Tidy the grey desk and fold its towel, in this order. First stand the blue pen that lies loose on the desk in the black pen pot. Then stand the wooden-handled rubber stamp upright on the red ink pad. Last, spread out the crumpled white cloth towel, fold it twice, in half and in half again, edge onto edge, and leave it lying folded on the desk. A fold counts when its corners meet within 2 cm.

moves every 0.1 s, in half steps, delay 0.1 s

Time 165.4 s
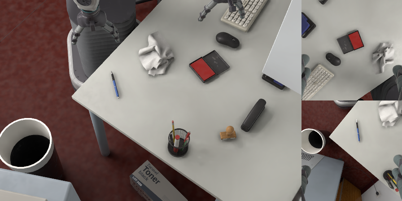C562 R448810471500600500599500515126t500425646i512574647m488574647e363772512 L559813499500600500401500485126t500575645i512426647m488426647e578797581

R497498503 L497496503
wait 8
L496498502t500499500i500501500m500501500
R493498502 L487504499t500494500i500506500m500506500
R487502502500498500500 L473514496t500488500i500512500m500512500e502512483
R482506502500496500500 L452528490500498500500t500489500i500512500m500512500e504520473
R476508502500494500500 L435540485t500490500i500511500m500511500e501516467
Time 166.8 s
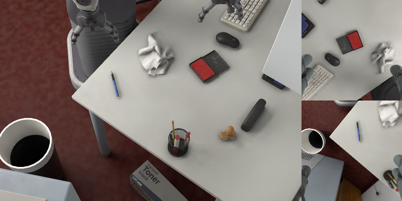C562 R447811471500600500599500516126t500425646i512574647m488574647e362773512 L557815498500600500401500485119t500569646i512433647m488433647e579797580

R469510504500494500500 L420550480500498500500t500493500i500511500m500511500
R462514505499494499500 L410554478t500495500i500511500m500511500
R456518505499492499500 L406558477500496500500t500495500i500511500m500511500
R449520504500490500500 L403560477t500494499i500511497m500511497
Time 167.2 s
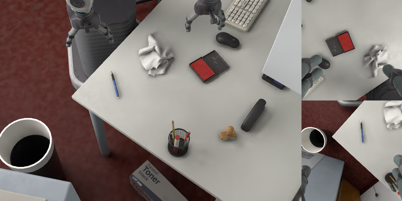C562 R442813471500600500598500520126t500425646i512574647m488574647e356774512 L542825494500600500401500483094t500558646i512447647m488447647e578800574

R446522504500488500500e456518503 L406560477t500492500i500511493m500511493e480484454
R446522504500488500500e455518504 L406560477499498501500t500492499i500512487m500512487
R445522506500488500500e455520504 L407558478497496500500t500491498i500512487m500512487
R445522506500488500500e455522504 L407558478t500491494i500511491m500511491
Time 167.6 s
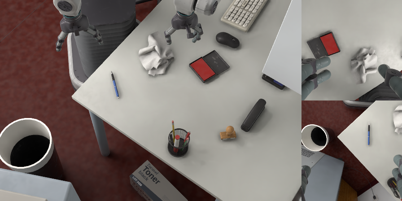C562 R433818472500600499596500526126t500425646i512574647m488574647e345778513 L525836490500600501402501482074t500551646i512460642m488460642e574797566

R445524503500488500500 L409558477499498501500t500491491i500511496m500511496
R445524503500488500500 L409558477499496501500t500490488i500509499m500509499
R446524504501488501500 L409560477t500489489i500506499m500506499
R446522504501490501500 L409558477500498500500t500491493i500504499m500504499
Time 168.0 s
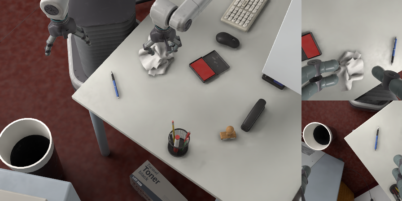C562 R421824472500600499593500536126t500425646i512574647m488574647e335782514 L504851484500600500402500479045t500537636i512475631m488475631e567795553

R446522504500490500500e458524512 L409558477500498500500t500493497e443498429
R445522506500488500500e458524515 L409558477499496501500t500494500i500501500m500501500e439500431
R446522507500488500500e458526515 L409558477t500495500e435508432
R448524506500490500500e462530514 L412558480499498501500t500496500e435514432
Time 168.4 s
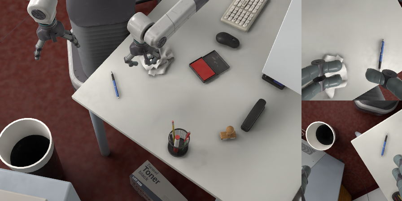C562 R410829473500600500590500543126t500425646i512574647m488574647e325787517 L485863478501600500403501477031t500527629i512479630m488479630e556794539

R448524503500490500500e464530515 L413560478499498501500t500495498i500502499m500502499e430518434
R449522504500488500500 L416562478t500500499i500501500m500501500
R455516504500490500500 L429562482499498501500t500499499i500502499m500502499
R462514505499492501500 L447564489t500500501i500499500m500499500
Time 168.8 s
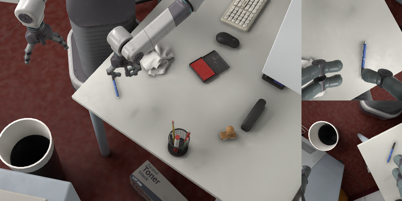C562 R399834473501600500587499550126t500425646i512574647m488574647e317794521 L467876474500600500403501475025t500522628i512480630m488480630e542797526

R470512505499494501500 L470562494499498501500
R479510505501494501500 L487558499i500499501m500499501
R486504503501496501500 L499544501
R490502502 L501528501
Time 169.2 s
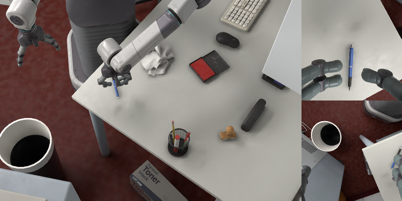C562 R392838473500600500584500554126t500425646i512574647m488574647e312798524 L459890471500600500403500474026t500522629i512479630m488479630e535803520

L501512501
hold
hold
hold
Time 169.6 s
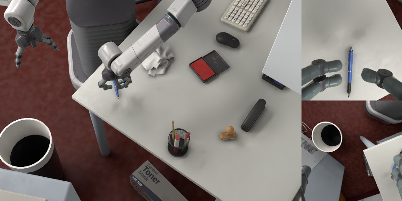C562 R390838473500600500583500555126t500425646i512574647m488574647e311799525 L459894471500600500403500474026t500522629i512479631m488479631e535805519

hold
R502496504 L502496504
R503494506 L503494506
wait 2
L501496501
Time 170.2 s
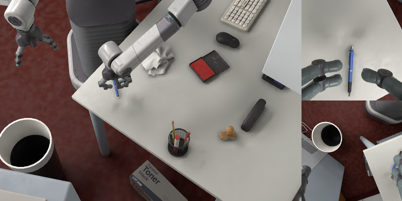C562 R390838474500600500583500555126t500425646i512574647m488574647e311799525 L459893472500600500403500474026t500522629i512479631m488479631e535805519

hold
L501502501
L503512503
L503524503e490508493
L503538503e488518489
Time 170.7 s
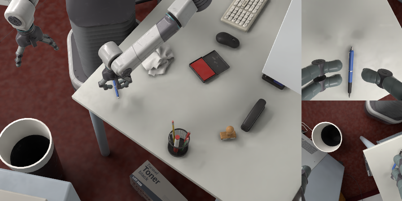C562 R390838474500600500583500555126t500425646i512574647m488574647e311799525 L459894472500600500403500474026t500522629i512479631m488479631e535805519

L501546501e490526488
L503546503e493530487
L503532500499500499500
L503520503
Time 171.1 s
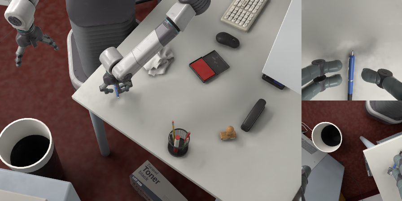C562 R390838474500600500583500555126t500425646i512574647m488574647e311799525 L460903472500600500403500474026t500522629i512479631m488479631e534809517

L500510503
L501502501
hold
hold
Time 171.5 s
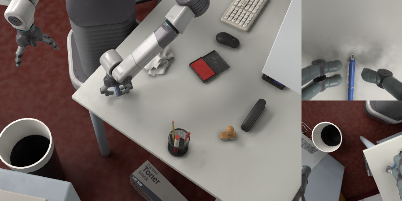C562 R390838474500600500583500555126t500425646i512574647m488574647e311799525 L460907472501600500403501474026t500522629i512479631m488479631e533810517

hold
L501498501
L501502501
L501506501
L500510503
L500510503501500501500
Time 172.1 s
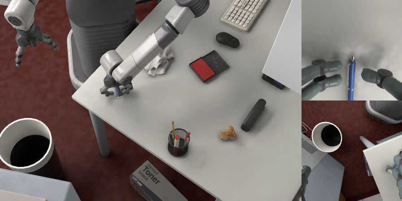C562 R390838474500600500583500555126t500425646i512574647m488574647e311799525 L460908472501600500403501474026t500522629i512479631m488479631e533811517

L502510504
L503508503
R503496503 L501508501499500501500
L500506503
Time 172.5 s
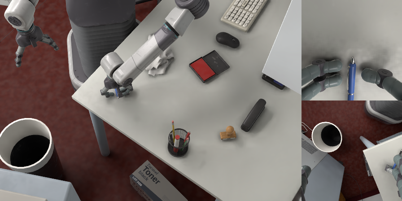C562 R390838474500600500583500555126t500425646i512574647m488574647e311799525 L460910472500600501403500474026t500522629i512479631m488479631e533812516

R501498501 L500496503500500500500
hold
hold
hold
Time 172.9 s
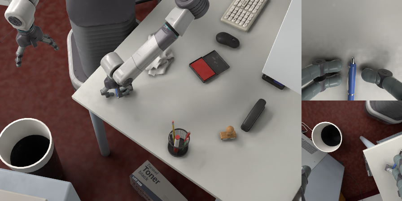C562 R391838474500600500583500555126t500425646i512574647m488574647e311799525 L460910472500600501403500474026t500522629i512479631m488479631e533812516

hold
R502496504
Lt500495500i500505500m500505500
hold
Li500505500m500505500
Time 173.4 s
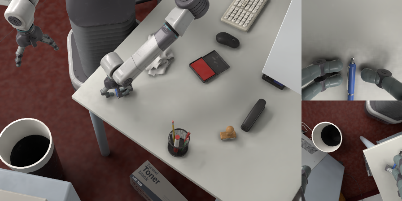C562 R390838474500600500583500555126t500425646i512574647m488574647e311799525 L460910472500600501403500474022t500520629i512481631m488481631e533812516

Lt500497500i500505500m500505500
Li500505500m500505500
Lt500497500i500505500m500505500
Lt500497500i500505500m500505500
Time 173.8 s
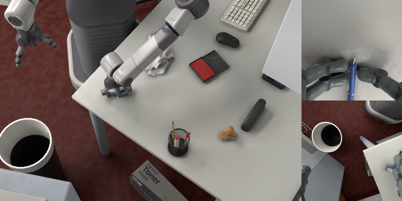C562 R390838474500600500583500555126t500425646i512574647m488574647e311799525 L460910472500600501403500474012t500516629i512487631m488487631e533812516

Lt500496500i500505500m500505500
L501498501t500501500i500505500m500501500
L501500501t500499499i500501499m500501499
Lt500497497i500501498m500502498
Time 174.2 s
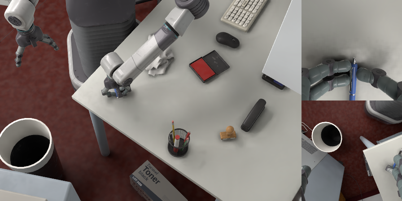C562 R390838474500600500583500555126t500425646i512574647m488574647e311799525 L460910472500600500403500474007t500515630i512491631m488490631e533812516

hold
Lt500496498i500502499m500503499
Lt500497499
hold
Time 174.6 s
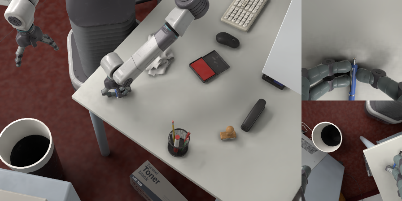C562 R390838474500600500583500555126t500425646i512574647m488574647e311799525 L460911472500600501403500474006t500514629i512491630m488491630e533813516

L501500501
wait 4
L501496501t500495498i500503499m500503499
L501492501t500494497i500504498m500504498
L501482501
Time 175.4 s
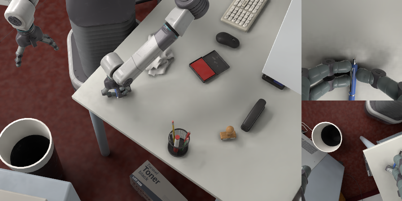C562 R390838474500600500583500555126t500425646i512574647m488574647e311799525 L460911472500600501403500474005t500514629i512491630m488491630e533813516

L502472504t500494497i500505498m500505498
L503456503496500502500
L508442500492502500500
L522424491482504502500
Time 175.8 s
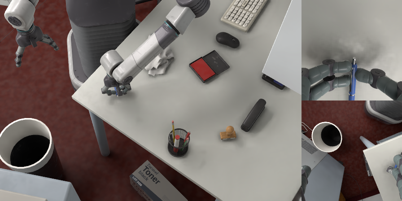C562 R390838474500600500583500555126t500425646i512574647m488574647e311799525 L460906472500600500403500474004t500513629i512492630m488491630e534810517

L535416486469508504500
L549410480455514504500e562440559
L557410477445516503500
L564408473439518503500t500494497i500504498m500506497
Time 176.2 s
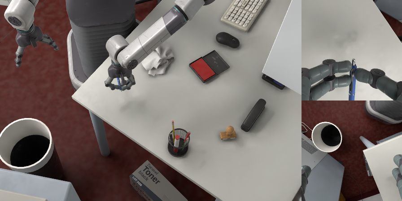C562 R390838474500600500583500555126t500425646i512574647m488574647e311798525 L466890468497598479402493481002t500512629i512494629m488492630e544800526

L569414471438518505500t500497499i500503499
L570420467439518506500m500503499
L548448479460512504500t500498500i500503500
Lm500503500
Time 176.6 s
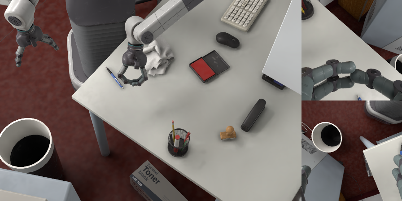C562 R390838474500600500583500555126t500425646i512574647m488574647e311798525 L479872461489580441401485498000t500507626i512497628m488497628e560794544

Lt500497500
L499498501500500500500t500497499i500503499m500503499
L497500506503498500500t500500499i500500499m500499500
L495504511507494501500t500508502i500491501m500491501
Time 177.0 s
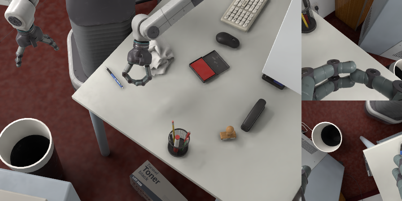C562 R391838474500600500583500555126t500425646i512574647m488574647e311798525 L481870460487576436401485501000t500506627i512498629m488498629e563794547

L485512519517486502500t500514502i500485501m500485501
L475520526526480502500t500515503i500483501m500483501
L468526533533474503500t500510502i500488501
L467532538538472503500t500504501
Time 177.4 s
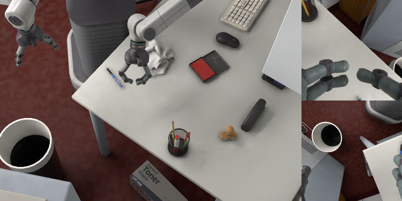C562 R391838474500600500583500555126t500425646i512574647m488574647e311798525 L479873463491582444402484491015t500518629i512486630m488485630e559793543

L464536541541468503500t500501500
L464536541541468503500e451510450
L463536542541468503500e452516452
L467536540540468505500e458522457
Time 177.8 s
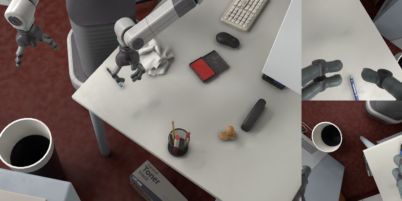C562 R391838474500600500583500555126t500425646i512574647m488574647e311798525 L472881471499595468407488466026t500522630i512479630m488479630e550794533

L467538538537472505500e462528459
L470546538533476503500e466540460
L475548532523482502500e475538468
L480546527514488502500e481530476
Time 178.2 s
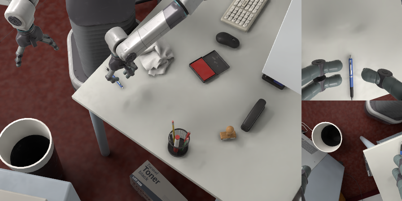C562 R390838474500600500583500555126t500425646i512574647m488574647e311798525 L466888478501600491415496448026t500522630i512479630m488479630e542799525

L485536519
L490526513
L496514507500500500500
hold
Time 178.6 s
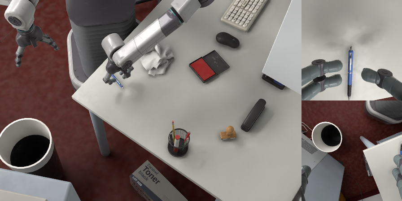C562 R390838474500600500583500555126t500425646i512574647m488574647e311798525 L461897483500600500419500441026t500522630i512479630m488479630e539803522

hold
hold
L503504503
L504514504
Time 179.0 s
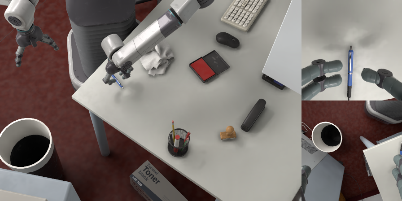C562 R390838474500600500583500555126t500425646i512574647m488574647e311798525 L461899484500600500419500441026t500522630i512479630m488479630e539803522

L504528504
L504536504499500501500
L502536504
L502532504
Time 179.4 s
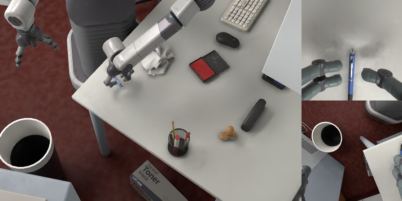C562 R390838474500600500583500555126t500425646i512574647m488574647e311798525 L462905484500600500419500441026t500522630i512479630m488479630e539806521

L501520501
L503512503
hold
L500500503
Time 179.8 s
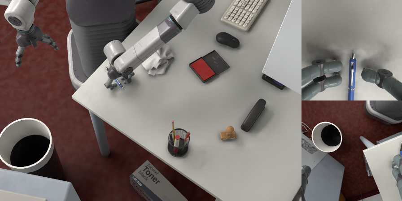C562 R390838474500600500583500555126t500425646i512574647m488574647e311798525 L462909484500600500419500441026t500522630i512479630m488479630e538809520

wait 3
L501500501
L501504501
L500506503500498500500
L500506503
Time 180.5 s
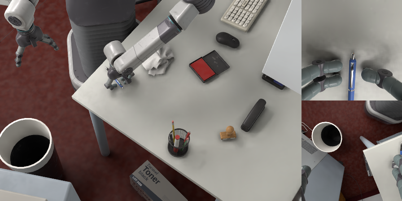C562 R390838474500600500583500555126t500425646i512574647m488574647e311798525 L462910484500600500419500441026t500522630i512479630m488479630e538809519

L500508503
L501496501
Lm500500501
hold
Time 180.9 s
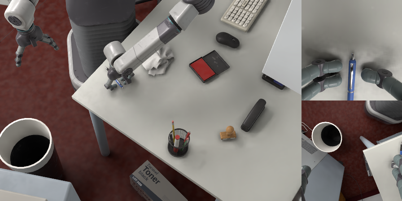C562 R390838474500600500583500555126t500425646i512574647m488574647e311798525 L461910484500600500420500441026t500522629i512479630m488479630e538809519

hold
hold
hold
Lt500496500i500504500m500504500
L500500503t500495500i500505500m500505500
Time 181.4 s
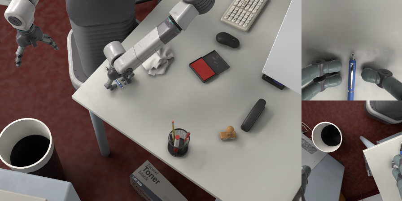C562 R390838474500600500583500555126t500425646i512574647m488574647e311798525 L462910484500600500420500441026t500522630i512479630m488479631e538809519

Li500505500m500505500
L503500503t500497500i500505500m500505500
L503502503t500497500i500505500m500505500
Li500505500m500505500
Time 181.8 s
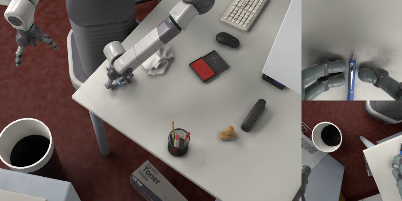C562 R390838474500600500583500555126t500425646i512574647m488574647e311798525 L461910484500600500420500441016t500517630i512484630m488484631e538809519

L501500501t500497500i500505500m500505500
Lt500497500i500505500m500505500
Lt500496500i500505500m500505500
Lt500501500i500500501m500500501
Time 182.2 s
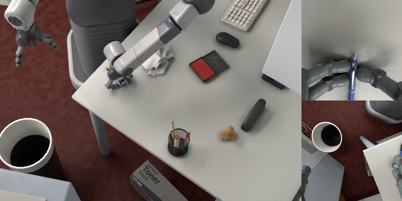C562 R390838474500600500583500555126t500425646i512574647m488574647e311798525 L461910484500600500420500441007t500514629i512490630m488490630e538810519

Lt500499499i500500499m500500499
Lt500498498i500501499m500501499
L500498503
Lt500497499i500502500m500502500
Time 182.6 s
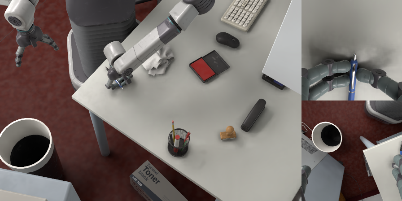C562 R390838474500600500583500555126t500425646i512574647m488574647e311798525 L462911484500600500420500441006t500514629i512491630m488490630e538810519

hold
Li500503499m500503499
Lt500497499
L501496501t500496498i500504498m500504498
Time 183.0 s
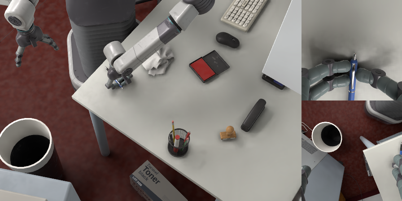C562 R391838474500600500583500555126t500425646i512574647m488574647e311798525 L461910484500600500420500441006t500513629i512491630m488491630e538809519

L501494501t500495498
L501490501m500504498
L503482503i500504498
L503470503m500505498
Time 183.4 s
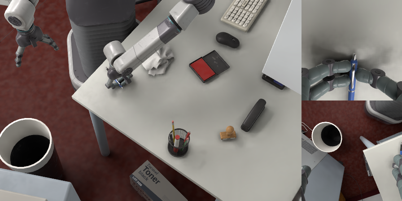C562 R390838474500600500583500555126t500425646i512574647m488574647e311798525 L461909484500600500420500441005t500513629i512491630m488491630e538809519

L504456501497502500500i500505498
L508444497493504499500
L517432488484508499500
L526426484474512498500
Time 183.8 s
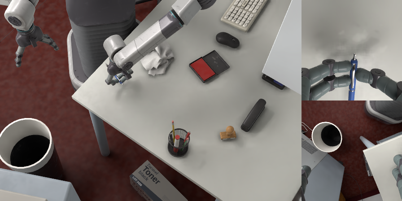C562 R390838474500600500583500555126t500425646i512574647m488574647e311798525 L463900483500600496418498442004t500513629i512492630m488492630e540805522

L539424476463516495500e532446544
L546426472455520496500
L550428468450522494500
L552430469450522494500
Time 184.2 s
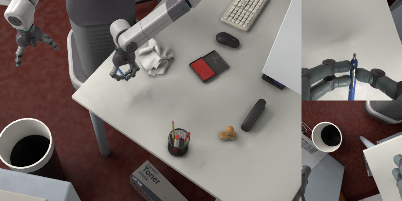C562 R390838474500600500583500555126t500425646i512574647m488574647e311798525 L470885477500595469412486455004t500513629i512492630m488492630e547795531

L550430468450522494500
L550432468450522494500
L554436463450522494500e565522562
L560444460450522494500
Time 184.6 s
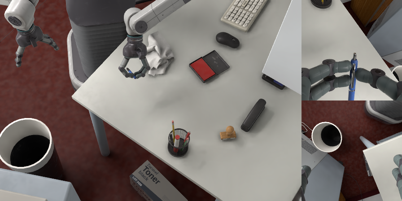C562 R391838474500600500583500555126t500425646i512574647m488574647e311798525 L479873470497581442406478473004t500513629i512492631m488492630e558790544

L568454454452522496500e568552565
L572458450449522496500e568570567
L575466447449520496500e563578565
L576470446450520494500
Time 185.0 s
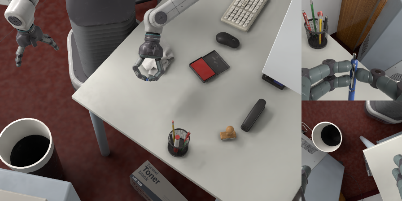C562 R391838474500600500583500555126t500425646i512574647m488574647e311798525 L494862459487553416403476500004t500513629i512492630m488492630e573800559

L576468443449522493500e541574558
Re505506491 L571474449453522494500e532582550
L553482465465516497500e518566531
L533482479477508498500e510542518
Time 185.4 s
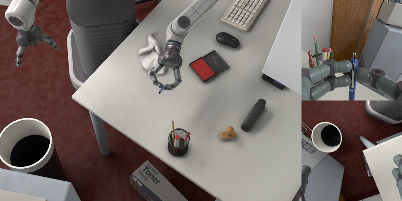C562 R391838474500600500583500555126t500425646i512574647m488574647e311799525 L509856447475525406404483521004t500513629i512492630m488492630e582816571

L521486487484506499500e506534508
L517490485486506500500e506544506
L519490483484506499500e504554504
L521492484484506499500e503558506
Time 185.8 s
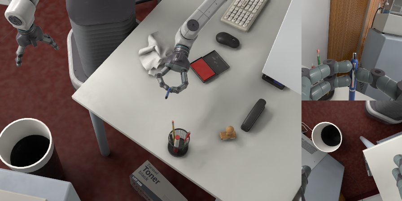C562 R391838474500600500583500555126t500425646i512574647m488574647e311798525 L513854444471514405405487527004t500513629i512492630m488492630e584824575

L524488484484506499500e500558506
L525484482483508498500e497558503
L529486478482508499500e494558497
L528490474482508499500e493554490
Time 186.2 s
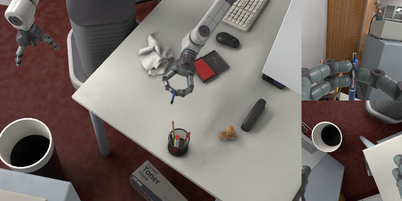C562 R391838474500600500583500555126t500425646i512574647m488574647e311798525 L517852440467505406406491532004t500513629i512492630m488492630e584835577

L529488470480508498500
L526492461480508498500t500494497
L520498447480508498500
L510506437486506500500
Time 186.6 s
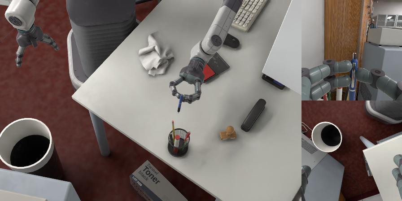C562 R391838474500600500583500555126t500425646i512574647m488574647e311799525 L524850432461492408408498539004t500513630i512492630m488492630e583844575

L498512438e476516433
L492510451497502500500e480502443
L492506468499500499500e483500459
L494502486e489500476
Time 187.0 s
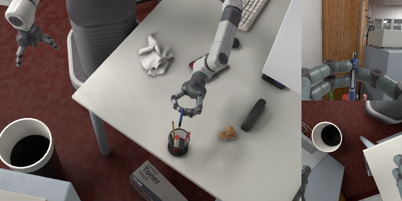C562 R391838474500600500583500555126t500425646i512574647m488574647e311799525 L524853420459488410409500542004t500513630i512492631m488492630e579848564

L497498497
hold
hold
hold
hold
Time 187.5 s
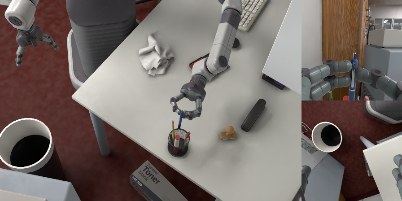C562 R391838474500600500583500555126t500425646i512574647m488574647e311799525 L523853419459488410409500541004t500513630i512492631m488492630e578848561

hold
L497496503
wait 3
L499502501
L501512501
L504526498
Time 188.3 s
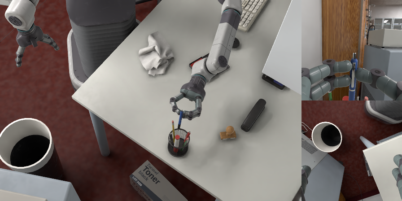C562 R391838474500600500583500555126t500425646i512574647m488574647e311799525 L523854419459488410409500541004t500513630i512492631m488492630e578849561

L504538498e491514486
L501550499e490514485
L503558500e488516483
L501558501
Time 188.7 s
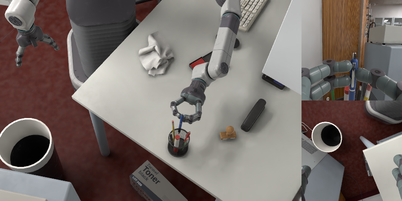C562 R391838474500600500583500555126t500425646i512574647m488574647e311799525 L524860418459488409409500541004t500513630i512492631m488492630e577851560

L500556503
L499546501
L499536501
L499522501
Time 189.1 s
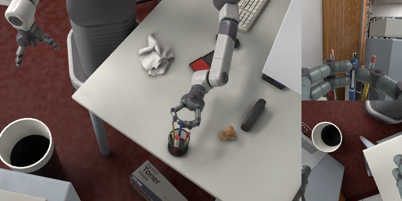C562 R391838474500600500583500555126t500425646i512574647m488574647e311799525 L524872418459488409409500541004t500513630i512492631m488492630e575856559

L500512503
hold
L497498503
hold
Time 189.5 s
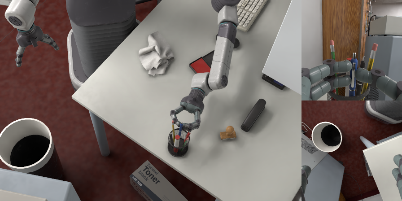C562 R391838474500600500583500555126t500425646i512574647m488574647e311799525 L524877418459488410409500541004t500513630i512492631m488492630e574858559

hold
Lt500496498i500503499m500503499
Lt500499499i500501499m500501499
Lt500501500i500499500m500499500
Lt500502500
Lt500502500i500497500m500497500
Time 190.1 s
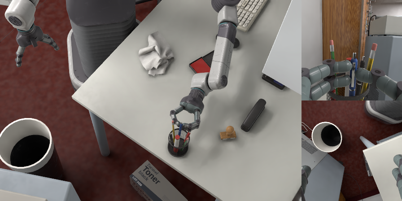C562 R391838474500600500583500555126t500425646i512574647m488574647e311799525 L524877418459488410409500541004t500513630i512492630m488492630e574858559

Lt500507500i500491500m500491500
Lt500505500
Lt500503500
hold
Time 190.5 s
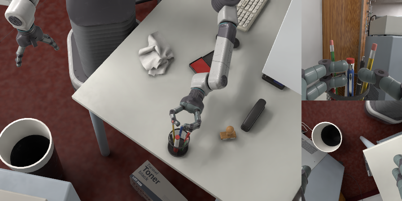C562 R391838474500600500583500555126t500425646i512574647m488574647e311799525 L524877418459488410409500541016t500518630i512485630m488485630e574858559

hold
hold
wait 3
L500496503
L502496510
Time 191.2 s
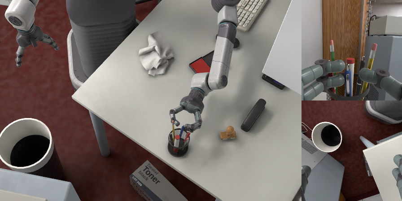C562 R391838474500600500583500555126t500425646i512574647m488574647e311799525 L524877418459488409409500541019t500519630i512483631m488483630e574858559

L508492518
L514488529503498500500
L518484536504498498500
L519478538510494498500
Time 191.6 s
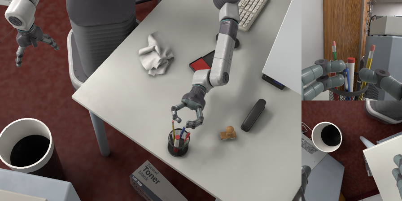C562 R391838474500600500583500555126t500425646i512574647m488574647e311799525 L526876421460489409409500541019t500519630i512483631m488483630e575857562

L519472535517490497500
L518470528524486492500
L518468522528484491500
L519466518531482491500
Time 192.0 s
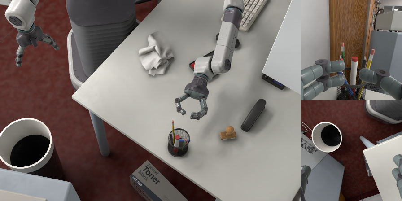C562 R391838474500600500583500555126t500425646i512574647m488574647e311799525 L530871428467503406406498533019t500519630i512483631m488483630e580850570

L519468518532480492500
L519468518532480492500
L516470518532482492500
L513470515529484492500
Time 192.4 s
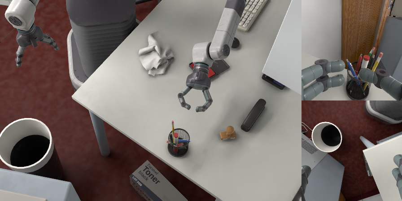C562 R391838474500600500583500555126t500425646i512574647m488574647e311799525 L535866431481525405402498519019t500519630i512483631m488483630e583838573

L510474512525486494500
L509480511518490495500
L506486508513494495500
L503490506506496497500
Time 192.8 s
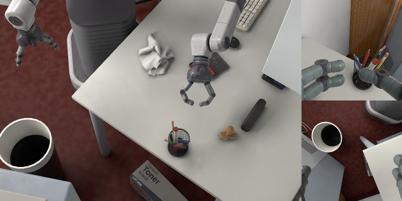C562 R391838474500600500583500555126t500425646i512574647m488574647e311799525 L538862433490541409401499510019t500519630i512483631m488483630e583833572

hold
hold
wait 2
L497498500
hold
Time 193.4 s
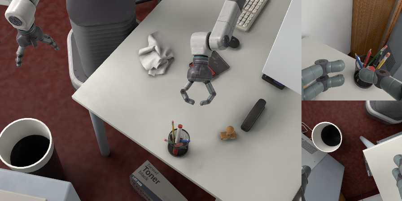C562 R391838474500600500583500555126t500425646i512574647m488574647e311799525 L538862434492542410400500509019t500519630i512483631m488483630e583832572

hold
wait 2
Lt500506506i500493506m500493506
Lt500523516i500476516m500476516
Lt500539517i500457517m500457517
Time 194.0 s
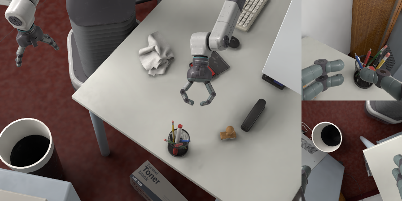C562 R391838474500600500583500555126t500425646i512574647m488574647e311799525 L538862433492542410400500509026t500522633i512479634m488479634e583832572

Lt500544510i500452509m500452509
Lt500533502
Lt500520497i500483497
Lm500495498
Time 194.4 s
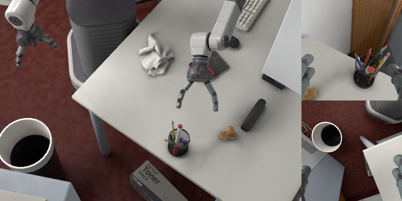C562 R391838474500600500583500555126t500425646i512574647m488574647e311799525 L538862433492542410400500509118t500567648i512431648m488431648e583833572

Li500498499m500498499
Rt500503500i500498500m500498500 L499496501t500498500i500502500m500502500
R504500498497498497500t500508500i500492500m500492500 L496494499501502499500t500491500i500508500m500508500
R514502494493494493500t500512500i500488500m500488500 L493490496504504496500t500488500i500512500m500512500
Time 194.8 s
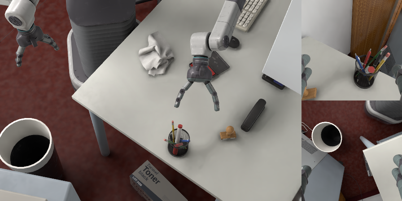C562 R391838474500600500583500555126t500427646i512572647m488572647e311799525 L538862433492542410400500509126t500573646i512428647m488428647e583832572

R524506487488490486500t500511500i500489500m500489500 L488484492506508494500t500489500i500511500m500511500
R535508481484486482500t500508499i500490499m500490499 L484478488507512490500t500492500i500511500m500510500
R543512475480484478500t500506500i500489500m500489500e498512496 L478474485510516487500t500494500i500511500m500511500
R549514472477480475500t500505500i500489500m500489500e496512499 L474470481512520484500t500495500i500511500m500511500
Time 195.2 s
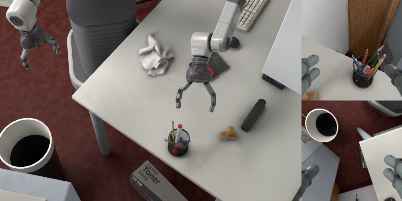C562 R397840470510599492579497562100t500440646i512557647m488557647e310800524 L536859431488547412401505516100t500560646i512442647m488442647e583832569

R549516472477480475500t500506500i500488500m500488500 L474468478512522484500t500494500i500511500m500511500
R549514472475480474500t500507500i500489500m500489500 L472468477512522484500t500493500i500511500m500511500
R552516472475480474500t500508500i500489500m500489500 L472478477514522483500t500492500i500511500m500511500
R550514470475480474500t500508500i500488500m500488500 L471488478514522483500t500492500i500512500m500511500
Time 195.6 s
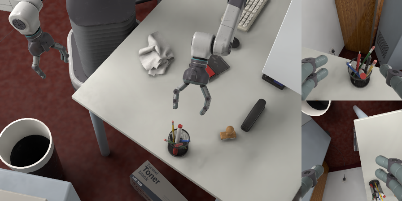C562 R408843463529593478569496573080t500447646i512544647m488544647e309804524 L530854426481556419406514531079t500552646i512456647m488456647e580830561

R550516470475480474500t500509500i500488500m500488500 L471498478512522484500t500492500i500512500m500512500
R550516470477480472500t500509500i500488500m500488500 L471504478512522484500t500491500i500512500m500512500
R549516472477480472500t500509500i500488500m500488500 L473512480512520484500t500491500i500512500m500513500
R550516470475480474500t500510500i500489500m500489500 L473516480512520481500t500490500i500513500m500513500
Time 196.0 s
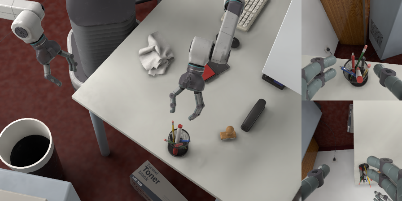C562 R419847457548582470557497582055t500458646i512530647m488530647e308809523 L525855422476566429414520547056t500542646i512469647m488469647e575829551

R552516469475480474500t500512500i500494500m500494500e505522486 L472520477512520481500t500488500i500511500m500508500
R550516468475480474500t500512500i500496500m500496500e507522484 L472520477514520483500t500488499i500506499m500506499
R549516469475480474500t500512500e511526480 L473520480512520484500t500487499i500504499m500504499
R547518470477482475500t500506498i500494498m500494498e515526476 L474518481512520484500t500496499m500502499
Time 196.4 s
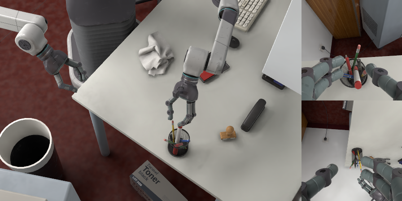C562 R430850450566566465544502590034t500471646i512522647m488522647e308814521 L519860417476575439425525561031t500529646i512481647m488480647e568828541

R549514472477482475500t500502500i500499500m500499500 L477516481511518486500t500497499i500504499m500505499
R543512475480484478500t500502500 L481512485508514488500t500498500i500501500m500501500
R532508481485488483500 L487506490505510491500t500496501
R521504490491492489500 L491502495504508493500i500499501
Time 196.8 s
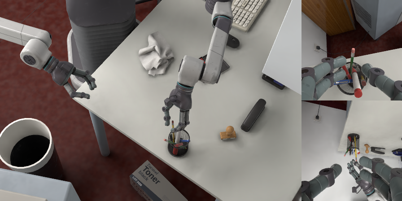C562 R439853444579551466535509593027t500476645i512520646m488520646e311819517 L515863413476581447435527571024t500524645i512484646m488483646e561828533

R508500497494496494500t500501500i500501500m500501500 Lt500496500
Lt500497499i500502500m500502500
R500498503 Lt500498500i500499500m500500501
Lt500499500i500499500
Li500499500m500499500
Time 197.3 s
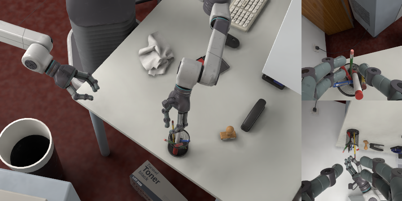C562 R442854442582546467532512594026t500478645i512521647m488521647e312820515 L514864412477583449438528573019t500519645i512483647m488483647e559827531

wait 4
L499502501
L496510496
L493522487
R499498501 L491528483e477508481
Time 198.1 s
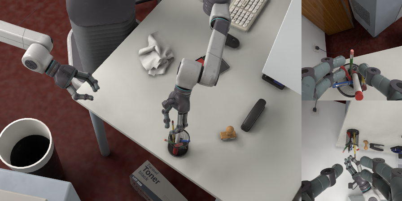C562 R442854442582546466532512594026t500478645i512521647m488521647e312820515 L514865412476583449438527573019t500519645i512482647m488482646e559828530

L490530482499498501500
L490528482
L491526486
L494518489
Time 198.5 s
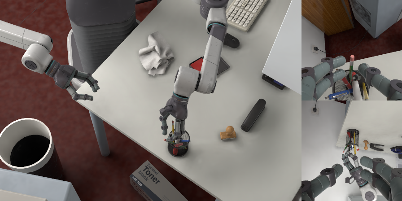C562 R441854442582546466532512594026t500478645i512521647m488521647e312820515 L512872408476583449437527573019t500519645i512482647m488482646e555830528

L496510493
L498504496
L497500500
hold
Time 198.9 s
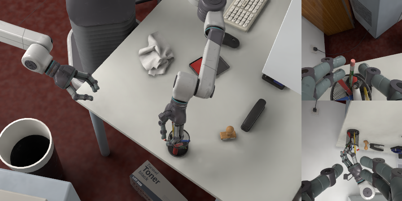C562 R441854442582546466532512594026t500478645i512521647m488521647e312820515 L511875405476582449437527573019t500519645i512482647m488482646e553831526

L500498503
hold
Lt500497500i500503500m500502500
Lt500495500i500505500m500505500
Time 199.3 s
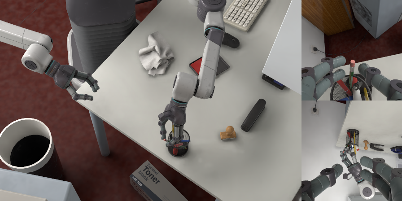C562 R441854442582546466532512594026t500478645i512521647m488521647e312820515 L511875405476582449437527573019t500519645i512482647m488482646e553831526

Lt500495500i500505500
Lt500495500i500505500m500505500
Lt500495500i500505500m500505500
Lt500495500i500505500m500505500
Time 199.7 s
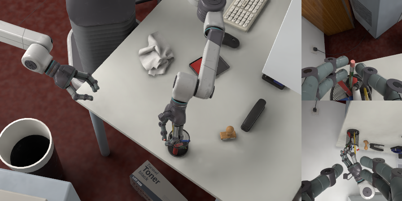C562 R441854442582546466532512594026t500478645i512521647m488521647e312820515 L511875405476582449437527573009t500514645i512487647m488487647e553831526

Lt500495500i500505500m500505500
Lt500500499i500506500m500500499
Lt500497498i500503498m500502498
Lt500493497i500504498m500505498
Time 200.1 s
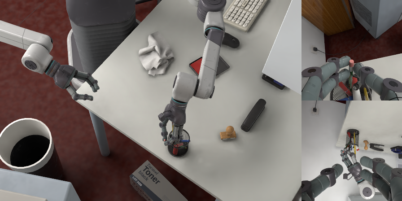C562 R441854442582546466532512594026t500478645i512521647m488521647e312820515 L511875405476582449437527573003t500511646i512491648m488490647e553831526

Lm500504499
Lt500495498i500502498m500503499
Li500503498
hold
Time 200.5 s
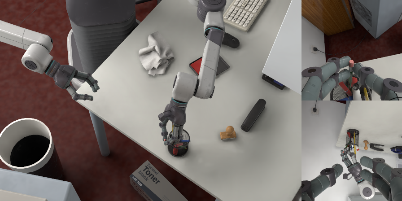C562 R441854442582546466532512594026t500478645i512521647m488521647e312820515 L511875405476582449437527573002t500510645i512491647m488490646e553831526

hold
L497494503m500504499
L494490503
L492482500i500504498
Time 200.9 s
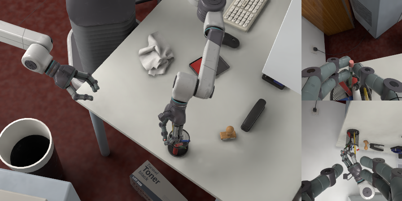C562 R441854442582546466532512594026t500478645i512521647m488521647e312820515 L511875405476582449437527573002t500510645i512491646m488491646e553831526

L489478500t500495498
L484472499
L483470498
L479462496
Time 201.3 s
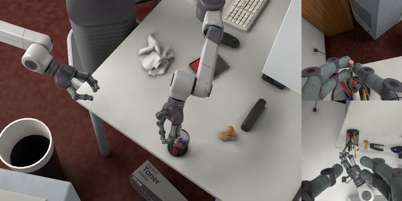C562 R441854442582546466532512594026t500478645i512521647m488521647e312820515 L508871405476582449437527573002t500510645i512491646m488491646e552830525

L473456496
L469448495
L466442495i500505499m500505499
L462438494t500494498m500505498
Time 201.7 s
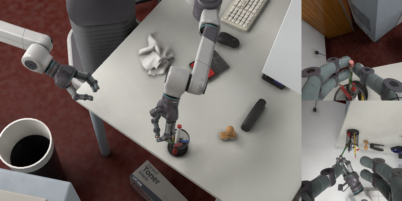C562 R441854442582546466532512594026t500478645i512521647m488521647e312820515 L503862403476582449437527573002t500510645i512491646m488491646e548826523

L462436494i500505498
L462438494
L464438494
L466444498500498503500
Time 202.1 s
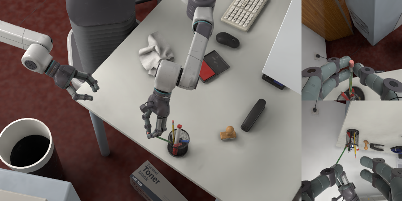C562 R441854442582546466532512594026t500478645i512521647m488521647e312820515 L496852402476583449437527573001t500510645i512491647m488491646e542820519

L468450502500496506500t500495498
L473466513498492514500i500502500
L479480525496488521500
L487496537496482527500
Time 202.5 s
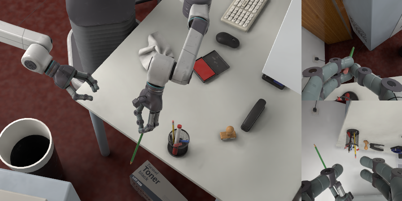C562 R441854442582546467532512594026t500478645i512521647m488521647e312820515 L488842402473581447433523570000t500505644i512495645m488495645e538816518

L488500541495480531500t500498499i500502499m500502500
L490504543497480533500
L487508543497482533500
L487506543495482534500
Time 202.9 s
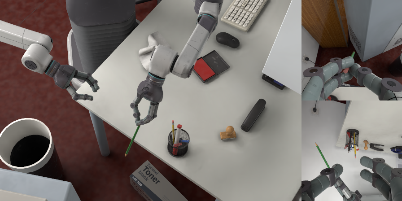C562 R441854442582546467532512594026t500478645i512521647m488521647e312820515 L485842410465572441420509559000t500505644i512496645m488495645e550820524

L487506543495480534500
L487504543497480533500e539518534
L486506544497480533500
L487506543497480533500
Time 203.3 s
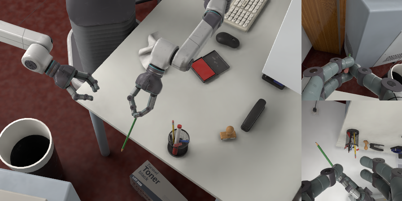C562 R441854442582546467532512594026t500478645i512521647m488521647e312820515 L482844418458561433412491547000t500505644i512496645m488496645e560825532

L487508543498480534500
L484508543497480535500
L484506543497482533500
L486506541495482531500
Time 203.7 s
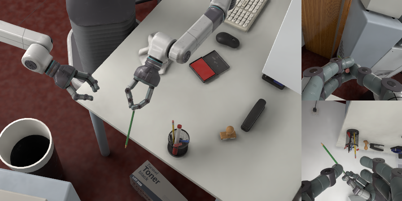C562 R441854442582546467532512594026t500478645i512521647m488521647e312820515 L479846426455549425411471535000t500505644i512496645m488495645e567828539

L488502533498486526500
L493500519499492513500
hold
hold
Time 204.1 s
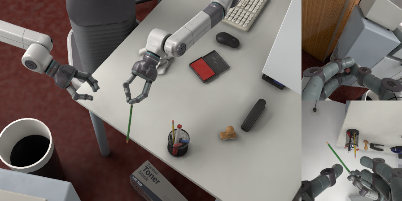C562 R441854442582546466532512594026t500478645i512521647m488521647e312820515 L478846431455541421413459528000t500505644i512496645m488495645e570830544

L503498506500502500500
L506498511500506500500
L513502518500510500500
L518504522500514500500
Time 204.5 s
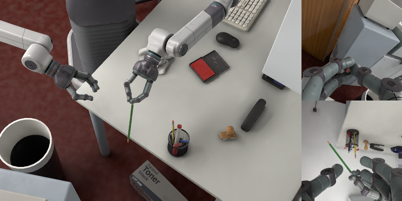C562 R441854442582546467532512594026t500478645i512521647m488521647e312820515 L478847432453541422414459530000t500505644i512496645m488495645e571830545

L525506529500518500500
L529506533500522500500
L535510539500526500500
L535510541499528501500
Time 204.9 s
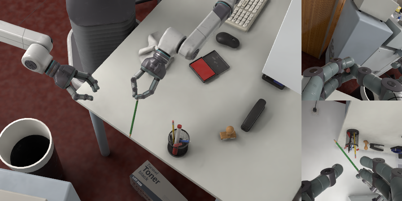C562 R441854442582546467532512594026t500478645i512521647m488521647e312820515 L484849438443542429418459541000t500505644i512496645m488495645e575833552

L535510541499528501500
L535510541499530501500
L535508539500528500500
L532508536500526500500
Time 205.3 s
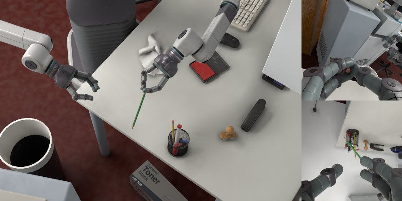C562 R441854442582546466532512594026t500478645i512521647m488521647e312820515 L491851446430541442428459557000t500505644i512496645m488495645e579841560

L525506532500522500500
L520506525499518501500
L513502518499512501500
L507502513500508500500
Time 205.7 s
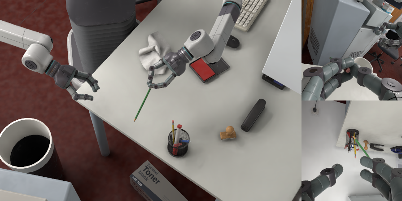C562 R441854442582546466532512594026t500478645i512521647m488521647e312820515 L496853452422541452437459566000t500505644i512496645m488495645e580844565

L503498508
hold
hold
hold
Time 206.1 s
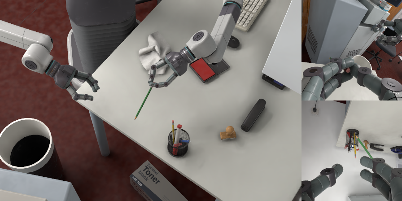C562 R441854442582546466532512594026t500478645i512521647m488521647e312820515 L497854453421541454439459568000t500505644i512496645m488495645e580844566

Rt500498501i500503501m500503501
Rt500485505i500515504m500515504
Rt500466505i500529504m500529504
Rt500459501i500543500m500543500
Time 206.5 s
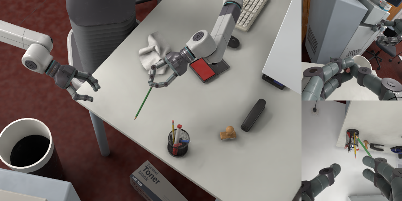C562 R441854442582546466532512594043t500469649i512529650m488529650e312820515 L497854453421541454439459568000t500505644i512496645m488495645e580844566

Rt500465496i500539496m500539496
Rt500479495i500526495m500526495
Rt500487496
hold
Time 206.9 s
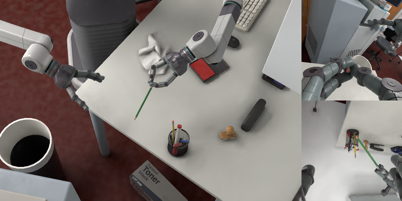C562 R441854442582546466532512594125t500429647i512572647m488572647e312820515 L497854453421541454439459568000t500505644i512496645m488495645e580844566

hold
R506498503497496500500t500504500i500496500m500496500
R516502501496492502500t500511500i500490500m500490500
R528506499492486503500t500512500i500488500m500488500
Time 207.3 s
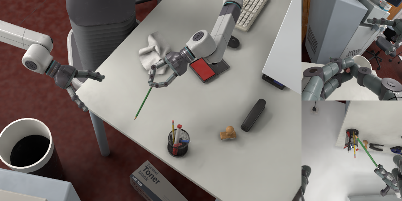C562 R442854442583546467530513594126t500427646i512571647m488571647e312820515 L497853454421541454439459568000t500505644i512496645m488495645e580844566

R540510499487480505500t500510500i500489500m500489500
R548512499485476505500t500508500i500489500m500489500
R555514497483472506500t500506500i500489500m500489500
R558516497482470508500t500505500i500489500m500489500
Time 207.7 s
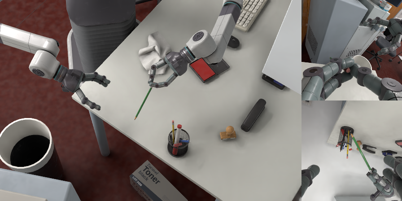C562 R451856442585546476516522596098t500441646i512556647m488556647e318821509 L497854453421541454439459568000t500505644i512496645m488495645e580844566

R559516496480470506500t500506499i500489499m500489499e558522456
R559516496480470506500t500507499i500489494m500489494
R559514496482470508500t500508499i500488489m500488489
R558514497482472508500t500509499i500487485m500487485
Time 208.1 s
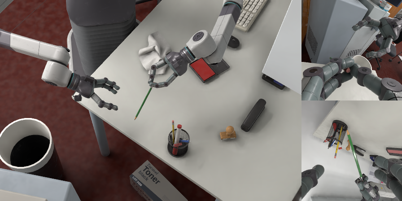C562 R463860441587548488494535594076t500448645i512541644m488541644e329825501 L497854453421541454439459568000t500505644i512496645m488495645e580844566

R555516497483476506500t500509495i500489489m500489489
R554518499487480505500t500509492i500490494m500490494e564522473
R550518500492486503500t500509488i500490498m500490498e560516477
R542518502t500512489i500495500m500495500e549512483
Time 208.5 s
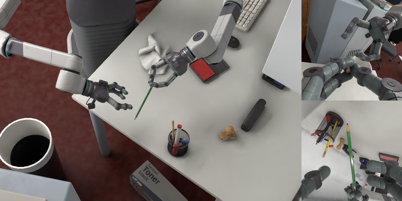C562 R475865440586551498477543587050t500460639i512527631m488527631e341830495 L497853453421541454439459568000t500505644i512496645m488495645e580844566

R534518502497498500500t500510492i500495500m500495500e539512488
R521512501t500508496i500495500m500495500
R513506501t500506499i500496500m500496500
R504502501t500505500
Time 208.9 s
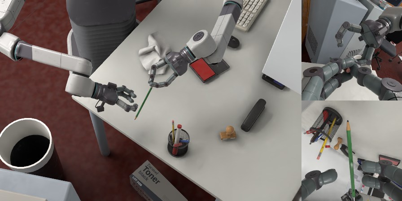C562 R482868440586551499475544586031t500472629i512521631m488521631e349832492 L497854453421541454439459568000t500505644i512496645m488495645e580844566

Rt500505500i500500499m500500499
Rt500504499i500498499m500498499
Rt500501500i500499500m500499500
Rt500501500
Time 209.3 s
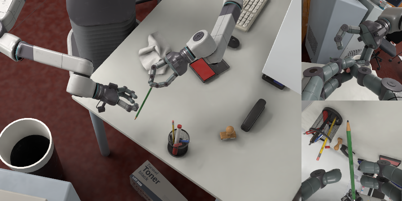C562 R482869440586551499475544586024t500478629i512518630m488518630e350832492 L497854454421541454439459568000t500505644i512496645m488495645e580844566

Rt500504498i500497499m500497499
Rt500501500i500499500m500499500
R496496502t500502501i500501501m500501501
Ri500502501m500502501
hold
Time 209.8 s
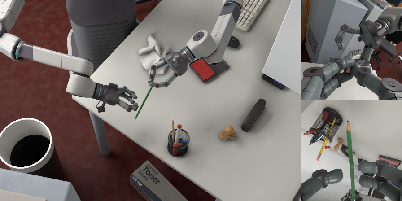C562 R482869440586551498475544586021t500479629i512517630m488517630e349832492 L497854453421541454439459568000t500505644i512496645m488495645e580844566

R497496503
hold
R500498503
R504500504
R510504504
R516508504497498500500
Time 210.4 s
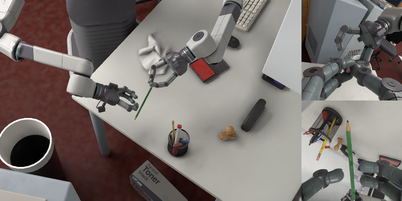C562 R482869440586551499475544586021t500480630i512519631m488519631e350832492 L497854454421541454439459568000t500505644i512496645m488495645e580844566

R520512502
R520512502
R518510504497500500500
R513506504
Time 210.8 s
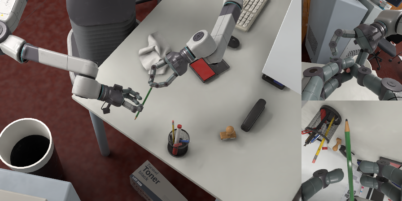C562 R487872440586551499474545585021t500480630i512519631m488519631e353834491 L497854453421541454439459568000t500505644i512496645m488495645e580844566

R507502504
hold
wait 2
R497496500t500506500i500495500m500495500
R499494499
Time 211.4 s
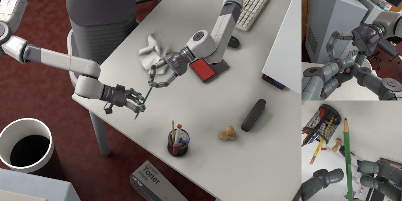C562 R489873440586551498474546585021t500480630i512519631m488519631e355834491 L497854453421541454439459568000t500505644i512496645m488495645e580844566

Ri500495500m500495500
Rt500503500i500495500m500495500
Rt500503500i500495500m500495500
Ri500495500m500495500
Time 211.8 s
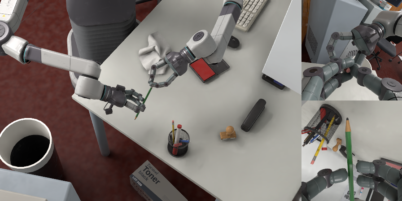C562 R489873440586551498474546585010t500486630i512513631m488513631e355834491 L497854453421541454439459568000t500505644i512496645m488495645e580844566

Rt500504500i500495500m500495500
Rt500504500i500495500m500495500
Rt500500499i500499499m500499499
Rt500502497i500498498m500498498
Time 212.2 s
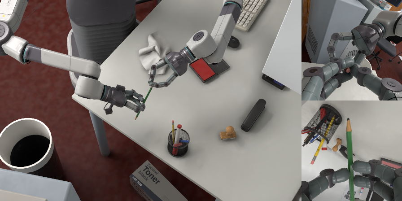C562 R489873440586551498474546585003t500489631i512509632m488509632e355834491 L497854453421541454439459568000t500505644i512496645m488495645e580844566

Rt500504496i500497497m500497497
hold
Rt500505497i500496498m500496498
hold
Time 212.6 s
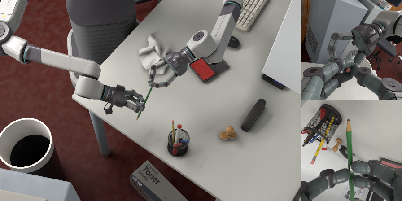C562 R489873440586551498474546585002t500489629i512508630m488508630e355834491 L497854453421541454439459568000t500505644i512496645m488495645e580844566

hold
Lt500499500i500501500m500500499
Ri500497500m500495498 L497494503t500505501i500495501m500495501
Ri500498500 L497492506t500511502i500490502m500490502
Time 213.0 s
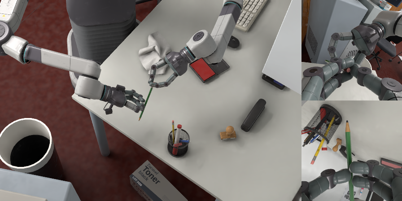C562 R489873440586551498474546585000t500492627i512505629m488506629e355834491 L497854453421541454439459568000t500505644i512496645m488495645e580844566

Rt500502500 L497492509t500513502i500488502m500489502
Ri500498499 L497492509t500509501i500490501m500490501
Rt500502500m500498500 Li500493500m500492500
Li500495500
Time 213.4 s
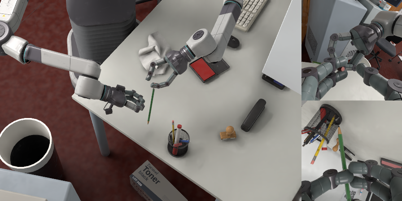C562 R489872440586551498474546585000t500494627i512504629m488504629e355834491 L497853455421541454439459568015t500517646i512484647m488485647e581844567

Rt500502499i500498499
Rt500500501i500500501m500499500 Li500499499
Rt500499501m500500501
Li500501499m500501500
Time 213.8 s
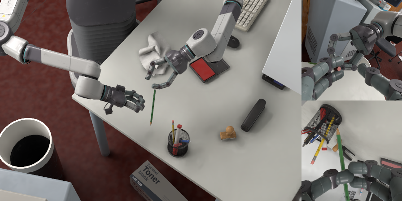C562 R489873440586551498474546585000t500494627i512504629m488503630e355834491 L497853455421541454439459568021t500518646i512480647m488480647e581844567

Ri500499500 Li500501500
Rt500502500m500498499 Li500502500
Rt500504498i500497498m500497497 Lm500502500
Rm500497498 Li500502500
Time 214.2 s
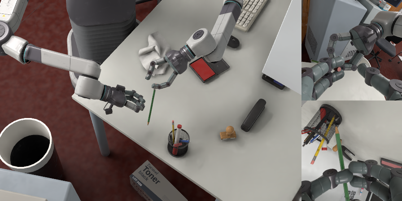C562 R489873440586551498474546585000t500493628i512504630m488504630e355834491 L497853455421541454439459568020t500518646i512481646m488481646e581844567

Rt500501500i500499500m500499500
Rt500500501 Li500502501
Lm500501501
hold
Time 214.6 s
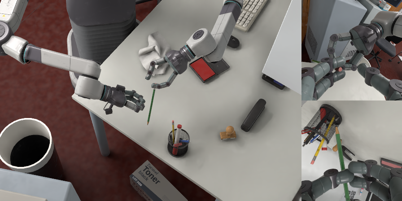C562 R489873440586551498474546585000t500494629i512504630m488503630e355834491 L497853455421541454439459568018t500518646i512482646m488483646e581844567

hold
Lm500501500
hold
Li500501499m500500499
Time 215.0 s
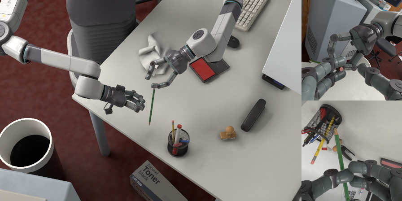C562 R489873440586551498474546585000t500494629i512504630m488503631e355834491 L497853455421541454439459568017t500518646i512483647m488483647e581844567

hold
Li500500499
Lm500499500
Li500499500
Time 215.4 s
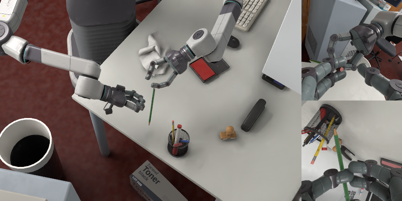C562 R489873440586551498474546585000t500494629i512504630m488503631e355834491 L497853455421541454439459568017t500518646i512484646m488484646e581844567

hold
Lm500499500
hold
hold
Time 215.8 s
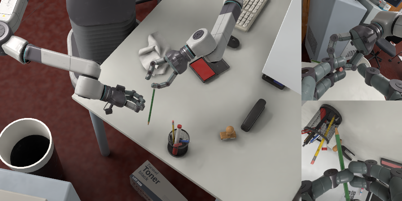C562 R489873440586551498474546585000t500494629i512504630m488503631e355834491 L497853455421541454439459568017t500518646i512483646m488483646e581844567

hold
hold
Li500499501
hold
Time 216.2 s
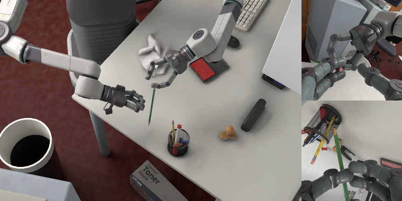C562 R489873440586551498474546585000t500494629i512504630m488503631e355834491 L497853455421541454439459568018t500518646i512483646m488483646e581844567

hold
Lm500500501
Li500501500
hold
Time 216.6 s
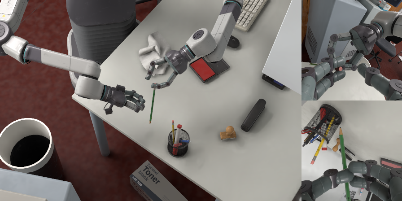C562 R489873440586551498474546585000t500494629i512504630m488503631e355834491 L497853455421541454439459568018t500518646i512482647m488483647e581844567

Li500501499
hold
hold
hold
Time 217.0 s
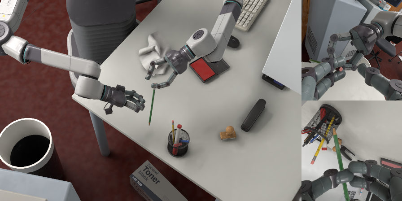C562 R489873440586551498474546585000t500494629i512504630m488503631e355834491 L497853455421541454439459568018t500518646i512483647m488483647e581844567

Lm500500499
hold
hold
hold
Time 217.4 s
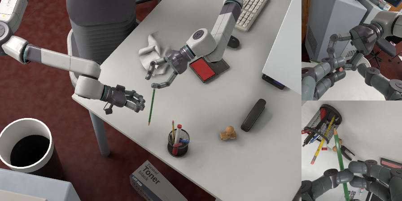C562 R489873440586551498474546585000t500494629i512504630m488503631e355834491 L497853455421541454439459568017t500518646i512483646m488483646e581844567

hold
hold
hold
hold
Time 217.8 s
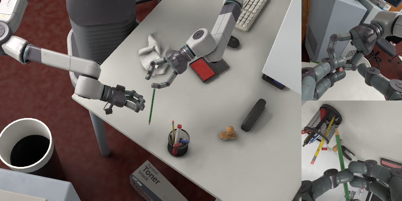C562 R489873440586551498474546585000t500494629i512504630m488503631e355834491 L497853455421541454439459568018t500518646i512483646m488483646e581844567

hold
hold
Li500500501m500499501
hold
hold
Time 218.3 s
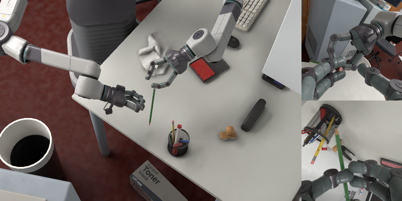C562 R489873440586551498474546585000t500494629i512504630m488503631e355834491 L497853455421541454439459568018t500518646i512483647m488483647e581844567

hold
hold
Li500501499
Lm500501500
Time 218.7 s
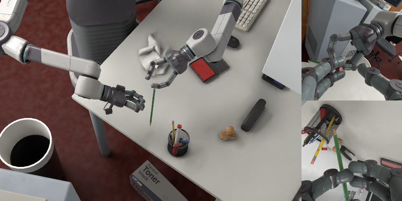C562 R489873440586551498474546585000t500494629i512504630m488503631e355834491 L497853455421541454439459568018t500518646i512483647m488482647e581844567

hold
hold
hold
Lm500500499
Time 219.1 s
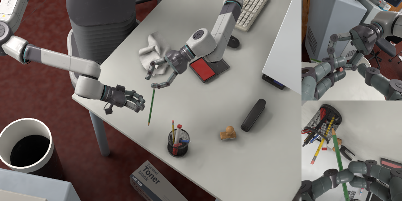C562 R489873440586551498474546585000t500494629i512504630m488503631e355834491 L497853455421541454439459568017t500518646i512484646m488483647e581844567

hold
hold
Li500499500
Lm500499500
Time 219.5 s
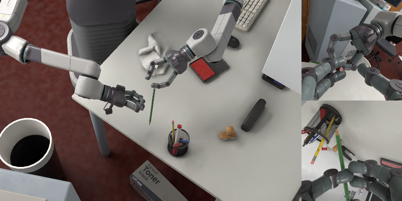C562 R489873440586551498474546585000t500494629i512504630m488503631e355834491 L497853455421541454439459568017t500518646i512484646m488484646e581844567

hold
hold
hold
Lm500500501
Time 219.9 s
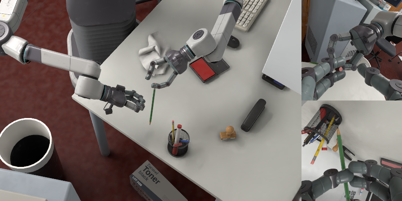C562 R489873440586551498474546585000t500494629i512504630m488503631e355834491 L497853455421541454439459568018t500518646i512483647m488483646e581844567

hold
hold
Li500501500
hold
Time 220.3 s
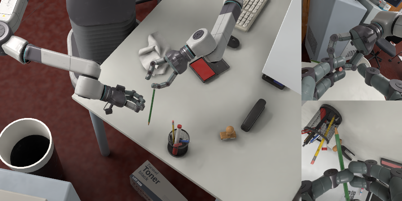C562 R489873440586551498474546585000t500494629i512504630m488503631e355834491 L497853455421541454439459568018t500518646i512483647m488483647e581844567

hold
hold
hold
hold
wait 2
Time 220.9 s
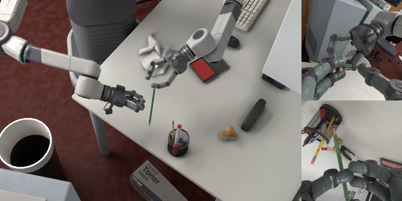C562 R489873440586551498474546585000t500494629i512504630m488503631e355834491 L497853455421541454439459568018t500518646i512483647m488483647e581844567

Lm500500499
hold
hold
hold
hold
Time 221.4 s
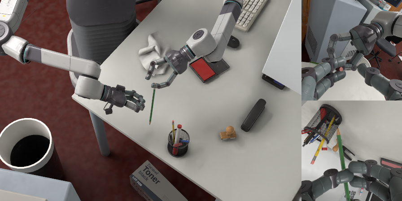C562 R489873440586551498474546585000t500494629i512504630m488503631e355834491 L497853455421541454439459568017t500518646i512483647m488483646e581844567

hold
Lm500499501
hold
hold
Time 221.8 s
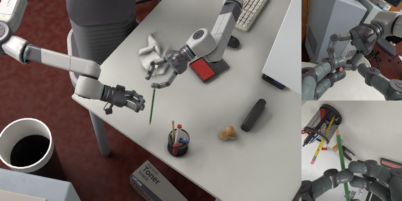C562 R489873440586551498474546585000t500494629i512504630m488503631e355834491 L497853455421541454439459568017t500518646i512483647m488483646e581844567

hold
hold
Lm500501500
hold
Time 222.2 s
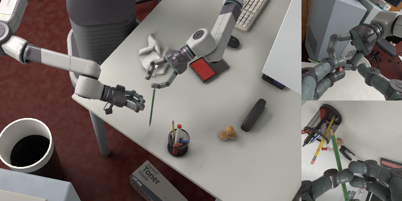C562 R489873440586551498474546585000t500494629i512504630m488503631e355834491 L497853455421541454439459568018t500518646i512483647m488482647e581844567

hold
hold
hold
hold
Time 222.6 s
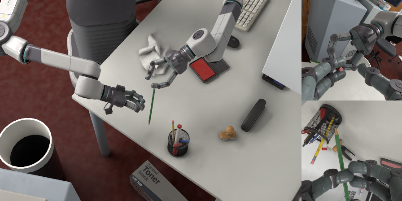C562 R489873440586551498474546585000t500494629i512504630m488503631e355834491 L497853455421541454439459568017t500518646i512483647m488483647e581844567

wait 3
Li500499500
Lm500499500
hold
hold
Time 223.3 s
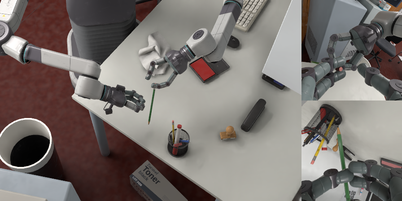C562 R489873440586551498474546585000t500494629i512504630m488503631e355834491 L497853455421541454439459568018t500518646i512482647m488483647e581844567

Li500501500
hold
hold
hold
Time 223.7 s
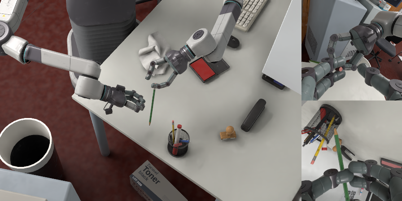C562 R489873440586551498474546585000t500494629i512504630m488503631e355834491 L497853455421541454439459568018t500518646i512483647m488483647e581844567

hold
hold
hold
hold
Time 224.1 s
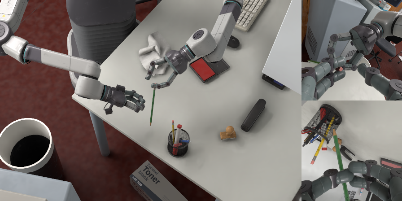C562 R489873440586551498474546585000t500494629i512504630m488503631e355834491 L497853455421541454439459568018t500518646i512483647m488483647e581844567

Lm500500499
hold
hold
hold
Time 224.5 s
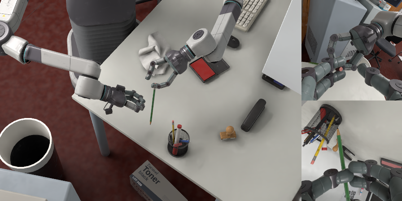C562 R489873440586551498474546585000t500494629i512504630m488503631e355834491 L497853455421541454439459568018t500518646i512483647m488483646e581844567

Lm500500501
hold
hold
hold
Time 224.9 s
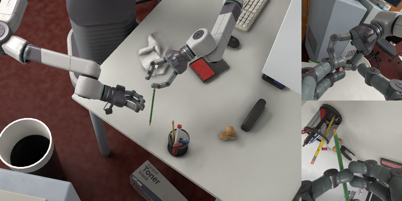C562 R489873440586551498474546585000t500494629i512504630m488503631e355834491 L497853455421541454439459568018t500518646i512483647m488483647e581844567

hold
Li500500499
hold
hold
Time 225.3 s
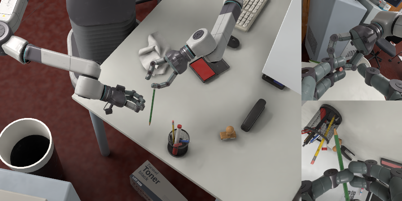C562 R489873440586551498474546585000t500494629i512504630m488503631e355834491 L497853455421541454439459568018t500518646i512483647m488483647e581844567

R497496503t500499500i500501500m500501500 L499498504
R494494503t500494500i500507500m500507500 L500504508500502503500
R489492503t500489501i500512500m500511500 L503512514500504506500i500500501
R485490505t500488501i500513500m500513500 L506520520500506506500
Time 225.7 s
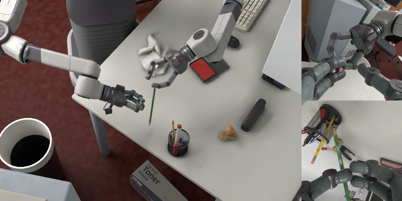C562 R488872440586551498474546585000t500492629i512505630m488505631e355834491 L497853455421541454439458568018t500518646i512483646m488483647e581844568

R485494510499502499500t500492500 L509526528500508508500i500501501
R486504520497504494500 L511532532502508510500i500501500
R492518529494504492500 L514538535502510513500
R500530538494506489500 L512536534502510513500
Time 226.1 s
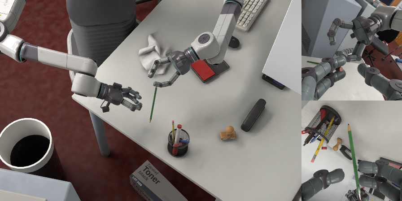C562 R486872441587550497476547585019t500481629i512517630m488517631e351834492 L499859460417536458445454570018t500518646i512483647m488483647e582847573

R504536540494508489500e487502505 L514536532500510511500
R505536541494508489500e493494502 L511530529502508510500
R505532538494506489500e494516503 L509524525500506508500
R508534541494506489500e490570510 L506522522502506507500
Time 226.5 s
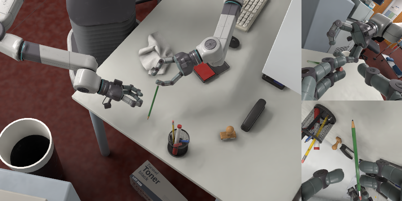C562 R487880449590543490484553583020t500481629i512518630m488518631e347833493 L502867467411529465455449573018t500518646i512483647m488483647e582849578

R511534541495506487500e491612521 L505518518500506506500
R515528531495504490500e502606521 L502512513502504504500
R519522518496504493500e515580517
R524516506e526546505 L499500504
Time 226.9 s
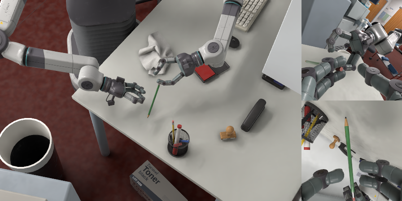C562 R489886455592537486490556582020t500481629i512518630m488518631e345851496 L503870470409526468459447574018t500518646i512483647m488483647e582850580

R528510502
R527508498
R524506498
R516504498
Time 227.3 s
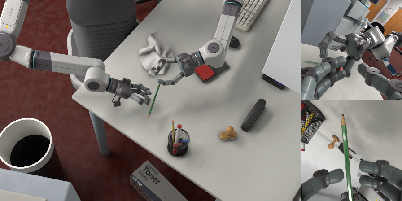C562 R495890455592535485492557582020t500481629i512518630m488518631e350858497 L503871470409526468459447574018t500518646i512483647m488483647e582850581

R510502501 Lm500500499
hold
hold
Li500500499
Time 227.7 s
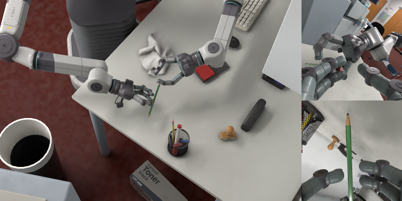C562 R498891455592535485492557582020t500481629i512518630m488518631e353859496 L503871470409526468459447574017t500518646i512483647m488483646e582850580

Lm500500501
hold
hold
hold
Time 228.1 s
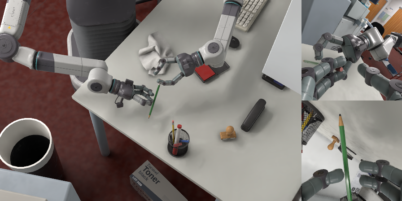C562 R498890455592535485492557582020t500481629i512518630m488518631e353859496 L503871470409526468459447574017t500518646i512483646m488483647e582850580

hold
Li500499501
hold
Lm500499500
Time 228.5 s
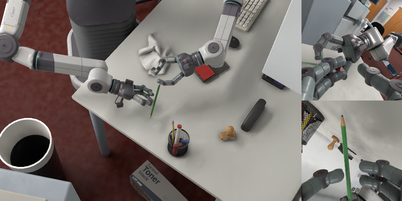C562 R498890455592535485492557582020t500481629i512518630m488518631e353859496 L503871470409526468459447574018t500518646i512483646m488483647e582850580

hold
Li500501500
hold
hold
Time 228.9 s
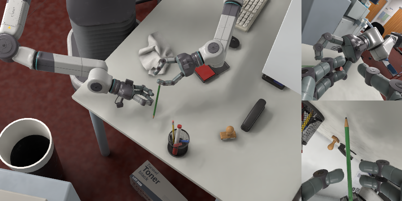C562 R498890455592535485492557582020t500481629i512518630m488518631e353859496 L503871470409526468459447574018t500518646i512482647m488483647e582850580

Li500501500
hold
R504498504501496499500
R509498505501490496500
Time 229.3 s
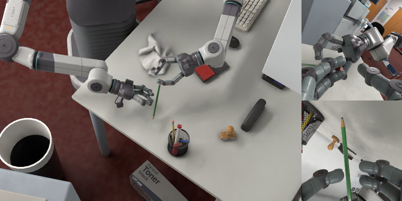C562 R498891455592535485492557582020t500481629i512518630m488518631e353859496 L503871470409526468459447574018t500518646i512483647m488483647e582850580

R517498508503486491500 Li500501499
R516500504503484489500
R508500494501484490500
R501494487500484492500 L497496503
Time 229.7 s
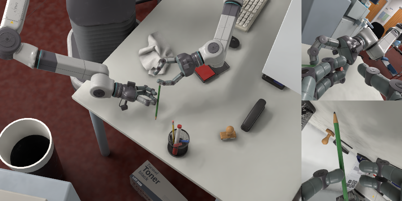C562 R501891456595530494487556582020t500481629i512518630m488518631e358844491 L503871470409526468459447574018t500518646i512483646m488483647e582850581

R504498496501484493500
R507500501501484493500
R504500504501490496500
Li500500501m500501500
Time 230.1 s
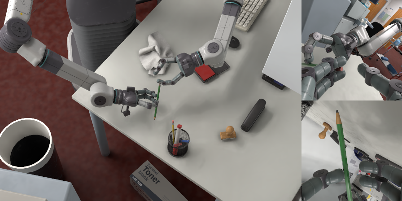C562 R502891454597525504482557580020t500481629i512518630m488518631e370827489 L503871470409526468459447574018t500518646i512484646m488483647e582850580

L499496501
R499496504
hold
hold
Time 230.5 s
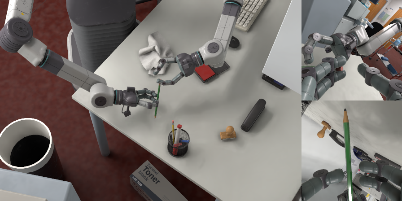C562 R503891455597524506481557580020t500481629i512518630m488518631e371827489 L503871470409526468459447574017t500518646i512483647m488484647e582850580

hold
R506500503501494490500 Lm500499500
R511502503504490484500 Li500499499
R510504504504490487500
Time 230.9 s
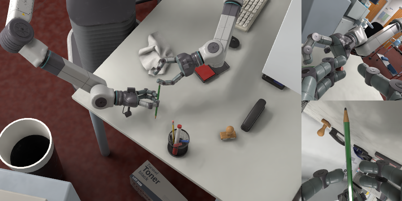C562 R503891454597522507481557580020t500481629i512518630m488518631e372828489 L503871470409526468459447574017t500518646i512483647m488484647e582850580

hold
R497494503499500499500
R496494502
hold
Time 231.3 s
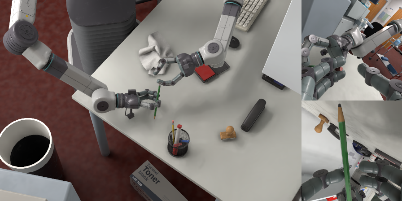C562 R505891455598517511481557580020t500481629i512518630m488518631e375830489 L503871470409526468459447574018t500518646i512483646m488483647e582850580

hold
hold
Rt500505500i500496500m500495500 Li500501501
Rt500506500i500495500
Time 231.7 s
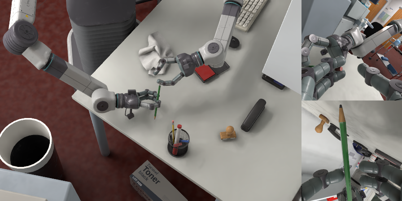C562 R505892455598517511481557580020t500481629i512518630m488518631e375831489 L503871470409526468459447574018t500518646i512482646m488483647e582850580

Ri500495500m500495500
Rt500503500i500495500m500495500
Rt500503500i500495500m500495500
Rt500503500i500495500m500495500
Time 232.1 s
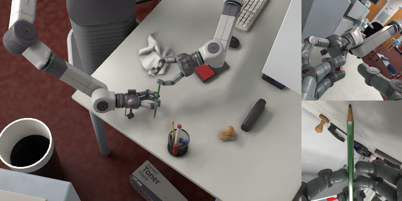C562 R505891455598517511481557580008t500487629i512512631m488512631e375830489 L503871470409526468459447574018t500518646i512483647m488483647e582850580

Rt500503500i500495500m500495500 Li500501499
Rt500499500i500499500m500495500 Lm500501500
Rt500501499i500499499m500499499
Rt500503497i500498498m500498498
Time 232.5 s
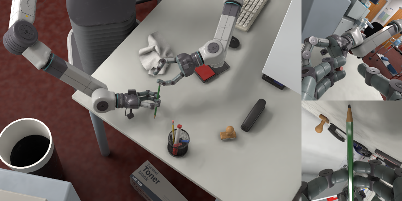C562 R505891455598517511481557580004t500487630i512509631m488508632e375830489 L503871470409526468459447574017t500518646i512483647m488483647e582850580

Rt500504497
Rt500505498i500497499m500497498
hold
Lm500499500
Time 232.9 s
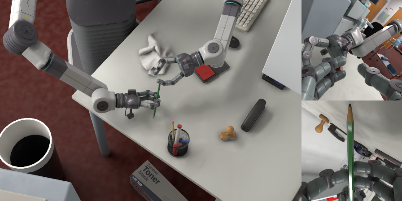C562 R505891455598517511481557580002t500489629i512508630m488508630e375830489 L503871470409526468459447574017t500518646i512483647m488484647e582850580

Rt500503499
L497496503
L499494504
L499490507
L500484511
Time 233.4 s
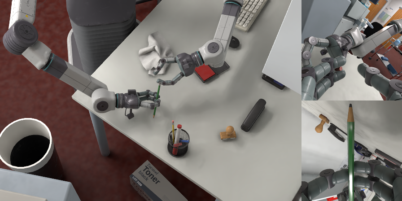C562 R505891455598517511481557580002t500489629i512508631m488508631e375830489 L503871470409526468459447574018t500518646i512483647m488483647e582850581

L500480514
L503476517
L502476518i500499500
L502478516
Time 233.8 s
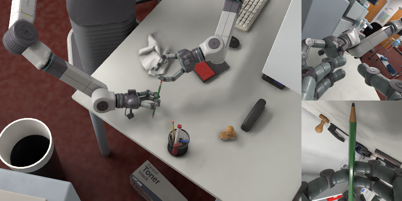C562 R505891455598517511481557580002t500489629i512508631m488508630e375830489 L504867473409526468459447574018t500518646i512483646m488483647e583848583

L500484511
hold
hold
L497496503
hold
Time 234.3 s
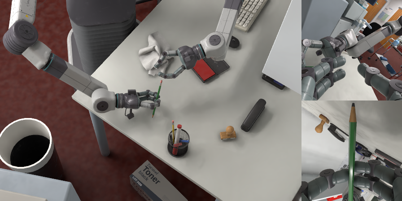C562 R505891455598517511481557580002t500489629i512508631m488508630e375831489 L504865475409526468459447574018t500518646i512483646m488483647e584846585

L499492501i500501500
L500484500
L501474496500498497500
L502464486501496493500
L502456472504490484500
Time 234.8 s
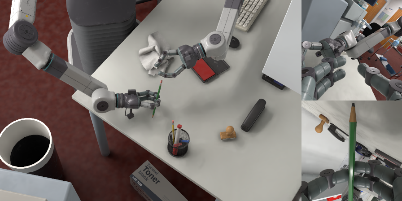C562 R505891455598517511481557580002t500489629i512508631m488508630e375831489 L505863474409526468459447574018t500518646i512483646m488483647e584846585

L502456455505484474500
L503458442508476466500
L501464435510472460500
L501466429512470456500e484464416
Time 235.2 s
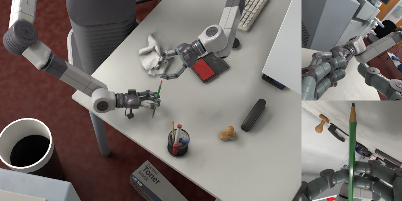C562 R505891455598517511481557580002t500489629i512508631m488508630e375830489 L506855465418541460443452567018t500518646i512483646m488483647e584843578

L499470425511470453500
L501470424510468454500
L501470424510468454500
L501474426510468454500
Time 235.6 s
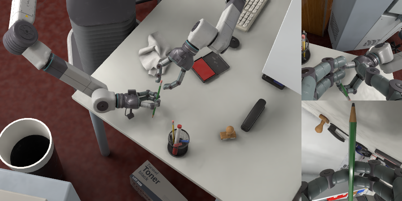C562 R505891455598517511481557580002t500489629i512508631m488508630e375831489 L507850450444566450419469549018t500518646i512483646m488483647e579835561

L499480422511468453500
L501492418511468453500
L505508411511468453500
L506524406511468453500
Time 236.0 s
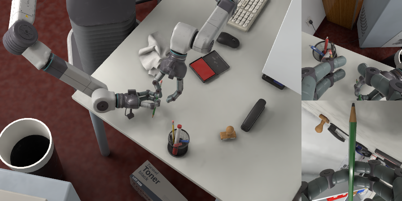C562 R505891455598517511481557580002t500489629i512508631m488508630e375830489 L508847433479582447404494528018t500518646i512483646m488483647e568824541

L507536405510468454500
L506542406510470454500
L508546413509474459500
L507548432508480466500
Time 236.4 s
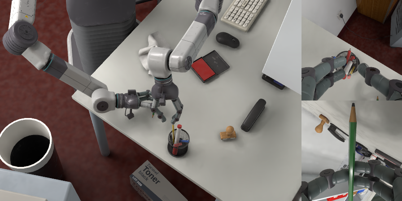C562 R505892455598517511481557580002t500489629i512508631m488508630e375831488 L512853413517587454403523507018t500518646i512483646m488483647e546817522

L510554457505486477500
L511558480504492487500
L510558495
L506548503
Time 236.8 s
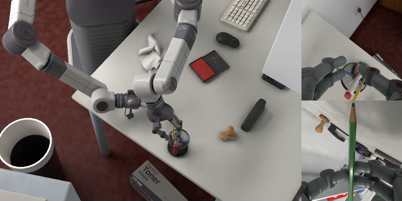C562 R504891455598517511481557580002t500489629i512508631m488508630e375830488 L514862403536584460408539498018t500518646i512483646m488483647e529818514

L506534506499500499500
L503518506
L499508504
hold
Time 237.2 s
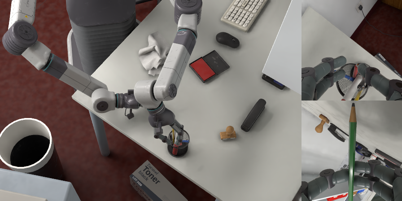C562 R504891455598517511481557580002t500489629i512508631m488508630e375830489 L516871403539584461409541498018t500518646i512483646m488483647e529821513

hold
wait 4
L500496506
hold
hold
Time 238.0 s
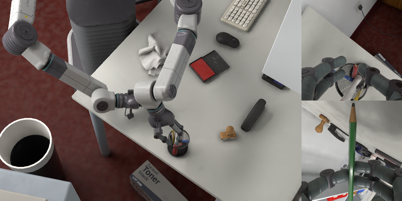C562 R504891455598517511481557580002t500489629i512508631m488508630e375830489 L515872403538584461409541498018t500518646i512483646m488483647e529821513

hold
L499502501
L499510501
L499518501
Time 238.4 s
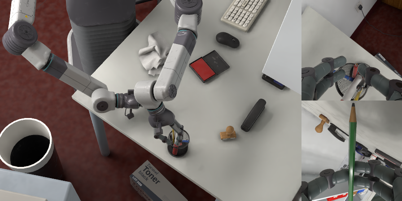C562 R504891455598517511481557580002t500489629i512508631m488508630e375830489 L516872403538584461409541498018t500518646i512483646m488483647e530821514

L499522501
L500522503499500501500
L503518506
L507516507
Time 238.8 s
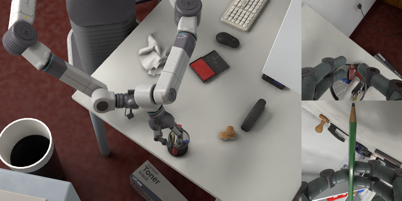C562 R504891455598517511481557580002t500489629i512508631m488508630e375830488 L516877402538584461409540498018t500518646i512483646m488483647e529824513

L507514507
L506512506
L504506504
hold
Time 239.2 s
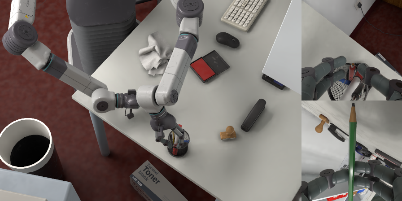C562 R504891455598517511481557580002t500489629i512508631m488508630e375830489 L517881403538584460408540498018t500518646i512483646m488483647e531825514

L500498503
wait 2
L497498506t500495500i500504500m500505500
L497498506503500500500
Lt500495500i500505500m500505500
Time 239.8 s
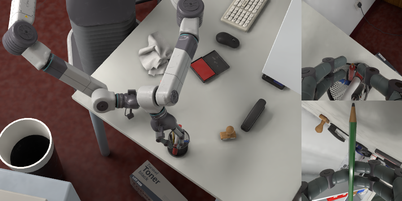C562 R504891455598517511481557580002t500489629i512508631m488508630e375830489 L517881403538584460408540498016t500517646i512484646m488483647e532826514

Lt500495500i500505500m500505500
L499498504t500495500i500505500m500505500
Lt500495500i500505500m500505500
Lt500500499i500505500m500501500
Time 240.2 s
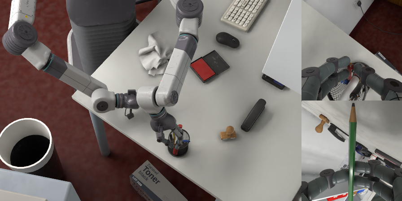C562 R504891455598517511481557580002t500489629i512508631m488508630e375830489 L517882403538584461408540498004t500511646i512490647m488489647e531826514

Lt500496498i500502499m500503499
Lm500503498
L499496501
L497492500
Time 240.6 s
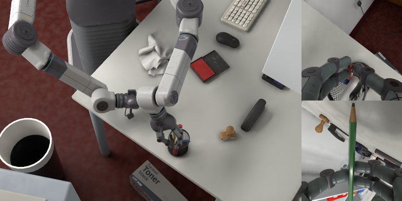C562 R504891455598517511481557580002t500489629i512508631m488508630e375830489 L517882403538584462408540498003t500510646i512491647m488490647e531826514

L496488499
L494484497
L493482496
L493484499
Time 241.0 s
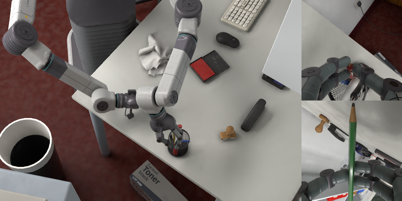C562 R505891455598517511481557580002t500489629i512508631m488508630e375830488 L517880402538584462408540498002t500510645i512490647m488490646e530825513

hold
L499494501
Li500503499
hold
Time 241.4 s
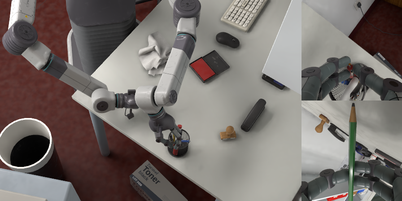C562 R504891455598517511481557580002t500489629i512508631m488508630e375830489 L516879402538584462408540498002t500510645i512490647m488491646e528825513

hold
hold
L499492501
L497488500
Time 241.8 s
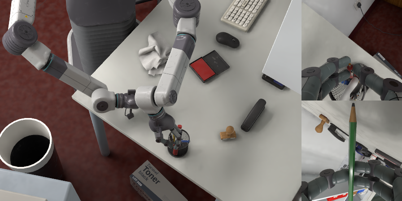C562 R504891455598517511481557580002t500489629i512508631m488508630e375830489 L516879402538584462408540498002t500510645i512490647m488491646e528825513

L497482497
L496476496
L493472493
L491468492497500500500
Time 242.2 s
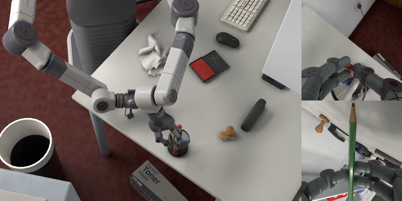C562 R504891455598517511481557580002t500489629i512508631m488508630e375830488 L515875400538584462408540498002t500510645i512490647m488491646e526823512

L491464492
L496458496496498504500
L501456501492498509500
L512458508486498515500
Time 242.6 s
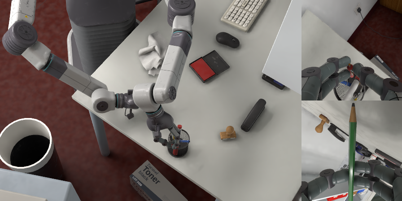C562 R504891455598517511481557580002t500489629i512508631m488508630e375830489 L514868398537584460408538496002t500510645i512490647m488491646e523821512

L517458514482498519500i500504498m500501500
L522460521479496522500
L523464528477494522500
L522472532474492522500
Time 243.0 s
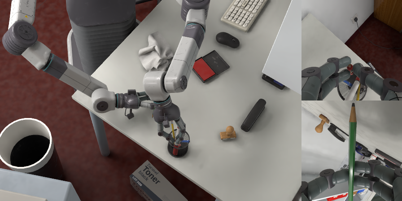C562 R504891455598517511481557580002t500489629i512508631m488508630e375830488 L517861401527582450404525490001t500509645i512491646m488491646e536819516

L522478535472492521500
L521482536472490521500
L519484535474490516500
L515488528479492513500
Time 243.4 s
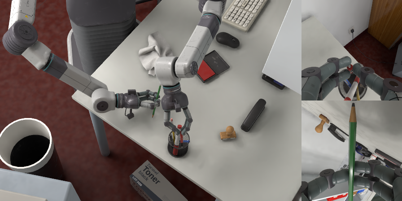C562 R505891455598517511481557580002t500489629i512508631m488508630e375830489 L522857407519574436402508480001t500509645i512491646m488491646e553821527

L509490520486496509500
L503494511493498507500
L499496504497500503500
hold
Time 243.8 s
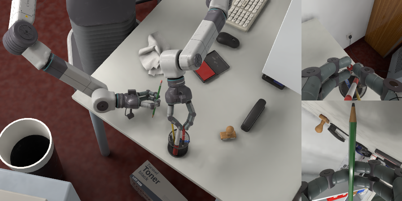C562 R505891455598517511481557580002t500489629i512508631m488508630e375831489 L524855410516569430403500477001t500509645i512491646m488491646e561822533

L497496503
hold
L497496503503500500500
L499496501504500501500
L499496501507500501500
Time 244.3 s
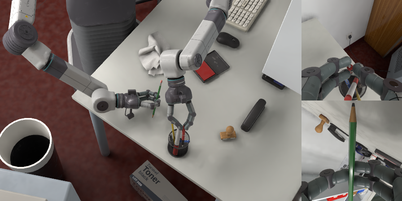C562 R505891455598517511481557580002t500489629i512508631m488508630e375831489 L524856410516570430403500477001t500509645i512491646m488491646e561822533

L497496503511500503500
L497496503514500502500
L496498504514500502500
L496498504511500503500
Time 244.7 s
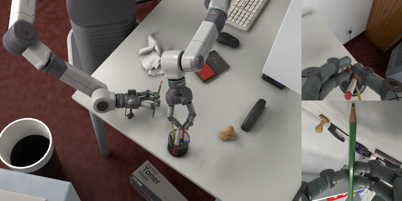C562 R505891455598517511481557580002t500489629i512508631m488508630e375830489 L524856410515575435403500477001t500509645i512491646m488491646e559822531

L497496503509500503500
L497496503507500501500
hold
hold
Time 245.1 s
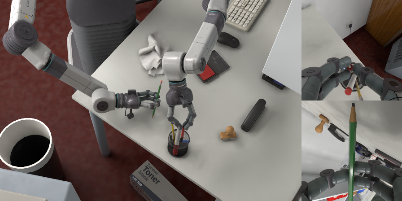C562 R505891455598517511481557580002t500489629i512508631m488508630e375830489 L524856411514580441403500477001t500509645i512491646m488491646e557821530

hold
L501490501500502503500
L503486503502504504500
L507482507502504507500
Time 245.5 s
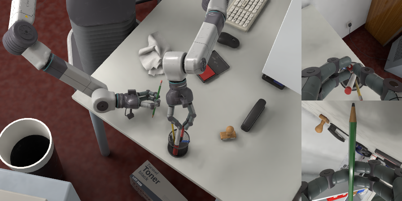C562 R505891455598517511481557580002t500489629i512508631m488508630e375830488 L524856411513580441402500478001t500509645i512491646m488491646e557821530

L512482514502504507500
L519486521502500507500
L522490526502494507500e515498514
L516494524500492506500
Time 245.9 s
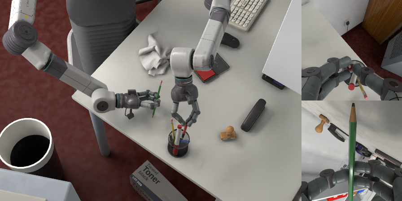C562 R505891455598517511481557580002t500489629i512508631m488508630e375830488 L527853413508581442402495479001t500509645i512491646m488491646e559822532

L512494517500494503500
L505498510501498501500
hold
hold
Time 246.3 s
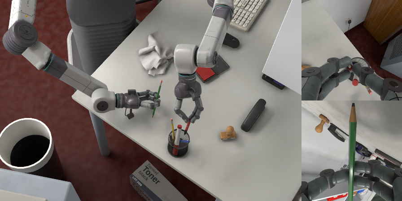C562 R505891455598517511481557580002t500489629i512508631m488508630e375830489 L530853416508582443403493476001t500509645i512491646m488491646e562821535

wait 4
L497494500
hold
L496496502
hold
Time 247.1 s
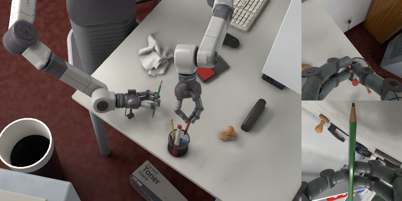C562 R505891455598517511481557580002t500489629i512508631m488508630e375830489 L529853416508582443403493476001t500509645i512491646m488491646e562821535

hold
L499502501
L499510501
L497522503
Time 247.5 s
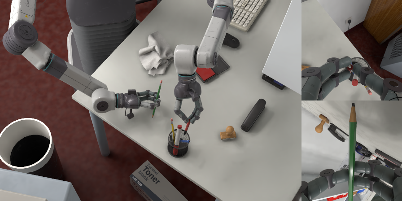C562 R505891455598517511481557580002t500489629i512508631m488508630e375830489 L529853416508582443403493476001t500509645i512491646m488491646e562821535

L496532502
L497538500499500501500
L497538500
L499540501499500501500
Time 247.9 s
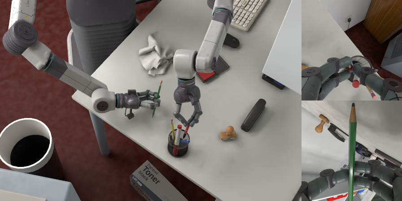C562 R505891455598517511481557580002t500489629i512508631m488508630e375830489 L529861415507582443403492476001t500509645i512491646m488491646e563824535

L500538500500500503500
L500538500499500504500
L500534500499500504500
L500530500
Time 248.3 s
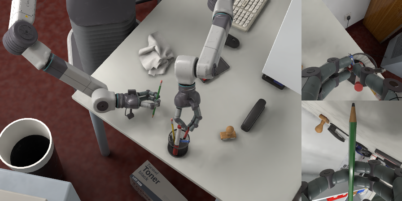C562 R505891455598517511481557580002t500489629i512508631m488508630e375830489 L529869415506582443403490476001t500509645i512491646m488491646e563828535

L499522501500500503500
L496516502
L496512502
L496506502
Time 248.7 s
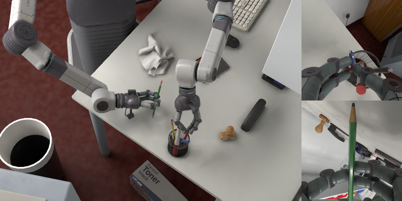C562 R505891455598517511481557580002t500489629i512508631m488508630e375830489 L529874415504582443404488476001t500509645i512491646m488491646e564830536

L499504501
hold
hold
hold
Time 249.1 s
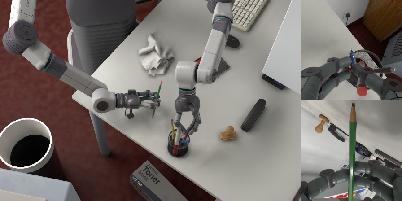C562 R505891455598517511481557580002t500489629i512508631m488508630e375830489 L530876415504582443404488476001t500509645i512491646m488491646e564831536

Lt500498500i500501500
Lt500499500
L497496503t500501500i500499500m500499500
Lt500502500m500498500
Li500498500m500497500
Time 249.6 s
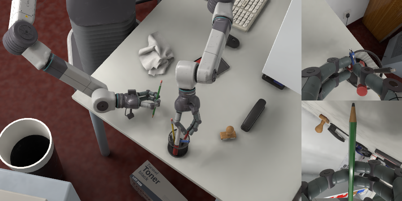C562 R505891455598517511481557580002t500489629i512508631m488508630e375830489 L529876415504582443404488476002t500510646i512491646m488491646e564831536

Lt500503500i500497500m500497500
Lt500506500i500494500m500494500
Lt500509500i500492500m500492500
hold
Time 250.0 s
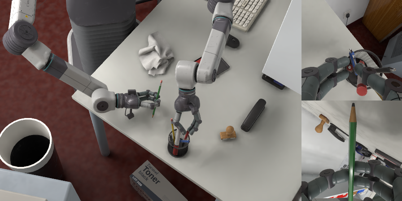C562 R505891455598517511481557580002t500489629i512508631m488508630e375830489 L529876415504582443404488476009t500514646i512488646m488487646e564831536

hold
Li500498500
hold
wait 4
L499490501
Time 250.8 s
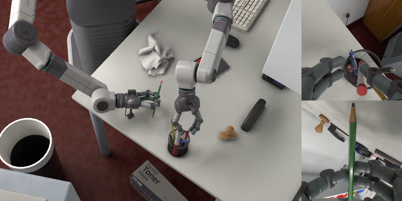C562 R505891455598517511481557580002t500489629i512508631m488508630e375830489 L529876415504582443404488476023t500521646i512481646m488481646e564831536

L499484501
L500474503
L500470506500498500500
L500468506501492501500
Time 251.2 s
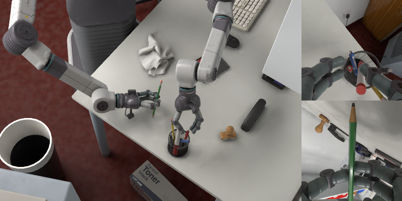C562 R505891455598517511481557580002t500489629i512508631m488508630e375830489 L530873415504582443404488476023t500521646i512481646m488481646e564830536

L497476509504486504500
L495484509507476507500
L490492510509470508500
L489494512510466510500
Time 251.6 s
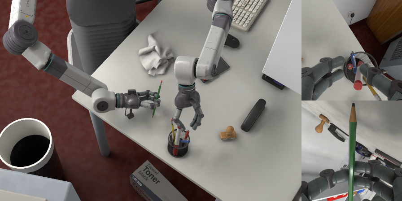C562 R505891455598517511481557580002t500489629i512508631m488508630e375830489 L530869416508584446408486464023t500521646i512481646m488481646e563828535

L490494513512464508500
L490492513512464508500
L489494512510464510500
L489496512510464510500
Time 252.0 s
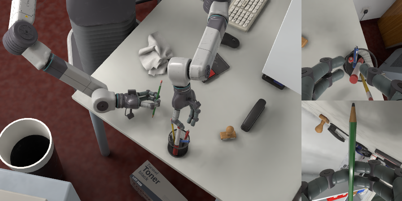C562 R505891455598517511481557580002t500489629i512508631m488508630e375830489 L528869418515589456421484441023t500521646i512481646m488481646e559826531

L489496512510464510500
L488500510510466510500
L486506512510466510500
L483514512512466508500
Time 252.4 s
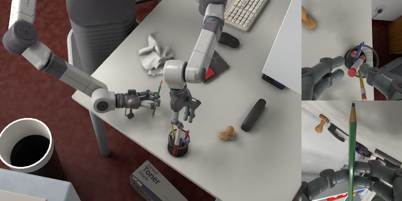C562 R505891455598517511481557580002t500489629i512508631m488508630e375830489 L526869421518593467440483422023t500521646i512481646m488481646e554825527

L479520510512466508500
L480520509507474507500
L486514506504482504500
L494504506
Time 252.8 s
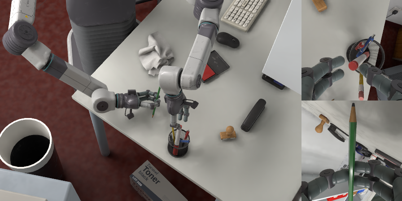C562 R504892455598517511481557580002t500489629i512508631m488508630e375830489 L523874422518595476458486410023t500521646i512481646m488481646e549826523

L496500504501496501500
hold
hold
L497498500t500498499i500501500m500502500
L497502497t500496499i500502500
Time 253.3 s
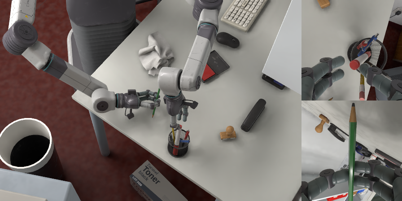C562 R505891455598517511481557580002t500489629i512508631m488508630e375830489 L523875423518596478461487409023t500521646i512481646m488481646e548826523

L497508494t500498500i500501500
L497512494t500497500i500501500
L496514493t500501500
L496512493499500501500t500501500
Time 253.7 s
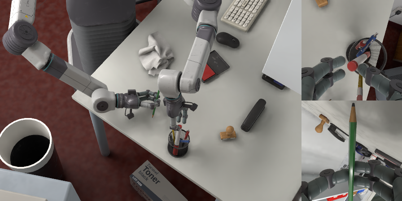C562 R505891455598517511481557580002t500489629i512508631m488508630e375830489 L522877421518596478461487409018t500518645i512482646m488482646e547827522

L497510494
L498506496
hold
hold
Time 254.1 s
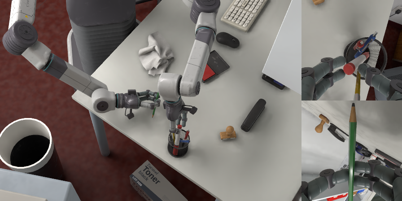C562 R505891455598517511481557580002t500489629i512508631m488508630e375830489 L522880420517596478461486409019t500519645i512482646m488482646e546828521

L499496504
hold
hold
L499494499
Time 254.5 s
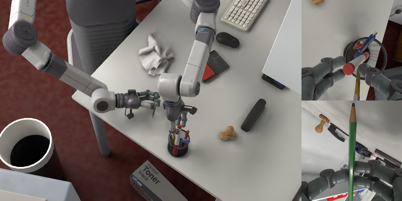C562 R505891455598517511481557580002t500489629i512508631m488508630e375830489 L522880420518596478461486409019t500519645i512482646m488483646e546828521

L498492496
L498490490501500501500
L500490489
L497490486499500501500
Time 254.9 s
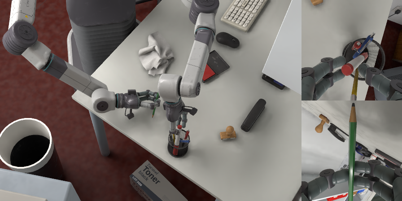C562 R505891455598517511481557580002t500489629i512508631m488508630e375830489 L522879419517596478461486409019t500519645i512482646m488482646e544828520

L497490486
L497490486
L494490486
Rt500502499i500497498m500496497 L493490485
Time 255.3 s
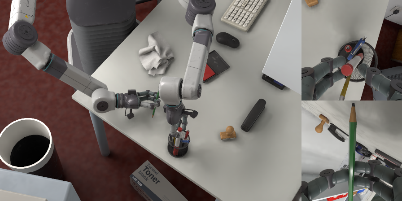C562 R505891455598517511481557580002t500489629i512508631m488508630e375830489 L522878415516596478461486409019t500519645i512482646m488482646e541827518

L494492486497500500500
L494492486
Rt500503498m500497499 L495494487
Rt500502499i500499500m500499501 L494494489499500501500
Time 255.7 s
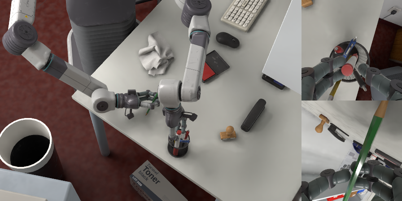C562 R504891455598517511481557580000t500490628i512506629m488505628e375830489 L521877411516596477461485409019t500519645i512482646m488482646e537826516

Rt500502499i500499500 L497494492
hold
Rt500502500i500499500m500499500
Ri500499500
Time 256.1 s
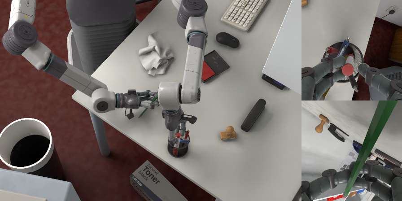C562 R505891455598517511481557580000t500492627i512505629m488504629e375830489 L520876409515596477461484409019t500519645i512482646m488482646e533826515

hold
Ri500498500m500498500
hold
Rt500501500 L499498504
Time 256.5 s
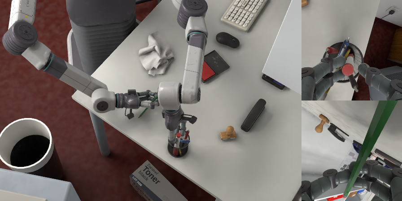C562 R505891455598517511481557580000t500493628i512504629m488504629e375830489 L520876409516596477462484409019t500519645i512482646m488482646e534826515

Rt500502500
Rt500502499m500498499
hold
Rt500502499i500498499
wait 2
L499496501
L499496499
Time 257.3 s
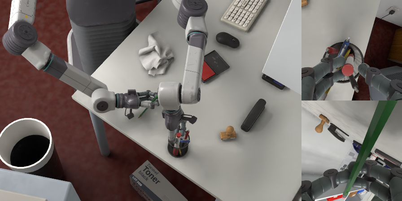C562 R505891455598517511481557580000t500494628i512503629m488503630e375830489 L520877409516596477462484409019t500519645i512482646m488482646e534826515

L497496494497500500500
L496496493
L496496493
L497496494499498499500
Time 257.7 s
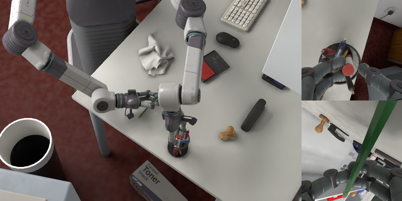C562 R505891455598517511481557580000t500494628i512503629m488503630e375830489 L520877407515596476462483409019t500519645i512482646m488482646e532826514

L498494493
L497496494
L497496497
L499496501
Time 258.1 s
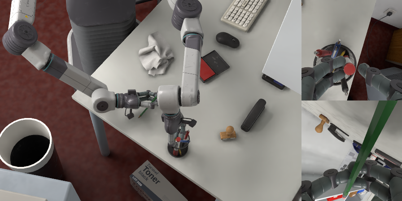C562 R504891455598517511481557580000t500494628i512503629m488503630e375830489 L520876405516596475462483409019t500519645i512482646m488482646e528825513

L500496503
hold
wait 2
L496496504499506501500
L494496506499512501500
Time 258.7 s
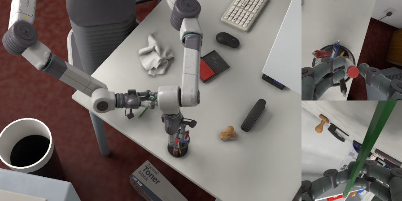C562 R504891455598517511481557580000t500494628i512503629m488503630e375830489 L520876404516596475462483409019t500519645i512482646m488482646e527825512

L494494506500520500500
L494494506500526500500
L493494504500524500500
L496496504499518499500
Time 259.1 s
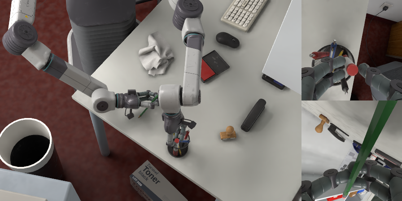C562 R504891455598517511481557580000t500494628i512503629m488503630e375830489 L519876404513596473451483415019t500519645i512482646m488482646e530826513

hold
hold
hold
Lt500495500i500504500m500504500
hold
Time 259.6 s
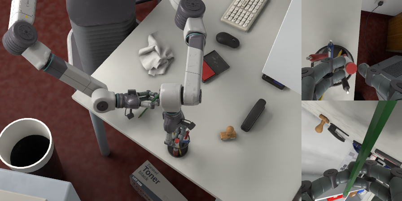C562 R504891455598517511481557580000t500494628i512503629m488503630e375830489 L519876404511595472444483419019t500519645i512482646m488482646e531826514

Li500504500m500504500
Lt500495500i500504500m500504500
Lt500501500i500499500m500504500
Lt500501500i500499500m500505500
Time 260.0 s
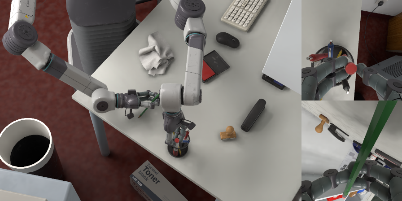C562 R505891455598517511481557580000t500494628i512503629m488503630e375830489 L519876404511595472444483419011t500514646i512486647m488487646e531826514

Lt500497499i500502499m500500499
Lt500492498i500505499m500501499
Lt500494498i500504499m500500499
hold
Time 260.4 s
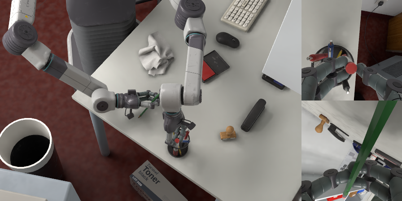C562 R505891455598517511481557580000t500494628i512503629m488503630e375830489 L519876404511595472444483419009t500513645i512486647m488488646e531826514

Lm500502500
Lt500497499
hold
L499494504500502500500i500505499m500502499
L499492504
L499490504501506501500
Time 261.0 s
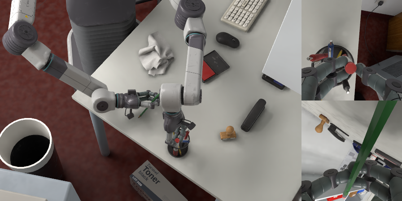C562 R504891455598517511481557580000t500494628i512503629m488503630e375830489 L519876404511595472444483419009t500513645i512486647m488488647e531826514

L497490506501514501500t500496498
L499490507500520500500i500504498
L499492507499526501500
L499494507499528501500
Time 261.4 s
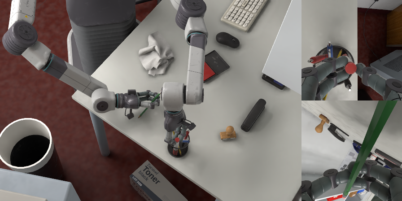C562 R504891455598517511481557580000t500494628i512503629m488503630e375830489 L519875405508596472436483425008t500513645i512486647m488489646e532826514

L499496507500530500500
L497496506500530500500
L497496506500530500500i500505499
L499496507500530500500
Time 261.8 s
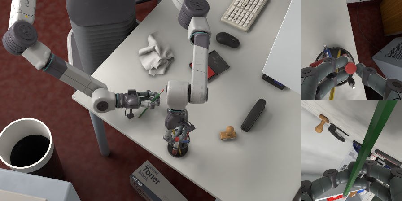C562 R505891455598517511481557580000t500494628i512503629m488503630e375830489 L518874405501596471422483441009t500513645i512486647m488489646e535827515

L499496507500530500500
L500496506499530501500t500495498i500505498
L500498506499530501500
L499498504500530500500
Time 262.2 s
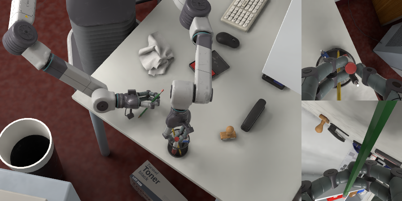C562 R505891455598517511481557580000t500494628i512503629m488503630e375830489 L519874406494596471411482459008t500513645i512486647m488489646e536828516

L499496504500530500500
L497496506499530499500
L500496506499530499500
L499498504500526500500
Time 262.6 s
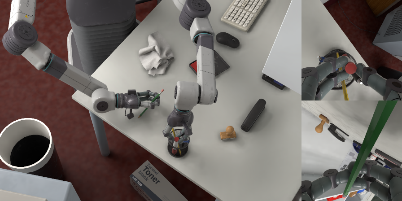C562 R505891455598517511481557580000t500494628i512503629m488503630e375830489 L519875406489596473404483479008t500513645i512486647m488489646e536829516

L499496504500520500500
L496496504499510501500
L496496504499504501500
hold
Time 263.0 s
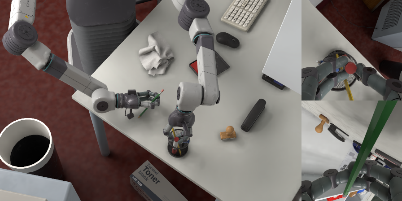C562 R505891455598517511481557580000t500494628i512503629m488503630e375830489 L519875406485595474402482490008t500513645i512486647m488488646e535829515

hold
L499498504
L499502504
hold
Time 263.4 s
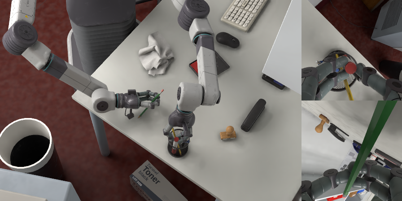C562 R505891455598517511481557580000t500494628i512503629m488503630e375830489 L519875406485595474402482491008t500513645i512486647m488488646e535829515

L497502506
hold
hold
hold
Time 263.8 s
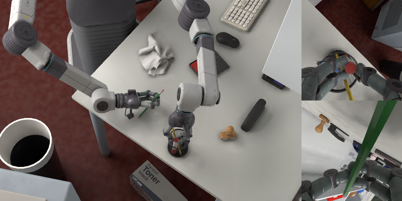C562 R505891455598517511481557580000t500494628i512503629m488503630e375830489 L519876406485595474402482491008t500513645i512486647m488488646e535830515

Lt500496499
Lt500499500i500502500m500501500
Lt500501500i500499500m500499500
Lt500501500i500498500m500498500
Lt500502500i500498500m500497500
Li500498500
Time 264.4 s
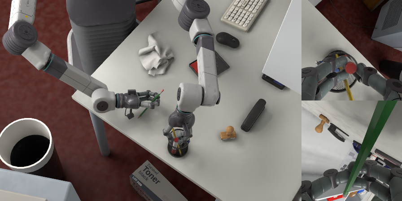C562 R505891455598517511481557580000t500494628i512503629m488503630e375830489 L519876406485595474402482491010t500514646i512485647m488488646e535830515

hold
Lt500502499i500500499m500498500
Lt500502500
hold
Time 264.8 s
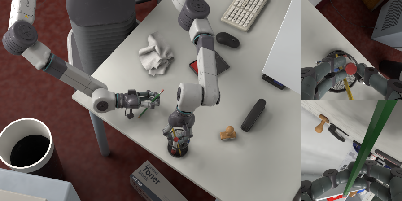C562 R505891455598517511481557580000t500494628i512503629m488503630e375830489 L519876406485595474402482491014t500516645i512483647m488485646e535830515

hold
L499490504
L499484504
L497476506
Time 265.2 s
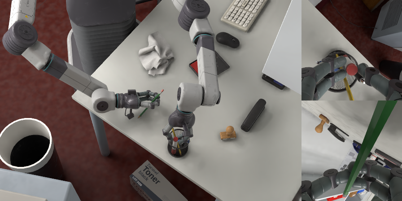C562 R505891455598517511481557580000t500494628i512503629m488503630e375830489 L519875406485595474402482491016t500517646i512484646m488484646e535829515

L497470506499500499500
L500462511494502497500
L503456520487506499500
L506454531479510499500
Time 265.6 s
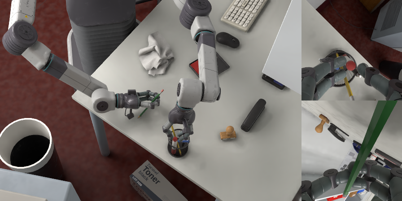C562 R504891455598517511481557580000t500494628i512503629m488503630e375830489 L519870406486595473402483491016t500517646i512484646m488484646e537827516

L508454538474512498500
L507462537477510498500
L504472525484508499500
L499486513492504500500
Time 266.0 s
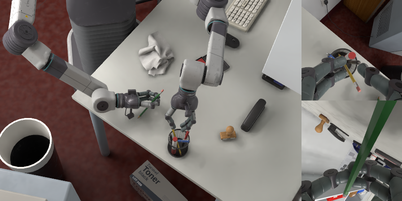C562 R505891455598517511481557580000t500494628i512503629m488503630e375830489 L521861413485589458401484502016t500517646i512484646m488484646e553829526

L497492506497502500500
L497496503
hold
hold
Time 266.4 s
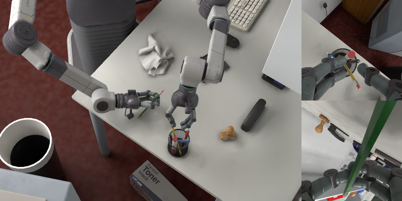C562 R505892455598517511481557580000t500494628i512503629m488503630e375831489 L521860414484588456401484503016t500517646i512484646m488484646e556829528

hold
hold
L496496502
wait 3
Lt500503501i500497501m500497501
Lt500517505i500483505m500483505
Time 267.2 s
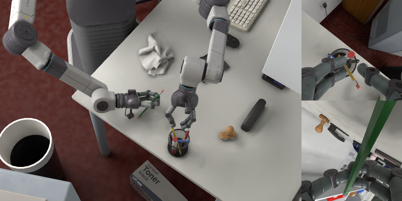C562 R505891455598517511481557580000t500494628i512503629m488503630e375830489 L520860414484589456401484503016t500517646i512484646m488484646e556829528

Lt500533505i500465505m500462505
Lt500548500i500451500m500455501
Lt500541496m500459496
Li500474495m500474495
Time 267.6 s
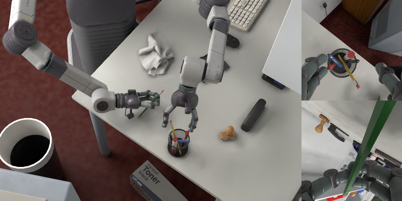C562 R505891455598517511481557580000t500494628i512503629m488503630e375831489 L520860414484588456401484503095t500557650i512444651m488445651e556829528

Lt500512496m500487496
hold
hold
L499496504502498504500t500495500i500505500m500505500
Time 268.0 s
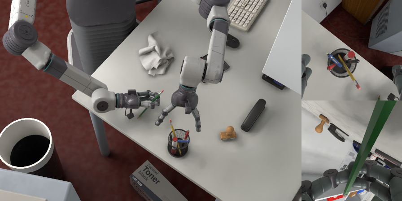C562 R505891455598517511481557580000t500494628i512503629m488503630e375831489 L520860414484588456401484503126t500574646i512427647m488427647e556829528

L500496508505496510500t500489500i500511500m500511500
L503496514509494517500t500488500i500511500m500512500
L505496518512492522500t500490499i500509499m500511499
L506496520514488529500t500493499i500510499m500511499
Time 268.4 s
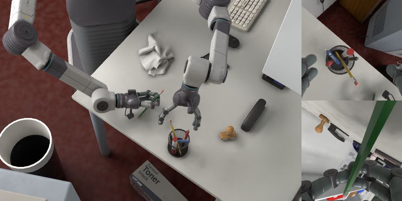C562 R505891455598517511481557580000t500494628i512503629m488503630e375831489 L521860415478589460403475500108t500563646i512438647m488438647e556830528

L506496522514486532500t500494500i500510500m500511500
L508496524515486534500t500495500i500511500m500512500
L508496524515486534500t500494500i500512499m500513496
L506498522516488532500t500492500i500511495m500512492
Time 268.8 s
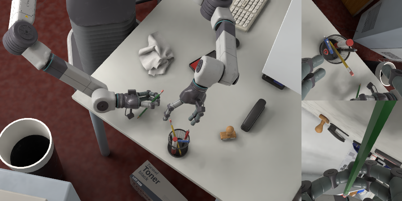C562 R505891455598517511481557580000t500494628i512503629m488503630e375831489 L522860420461586466412455487088t500556646i512450647m488452646e558833530

L508498524516488532500t500491500i500512489m500513486
L506496525517486535500t500491498i500513485m500511488
L506498525515486534500t500491495i500511489m500511492
L506498525515488534500t500491491i500510494m500510497
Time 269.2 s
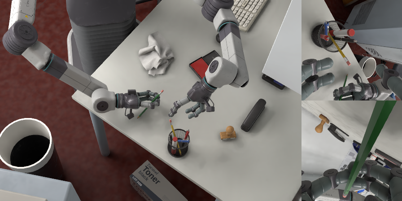C562 R505891455598517511481557580000t500494628i512503629m488503630e375830489 L524860424445578470427438473060t500545645i512467634m488469632e560838533

L506498525517488535500t500490488i500510498m500510499
L505498521517486535500t500489489i500511500m500505500
L503502517515486534500t500491493i500505500m500505500
L502506513516486532500t500493497i500505500m500504500
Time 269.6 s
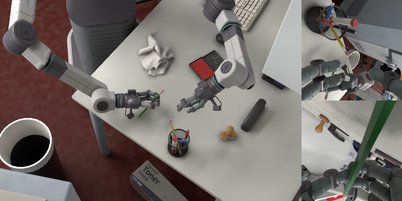C562 R505891455598517511481557580000t500494628i512503629m488503630e375830489 L525860428432568473444427461039t500533633i512477631m488478631e562843536

L500510506516488532500t500494499
L497512500515488534500t500495500
L496516499515486534500t500493500i500501500
L497516497517486535500
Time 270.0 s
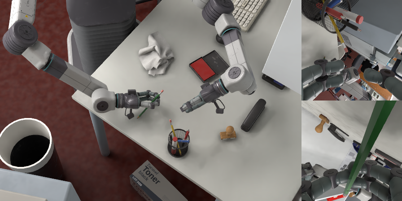C562 R505891455598517511481557580000t500494628i512503629m488503630e375830489 L525862429420554473465422448026t500525630i512482631m488482631e562849538

L497516497515486534500t500499499
L494516497515486534500t500499499i500502499m500502499
L496518499515486534500i500500499m500501500
L496516499515488534500t500497499i500502499m500502499
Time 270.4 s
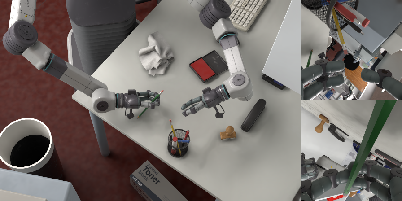C562 R505891455598517511481557580000t500494628i512503629m488503630e375830489 L525866428411534469494424436021t500521629i512483630m488483630e560857539

L494518497515486534500t500498500i500499500m500499500
L491522497515486534500t500499501
L490528499515486534500
L489532497515488531500
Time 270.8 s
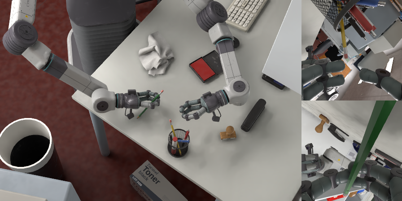C562 R505891455598517511481557580000t500494628i512503629m488503630e375830489 L524870427409518464515431429019t500519629i512483630m488483630e558865541

L487534496513490527500e479530502
L487526499509492520500
L492518500505494513500
L494506503502496507500
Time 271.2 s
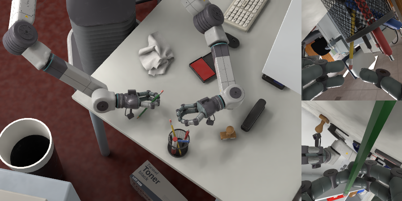C562 R505892455598517511481557580000t500494628i512503629m488503630e375831488 L522877425410504458533443425020t500519630i512482630m488482630e556871543

L497500503
hold
hold
L492496500
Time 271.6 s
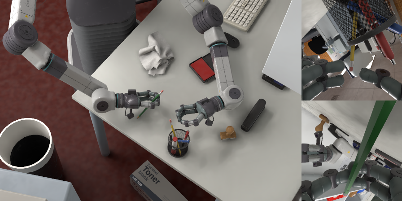C562 R505891455598517511481557580000t500494628i512503629m488503630e375831488 L522878425410502456535444425020t500519630i512482630m488482630e555873544

L483496498
L474496495499502499500
L469496492
L470496491
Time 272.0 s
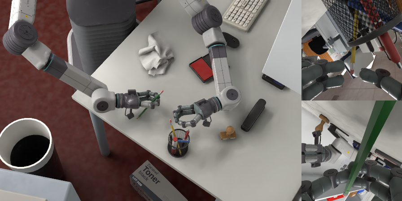C562 R505891455598517511481557580000t500494628i512503629m488503630e375831489 L519878424410502457534444425020t500519630i512482630m488482630e554873543

L474496492
L480496495
L482496496
L486498498
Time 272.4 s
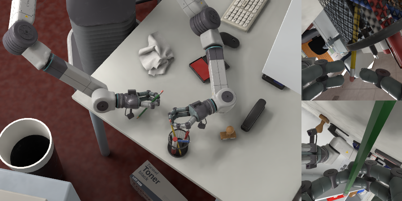C562 R505891455598517511481557580000t500494628i512503629m488503630e375831489 L514878422410502457534444425020t500519630i512482630m488482630e552873541

hold
L496496502
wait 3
Lt500495500i500504501m500505501
hold
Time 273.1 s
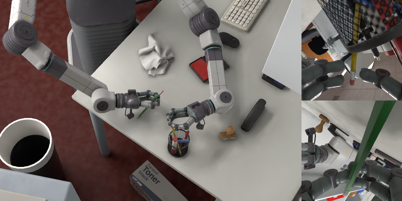C562 R505891455598517511481557580000t500494628i512503629m488503630e375831489 L513878422410502457534444425020t500519630i512482630m488482630e551874541

Lt500495500i500505500m500505500
Lt500496500i500505500m500506500
Lt500497500i500505500m500506500
Lt500497500i500505500m500505500
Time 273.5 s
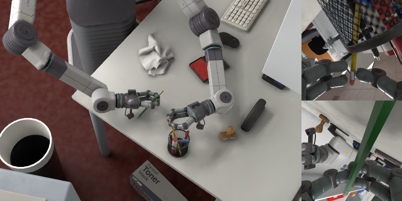C562 R505891455598517511481557580000t500494628i512503629m488503630e375831489 L513878422410502457534444425009t500514630i512487631m488488631e551874541

Lt500501500i500505500m500506500
Li500505499m500500499
Lt500498498i500501499m500502498
Lt500495497i500501499m500502498
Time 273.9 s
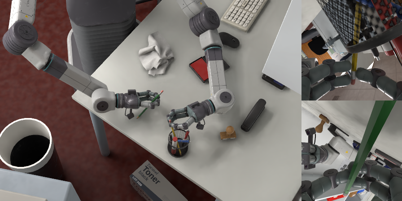C562 R505891455598517511481557580000t500494628i512503629m488503630e375831489 L513878422410502457534444425005t500514630i512492631m488492632e551874541

Li500500499
Li500502499m500503499
hold
hold
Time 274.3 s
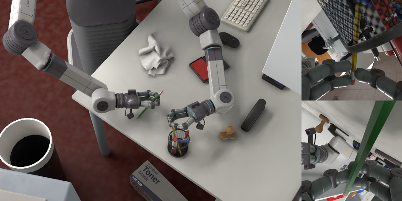C562 R505891455598517511481557580000t500494628i512503629m488503630e375831489 L513878422410502457534444425004t500513629i512492631m488492631e551874541

L497494503
L497490503501498501500
L497486503504498501500
L497482503507498504500
L494478500511496505500
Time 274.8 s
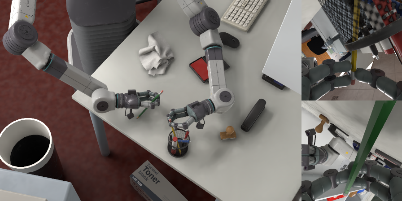C562 R505891455598517511481557580000t500494628i512503629m488503630e375831489 L513877422410502457535445424003t500513629i512492631m488492631e552874542

L493474499517492508500
L491472495523490508500
L491472492526490508500
L493474487529490511500
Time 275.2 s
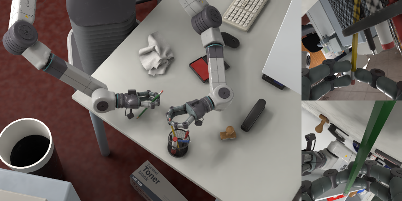C562 R505891455598517511481557580000t500494628i512503629m488503630e375831489 L512873421412503453541456420003t500513629i512492631m488492631e554873543

L494480486530490512500
L497486486529490513500
L500490486526492513500
L501498490519496512500
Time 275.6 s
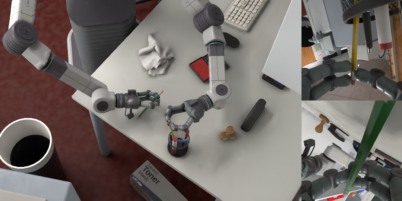C562 R505891455598517511481557580000t500494628i512503629m488503630e375831489 L511869417415506448550477416003t500513629i512492631m488492631e556871543

L500500494513498510500
hold
hold
hold
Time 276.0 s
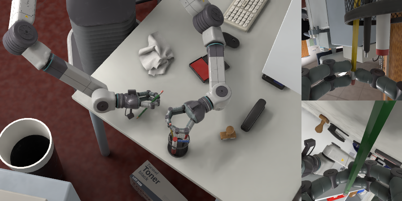C562 R505892455598517511481557580000t500494628i512503629m488503630e375831489 L512870415416506447553489416003t500513629i512492631m488492631e555870542

L499498501500504500500t500497499i500502498m500504497
L499500501500506500500
L499500501500510500500
L499502504500512500500
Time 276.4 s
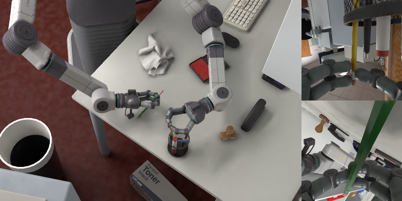C562 R505891455598517511481557580000t500494628i512503629m488503630e375831489 L512870415414506449550489414003t500513630i512492630m488493630e554870541

L499500504500512500500
L497500503500510500500i500502499m500503499
hold
hold
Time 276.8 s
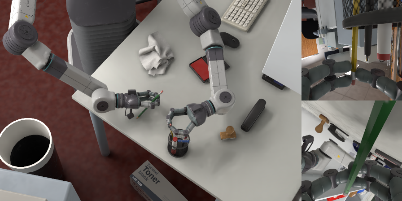C562 R505891455598517511481557580000t500494628i512503629m488503630e375831489 L512871416410505456543489411003t500513630i512492630m488493630e551868536

hold
R497496500501502501500 Lt500497499m500502499
R497496497503506503500e494516500 Lt500499500i500501500m500501500
R497496492504510504500e486522500 Lt500501500i500499500m500499500
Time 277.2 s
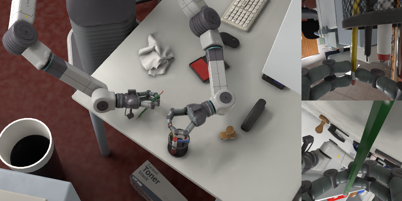C562 R505891454598518510481556581000t500494628i512503629m488503630e374830489 L512871416410505456543489410003t500513630i512492630m488493630e551867536

R495496490507514504500e483524500 Lt500501500
R495494487507516504500 Lt500502500i500498500m500498500
R495492485509518505500 L499494504t500503500i500497500m500497500
R494494483507520507500 Lt500506499i500493500m500492500
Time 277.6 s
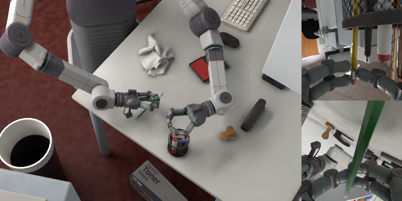C562 R504891452598520503487552584000t500494628i512503629m488503630e370834489 L512871416410505456543489410006t500514630i512491630m488491631e551868536

R495494485509520508500 L499496504t500504499
R494496486510518507500 L503496506t500501499
R495494487509518505500 L512494508
R495494490509518505500 L519492512t500499500i500499500
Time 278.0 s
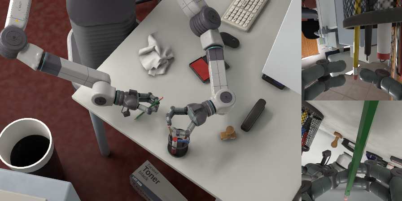C562 R503891447596526490497546589000t500494628i512503629m488503630e365840490 L513871416410505456543489410018t500519629i512484630m488484631e551867536

R493494490509520505500 L522492515
R488494489510520504500 L525490518
R487496488510520504500 L526490516
R490492488507520504500 L526490516
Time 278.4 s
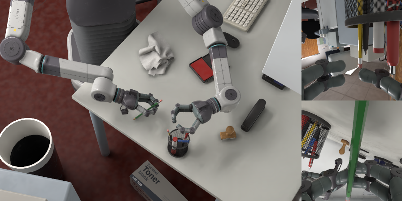C562 R502891444593530480507540592000t500494628i512503629m488503630e360863496 L518870419410506456543489411017t500518629i512484630m488483631e554867538

R493494490507518504500 L522492515
R494496492506512503500 L514492511
R496496496504508501500 L509492508
R496496499 L503496506
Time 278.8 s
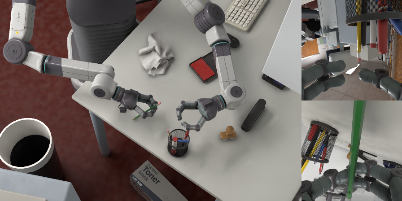C562 R501890442590534472516535592000t500494628i512503629m488503630e361872501 L522869421410505456543489410017t500518629i512483630m488483631e556867540

hold
hold
hold
R497496500500504500500
R494496497503508500500
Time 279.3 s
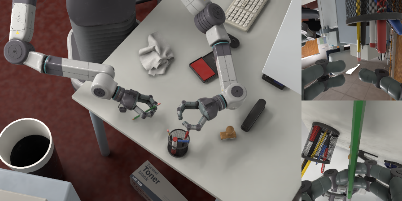C562 R500890441589534471517535592000t500494628i512503629m488503630e361873501 L523869421410505456543489410017t500518629i512483630m488483631e556866540

R491496495506514500500
R487496490507520501500
R487496488507524501500
R484494485509526503500
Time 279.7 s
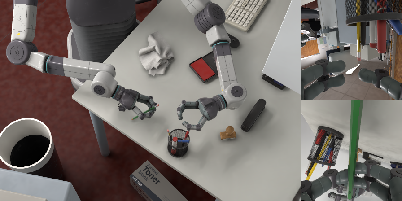C562 R499890440586536464525532591000t500494628i512503629m488503630e363878504 L523869421410505456543489410017t500518629i512483630m488483631e556866540

R484496485510528501500
R483494486508528500500
R483496489508528500500
R481494491508526500500
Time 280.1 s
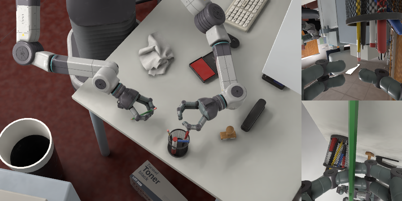C562 R496890436578540451541526587000t500494628i512503629m488503630e367885509 L523869421410505456543489410017t500518629i512483630m488483631e556866540

R481496493508526500500
R481496493508526500500
R484496493508528500500
R483498492506528500500
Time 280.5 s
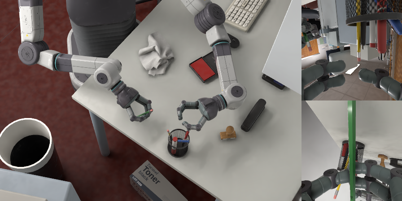C562 R492890434569543442555522581000t500494628i512503629m488503630e371889513 L523869421410505456543489410017t500518629i512483630m488483631e556866540

R484500493503526500500
R484502493503526500500
R486500492501526499500e536514520
R490500493500522500500
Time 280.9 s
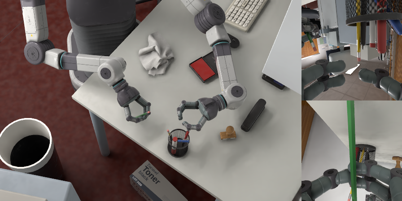C562 R489890432557545432569519570000t500494628i512503629m488503630e376892516 L523869421410505456543489410017t500518629i512483630m488483631e556866540

hold
R496498499
R496498502 L497496503
Rt500500501i500500501m500499500
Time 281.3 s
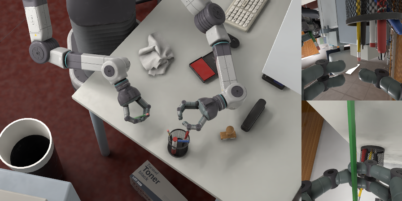C562 R487891430548546425577518561000t500494628i512503629m488503630e380894518 L523869421410505456543489410017t500518629i512483630m488483631e556866540

R499496501 L497496503
L497496503e498492493
Rm500499500 Le506482494
Rt500501499i500499499 Le513474495
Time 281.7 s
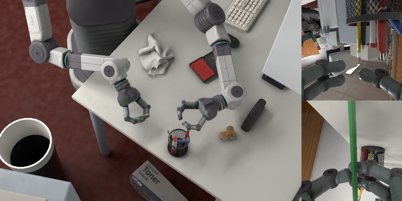C562 R487891430548546425577518561000t500493629i512504630m488503630e380894518 L523869421410505456543489410017t500518629i512483630m488483631e556866540

Le513470495
Le511470494
Le510470493
Le508470494
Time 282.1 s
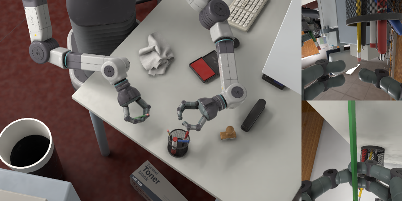C562 R487891430548546425577518561000t500493629i512504630m488503631e380894518 L523869421410505456543489410017t500518629i512483630m488483631e561860541

Le507470493
Le505470491
Le504470490
L497496503e503470489
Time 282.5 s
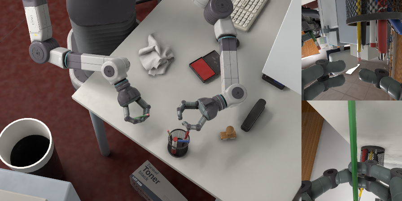C562 R487891430548546425577518561000t500493629i512504630m488503631e380894518 L523869421410505456543489410017t500518629i512483630m488483631e564854541

Le500470489
Le497476489
hold
hold
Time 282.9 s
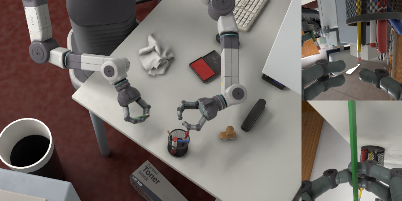C562 R487891430548546425577518561000t500493629i512504630m488503631e380894518 L523869421410505456543489410017t500518629i512483630m488483631e566847541

hold
L494496506503496500500
L490492507506492500500
L483488512511486500500
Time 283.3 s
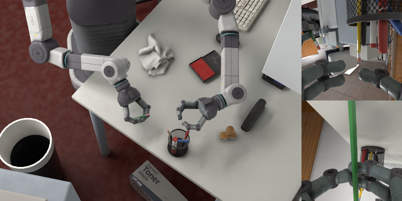C562 R487891430548546425577518561000t500493629i512504630m488503631e380894518 L522869421411506454545490411017t500518629i512483630m488483631e566847542

L476486516517480500500
L471484519520474499500
L468482522523472499500
L467484521524472501500
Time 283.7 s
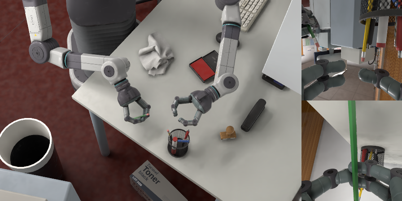C562 R487891430548546425577518561000t500493629i512504630m488503631e380894518 L518867424419512443558500418017t500518629i512483630m488483631e573844550

L467486521524470501500
L467486521521470501500
L465488522521470504500
L465492522520468508500
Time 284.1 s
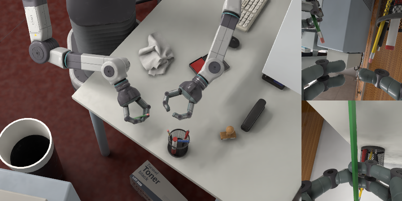C562 R487891430548546425577518561000t500493629i512504630m488503631e380894518 L512865427432522430573513433017t500518629i512483630m488483631e578839559

L467496521517468511500
L465500519516468509500
L465502519514468511500
L464504521513468512500
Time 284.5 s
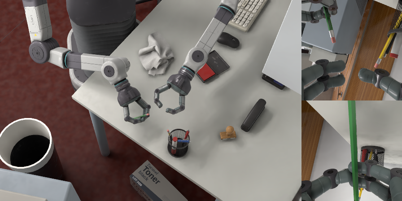C562 R487891430548546425577518561000t500493629i512504630m488503631e380894518 L506865431448527419585526454017t500518629i512483630m488483631e580838563

L465510522510468515500
L464516521505468515500
L465522519500468517500
L469524518495470517500e476578491
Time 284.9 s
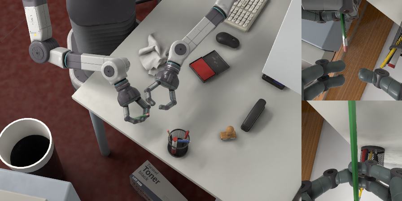C562 R487891430548546425577518561000t500493629i512504630m488503631e380894518 L499868435464527411589538475017t500518629i512483630m488483631e579845563

L472522518493474516500e474572492
L478518515495482511500
L485506507497488509500
L492502503499494504500
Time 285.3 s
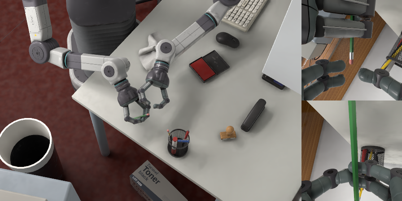C562 R487891430548546425577518561000t500493629i512504630m488503631e380894518 L495872437475522406588546487017t500518629i512483630m488483631e575858562

L494500503499498501500
hold
hold
L499496501
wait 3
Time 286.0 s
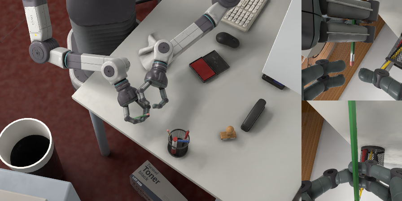C562 R487891430548546425577518561000t500493629i512504630m488503631e380894518 L495873437477521405587547490017t500518629i512483630m488483631e574860561

L500496500
hold
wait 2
L494500497
L491504492
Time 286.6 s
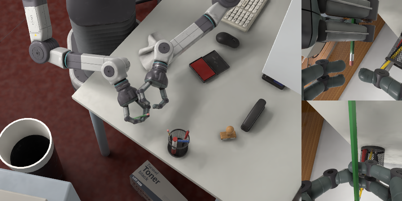C562 R487891430548546425577518561000t500493629i512504630m488503631e380894518 L495873437477521405587547490017t500518629i512483630m488483631e574859561

L487508485497498500500
L485510481
L485508481
L488504483
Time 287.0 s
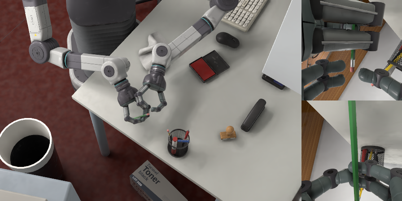C562 R487891430548546425577518561000t500493629i512504630m488503631e380894518 L493875434478520404587547490017t500518629i512483630m488483631e571862559

L490504488
L491502489
L494500492
L497500494
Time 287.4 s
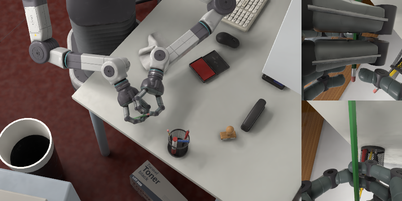C562 R487891430548546425577518561000t500493629i512504630m488503631e380894518 L491877431478520404587547490017t500518629i512483630m488483631e569864556

hold
hold
hold
Lt500495500i500505500m500505500
hold
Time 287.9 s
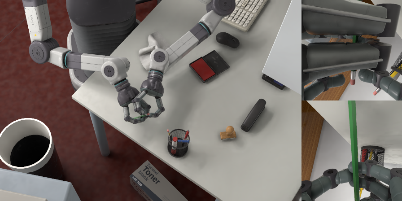C562 R487891430548546425577518561000t500493629i512504630m488503631e380894518 L491877430478520404587547490017t500518629i512483630m488483631e568864555

Lt500495500m500505500
Lt500496500i500505500m500505500
Li500505500m500505500
Lt500497500i500505500m500505500
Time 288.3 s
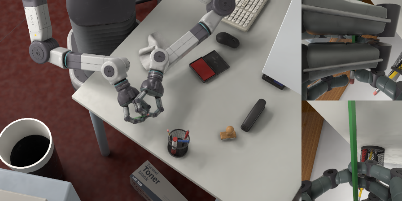C562 R487891430548546425577518561000t500493629i512504630m488503631e380894518 L491877430478520404587547490007t500512629i512489630m488489631e568864555

Lt500496500i500505500m500505500
Lt500501500i500501500m500501500
Lt500499498i500501499m500502498
Rm500499499 Lt500497497i500502498m500502497
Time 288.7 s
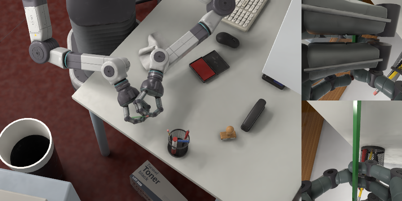C562 R487891430548546425577518561000t500493629i512504630m488503631e380894518 L491877430478520404587547490002t500511631i512492631m488493632e568864555

Lm500502498
Lt500496498i500503499m500503499
hold
hold
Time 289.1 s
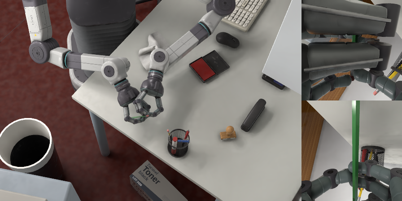C562 R487891430548546425577518561000t500493629i512504630m488503630e380894518 L491877430478520404587547490002t500511630i512492631m488493631e568864555

Lt500498499i500501499m500502499
Lt500500499i500500499m500500499
Lt500501500i500499500m500499500
Lt500502500i500498500m500498500
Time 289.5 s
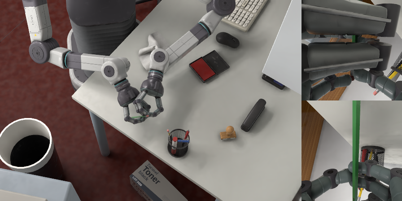C562 R487891430548546425577518561000t500493629i512504630m488503630e380894518 L491877430478520404587547490002t500511630i512492631m488493631e568864555

Lt500503500i500497500m500497500
Lt500506500i500493500m500492500
Lt500504500
Lt500502500m500495500
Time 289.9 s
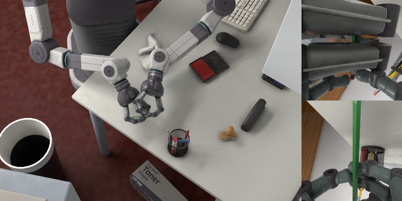C562 R487891430548546425577518561000t500493629i512504630m488503630e380894518 L491877430478520404587547490008t500515630i512489630m488489631e568864555

hold
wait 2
L499494499
hold
L498494496
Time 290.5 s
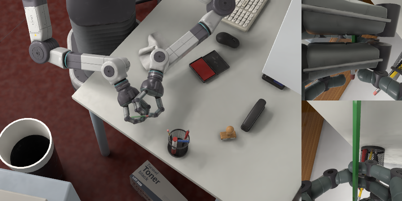C562 R487891430548546425577518561000t500493629i512504630m488503630e380894518 L491877430478520404587547490015t500517630i512485631m488484631e568864555

L498494496
hold
hold
hold
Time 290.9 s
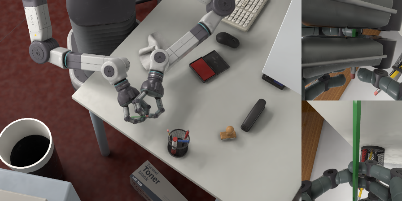C562 R487891430548546425577518561000t500493629i512504630m488503630e380894518 L491877429478520404587547490015t500517630i512485631m488484631e568864555

L497498503501502499500
L496500502504502498500
L494502500508502500500
L494502500513504501500
L494502500511504500500
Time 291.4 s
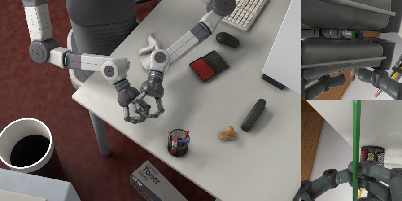C562 R487891430548546425577518561000t500493629i512504630m488503630e380894518 L491877429477522405588547490015t500517630i512485631m488484631e568863554

L496500502508502500500
hold
hold
L499496501
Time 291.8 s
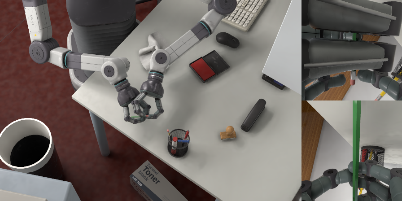C562 R487891430548546425577518561000t500493629i512504630m488503630e380894518 L490878429475528407587548492015t500517630i512485631m488484631e569860553

hold
Lt500496500i500503500m500503500
Lt500494500i500505500m500505500
Li500505500m500505500
Lt500496500i500505500m500505500
Lt500497500i500505500m500505500
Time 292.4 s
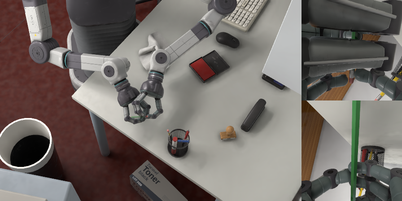C562 R487891430548546425577518561000t500493629i512504630m488503630e380894518 L490878429475528407587548492006t500512630i512488631m488488631e569860553

Lt500501500i500505500m500505500
Lt500500499i500501499m500501499
Lt500498498i500501498m500501498
hold
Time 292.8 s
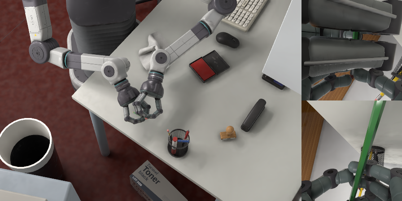C562 R487891430548546425577518561000t500493629i512504630m488503630e380894518 L490878429475528407587548492002t500511630i512492631m488493631e569860553

Lt500497498i500502499m500502499
Li500503499
hold
Lt500498499
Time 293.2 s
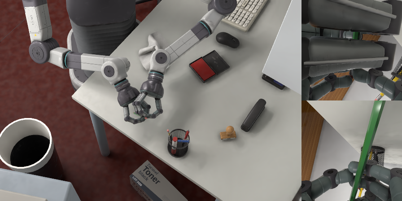C562 R487891430548546425577518561000t500493629i512504630m488503630e380894518 L490878429475528407587548492001t500510629i512491631m488494629e569860553

Li500504498
L499496501497502500500
L497494503492504500500
L499494504486504500500
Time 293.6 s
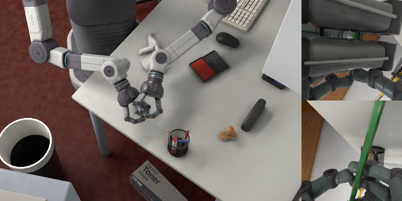C562 R487891430548546425577518561000t500493629i512504630m488503630e380894518 L490878429475528407587548492000t500510629i512491631m488495629e569860553

L499496507483504500500
L499496504484504502500
L499496504490504502500
L497494503494504500500
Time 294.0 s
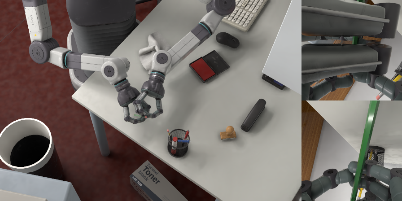C562 R487891430548546425577518561000t500493629i512504630m488503630e380894518 L490878429472518406586548484000t500510629i512491631m488495629e568865556

L499496501
hold
hold
Lt500498499i500503498
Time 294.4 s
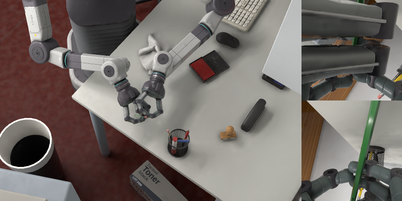C562 R487891430548546425577518561000t500493629i512504630m488503630e380894518 L490877429470516406586547481000t500510629i512491631m488495629e568867557

L497496503501500499500t500499500i500501500
L496496502508500494500t500501500i500499500m500499500
L496494499517500491500t500502500i500498500m500498500
L496494496524500487500t500503500i500497500m500497500
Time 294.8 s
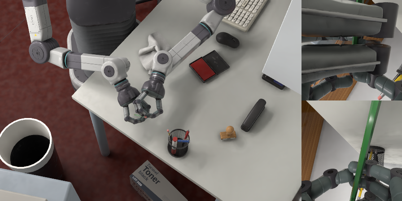C562 R487891430548546425577518561000t500493629i512504630m488503630e380894518 L490878429471520406587546483001t500511629i512491631m488494629e569865556

L494496497529500484500t500506500i500494500m500492501
L496496499526500484500m500492501e502432463
L494496500521500490500t500503500
L496498502511500494500
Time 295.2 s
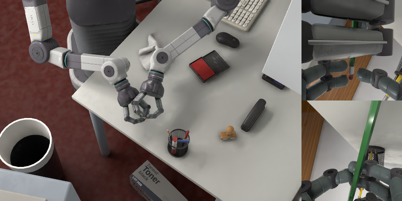C562 R487891430548546425577518561000t500493629i512504630m488503630e380894518 L490878428474539412591540490013t500516629i512486631m488487630e571852550

hold
hold
hold
L497496500503502500500
L496498499
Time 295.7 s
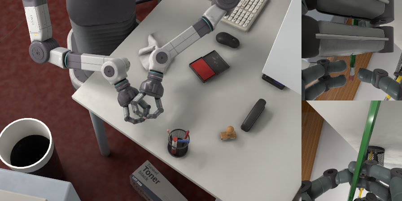C562 R487891430548546425577518561000t500493629i512504630m488503630e380894518 L489878428474542413592538491015t500517629i512485631m488485630e570849548

L496498499504504498500
L494500500504504498500
hold
hold
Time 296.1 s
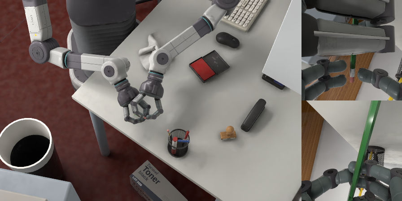C562 R487891430548546425577518561000t500493629i512504630m488503630e380894518 L489878428473545415592538490015t500517629i512485631m488485630e570847547

hold
Lt500496500i500503500m500502500
Lt500494500i500505500m500504500
Li500505500
Lt500496500i500505500m500504500
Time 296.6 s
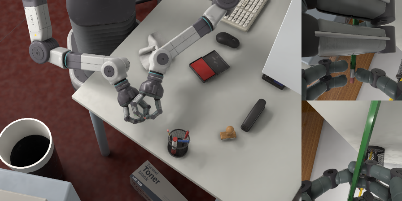C562 R487891430548546425577518561000t500493629i512504630m488503630e380894518 L489878428472545415592538490008t500512629i512488631m488487630e570847547

Lt500497500i500505500m500504500
Lt500497500i500505500m500504500
Lt500501500i500501500m500504501
Li500500499m500502500
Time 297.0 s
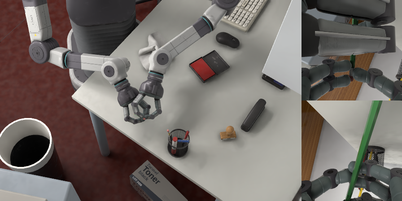C562 R487891430548546425577518561000t500493629i512504630m488503630e380894518 L489878428472545415592538490002t500510630i512491632m488491630e570847547

Lt500498498i500503498m500501499
Lt500496497i500504498m500501498
Lt500496498
hold
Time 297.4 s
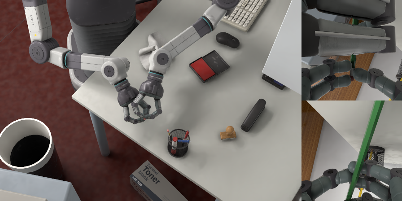C562 R487891430548546425577518561000t500493629i512504630m488503630e380894518 L489878428472545415592538490002t500511629i512492631m488492630e570847547

hold
L499492499
L501484496m500501500
L504474490
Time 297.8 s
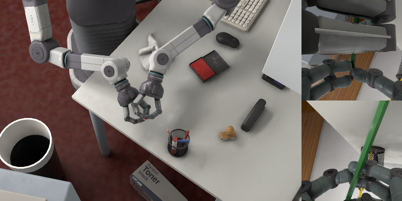C562 R487891430548546425577518561000t500493629i512504630m488503630e380894518 L489878428472545415592538490001t500510630i512492631m488493629e570847547

L505468486
L505464483
L507466484
L507470487
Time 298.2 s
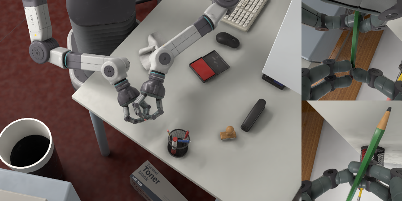C562 R487891430548546425577518561000t500493629i512504630m488503630e380894518 L490872424472545415592538490001t500510630i512492632m488493630e570844546

L503480491i500505497m500501500
L500488497
hold
hold
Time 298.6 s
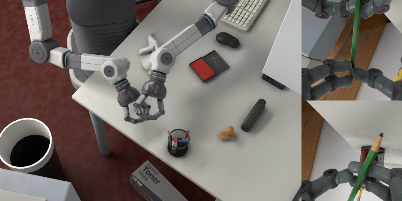C562 R487891430548546425577518561000t500493629i512504630m488503630e380894518 L491869423472545415592538490000t500510630i512492631m488494630e570842545

hold
L497502509496500502500t500497499
L496510516489498506500m500499500
L496520524480496509500t500498499
L497524530473496513500
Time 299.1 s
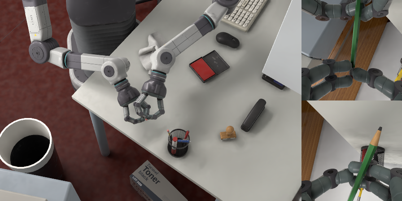C562 R487891430548546425577518561000t500493629i512504630m488503630e380894518 L491870424472542414591539489000t500510630i512492631m488494629e570844547

L497520530469498515500i500504497
L498516526469500515500e493582540
L499510518475502512500i500504498
L499506513482502508500
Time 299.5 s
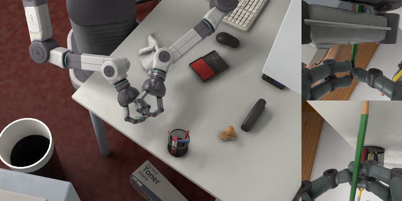C562 R487891430548546425577518561000t500493629i512504630m488503630e380894518 L491874429471522407588545483001t500510630i512492631m488493629e571860555

hold
L497498503496500502500
hold
hold
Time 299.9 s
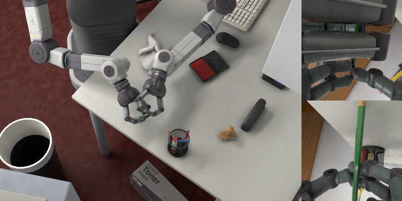C562 R487891430548546425577518561000t500493629i512504630m488503630e380894518 L491875430469514406586547479001t500510630i512492631m488493629e569866558

Lt500498499i500503498
Lt500499500i500501500
Lt500501500i500499500
Lt500502500i500498500m500498500
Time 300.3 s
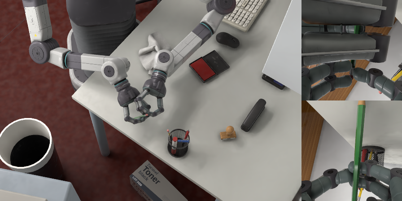C562 R487891430548546425577518561000t500493629i512504630m488503630e380894518 L491875430469513406586547479001t500510630i512492631m488493629e569866558

Lt500503500i500497500m500497500
Lt500503500i500497500m500496500
Lt500505500i500494500m500494501
Lt500506500i500492500m500492501
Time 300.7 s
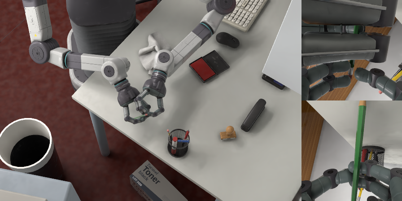C562 R487891430548546425577518561000t500493629i512504630m488503630e380894518 L491875430469513406586547479006t500513630i512490631m488491629e569866558

Lt500505500
Lt500503499m500495500
hold
hold
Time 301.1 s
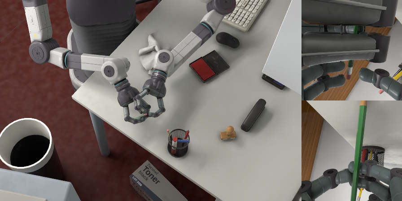C562 R487891430548546425577518561000t500493629i512504630m488503630e380894518 L491875430469513406586547479019t500519630i512482631m488483630e569866558

hold
L500494506
L505488513
L513476524504498496500
L519466532510496493500
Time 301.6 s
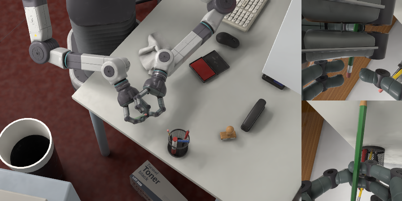C562 R487891430548546425577518561000t500493629i512504630m488503630e380894518 L491875431469513406586547479020t500519629i512482631m488482630e570866559

L523460530512496490500
L518468522511496491500
L510480512507496493500
hold
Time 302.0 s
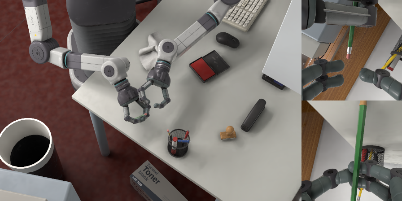C562 R487891430548546425577518561000t500493629i512504630m488503630e380894518 L496869436472521406588544484020t500519629i512482631m488482630e576855562

L499496501
hold
hold
Lt500503504i500497503m500497504
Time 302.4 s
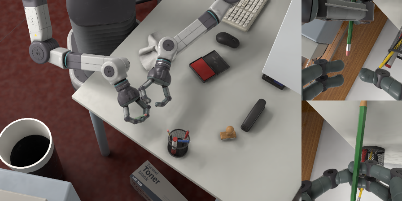C562 R487891430548546425577518561000t500493629i512504630m488503630e380894518 L497868437474523406590542486020t500519629i512482631m488482630e576854562

Lt500515512i500483512m500483513
Lt500536518i500462517m500462518
Lt500549512i500452512m500452512
Lt500537504i500465504m500465504
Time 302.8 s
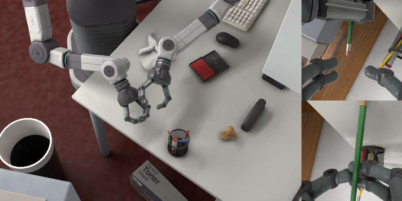C562 R487891430548546425577518561000t500493629i512504630m488503630e380894518 L497868437474523406590542486052t500534642i512465644m488465644e576854562

Lt500521498i500483499
Lt500509498i500491498m500491498
hold
hold
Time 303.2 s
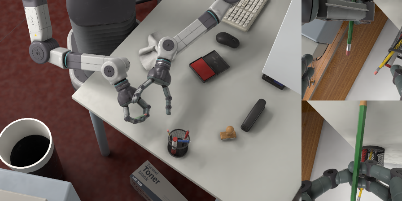C562 R487891430548546425577518561000t500493629i512504630m488503630e380894518 L497868437474523406590542486124t500572646i512431648m488431648e576854562

Lt500490500i500505500m500505500
Lt500488500i500512500m500512500
L496498502t500489499
L496500502t500492499i500510499m500509499
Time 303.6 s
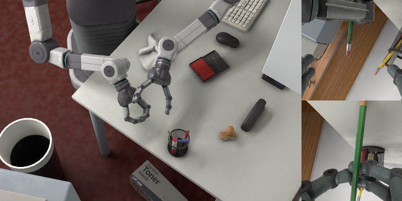C562 R487891430548546425577518561000t500493629i512504630m488503630e380894518 L497868437474523406590542486112t500565646i512435647m488435648e576854562

L496500502t500494499i500510499m500510499
L496498502t500494500i500511500m500510500
L496498502501500499500t500494500i500512500m500511500
L496500502t500494500i500512500m500512500
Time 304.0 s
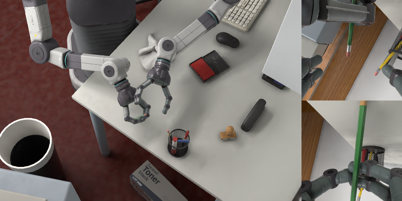C562 R487891430548546425577518561000t500493629i512504630m488503630e380894518 L496868437474523406590542486092t500557645i512447647m488447647e576854561

Lt500493500i500512500m500511500
L496500502499502499500t500492500i500512500m500512500
Lt500492500i500512500m500512500
L494500500t500491500i500512500m500512500
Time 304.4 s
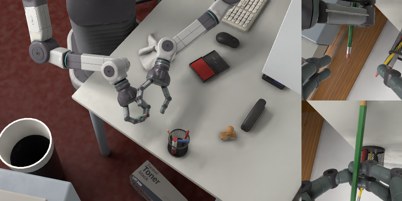C562 R487891430548546425577518561000t500493629i512504630m488503630e380894518 L496869437474524406590541485070t500548645i512462647m488461647e576854561

L494498500501500499500t500491500i500512500m500512500
L496500502t500490500i500512500m500512500
L496498502t500488500i500512500m500513500
L496500502499500499500t500488500i500505500m500506500
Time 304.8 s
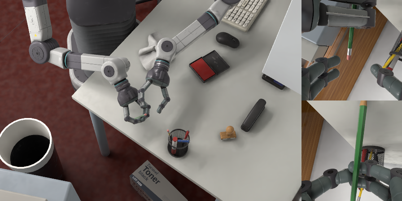C562 R487891430548546425577518561000t500493629i512504630m488503630e380894518 L495870437474524407590541485045t500537645i512476647m488475647e576854561

Lt500488500i500505500m500506500
L496500502500500497500t500488500i500503500
L494500500t500499499i500503499m500503499
L493500499t500498499i500504499m500504499
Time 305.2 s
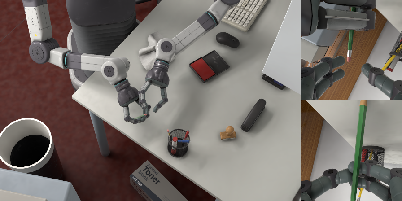C562 R487891430548546425577518561000t500493629i512504630m488503630e380894518 L495870437474524407591540485024t500523646i512482647m488482647e575855560

L494500500t500496500i500501500m500501500
L493500502500500497500t500496500i500501500m500502500
L493500502i500501500
L493500502t500499500i500499500m500499500
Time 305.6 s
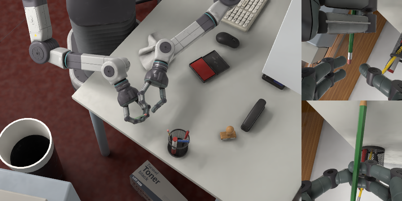C562 R487891430548546425577518561000t500493629i512504630m488503630e380894518 L494871436474525407591539485019t500520645i512484646m488484646e575855560

L494500500i500501500m500501500
L494500500500500497500t500498500i500502500
L494500500
L493500502t500500501i500499500m500499500
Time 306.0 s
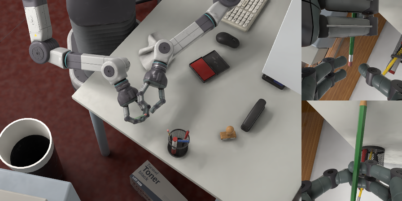C562 R487891430548546425577518561000t500493629i512504630m488503630e380894518 L493871436475525407591538485018t500519645i512484646m488485646e574856559

L494500500t500500501m500498500
L494500500500502497500
L496500502t500499500
L496500502
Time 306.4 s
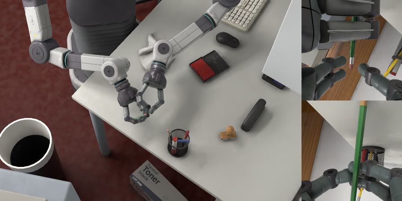C562 R487891430548546425577518561000t500493629i512504630m488503630e380894518 L492872436474525407592537485018t500519646i512484646m488483646e574856558

L494500500
L494500500501500499500
hold
L496498502
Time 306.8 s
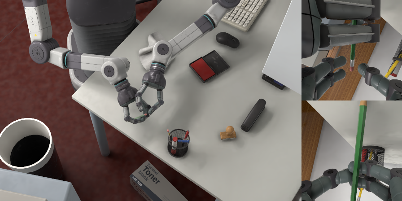C562 R487891430548546425577518561000t500493629i512504630m488503630e380894518 L491873436474526407592536485018t500518646i512484646m488483646e573856558

hold
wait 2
L497498497496506502500t500498499i500501500m500501500
L497502494494512503500t500496498i500502499m500502499
L495508490494514503500t500498499i500501500m500501500
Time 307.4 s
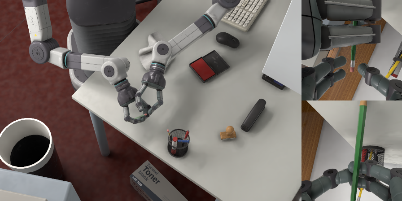C562 R487891430548546425577518561000t500493629i512504630m488503630e380894518 L491873435473525407592536483017t500518646i512484646m488483646e573856558

L494510489494514503500t500497500i500501500m500502500
L493508487i500501500m500501500
L494506492499504501500t500498500
Lt500502501i500500501e494500492
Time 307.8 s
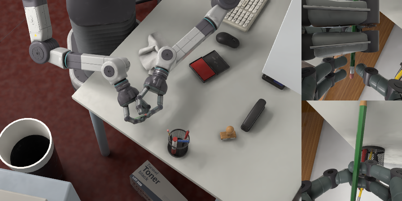C562 R487891430548546425577518561000t500493629i512504630m488503630e380894518 L490876433465522409589538474012t500514645i512485646m488485646e573859558

hold
hold
Lt500501500m500500501
hold
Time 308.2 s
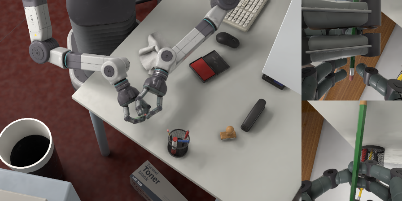C562 R487891430548546425577518561000t500493629i512504630m488503630e380894518 L490876432464521409589538474014t500516646i512485647m488485646e572859558

hold
Lt500497500i500503500m500502500
Lt500495500i500506500m500506500
Lt500495500i500506500
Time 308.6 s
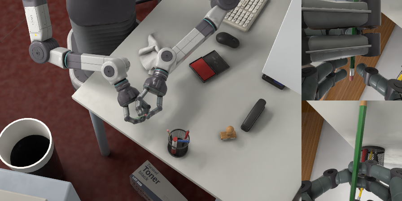C562 R487891430548546425577518561000t500493629i512504630m488503630e380894518 L490876432464521409589538474012t500515646i512486647m488486647e572859558

Lt500495500i500506500m500506500
Lt500499500i500507499m500506499
Lt500497499i500503499m500503499
Lt500496498i500503498
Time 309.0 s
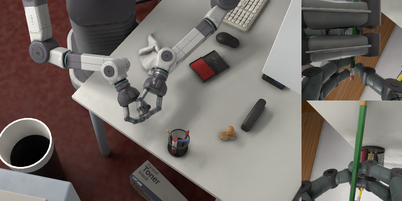C562 R487891430548546425577518561000t500493629i512504630m488503630e380894518 L490876432464521409589538474005t500513646i512491648m488491647e572859558

hold
hold
hold
L499492501
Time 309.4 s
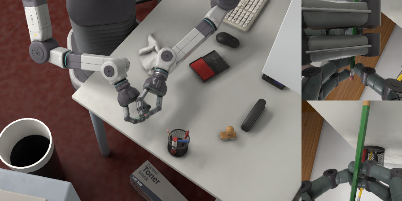C562 R487891430548546425577518561000t500493629i512504630m488503630e380894518 L490876432464521409589538474004t500512646i512491647m488490647e572859558

L500486500
L501480499
L503476497
L503478497
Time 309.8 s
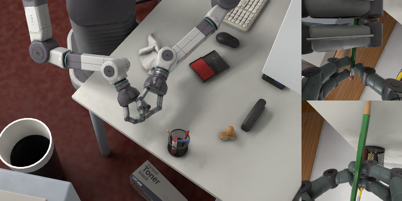C562 R487891430548546425577518561000t500493629i512504630m488503630e380894518 L490874432464521409589538474004t500512646i512491647m488490647e573858558

L500482497
L497490500
hold
hold
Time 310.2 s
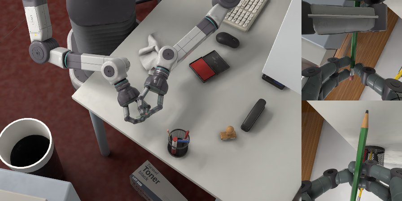C562 R487891430548546425577518561000t500493629i512504630m488503630e380894518 L491871431464521409589538474004t500512646i512491647m488490647e573856557

L499496501
L500494500
L503486497
L506474494
L510454487
L514436480
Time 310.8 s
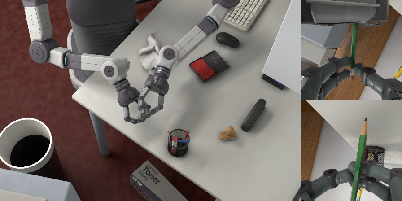C562 R487891430548546425577518561000t500493629i512504630m488503630e380894518 L492869430464521409589538474004t500512646i512491647m488490647e573855557

L518422475
L520418473499500499500
L526416472497502497500
L530420477493504496500
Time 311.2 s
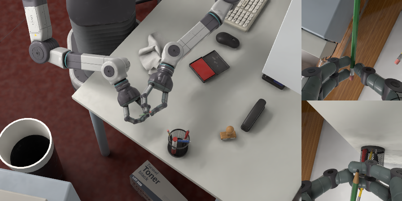C562 R487891430548546425577518561000t500493629i512504630m488503630e380894518 L495857426464521409589538473004t500512646i512491647m488490647e575846554

L541424481486506492500
L549430483478508488500
L558436483473512485500
L562446481471514484500
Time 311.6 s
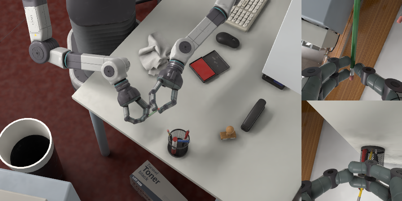C562 R487891430548546425577518561000t500493629i512504630m488503630e380894518 L504840420461515409589530467004t500512646i512491647m488490647e576839555

L566460477471516484500
L564476473474518484500
L560494469480518489500
L550504465486514492500
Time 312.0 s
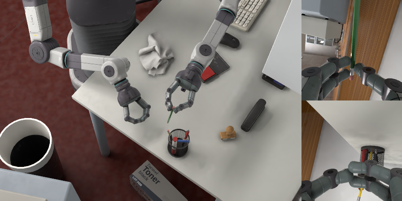C562 R487891430548546425577518561000t500493629i512504630m488503630e380894518 L517832415452502412587513453004t500512646i512491647m488490647e577842556

L539516465491508495500i500502499m500503498
L525520468494504497500
L516518477
L509514484
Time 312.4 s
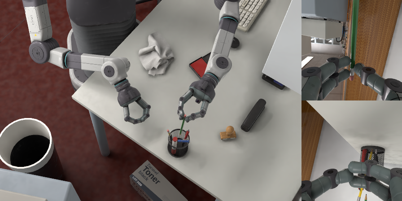C562 R487891430548546425577518561000t500493629i512504630m488503630e380894518 L526835408446498416584505446004t500512646i512490647m488490647e573846552

L504502493500500500500
hold
hold
hold
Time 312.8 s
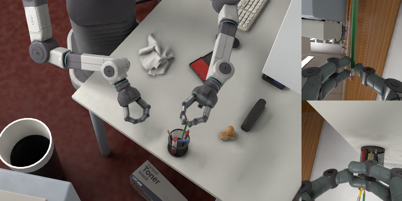C562 R487891430548546425577518561000t500493629i512504630m488503630e380894518 L527837406445498416584505445004t500512646i512490647m488490646e572847550

L499504501501500499500
L499514501
L499528501503500497500
L497538503504500496500
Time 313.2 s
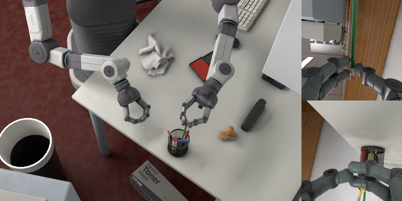C562 R487891430548546425577518561000t500493629i512504630m488503630e380894518 L527839406445499416584505445004t500512646i512490647m488490646e572847550

L497546503504502496500
L497550503
L499552501
L499554501
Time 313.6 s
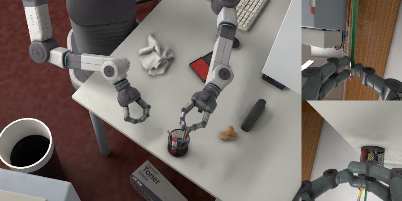C562 R487891430548546425577518561000t500493629i512504630m488503630e380894518 L527850406445502417583505445004t500512646i512490647m488490646e571850550

L499548501501498501500
L501546501503498503500
L503542500503500506500
L503542500503500506500
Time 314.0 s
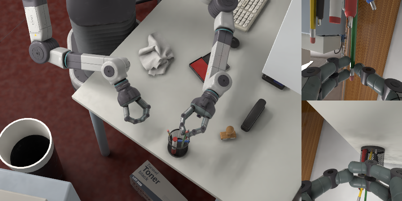C562 R487891430548546425577518561000t500493629i512504630m488503630e380894518 L528860406445502416584507445004t500512646i512490647m488490646e569856550

L501536501502498504500
L503526500501496501500
L501518501501498501500
L500510500501498501500
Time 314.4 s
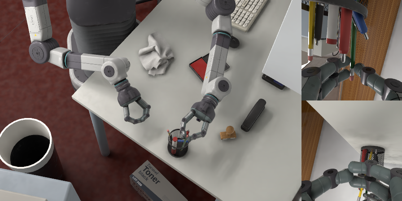C562 R487891430548546425577518561000t500493629i512504630m488503630e380894518 L529868405446502416584510447004t500512646i512490647m488490646e567861550

L499504501
hold
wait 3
L497498503
L499502501501500501500
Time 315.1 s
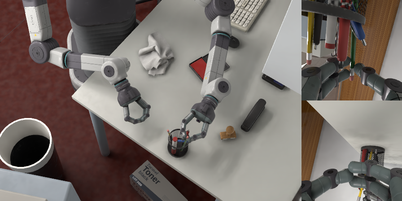C562 R487891430548546425577518561000t500493629i512504630m488503630e380894518 L529869405447502415584510447004t500512646i512490647m488490646e567862550

L500506503
L500508503501500501500
L500508503t500496498m500502500
L499506501500500503500
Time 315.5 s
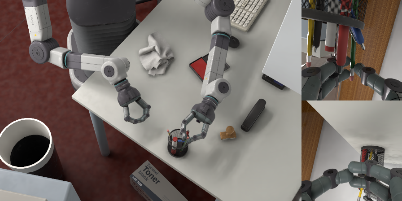C562 R487891430548546425577518561000t500493629i512504630m488503630e380894518 L529871405447502416584512447004t500512646i512490647m488490646e566863550

hold
hold
hold
hold
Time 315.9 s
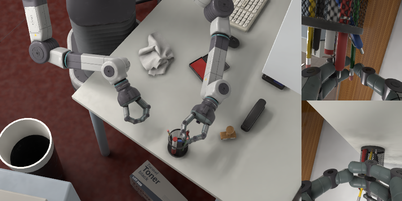C562 R487891430548546425577518561000t500493629i512504630m488503630e380894518 L530872405447502416584513447004t500511645i512490647m488490647e566863550

hold
Lt500498499i500501499m500502499
Lt500501500i500501500m500501500
Li500499500m500499500
Lt500502500i500498500m500498500
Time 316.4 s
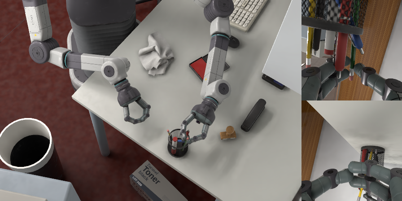C562 R487891430548546425577518561000t500493629i512504630m488503630e380894518 L530872405447502416584513447006t500513645i512489647m488489647e566863550

Lt500502500i500497500m500497500
Lt500503500i500497500m500496500
Lt500504500i500495500m500495500
hold
Lm500498499
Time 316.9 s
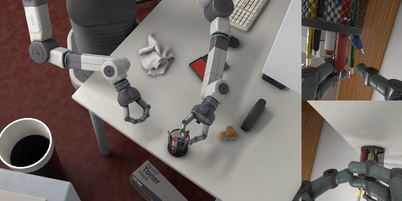C562 R487891430548546425577518561000t500493629i512504630m488503630e380894518 L530872405447502416584513447014t500516645i512485647m488485647e566863550

hold
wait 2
R496492504501500501500 L499488501t500503500i500498500m500497500
R495486509504502501500 L500478503t500508500i500492499m500492500
R490474513506502503500 L503462503t500513500i500487499m500487500
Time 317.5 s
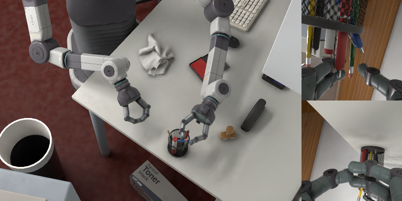C562 R487890431548547426577518561000t500493629i512504630m488503630e380894518 L530871405447502416584513447020t500519645i512482647m488482646e566863550

R486468517509504503500 L506454503501500499500t500517500i500483500m500483500
R484456523513504504500 L509444503501502493500
R482452527516504507500 L510446507503506489500
R481448529516506507500 L522450515508512477500
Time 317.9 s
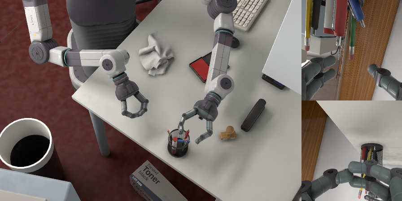C562 R485884434545553428578516561000t500493629i512504630m488503630e380892517 L531862405446504416584511446052t500536645i512466647m488466647e568858550

R477454528517506508500i500499500 L532462522512516464500
R468462525520506508500 L542468529514520453500
R460472522521506509500 L543476533517524447500
R448484517523508511500 L548478534518526443500
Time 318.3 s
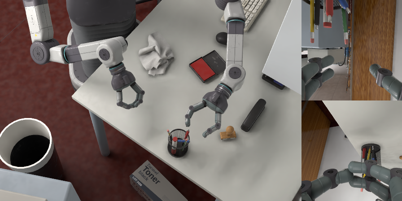C562 R479876440539564434580512559000t500493629i512503630m488503630e383889514 L538856409440525424578494437056t500537645i512465647m488464646e573841550

R441494516526508511500 L548482534520526441500
R434504512526510511500 L545488531520524444500
R430510510527510512500 L542494529520524444500
R427512510530510512500 L540506527520524441500
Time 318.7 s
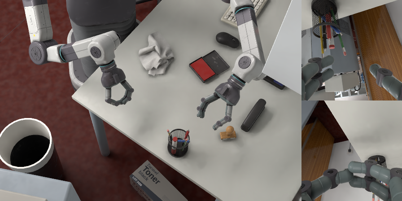C562 R467876443530577444582508556000t500493629i512503630m488503630e382888512 L548855416445557439560476423056t500537645i512464647m488464646e572826547

R428512512530510512500 L539514526520526441500
R428512512527510512500 L539520526520526441500
R430512510527508512500 L537522524520524444500
R428512509529508511500e483490489 L537522524518524443500e464464466
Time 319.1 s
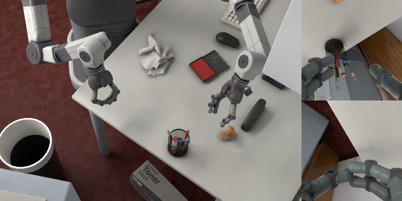C562 R452880445520589459585504552000t500493629i512503630m488503630e379887512 L558859421465583457533468411056t500537645i512464647m488464646e568817542

R430512510529510511500e443466468 L535524525518524443500
R430512510527510512500e407442453 L533524523518524446500
R425512509529510513500e400430455 L532530522517520450500
R425512509530508512500e411430466 L527542515514518459500e480506478
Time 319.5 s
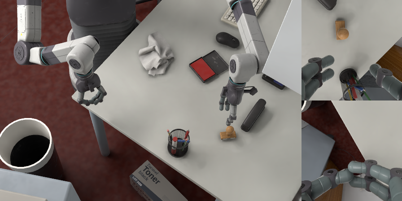C562 R438883447510597476588502547000t500493629i512503630m488503630e368882507 L566865426493596472505472404056t500537645i512464647m488464646e563810538

R430512510529508511500e426438477 L521550509509512470500e487520479
R442510509523508508500e444450486 L513558504505506483500
R449508507520508508500e457460490 L506558500
R463504507514504505500e473472494 L500546497
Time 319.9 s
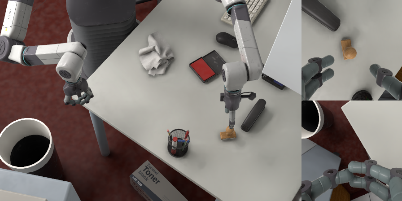C562 R425886449502600494591501542000t500493629i512503630m488503630e352870502 L571877427509597478493479403056t500537645i512464647m488464646e561811536

R476502505510502504500e484482496 L500530500
R489500503 L499510501
hold
R497498503501500499500
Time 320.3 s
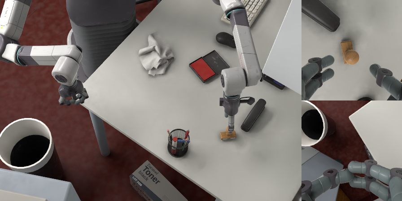C562 R420887450500600500592500540000t500493629i512503630m488503630e347865501 L571883427510597478493478403056t500537645i512464647m488464646e560814534

L497496503
hold
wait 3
R500498500 L496494504
hold
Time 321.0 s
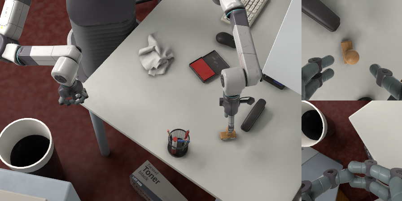C562 R420887450500600500592500540000t500493629i512503630m488503630e347866501 L571883427510597478493478403056t500537645i512464647m488464646e560814534

hold
hold
L501504501t500495500i500505500m500505500
L501514499
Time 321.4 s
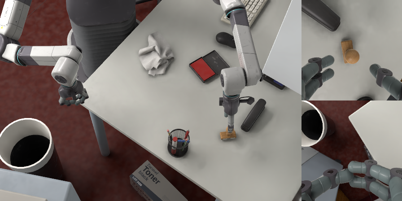C562 R421887450500600500592500540000t500493629i512503630m488503630e347866501 L571882427510597478493478403056t500537645i512465647m488464646e561814535

L501530496t500495500i500505500m500505500
L501538493t500495500i500505500m500505500
L504540493t500495500i500505500m500505500
L503532494t500495500i500506500m500505500
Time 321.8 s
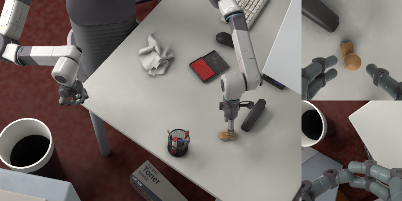C562 R421887450500600500592500540000t500493629i512503630m488503630e347866501 L572890425510597478493479403043t500531645i512471647m488470647e559818533

L501520499t500495500i500505500m500505500
L499506501t500495500i500505500m500505500
L499498501t500495500i500505500m500505500
Lt500495500i500505500m500505500
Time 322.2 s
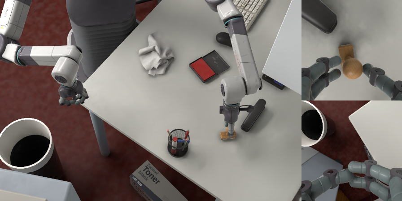C562 R421887450500600500592500540000t500493629i512503630m488503630e347866501 L573894424509597478493478403031t500525645i512477647m488476647e558821531

Lt500495500i500505500m500505500
Lt500495500i500506500m500505500
Lt500501500i500501500m500505500
Lt500496499i500503499m500502500
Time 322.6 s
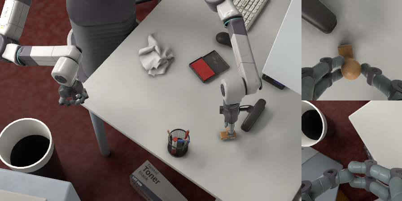C562 R421887450500600500592500540000t500493629i512503630m488503630e347866501 L573894424510597478493478403024t500522646i512481647m488481647e558821531

Lt500491496i500506497m500504498
Lt500485495i500509497m500507497
Lt500485495i500510497m500509497
Li500510497m500509497
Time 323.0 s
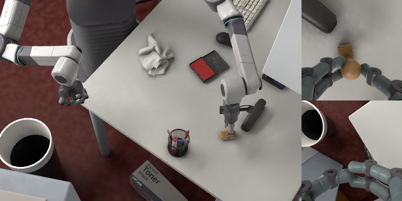C562 R421887450500600500592500540000t500493629i512503630m488503630e347866501 L573894424510597478493478403022t500520645i512481647m488481646e558821531

Lt500488496
Li500511496
L497494503
L497490503
L497482503
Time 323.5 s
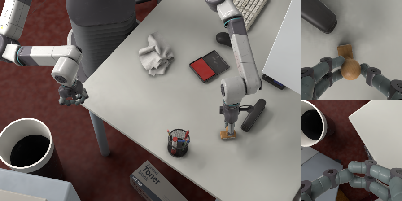C562 R421887450500600500592500540000t500493629i512503630m488503630e347866501 L573894424510597478493478403021t500520645i512481647m488481646e558821531

L496466510
L495448517500502500500
L491434533500504500500
L486428547500508500500
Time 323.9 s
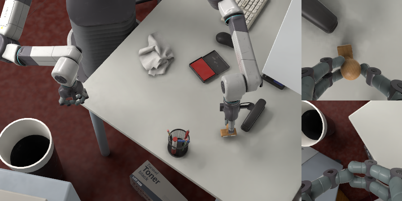C562 R421887450500600500592500540000t500493629i512503630m488503630e347866501 L572888425509597478493478403021t500520645i512481647m488481646e560818533

L483440564500516500500
L479460577501524499500
L477478586503532500500
L474490591501538501500
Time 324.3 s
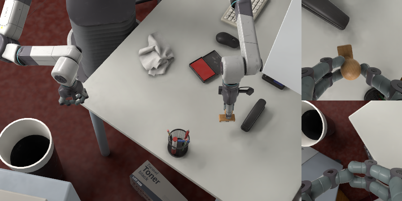C562 R421887450500600500592500540000t500493629i512503630m488503630e347866501 L569877437508597476482478404021t500520645i512481646m488481646e569810546

L476496595501540501500e545506581
L474498597501540501500e539510578
L474496597501540501500e532518577
L474496597501542501500
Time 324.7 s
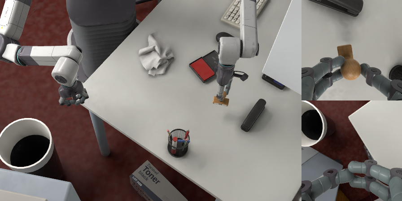C562 R421887450500600500592500540000t500493629i512503630m488503630e347866501 L564876456501597475458478412021t500520645i512481646m488481646e579811564

L474496594501542501500
L474500594503540500500
R499498501 L473498596501540499500
L474496594500540500500
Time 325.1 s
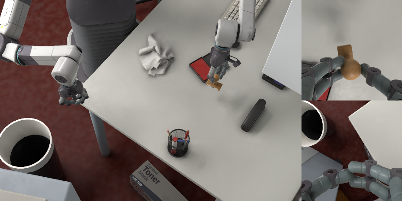C562 R421887450500600500592500540000t500493629i512503630m488503630e347865501 L559877475494597476434478428021t500520645i512481646m488481646e584818581

L476500590501538501500
L477508583503534500500
L481522567503526500500
L486534553501518501500
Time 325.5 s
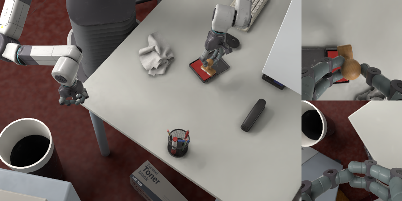C562 R421887450500600500592500540000t500493629i512503630m488503630e347865501 L554877493488597479418478448021t500520645i512481646m488481646e586827596

L490542534
L494542521
L496536513
L496524507
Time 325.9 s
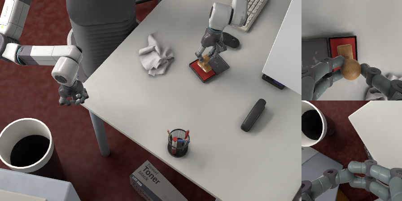C562 R421887450500600500592500540000t500493629i512503630m488503630e347865501 L552885500486597480414478454021t500520645i512481646m488481646e585832604

L496514504
L499506501
hold
hold
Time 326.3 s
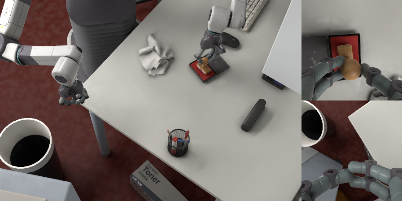C562 R421887450500600500592500540000t500493629i512503630m488503630e347865501 L552890502486597480414478454021t500520645i512481646m488481646e585832604

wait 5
L497498500t500494498i500505499m500505499
Lt500501500i500501500m500501500
Li500499500m500499500
Lt500501500i500498500m500498500
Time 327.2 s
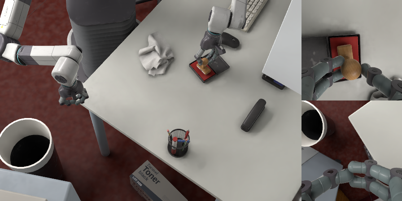C562 R421887450500600500592500540000t500493629i512503630m488503630e347865501 L552891501486597480414478454023t500521646i512481647m488481647e585832604

Lt500501500i500497500m500497500
Lt500502500i500497500m500497500
Lt500509500i500492500m500492500
Lt500507500
hold
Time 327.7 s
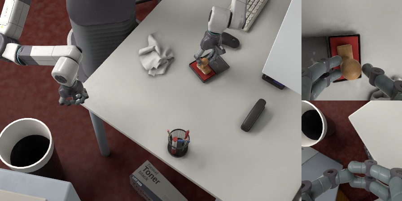C562 R421887450500600500592500540000t500493629i512503630m488503630e347865501 L552891501486597480414478454035t500527646i512475647m488475647e585832604

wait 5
L499498501
hold
L499490504
L500476506
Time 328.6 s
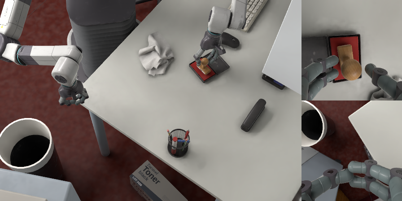C562 R421887450500600500592500540000t500493629i512503630m488503630e347865501 L552891501486597480414478454041t500530646i512471647m488471647e585832604

L503458508
L505442510
L503442511
L502452510
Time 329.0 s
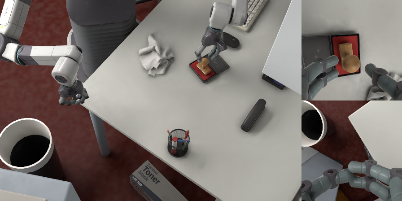C562 R421887450500600500592500540000t500493629i512503630m488503630e347865501 L553884503486597480414478454041t500530646i512471647m488471647e585832605

L502472507
L500484503
hold
hold
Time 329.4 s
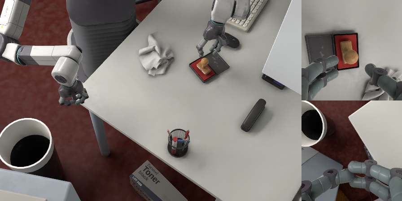C562 R421887450500600500592500540000t500493629i512503630m488503630e347865501 L554878504486597480414478454041t500530646i512471647m488471647e585832606

hold
Rt500498502i500502502m500502502
Rt500485513i500516513m500517513
Rt500462520i500542519m500537520
Rt500445515i500555515m500561514
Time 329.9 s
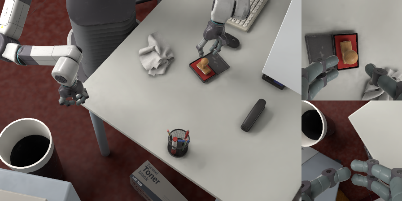C562 R421887450500600500592500540009t500485637i512512639m488512639e347865501 L554877504486597480414478454041t500530646i512471647m488471647e585832606

Rt500448504i500554504
Rt500466497i500535497m500535497
Rm500516496
hold
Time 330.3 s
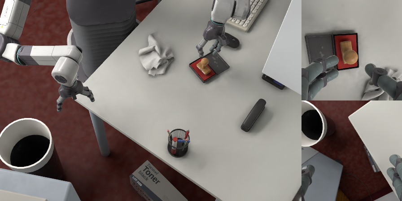C562 R421887450500600500592500540124t500428646i512571648m488569648e347865501 L554878504486597480414478454041t500530646i512471647m488471647e585832606

hold
Rt500508500i500496500m500497500 L484496502501500499500
Rt500512500i500490500m500491500 L468494502
Rt500512500i500489500m500489500 L442492503503502497500
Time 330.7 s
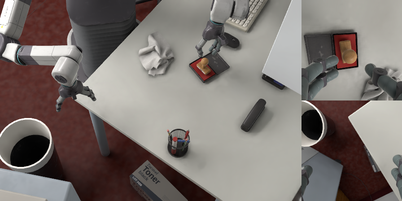C562 R421887450500600500592500540123t500430646i512571647m488571647e347865501 L552877504486597481414479454041t500530646i512471647m488471647e585832606

Rt500509499i500490499m500490499 L422490504506504497500
Rt500506499i500490499m500490499 L402490504507504498500
Rt500505500i500489500m500489500 L393492503507502498500
Rt500505500i500488500m500488500 L390500503506504497500e498454421
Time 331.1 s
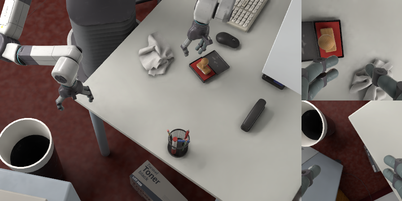C562 R421887450500600500592500540097t500442645i512557647m488557646e347865501 L536876504487598485413482455041t500530646i512471647m488471647e586828598

Rt500506500i500488500m500488500e503500497 L391510504507504496500e492450413
Rt500507500i500488500m500488500 L390518506506504497500e483450407
Rt500508500i500488500m500488500 L393528506507502498500e478454402
Rt500508500i500488500m500488500 L391530504507504498500
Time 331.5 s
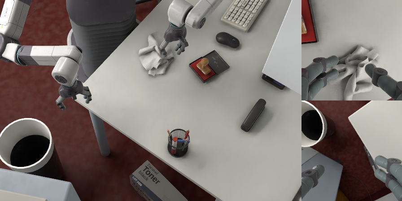C562 R421888450500600500592500540079t500448646i512544647m488544647e347866501 L517879505490599489411486456042t500530646i512471647m488471647e585819582

Rt500508500i500488500m500488500 L394530504507504498500
Rt500509500i500495500m500495500 L401528505506502497500
Rt500509500i500495500m500495500 L414524504504502498500
Rt500512500 L436516503503502500500e460484432
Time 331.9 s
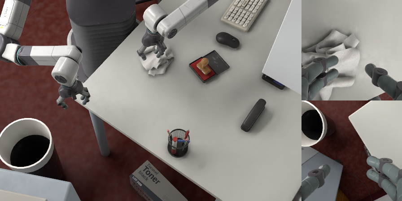C562 R421887450500600500592500540055t500459646i512532647m488532647e347865501 L493886505492600495410491458042t500530646i512471647m488471647e577810560

Rt500501500 L459510503503502500500
Rt500504499i500494499m500494499 L482504502
Rt500504500i500499500m500499500 L493498502
Rt500504500i500499500m500499500
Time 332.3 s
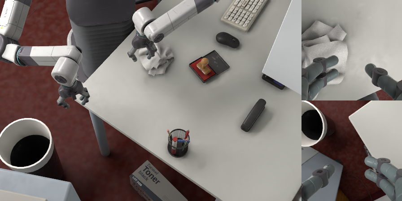C562 R421887450500600500592500540044t500466645i512527646m488527646e347866501 L485889505493600497409492459042t500530646i512471647m488471647e571808550

Rt500501500i500502500m500502500
Rt500501500
hold
L501498501
Rt500501500
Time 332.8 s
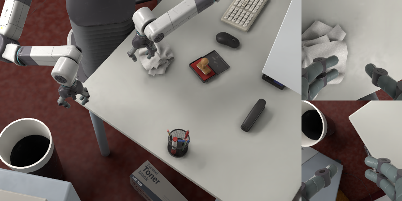C562 R420887450500600500592500540042t500469645i512529646m488529646e347866501 L485888505492600497409492459042t500530646i512471647m488471647e571808550

hold
L499498501
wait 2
L499508501
L499520501
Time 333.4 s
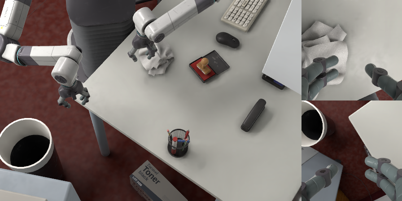C562 R421887450500600500592500540042t500470645i512529646m488529646e347866501 L486889505492600497409492459042t500530646i512471647m488471647e571808550

L499536504
L500546503499500501500
L497550503
L499544501e491514483
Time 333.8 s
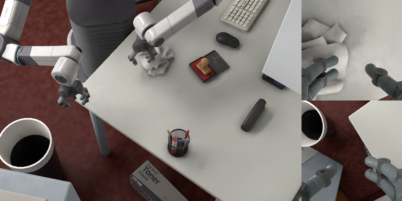C562 R421887450500600500592500540042t500470645i512529646m488529646e347866501 L486897505492600497409491459042t500530646i512471647m488471647e571811548

L499534501
L499526501
L499518504
L499510501
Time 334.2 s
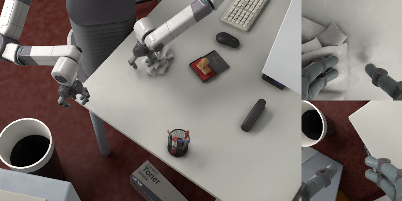C562 R421887450500600500592500540042t500470645i512529646m488529646e347865501 L485904505492600496409491459042t500530646i512471647m488471647e570813546

hold
hold
hold
L500500500500498500500
L499502501m500499500
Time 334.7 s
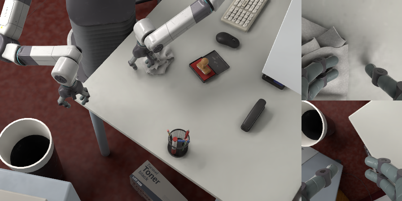C562 R421887450500600500592500540042t500470645i512529646m488529646e347865501 L485905505492600496409491459041t500530646i512471647m488472647e569814545

L496502499
L490502493i500499500
L483502483500502500500
L471502475499504501500
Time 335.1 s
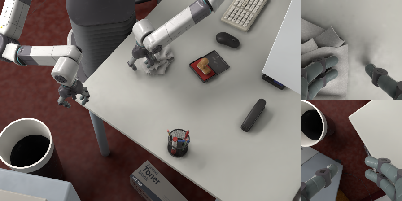C562 R421887450500600500592500540042t500470645i512529646m488529646e347865501 L484905504492600496410492458042t500530646i512471646m488471646e569814544

L465500470499506501500
L462500467499506501500
L462500464499506501500
L461500466499506501500
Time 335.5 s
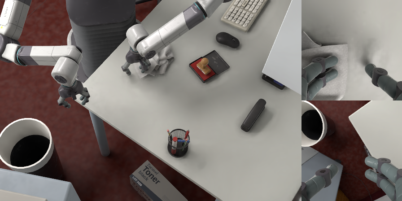C562 R421887450500600500592500540042t500470645i512529646m488529646e347865501 L478905498492600497408492461042t500530646i512470646m488471646e563814537

L461498466500506500500
L459498464500506500500i500501501
L461500466499506501500
L461500466m500501501
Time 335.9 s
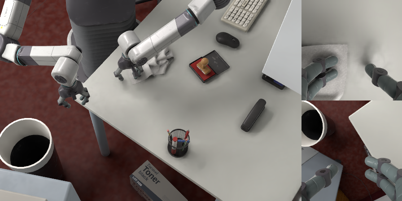C562 R420887450500600500592500540042t500470645i512529646m488529646e347865501 L470905490493600497407492465042t500530646i512471647m488470646e555814530

L461500466499504501500i500501500
L461500463499506501500
L462500464499506501500m500501500
L461500466499506501500
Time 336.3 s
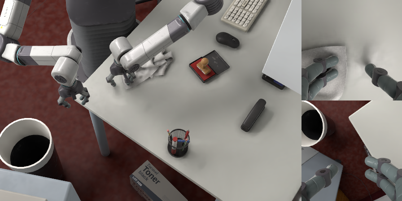C562 R420887450500600500592500540042t500470645i512529646m488529646e347865501 L462905483492600497406492468041t500530646i512471647m488471647e548816524

L462500467499506501500
L465500470
L474500475499504501500i500499500
L481500482
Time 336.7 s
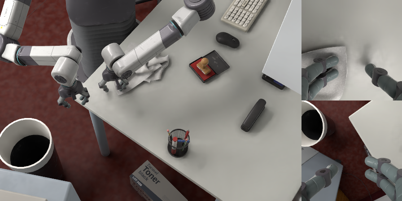C562 R420887450500600500592500540042t500470645i512529646m488529646e347865501 L456905477492600497405492471041t500530646i512472647m488471647e540818519

L490500490
hold
L499500501
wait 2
R500492503 L500496503
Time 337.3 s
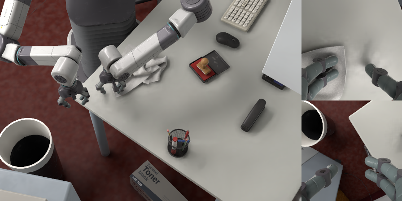C562 R420887450500600500592500540042t500470645i512529646m488529646e347865501 L453905474492600497404491472042t500530646i512471647m488471647e537818517

R500482503e506486503 L500484503m500499500e500504503
R500466503497500500500e509468508 L501468501e499498510
R500450503e510448515 L501452501497500500500e496484516
R500444506e512442517 L502446504e493476519
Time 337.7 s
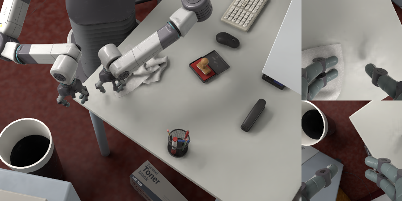C562 R420883449500600499592500540042t500470645i512529646m488529646e347863502 L453901474491600497404491472042t500530646i512471647m488471647e538818518

R502440504e513438515 L499440504e492472520
R500446503e512440514 L501446501e491472519
R500452500e512442514 L500450500e489468517
R500456500e510446515 L500454500e488468516
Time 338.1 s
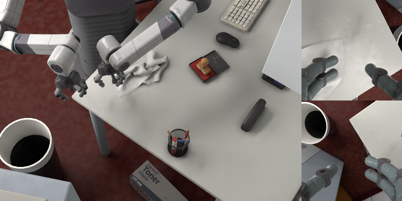C562 R420872450500600499592500540042t500470645i512529646m488529646e349850505 L453891474492600496404491472042t500530646i512471647m488471647e537811523

R500458503e510448515 L500460503e486468515
R500456503e509446514 L500458503e488468516
R502456504e510446512 L500456503e488468516
R501456501e512448514 L500454503e489468514
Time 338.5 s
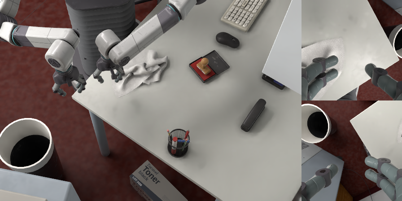C562 R420862450500600499592500540042t500470645i512529646m488529646e351839508 L453881474492600496404491472042t500530646i512471647m488471647e535803526

R501456501e513448512 L500458503e488468513
R499458501e510448512 L501458501e488468513
R499458501e512448511 L501456501e488468513
R500458503e513452512 L500458503e488470513
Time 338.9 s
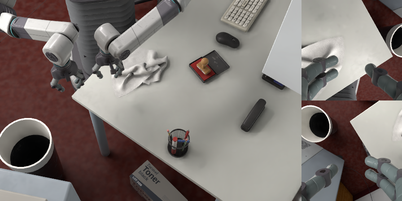C562 R420854450500600499592500540042t500470645i512529646m488529646e352828511 L453872474492600496404491472042t500530646i512471647m488471647e534796529

R501456501e514450511 L499456501e486468512
R501458501500500500500e514450511 L500458503e486470512
R500464503e514454511 L500464503e486474512
R500474503e513460512 L501474501500500500500e485480510
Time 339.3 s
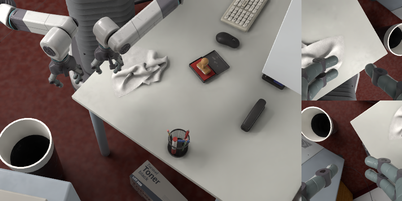C562 R420845450500600499592500540042t500470645i512529646m488529646e354818514 L453864474492600496404491472042t500530646i512471647m488471647e532789532

Re512478508 Le489494506
L501496501501500501500
hold
R500494500500500500500 L500494500500500500500
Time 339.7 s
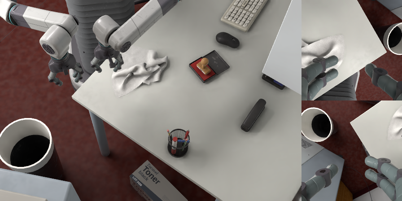C562 R420844450500600500592500540042t500470645i512529646m488529646e355814516 L453862474492600497404491472042t500530646i512471647m488471647e530787534

hold
hold
R500498503 L503498511500502500500
R500504503e498492496 L508502518499506499500
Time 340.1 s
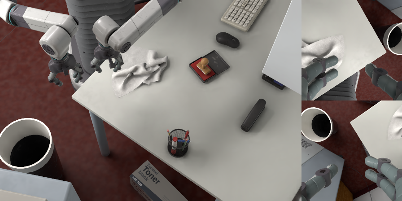C562 R420844450500600500592500540042t500470645i512529646m488529646e355814516 L453862474492600497404491472042t500530646i512471647m488471647e530787534

R500512503e493488496 L515508531500510497500
R500516503e493488496 L519512541500514497500
R506524506e494490497 L524518556500518497500
R513530510e496490496 L529522566500522497500
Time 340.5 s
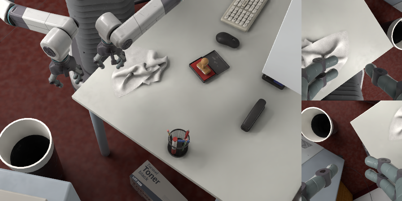C562 R421847450500600500592500540042t500470645i512529646m488529646e354812516 L456865481493600498402493480042t500530646i512471647m488471647e534787535

R527538518e506502500 L533524573501524496500
R542546526 L535526574501526496500
R560554538501500499500 L533528573500524494500
R572558543 L533532573500524494500
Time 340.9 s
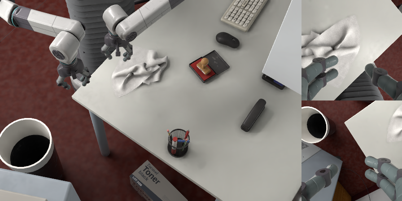C562 R427856453500600500592500540042t500470645i512529646m488529646e354813516 L463870495495600499400495497042t500530646i512471647m488471647e543787540

R579562547 L532534571501524496500
R578560546 L532534568501524496500
R579562547 L532538568501524496500
R579562547500500497500 L532538568500524497500
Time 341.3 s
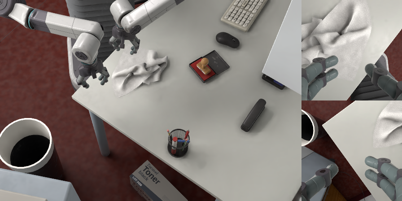C562 R443870462500600501592499540042t500470645i512529646m488529646e363819518 L469878509499600499401499514042t500530646i512471647m488471647e550789545

R576560547 L529538566500522497500
R576560547 L526536563500520494500
R572556543 L521532556500518494500
R563550538 L520526546500516497500
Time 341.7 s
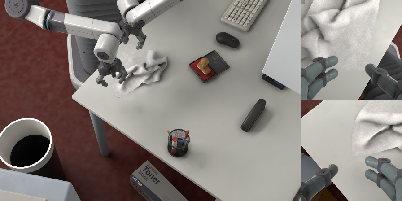C562 R457881470501600501592499540042t500470645i512529646m488529646e374825521 L475886521500600499404501527042t500530646i512471647m488471647e556791551

R543536527 L514516532501512499500
R529522519500500497500 L508510521501506499500
R512508508 L502504510
R502500504 L499500504
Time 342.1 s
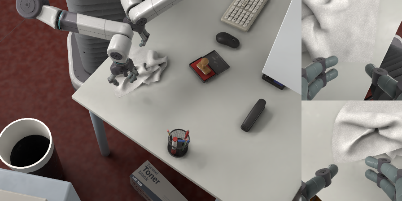C562 R468890477502600501592498540042t500470645i512529646m488529646e382828524 L478890528502600499407502536042t500530646i512471647m488471647e558792553

hold
hold
R497510503500498500500 L497510503
R496526504500494500500 L496524502
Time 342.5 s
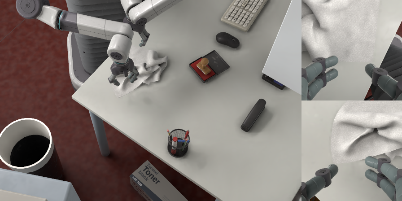C562 R468890477502600501592498540042t500470645i512529646m488529646e383828524 L478891528502600499407502536042t500530646i512471647m488471647e558792553

R495546509500490500500 L494544503
R495554509500490500500 L494554500499498499500e481524488
R496554507500492500500 L496554502e481524488
R497542503 L496542502
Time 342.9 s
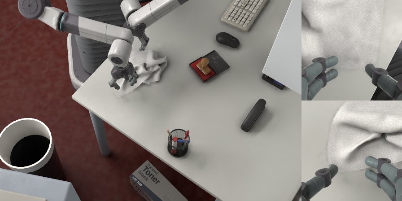C562 R467901478502600502589498546042t500470645i512529646m488529646e383830525 L478900528502600499406503535042t500530646i512471647m488471647e556796552

R497526503 L497526503
R497516503 L499516501
hold
L500500503500500500500
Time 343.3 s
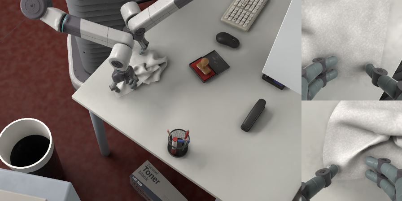C562 R467906478501600501589498546041t500470645i512529646m488529646e385832527 L477906528502600499406503535042t500529646i512471647m488471647e554800551

Lt500501500
hold
Rt500502500i500498500m500498500 L499500501t500497500i500503500m500503500
R497502503t500504500i500496500m500496500 L499502501t500495500i500505500m500505500
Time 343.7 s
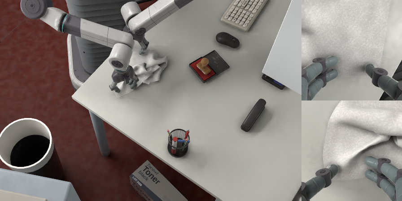C562 R467906478501600501589498546041t500470645i512529646m488529646e385832527 L477906528502600499406502535042t500530645i512471647m488471647e554800551

Li500505500m500505500
Rt500504500i500496500m500496500 Lt500495500i500505500m500505500
R500504503t500504500i500496500m500496500 Lt500495500i500505500m500505500
Rt500504500i500496500m500496500 L501504501i500505500m500505500
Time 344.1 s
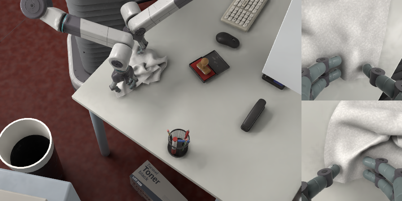C562 R467906478501600501589498546035t500473645i512525646m488525646e385832527 L477906528502600499406502535033t500526645i512476647m488475647e554800551

Rt500504500i500496500m500496500 Lt500496500i500505500m500505500
Rt500504500i500496500m500496500 Lt500496500i500505500m500505500
Rt500504500i500496500m500496500 Lt500496500i500505500m500505500
R497504503i500496500m500496500 Lt500496500i500505500m500505500
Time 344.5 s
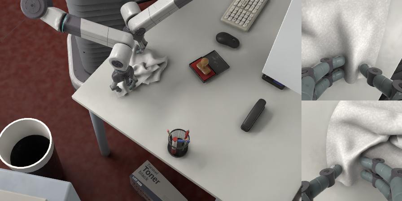C562 R467906478501600501589499547026t500477645i512520646m488520646e385832527 L477906528502600499406502535021t500520645i512482647m488482646e554800551

Rt500503500i500496500m500496500 Lt500496501i500505500m500505500
Rt500503500i500496500m500496500 L501502501i500505500m500505500
Rt500503501i500496500m500496500 Lt500496500i500505500m500504500
Rt500503501i500496500m500496500 Lt500496500i500505500m500505500
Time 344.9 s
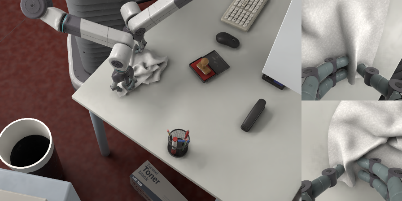C562 R467906478501600501588498547018t500481645i512515646m488516646e385832527 L477906528502600499406502535012t500516645i512488647m488487646e554800551

Rt500503501i500496500m500496500 Lt500496500i500505500m500505500
Rt500504500i500496500m500496500 Lt500496500i500505500
Rt500504500i500495500m500496500 L501504501t500496500i500505500m500504500
Rt500504500i500495500m500496500 Li500505500m500504500
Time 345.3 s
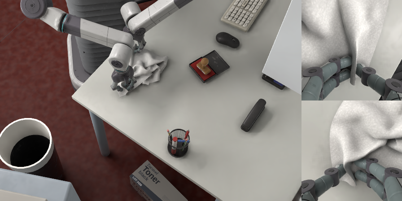C562 R467906478501600501589498547010t500484645i512511646m488512646e385832527 L477906528502600499406502535001t500511645i512493647m488492646e554800551

Ri500495500m500496500 Lt500497501i500505500m500504500
Rt500503501i500495500m500496500 Lt500496500i500505500m500504500
Rt500503501i500495500m500496500 L501502501t500501500m500505500
Rt500503500i500495500m500496500 L501504501t500499500i500502499m500503500
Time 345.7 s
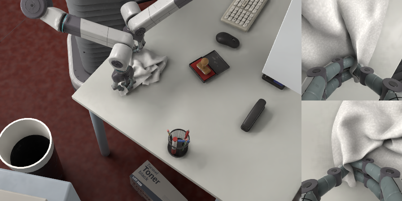C562 R467906478502600501588498547001t500489645i512506647m488507646e385832527 L477906528502600499406502535000t500509646i512496647m488495647e554800551

Rt500504500i500495500m500496500 Lt500494497i500505497m500504498
Rt500504500m500496500 Lt500488495i500508496m500507496
R497506503500500500500t500499500i500499499m500495500 L499502501t500485494i500511495m500509495
R497506503t500503499i500496498m500497499 Lt500486494
R497504503t500509496i500492496m500494497 L501504501
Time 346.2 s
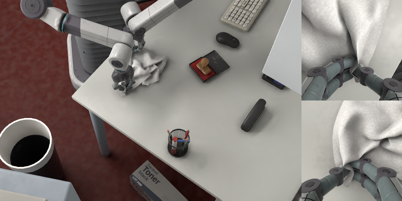C562 R467906478502600501588498547000t500490646i512503647m488504647e385832527 L477906528502600499406502535000t500509645i512497647m488497646e554800551

Rt500514494i500488495m500491495 L501504501
R497504503t500514494
Ri500488495
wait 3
R497496503 L501494501
R497486503 L501484501
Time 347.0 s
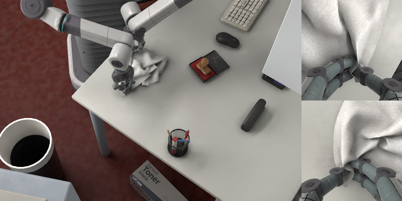C562 R467906478502600501588498547000t500491645i512502647m488503646e385832527 L477906528502600499406502535000t500509645i512497647m488497646e554800551

R493468502500504500500 L499468501
R489454503500510500500 L496456504500502500500
R478450506500520500500 L494452506500506500500
R471454508500526500500 L493454507500508500500
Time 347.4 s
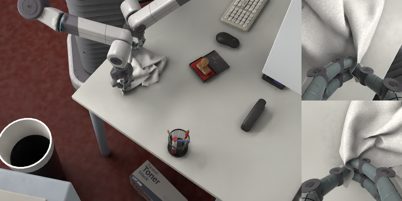C562 R466900478501600501590498543000t500491645i512502647m488503646e382832526 L477900528502600499407502536000t500509645i512497647m488497646e555797552

R463458507500534500500 L492458506500508500500
R462460508500538500500 L492460506501508501500
R459462508501540501500 L493462507501510501500
R459466508501538501500 L493464507500510500500
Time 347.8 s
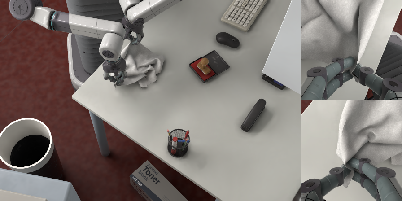C562 R459892480502600500598498519000t500491645i512502647m488503646e375833526 L476892530501600499409501541000t500509645i512497647m488497646e557794552

R459464508501540501500 L492464509500510500500
R461464510500540500500 L492462509501510499500
R461464510500540500500 L493462507501510499500
R459464508501538501500 L493464507501510501500
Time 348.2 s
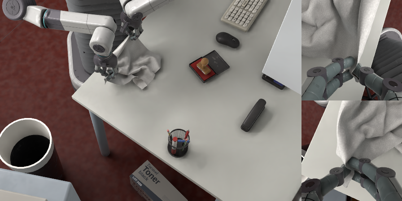C562 R451885481502600500600498491000t500491645i512502647m488503646e367835528 L475884531501600499412502548000t500509645i512497647m488497646e558790552

R459462508501538501500 L493464507501510501500
R461462507500538503500 L492464509500510500500
R462464508500540503500e472496501 L492462509500510500500e500478497
R459462508501540501500e460480490 L492462509501508501500
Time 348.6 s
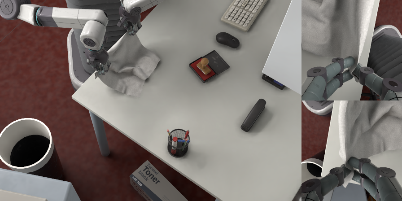C562 R443877482501600500594499465000t500491645i512502647m488503646e362837530 L474877532501600500416501554000t500509645i512497647m488497646e559787553

R458456510500536500500e447464480 L486456509501508501500
R455450513500528500500e443452476 L479450510500506500500
R452438513500518500500e437438471 L468438514500506500500
R448426514501512501500e433422469 L459428517
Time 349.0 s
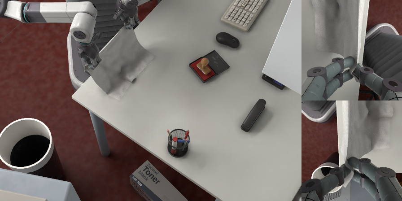C562 R435869484501600500583499444000t500491645i512502647m488503646e351831527 L471868534500600500419500558000t500509645i512497647m488497646e559783552

R444416516e428406471 L450418518
R444414518e430400478 L447416518
R448418517e437414488 L450420518
R452426515e450436497 L454428517
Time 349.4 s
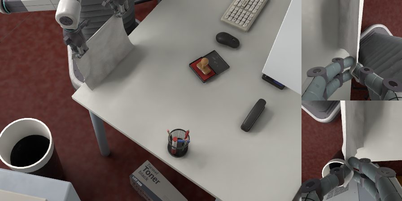C562 R424853487500600500580500441000t500491645i512502647m488503646e337813522 L461852537500600500419500559000t500509645i512497647m488497646e553776547

R465442511e466452501 L465444514
R478460506e476460499 L478462509
R492480503e489474497 L490482505
R496492502
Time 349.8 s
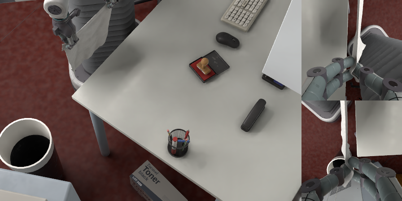C562 R417843489500600500580500441000t500491645i512502647m488503646e329802522 L454842539500600500419500559000t500509645i512497647m488497646e547771543

hold
hold
L502498504
R501498501
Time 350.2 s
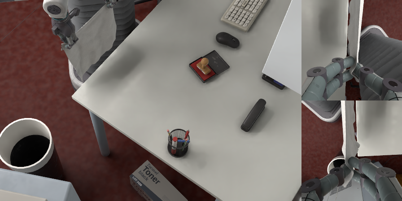C562 R417842489500600500581500441000t500491645i512502647m488503646e328801522 L454842539500600500419500559000t500509645i512497647m488497646e547771542

R501506501 L502508504
R503518500 L503520503
R504538498 L506540500
R510556495 L508556497
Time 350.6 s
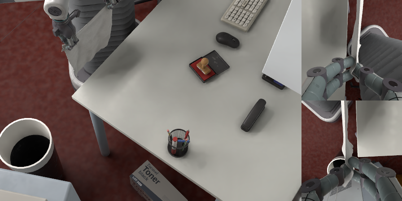C562 R418845489500600501581500441000t500491645i512502647m488503646e328802522 L454845539500600500419500559000t500509645i512497647m488497646e547772542

R517570491 L517570494
R526572484 L525574488
R539568473 L540570478
R553562465 L554566466
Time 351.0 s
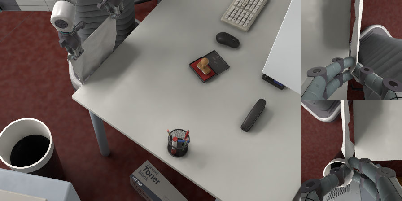C562 R421858487500600501581501441000t500491645i512502647m488503646e331807522 L457857537500600501419500559000t500509645i512497647m488497646e548778543

R563556457 L565560457
R568554451 L571556451e539514534
R572554450 L575554450e536512534
R571550449 L575552450
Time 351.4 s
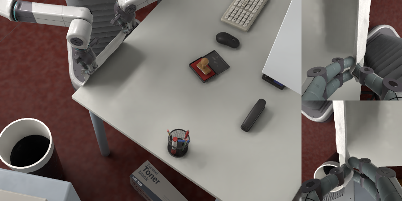C562 R435872477500600501581501441000t500491645i512502647m488503646e345813518 L471872527500600501419500559000t500509645i512497647m488497646e556783549

R575552447497500497500e594508485 L578556447
R574552446496500496500e596506492 L576554446
R572552447491500492500e586510499 L575554447
R569552450487500485500 L574554448
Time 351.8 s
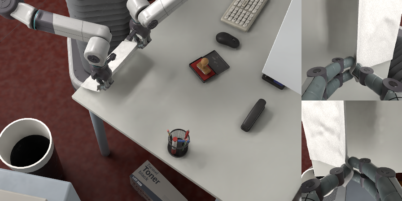C562 R450883466501600500581499441000t500491645i512502647m488503646e364815515 L486883516500600501419499559000t500509645i512497647m488497646e562786556

R562552454482500478500 L569554453
R557550457479500472500 L564550456
R551546460477500470500 L558548459
R546544463477500470500 L556544462
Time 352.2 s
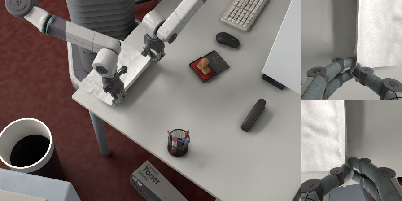C562 R464894456516598489579481442000t500491645i512502647m488503646e375819517 L500894506500600501419499559000t500509645i512497647m488497646e564790559

R540536469478500471500 L546536469
R532530475479500472500 L539530473
R521518484484500479500 L525520482
R510508490490500485500 L517510488
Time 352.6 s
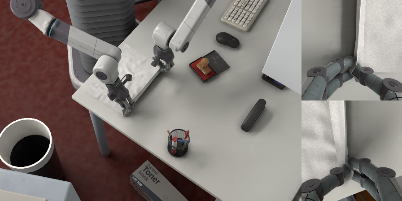C562 R472902450533591476574459446000t500491645i512502647m488503646e378825521 L509902500500600501419499559000t500509645i512497647m488497646e563794559

R503502494494500492500 L508504494
R499500499
R499498501499500499500
hold
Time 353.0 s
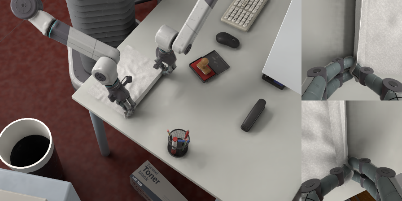C562 R474903449538589473571453448000t500491645i512502647m488503646e377827522 L510903499500600500419500559000t500509645i512497647m488497646e563795559

hold
Rt500508496i500494496m500496497 Lt500492495i500506496m500504497
Rt500498499i500506499m500507500 Lt500502499i500494499m500493500
Rt500490500i500515499m500515500 Lt500510500i500486499m500486500
Rt500488501i500516500m500516501 Lt500512501i500484500m500485501
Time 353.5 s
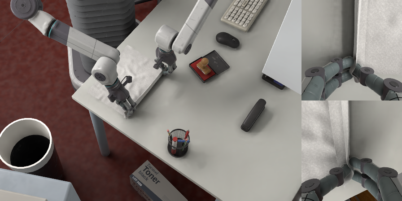C562 R474903449538588472571453448000t500490645i512505646m488506646e377827522 L511903499500600500419500559000t500509644i512494646m488494646e563795559

hold
Rt500496500i500506500m500505500 Li500494501
Ri500502500m500501500 Lt500501500
hold
Li500501500
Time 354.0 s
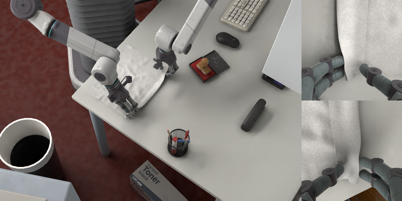C562 R474903449538588472571453448022t500480645i512519646m488519646e377827522 L511903499500600500419500559022t500520645i512481647m488481647e563795559

hold
hold
hold
L497496503
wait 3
R499488501501500501500t500496500i500504500m500504500 L497488500t500503500i500497500m500497500
R497478503502498504500t500491500i500509500m500510500 L496478502500498500500t500509500i500491500m500491500
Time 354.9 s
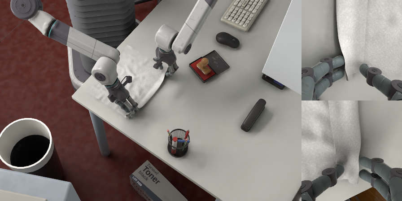C562 R474903449538588473571453448022t500480645i512519646m488519646e377827522 L510903499500600500419500559023t500520645i512481647m488481647e563795559

R494464503506496508500t500491500i500509500 L493464504500496500500t500514500i500486500m500486500
R487456507510496512500 L486458509501496501500t500513500i500487500m500487500
R481450515513498518500e509462479 L473454513504496507500t500508500
R470456523518498525500 L464458524507498510500
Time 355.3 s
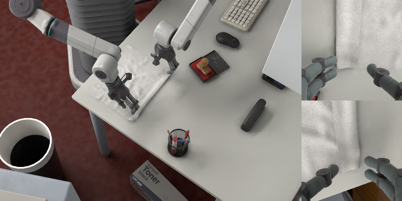C562 R472896450532592478575461447040t500471645i512528647m488528646e377824520 L509896500499600501418499557049t500534646i512468647m488467647e564793560

R460458528519498529500 L453460530509498514500
R454464534522498532500 L444464535510500515500
R454468534521500531500 L446470534512500514500
R461472529519500526500 L451474531509500511500e497498494
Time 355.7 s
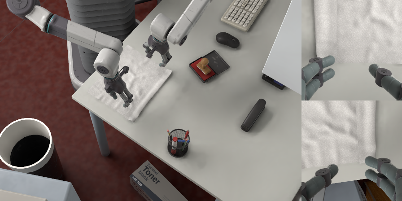C562 R464889455513599491582484444042t500470645i512529647m488529646e378817516 L499889506489599507418487556053t500536646i512466647m488465647e566791562

R471478522515500519500 L462480522507500510500e497496494
R479486516509500514500 L475486515504500507500
R489490509504500507500 L487492507
hold
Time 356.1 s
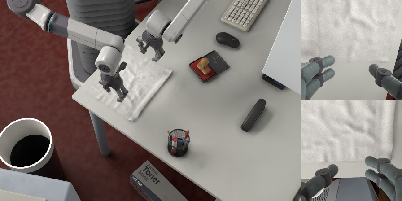C562 R458886460501600499583499444042t500470645i512529647m488529646e379814515 L492886510483598511419480555054t500536646i512466647m488465647e565791561

hold
hold
R496498499 L496500493
R493498496 L492504479
R490498490 L485512458499502499500
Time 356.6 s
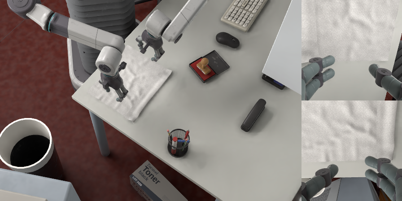C562 R458886459500600500583500444042t500470645i512529647m488529646e379814515 L492886509483598512419480555054t500536646i512466647m488465647e565791561

R485498486 L481516441497504497500
R483498481 L478520427
R481496479 L477524420497502497500
R483496481 L478524424497502497500
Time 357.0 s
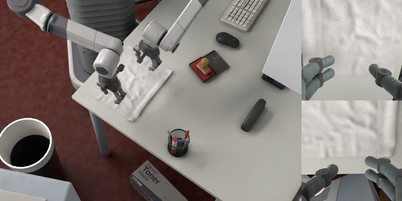C562 R456886457500600500583500444042t500470645i512529647m488529646e379813515 L490889500484598511420481557054t500536646i512466647m488465647e558794553

R484496485 L480518434496502496500
R488496489 L485512452
R491496495 L488506469
R496496499 L495502485
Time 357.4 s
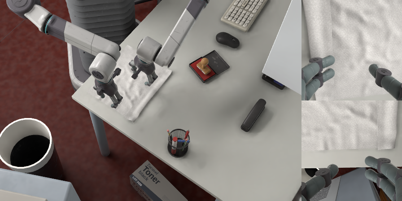C562 R453886452500600500583500444042t500470645i512529647m488529646e379813514 L485894484487599510420483558054t500536646i512466647m488465647e547798545

hold
L499498501
hold
hold
L500506503499502499500
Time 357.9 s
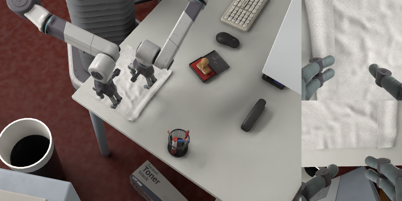C562 R453886452500600500583500444042t500470645i512529647m488529646e379812514 L485895482487599509420484558054t500536646i512466647m488465647e545799544

L500514503
L500524503
L500530500
L499530501
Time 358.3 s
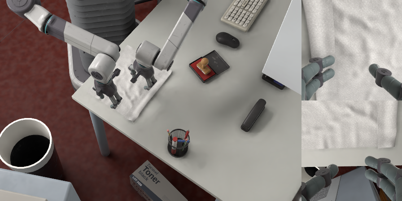C562 R453886452500600500583500444042t500470645i512529647m488529646e379812514 L485898482487599509421484559054t500536646i512466647m488465647e545800544

L499522501
L497514503
L499506501
L499502501
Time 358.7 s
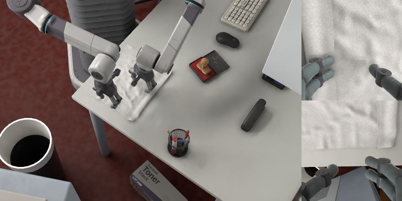C562 R453886452500600500583500444042t500470645i512529647m488529646e379812514 L485904482487599509421484559054t500536646i512466647m488465647e543803544

hold
hold
Li500499500
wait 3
L503498500
L507500496501498499500i500499500
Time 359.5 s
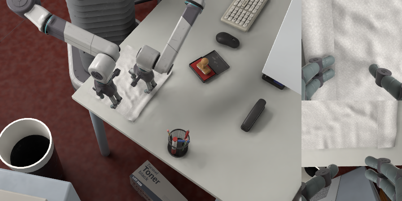C562 R453886452500600500583500444042t500470645i512529647m488529646e379812514 L485904481487599509421485559053t500536646i512466647m488465647e543804544

L514500491
L517500488500500500500i500498500
L521502487
L521502487
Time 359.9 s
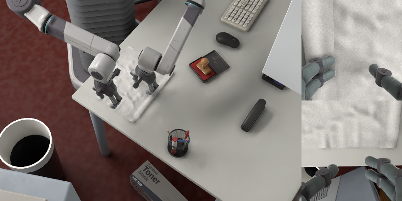C562 R453886452500600500583500444042t500470645i512529647m488529646e379812514 L487904480488599509420485558053t500536646i512466646m488466646e542804543

L518502490m500498500
L513502493i500497500m500497500
hold
Li500496501m500496501
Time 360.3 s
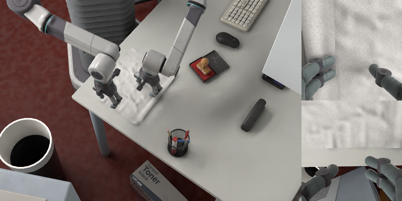C562 R453886452500600500583500444042t500470645i512529647m488529646e380812514 L491905477488599509420485558052t500536646i512467646m488467646e542804543

L500502503i500496501
Li500495501m500496501
R497498503 Lm500496501
R493498513501500501500
R488500527503502503500 Lm500495501
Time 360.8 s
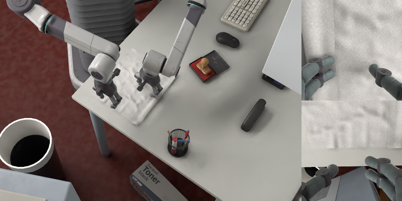C562 R453886452500600500583500444042t500470645i512529647m488529646e379813514 L491905477488599509420485558053t500536646i512466646m488466646e542804543

R479504549502502504500 Li500495501
R471508566503502506500e448512503
R465512583504504507500
R467512590507504507500 Li500495501m500495501
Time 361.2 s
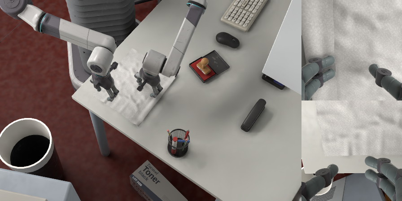C562 R448887463497600501582503443042t500470645i512529647m488529646e372815515 L491905477488599509420485558053t500536646i512465646m488466646e542804543

R479518595506502506500
R494520596504502504500
R513528597 Li500496501
R525530593e505522513
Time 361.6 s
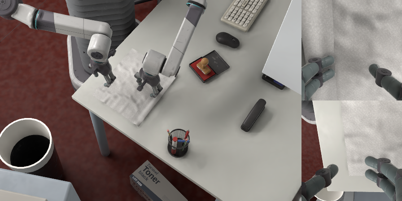C562 R445892482494600505580508441042t500470645i512529647m488529646e361820518 L491905477488599509420485558054t500536646i512465646m488465647e542804543

R531532590501500501500
R532530583
R524532564 Lm500496501
R517530543
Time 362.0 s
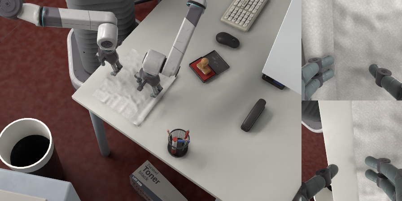C562 R451898499493600505580509441042t500470645i512529647m488529646e363825521 L491904477488599509420485558054t500536646i512465647m488465647e542804543

R508528524
R502524510
R500518503
R500510500 Li500497501
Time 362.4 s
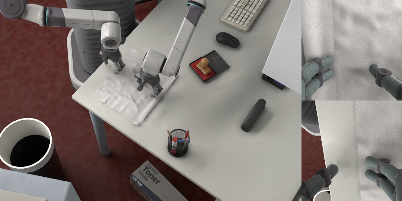C562 R453904504493600505580509441042t500470645i512529647m488529646e365828523 L491904477488599509420485558054t500536646i512465647m488465647e542804543

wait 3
R499500501i500501500 Lm500497501
R499502501
R499504501
R499506501i500502501m500501501
Rm500502501 Lm500497500
hold
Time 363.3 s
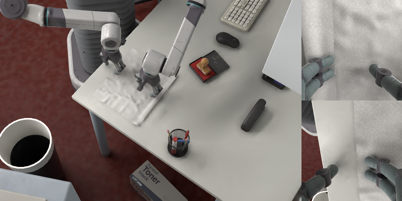C562 R453906503494600505580508441040t500470645i512527646m488527646e365829523 L491904477488599509420485558054t500536646i512465647m488465647e542804543

Ri500503501
Ri500504501m500503501 Li500497500
hold
R497506503i500504502m500504502 L501502501
Ri500505502 L506502500
L510502495
Rm500505501 L515502493
Rm500505501 L518502490
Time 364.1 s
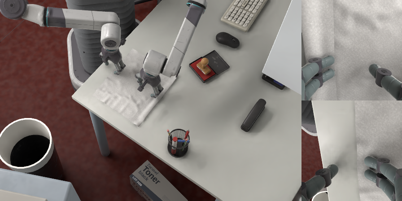C562 R453905503494600505580508441040t500470645i512528646m488528647e365829523 L492905476488599509420485558054t500536646i512465646m488465646e542805543

Ri500506501 L521502487
Rm500505501 L519502488
L521504487
L517504488
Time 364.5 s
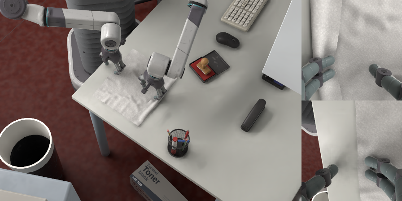C562 R453905503494600505580508441041t500470645i512528646m488528646e365829523 L496905473488599509420485558054t500536646i512465646m488465646e541805543

R497506503 L514502491m500496501
L508502497i500495501
hold
Lm500495501
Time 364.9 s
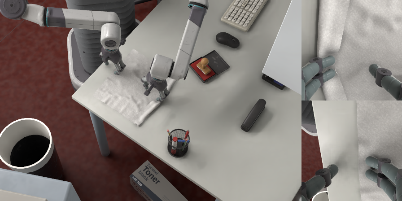C562 R453905504494600505580508441042t500470645i512529646m488529646e365829523 L498905471488599509420485558053t500536646i512466646m488466646e541805543

Li500495501
hold
Li500494501m500494501
Ri500504502 L507502498
L511502494
Rm500503502 L517502491
Ri500504501 L519502488i500495501
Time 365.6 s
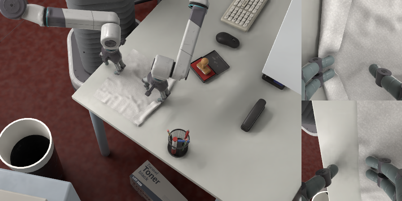C562 R453905504494600505580508441043t500470645i512529647m488530647e365829523 L499904471488599509420485558054t500536646i512465647m488465647e540805543

L524502487
Ri500503501 L522504485
Rm500502501 L524504487
R496506502i500502501 L522504488
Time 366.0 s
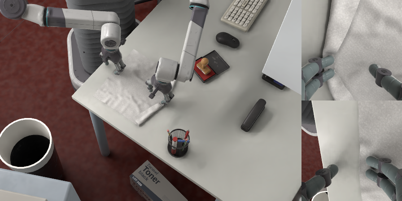C562 R453905503494600504580507441043t500470645i512530647m488530647e365829523 L503904468488599509420485559054t500536646i512465647m488465647e539806542

Rm500502500 L524504487
L521504487
Ri500501500 L520504491i500493501
Ri500500501m500499500 L515504495
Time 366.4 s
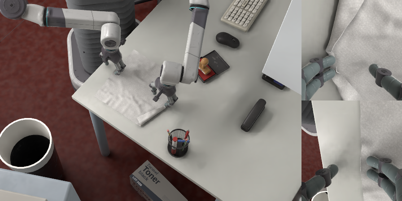C562 R453905503494600504580507441044t500470645i512531647m488532647e365829523 L507904465488599509420485559053t500536646i512466647m488466647e537807542

Ri500499500 Li500492501m500498500
Rm500498500 Li500491501m500499500
hold
Rm500497500 Li500491501
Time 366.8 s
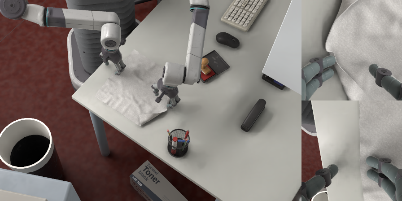C562 R453905503494600505580507441044t500470645i512530647m488532647e365829523 L509905464488599509420485559054t500536646i512466647m488463647e537807542

Ri500499500 Lm500500499
R496508504m500497500
Rm500496500 Li500491501m500501500
Ri500499500 Lm500501500
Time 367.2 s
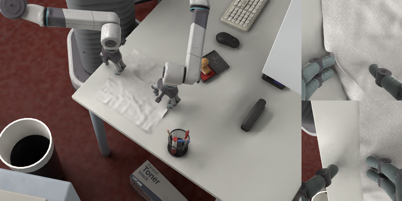C562 R453905503494600504580507441043t500470645i512530647m488531647e365829523 L509905464488599509420485559054t500536646i512466646m488463647e537807542

Ri500499500m500496500
L500496500m500501500
Ri500498500 L501492501i500490501
R493506504m500495500 L503486503i500493500
Rm500497500 L502476510500496500500i500503499
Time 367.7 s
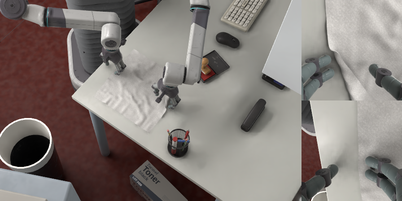C562 R453905503494600504580507441041t500470645i512529646m488528646e365829523 L509904464488599509420485558058t500536646i512458647m488465646e537807542

Rm500498500 L499468521500490500500i500507499
L497466538500486500500
Ri500500501m500501500 L494470552501480501500i500504500
R496506504 L491476568501474501500
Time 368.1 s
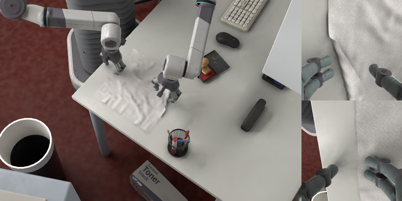C562 R453906503494600505580508441040t500470645i512528646m488526646e365829523 L509899467487599508417485554055t500536646i512463646m488465646e544803545

R496508504 L488482574503472500500
Rm500502500 L488484568501474501500
Ri500501501m500502501 L490488554501480501500
Rm500503501 L494492538500486500500
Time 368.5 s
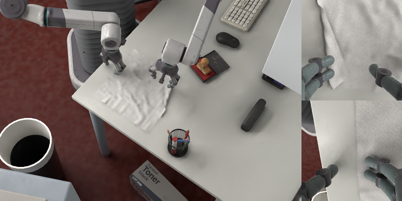C562 R453906503494600504580508441040t500470645i512528646m488527646e365829524 L507895483485599506408484536054t500536646i512465647m488465646e556799553

L495494523501492499500
Rm500503501
hold
Ri500502501m500504501
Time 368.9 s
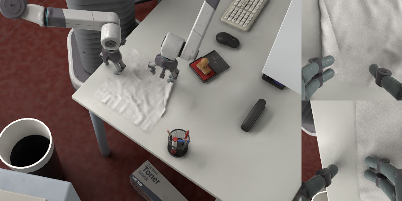C562 R453906503494600504580507441040t500470645i512528646m488527646e365829524 L507895486485599505406484531054t500536646i512465647m488465646e560797556

hold
R494506506m500505501 L496502504500498500500
L493508510
R496506504i500502502m500505501 L491518519499496501500
L489526523499494501500
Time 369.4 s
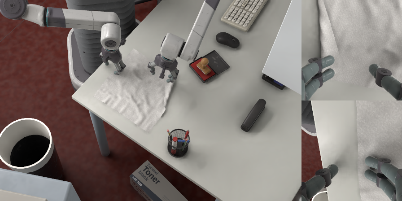C562 R453905503494600504580508441041t500470645i512529646m488528646e364829524 L506896487485599506406484530054t500536646i512465647m488465646e560798556

L489532523500492500500
Rm500504501 L492530514
L493522504
Rm500503501 L496514502
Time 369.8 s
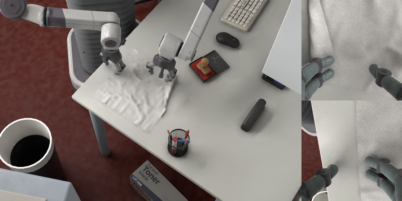C562 R453905503494600504580508441042t500470645i512528647m488530647e365829523 L505902491485599505405484526054t500536646i512465647m488465646e560800557

Ri500503501 L499506501
hold
Rm500502501
hold
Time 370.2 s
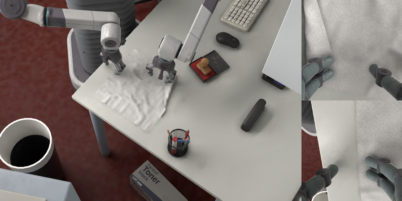C562 R453905503494600504580508441042t500470645i512529647m488530647e365829523 L504904491485599505405484526054t500536646i512465647m488465646e559802557

L499498501
hold
R496506504 L499500501499500499500
hold
Rm500501500 L503500500
L511500497
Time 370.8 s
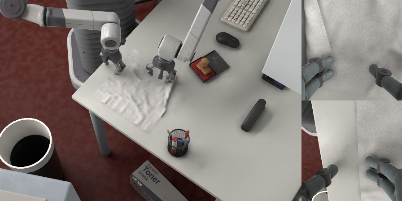C562 R453905503494600504580508441042t500470645i512529647m488530647e365829523 L504904491485599504405485526054t500536646i512465646m488465646e559802557

Ri500503500 L521500495
L525502494
L528502494i500498501
Rm500500501 L529502492m500498501
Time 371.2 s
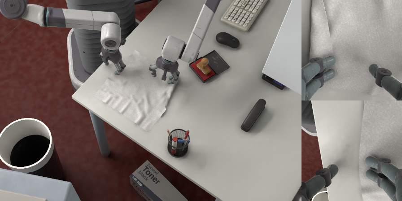C562 R453905503494600505580508441043t500470645i512529646m488530646e365829523 L508905490485599504405485526052t500536646i512468646m488467646e560802558

L529504492500498500500i500496501m500497501
Ri500502501 L531504494i500495501
R496508502m500499501 L531504494i500494501m500495501
L532504495500500500500i500493501m500494501
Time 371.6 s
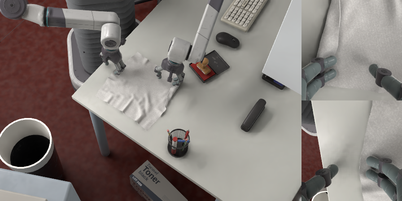C562 R453905503494600504580508441043t500470645i512531646m488530647e365829523 L514905488485599504405485526050t500536646i512469646m488468646e561802559

Ri500500501 L532506495i500492501
R494506503 L532506495i500492501m500493501
L531506494i500491501m500492501
R494508503 L530506495i500490501
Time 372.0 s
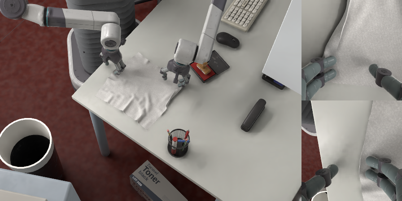C562 R453905503494600504580507441043t500470645i512530647m488529647e365829523 L520905486485599503405485526051t500536646i512468646m488468646e561802560

L523506497m500491502
L517504500i500490501
Lm500491502
Ri500500501m500499500 Lm500490501
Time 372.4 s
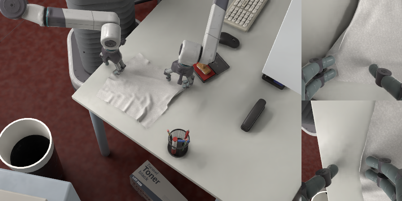C562 R453905503494600504580507441042t500470645i512530647m488529647e365829523 L524905485485599503405485526053t500536646i512465646m488467647e562802560

Ri500499500 L503506503i500492501m500490501
hold
L501496501m500490501
L504492501m500490501
L503484506501502501500
L492470512500506503500i500504500
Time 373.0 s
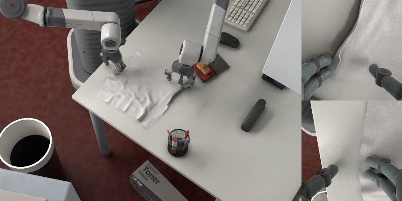C562 R453905503494600504580507441042t500470645i512529646m488529646e365829523 L524904485485599503405485526060t500536646i512459647m488460648e562802560

Ri500500501 L475458523500512503500i500507499m500504499
Rm500501500 L457454537501518501500m500507499
R494506506 L442456547503522503500m500507499
L428458556504526504500
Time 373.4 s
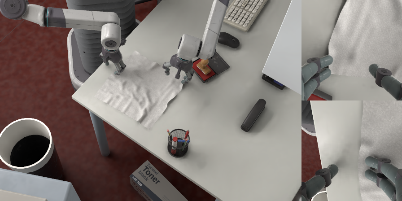C562 R453905503494600504580507441042t500470645i512529646m488528646e364829523 L520897489484599505407484533057t500536646i512463647m488460647e565799563

Rm500501501 L425460559503528506500i500501500
R493508504 L432464554503526503500
L440470545503522503500m500501500
L456478532503516503500
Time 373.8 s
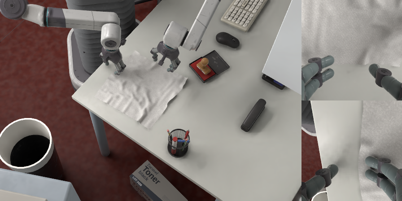C562 R453905503494600504580507441042t500470645i512529646m488529646e365829524 L506890500483598510415480549055t500536646i512465646m488464647e567796565

L475488518501510501500
L489492509
hold
L499498501
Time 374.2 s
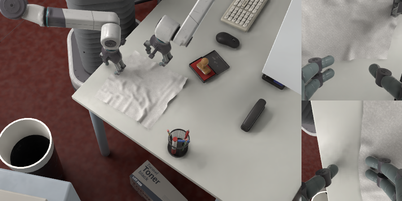C562 R453905503494600504580507441042t500470645i512529647m488529647e364829524 L500887504483598512420479556054t500536646i512465646m488465647e567795564

hold
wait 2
R492506506
R488506510
R481504515
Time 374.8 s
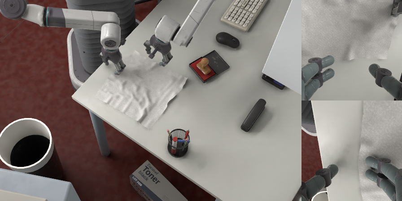C562 R453905503494600504580507441042t500470645i512529647m488529647e364829524 L500887505483598512420479556054t500536646i512465646m488465647e567795564

R474504519
R469504521
R470504523m500499500
R470504523
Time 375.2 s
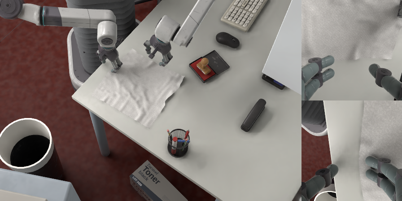C562 R449905506494600504580508441042t500470645i512529647m488530647e360829524 L500887504483598512420479556054t500536646i512465646m488465647e567795564

R472502521
R476502516i500499500
R483502512
hold
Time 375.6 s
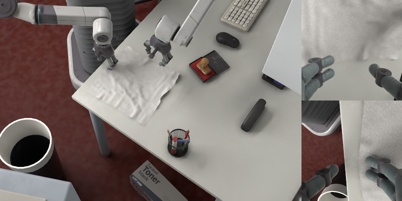C562 R444905510494600505580508441042t500470645i512529647m488529647e355830525 L500887504483598512420479556054t500536646i512465646m488465647e567795564

hold
Ri500499500m500499500
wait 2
R496496504
R496488502 L494498503499500499500
R501474493 L493500504497500497500
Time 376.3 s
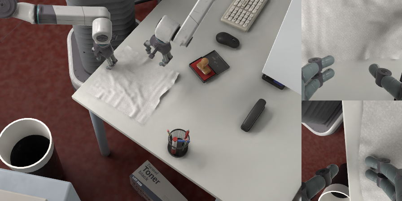C562 R444905510493600505580508441042t500470645i512529647m488529647e355830526 L500887504483598512420479556054t500536646i512465646m488465647e567795564

R506466479 L492500506497500494500
R514464459499498499500i500501500 L492500509496500493500
R520470441497498497500 L489502509494500492500
R525474424496500496500 L488504510493500490500
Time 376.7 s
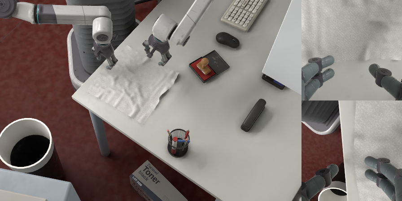C562 R445901507493600505580509441041t500470645i512528647m488528647e356827524 L499888505485598510419482556054t500536646i512465646m488465647e566795564

R530478410497500494500 L486504512493502490500
R530484407497498494500e550476479 L488504513491502489500e491490486
R533482402497498494500m500501500e556472479 L485504513493500487500
R531484409496498496500 L486502509493500490500
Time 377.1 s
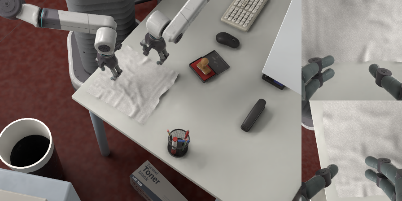C562 R452896488496600503581505442042t500470645i512529647m488528647e364823520 L497889507493600505419491557054t500536646i512465646m488465647e566794562

R530484410496498496500 L488504510494500492500
R529484414494498494500 L492502509496500493500
R523486426 L492500509496500493500
R517490447496500496500
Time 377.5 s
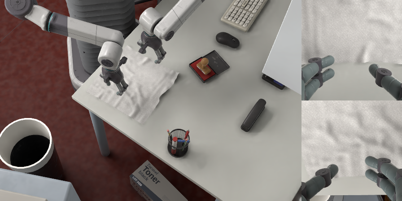C562 R458893469499600501582501443042t500470645i512529647m488529647e376819517 L495890509499600501418499557054t500536646i512465646m488465647e564793560

R509492467 L493498504
R502494486 L496498504499500499500
hold
hold
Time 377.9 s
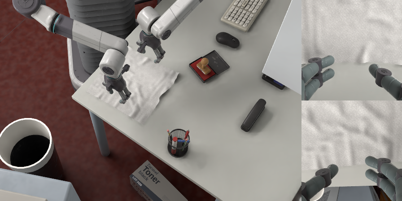C562 R461892461501600499582499443042t500470645i512529647m488529647e383817517 L495891509501600499418502557054t500536646i512465646m488465647e563793559

L499498501
hold
hold
R497508500 L496510502
R496522502 L496526502
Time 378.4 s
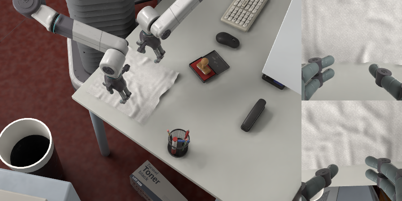C562 R461892461501600499582499443042t500470645i512529647m488529647e383817517 L495891509501600499418502557054t500536646i512465646m488465647e564793559

R497540503500500497500 L497544503501500499500
R497550503 L499554501
R497548503 L497552503
R497538503 L499540501
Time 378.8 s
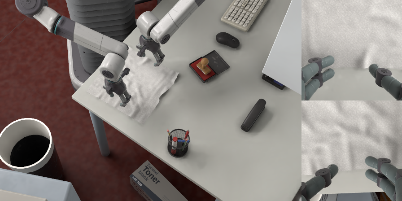C562 R461900460502600499582498443042t500470645i512529647m488529647e385819519 L494899510502600499418502557054t500536646i512465646m488465647e561797558

R497526503 L499528501
R499516504 L497516503
hold
hold
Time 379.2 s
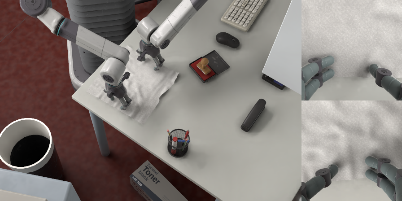C562 R461906461502600499582498443042t500470645i512529647m488529647e388822521 L494906510502600499418502557054t500536645i512465646m488465647e559800557

hold
Rt500502501i500497500m500497500 Lt500498500i500503500m500503500
R497502503t500504501i500495500m500495500 L500502500t500495500i500505500m500505500
Rt500504500i500495500m500495500
R499504501t500505500i500495500m500495500 Li500505500m500505500
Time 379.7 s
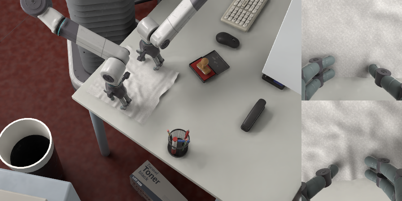C562 R461906461502600499582498443039t500471646i512527647m488527647e388821521 L494906510501600499418501557051t500534645i512467647m488467647e559800557

Rt500505500i500495500m500495500 L501504501t500495500i500505500m500505500
Rt500505500i500495500m500495500 Li500505500m500505500
Rt500505500i500495500m500495500 Lt500495500i500505500m500505500
Rt500505500i500495500m500495500 Li500505500m500505500
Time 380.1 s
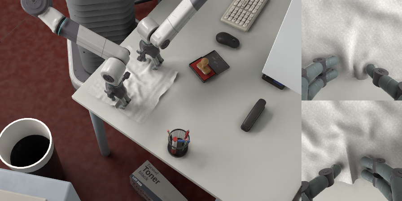C562 R461906461501600499582498443030t500475645i512522647m488522647e389821521 L494906510501600499418501557043t500531645i512471647m488471647e559800557

R496502502t500505500i500495500m500495500 Lt500496500i500505500m500505500
Rt500504500i500495500m500495500 Lt500496500i500505500m500505500
Rt500504500i500495500m500495500 L501502501t500496500i500505500m500505500
R497504503t500504500i500495500m500495500 Lt500496500i500505500m500505500
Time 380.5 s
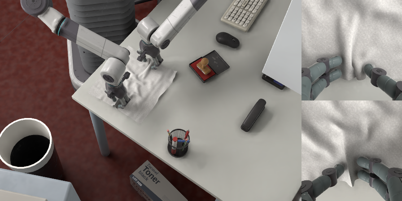C562 R461906461502600499582498443019t500480645i512516647m488517647e388821521 L494906510501600499418501557034t500528645i512476646m488476646e559800557

Rt500504500i500495500m500495500 Lt500496500i500505500m500505500
Rt500504500i500495500m500495500 Lt500496500i500505500m500505500
R496504502t500504501i500495500m500495500 L500504503t500496500i500505500m500505500
Rt500504501i500495500m500495500 Lt500496500i500505500m500504500
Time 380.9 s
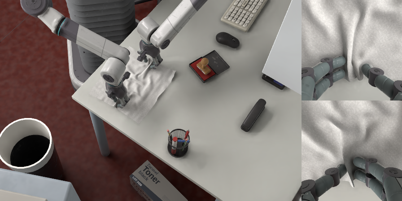C562 R461906461502600499582498443008t500485645i512510647m488510646e388822521 L494906509501600499418502557023t500523645i512483646m488483646e559800557

Rt500504500i500495500m500496500 Li500505500m500504500
Rt500504500i500495500m500495500 Lt500497500i500504500m500504500
Rt500504500i500495500m500495500 Lt500497500i500504500m500504500
R496502502t500504500i500495500m500495500 Lt500497501i500504501m500504501
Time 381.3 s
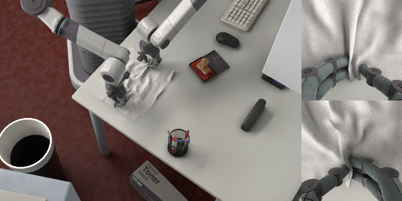C562 R461906461502600499582498443000t500490645i512505647m488505646e388822521 L494906510501600499418502557015t500519645i512488646m488487646e559800557

Rt500502499i500498499m500498499 Lt500497501i500504501m500504501
Rt500508497i500493497m500494497 Lt500497500i500504500m500504500
Rt500513494i500490495m500490495 L500504503t500496500i500505500m500505500
R494504503t500514494i500488495m500489495 L500502503t500496500i500505500m500505500
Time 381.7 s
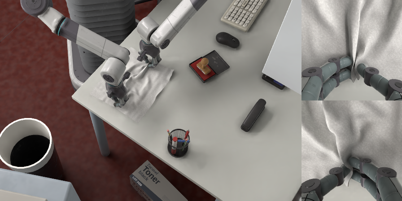C562 R461906461502600499582498443000t500490646i512503647m488504647e388822521 L494906509502600499418502557006t500516645i512493647m488492647e559800557

Lt500496500i500505500m500505500
Rm500489495 L500504503t500496500i500505500m500505500
Lt500495500
Lt500496499i500503499m500503499
L500504503t500490496i500508496m500508496
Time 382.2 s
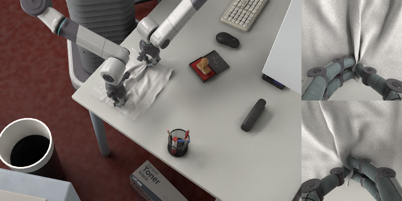C562 R461906461502600499582498443000t500491645i512502647m488504647e388822521 L494906509502600499418502557000t500513646i512497647m488497647e559800557

R496506502 Lt500486493i500512494m500512494
Lt500485493
Lt500486494
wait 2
R494496503 L499494501
R494486503 L497484503
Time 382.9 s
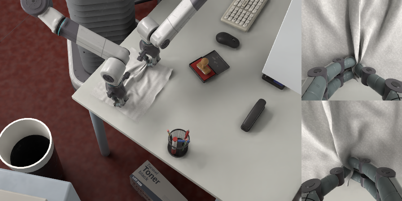C562 R461906461502600499582498443000t500491645i512502647m488504647e388822521 L494906509502600499418502557000t500512645i512498647m488497647e559800557

R490466505 L493464504
R485444510 L488444510500502500500
R472428521500502500500 L475428520
R463422531 L463420528
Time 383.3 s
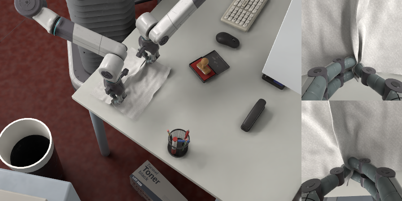C562 R459899462502600499582498443000t500491645i512502647m488503647e383821519 L493898511501600499419502558000t500512646i512498647m488498647e561798557

R451420537501502501500 L453420535501502501500
R445418541503502503500e423480488 L447418538
R439424544503502503500e423478494 L442424541501502501500
R436434547 L438434546503502500500
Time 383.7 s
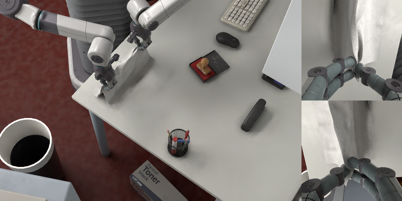C562 R450883469501600499581499441000t500491645i512502647m488503647e367818517 L484882517501600499419501559000t500512646i512498647m488498647e562792557

R429446551 L433446550
R425458556 L431458553
R421462557501502501500 L425462556
R424464557 L426466554e455494457
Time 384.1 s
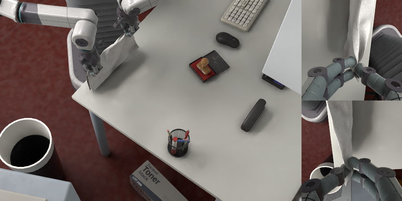C562 R437873478501600499581499441000t500491645i512502647m488503647e349816519 L472873526501600500419500559000t500512646i512498647m488498647e558789552

R428470556 L431468550
R438474548 L440472545
R454480534 L457480534
R470484523 L472488523
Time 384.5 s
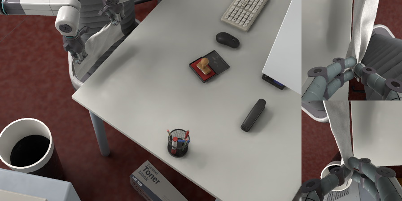C562 R423867489501600499580499440000t500491645i512502647m488503647e333814524 L458867536501600500420501559000t500512646i512498647m488498647e548788544

R488492513 L486492512
R497496506
R500498503501500501500
hold
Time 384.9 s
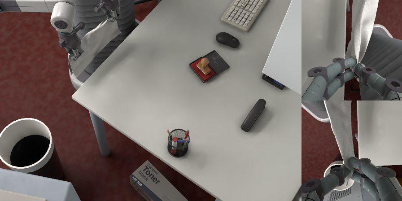C562 R419866492500600500580500440000t500491645i512502647m488503647e329813526 L454865539501600501420500559000t500512646i512498647m488498647e545789542

hold
hold
L503500503
hold
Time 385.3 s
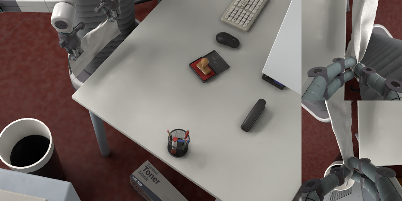C562 R419866492500600500580500440000t500491645i512502647m488503647e329813526 L454865539501600501420500559000t500512646i512498647m488498647e545789542

hold
hold
hold
hold
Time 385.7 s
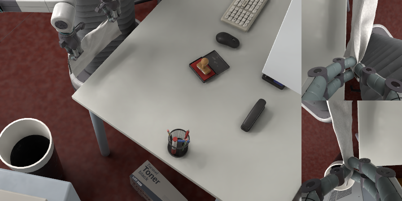C562 R419866492500600500580500440000t500491645i512502647m488503647e329813526 L454865539501600501420500559000t500512646i512498647m488498647e545789542

hold
R503508500 L501508501
R504520498501500501500 L503520500500500503500
R506540497504500504500e517508494 L506540500503500506500
R511554494504500507500 L510556495503500508500
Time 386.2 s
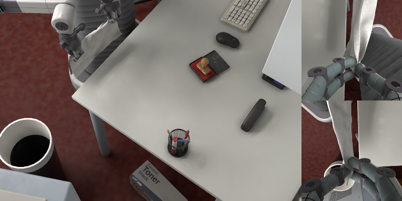C562 R419868491500600501580501440000t500491645i512502647m488503647e330814526 L454868539500600501420500559000t500512646i512498647m488498647e546790542

R521562487505498510500 L521564490505500510500
R532564481506498511500 L531564482507500513500
R547558470507500513500 L547560470510500515500
R558550462509500514500 L558552462510500515500
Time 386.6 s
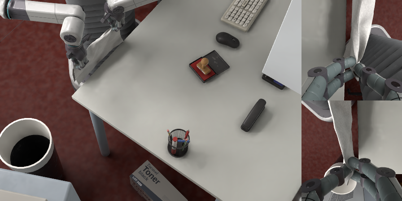C562 R423880489493600505580508441000t500491645i512502647m488503647e338818524 L458880537494600505420492559000t500512646i512498647m488498647e551796547

R568542454509500514500 L568544457510500518500
R571540454509500511500 L572542456512500519500
R572538456504500507500 L574538451515500519500
R570534456502500504500 L569536453515500519500
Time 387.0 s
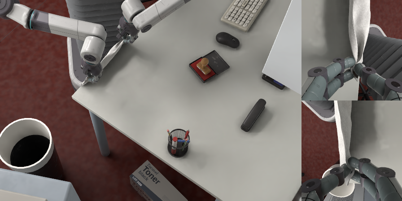C562 R434889481485598511579519442000t500491645i512502647m488503647e361820518 L469889529483598512421479558000t500512646i512498647m488498647e561800558

R565532457 L567532456512500517500
R560526460496500496500 L563528460509500514500
R553520465493500490500 L554522463506500511500
R544516468491500489500 L549518469506500508500
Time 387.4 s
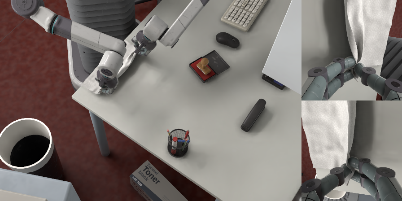C562 R450897471482598513579522442000t500491645i512502647m488503647e383820518 L484897519470593522425463555000t500512646i512498647m488498647e564804564

R540512472491500489500 L542514471504500507500
R535508478490500490500 L535510475
R526506484491500492500 L526508484501500501500
R514504491 L515502490501500501500
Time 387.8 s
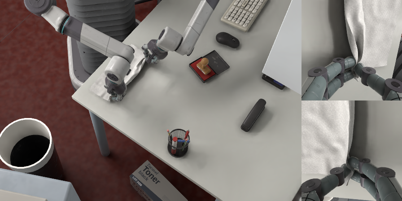C562 R459901465489599508580513441000t500491645i512502647m488503647e393819520 L494901512465590525427457554000t500512646i512498647m488498647e564806566

R504500496498500496500
hold
R497496503499500499500 L499496501
hold
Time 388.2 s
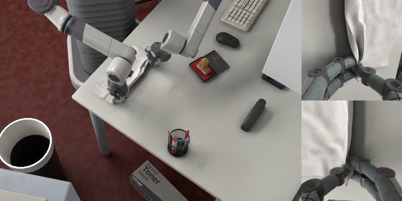C562 R461902463492599506580510441000t500491645i512502647m488503647e395819521 L496902511465590526428456553000t500512646i512498647m488498647e564807566

hold
hold
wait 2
L496496502
hold
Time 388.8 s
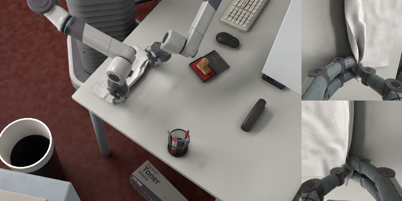C562 R461902463492599506580510441000t500491645i512502647m488503647e395819521 L496902511465590526428456554000t500512646i512498647m488498647e564807566

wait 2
Ri500490495
Rt500507496i500496497m500496497 Lt500491496i500504497m500504497
Rt500496499i500509499m500508500 Lt500501498i500491499m500492499
Rt500489500i500517500m500516500 Lt500508500i500483500m500483500
Rt500487501i500518500m500517501 Lt500510500i500483500m500483500
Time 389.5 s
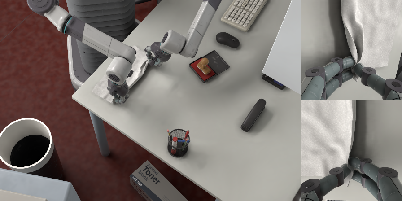C562 R461902463492599506580510441000t500490644i512505646m488506646e395819521 L496902511465590526428456554001t500512644i512494646m488494646e564807566

Rm500511500 Lt500508501
Rt500496500i500505500m500505500 Li500495500m500495500
Rm500501500
hold
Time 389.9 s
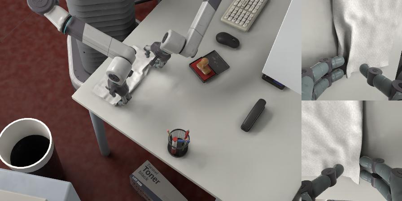C562 R461902463492599506580510441024t500479645i512520646m488520647e395819521 L496902511465590526428456554024t500521645i512480646m488480646e564807566

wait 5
R497490503t500494500i500506500m500506500 L500490500t500506500i500494500m500494500
R496480502t500488500i500512500m500512500 L501482499t500512500i500488500m500488500e501488496
R494466503 L499468501497500497500
R487456507501500501500e478484485 L490456507494500492500
R476448516e460484478 L476446516490500485500
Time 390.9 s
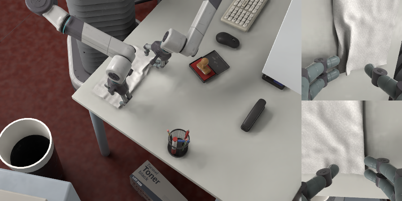C562 R461898463492600506580510441043t500469645i512529647m488529647e393818520 L496899511465590525427457554043t500531645i512471646m488471646e565804566

R465442525503500503500 L465440525485500478500
R461440529503500503500 L456440532481500474500
R461448529503500503500 L454446534481500474500
R470462523503500503500 L464460526487500479500
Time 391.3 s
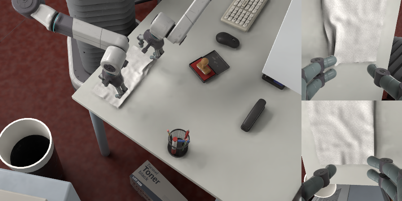C562 R455887467490599507580512441048t500467645i512532647m488532647e381816516 L491888515478596515422473557048t500533645i512468646m488468646e567797565

R479474516 L476472516491500486500
R489486509 L489486509
hold
hold
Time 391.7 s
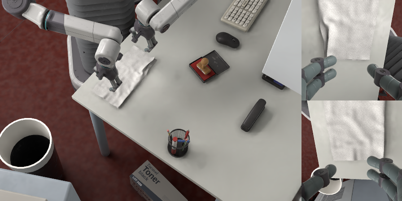C562 R451882470489599508580513442048t500467645i512532647m488532647e374815515 L486882518488599508420486559048t500533645i512468646m488468646e566793563

hold
R499498510500492500500 L501498501501492499500
R501498520500482500500 L507500501503482494500
R504502534499468499500 L516502498505470491500
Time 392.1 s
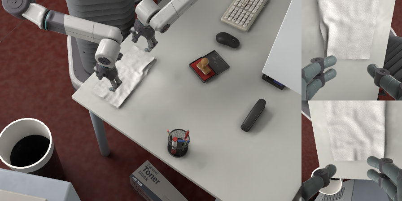C562 R451882471489599508581514443048t500467645i512532647m488532647e374815515 L486882518488599508419486557048t500533645i512468646m488468646e566793563

R508502544497456497500 L521504498507458490500
R510504553496446496500 L528504496510446487500
R510504559496440496500 L531504496509440484500
R512506563496436496500e479498499 L531506494509438484500e496496493
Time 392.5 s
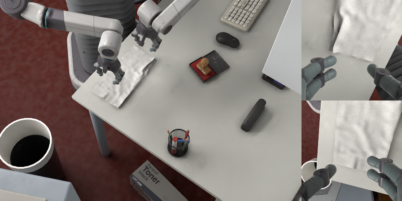C562 R453883479489599503594512468048t500467645i512532647m488532647e371817516 L491883518493599511406490532048t500533645i512468646m488468646e566793563

R510506562496436496500 L531506494509438484500
R513508562497436494500 L530506495509440484500
R517512566498436496500 L531510496509438484500
R527516570497438497500 L525514499509442484500
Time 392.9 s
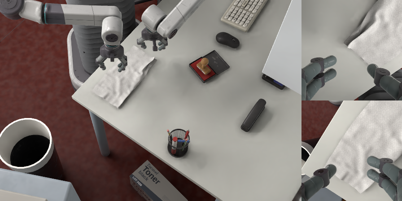C562 R456885491492600495599508513048t500467645i512532647m488532647e366817516 L497885516498599516401500488048t500533645i512468646m488468646e566793563

R539522573496440496500 L521518501509442484500
R549530579496440496500 L516524504511442486500
R553534581496442496500 L514526505510442487500
R552534576497446497500 L511526505508448486500
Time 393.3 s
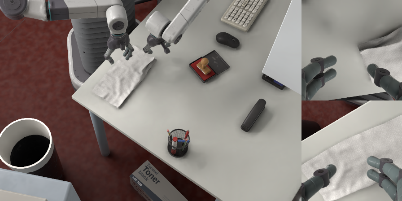C562 R463890505498600490584507553048t500467645i512532647m488532647e369819517 L503889516500597523415512449048t500533645i512468646m488468646e565795562

R546534565498454496500e538508506 L511522505507456487500
R531534546498468496500 L506514506505470491500
R516534529499480499500 L503508503503482494500
R507532515 L499502501500490497500
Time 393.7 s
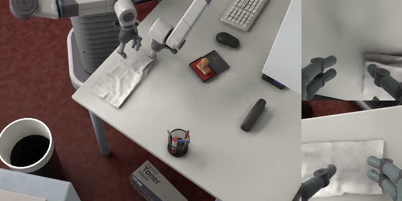C562 R473898518503599489563507577048t500467645i512532647m488532647e377821518 L505894517500596528436522426048t500533645i512468646m488468646e564798562

R502528507 L499498501500496500500
R499520501
R497512500
R499504501
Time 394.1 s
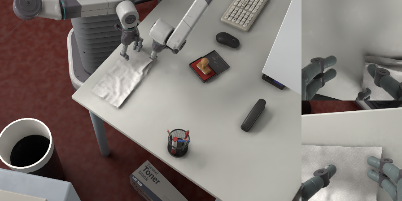C562 R474904520503599489560507580048t500467645i512532647m488532647e379823520 L505895517500596528439522424048t500533645i512468646m488468646e564798562

hold
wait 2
R497498500
R497502500
R497504500
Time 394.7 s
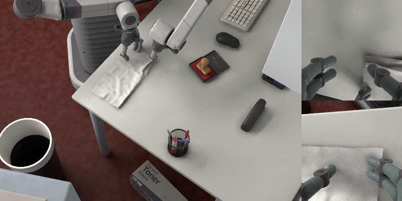C562 R474905520503599489560507580048t500467645i512532646m488532647e379824520 L505895517499596528439522424048t500533645i512468646m488468646e564798562

R499506501
R497506500
Ri500501501
hold
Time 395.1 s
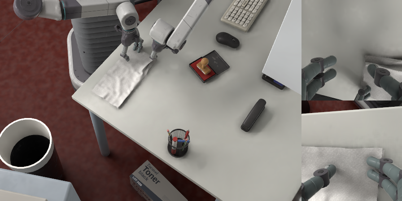C562 R474905520504599489560506580047t500467645i512531645m488532647e379824520 L505895517500596528439522424048t500533645i512468646m488468646e564798562

Ri500502502
hold
R496506499 L499502501
Ri500503502 L501512501
R496506499497500500500 L503524503
L503534503
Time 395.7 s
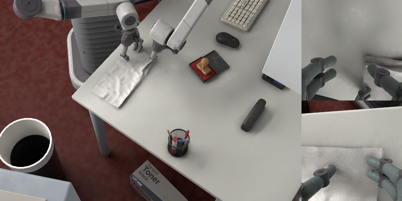C562 R474905520504599489560506580047t500467645i512531646m488532647e379824520 L505896517500596528439522424048t500533645i512468646m488468646e564799562

R496504499 L497532506e490510490
Ri500504502 L489522509
L485508510
Ri500504502 L482504513
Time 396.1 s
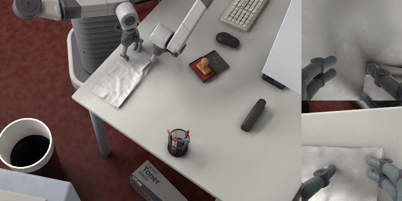C562 R474905520504599489560506580047t500467645i512531646m488532647e378824520 L505902518500596529439522424048t500533645i512468646m488468646e562801560

L488504510
L492504506
hold
Ri500504502 L497500503
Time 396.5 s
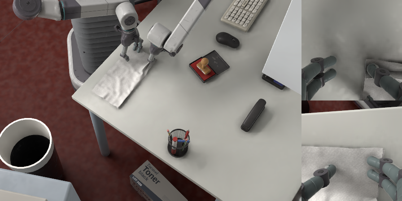C562 R474905520504599489560506580048t500467645i512532647m488532647e378824520 L503904520500596528439522424048t500533645i512468646m488468646e562802560

R497504500 L497498503
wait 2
L499500501
hold
Lt500501501
L501500501
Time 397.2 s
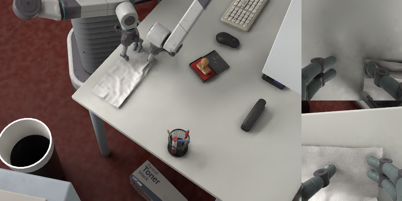C562 R474905520504599489560506580048t500467645i512532647m488532647e378824520 L502904520499596528439522424047t500532645i512468646m488468646e562802560

Ri500505501 L504500498t500502501
L510502495
L514502491
L517502491
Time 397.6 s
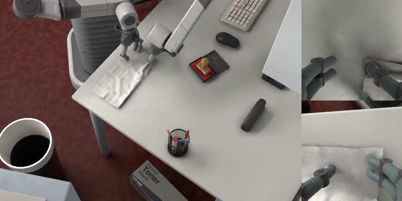C562 R474905520504599489560506580048t500467645i512532647m488532647e378824520 L504904519499596528439522424047t500532646i512468646m488468646e562802560

L517502491
L518504490
Ri500504501 L518504490t500503500
L515502493
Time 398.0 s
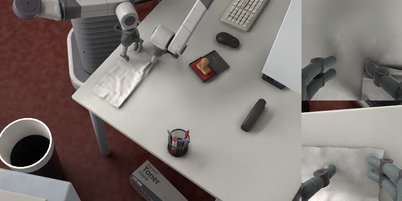C562 R474905520505599489560506580048t500467645i512533647m488532647e378824520 L506904517499596528439521424047t500532645i512468646m488468646e562802561

L511502497
R494506503 L507502498
hold
L504502498t500502501
hold
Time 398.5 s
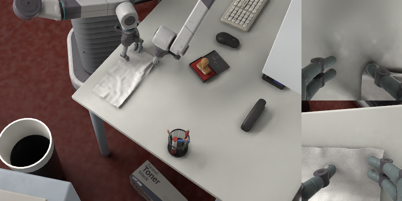C562 R474905520505599489560506580048t500467645i512533647m488532647e378824520 L507904517499596528439522424048t500533645i512468646m488468646e562802561

Ri500503500 L500496500500500500500
L501496501500500497500
L504490498500498497500
Ri500503501 L501478496
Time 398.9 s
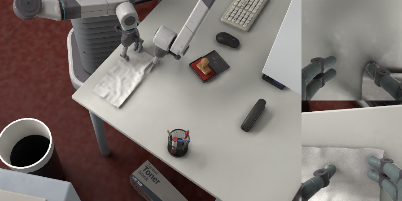C562 R474905520504599489560506580048t500467645i512532646m488532647e378824520 L508904516499596528438521424049t500534646i512468646m488468646e563801561

R496506502 L498466493
Ri500503502 L491460492t500499499
L490462493
L489470495
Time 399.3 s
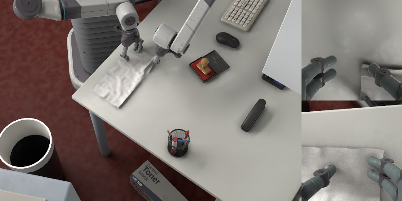C562 R474905520504599489560506580048t500467645i512532646m488532647e378824520 L508899515500596528439522424050t500535646i512468646m488468646e563799561

L493480496t500499500
hold
hold
Ri500503502
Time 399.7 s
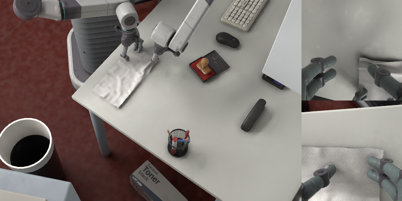C562 R474905520505599489560506580048t500467645i512532646m488532647e378824520 L507895514500596528439522424048t500533645i512468646m488468646e563798560

hold
R494502503 L496496499
R494494503499500501500 L491494495
R493484499 L484490485
R490472490500500500500 L472488474497500500500
R481464479501500499500i500500499 L458488460492500500500
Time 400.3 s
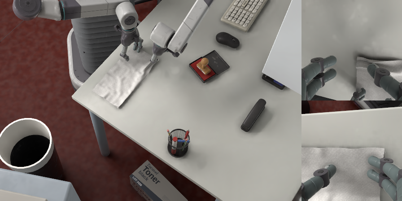C562 R474904520504599489560506580049t500467645i512534648m488532647e378824520 L505894512500596528439522424048t500533645i512468646m488468646e562798559

R468464467504500498500i500498499 L442490451487498502500
R459468456506498500500 L431492442484498502500
R455472449507498498500i500498499 L423494438482498502500
R453478447507498498500 L426496438482498502500
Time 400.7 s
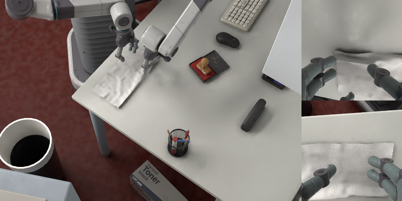C562 R469897514505600492559504580049t500467645i512533647m488532647e371820517 L495893502498598521440516422048t500533645i512468646m488468646e556799552

R458480449506500497500 L432496444482498502500
R465484459504500498500 L442496453483500503500
R475486474503500500500 L458496469489500503500
R484490485 L474496481493500502500
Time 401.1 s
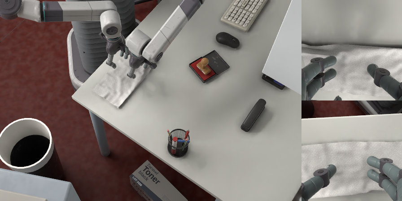C562 R460894503507600496559499581048t500467645i512532646m488532647e363816516 L481892490497600509440505420048t500533645i512468646m488468646e547800545

hold
R497498500500500500500
R499498501
hold
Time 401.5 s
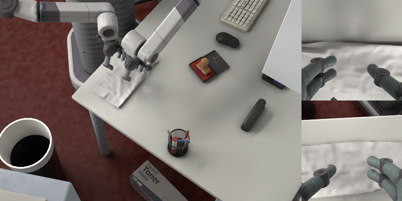C562 R458893501506600497559499581048t500467645i512532646m488532647e361815516 L478892487496600506440503420048t500533645i512468646m488468646e544801544

L499498501
hold
R500498500
hold
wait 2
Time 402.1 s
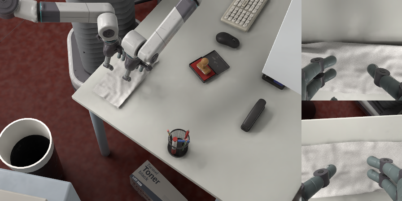C562 R458893501506600497559499581048t500467645i512532646m488532647e361815516 L478892487496600506440503420048t500533645i512468646m488468646e544801544

R500508503 L500510503e493500496
R499522504501500499500 L499522504
R499538504 L499538504500498500500
R499544504 L499548504
R500542506 L499546504
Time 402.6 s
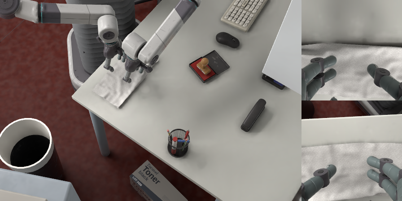C562 R459897501507600497559498581048t500467645i512532646m488532647e362817517 L478897487496600506441503420048t500533645i512468646m488468646e543802543

R499534504 L500534503497500500500
R500522503 L500522503
R500514503 L500514503
R499504501
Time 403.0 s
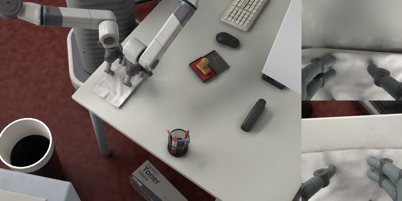C562 R459905502507600498559498581048t500467645i512532646m488532647e363820518 L478905488496600506441502419048t500533645i512468646m488468646e541806544

hold
hold
hold
R499500501t500504500i500496500m500495500 L499500501t500495500i500504500m500505500
R499502501 L499502501
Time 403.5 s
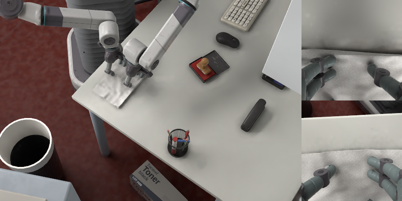C562 R459906502507600497559498581048t500467645i512532646m488532647e363821518 L478906488496600505441502419048t500533645i512468646m488468646e541806544

R499504501t500504500i500496500m500495500 Li500504500
Rt500504500i500496500m500495500 L500504503t500495500i500504500m500505500
Rt500504500i500496500m500495500 Lt500495500i500504500m500505500
Rt500504500i500496500m500495500 L500506503i500504500
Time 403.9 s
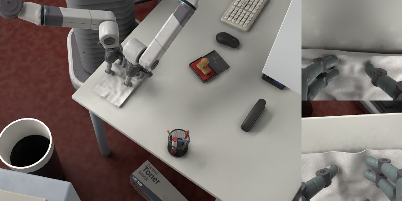C562 R459906502507600497559498581039t500471645i512528646m488526647e363821518 L478906488496600505441501419038t500528645i512472646m488474646e541806544

Rt500504500i500496500m500495500 Lt500495500i500504500m500505500
Rt500504500i500496500m500495500 L500504503i500504500m500504500
Rt500504500i500496500m500495500 Lt500496500m500504500
Rt500504500i500496500m500495500 Lt500496500i500504500m500504500
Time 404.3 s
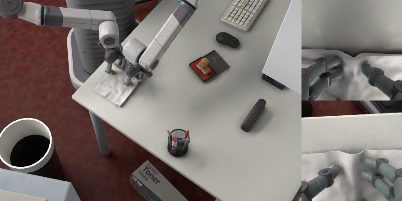C562 R459906502507600497559498581031t500475645i512525646m488520647e363821518 L478906488496600505441501419029t500523645i512475646m488479646e541807544

Rt500504501i500496501m500495500 Lt500496500m500504500
Rt500504501i500496501m500495500 Lt500496500i500504500m500504500
Rt500504501i500496501m500495500 L500506503t500496500m500504500
Rt500505500i500495500m500495500 Lt500496500i500503500m500504500
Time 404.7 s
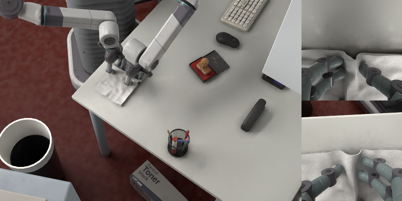C562 R459906502507600497559498581022t500479646i512521647m488514647e363821518 L478906487496600505441501419021t500519645i512478646m488484646e541807544

Rt500506500i500495500m500495500 L500504503t500496501i500503501m500505500
Rt500506500i500495500m500495500 Li500503501m500505500
Rt500505500i500495500m500494500 Lt500496501i500503501m500505500
Rt500505500i500495500m500494500 L502506504t500495500i500504500m500505500
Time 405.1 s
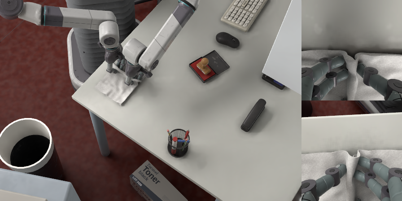C562 R459906502507600497559498581010t500485646i512516646m488509647e363821518 L477906487496600505441501419013t500515646i512481646m488489647e541807544

Rt500505500i500495500m500494500 Lt500495500i500504500m500505500
Rt500505500i500496500m500494499 Lt500495500i500504500m500505500
Rt500505500i500496500m500494499 L502504504t500495500i500504500m500505500
Rt500501500i500496500 Lt500495500i500504501m500506500
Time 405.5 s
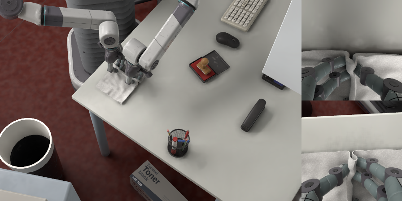C562 R459906502507600497559498581001t500490646i512511646m488505648e363821518 L477906487496600505441501419004t500509645i512485646m488493647e541807544

R497504503i500496501m500497499 Lt500499500i500504500m500507499
Rt500500499i500495500 L500506503i500504500m500503499
Ri500494500 L500506503t500500499i500505500
Ri500494500 Li500505500
Ri500499500m500497499 L500504503i500505500
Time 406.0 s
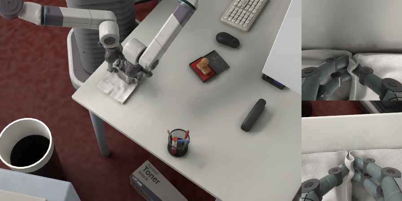C562 R459906502507600497559498581000t500489646i512507647m488504648e363821518 L478906488495600505441502419000t500509646i512489646m488494648e541807544

Rt500506498i500497498m500493497 Li500505500
Rt500511495i500493496m500489495 Li500505500
Rt500514494i500490496m500487494 Li500501500m500503499
Ri500491496 Lt500494497i500503498m500507497
Lt500489495i500507496m500510495
Lt500486494i500509496m500512494
hold
R496504502 L500504503
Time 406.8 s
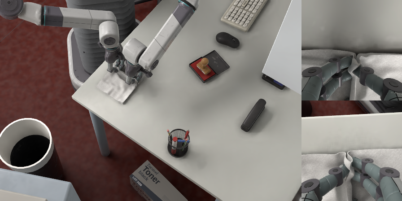C562 R459906502507600497559498581000t500490645i512505646m488503647e363821518 L477906488496600505441502419000t500509645i512493646m488495647e541807544

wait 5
R496496502 L501496501
R496486502501500501500 L501484501
R497464500 L501464501
R496442502 L500442500500500500500
R497420503500502500500 L500420500
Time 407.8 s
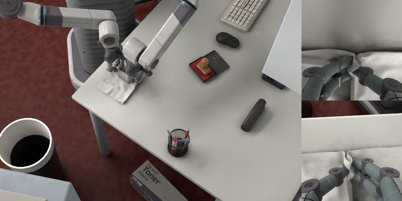C562 R459903501507600498559498581000t500490645i512505646m488504648e363820518 L478903488496600506441502419000t500508645i512494646m488495647e542805544

R497410503 L500406500
R499400501 L501396501
R497402500 L501398501503500500500
R497404500e494458483 L501402499
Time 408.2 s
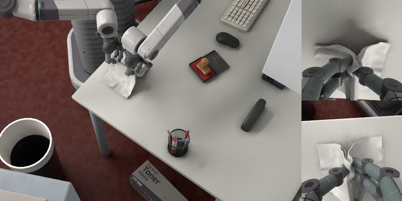C562 R458886502507600498559498580000t500490645i512505646m488504648e360813515 L478886488495600505441502419000t500508645i512494646m488495647e546797544

R499416501e497462486 L500414500
R499434501e500470489 L500434500
R497456503 L500454500
R497478503 L500478500
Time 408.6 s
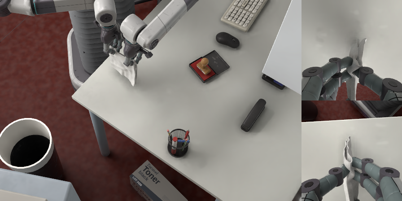C562 R458869501507600498559498580000t500490645i512505646m488504648e358806512 L478869488495600506441502420000t500508645i512494646m488495647e549790545

L500488500
R499498501
hold
hold
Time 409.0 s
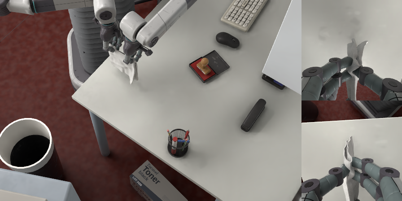C562 R458866501507600498559498580000t500490645i512505646m488504648e358805512 L478866488495600506441502420000t500508645i512494646m488495647e550789545

R505504510 L506502508
R512510519 L512508517499500499500
R522520535499500501500 L523520530497500500500
R530528547494498503500 L531528543494500503500
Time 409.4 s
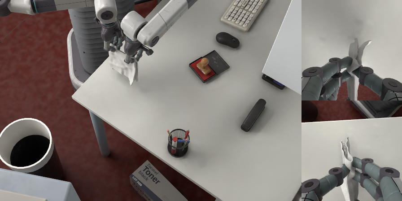C562 R460868503507600498559498580000t500490645i512505646m488504648e360806512 L479867489496600506441503420000t500508645i512494646m488495647e551789546

R538540558492498506500 L541538555492498506500
R544546567487500507500 L546546562487500507500
R547550569485500510500 L548552565485500510500
R546554568483500512500 L548552565482500513500
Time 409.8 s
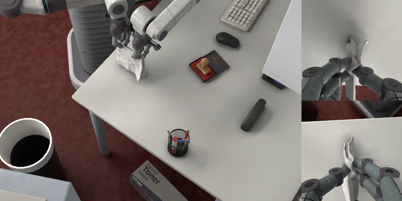C562 R467875513503600493559504581000t500490645i512505646m488504648e369810513 L486875499492600501441496420000t500508645i512494646m488495647e561792556

R546556568481500515500 L550554567479500516500e562508595
R544558570476500516500 L548556565476500516500
R543558568475500518500 L547558564475500518500
R541554564475500518500 L544554561476500516500
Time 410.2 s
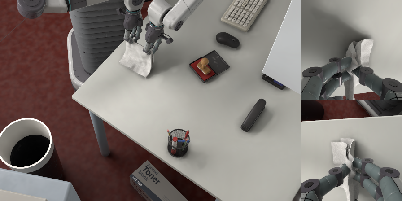C562 R476886526493598480558520579000t500490645i512505646m488504648e388815517 L496886511482598487442479421000t500509645i512494646m488495647e573794574

R536548558479500513500 L540548557481500515500
R531542552486500509500 L534542549485500510500
R524536542493500504500 L528534537
R521528533 L522528529
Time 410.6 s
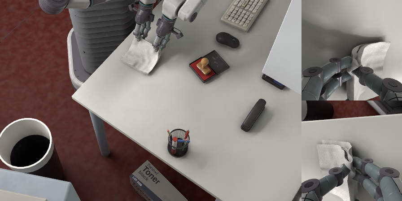C562 R484896537483593466555537575000t500490645i512505646m488504648e405820526 L503897523473593474445463425000t500509645i512494646m488495647e579795591

R512518522 L515518519
R506512517 L510510512
L504504507
R500502506
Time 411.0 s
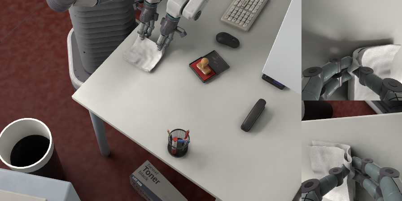C562 R488901541482592465554539574000t500490645i512505646m488504648e410823530 L507901527472592473445462426000t500509645i512494646m488495647e580795596

hold
hold
hold
R497488503503500497500 L500488500501500499500
R497476503506500494500 L500476500506500497500
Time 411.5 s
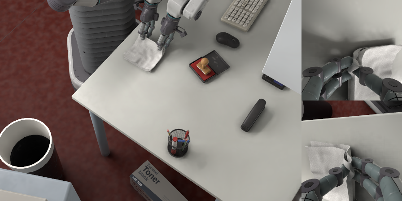C562 R488901542482592465554539575000t500490645i512505646m488504648e411823531 L507902527472592473445462426000t500509645i512494646m488495647e580795596

R496460502511500491500e477484478 L500458500511498491500
R494446503515500487500 L499442499517498488500
R497428503521500484500 L499424499521500484500
R497418503524500484500 L500414500524500484500
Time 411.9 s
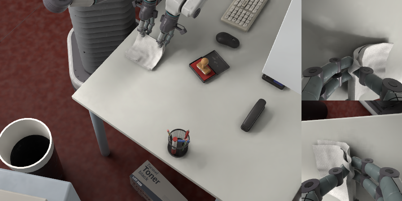C562 R488896542487594470556532576000t500490645i512505646m488504648e406820527 L507896528476594478444468424000t500509645i512494646m488495647e580793595

R497410503525500482500 L501408501525500482500
R497408506522500482500 L501408501522500482500e495474468
R497416506521500484500 L501414501521500484500
R497428506517500488500 L501426501518500487500
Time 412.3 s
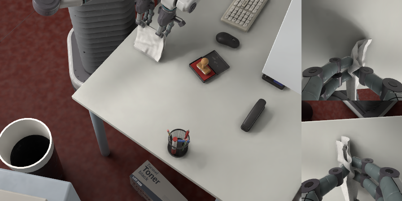C562 R488878542500599487559510580000t500490645i512505646m488504648e396818521 L508878528488599495441489420000t500508645i512494646m488495647e580788591

R499446504513500493500 L501446501514500491500
R499464504508500494500 L501462501510500493500
R497482503 L501480501
R496492504 L500490500
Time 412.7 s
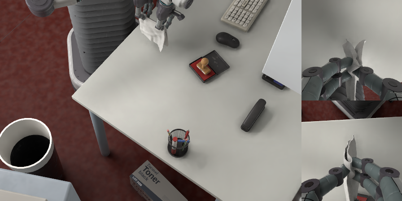C562 R489867543506600496559500581000t500490645i512505646m488504648e393816519 L508867529494600504441500419000t500508645i512494646m488495647e579785587

hold
hold
hold
hold
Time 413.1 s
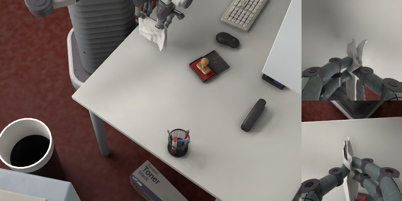C562 R489866543507600497559498581000t500490645i512505646m488504648e392816519 L508866529495600506441502419000t500508645i512494646m488495647e579785586

hold
hold
hold
hold
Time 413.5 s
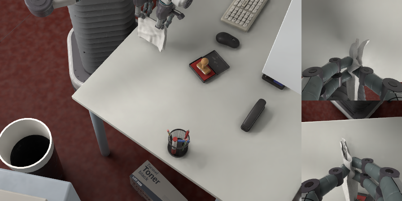C562 R489866543507600497559498581000t500490645i512505646m488504648e392816519 L508866529495600506441502419000t500508645i512494646m488495647e579785586

hold
hold
hold
hold
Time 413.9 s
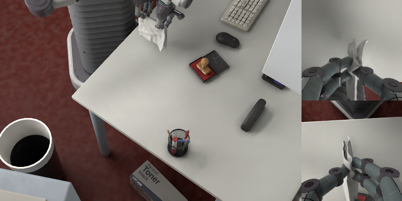C562 R489866543507600497559498581000t500490645i512505646m488504648e392816519 L508866529495600506441502419000t500508645i512494646m488495647e579785586

hold
hold
hold
hold
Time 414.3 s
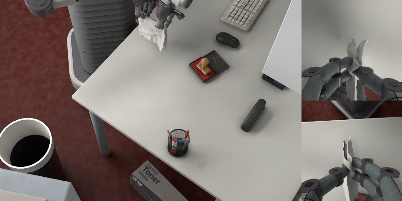C562 R489866543507600497559498581000t500490645i512505646m488504648e392816519 L508866529495600506441502419000t500508645i512494646m488495647e579785586

hold
hold
hold
hold
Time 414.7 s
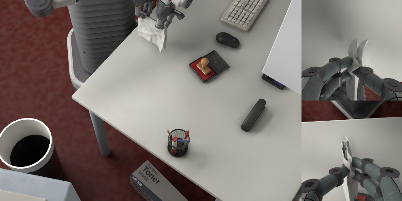C562 R489866543507600497559498581000t500490645i512505646m488504648e392816519 L508866529495600506441502419000t500508645i512494646m488495647e579785586

hold
hold
hold
hold
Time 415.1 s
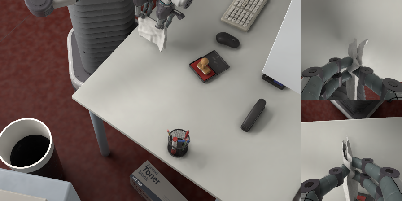C562 R489866543507600497559498581000t500490645i512505646m488504648e392816519 L508866529495600506441502419000t500508645i512494646m488495647e579785586

hold
hold
hold
hold
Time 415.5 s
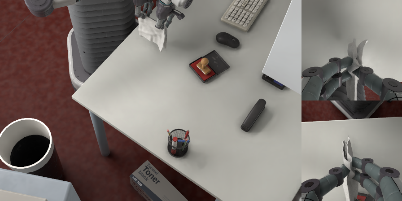C562 R489866543507600497559498581000t500490645i512505646m488504648e392816519 L508866529495600506441502419000t500508645i512494646m488495647e579785586

hold
hold
hold
hold
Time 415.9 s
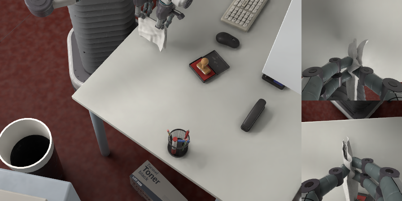C562 R489866543507600497559498581000t500490645i512505646m488504648e392816519 L508866529495600506441502419000t500508645i512494646m488495647e579785586

hold
hold
hold
hold
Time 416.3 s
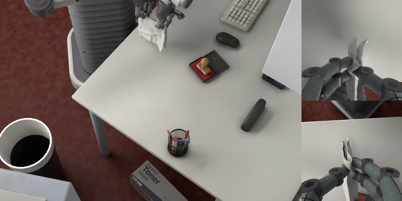C562 R489866543507600497559498581000t500490645i512505646m488504648e392816519 L508866529495600506441502419000t500508645i512494646m488495647e579785586

hold
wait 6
R493504496 L494502492
R485512486 L487510482
R475522471504500498500 L477520470500500497500
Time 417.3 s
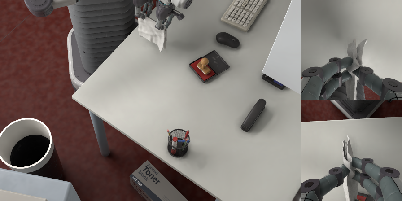C562 R488866542507600497559498581000t500490645i512505646m488504648e392816519 L508866528495600506441502419000t500508645i512494646m488495647e579785586

R466532460506500497500 L468530458503500494500
R458542449508500494500 L458540446507500493500
R453550442510500493500 L452548438511500491500
R450554436514500491500 L452552435512500490500
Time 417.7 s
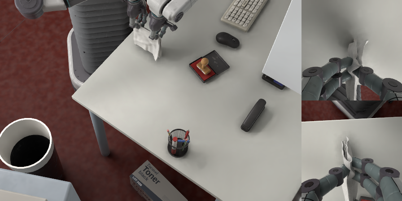C562 R482873534510600501559493581000t500490645i512505646m488504648e383818518 L501873519498600509441507420000t500508645i512494646m488495647e573789573

R450556436517500488500 L450554433514500488500
R450556439519500485500e427512508 L452554438517500485500
R450556439521500484500 L452552438519500485500
R450556439521500484500 L455554440521500484500
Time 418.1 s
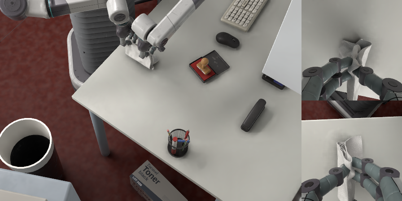C562 R473885521518597513558479579000t500490645i512505646m488504648e368822518 L492885506507597522442522422000t500508645i512494646m488495647e557795553

R452556440521500484500 L456552442519500483500
R456550450518500487500 L459546450515500487500
R461544454512502490500 L465540456510500490500
R469536465 L475534465
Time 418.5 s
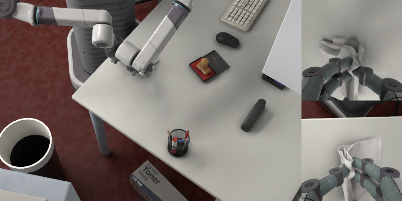C562 R464895509527592527554462575000t500490645i512505646m488504648e358824521 L483896495517592535445538426000t500508645i512494646m488495647e535803539

R477530472501500499500 L479526472500500497500
R483522481 L485518481
R487514488 L493510487
L497504494
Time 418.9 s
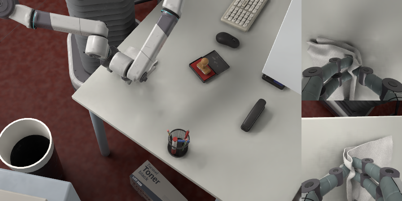C562 R460901504529592528554460574000t500490645i512505646m488504648e356826522 L479901489518591536446540426000t500508645i512494646m488495647e522808535

hold
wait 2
Rt500511495i500493497m500490495 Lt500490495i500506497m500509496
Rt500502498i500502499m500501497 Lt500500498i500498499m500499498
Rt500492500i500512500m500513499 Lt500510500i500489501m500488500
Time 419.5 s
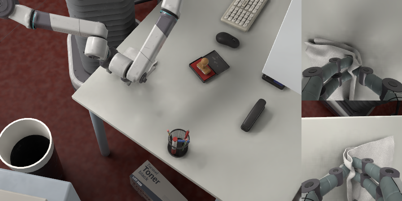C562 R460901503529592528554460574000t500490645i512505646m488504648e356826522 L479902489518592536446540426000t500508645i512494646m488495647e521808535

Rt500488500i500515500m500516499 Lt500514501i500486501m500485500
Rt500487501i500514501m500516500 Lt500513501i500487501m500485500
Rt500493501i500508501m500509501 Lt500507500i500493500m500492500
Rt500498500i500503500m500503500 Lt500502500
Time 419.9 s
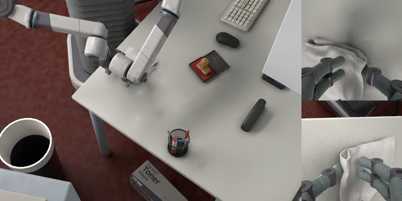C562 R460902503529592528554460574024t500478645i512520646m488520646e355826523 L479901489518592536446540426024t500521646i512480647m488481646e521808535

hold
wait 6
R499492499t500494500i500506500m500507500 L499492501t500506500i500494500m500494500
R499484499t500493500i500507500 L499484501t500507500i500493500m500493500
R500474503497500500500m500506500 L501474501497500503500
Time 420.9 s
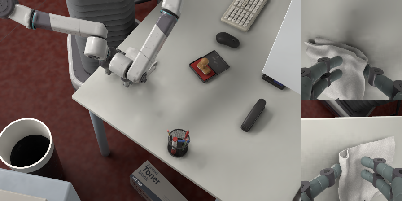C562 R460901503529592528554460574031t500475645i512524646m488524646e355826522 L479901489518592536446540426031t500525646i512476646m488476647e521808535

R503466511494500503500 L509466508494500506500
R511458529489500509500 L523460519489500509500
R521452548485500513500 L538456533485500510500
R531454566479500516500 L554456548481500515500
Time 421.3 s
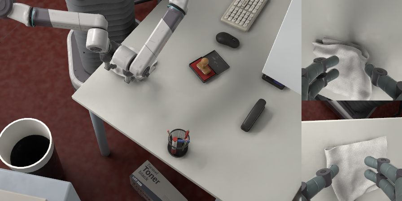C562 R461894506525594523556466576039t500471645i512528646m488528646e355824521 L481895491515594530444533424040t500529646i512472646m488472647e529804537

R537454577475500518500 L564454558476500519500e629460570
R535458577475500518500 L561458558476498519500
R530464567479500516500 L551462551479498516500
R520474546485500510500e544488492 L535474536486500512500
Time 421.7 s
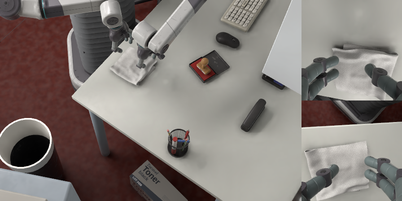C562 R467886520514599507558486580040t500471645i512528646m488528646e362822519 L493886501503599514442513420040t500529646i512472646m488472647e554796550

R512482531490500507500 L523482522490500507500
R502490516 L509490511
R497496506499500501500
hold
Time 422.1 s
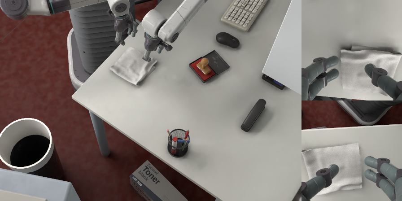C562 R470883526509600501559494580040t500471645i512528646m488528646e368820518 L497884505498600508441505419040t500529646i512472646m488472647e564794560

R499498501
Rt500502500i500498500m500497500 Lt500497500i500503500m500503500
R499498504501506499500t500508500i500492500m500492500 L499498501t500495500i500505500m500505500
R497500506501516499500t500511500i500489500m500488500 L499502501500502500500t500495500
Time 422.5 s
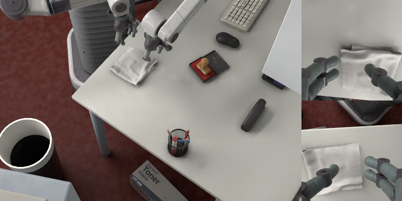C562 R470883526509600501559494580039t500471645i512528646m488527646e368820518 L497884505498600508441506419039t500529646i512472646m488472647e564794560

R496500507501530496500t500511500i500489500m500489500 L499506501t500495500i500505500m500505500
R496502510503542494500t500502500i500498500m500498500 L500508503t500497499i500502499m500502499
R496502510504550493500t500506498i500495498m500495498 L500510503499502499500t500498500i500501500m500502500
R495504511504558493500t500503500i500497500m500498500 L500514503497502500500t500497499i500502499m500502499
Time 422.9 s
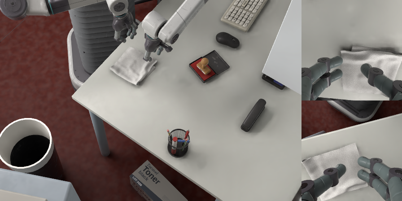C562 R470884527512599500573491568017t500482645i512517646m488516647e367823520 L498885505498600509441506420028t500523645i512478646m488478646e564794560

R493504513504560493500t500504499i500497499m500496499 L499516504497502500500t500493498i500505499m500505499
R495504514504562493500t500506498i500495499m500494499 L502520504497502500500t500499500i500500501m500500501
R496504513504562493500t500498501i500501501m500501501 L503524506496504499500t500502501i500499501m500499501
R497508511504562493500t500502500i500499500m500499500 L503526506
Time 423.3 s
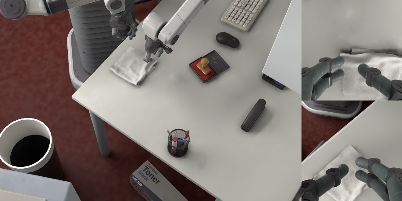C562 R469885529517599497595485527008t500488643i512513645m488512645e364830524 L498889505498600507439504421022t500519644i512480646m488480646e564796560

R500514508504562493500t500497502i500501501m500502501 L502524504497502497500
R504518504503562491500 L502522504497502497500
R507524501503562491500e505534530 L500518503497504500500t500501500
R510526498504562493500 L500516503
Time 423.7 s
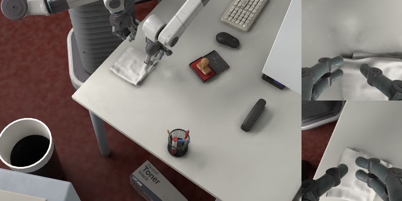C562 R470889530519598492596480484011t500485645i512514646m488513646e363838531 L499895506500600505438504422025t500521645i512479646m488479647e563798560

R510524498504556493500 L500512503497502500500
R510520498503548494500 L500510503
R506516500501536496500 L500504503
R503510500500524497500 L499502501
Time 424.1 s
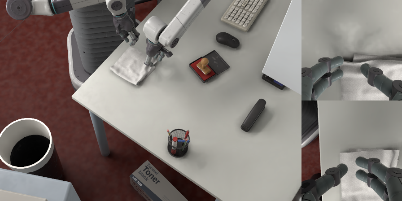C562 R472893529520597488585477452012t500485645i512514646m488513646e365844537 L499898506499600503436502423026t500522645i512479646m488479647e563799561

R500504500500512497500 L499500501
hold
hold
hold
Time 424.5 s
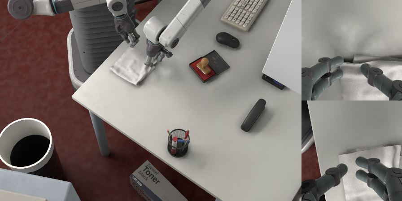C562 R472895529520597486578476442012t500485645i512514646m488513646e365846539 L500899506499600503437502423026t500522645i512479646m488479647e563799561

L499502501499496499500
L499510501500492497500
L500518503500490497500
L500524503501488499500
L501522501500490500500
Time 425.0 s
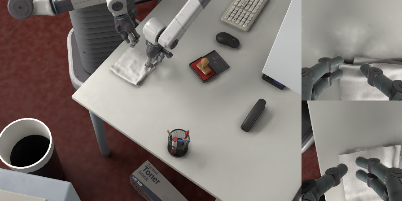C562 R472895529520597486578476443012t500485645i512514646m488513646e365846539 L500901506500600503440503420026t500522645i512479646m488479647e562800560

L499518501500494500500
L499510501
L497506503
L497502500
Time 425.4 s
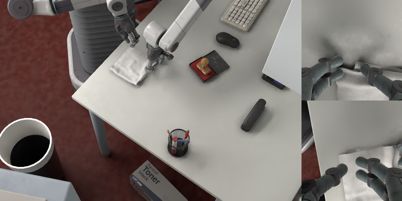C562 R473895529520597486578476443012t500485645i512514646m488513646e365846539 L500905506500600504444503417026t500522645i512479646m488479647e561803560

hold
L499498501
hold
hold
L499500501t500501501
L499502501
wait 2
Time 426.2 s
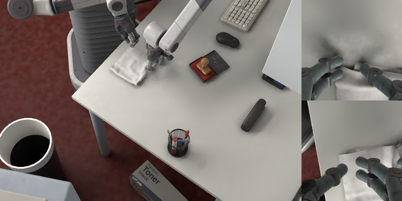C562 R472895529520597486578476443012t500485645i512514646m488513646e365846539 L500906506500600503444503417025t500521645i512479646m488479647e561803560

hold
L500502503500502500500t500496500i500505500m500506500
L499504501500508500500i500511500m500510500
L497502503501512499500t500495500m500505500
L497502503501514499500t500496500i500505500m500505500
L499504504500514500500t500496500i500503500m500504500
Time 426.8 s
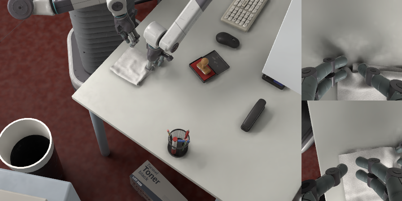C562 R472895529520597486578476443012t500485645i512514646m488513646e365846539 L500906506500600503440503420014t500517645i512487647m488486647e561803560

L500502503500514500500t500496500
L500502503500514500500t500501500m500501500
L499504501500514500500t500496499i500505499m500504499
L499504501500514500500t500491497i500509497m500507498
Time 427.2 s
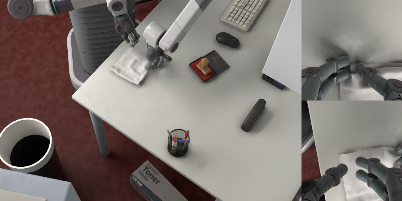C562 R472895529520597486578476443012t500485645i512514646m488513646e365846539 L500906506500600503433502426007t500513645i512489647m488489646e561803560

L497502503501514499500t500489496i500510496m500508497
L497502503501512499500
L499500501t500496499i500502499m500504499
Lt500499500i500499501m500502500
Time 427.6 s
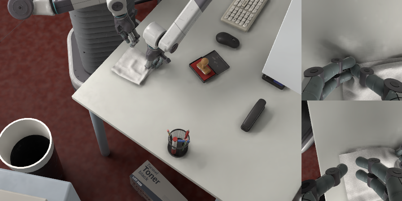C562 R473895529520597486578476443012t500485645i512514646m488513646e365846539 L500906506501600504426503433000t500507643i512498644m488494645e561803559

Lt500501501i500498501m500501501
Lt500502501i500498501m500500501
R498498496500500497500 Lt500502501i500498501m500499501
R501498484500500494500 Lt500502501
R503498465501502487500 Lt500502501
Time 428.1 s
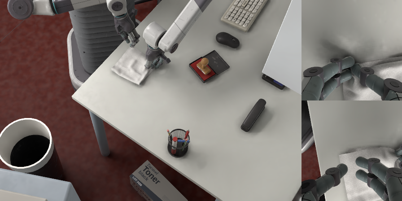C562 R473895529520597486578475443012t500485645i512514646m488513646e365846539 L500906506501600504426503433000t500508644i512496645m488494645e561803559

R504498443502502480500 Lt500503501i500499501m500498501
R504500426504502473500
R505498416505502469500e463488493
R510500416505502469500e471488492 Li500499500
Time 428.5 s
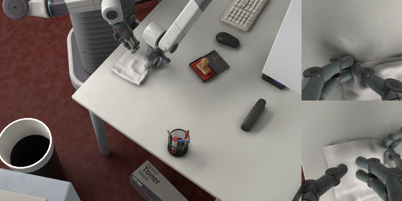C562 R474895518532594487574467441012t500485646i512514646m488513646e360845539 L500906506500600504426503433000t500509644i512494646m488494645e561803559

R513502416503504470500e486490492
R521508429502502477500 Lt500502501
R527512437501502484500
R530516451
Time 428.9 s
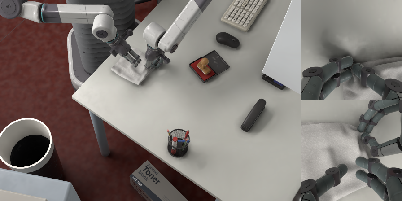C562 R477896502549586489565455439012t500485646i512514646m488513646e357843537 L500906506501600504426503433000t500509644i512494646m488493645e561803559

R527520465500500497500
R522522480
R512520490
R506516497
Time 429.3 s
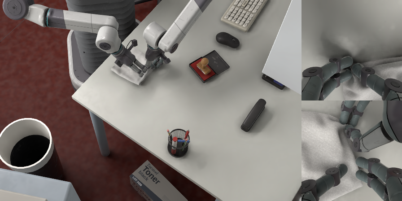C562 R484901493552585490564453438012t500485646i512514646m488513646e364843536 L500906506500600504425503433000t500509644i512493646m488493645e561803559

R501510501
R500506503
hold
hold
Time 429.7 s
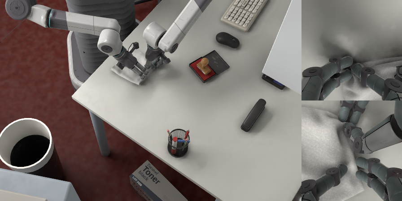C562 R485904493552585490563453438012t500485646i512514646m488513646e366843536 L500906506500600504426503433000t500509644i512493646m488493645e561803559

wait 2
R499498501
R499500501
hold
R499500499
R497500497
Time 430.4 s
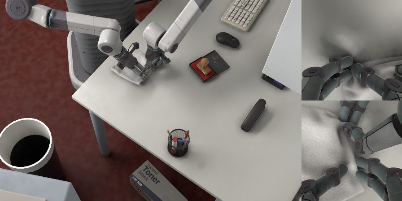C562 R485904493552585490563453438011t500485645i512514646m488513646e366843536 L500906506500600504426503433000t500509644i512493646m488493645e561803559

R494500492
R490500488
R488500486
R488500486
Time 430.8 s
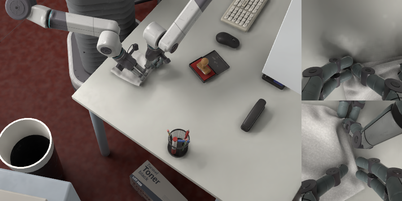C562 R484904491552585490563453438011t500486645i512514646m488513646e366843536 L500906506500600504426503433000t500510644i512493646m488493645e561803559

R491502489t500498501
R493502490
Rt500497501
R494500497
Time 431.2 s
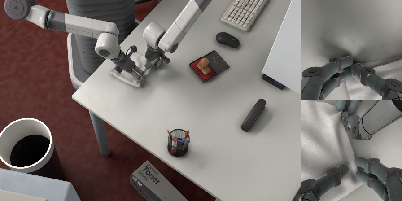C562 R483904489552585490563453438010t500487645i512514646m488513646e365842535 L500906506500600504426503433000t500510644i512493646m488493645e561803559

Rt500496501
hold
hold
Rt500495502
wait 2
R497496500t500495502 L499500501
R496490502 L499496501
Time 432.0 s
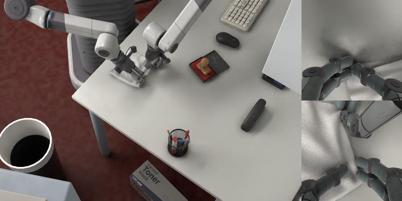C562 R482904489552585490563453438011t500486645i512514646m488513646e365842535 L500906506500600504426503433000t500510644i512493646m488493645e561803559

R490480507500500503500 L500492503
R483468517499500507500 L500488503500498500500
R475460535496498513500t500501500 L503478503500496503500
R469460553498498517500t500503499 L504472501502494504500
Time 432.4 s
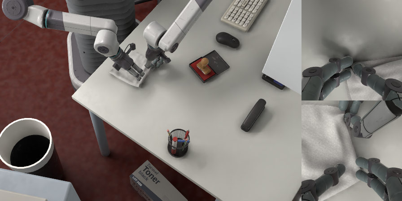C562 R480900490549586489565455439015t500481647i512514646m488513646e363842535 L500905506500600504426503433001t500511645i512493646m488492646e561802559

R467468570496498521500 L508466500503490506500
R471478580496498524500t500502499 L511464500506486508500i500496501m500497501
R480488585496498524500 L513462498506484511500
R489494561 L510474498i500497500m500498500
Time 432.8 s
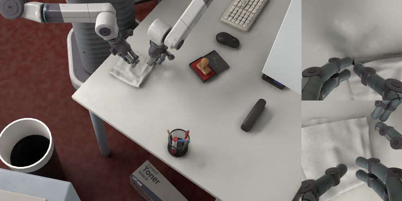C562 R474895504536592487572464441012t500484646i512514646m488513646e359842535 L502898506495600507431501427003t500511645i512492647m488491647e564800562

Re506498497
R497498503
hold
hold
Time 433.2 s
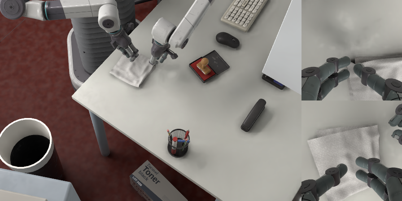C562 R473895510532594487574466441012t500485646i512514646m488513646e360842536 L503896506492599507434500425004t500511645i512490646m488490646e566799564

hold
R499496504 L499496501t500505500i500495500m500495500
R500498506 L496498499501500501500t500511500i500489500m500490500
R500498508499500501500 L493498496501498501500t500515500i500485500m500485500
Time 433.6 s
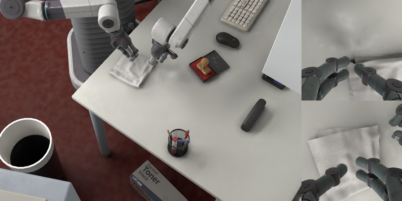C562 R473894510532594487574467441012t500485646i512514646m488513646e360842536 L503896506492599507433500425009t500514645i512488646m488488646e566799564

R502498510 L491498495503498503500t500517500i500482500m500482500
R503498514500500503500 L490498493503498503500t500518500i500481500m500481500
R503498517500500503500 L490500493503498503500t500518500i500481500m500481500
R503498517499500504500 L490500493503498503500t500515500i500485500m500485500
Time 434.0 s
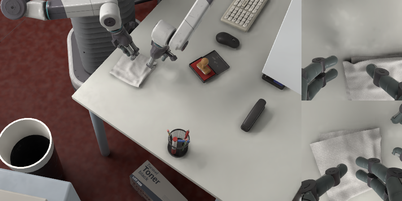C562 R474895512531594487574468441012t500485646i512514646m488513646e361842536 L501897504490599509434501425050t500534645i512467646m488467646e564800563

R502498516 L491498492503498503500
R503498514500500503500 L488498492504498504500
R503498514500498503500 L488500492503498506500
R505498515499498504500 L488500492502498504500
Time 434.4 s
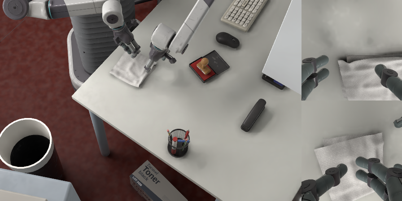C562 R475895515528595486575469441012t500485646i512514646m488513646e362843536 L499897502487598512436501424073t500546645i512456646m488456646e563801561

R503498517 L490498493503496503500
R503498517500500503500 L488498492503498503500
R502500516500500503500 L488498492504498504500
R502498516500500503500 L488498492504498504500
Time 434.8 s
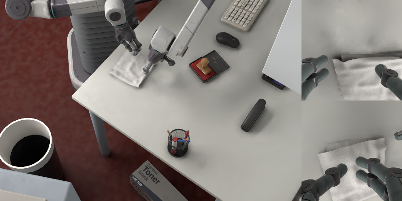C562 R476895518526596486576471442012t500485646i512514646m488513646e364843537 L497897500485598514437501423073t500546645i512456646m488456646e561803560

R503498517500500503500 L490500493503498503500
R503498517500500503500 L491500492503498503500
R503498514499500504500 L490498493503498503500
R503498514499500504500 L490498493504498504500
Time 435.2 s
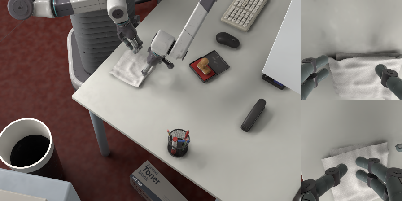C562 R476895521524596486577473442012t500485646i512514646m488513646e367844537 L496898498482597516438501422073t500546645i512456646m488456646e559804558

R505498515 L488500492502498504500
R503498517500500503500 L488500492502496504500
R502498516 L488498492503496503500
R502498516499500504500 L490498493503498503500
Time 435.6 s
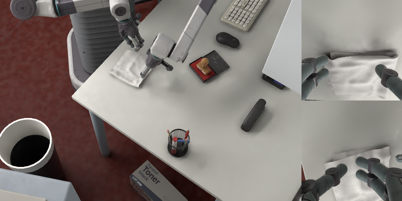C562 R477895524522597486577474442012t500485646i512514646m488513646e369845538 L494898497479596518440501420073t500546645i512456646m488456646e557806557

R502498513 L493498493503498503500
R502498510 L493498496
R500498508 L494498497501500501500
hold
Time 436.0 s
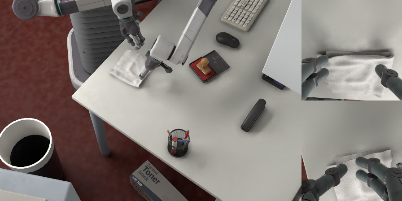C562 R478896526520597485578475442012t500485646i512514646m488513646e371845538 L492898495477595519440502420073t500546645i512456646m488456646e556806555

hold
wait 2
L497500503
L496504504
L494510506
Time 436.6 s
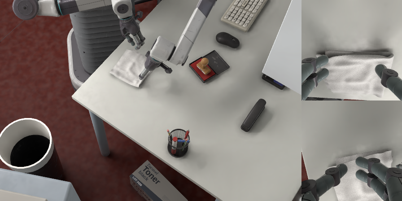C562 R478896526520597485578475442012t500485646i512514646m488513646e371845538 L492898495477595520440502420073t500546645i512456646m488456646e555807555

L493516507501500499500
L493518507
L493516507
L497514506
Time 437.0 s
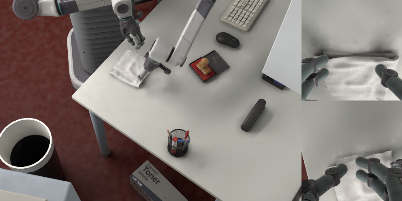C562 R478896526520597485578475442012t500485646i512514646m488513646e371845538 L491902496477595521440503420073t500546645i512456646m488456646e554808555

L496510504
hold
L496500504
hold
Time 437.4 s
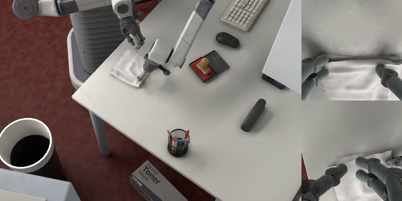C562 R478896526520597485578475442012t500485646i512514646m488513646e371845538 L491905497477595521440503420073t500546645i512456646m488456646e553810555

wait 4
L497496500
hold
hold
hold
L499498501
L497502503
L496504502
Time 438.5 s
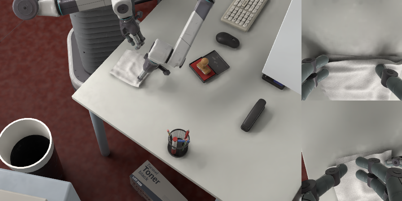C562 R478896526520597485578475442012t500485646i512514646m488513646e371845538 L491905497477595520440503420073t500546645i512456646m488456646e553810555

L496504502
L497504503
hold
Lt500500501
hold
Li500501501
hold
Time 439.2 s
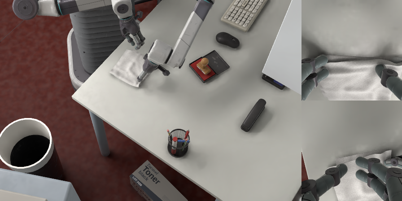C562 R478896526520597485578475442012t500485646i512514646m488513646e371845538 L490905497477595521440503420074t500546646i512454646m488456646e553810554

hold
Lt500507500i500495501m500494500
L499502504t500510500i500492501m500492500
Lt500511499i500491501
L499502504t500508499i500491500
Lt500505499i500491500
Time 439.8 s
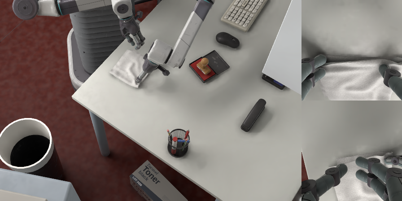C562 R478896526520597485578475442012t500485646i512514646m488513646e371845538 L490905497477595521440503420086t500554646i512451647m488449647e553810554

Li500493499
hold
Lt500500499
Lt500499500
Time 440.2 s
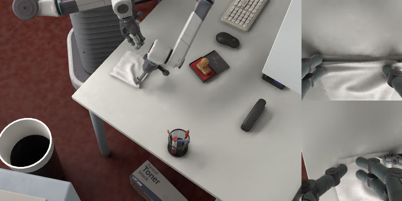C562 R478896526520597485578475442012t500485646i512514646m488513646e371845538 L490905497477595521440503420093t500557645i512445647m488448646e553810554

hold
Lt500499501i500498500
L499502504t500496501i500501500m500502500
Lt500492501i500505501m500505501
Lt500490501i500507501m500507501
Lm500505500
Lt500496500
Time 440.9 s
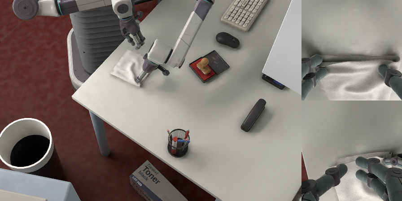C562 R478896526520597485578475442012t500485646i512514646m488513646e371845538 L490905497477595520440503420083t500550646i512446647m488453647e553810555

Lt500499500i500504500
Lm500499500
L500500503
R499500501 L500496503
R499504501499498499500 L499490501
R499508501497498497500 L497482503499500501500
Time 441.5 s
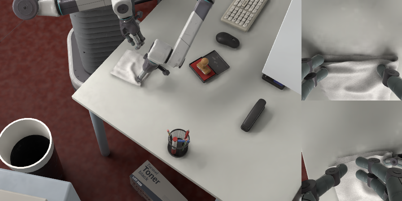C562 R478896526520597485578475442012t500485646i512514646m488513646e371845538 L490905497477595521440503420080t500549646i512449647m488454647e553810555

R499512501497500497500 L496474507496498504500
R499514501496500496500 L497472511490496507500t500502500m500497500
R499514501496500496500 L498476517485494510500t500505500i500497500m500494500
R499512501498500496500 L496482518483492512500
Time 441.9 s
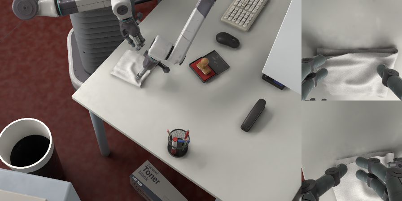C562 R478899526522596484578473443012t500485646i512514646m488513646e370846539 L490901498474595517441499419080t500549646i512450647m488453647e557808557

L496490513489494509500
R497500500499500499500
hold
hold
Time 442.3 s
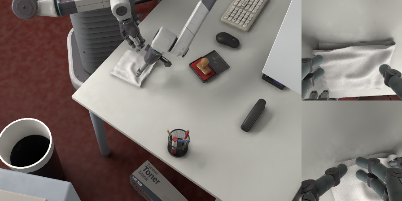C562 R479900526524596483577471444012t500485646i512514646m488513646e369846540 L489899500468594509445489418088t500553646i512448647m488448647e562808563

hold
R499500501 L497498503
R499502501 L496500504499500501500
R497508503 L493504504496500502500
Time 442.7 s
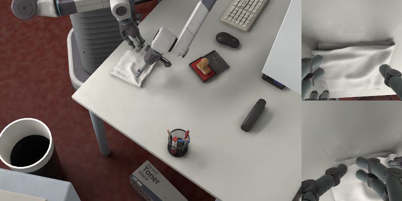C562 R478901526524596482577470444012t500485646i512514646m488513646e369846540 L489900500468594509445489418088t500553646i512448647m488448647e562808563

R497512503499500499500 L492506506494498503500
R497514503 L490506507
R499512501 L490506507497498503500
R500508503500500497500 L490504505497500503500
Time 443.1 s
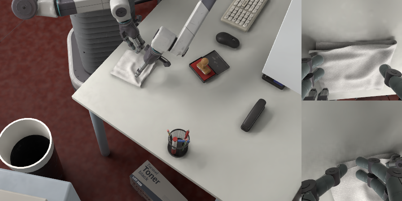C562 R478903526524595482577470444012t500485646i512514646m488513646e368847541 L488901501467594506446486417088t500553646i512448647m488448647e562809564

R500506503 L493502504496500502500
hold
hold
hold
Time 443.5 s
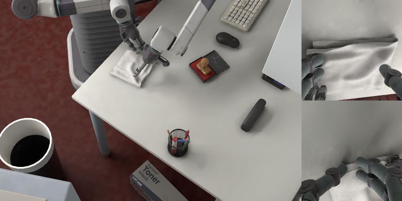C562 R479905526525595482577469444012t500485645i512514646m488513646e368848541 L487902501465594504446483418088t500553646i512448647m488448647e562809565

R497500500
R497502500
R500504500
hold
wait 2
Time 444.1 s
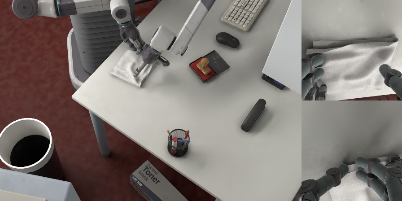C562 R479905526525595482577469444010t500486645i512514646m488513646e368848541 L487902501465594504446483418088t500553646i512448647m488448647e562809565

Rt500497501
L497500503
R497502500
Rt500496502 L497500503
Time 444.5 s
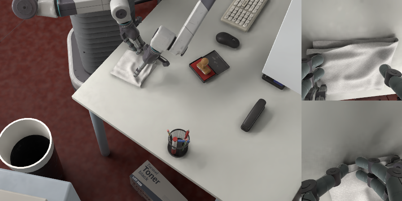C562 R479905526525595482577469444010t500486645i512514646m488513646e368848541 L487902501465594504446483418088t500553646i512448647m488448647e562809565

R499504501 L500500500
L503502497
L504500496
Rt500495502 L507500496
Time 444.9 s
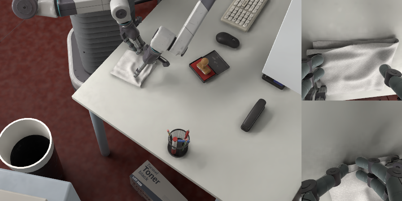C562 R479905526525595482577469444010t500487645i512514646m488513646e368848541 L487902501466594504446484418088t500553646i512448647m488448647e562809565

R497502500 L508502494
L508502494
R499504501t500494502 L508502494
Rt500494503 L508502494
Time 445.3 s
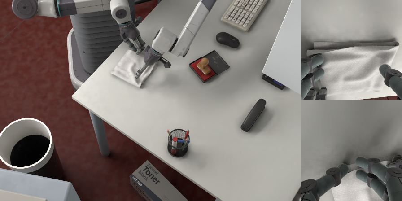C562 R479905526525595482577469444010t500486645i512514646m488513646e368848541 L489903500466594505446484417088t500553646i512448646m488448647e562809564

L507502496499500501500
Rt500493503
hold
Li500499500
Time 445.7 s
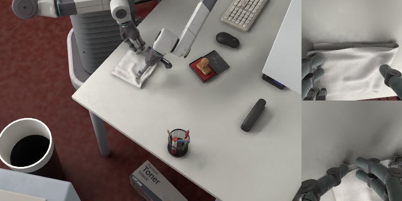C562 R479905526525595482577469444010t500487645i512514646m488513646e369848541 L489903499465594505446484417088t500553646i512448646m488448647e562810565

Rt500492502
L504502498
L506502497
Rt500491503 L507502496
R496504502 L508502494
Li500500501
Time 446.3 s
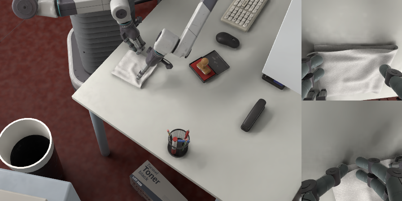C562 R479905526525595482577469444011t500486645i512514646m488513646e369848541 L490903499465594505446484417088t500553646i512447646m488448647e562810565

Rt500491503
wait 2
Rt500491503
L503500500i500501501
L503498500
L503494500
R496502502 L503488497
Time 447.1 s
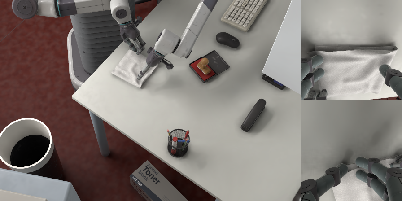C562 R479905526526595482577469444011t500485645i512514646m488513646e369848541 L491902499465594505446484417088t500553646i512447647m488448647e562809565

R496498502t500490503 L501482499
R496490502 L500476500
R494482503t500492502 L500470500i500500499
R496468502t500496501 L501466499
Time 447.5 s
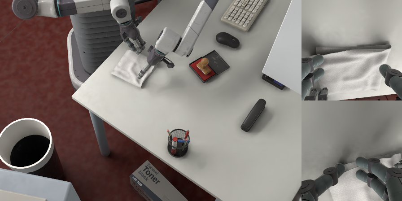C562 R479904526525595482577469444018t500479648i512514646m488513646e368847541 L491899498465594504446484417088t500553646i512448647m488448647e563808565

R496456499t500504499 L503464497
R497450497t500507498 L504468498
R497452497t500507498 L501472499
R497464500 L501480499
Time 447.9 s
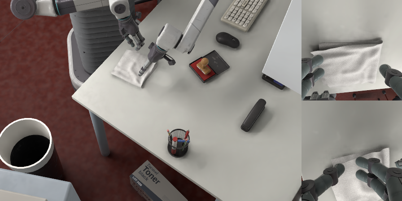C562 R478897526525595482577469444017t500480647i512514646m488513646e368846540 L492893497465594504446483417088t500553646i512448647m488448647e565806566

R497474500 L500484500
R497486500
hold
hold
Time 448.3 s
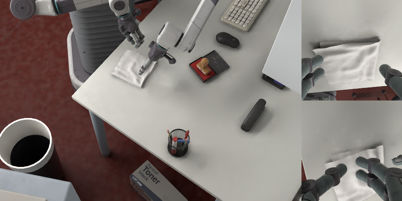C562 R478891525525595482577469444013t500484646i512514646m488513646e368845539 L493891497465594504446483417088t500553646i512448647m488448647e565805566

hold
R496502502
R490508502
R483520500
R479528502e482500502
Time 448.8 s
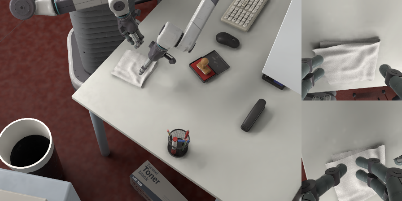C562 R477893525525595482577469444013t500484646i512514646m488513646e367846539 L493891497465594504446483417088t500553646i512448647m488448647e565805566

R475534501
R475534501
R479532502
R484526502
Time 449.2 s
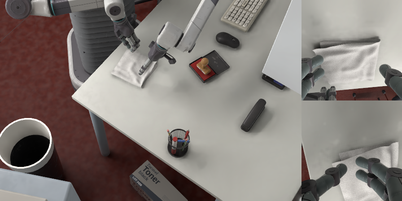C562 R473900525525595482577469444013t500484646i512514646m488513646e363846540 L493891497465594504446483417088t500553646i512448647m488448647e565805566

R490518502
R496514502
R499508501
R499504501
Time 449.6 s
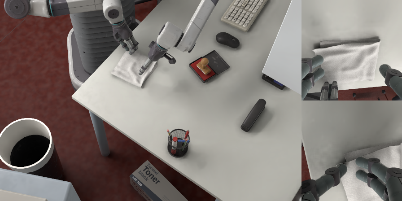C562 R471904525525595482577469444013t500484646i512514646m488513646e361847542 L493891497465594504446483417088t500553646i512448647m488448647e565805566

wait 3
Rt500501499
hold
R501500501
R504500501
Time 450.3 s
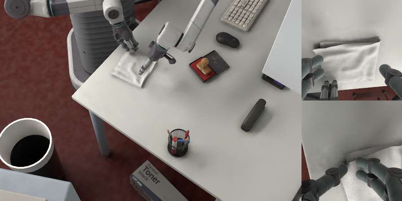C562 R471905525525595482577469444011t500485645i512514646m488513646e361847542 L493891497465594504446483417088t500553646i512448647m488448647e565805566

R507500504
R507500504t500499501
R509502505
R507500504
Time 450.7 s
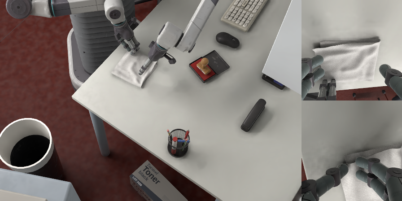C562 R473905525525595482577469444010t500486645i512514646m488513646e362847542 L493891497465594504446483417088t500553646i512448647m488448647e565805566

R506500503t500498501
Rt500497501
hold
hold
Rt500496502 L499500501497500497500
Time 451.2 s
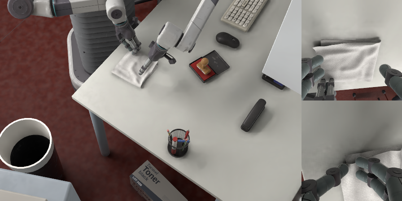C562 R474905526525595482577469444010t500486645i512514646m488513646e364848542 L493891497465594504446483417088t500553646i512448647m488448647e565805566

L500504503494500492500
L502510504491500486500
L503516506485500481500
L504520507482500475500
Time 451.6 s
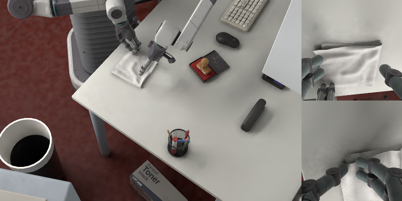C562 R474905526525595482577469444011t500486645i512514646m488513646e364848542 L493893497471596500445483418088t500553646i512448647m488448647e565804566

L506522508479500472500
Rt500496501 L504524507482500475500
R497502503 L503522506484500479500
Rt500495501 L502518504490500485500
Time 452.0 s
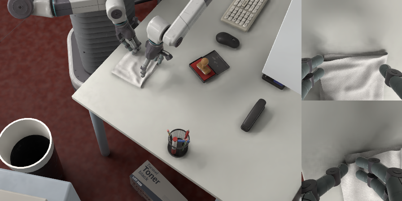C562 R474905526525595482577469444011t500486645i512514646m488513646e364848542 L495898498486598488442483420088t500553646i512448647m488448647e565803565

Rt500495502 L500514503493500490500
L500512503
L500510503
Rt500495502 L499506501
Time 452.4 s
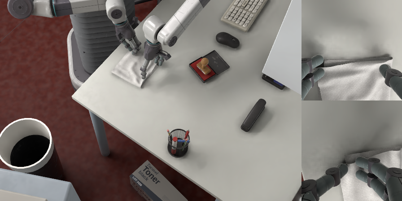C562 R474905526525595482577469444011t500485645i512514646m488513646e364848542 L496902499494598483441482421088t500553646i512448647m488448647e564803563

L499504501
hold
L499498501
hold
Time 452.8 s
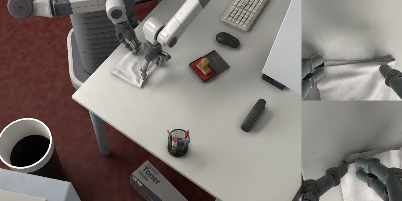C562 R474905526525595482577469444011t500485645i512514646m488513646e364848542 L496903499494598483441482421088t500553646i512448647m488448647e564804563

hold
Rt500494502
L497500500
hold
L499502501
hold
L499500501
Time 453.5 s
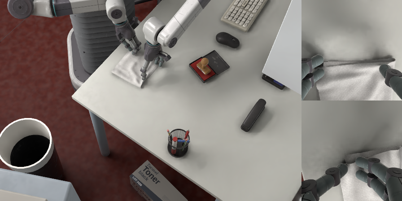C562 R474905526525595482577469444011t500485645i512514646m488513646e364848542 L496903498494598483441483421088t500553646i512448647m488448647e563804563

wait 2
R500502503 L499500501
R503502503 L499502501m500499499
R507500504t500494502
R509500505 Lm500499500
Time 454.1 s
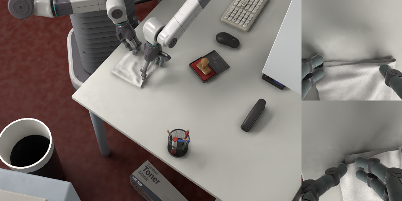C562 R475905526525595482577469444012t500484646i512514646m488513646e365848542 L496904498494598483441483421088t500553646i512448647m488448646e563804563

R509500505
R509500505t500497501
hold
R503502503t500498501 L499502501
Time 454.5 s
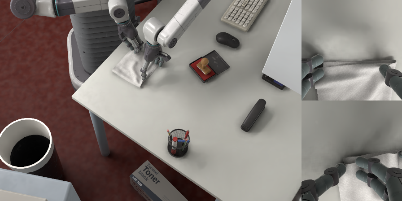C562 R477904527525595482577469444014t500482646i512514646m488513646e367848542 L496904498494598483441483421088t500553646i512448647m488448646e563804563

Lm500499501
Rt500499500
Rt500499500
R499500501t500499500 L499502501
Rt500500501
R499496501
R499494501
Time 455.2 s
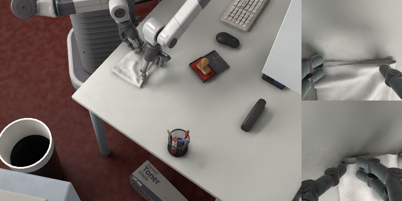C562 R478905527525595482577469444013t500484646i512514646m488513646e367848542 L496904498494598484441483421088t500553646i512448647m488447647e563804563

R500492500
R499488499t500501499
R499482499 L499498501
R500478497 L499494501
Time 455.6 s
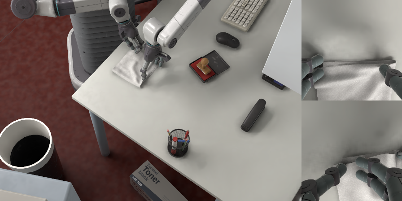C562 R478904527525595482577469444013t500483647i512514646m488513646e367848542 L496904498494598484441483421088t500553646i512448647m488447647e563804563

R500474497 L501484501500500503500
R500472497 L504474498503500506500
R499470499 L508464494507500513500
R499468499 L514456491513500518500
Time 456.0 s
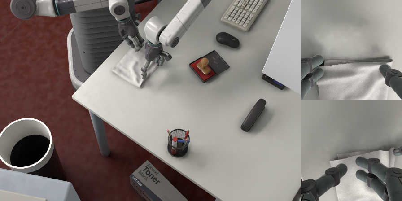C562 R478898526525595482577469444012t500484646i512514646m488513646e367847541 L496900498491598485441483421089t500553646i512448647m488447647e564803564

R497470497 L518454487516500524500
R498474496 L518456487516500524500m500501499
R498482496 L514464488513500521500
R499486499 L510472493510500515500
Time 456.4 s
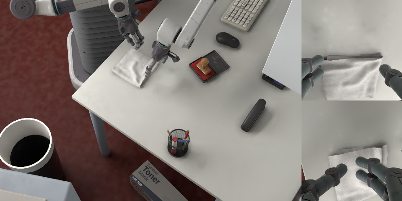C562 R478893525525595482577469444012t500484646i512514646m488513646e368846540 L500892495476597496444483419088t500553646i512448647m488447647e567802567

L506482497506500508500
R499494501
L499496501501500501500
hold
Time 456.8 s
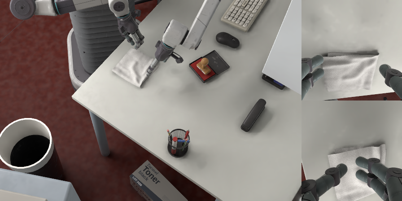C562 R478892524525595482577469444012t500484646i512514646m488513646e368846539 L501889495471596499445483418088t500553646i512448646m488448646e568802569

hold
R500500503 L492500506
R499504504499502499500 L488504510501500501500
R502512507497502497500 L481510517504500504500
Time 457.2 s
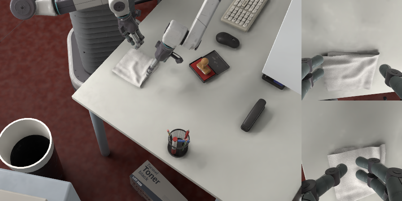C562 R478892525525595482577469444012t500484646i512514646m488513646e368846539 L500889495470595500445483418088t500553646i512448647m488448646e568802568

R502518510496500496500 L474514522504500507500
R505522510494500494500 L465518528506500508500
R505526510496500493500 L461522532507500510500
R505524510496500493500 L461524532506500508500
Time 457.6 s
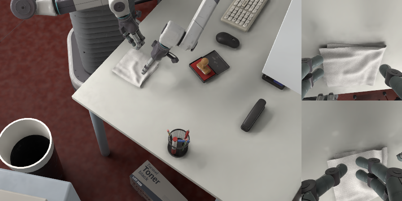C562 R479896526528594479575465444012t500484646i512514646m488513646e367847541 L495893500465594504446483417088t500553646i512448646m488448646e567805569

R502522510496500493500e493504504 L465524531506500508500
R500520508496500496500 L472520523506500506500
R500518506497500497500 L479518516504500504500
R500512503 L483514509
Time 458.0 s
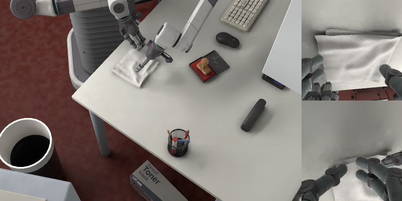C562 R480901527531592476574461446012t500484646i512514646m488513646e366849543 L488898505461592508447484417088t500553646i512448646m488448646e565808569

R499510501 L489514506
R499508501499500499500 L492512503
R499506501 L494510503
R499504501 L494506503
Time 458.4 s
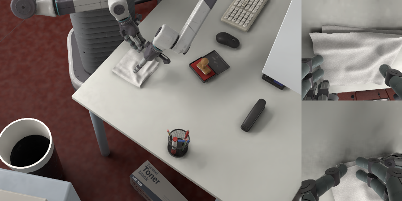C562 R480904528532592476574460446012t500484646i512514646m488513646e366849544 L486901506460591508447484417088t500553646i512448646m488448646e564810568

R497502500 L494504503
hold
hold
R499498501
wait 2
R499500501
hold
R500500500
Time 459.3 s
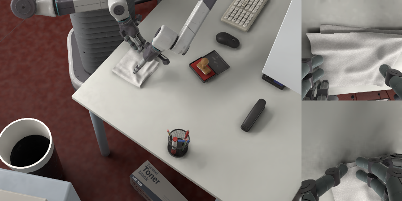C562 R480905528532592476574460446011t500485645i512514646m488513646e366849544 L486903506460591508447484417088t500553646i512448646m488448646e564811568

R500500500
hold
R499500501t500499501
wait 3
R499502501t500498501 Li500499501
Rt500497501 L497500500
hold
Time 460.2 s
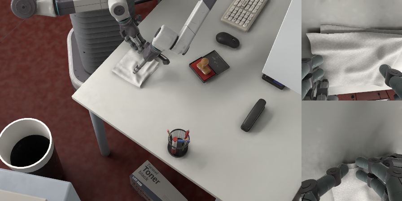C562 R481905527532592476574460446010t500487645i512514646m488513646e366850544 L486903506460591508447484417088t500553646i512447647m488448646e564811568

L499500501
R500502500t500496501 L504500498
L507502496
Rt500495502 L508502494i500501500m500500501
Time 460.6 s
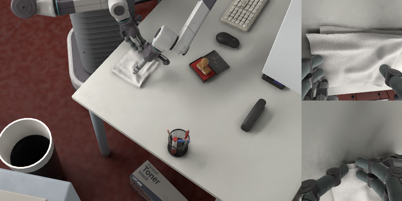C562 R481905527532592476574460446010t500486645i512514646m488513646e366850544 L486903506460591508447485417089t500553646i512447647m488448646e563811568

L508502494i500501499
Rt500495502 L508502494
L508502494
Rt500495502 L508502494
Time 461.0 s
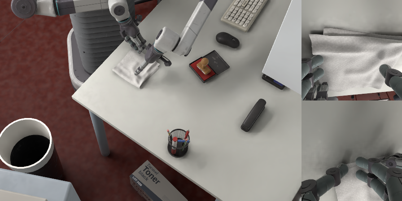C562 R481905527532592476574460446011t500486645i512514646m488513646e366849544 L488903504460591509447485416088t500553646i512448646m488448647e563811567

R497504500 L510502493
Rt500494502 L510502493
L508502494
Li500499501
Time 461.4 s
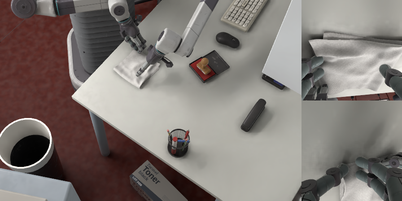C562 R481905527532591475574460446010t500486645i512514646m488513646e366849544 L489903503460591509447485416088t500553646i512448646m488448647e563811567

L503502500
Rt500493503
hold
R499504501t500492503
L504502498
L506502497i500499501
L507502496
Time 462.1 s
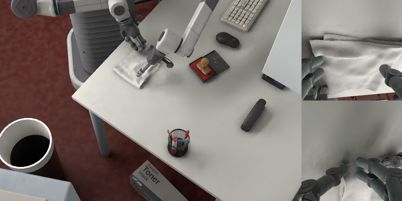C562 R481905527532591475574459446011t500486645i512514646m488513646e367849544 L490903503460591509447485416088t500553646i512448646m488448647e563811567

Rt500491502 L508504497
hold
L504504498
R496504502t500491503
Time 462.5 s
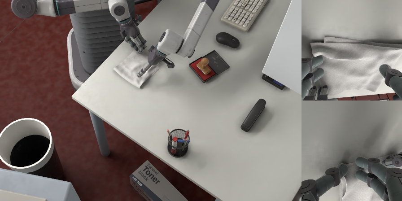C562 R481905527532591475574459446011t500485645i512514646m488513646e367849544 L491903502460591509447485416089t500553646i512447647m488448647e563811567

L503504500
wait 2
R496506502
hold
Li500501500
hold
R497504503
R497502503
R497500503
R497496503t500491503
R496494502 L501502501
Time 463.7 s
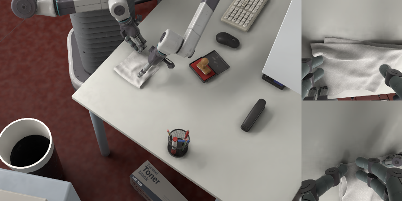C562 R481905527532591475574459446012t500485645i512514646m488513646e367850544 L491903502460591509447485416088t500553646i512447647m488448647e563811567

R496488502501500501500 L501498501
R496484502503500503500t500495502 L501492501
R497476500503500503500 L499484501
R496472499503500503500t500505498 L497478503
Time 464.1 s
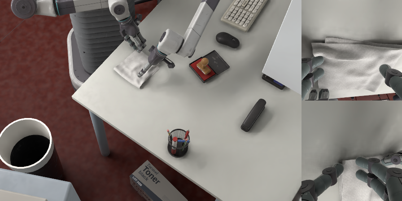C562 R481903527531592476574460446018t500478648i512514646m488513646e367849543 L491903502461591509447485416088t500553646i512448647m488448647e563811567

R496470499504500504500t500507497 L497472500
R494468500506500506500 L500470497500502497500
R494468497503500506500t500504499 L501476487504504493500
R493470496503500506500 L504484479508506488500i500499500
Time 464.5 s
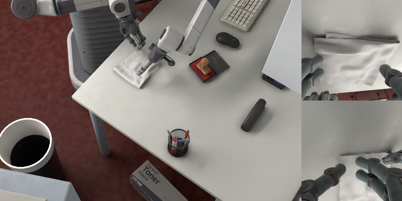C562 R480897527529594479575465444014t500483646i512514646m488513646e368848542 L491898502461592508447485417088t500553646i512448647m488448647e565809568

R494474497504498504500 L502494472511508483500
R496478499504498504500 L503500467511508480500
R494484500 L501502473509506484500
R496488502 L501500482507504487500
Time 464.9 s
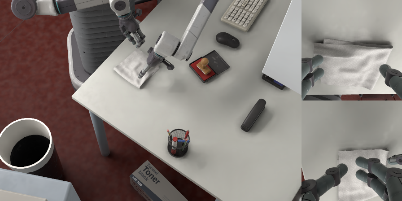C562 R479893526526595481576468444012t500485646i512514646m488513646e369847540 L492897497469594515442494419088t500553646i512448647m488448647e559808560

hold
R499496501
L499496501
hold
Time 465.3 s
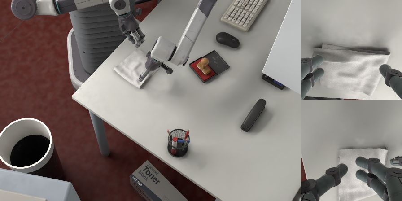C562 R479891526525595482577469444012t500485646i512514646m488513646e369846540 L493897494477595520440502420089t500553646i512447647m488448647e555808556

L497498500500502500500t500499500i500501500
L499498501499504499500t500493500i500506500m500506500
L500500503496506496500t500489500i500511500m500511500
L503500503491510492500t500497500i500499500m500499500
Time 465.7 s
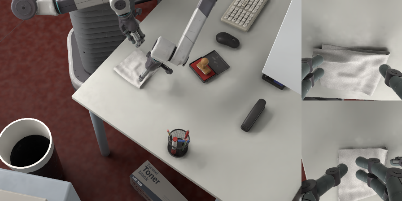C562 R479891526525595482577469444012t500485646i512514646m488513646e369846540 L493897494477595520439502421086t500552646i512449647m488449647e555808555

L502500504486516489500t500498500i500502500m500501500
L503502503483520486500t500503500i500503500m500503500
L503504506480524484500t500500499i500504499m500504499
L504504504478524482500t500498500i500504500m500504500
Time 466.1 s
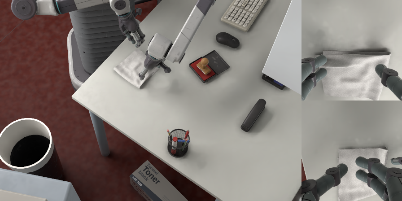C562 R479891526525595482577469444012t500485646i512514646m488513646e369846540 L494898494485598513431499427076t500547646i512454647m488453647e556806555

L504502504481524482500t500496500i500504500m500504500
L506502506481522482500i500503500m500503500
L504502504483520486500t500497500
L503502506486516489500t500496500i500504500m500504500
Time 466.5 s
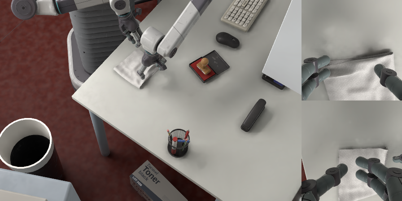C562 R479891526525595482577469444012t500485646i512514646m488513646e369846540 L496899494497600502421499439070t500545646i512458647m488458647e557803555

L500500503491512492500t500500499i500501500m500501500
L499498501t500500499
L499498501499502499500i500499500m500499500
Li500499500
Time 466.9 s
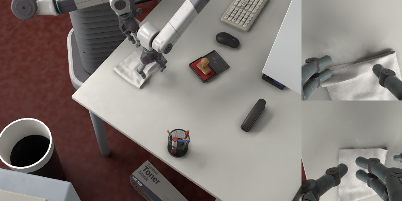C562 R479891526525595482577469444012t500485646i512514646m488513646e369846540 L497900494504600493415500447065t500542645i512460647m488460647e557802555

hold
hold
L496498502
L496502502500502500500
L497506503
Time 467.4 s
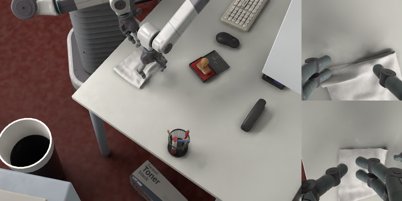C562 R479891526525595482577469444012t500485646i512514646m488513646e369846540 L497900494504600493415500448066t500542645i512460647m488460647e558802555

L499510501500504497500
L497512503500504497500
L497514503500504500500
L497512503500500500500
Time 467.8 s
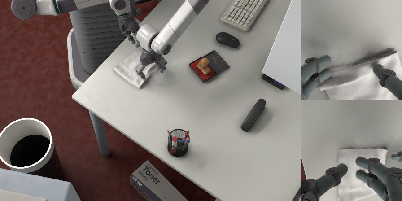C562 R479891526525595482577469444012t500485646i512514646m488513646e369846540 L496903495505600493414501450066t500542645i512460647m488460647e556803555

L496506504500496500500
L496502504500494500500
L496500504500494500500
hold
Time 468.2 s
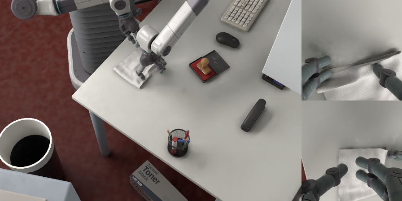C562 R479891526525595482577469444012t500485646i512514646m488513646e369846540 L496905495505600493414500448066t500542645i512460647m488460647e556804555

L497496503499498499500
L499496501
hold
hold
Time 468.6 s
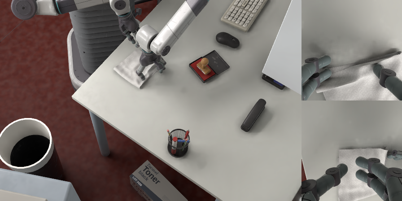C562 R479891526525595482577469444012t500485646i512514646m488513646e369846540 L496905495505600492415500447066t500542645i512460647m488460647e556804555

L499498501
L499500501
L499502501
L499504501
hold
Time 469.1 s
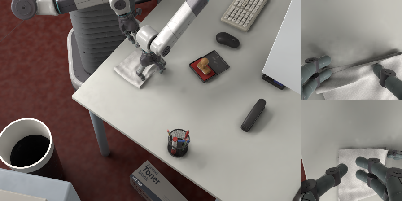C562 R479891526525595482577469444012t500485646i512514646m488513646e369846540 L496906495505600493416501447066t500542645i512460647m488459647e556804554

L499504501t500500501
R499498501
L499502501
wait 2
Lt500505500i500495500m500495500
Lt500512500i500490500m500489500
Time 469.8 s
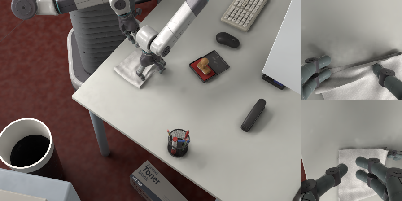C562 R479891526525595482577469444012t500485646i512514646m488513646e369846540 L496906495505600493415500447066t500542646i512460647m488459646e556804554

L500502503t500513500m500487500
L500500503t500512499m500488500
Lt500508499m500489500
Lm500491500
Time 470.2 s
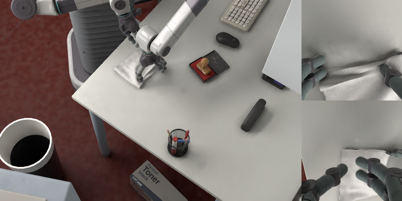C562 R479891526525595482577469444012t500485646i512514646m488513646e369846540 L496906495505600493416501447087t500554645i512450647m488450647e556804554

Lt500502500
Lt500499500
L499502501m500497500
Lt500495500i500502500m500499500
Lt500491500i500505500m500505500
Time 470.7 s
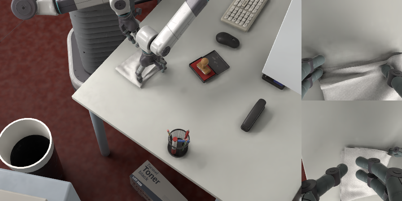C562 R479891526525595482577469444012t500485646i512514646m488513646e369846540 L496906495505600493416501446091t500556645i512450647m488445647e555805554

L500500503t500486501i500509500m500510501
Lt500485501i500509500m500511501
Lt500490500i500506500
Lt500496500i500502500m500505500
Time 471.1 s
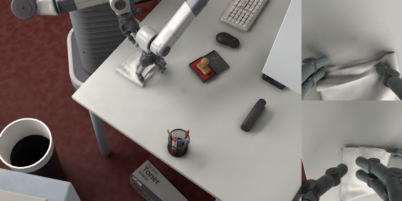C562 R479891526525595482577469444012t500485646i512514646m488513646e369846540 L496906495505600492416500447074t500545646i512457647m488450647e556804554

Lt500500499
Lt500498500i500503500m500506500
Lt500498500m500505500
Lt500502500i500498500m500502500
Lt500507500i500492500m500498500
Lt500510500i500489500m500496500
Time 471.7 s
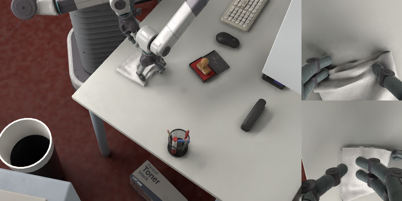C562 R479891526525595482577469444012t500485646i512514646m488513646e369846540 L496906495505600493416501447066t500541645i512461647m488455647e556804554

Lt500509500m500495500
Lt500507500m500495500
Lt500505500
Lm500496500
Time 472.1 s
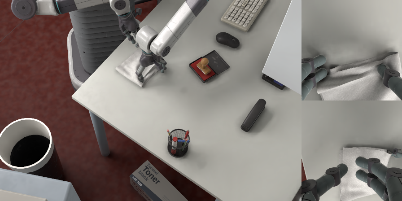C562 R479891526525595482577469444012t500485646i512514646m488513646e369846540 L496906495505600493416501446082t500550645i512451647m488452646e556805554

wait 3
Lt500500501
Lm500499501
Lt500499500m500500501
hold
L499498501t500497500i500502500m500501500
Lt500493500i500505500m500504500
L500496503t500492500i500506500m500506500
L499490504
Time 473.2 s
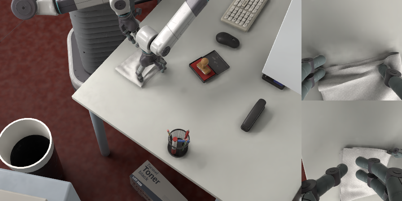C562 R479891526525595482577469444012t500485646i512514646m488513646e369846540 L496906495505600493416501447082t500550646i512452647m488450647e556804554

L499484501t500497500
L497476500
L499472501501498501500t500506500i500494500m500496500
L501466501503494503500
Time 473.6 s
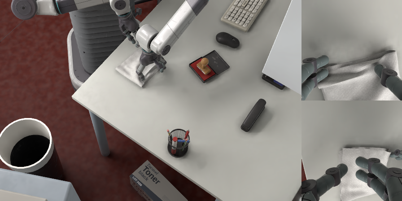C562 R479891526525595482577469444012t500485646i512514646m488513646e369846540 L496903495505600492415500447072t500545646i512456647m488454647e556803555

L506464500506490506500
L510466498509482508500
L513470498513476512500
L514470497516470515500
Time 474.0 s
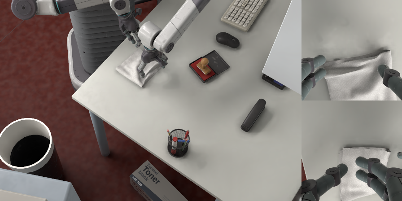C562 R479891526525595482577469444012t500485646i512514646m488513646e369846540 L497897495502600496419500441082t500550646i512451647m488451647e559801556

L516474498516470515500
L515476495515470514500
L513480498513474512500
L508484500510482510500
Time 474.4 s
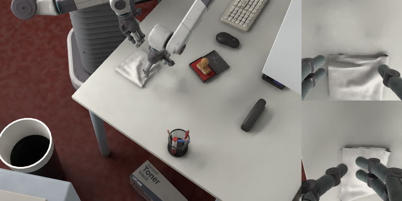C562 R479891526525595482577469444012t500485646i512514646m488513646e369846540 L500892494491599506434499425083t500550646i512451647m488451647e561801559

L504490501506490506500
L500494500503496503500
L499496501
hold
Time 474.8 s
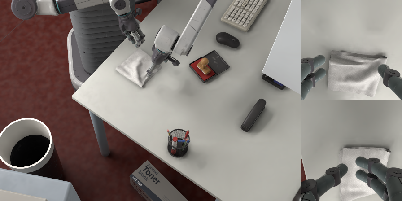C562 R479891526525595482577469444012t500485646i512514646m488513646e369846540 L502890494486598511441500419083t500550646i512451647m488451647e562802560

hold
R501502501 L493500504499498504500
R506508503499502499500 L485502510497498509500
R513518504497502497500 L475508518495496517500
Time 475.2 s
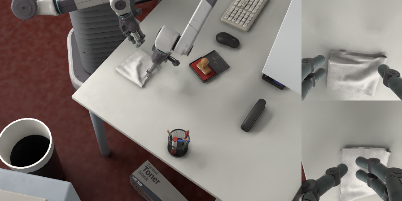C562 R479892526525595482577469444012t500485646i512514646m488513646e369846540 L501890494483598510441499419083t500550646i512451647m488451647e562802560

R517526505497500494500 L465512525494494524500
R520530505496500493500 L460516528495494528500
R520532505496500493500 L460516528495494528500
R516528504 L467518524495496523500
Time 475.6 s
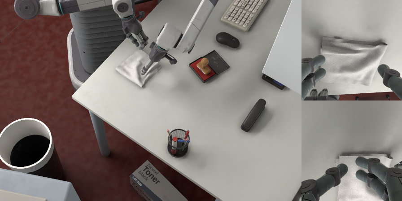C562 R483898527528594479575465444012t500485646i512514646m488513646e371848542 L494893499467594506446486417083t500550646i512451647m488451647e565806566

R509520503497500497500 L478516515496496516500
R504514501 L486518509
R501512501 L492518506
R499508501 L493518504499500501500
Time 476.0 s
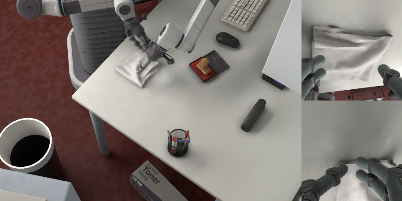C562 R485902527530593478575463445012t500485646i512514646m488513646e372849543 L490897501458591503449480416083t500550646i512451647m488451647e566809570

R497506503 L494514503
R499504501 L497510503
R497502500 L497506503
hold
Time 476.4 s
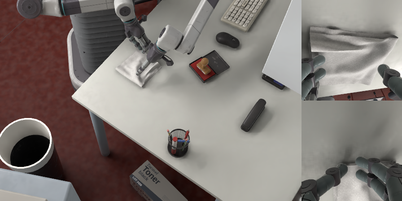C562 R485904527530593478575463445012t500485646i512514646m488513646e372850544 L489901502458591503449479416083t500550646i512451647m488451647e565811570

hold
R499498501
hold
hold
R499498501
R499500501
hold
R499500501t500499500
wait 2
L500498500
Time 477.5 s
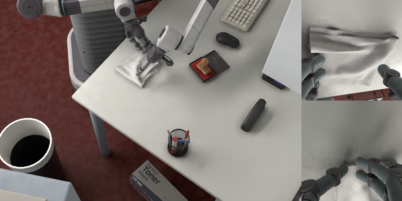C562 R485904527530593478575463445011t500486645i512514646m488513646e372850544 L489901502458591503449479416083t500550646i512451647m488451647e565811570

R500500500 L503498500
L504498498
L506498497
Rt500498501 L506498494501500501500
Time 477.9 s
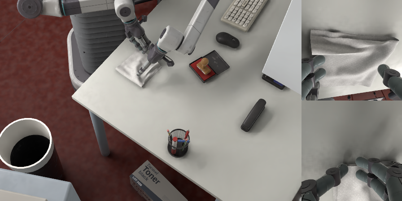C562 R486905527530593478575463445011t500486645i512514646m488513646e372850544 L490901501458591503449479416083t500550646i512451647m488451647e565811570

L507498493
R499502501t500497501 L508498494
L508496494
L508496494
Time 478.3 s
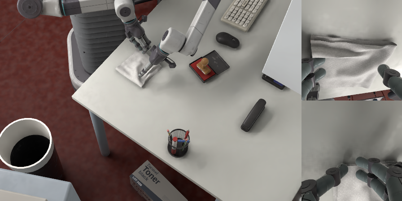C562 R486905527530593478575463445011t500486645i512514646m488513646e373850544 L492901500457590503449479416083t500550646i512451647m488451647e565812570

L508496491
L508498491
L508498491
Rt500496502 L507498493
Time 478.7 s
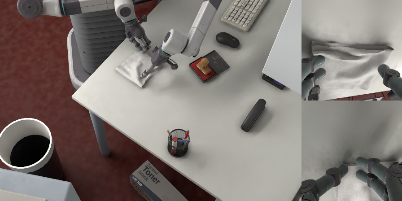C562 R486905527530593478575463445011t500486645i512514646m488513646e373850544 L493901498457590503449479416083t500550646i512451647m488451647e564812570

L506496494
L504496496
Rt500496502 L503498497
hold
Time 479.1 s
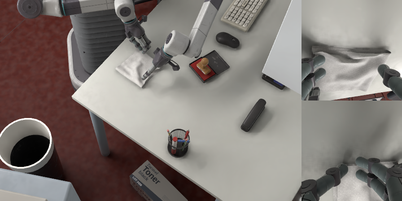C562 R486905527530593478575463445011t500486645i512514646m488513646e373850544 L495901497457590503450479416083t500550646i512451647m488451647e564812569

Rt500495501
L499496501
hold
R497500500t500495502
L500500500
R499502501
L501502499
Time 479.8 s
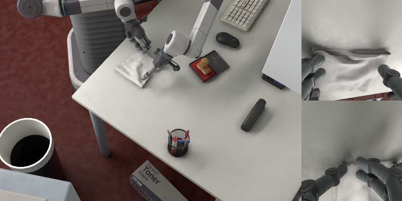C562 R486904527530593478575463445012t500485645i512514646m488513646e373850544 L496902496457590503450479416083t500550646i512450647m488451647e564812569

Rt500496502 L501502499
L499504499
hold
hold
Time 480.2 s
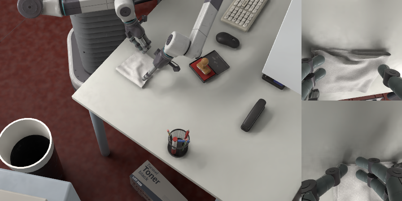C562 R486904527530593478575463445012t500485646i512514646m488513646e373850544 L495902496457590504450480416083t500550646i512450646m488451647e564812569

hold
L500498500
Li500501501
Rt500495502 L501496501
R496502502 L500490503i500502500
L500482500
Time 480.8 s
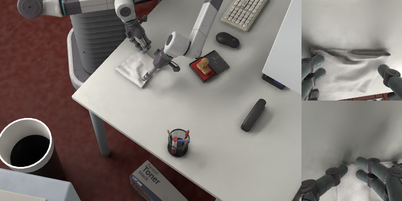C562 R486904527530593478575463445011t500485646i512514646m488513646e373850544 L496902496457590504450480416083t500550646i512450647m488451647e564812569

L500476500
L500472500i500499500
L500474500
L501478499
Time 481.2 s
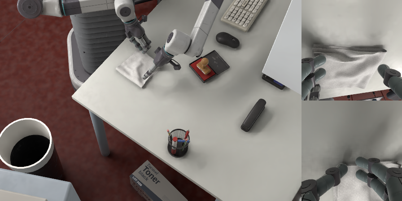C562 R486904527530593478575463445012t500485646i512514646m488513646e373850544 L496898496457590503450479416082t500550646i512452647m488451647e565811570

L500486500
Rt500495501
L499494501
hold
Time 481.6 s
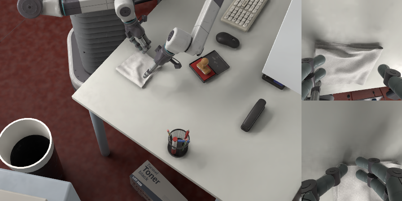C562 R486904527530593478575463445012t500485646i512514646m488513646e373850544 L497895495457590503450479416083t500551646i512451647m488451647e566809570

hold
hold
R494502503
R493502504
R492502506
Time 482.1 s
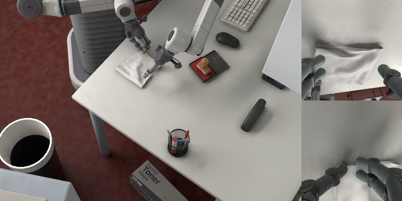C562 R485904527530593478575463445012t500485645i512514646m488513646e372850544 L497895495457590503450479416083t500551646i512451647m488451647e566809570

R492502506
hold
hold
hold
L497498497497500494500
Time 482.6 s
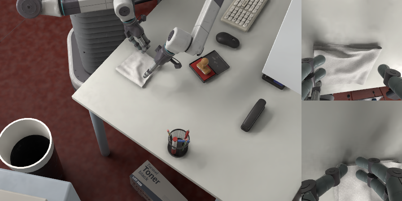C562 R485904527530593478575463445012t500485645i512514646m488513646e372850544 L497895495457590503450479416083t500551646i512451647m488451647e566809570

L497500494493502490500
Rt500494502 L497500489488502483500
L500502486485500478500
L498500479481500471500
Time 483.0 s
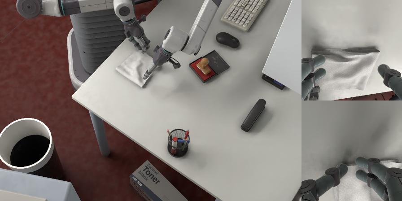C562 R485905527530593478575463445012t500485645i512514646m488513646e372850544 L497896494465594498447479418083t500551646i512451647m488451647e565808569

L501504479479500469500
L499504477479500469500
L501504482482500472500
L500500486487500479500
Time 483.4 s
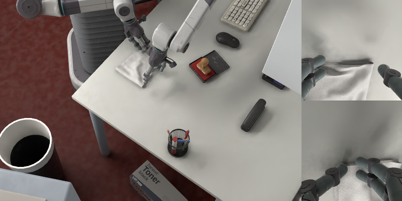C562 R485904527530593478575463445012t500485645i512514646m488513646e372850544 L497897488484598485443479421083t500551646i512451647m488451647e564805564

L498498490490500485500
hold
hold
Rt500494502
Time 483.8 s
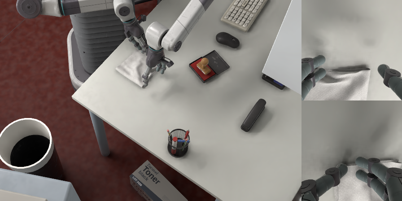C562 R485904527530593478575463445012t500485645i512514646m488513646e372850544 L498898486493598479441479422083t500551646i512451647m488451647e562804561

Rt500494503
L499498501
L499502501
L497506503
L499512504
L499516504
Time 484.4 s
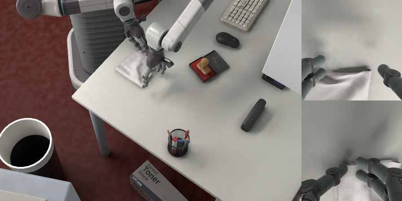C562 R485904527530593478575463445012t500485646i512514646m488513646e372850544 L498899487493598479441479422083t500551646i512451647m488451647e562804561

Rt500494501 L499516504
L496512504
Rt500495501 L494506503
L493502504
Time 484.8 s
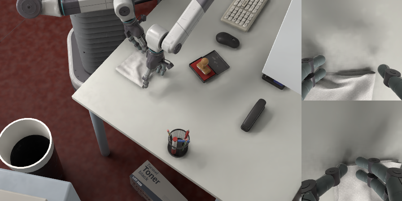C562 R485904527530593478575463445012t500485645i512514646m488513646e372850544 L498902487493598479441479422083t500551646i512451647m488451647e561806561

L493500504
L493498507
L494498506
L496496504
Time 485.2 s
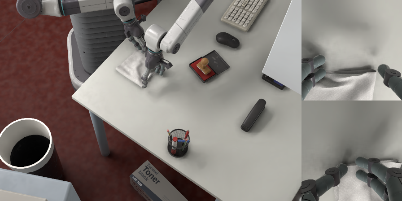C562 R485904527530593478575463445012t500485645i512514646m488513646e372850544 L497903488493598479441479422083t500551646i512451647m488451647e561806561

hold
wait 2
L497498503
L497500500
L497504500
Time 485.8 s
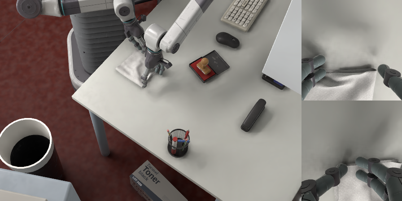C562 R485904527530593478575463445012t500485645i512514646m488513646e372850544 L496903488493598479441479422083t500551646i512451647m488451647e561806561

L497504500
hold
hold
R494502503 L499502501
R493502504t500496502 L499504501m500501500
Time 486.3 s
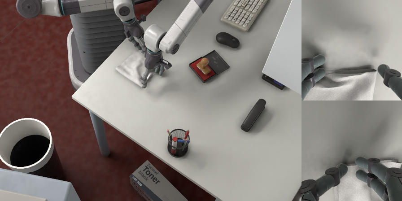C562 R485904527530593478575463445012t500485645i512514646m488513646e372850544 L496903488493598480441480422083t500551646i512451647m488450647e560807561

R489502506
R489502506
R490504505 L499502501
R490504505
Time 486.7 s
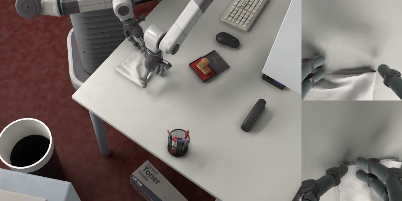C562 R484904528530593478575463445011t500486646i512514646m488513646e370850545 L496903488493598480441480422083t500550646i512451647m488450646e560807560

R490502505
Lm500501501
Rt500494501
L499504501
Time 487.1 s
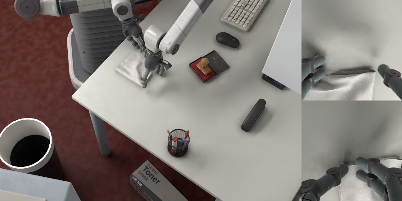C562 R483905528530593478575463445011t500486645i512514646m488513646e370850545 L496903488493598480441480422083t500550646i512451647m488450646e560807560

hold
Rt500494502 L499502501
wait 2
R497498503
R497496503t500494502 Lm500502501
R496494502
R497492500
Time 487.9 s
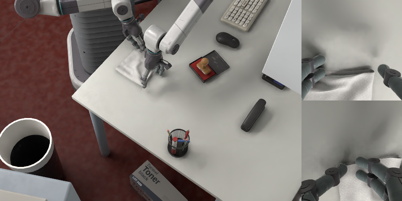C562 R483904529530593478575463445013t500484646i512514646m488513646e370850545 L496903488493598480441480422083t500550646i512451647m488450646e560807560

R496488499t500497501 L499500501
R494484500t500499500 L499496501
R493478499501500501500t500502499 L501488501
R490474499503500503500t500504499 L503480500
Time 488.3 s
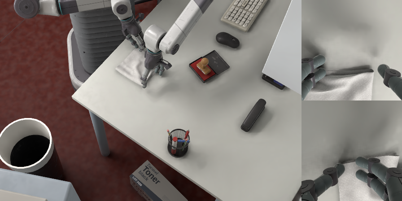C562 R482903528530593478575463445016t500480647i512514646m488513646e369850545 L496903488493598480441480422083t500550646i512451647m488451647e560807560

R489470497503500503500t500504499 L506470500500500500500
R484470496503500503500 L506464500503500500500m500499500
R484470496502500504500 L510458504509500503500m500499499
R486472495502500504500 L513458512514500505500
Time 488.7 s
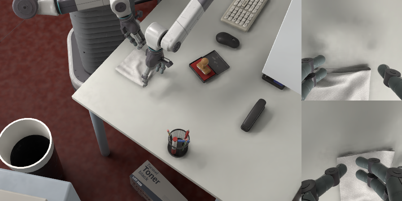C562 R480897528528594480576466444013t500484646i512514646m488513646e368849543 L497898488493598480441480422082t500550646i512451647m488452647e562805561

R489476497503500503500 L517462519521500506500
R490480499503500503500 L515466522524500506500
R493484499 L513472518520500505500
R494488500 L509482514513500504500
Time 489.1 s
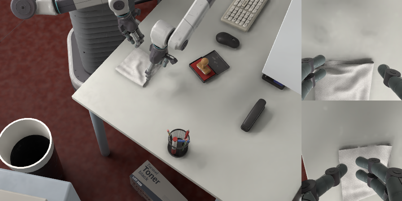C562 R478893527526595482576468444012t500484646i512514646m488513646e367848542 L501891491489599493442488420083t500551646i512451647m488451646e564802563

L503490508509500503500
L499496504
hold
hold
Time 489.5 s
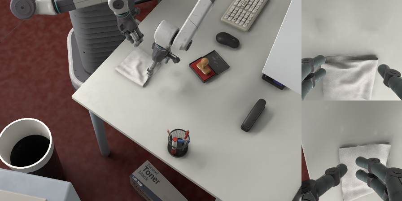C562 R477892527525595482576469444012t500484646i512514646m488513646e367848541 L502889493487599500442492419083t500551646i512451647m488451646e564802563

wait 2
L497500503499502499500t500495500i500505500m500505500
L496504504498506496500
L493508507497512492500i500505500m500505500
L492512509495516490500t500498500i500504500m500504500
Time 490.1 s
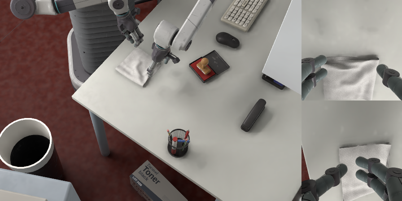C562 R477892527525595482576469444012t500484646i512514646m488513646e367848541 L502889493487599500441492420079t500548646i512453647m488453646e564802563

L489518512494522489500
L490522513495524487500t500498500
L489524514494526486500t500501500
L489522512494524486500t500496500i500504500m500504500
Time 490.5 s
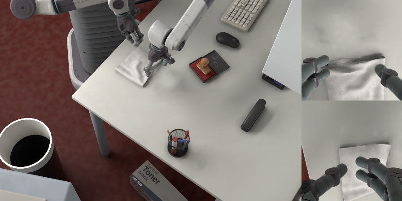C562 R477892527525595482576469444012t500484646i512514646m488513646e367848541 L500894495495600498429495430071t500545646i512457647m488457646e562802561

L489520512495522487500t500498500i500501500m500501500
L489516512495520490500t500497500i500502500m500502500
L493510510497514492500t500499500i500499500m500499500
L496506507497508494500
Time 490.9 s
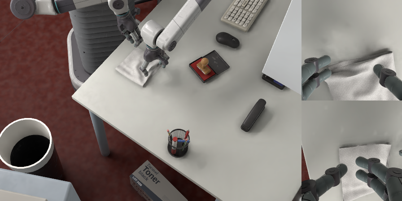C562 R477892527525595482576469444012t500484646i512514646m488513646e367848541 L499898497503600495419499441067t500543646i512459647m488459646e560803559

L497502503498504496500
Lm500499500
hold
hold
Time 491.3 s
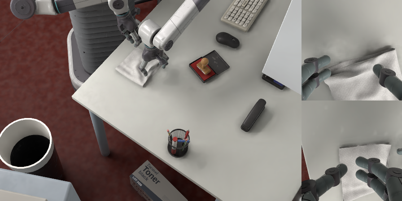C562 R477892527525595482576469444012t500484646i512514646m488513646e367848541 L498900498506600493416501445067t500543646i512459647m488459646e560804558

L499498501
L499502501499500501500
L497510503
L497514503t500501500
L497514503499500501500
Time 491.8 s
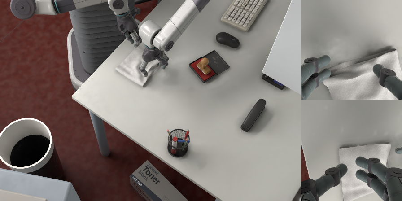C562 R477892527525595482576469444012t500484646i512514646m488513646e367848541 L499901498505600493416500445067t500543646i512459647m488459646e560804559

L499514501
L497512503499498501500
L494508503499496501500
L494502503500494500500e496498493
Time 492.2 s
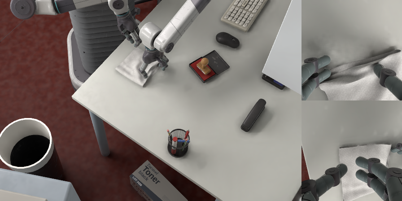C562 R477892527525595482576469444012t500484646i512514646m488513646e367848541 L498904498504600492416499445068t500543646i512459647m488459646e559806559

L497500503
L499498501500498500500
hold
hold
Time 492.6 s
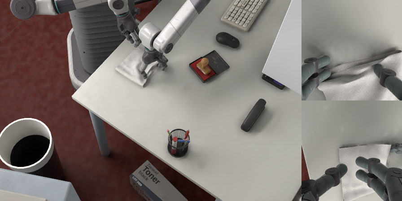C562 R477892527525595482576469444012t500484646i512514646m488513646e367848541 L498905498504600492418499443068t500543646i512459647m488458646e559805558

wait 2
L499500501
L499502501
L499502501
L499502501
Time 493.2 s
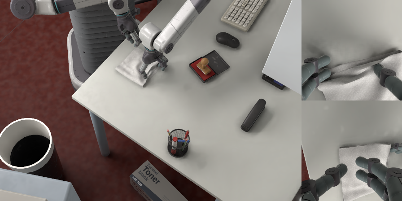C562 R477892527525595482576469444012t500484646i512514646m488513646e367848541 L498906498504600492418499443068t500543646i512459647m488458646e559806558

hold
hold
Lm500500501
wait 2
L499498501500500500500
hold
Lm500499501
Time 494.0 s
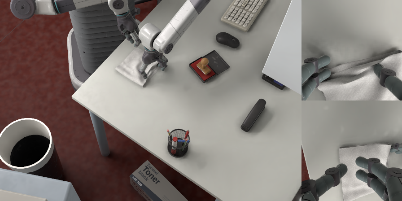C562 R477892527525595482576469444012t500484646i512514646m488513646e367848541 L498905498505600493418500443068t500543646i512459647m488458646e559806558

L499498501
L499496501500500500500
L499498501
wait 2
Lt500503500i500496500m500496500
L499498501t500506500i500493500m500492499
Lt500506500m500491499
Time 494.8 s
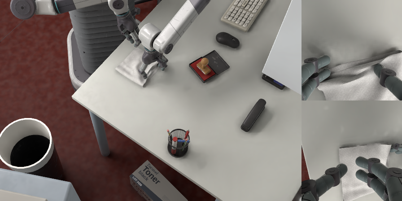C562 R477892527525595482576469444012t500484646i512514646m488513646e367848541 L498905498505600493418500443069t500544646i512458647m488457647e558806558

Lm500492499
Lm500498500
Lm500501500
hold
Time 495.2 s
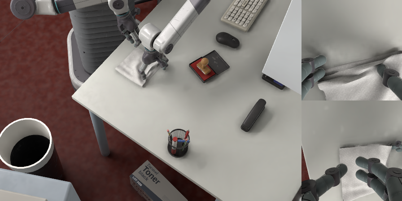C562 R477892527525595482576469444012t500484646i512514646m488513646e367848541 L498905498504600493418500443081t500549646i512452647m488450646e558806558

Lm500502500
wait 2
L499500501
L497502500497498500500
L496502499497496500500
hold
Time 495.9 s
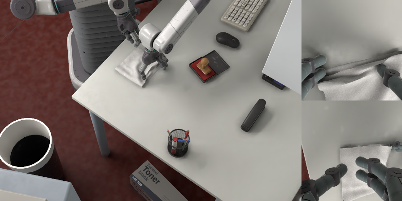C562 R477892527525595482576469444012t500484646i512514646m488513646e367848541 L498906498504600492419499442081t500549646i512452647m488450646e558806558

L496502499500498500500
L494502500500498500500m500503501
hold
Lm500504501
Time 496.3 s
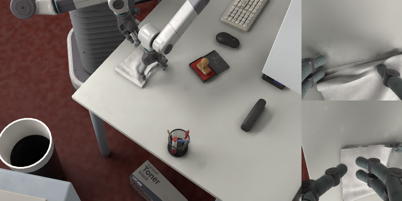C562 R477892527525595482576469444012t500484646i512514646m488513646e367848541 L497906497505600492420499441082t500549646i512452647m488449646e558806557

Lm500505501
hold
Lt500501500m500505501
Lm500505501
Lm500506501
hold
hold
Lm500506500
Lt500501499
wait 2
L499496501500500500500t500501500
Lm500504501
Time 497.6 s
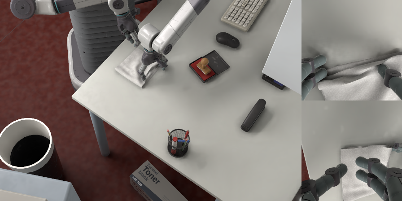C562 R477892527525595482576469444012t500484646i512514646m488513646e367848541 L497906497505600493420500440081t500550645i512452647m488452646e558806557

hold
Lt500499501m500498500
Lm500497500
Lt500502501i500497500m500493500
L497502503t500504500i500496500m500493500
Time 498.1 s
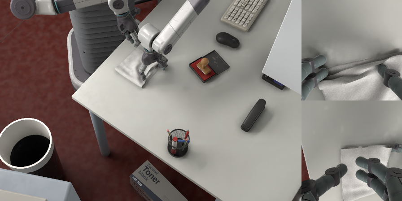C562 R477892527525595482576469444012t500484646i512514646m488513646e367848541 L497906497505600493420500440080t500550645i512452647m488454647e558806557

L496504502499500501500t500504500i500496500
Lt500504500
hold
Lt500502499m500498500
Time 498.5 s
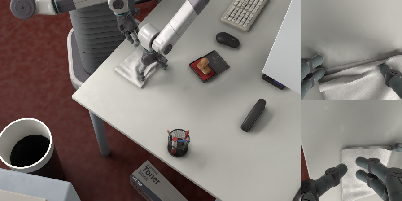C562 R477892527525595482576469444012t500484646i512514646m488513646e367848541 L497906497505600492420499440089t500554646i512448647m488448647e558806557

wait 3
Lm500497500
hold
Lt500499500
Lt500499501
hold
hold
L502498504m500497500
L502494504
L500488503
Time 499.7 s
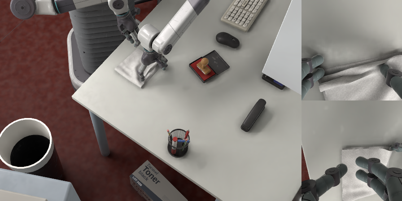C562 R477892527525595482576469444012t500484646i512514646m488513646e367848541 L497906497505600492420499441089t500554646i512448647m488447646e558806557

L499480501t500499500m500501500
L499474501
L499468501501496501500m500502500
L501466501503494503500
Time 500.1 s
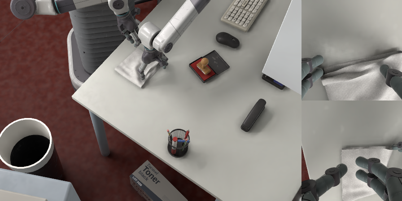C562 R477892527525595482576469444012t500484646i512514646m488513646e367848541 L497903497504600492420499440089t500554646i512448647m488446646e559805558

L507464498507488507500
L511466497512482511500
L517468497516476515500
L516472498516474515500
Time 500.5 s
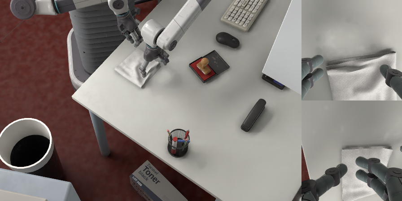C562 R477892527525595482576469444012t500484646i512514646m488513646e367848541 L498897497501600496424498436089t500553646i512448647m488447646e561803560

L516474498516476515500
L513478498515480514500
L510484498510484510500
L506488500506490506500
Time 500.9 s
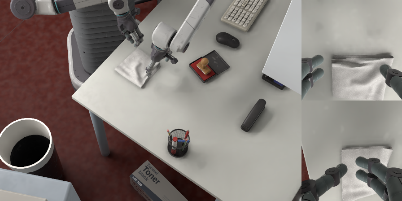C562 R477892527525595482576469444012t500484646i512514646m488513646e367848541 L502891497489599507437499422089t500553646i512448647m488447646e563803562

L501492501503496503500
hold
hold
R494488500t500499500i500501500m500502500 L500488503
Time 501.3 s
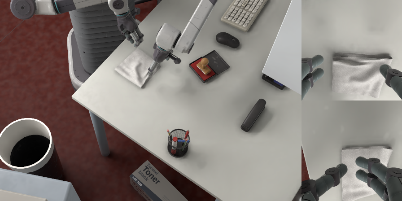C562 R477892527525595482576469444012t500484646i512514646m488513646e367848541 L503890496486599510441499419089t500553646i512448647m488447646e564803563

R487478499t500493500i500507500m500508500 L502474504
R480462498t500488500i500512500m500513500 L506454508
R472450498t500484500i500517500m500517500 L509442514
R459438494t500482500i500518500m500518500 L515430519
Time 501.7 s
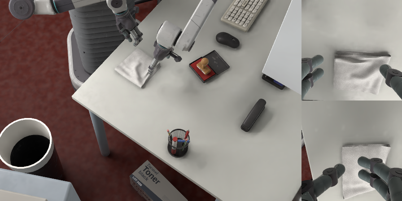C562 R475888526526595482576469444024t500479646i512520646m488520646e366847541 L504886497486599510441499420089t500553646i512448647m488447646e565801564

R449434490 L520426525
R439434486i500508500 L528430532
R433436486501500501500 L532436536
R429440485 L536442540
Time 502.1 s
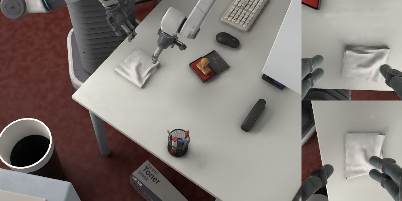C562 R466875524526595482576468444058t500462646i512536646m488536646e358845539 L508872502486599509441499419089t500553646i512448647m488447646e571795570

R427442484e445474489 L536444540
R433446483 L535448539
R444454486 L528458532
R459468491 L520468522
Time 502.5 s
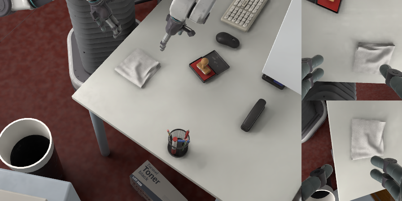C562 R452864521525595482576469444060t500461646i512538646m488537646e346840537 L516861510486599509441499420089t500553646i512448647m488447646e577790581

R473478496 L513478515
R484488499 L506488508
R494494500
hold
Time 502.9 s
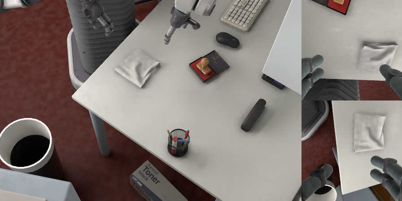C562 R446859519525595482577469444060t500461646i512538646m488537646e342838537 L519857513486599509441499420089t500553646i512448647m488447646e579788585

hold
hold
hold
hold
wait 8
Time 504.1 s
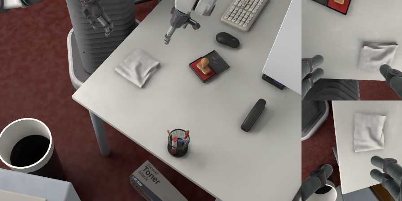C562 R446859519525595482577469443060t500461646i512538646m488537646e342838537 L519857513486599510441499420089t500553646i512448647m488447646e579788585

hold
hold
hold
hold
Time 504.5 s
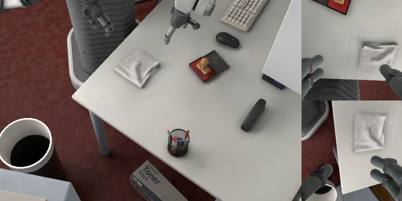C562 R446859519525595482577469443060t500461646i512538646m488537646e342838537 L519857513486599510441499420089t500553646i512448647m488447646e579788585

done
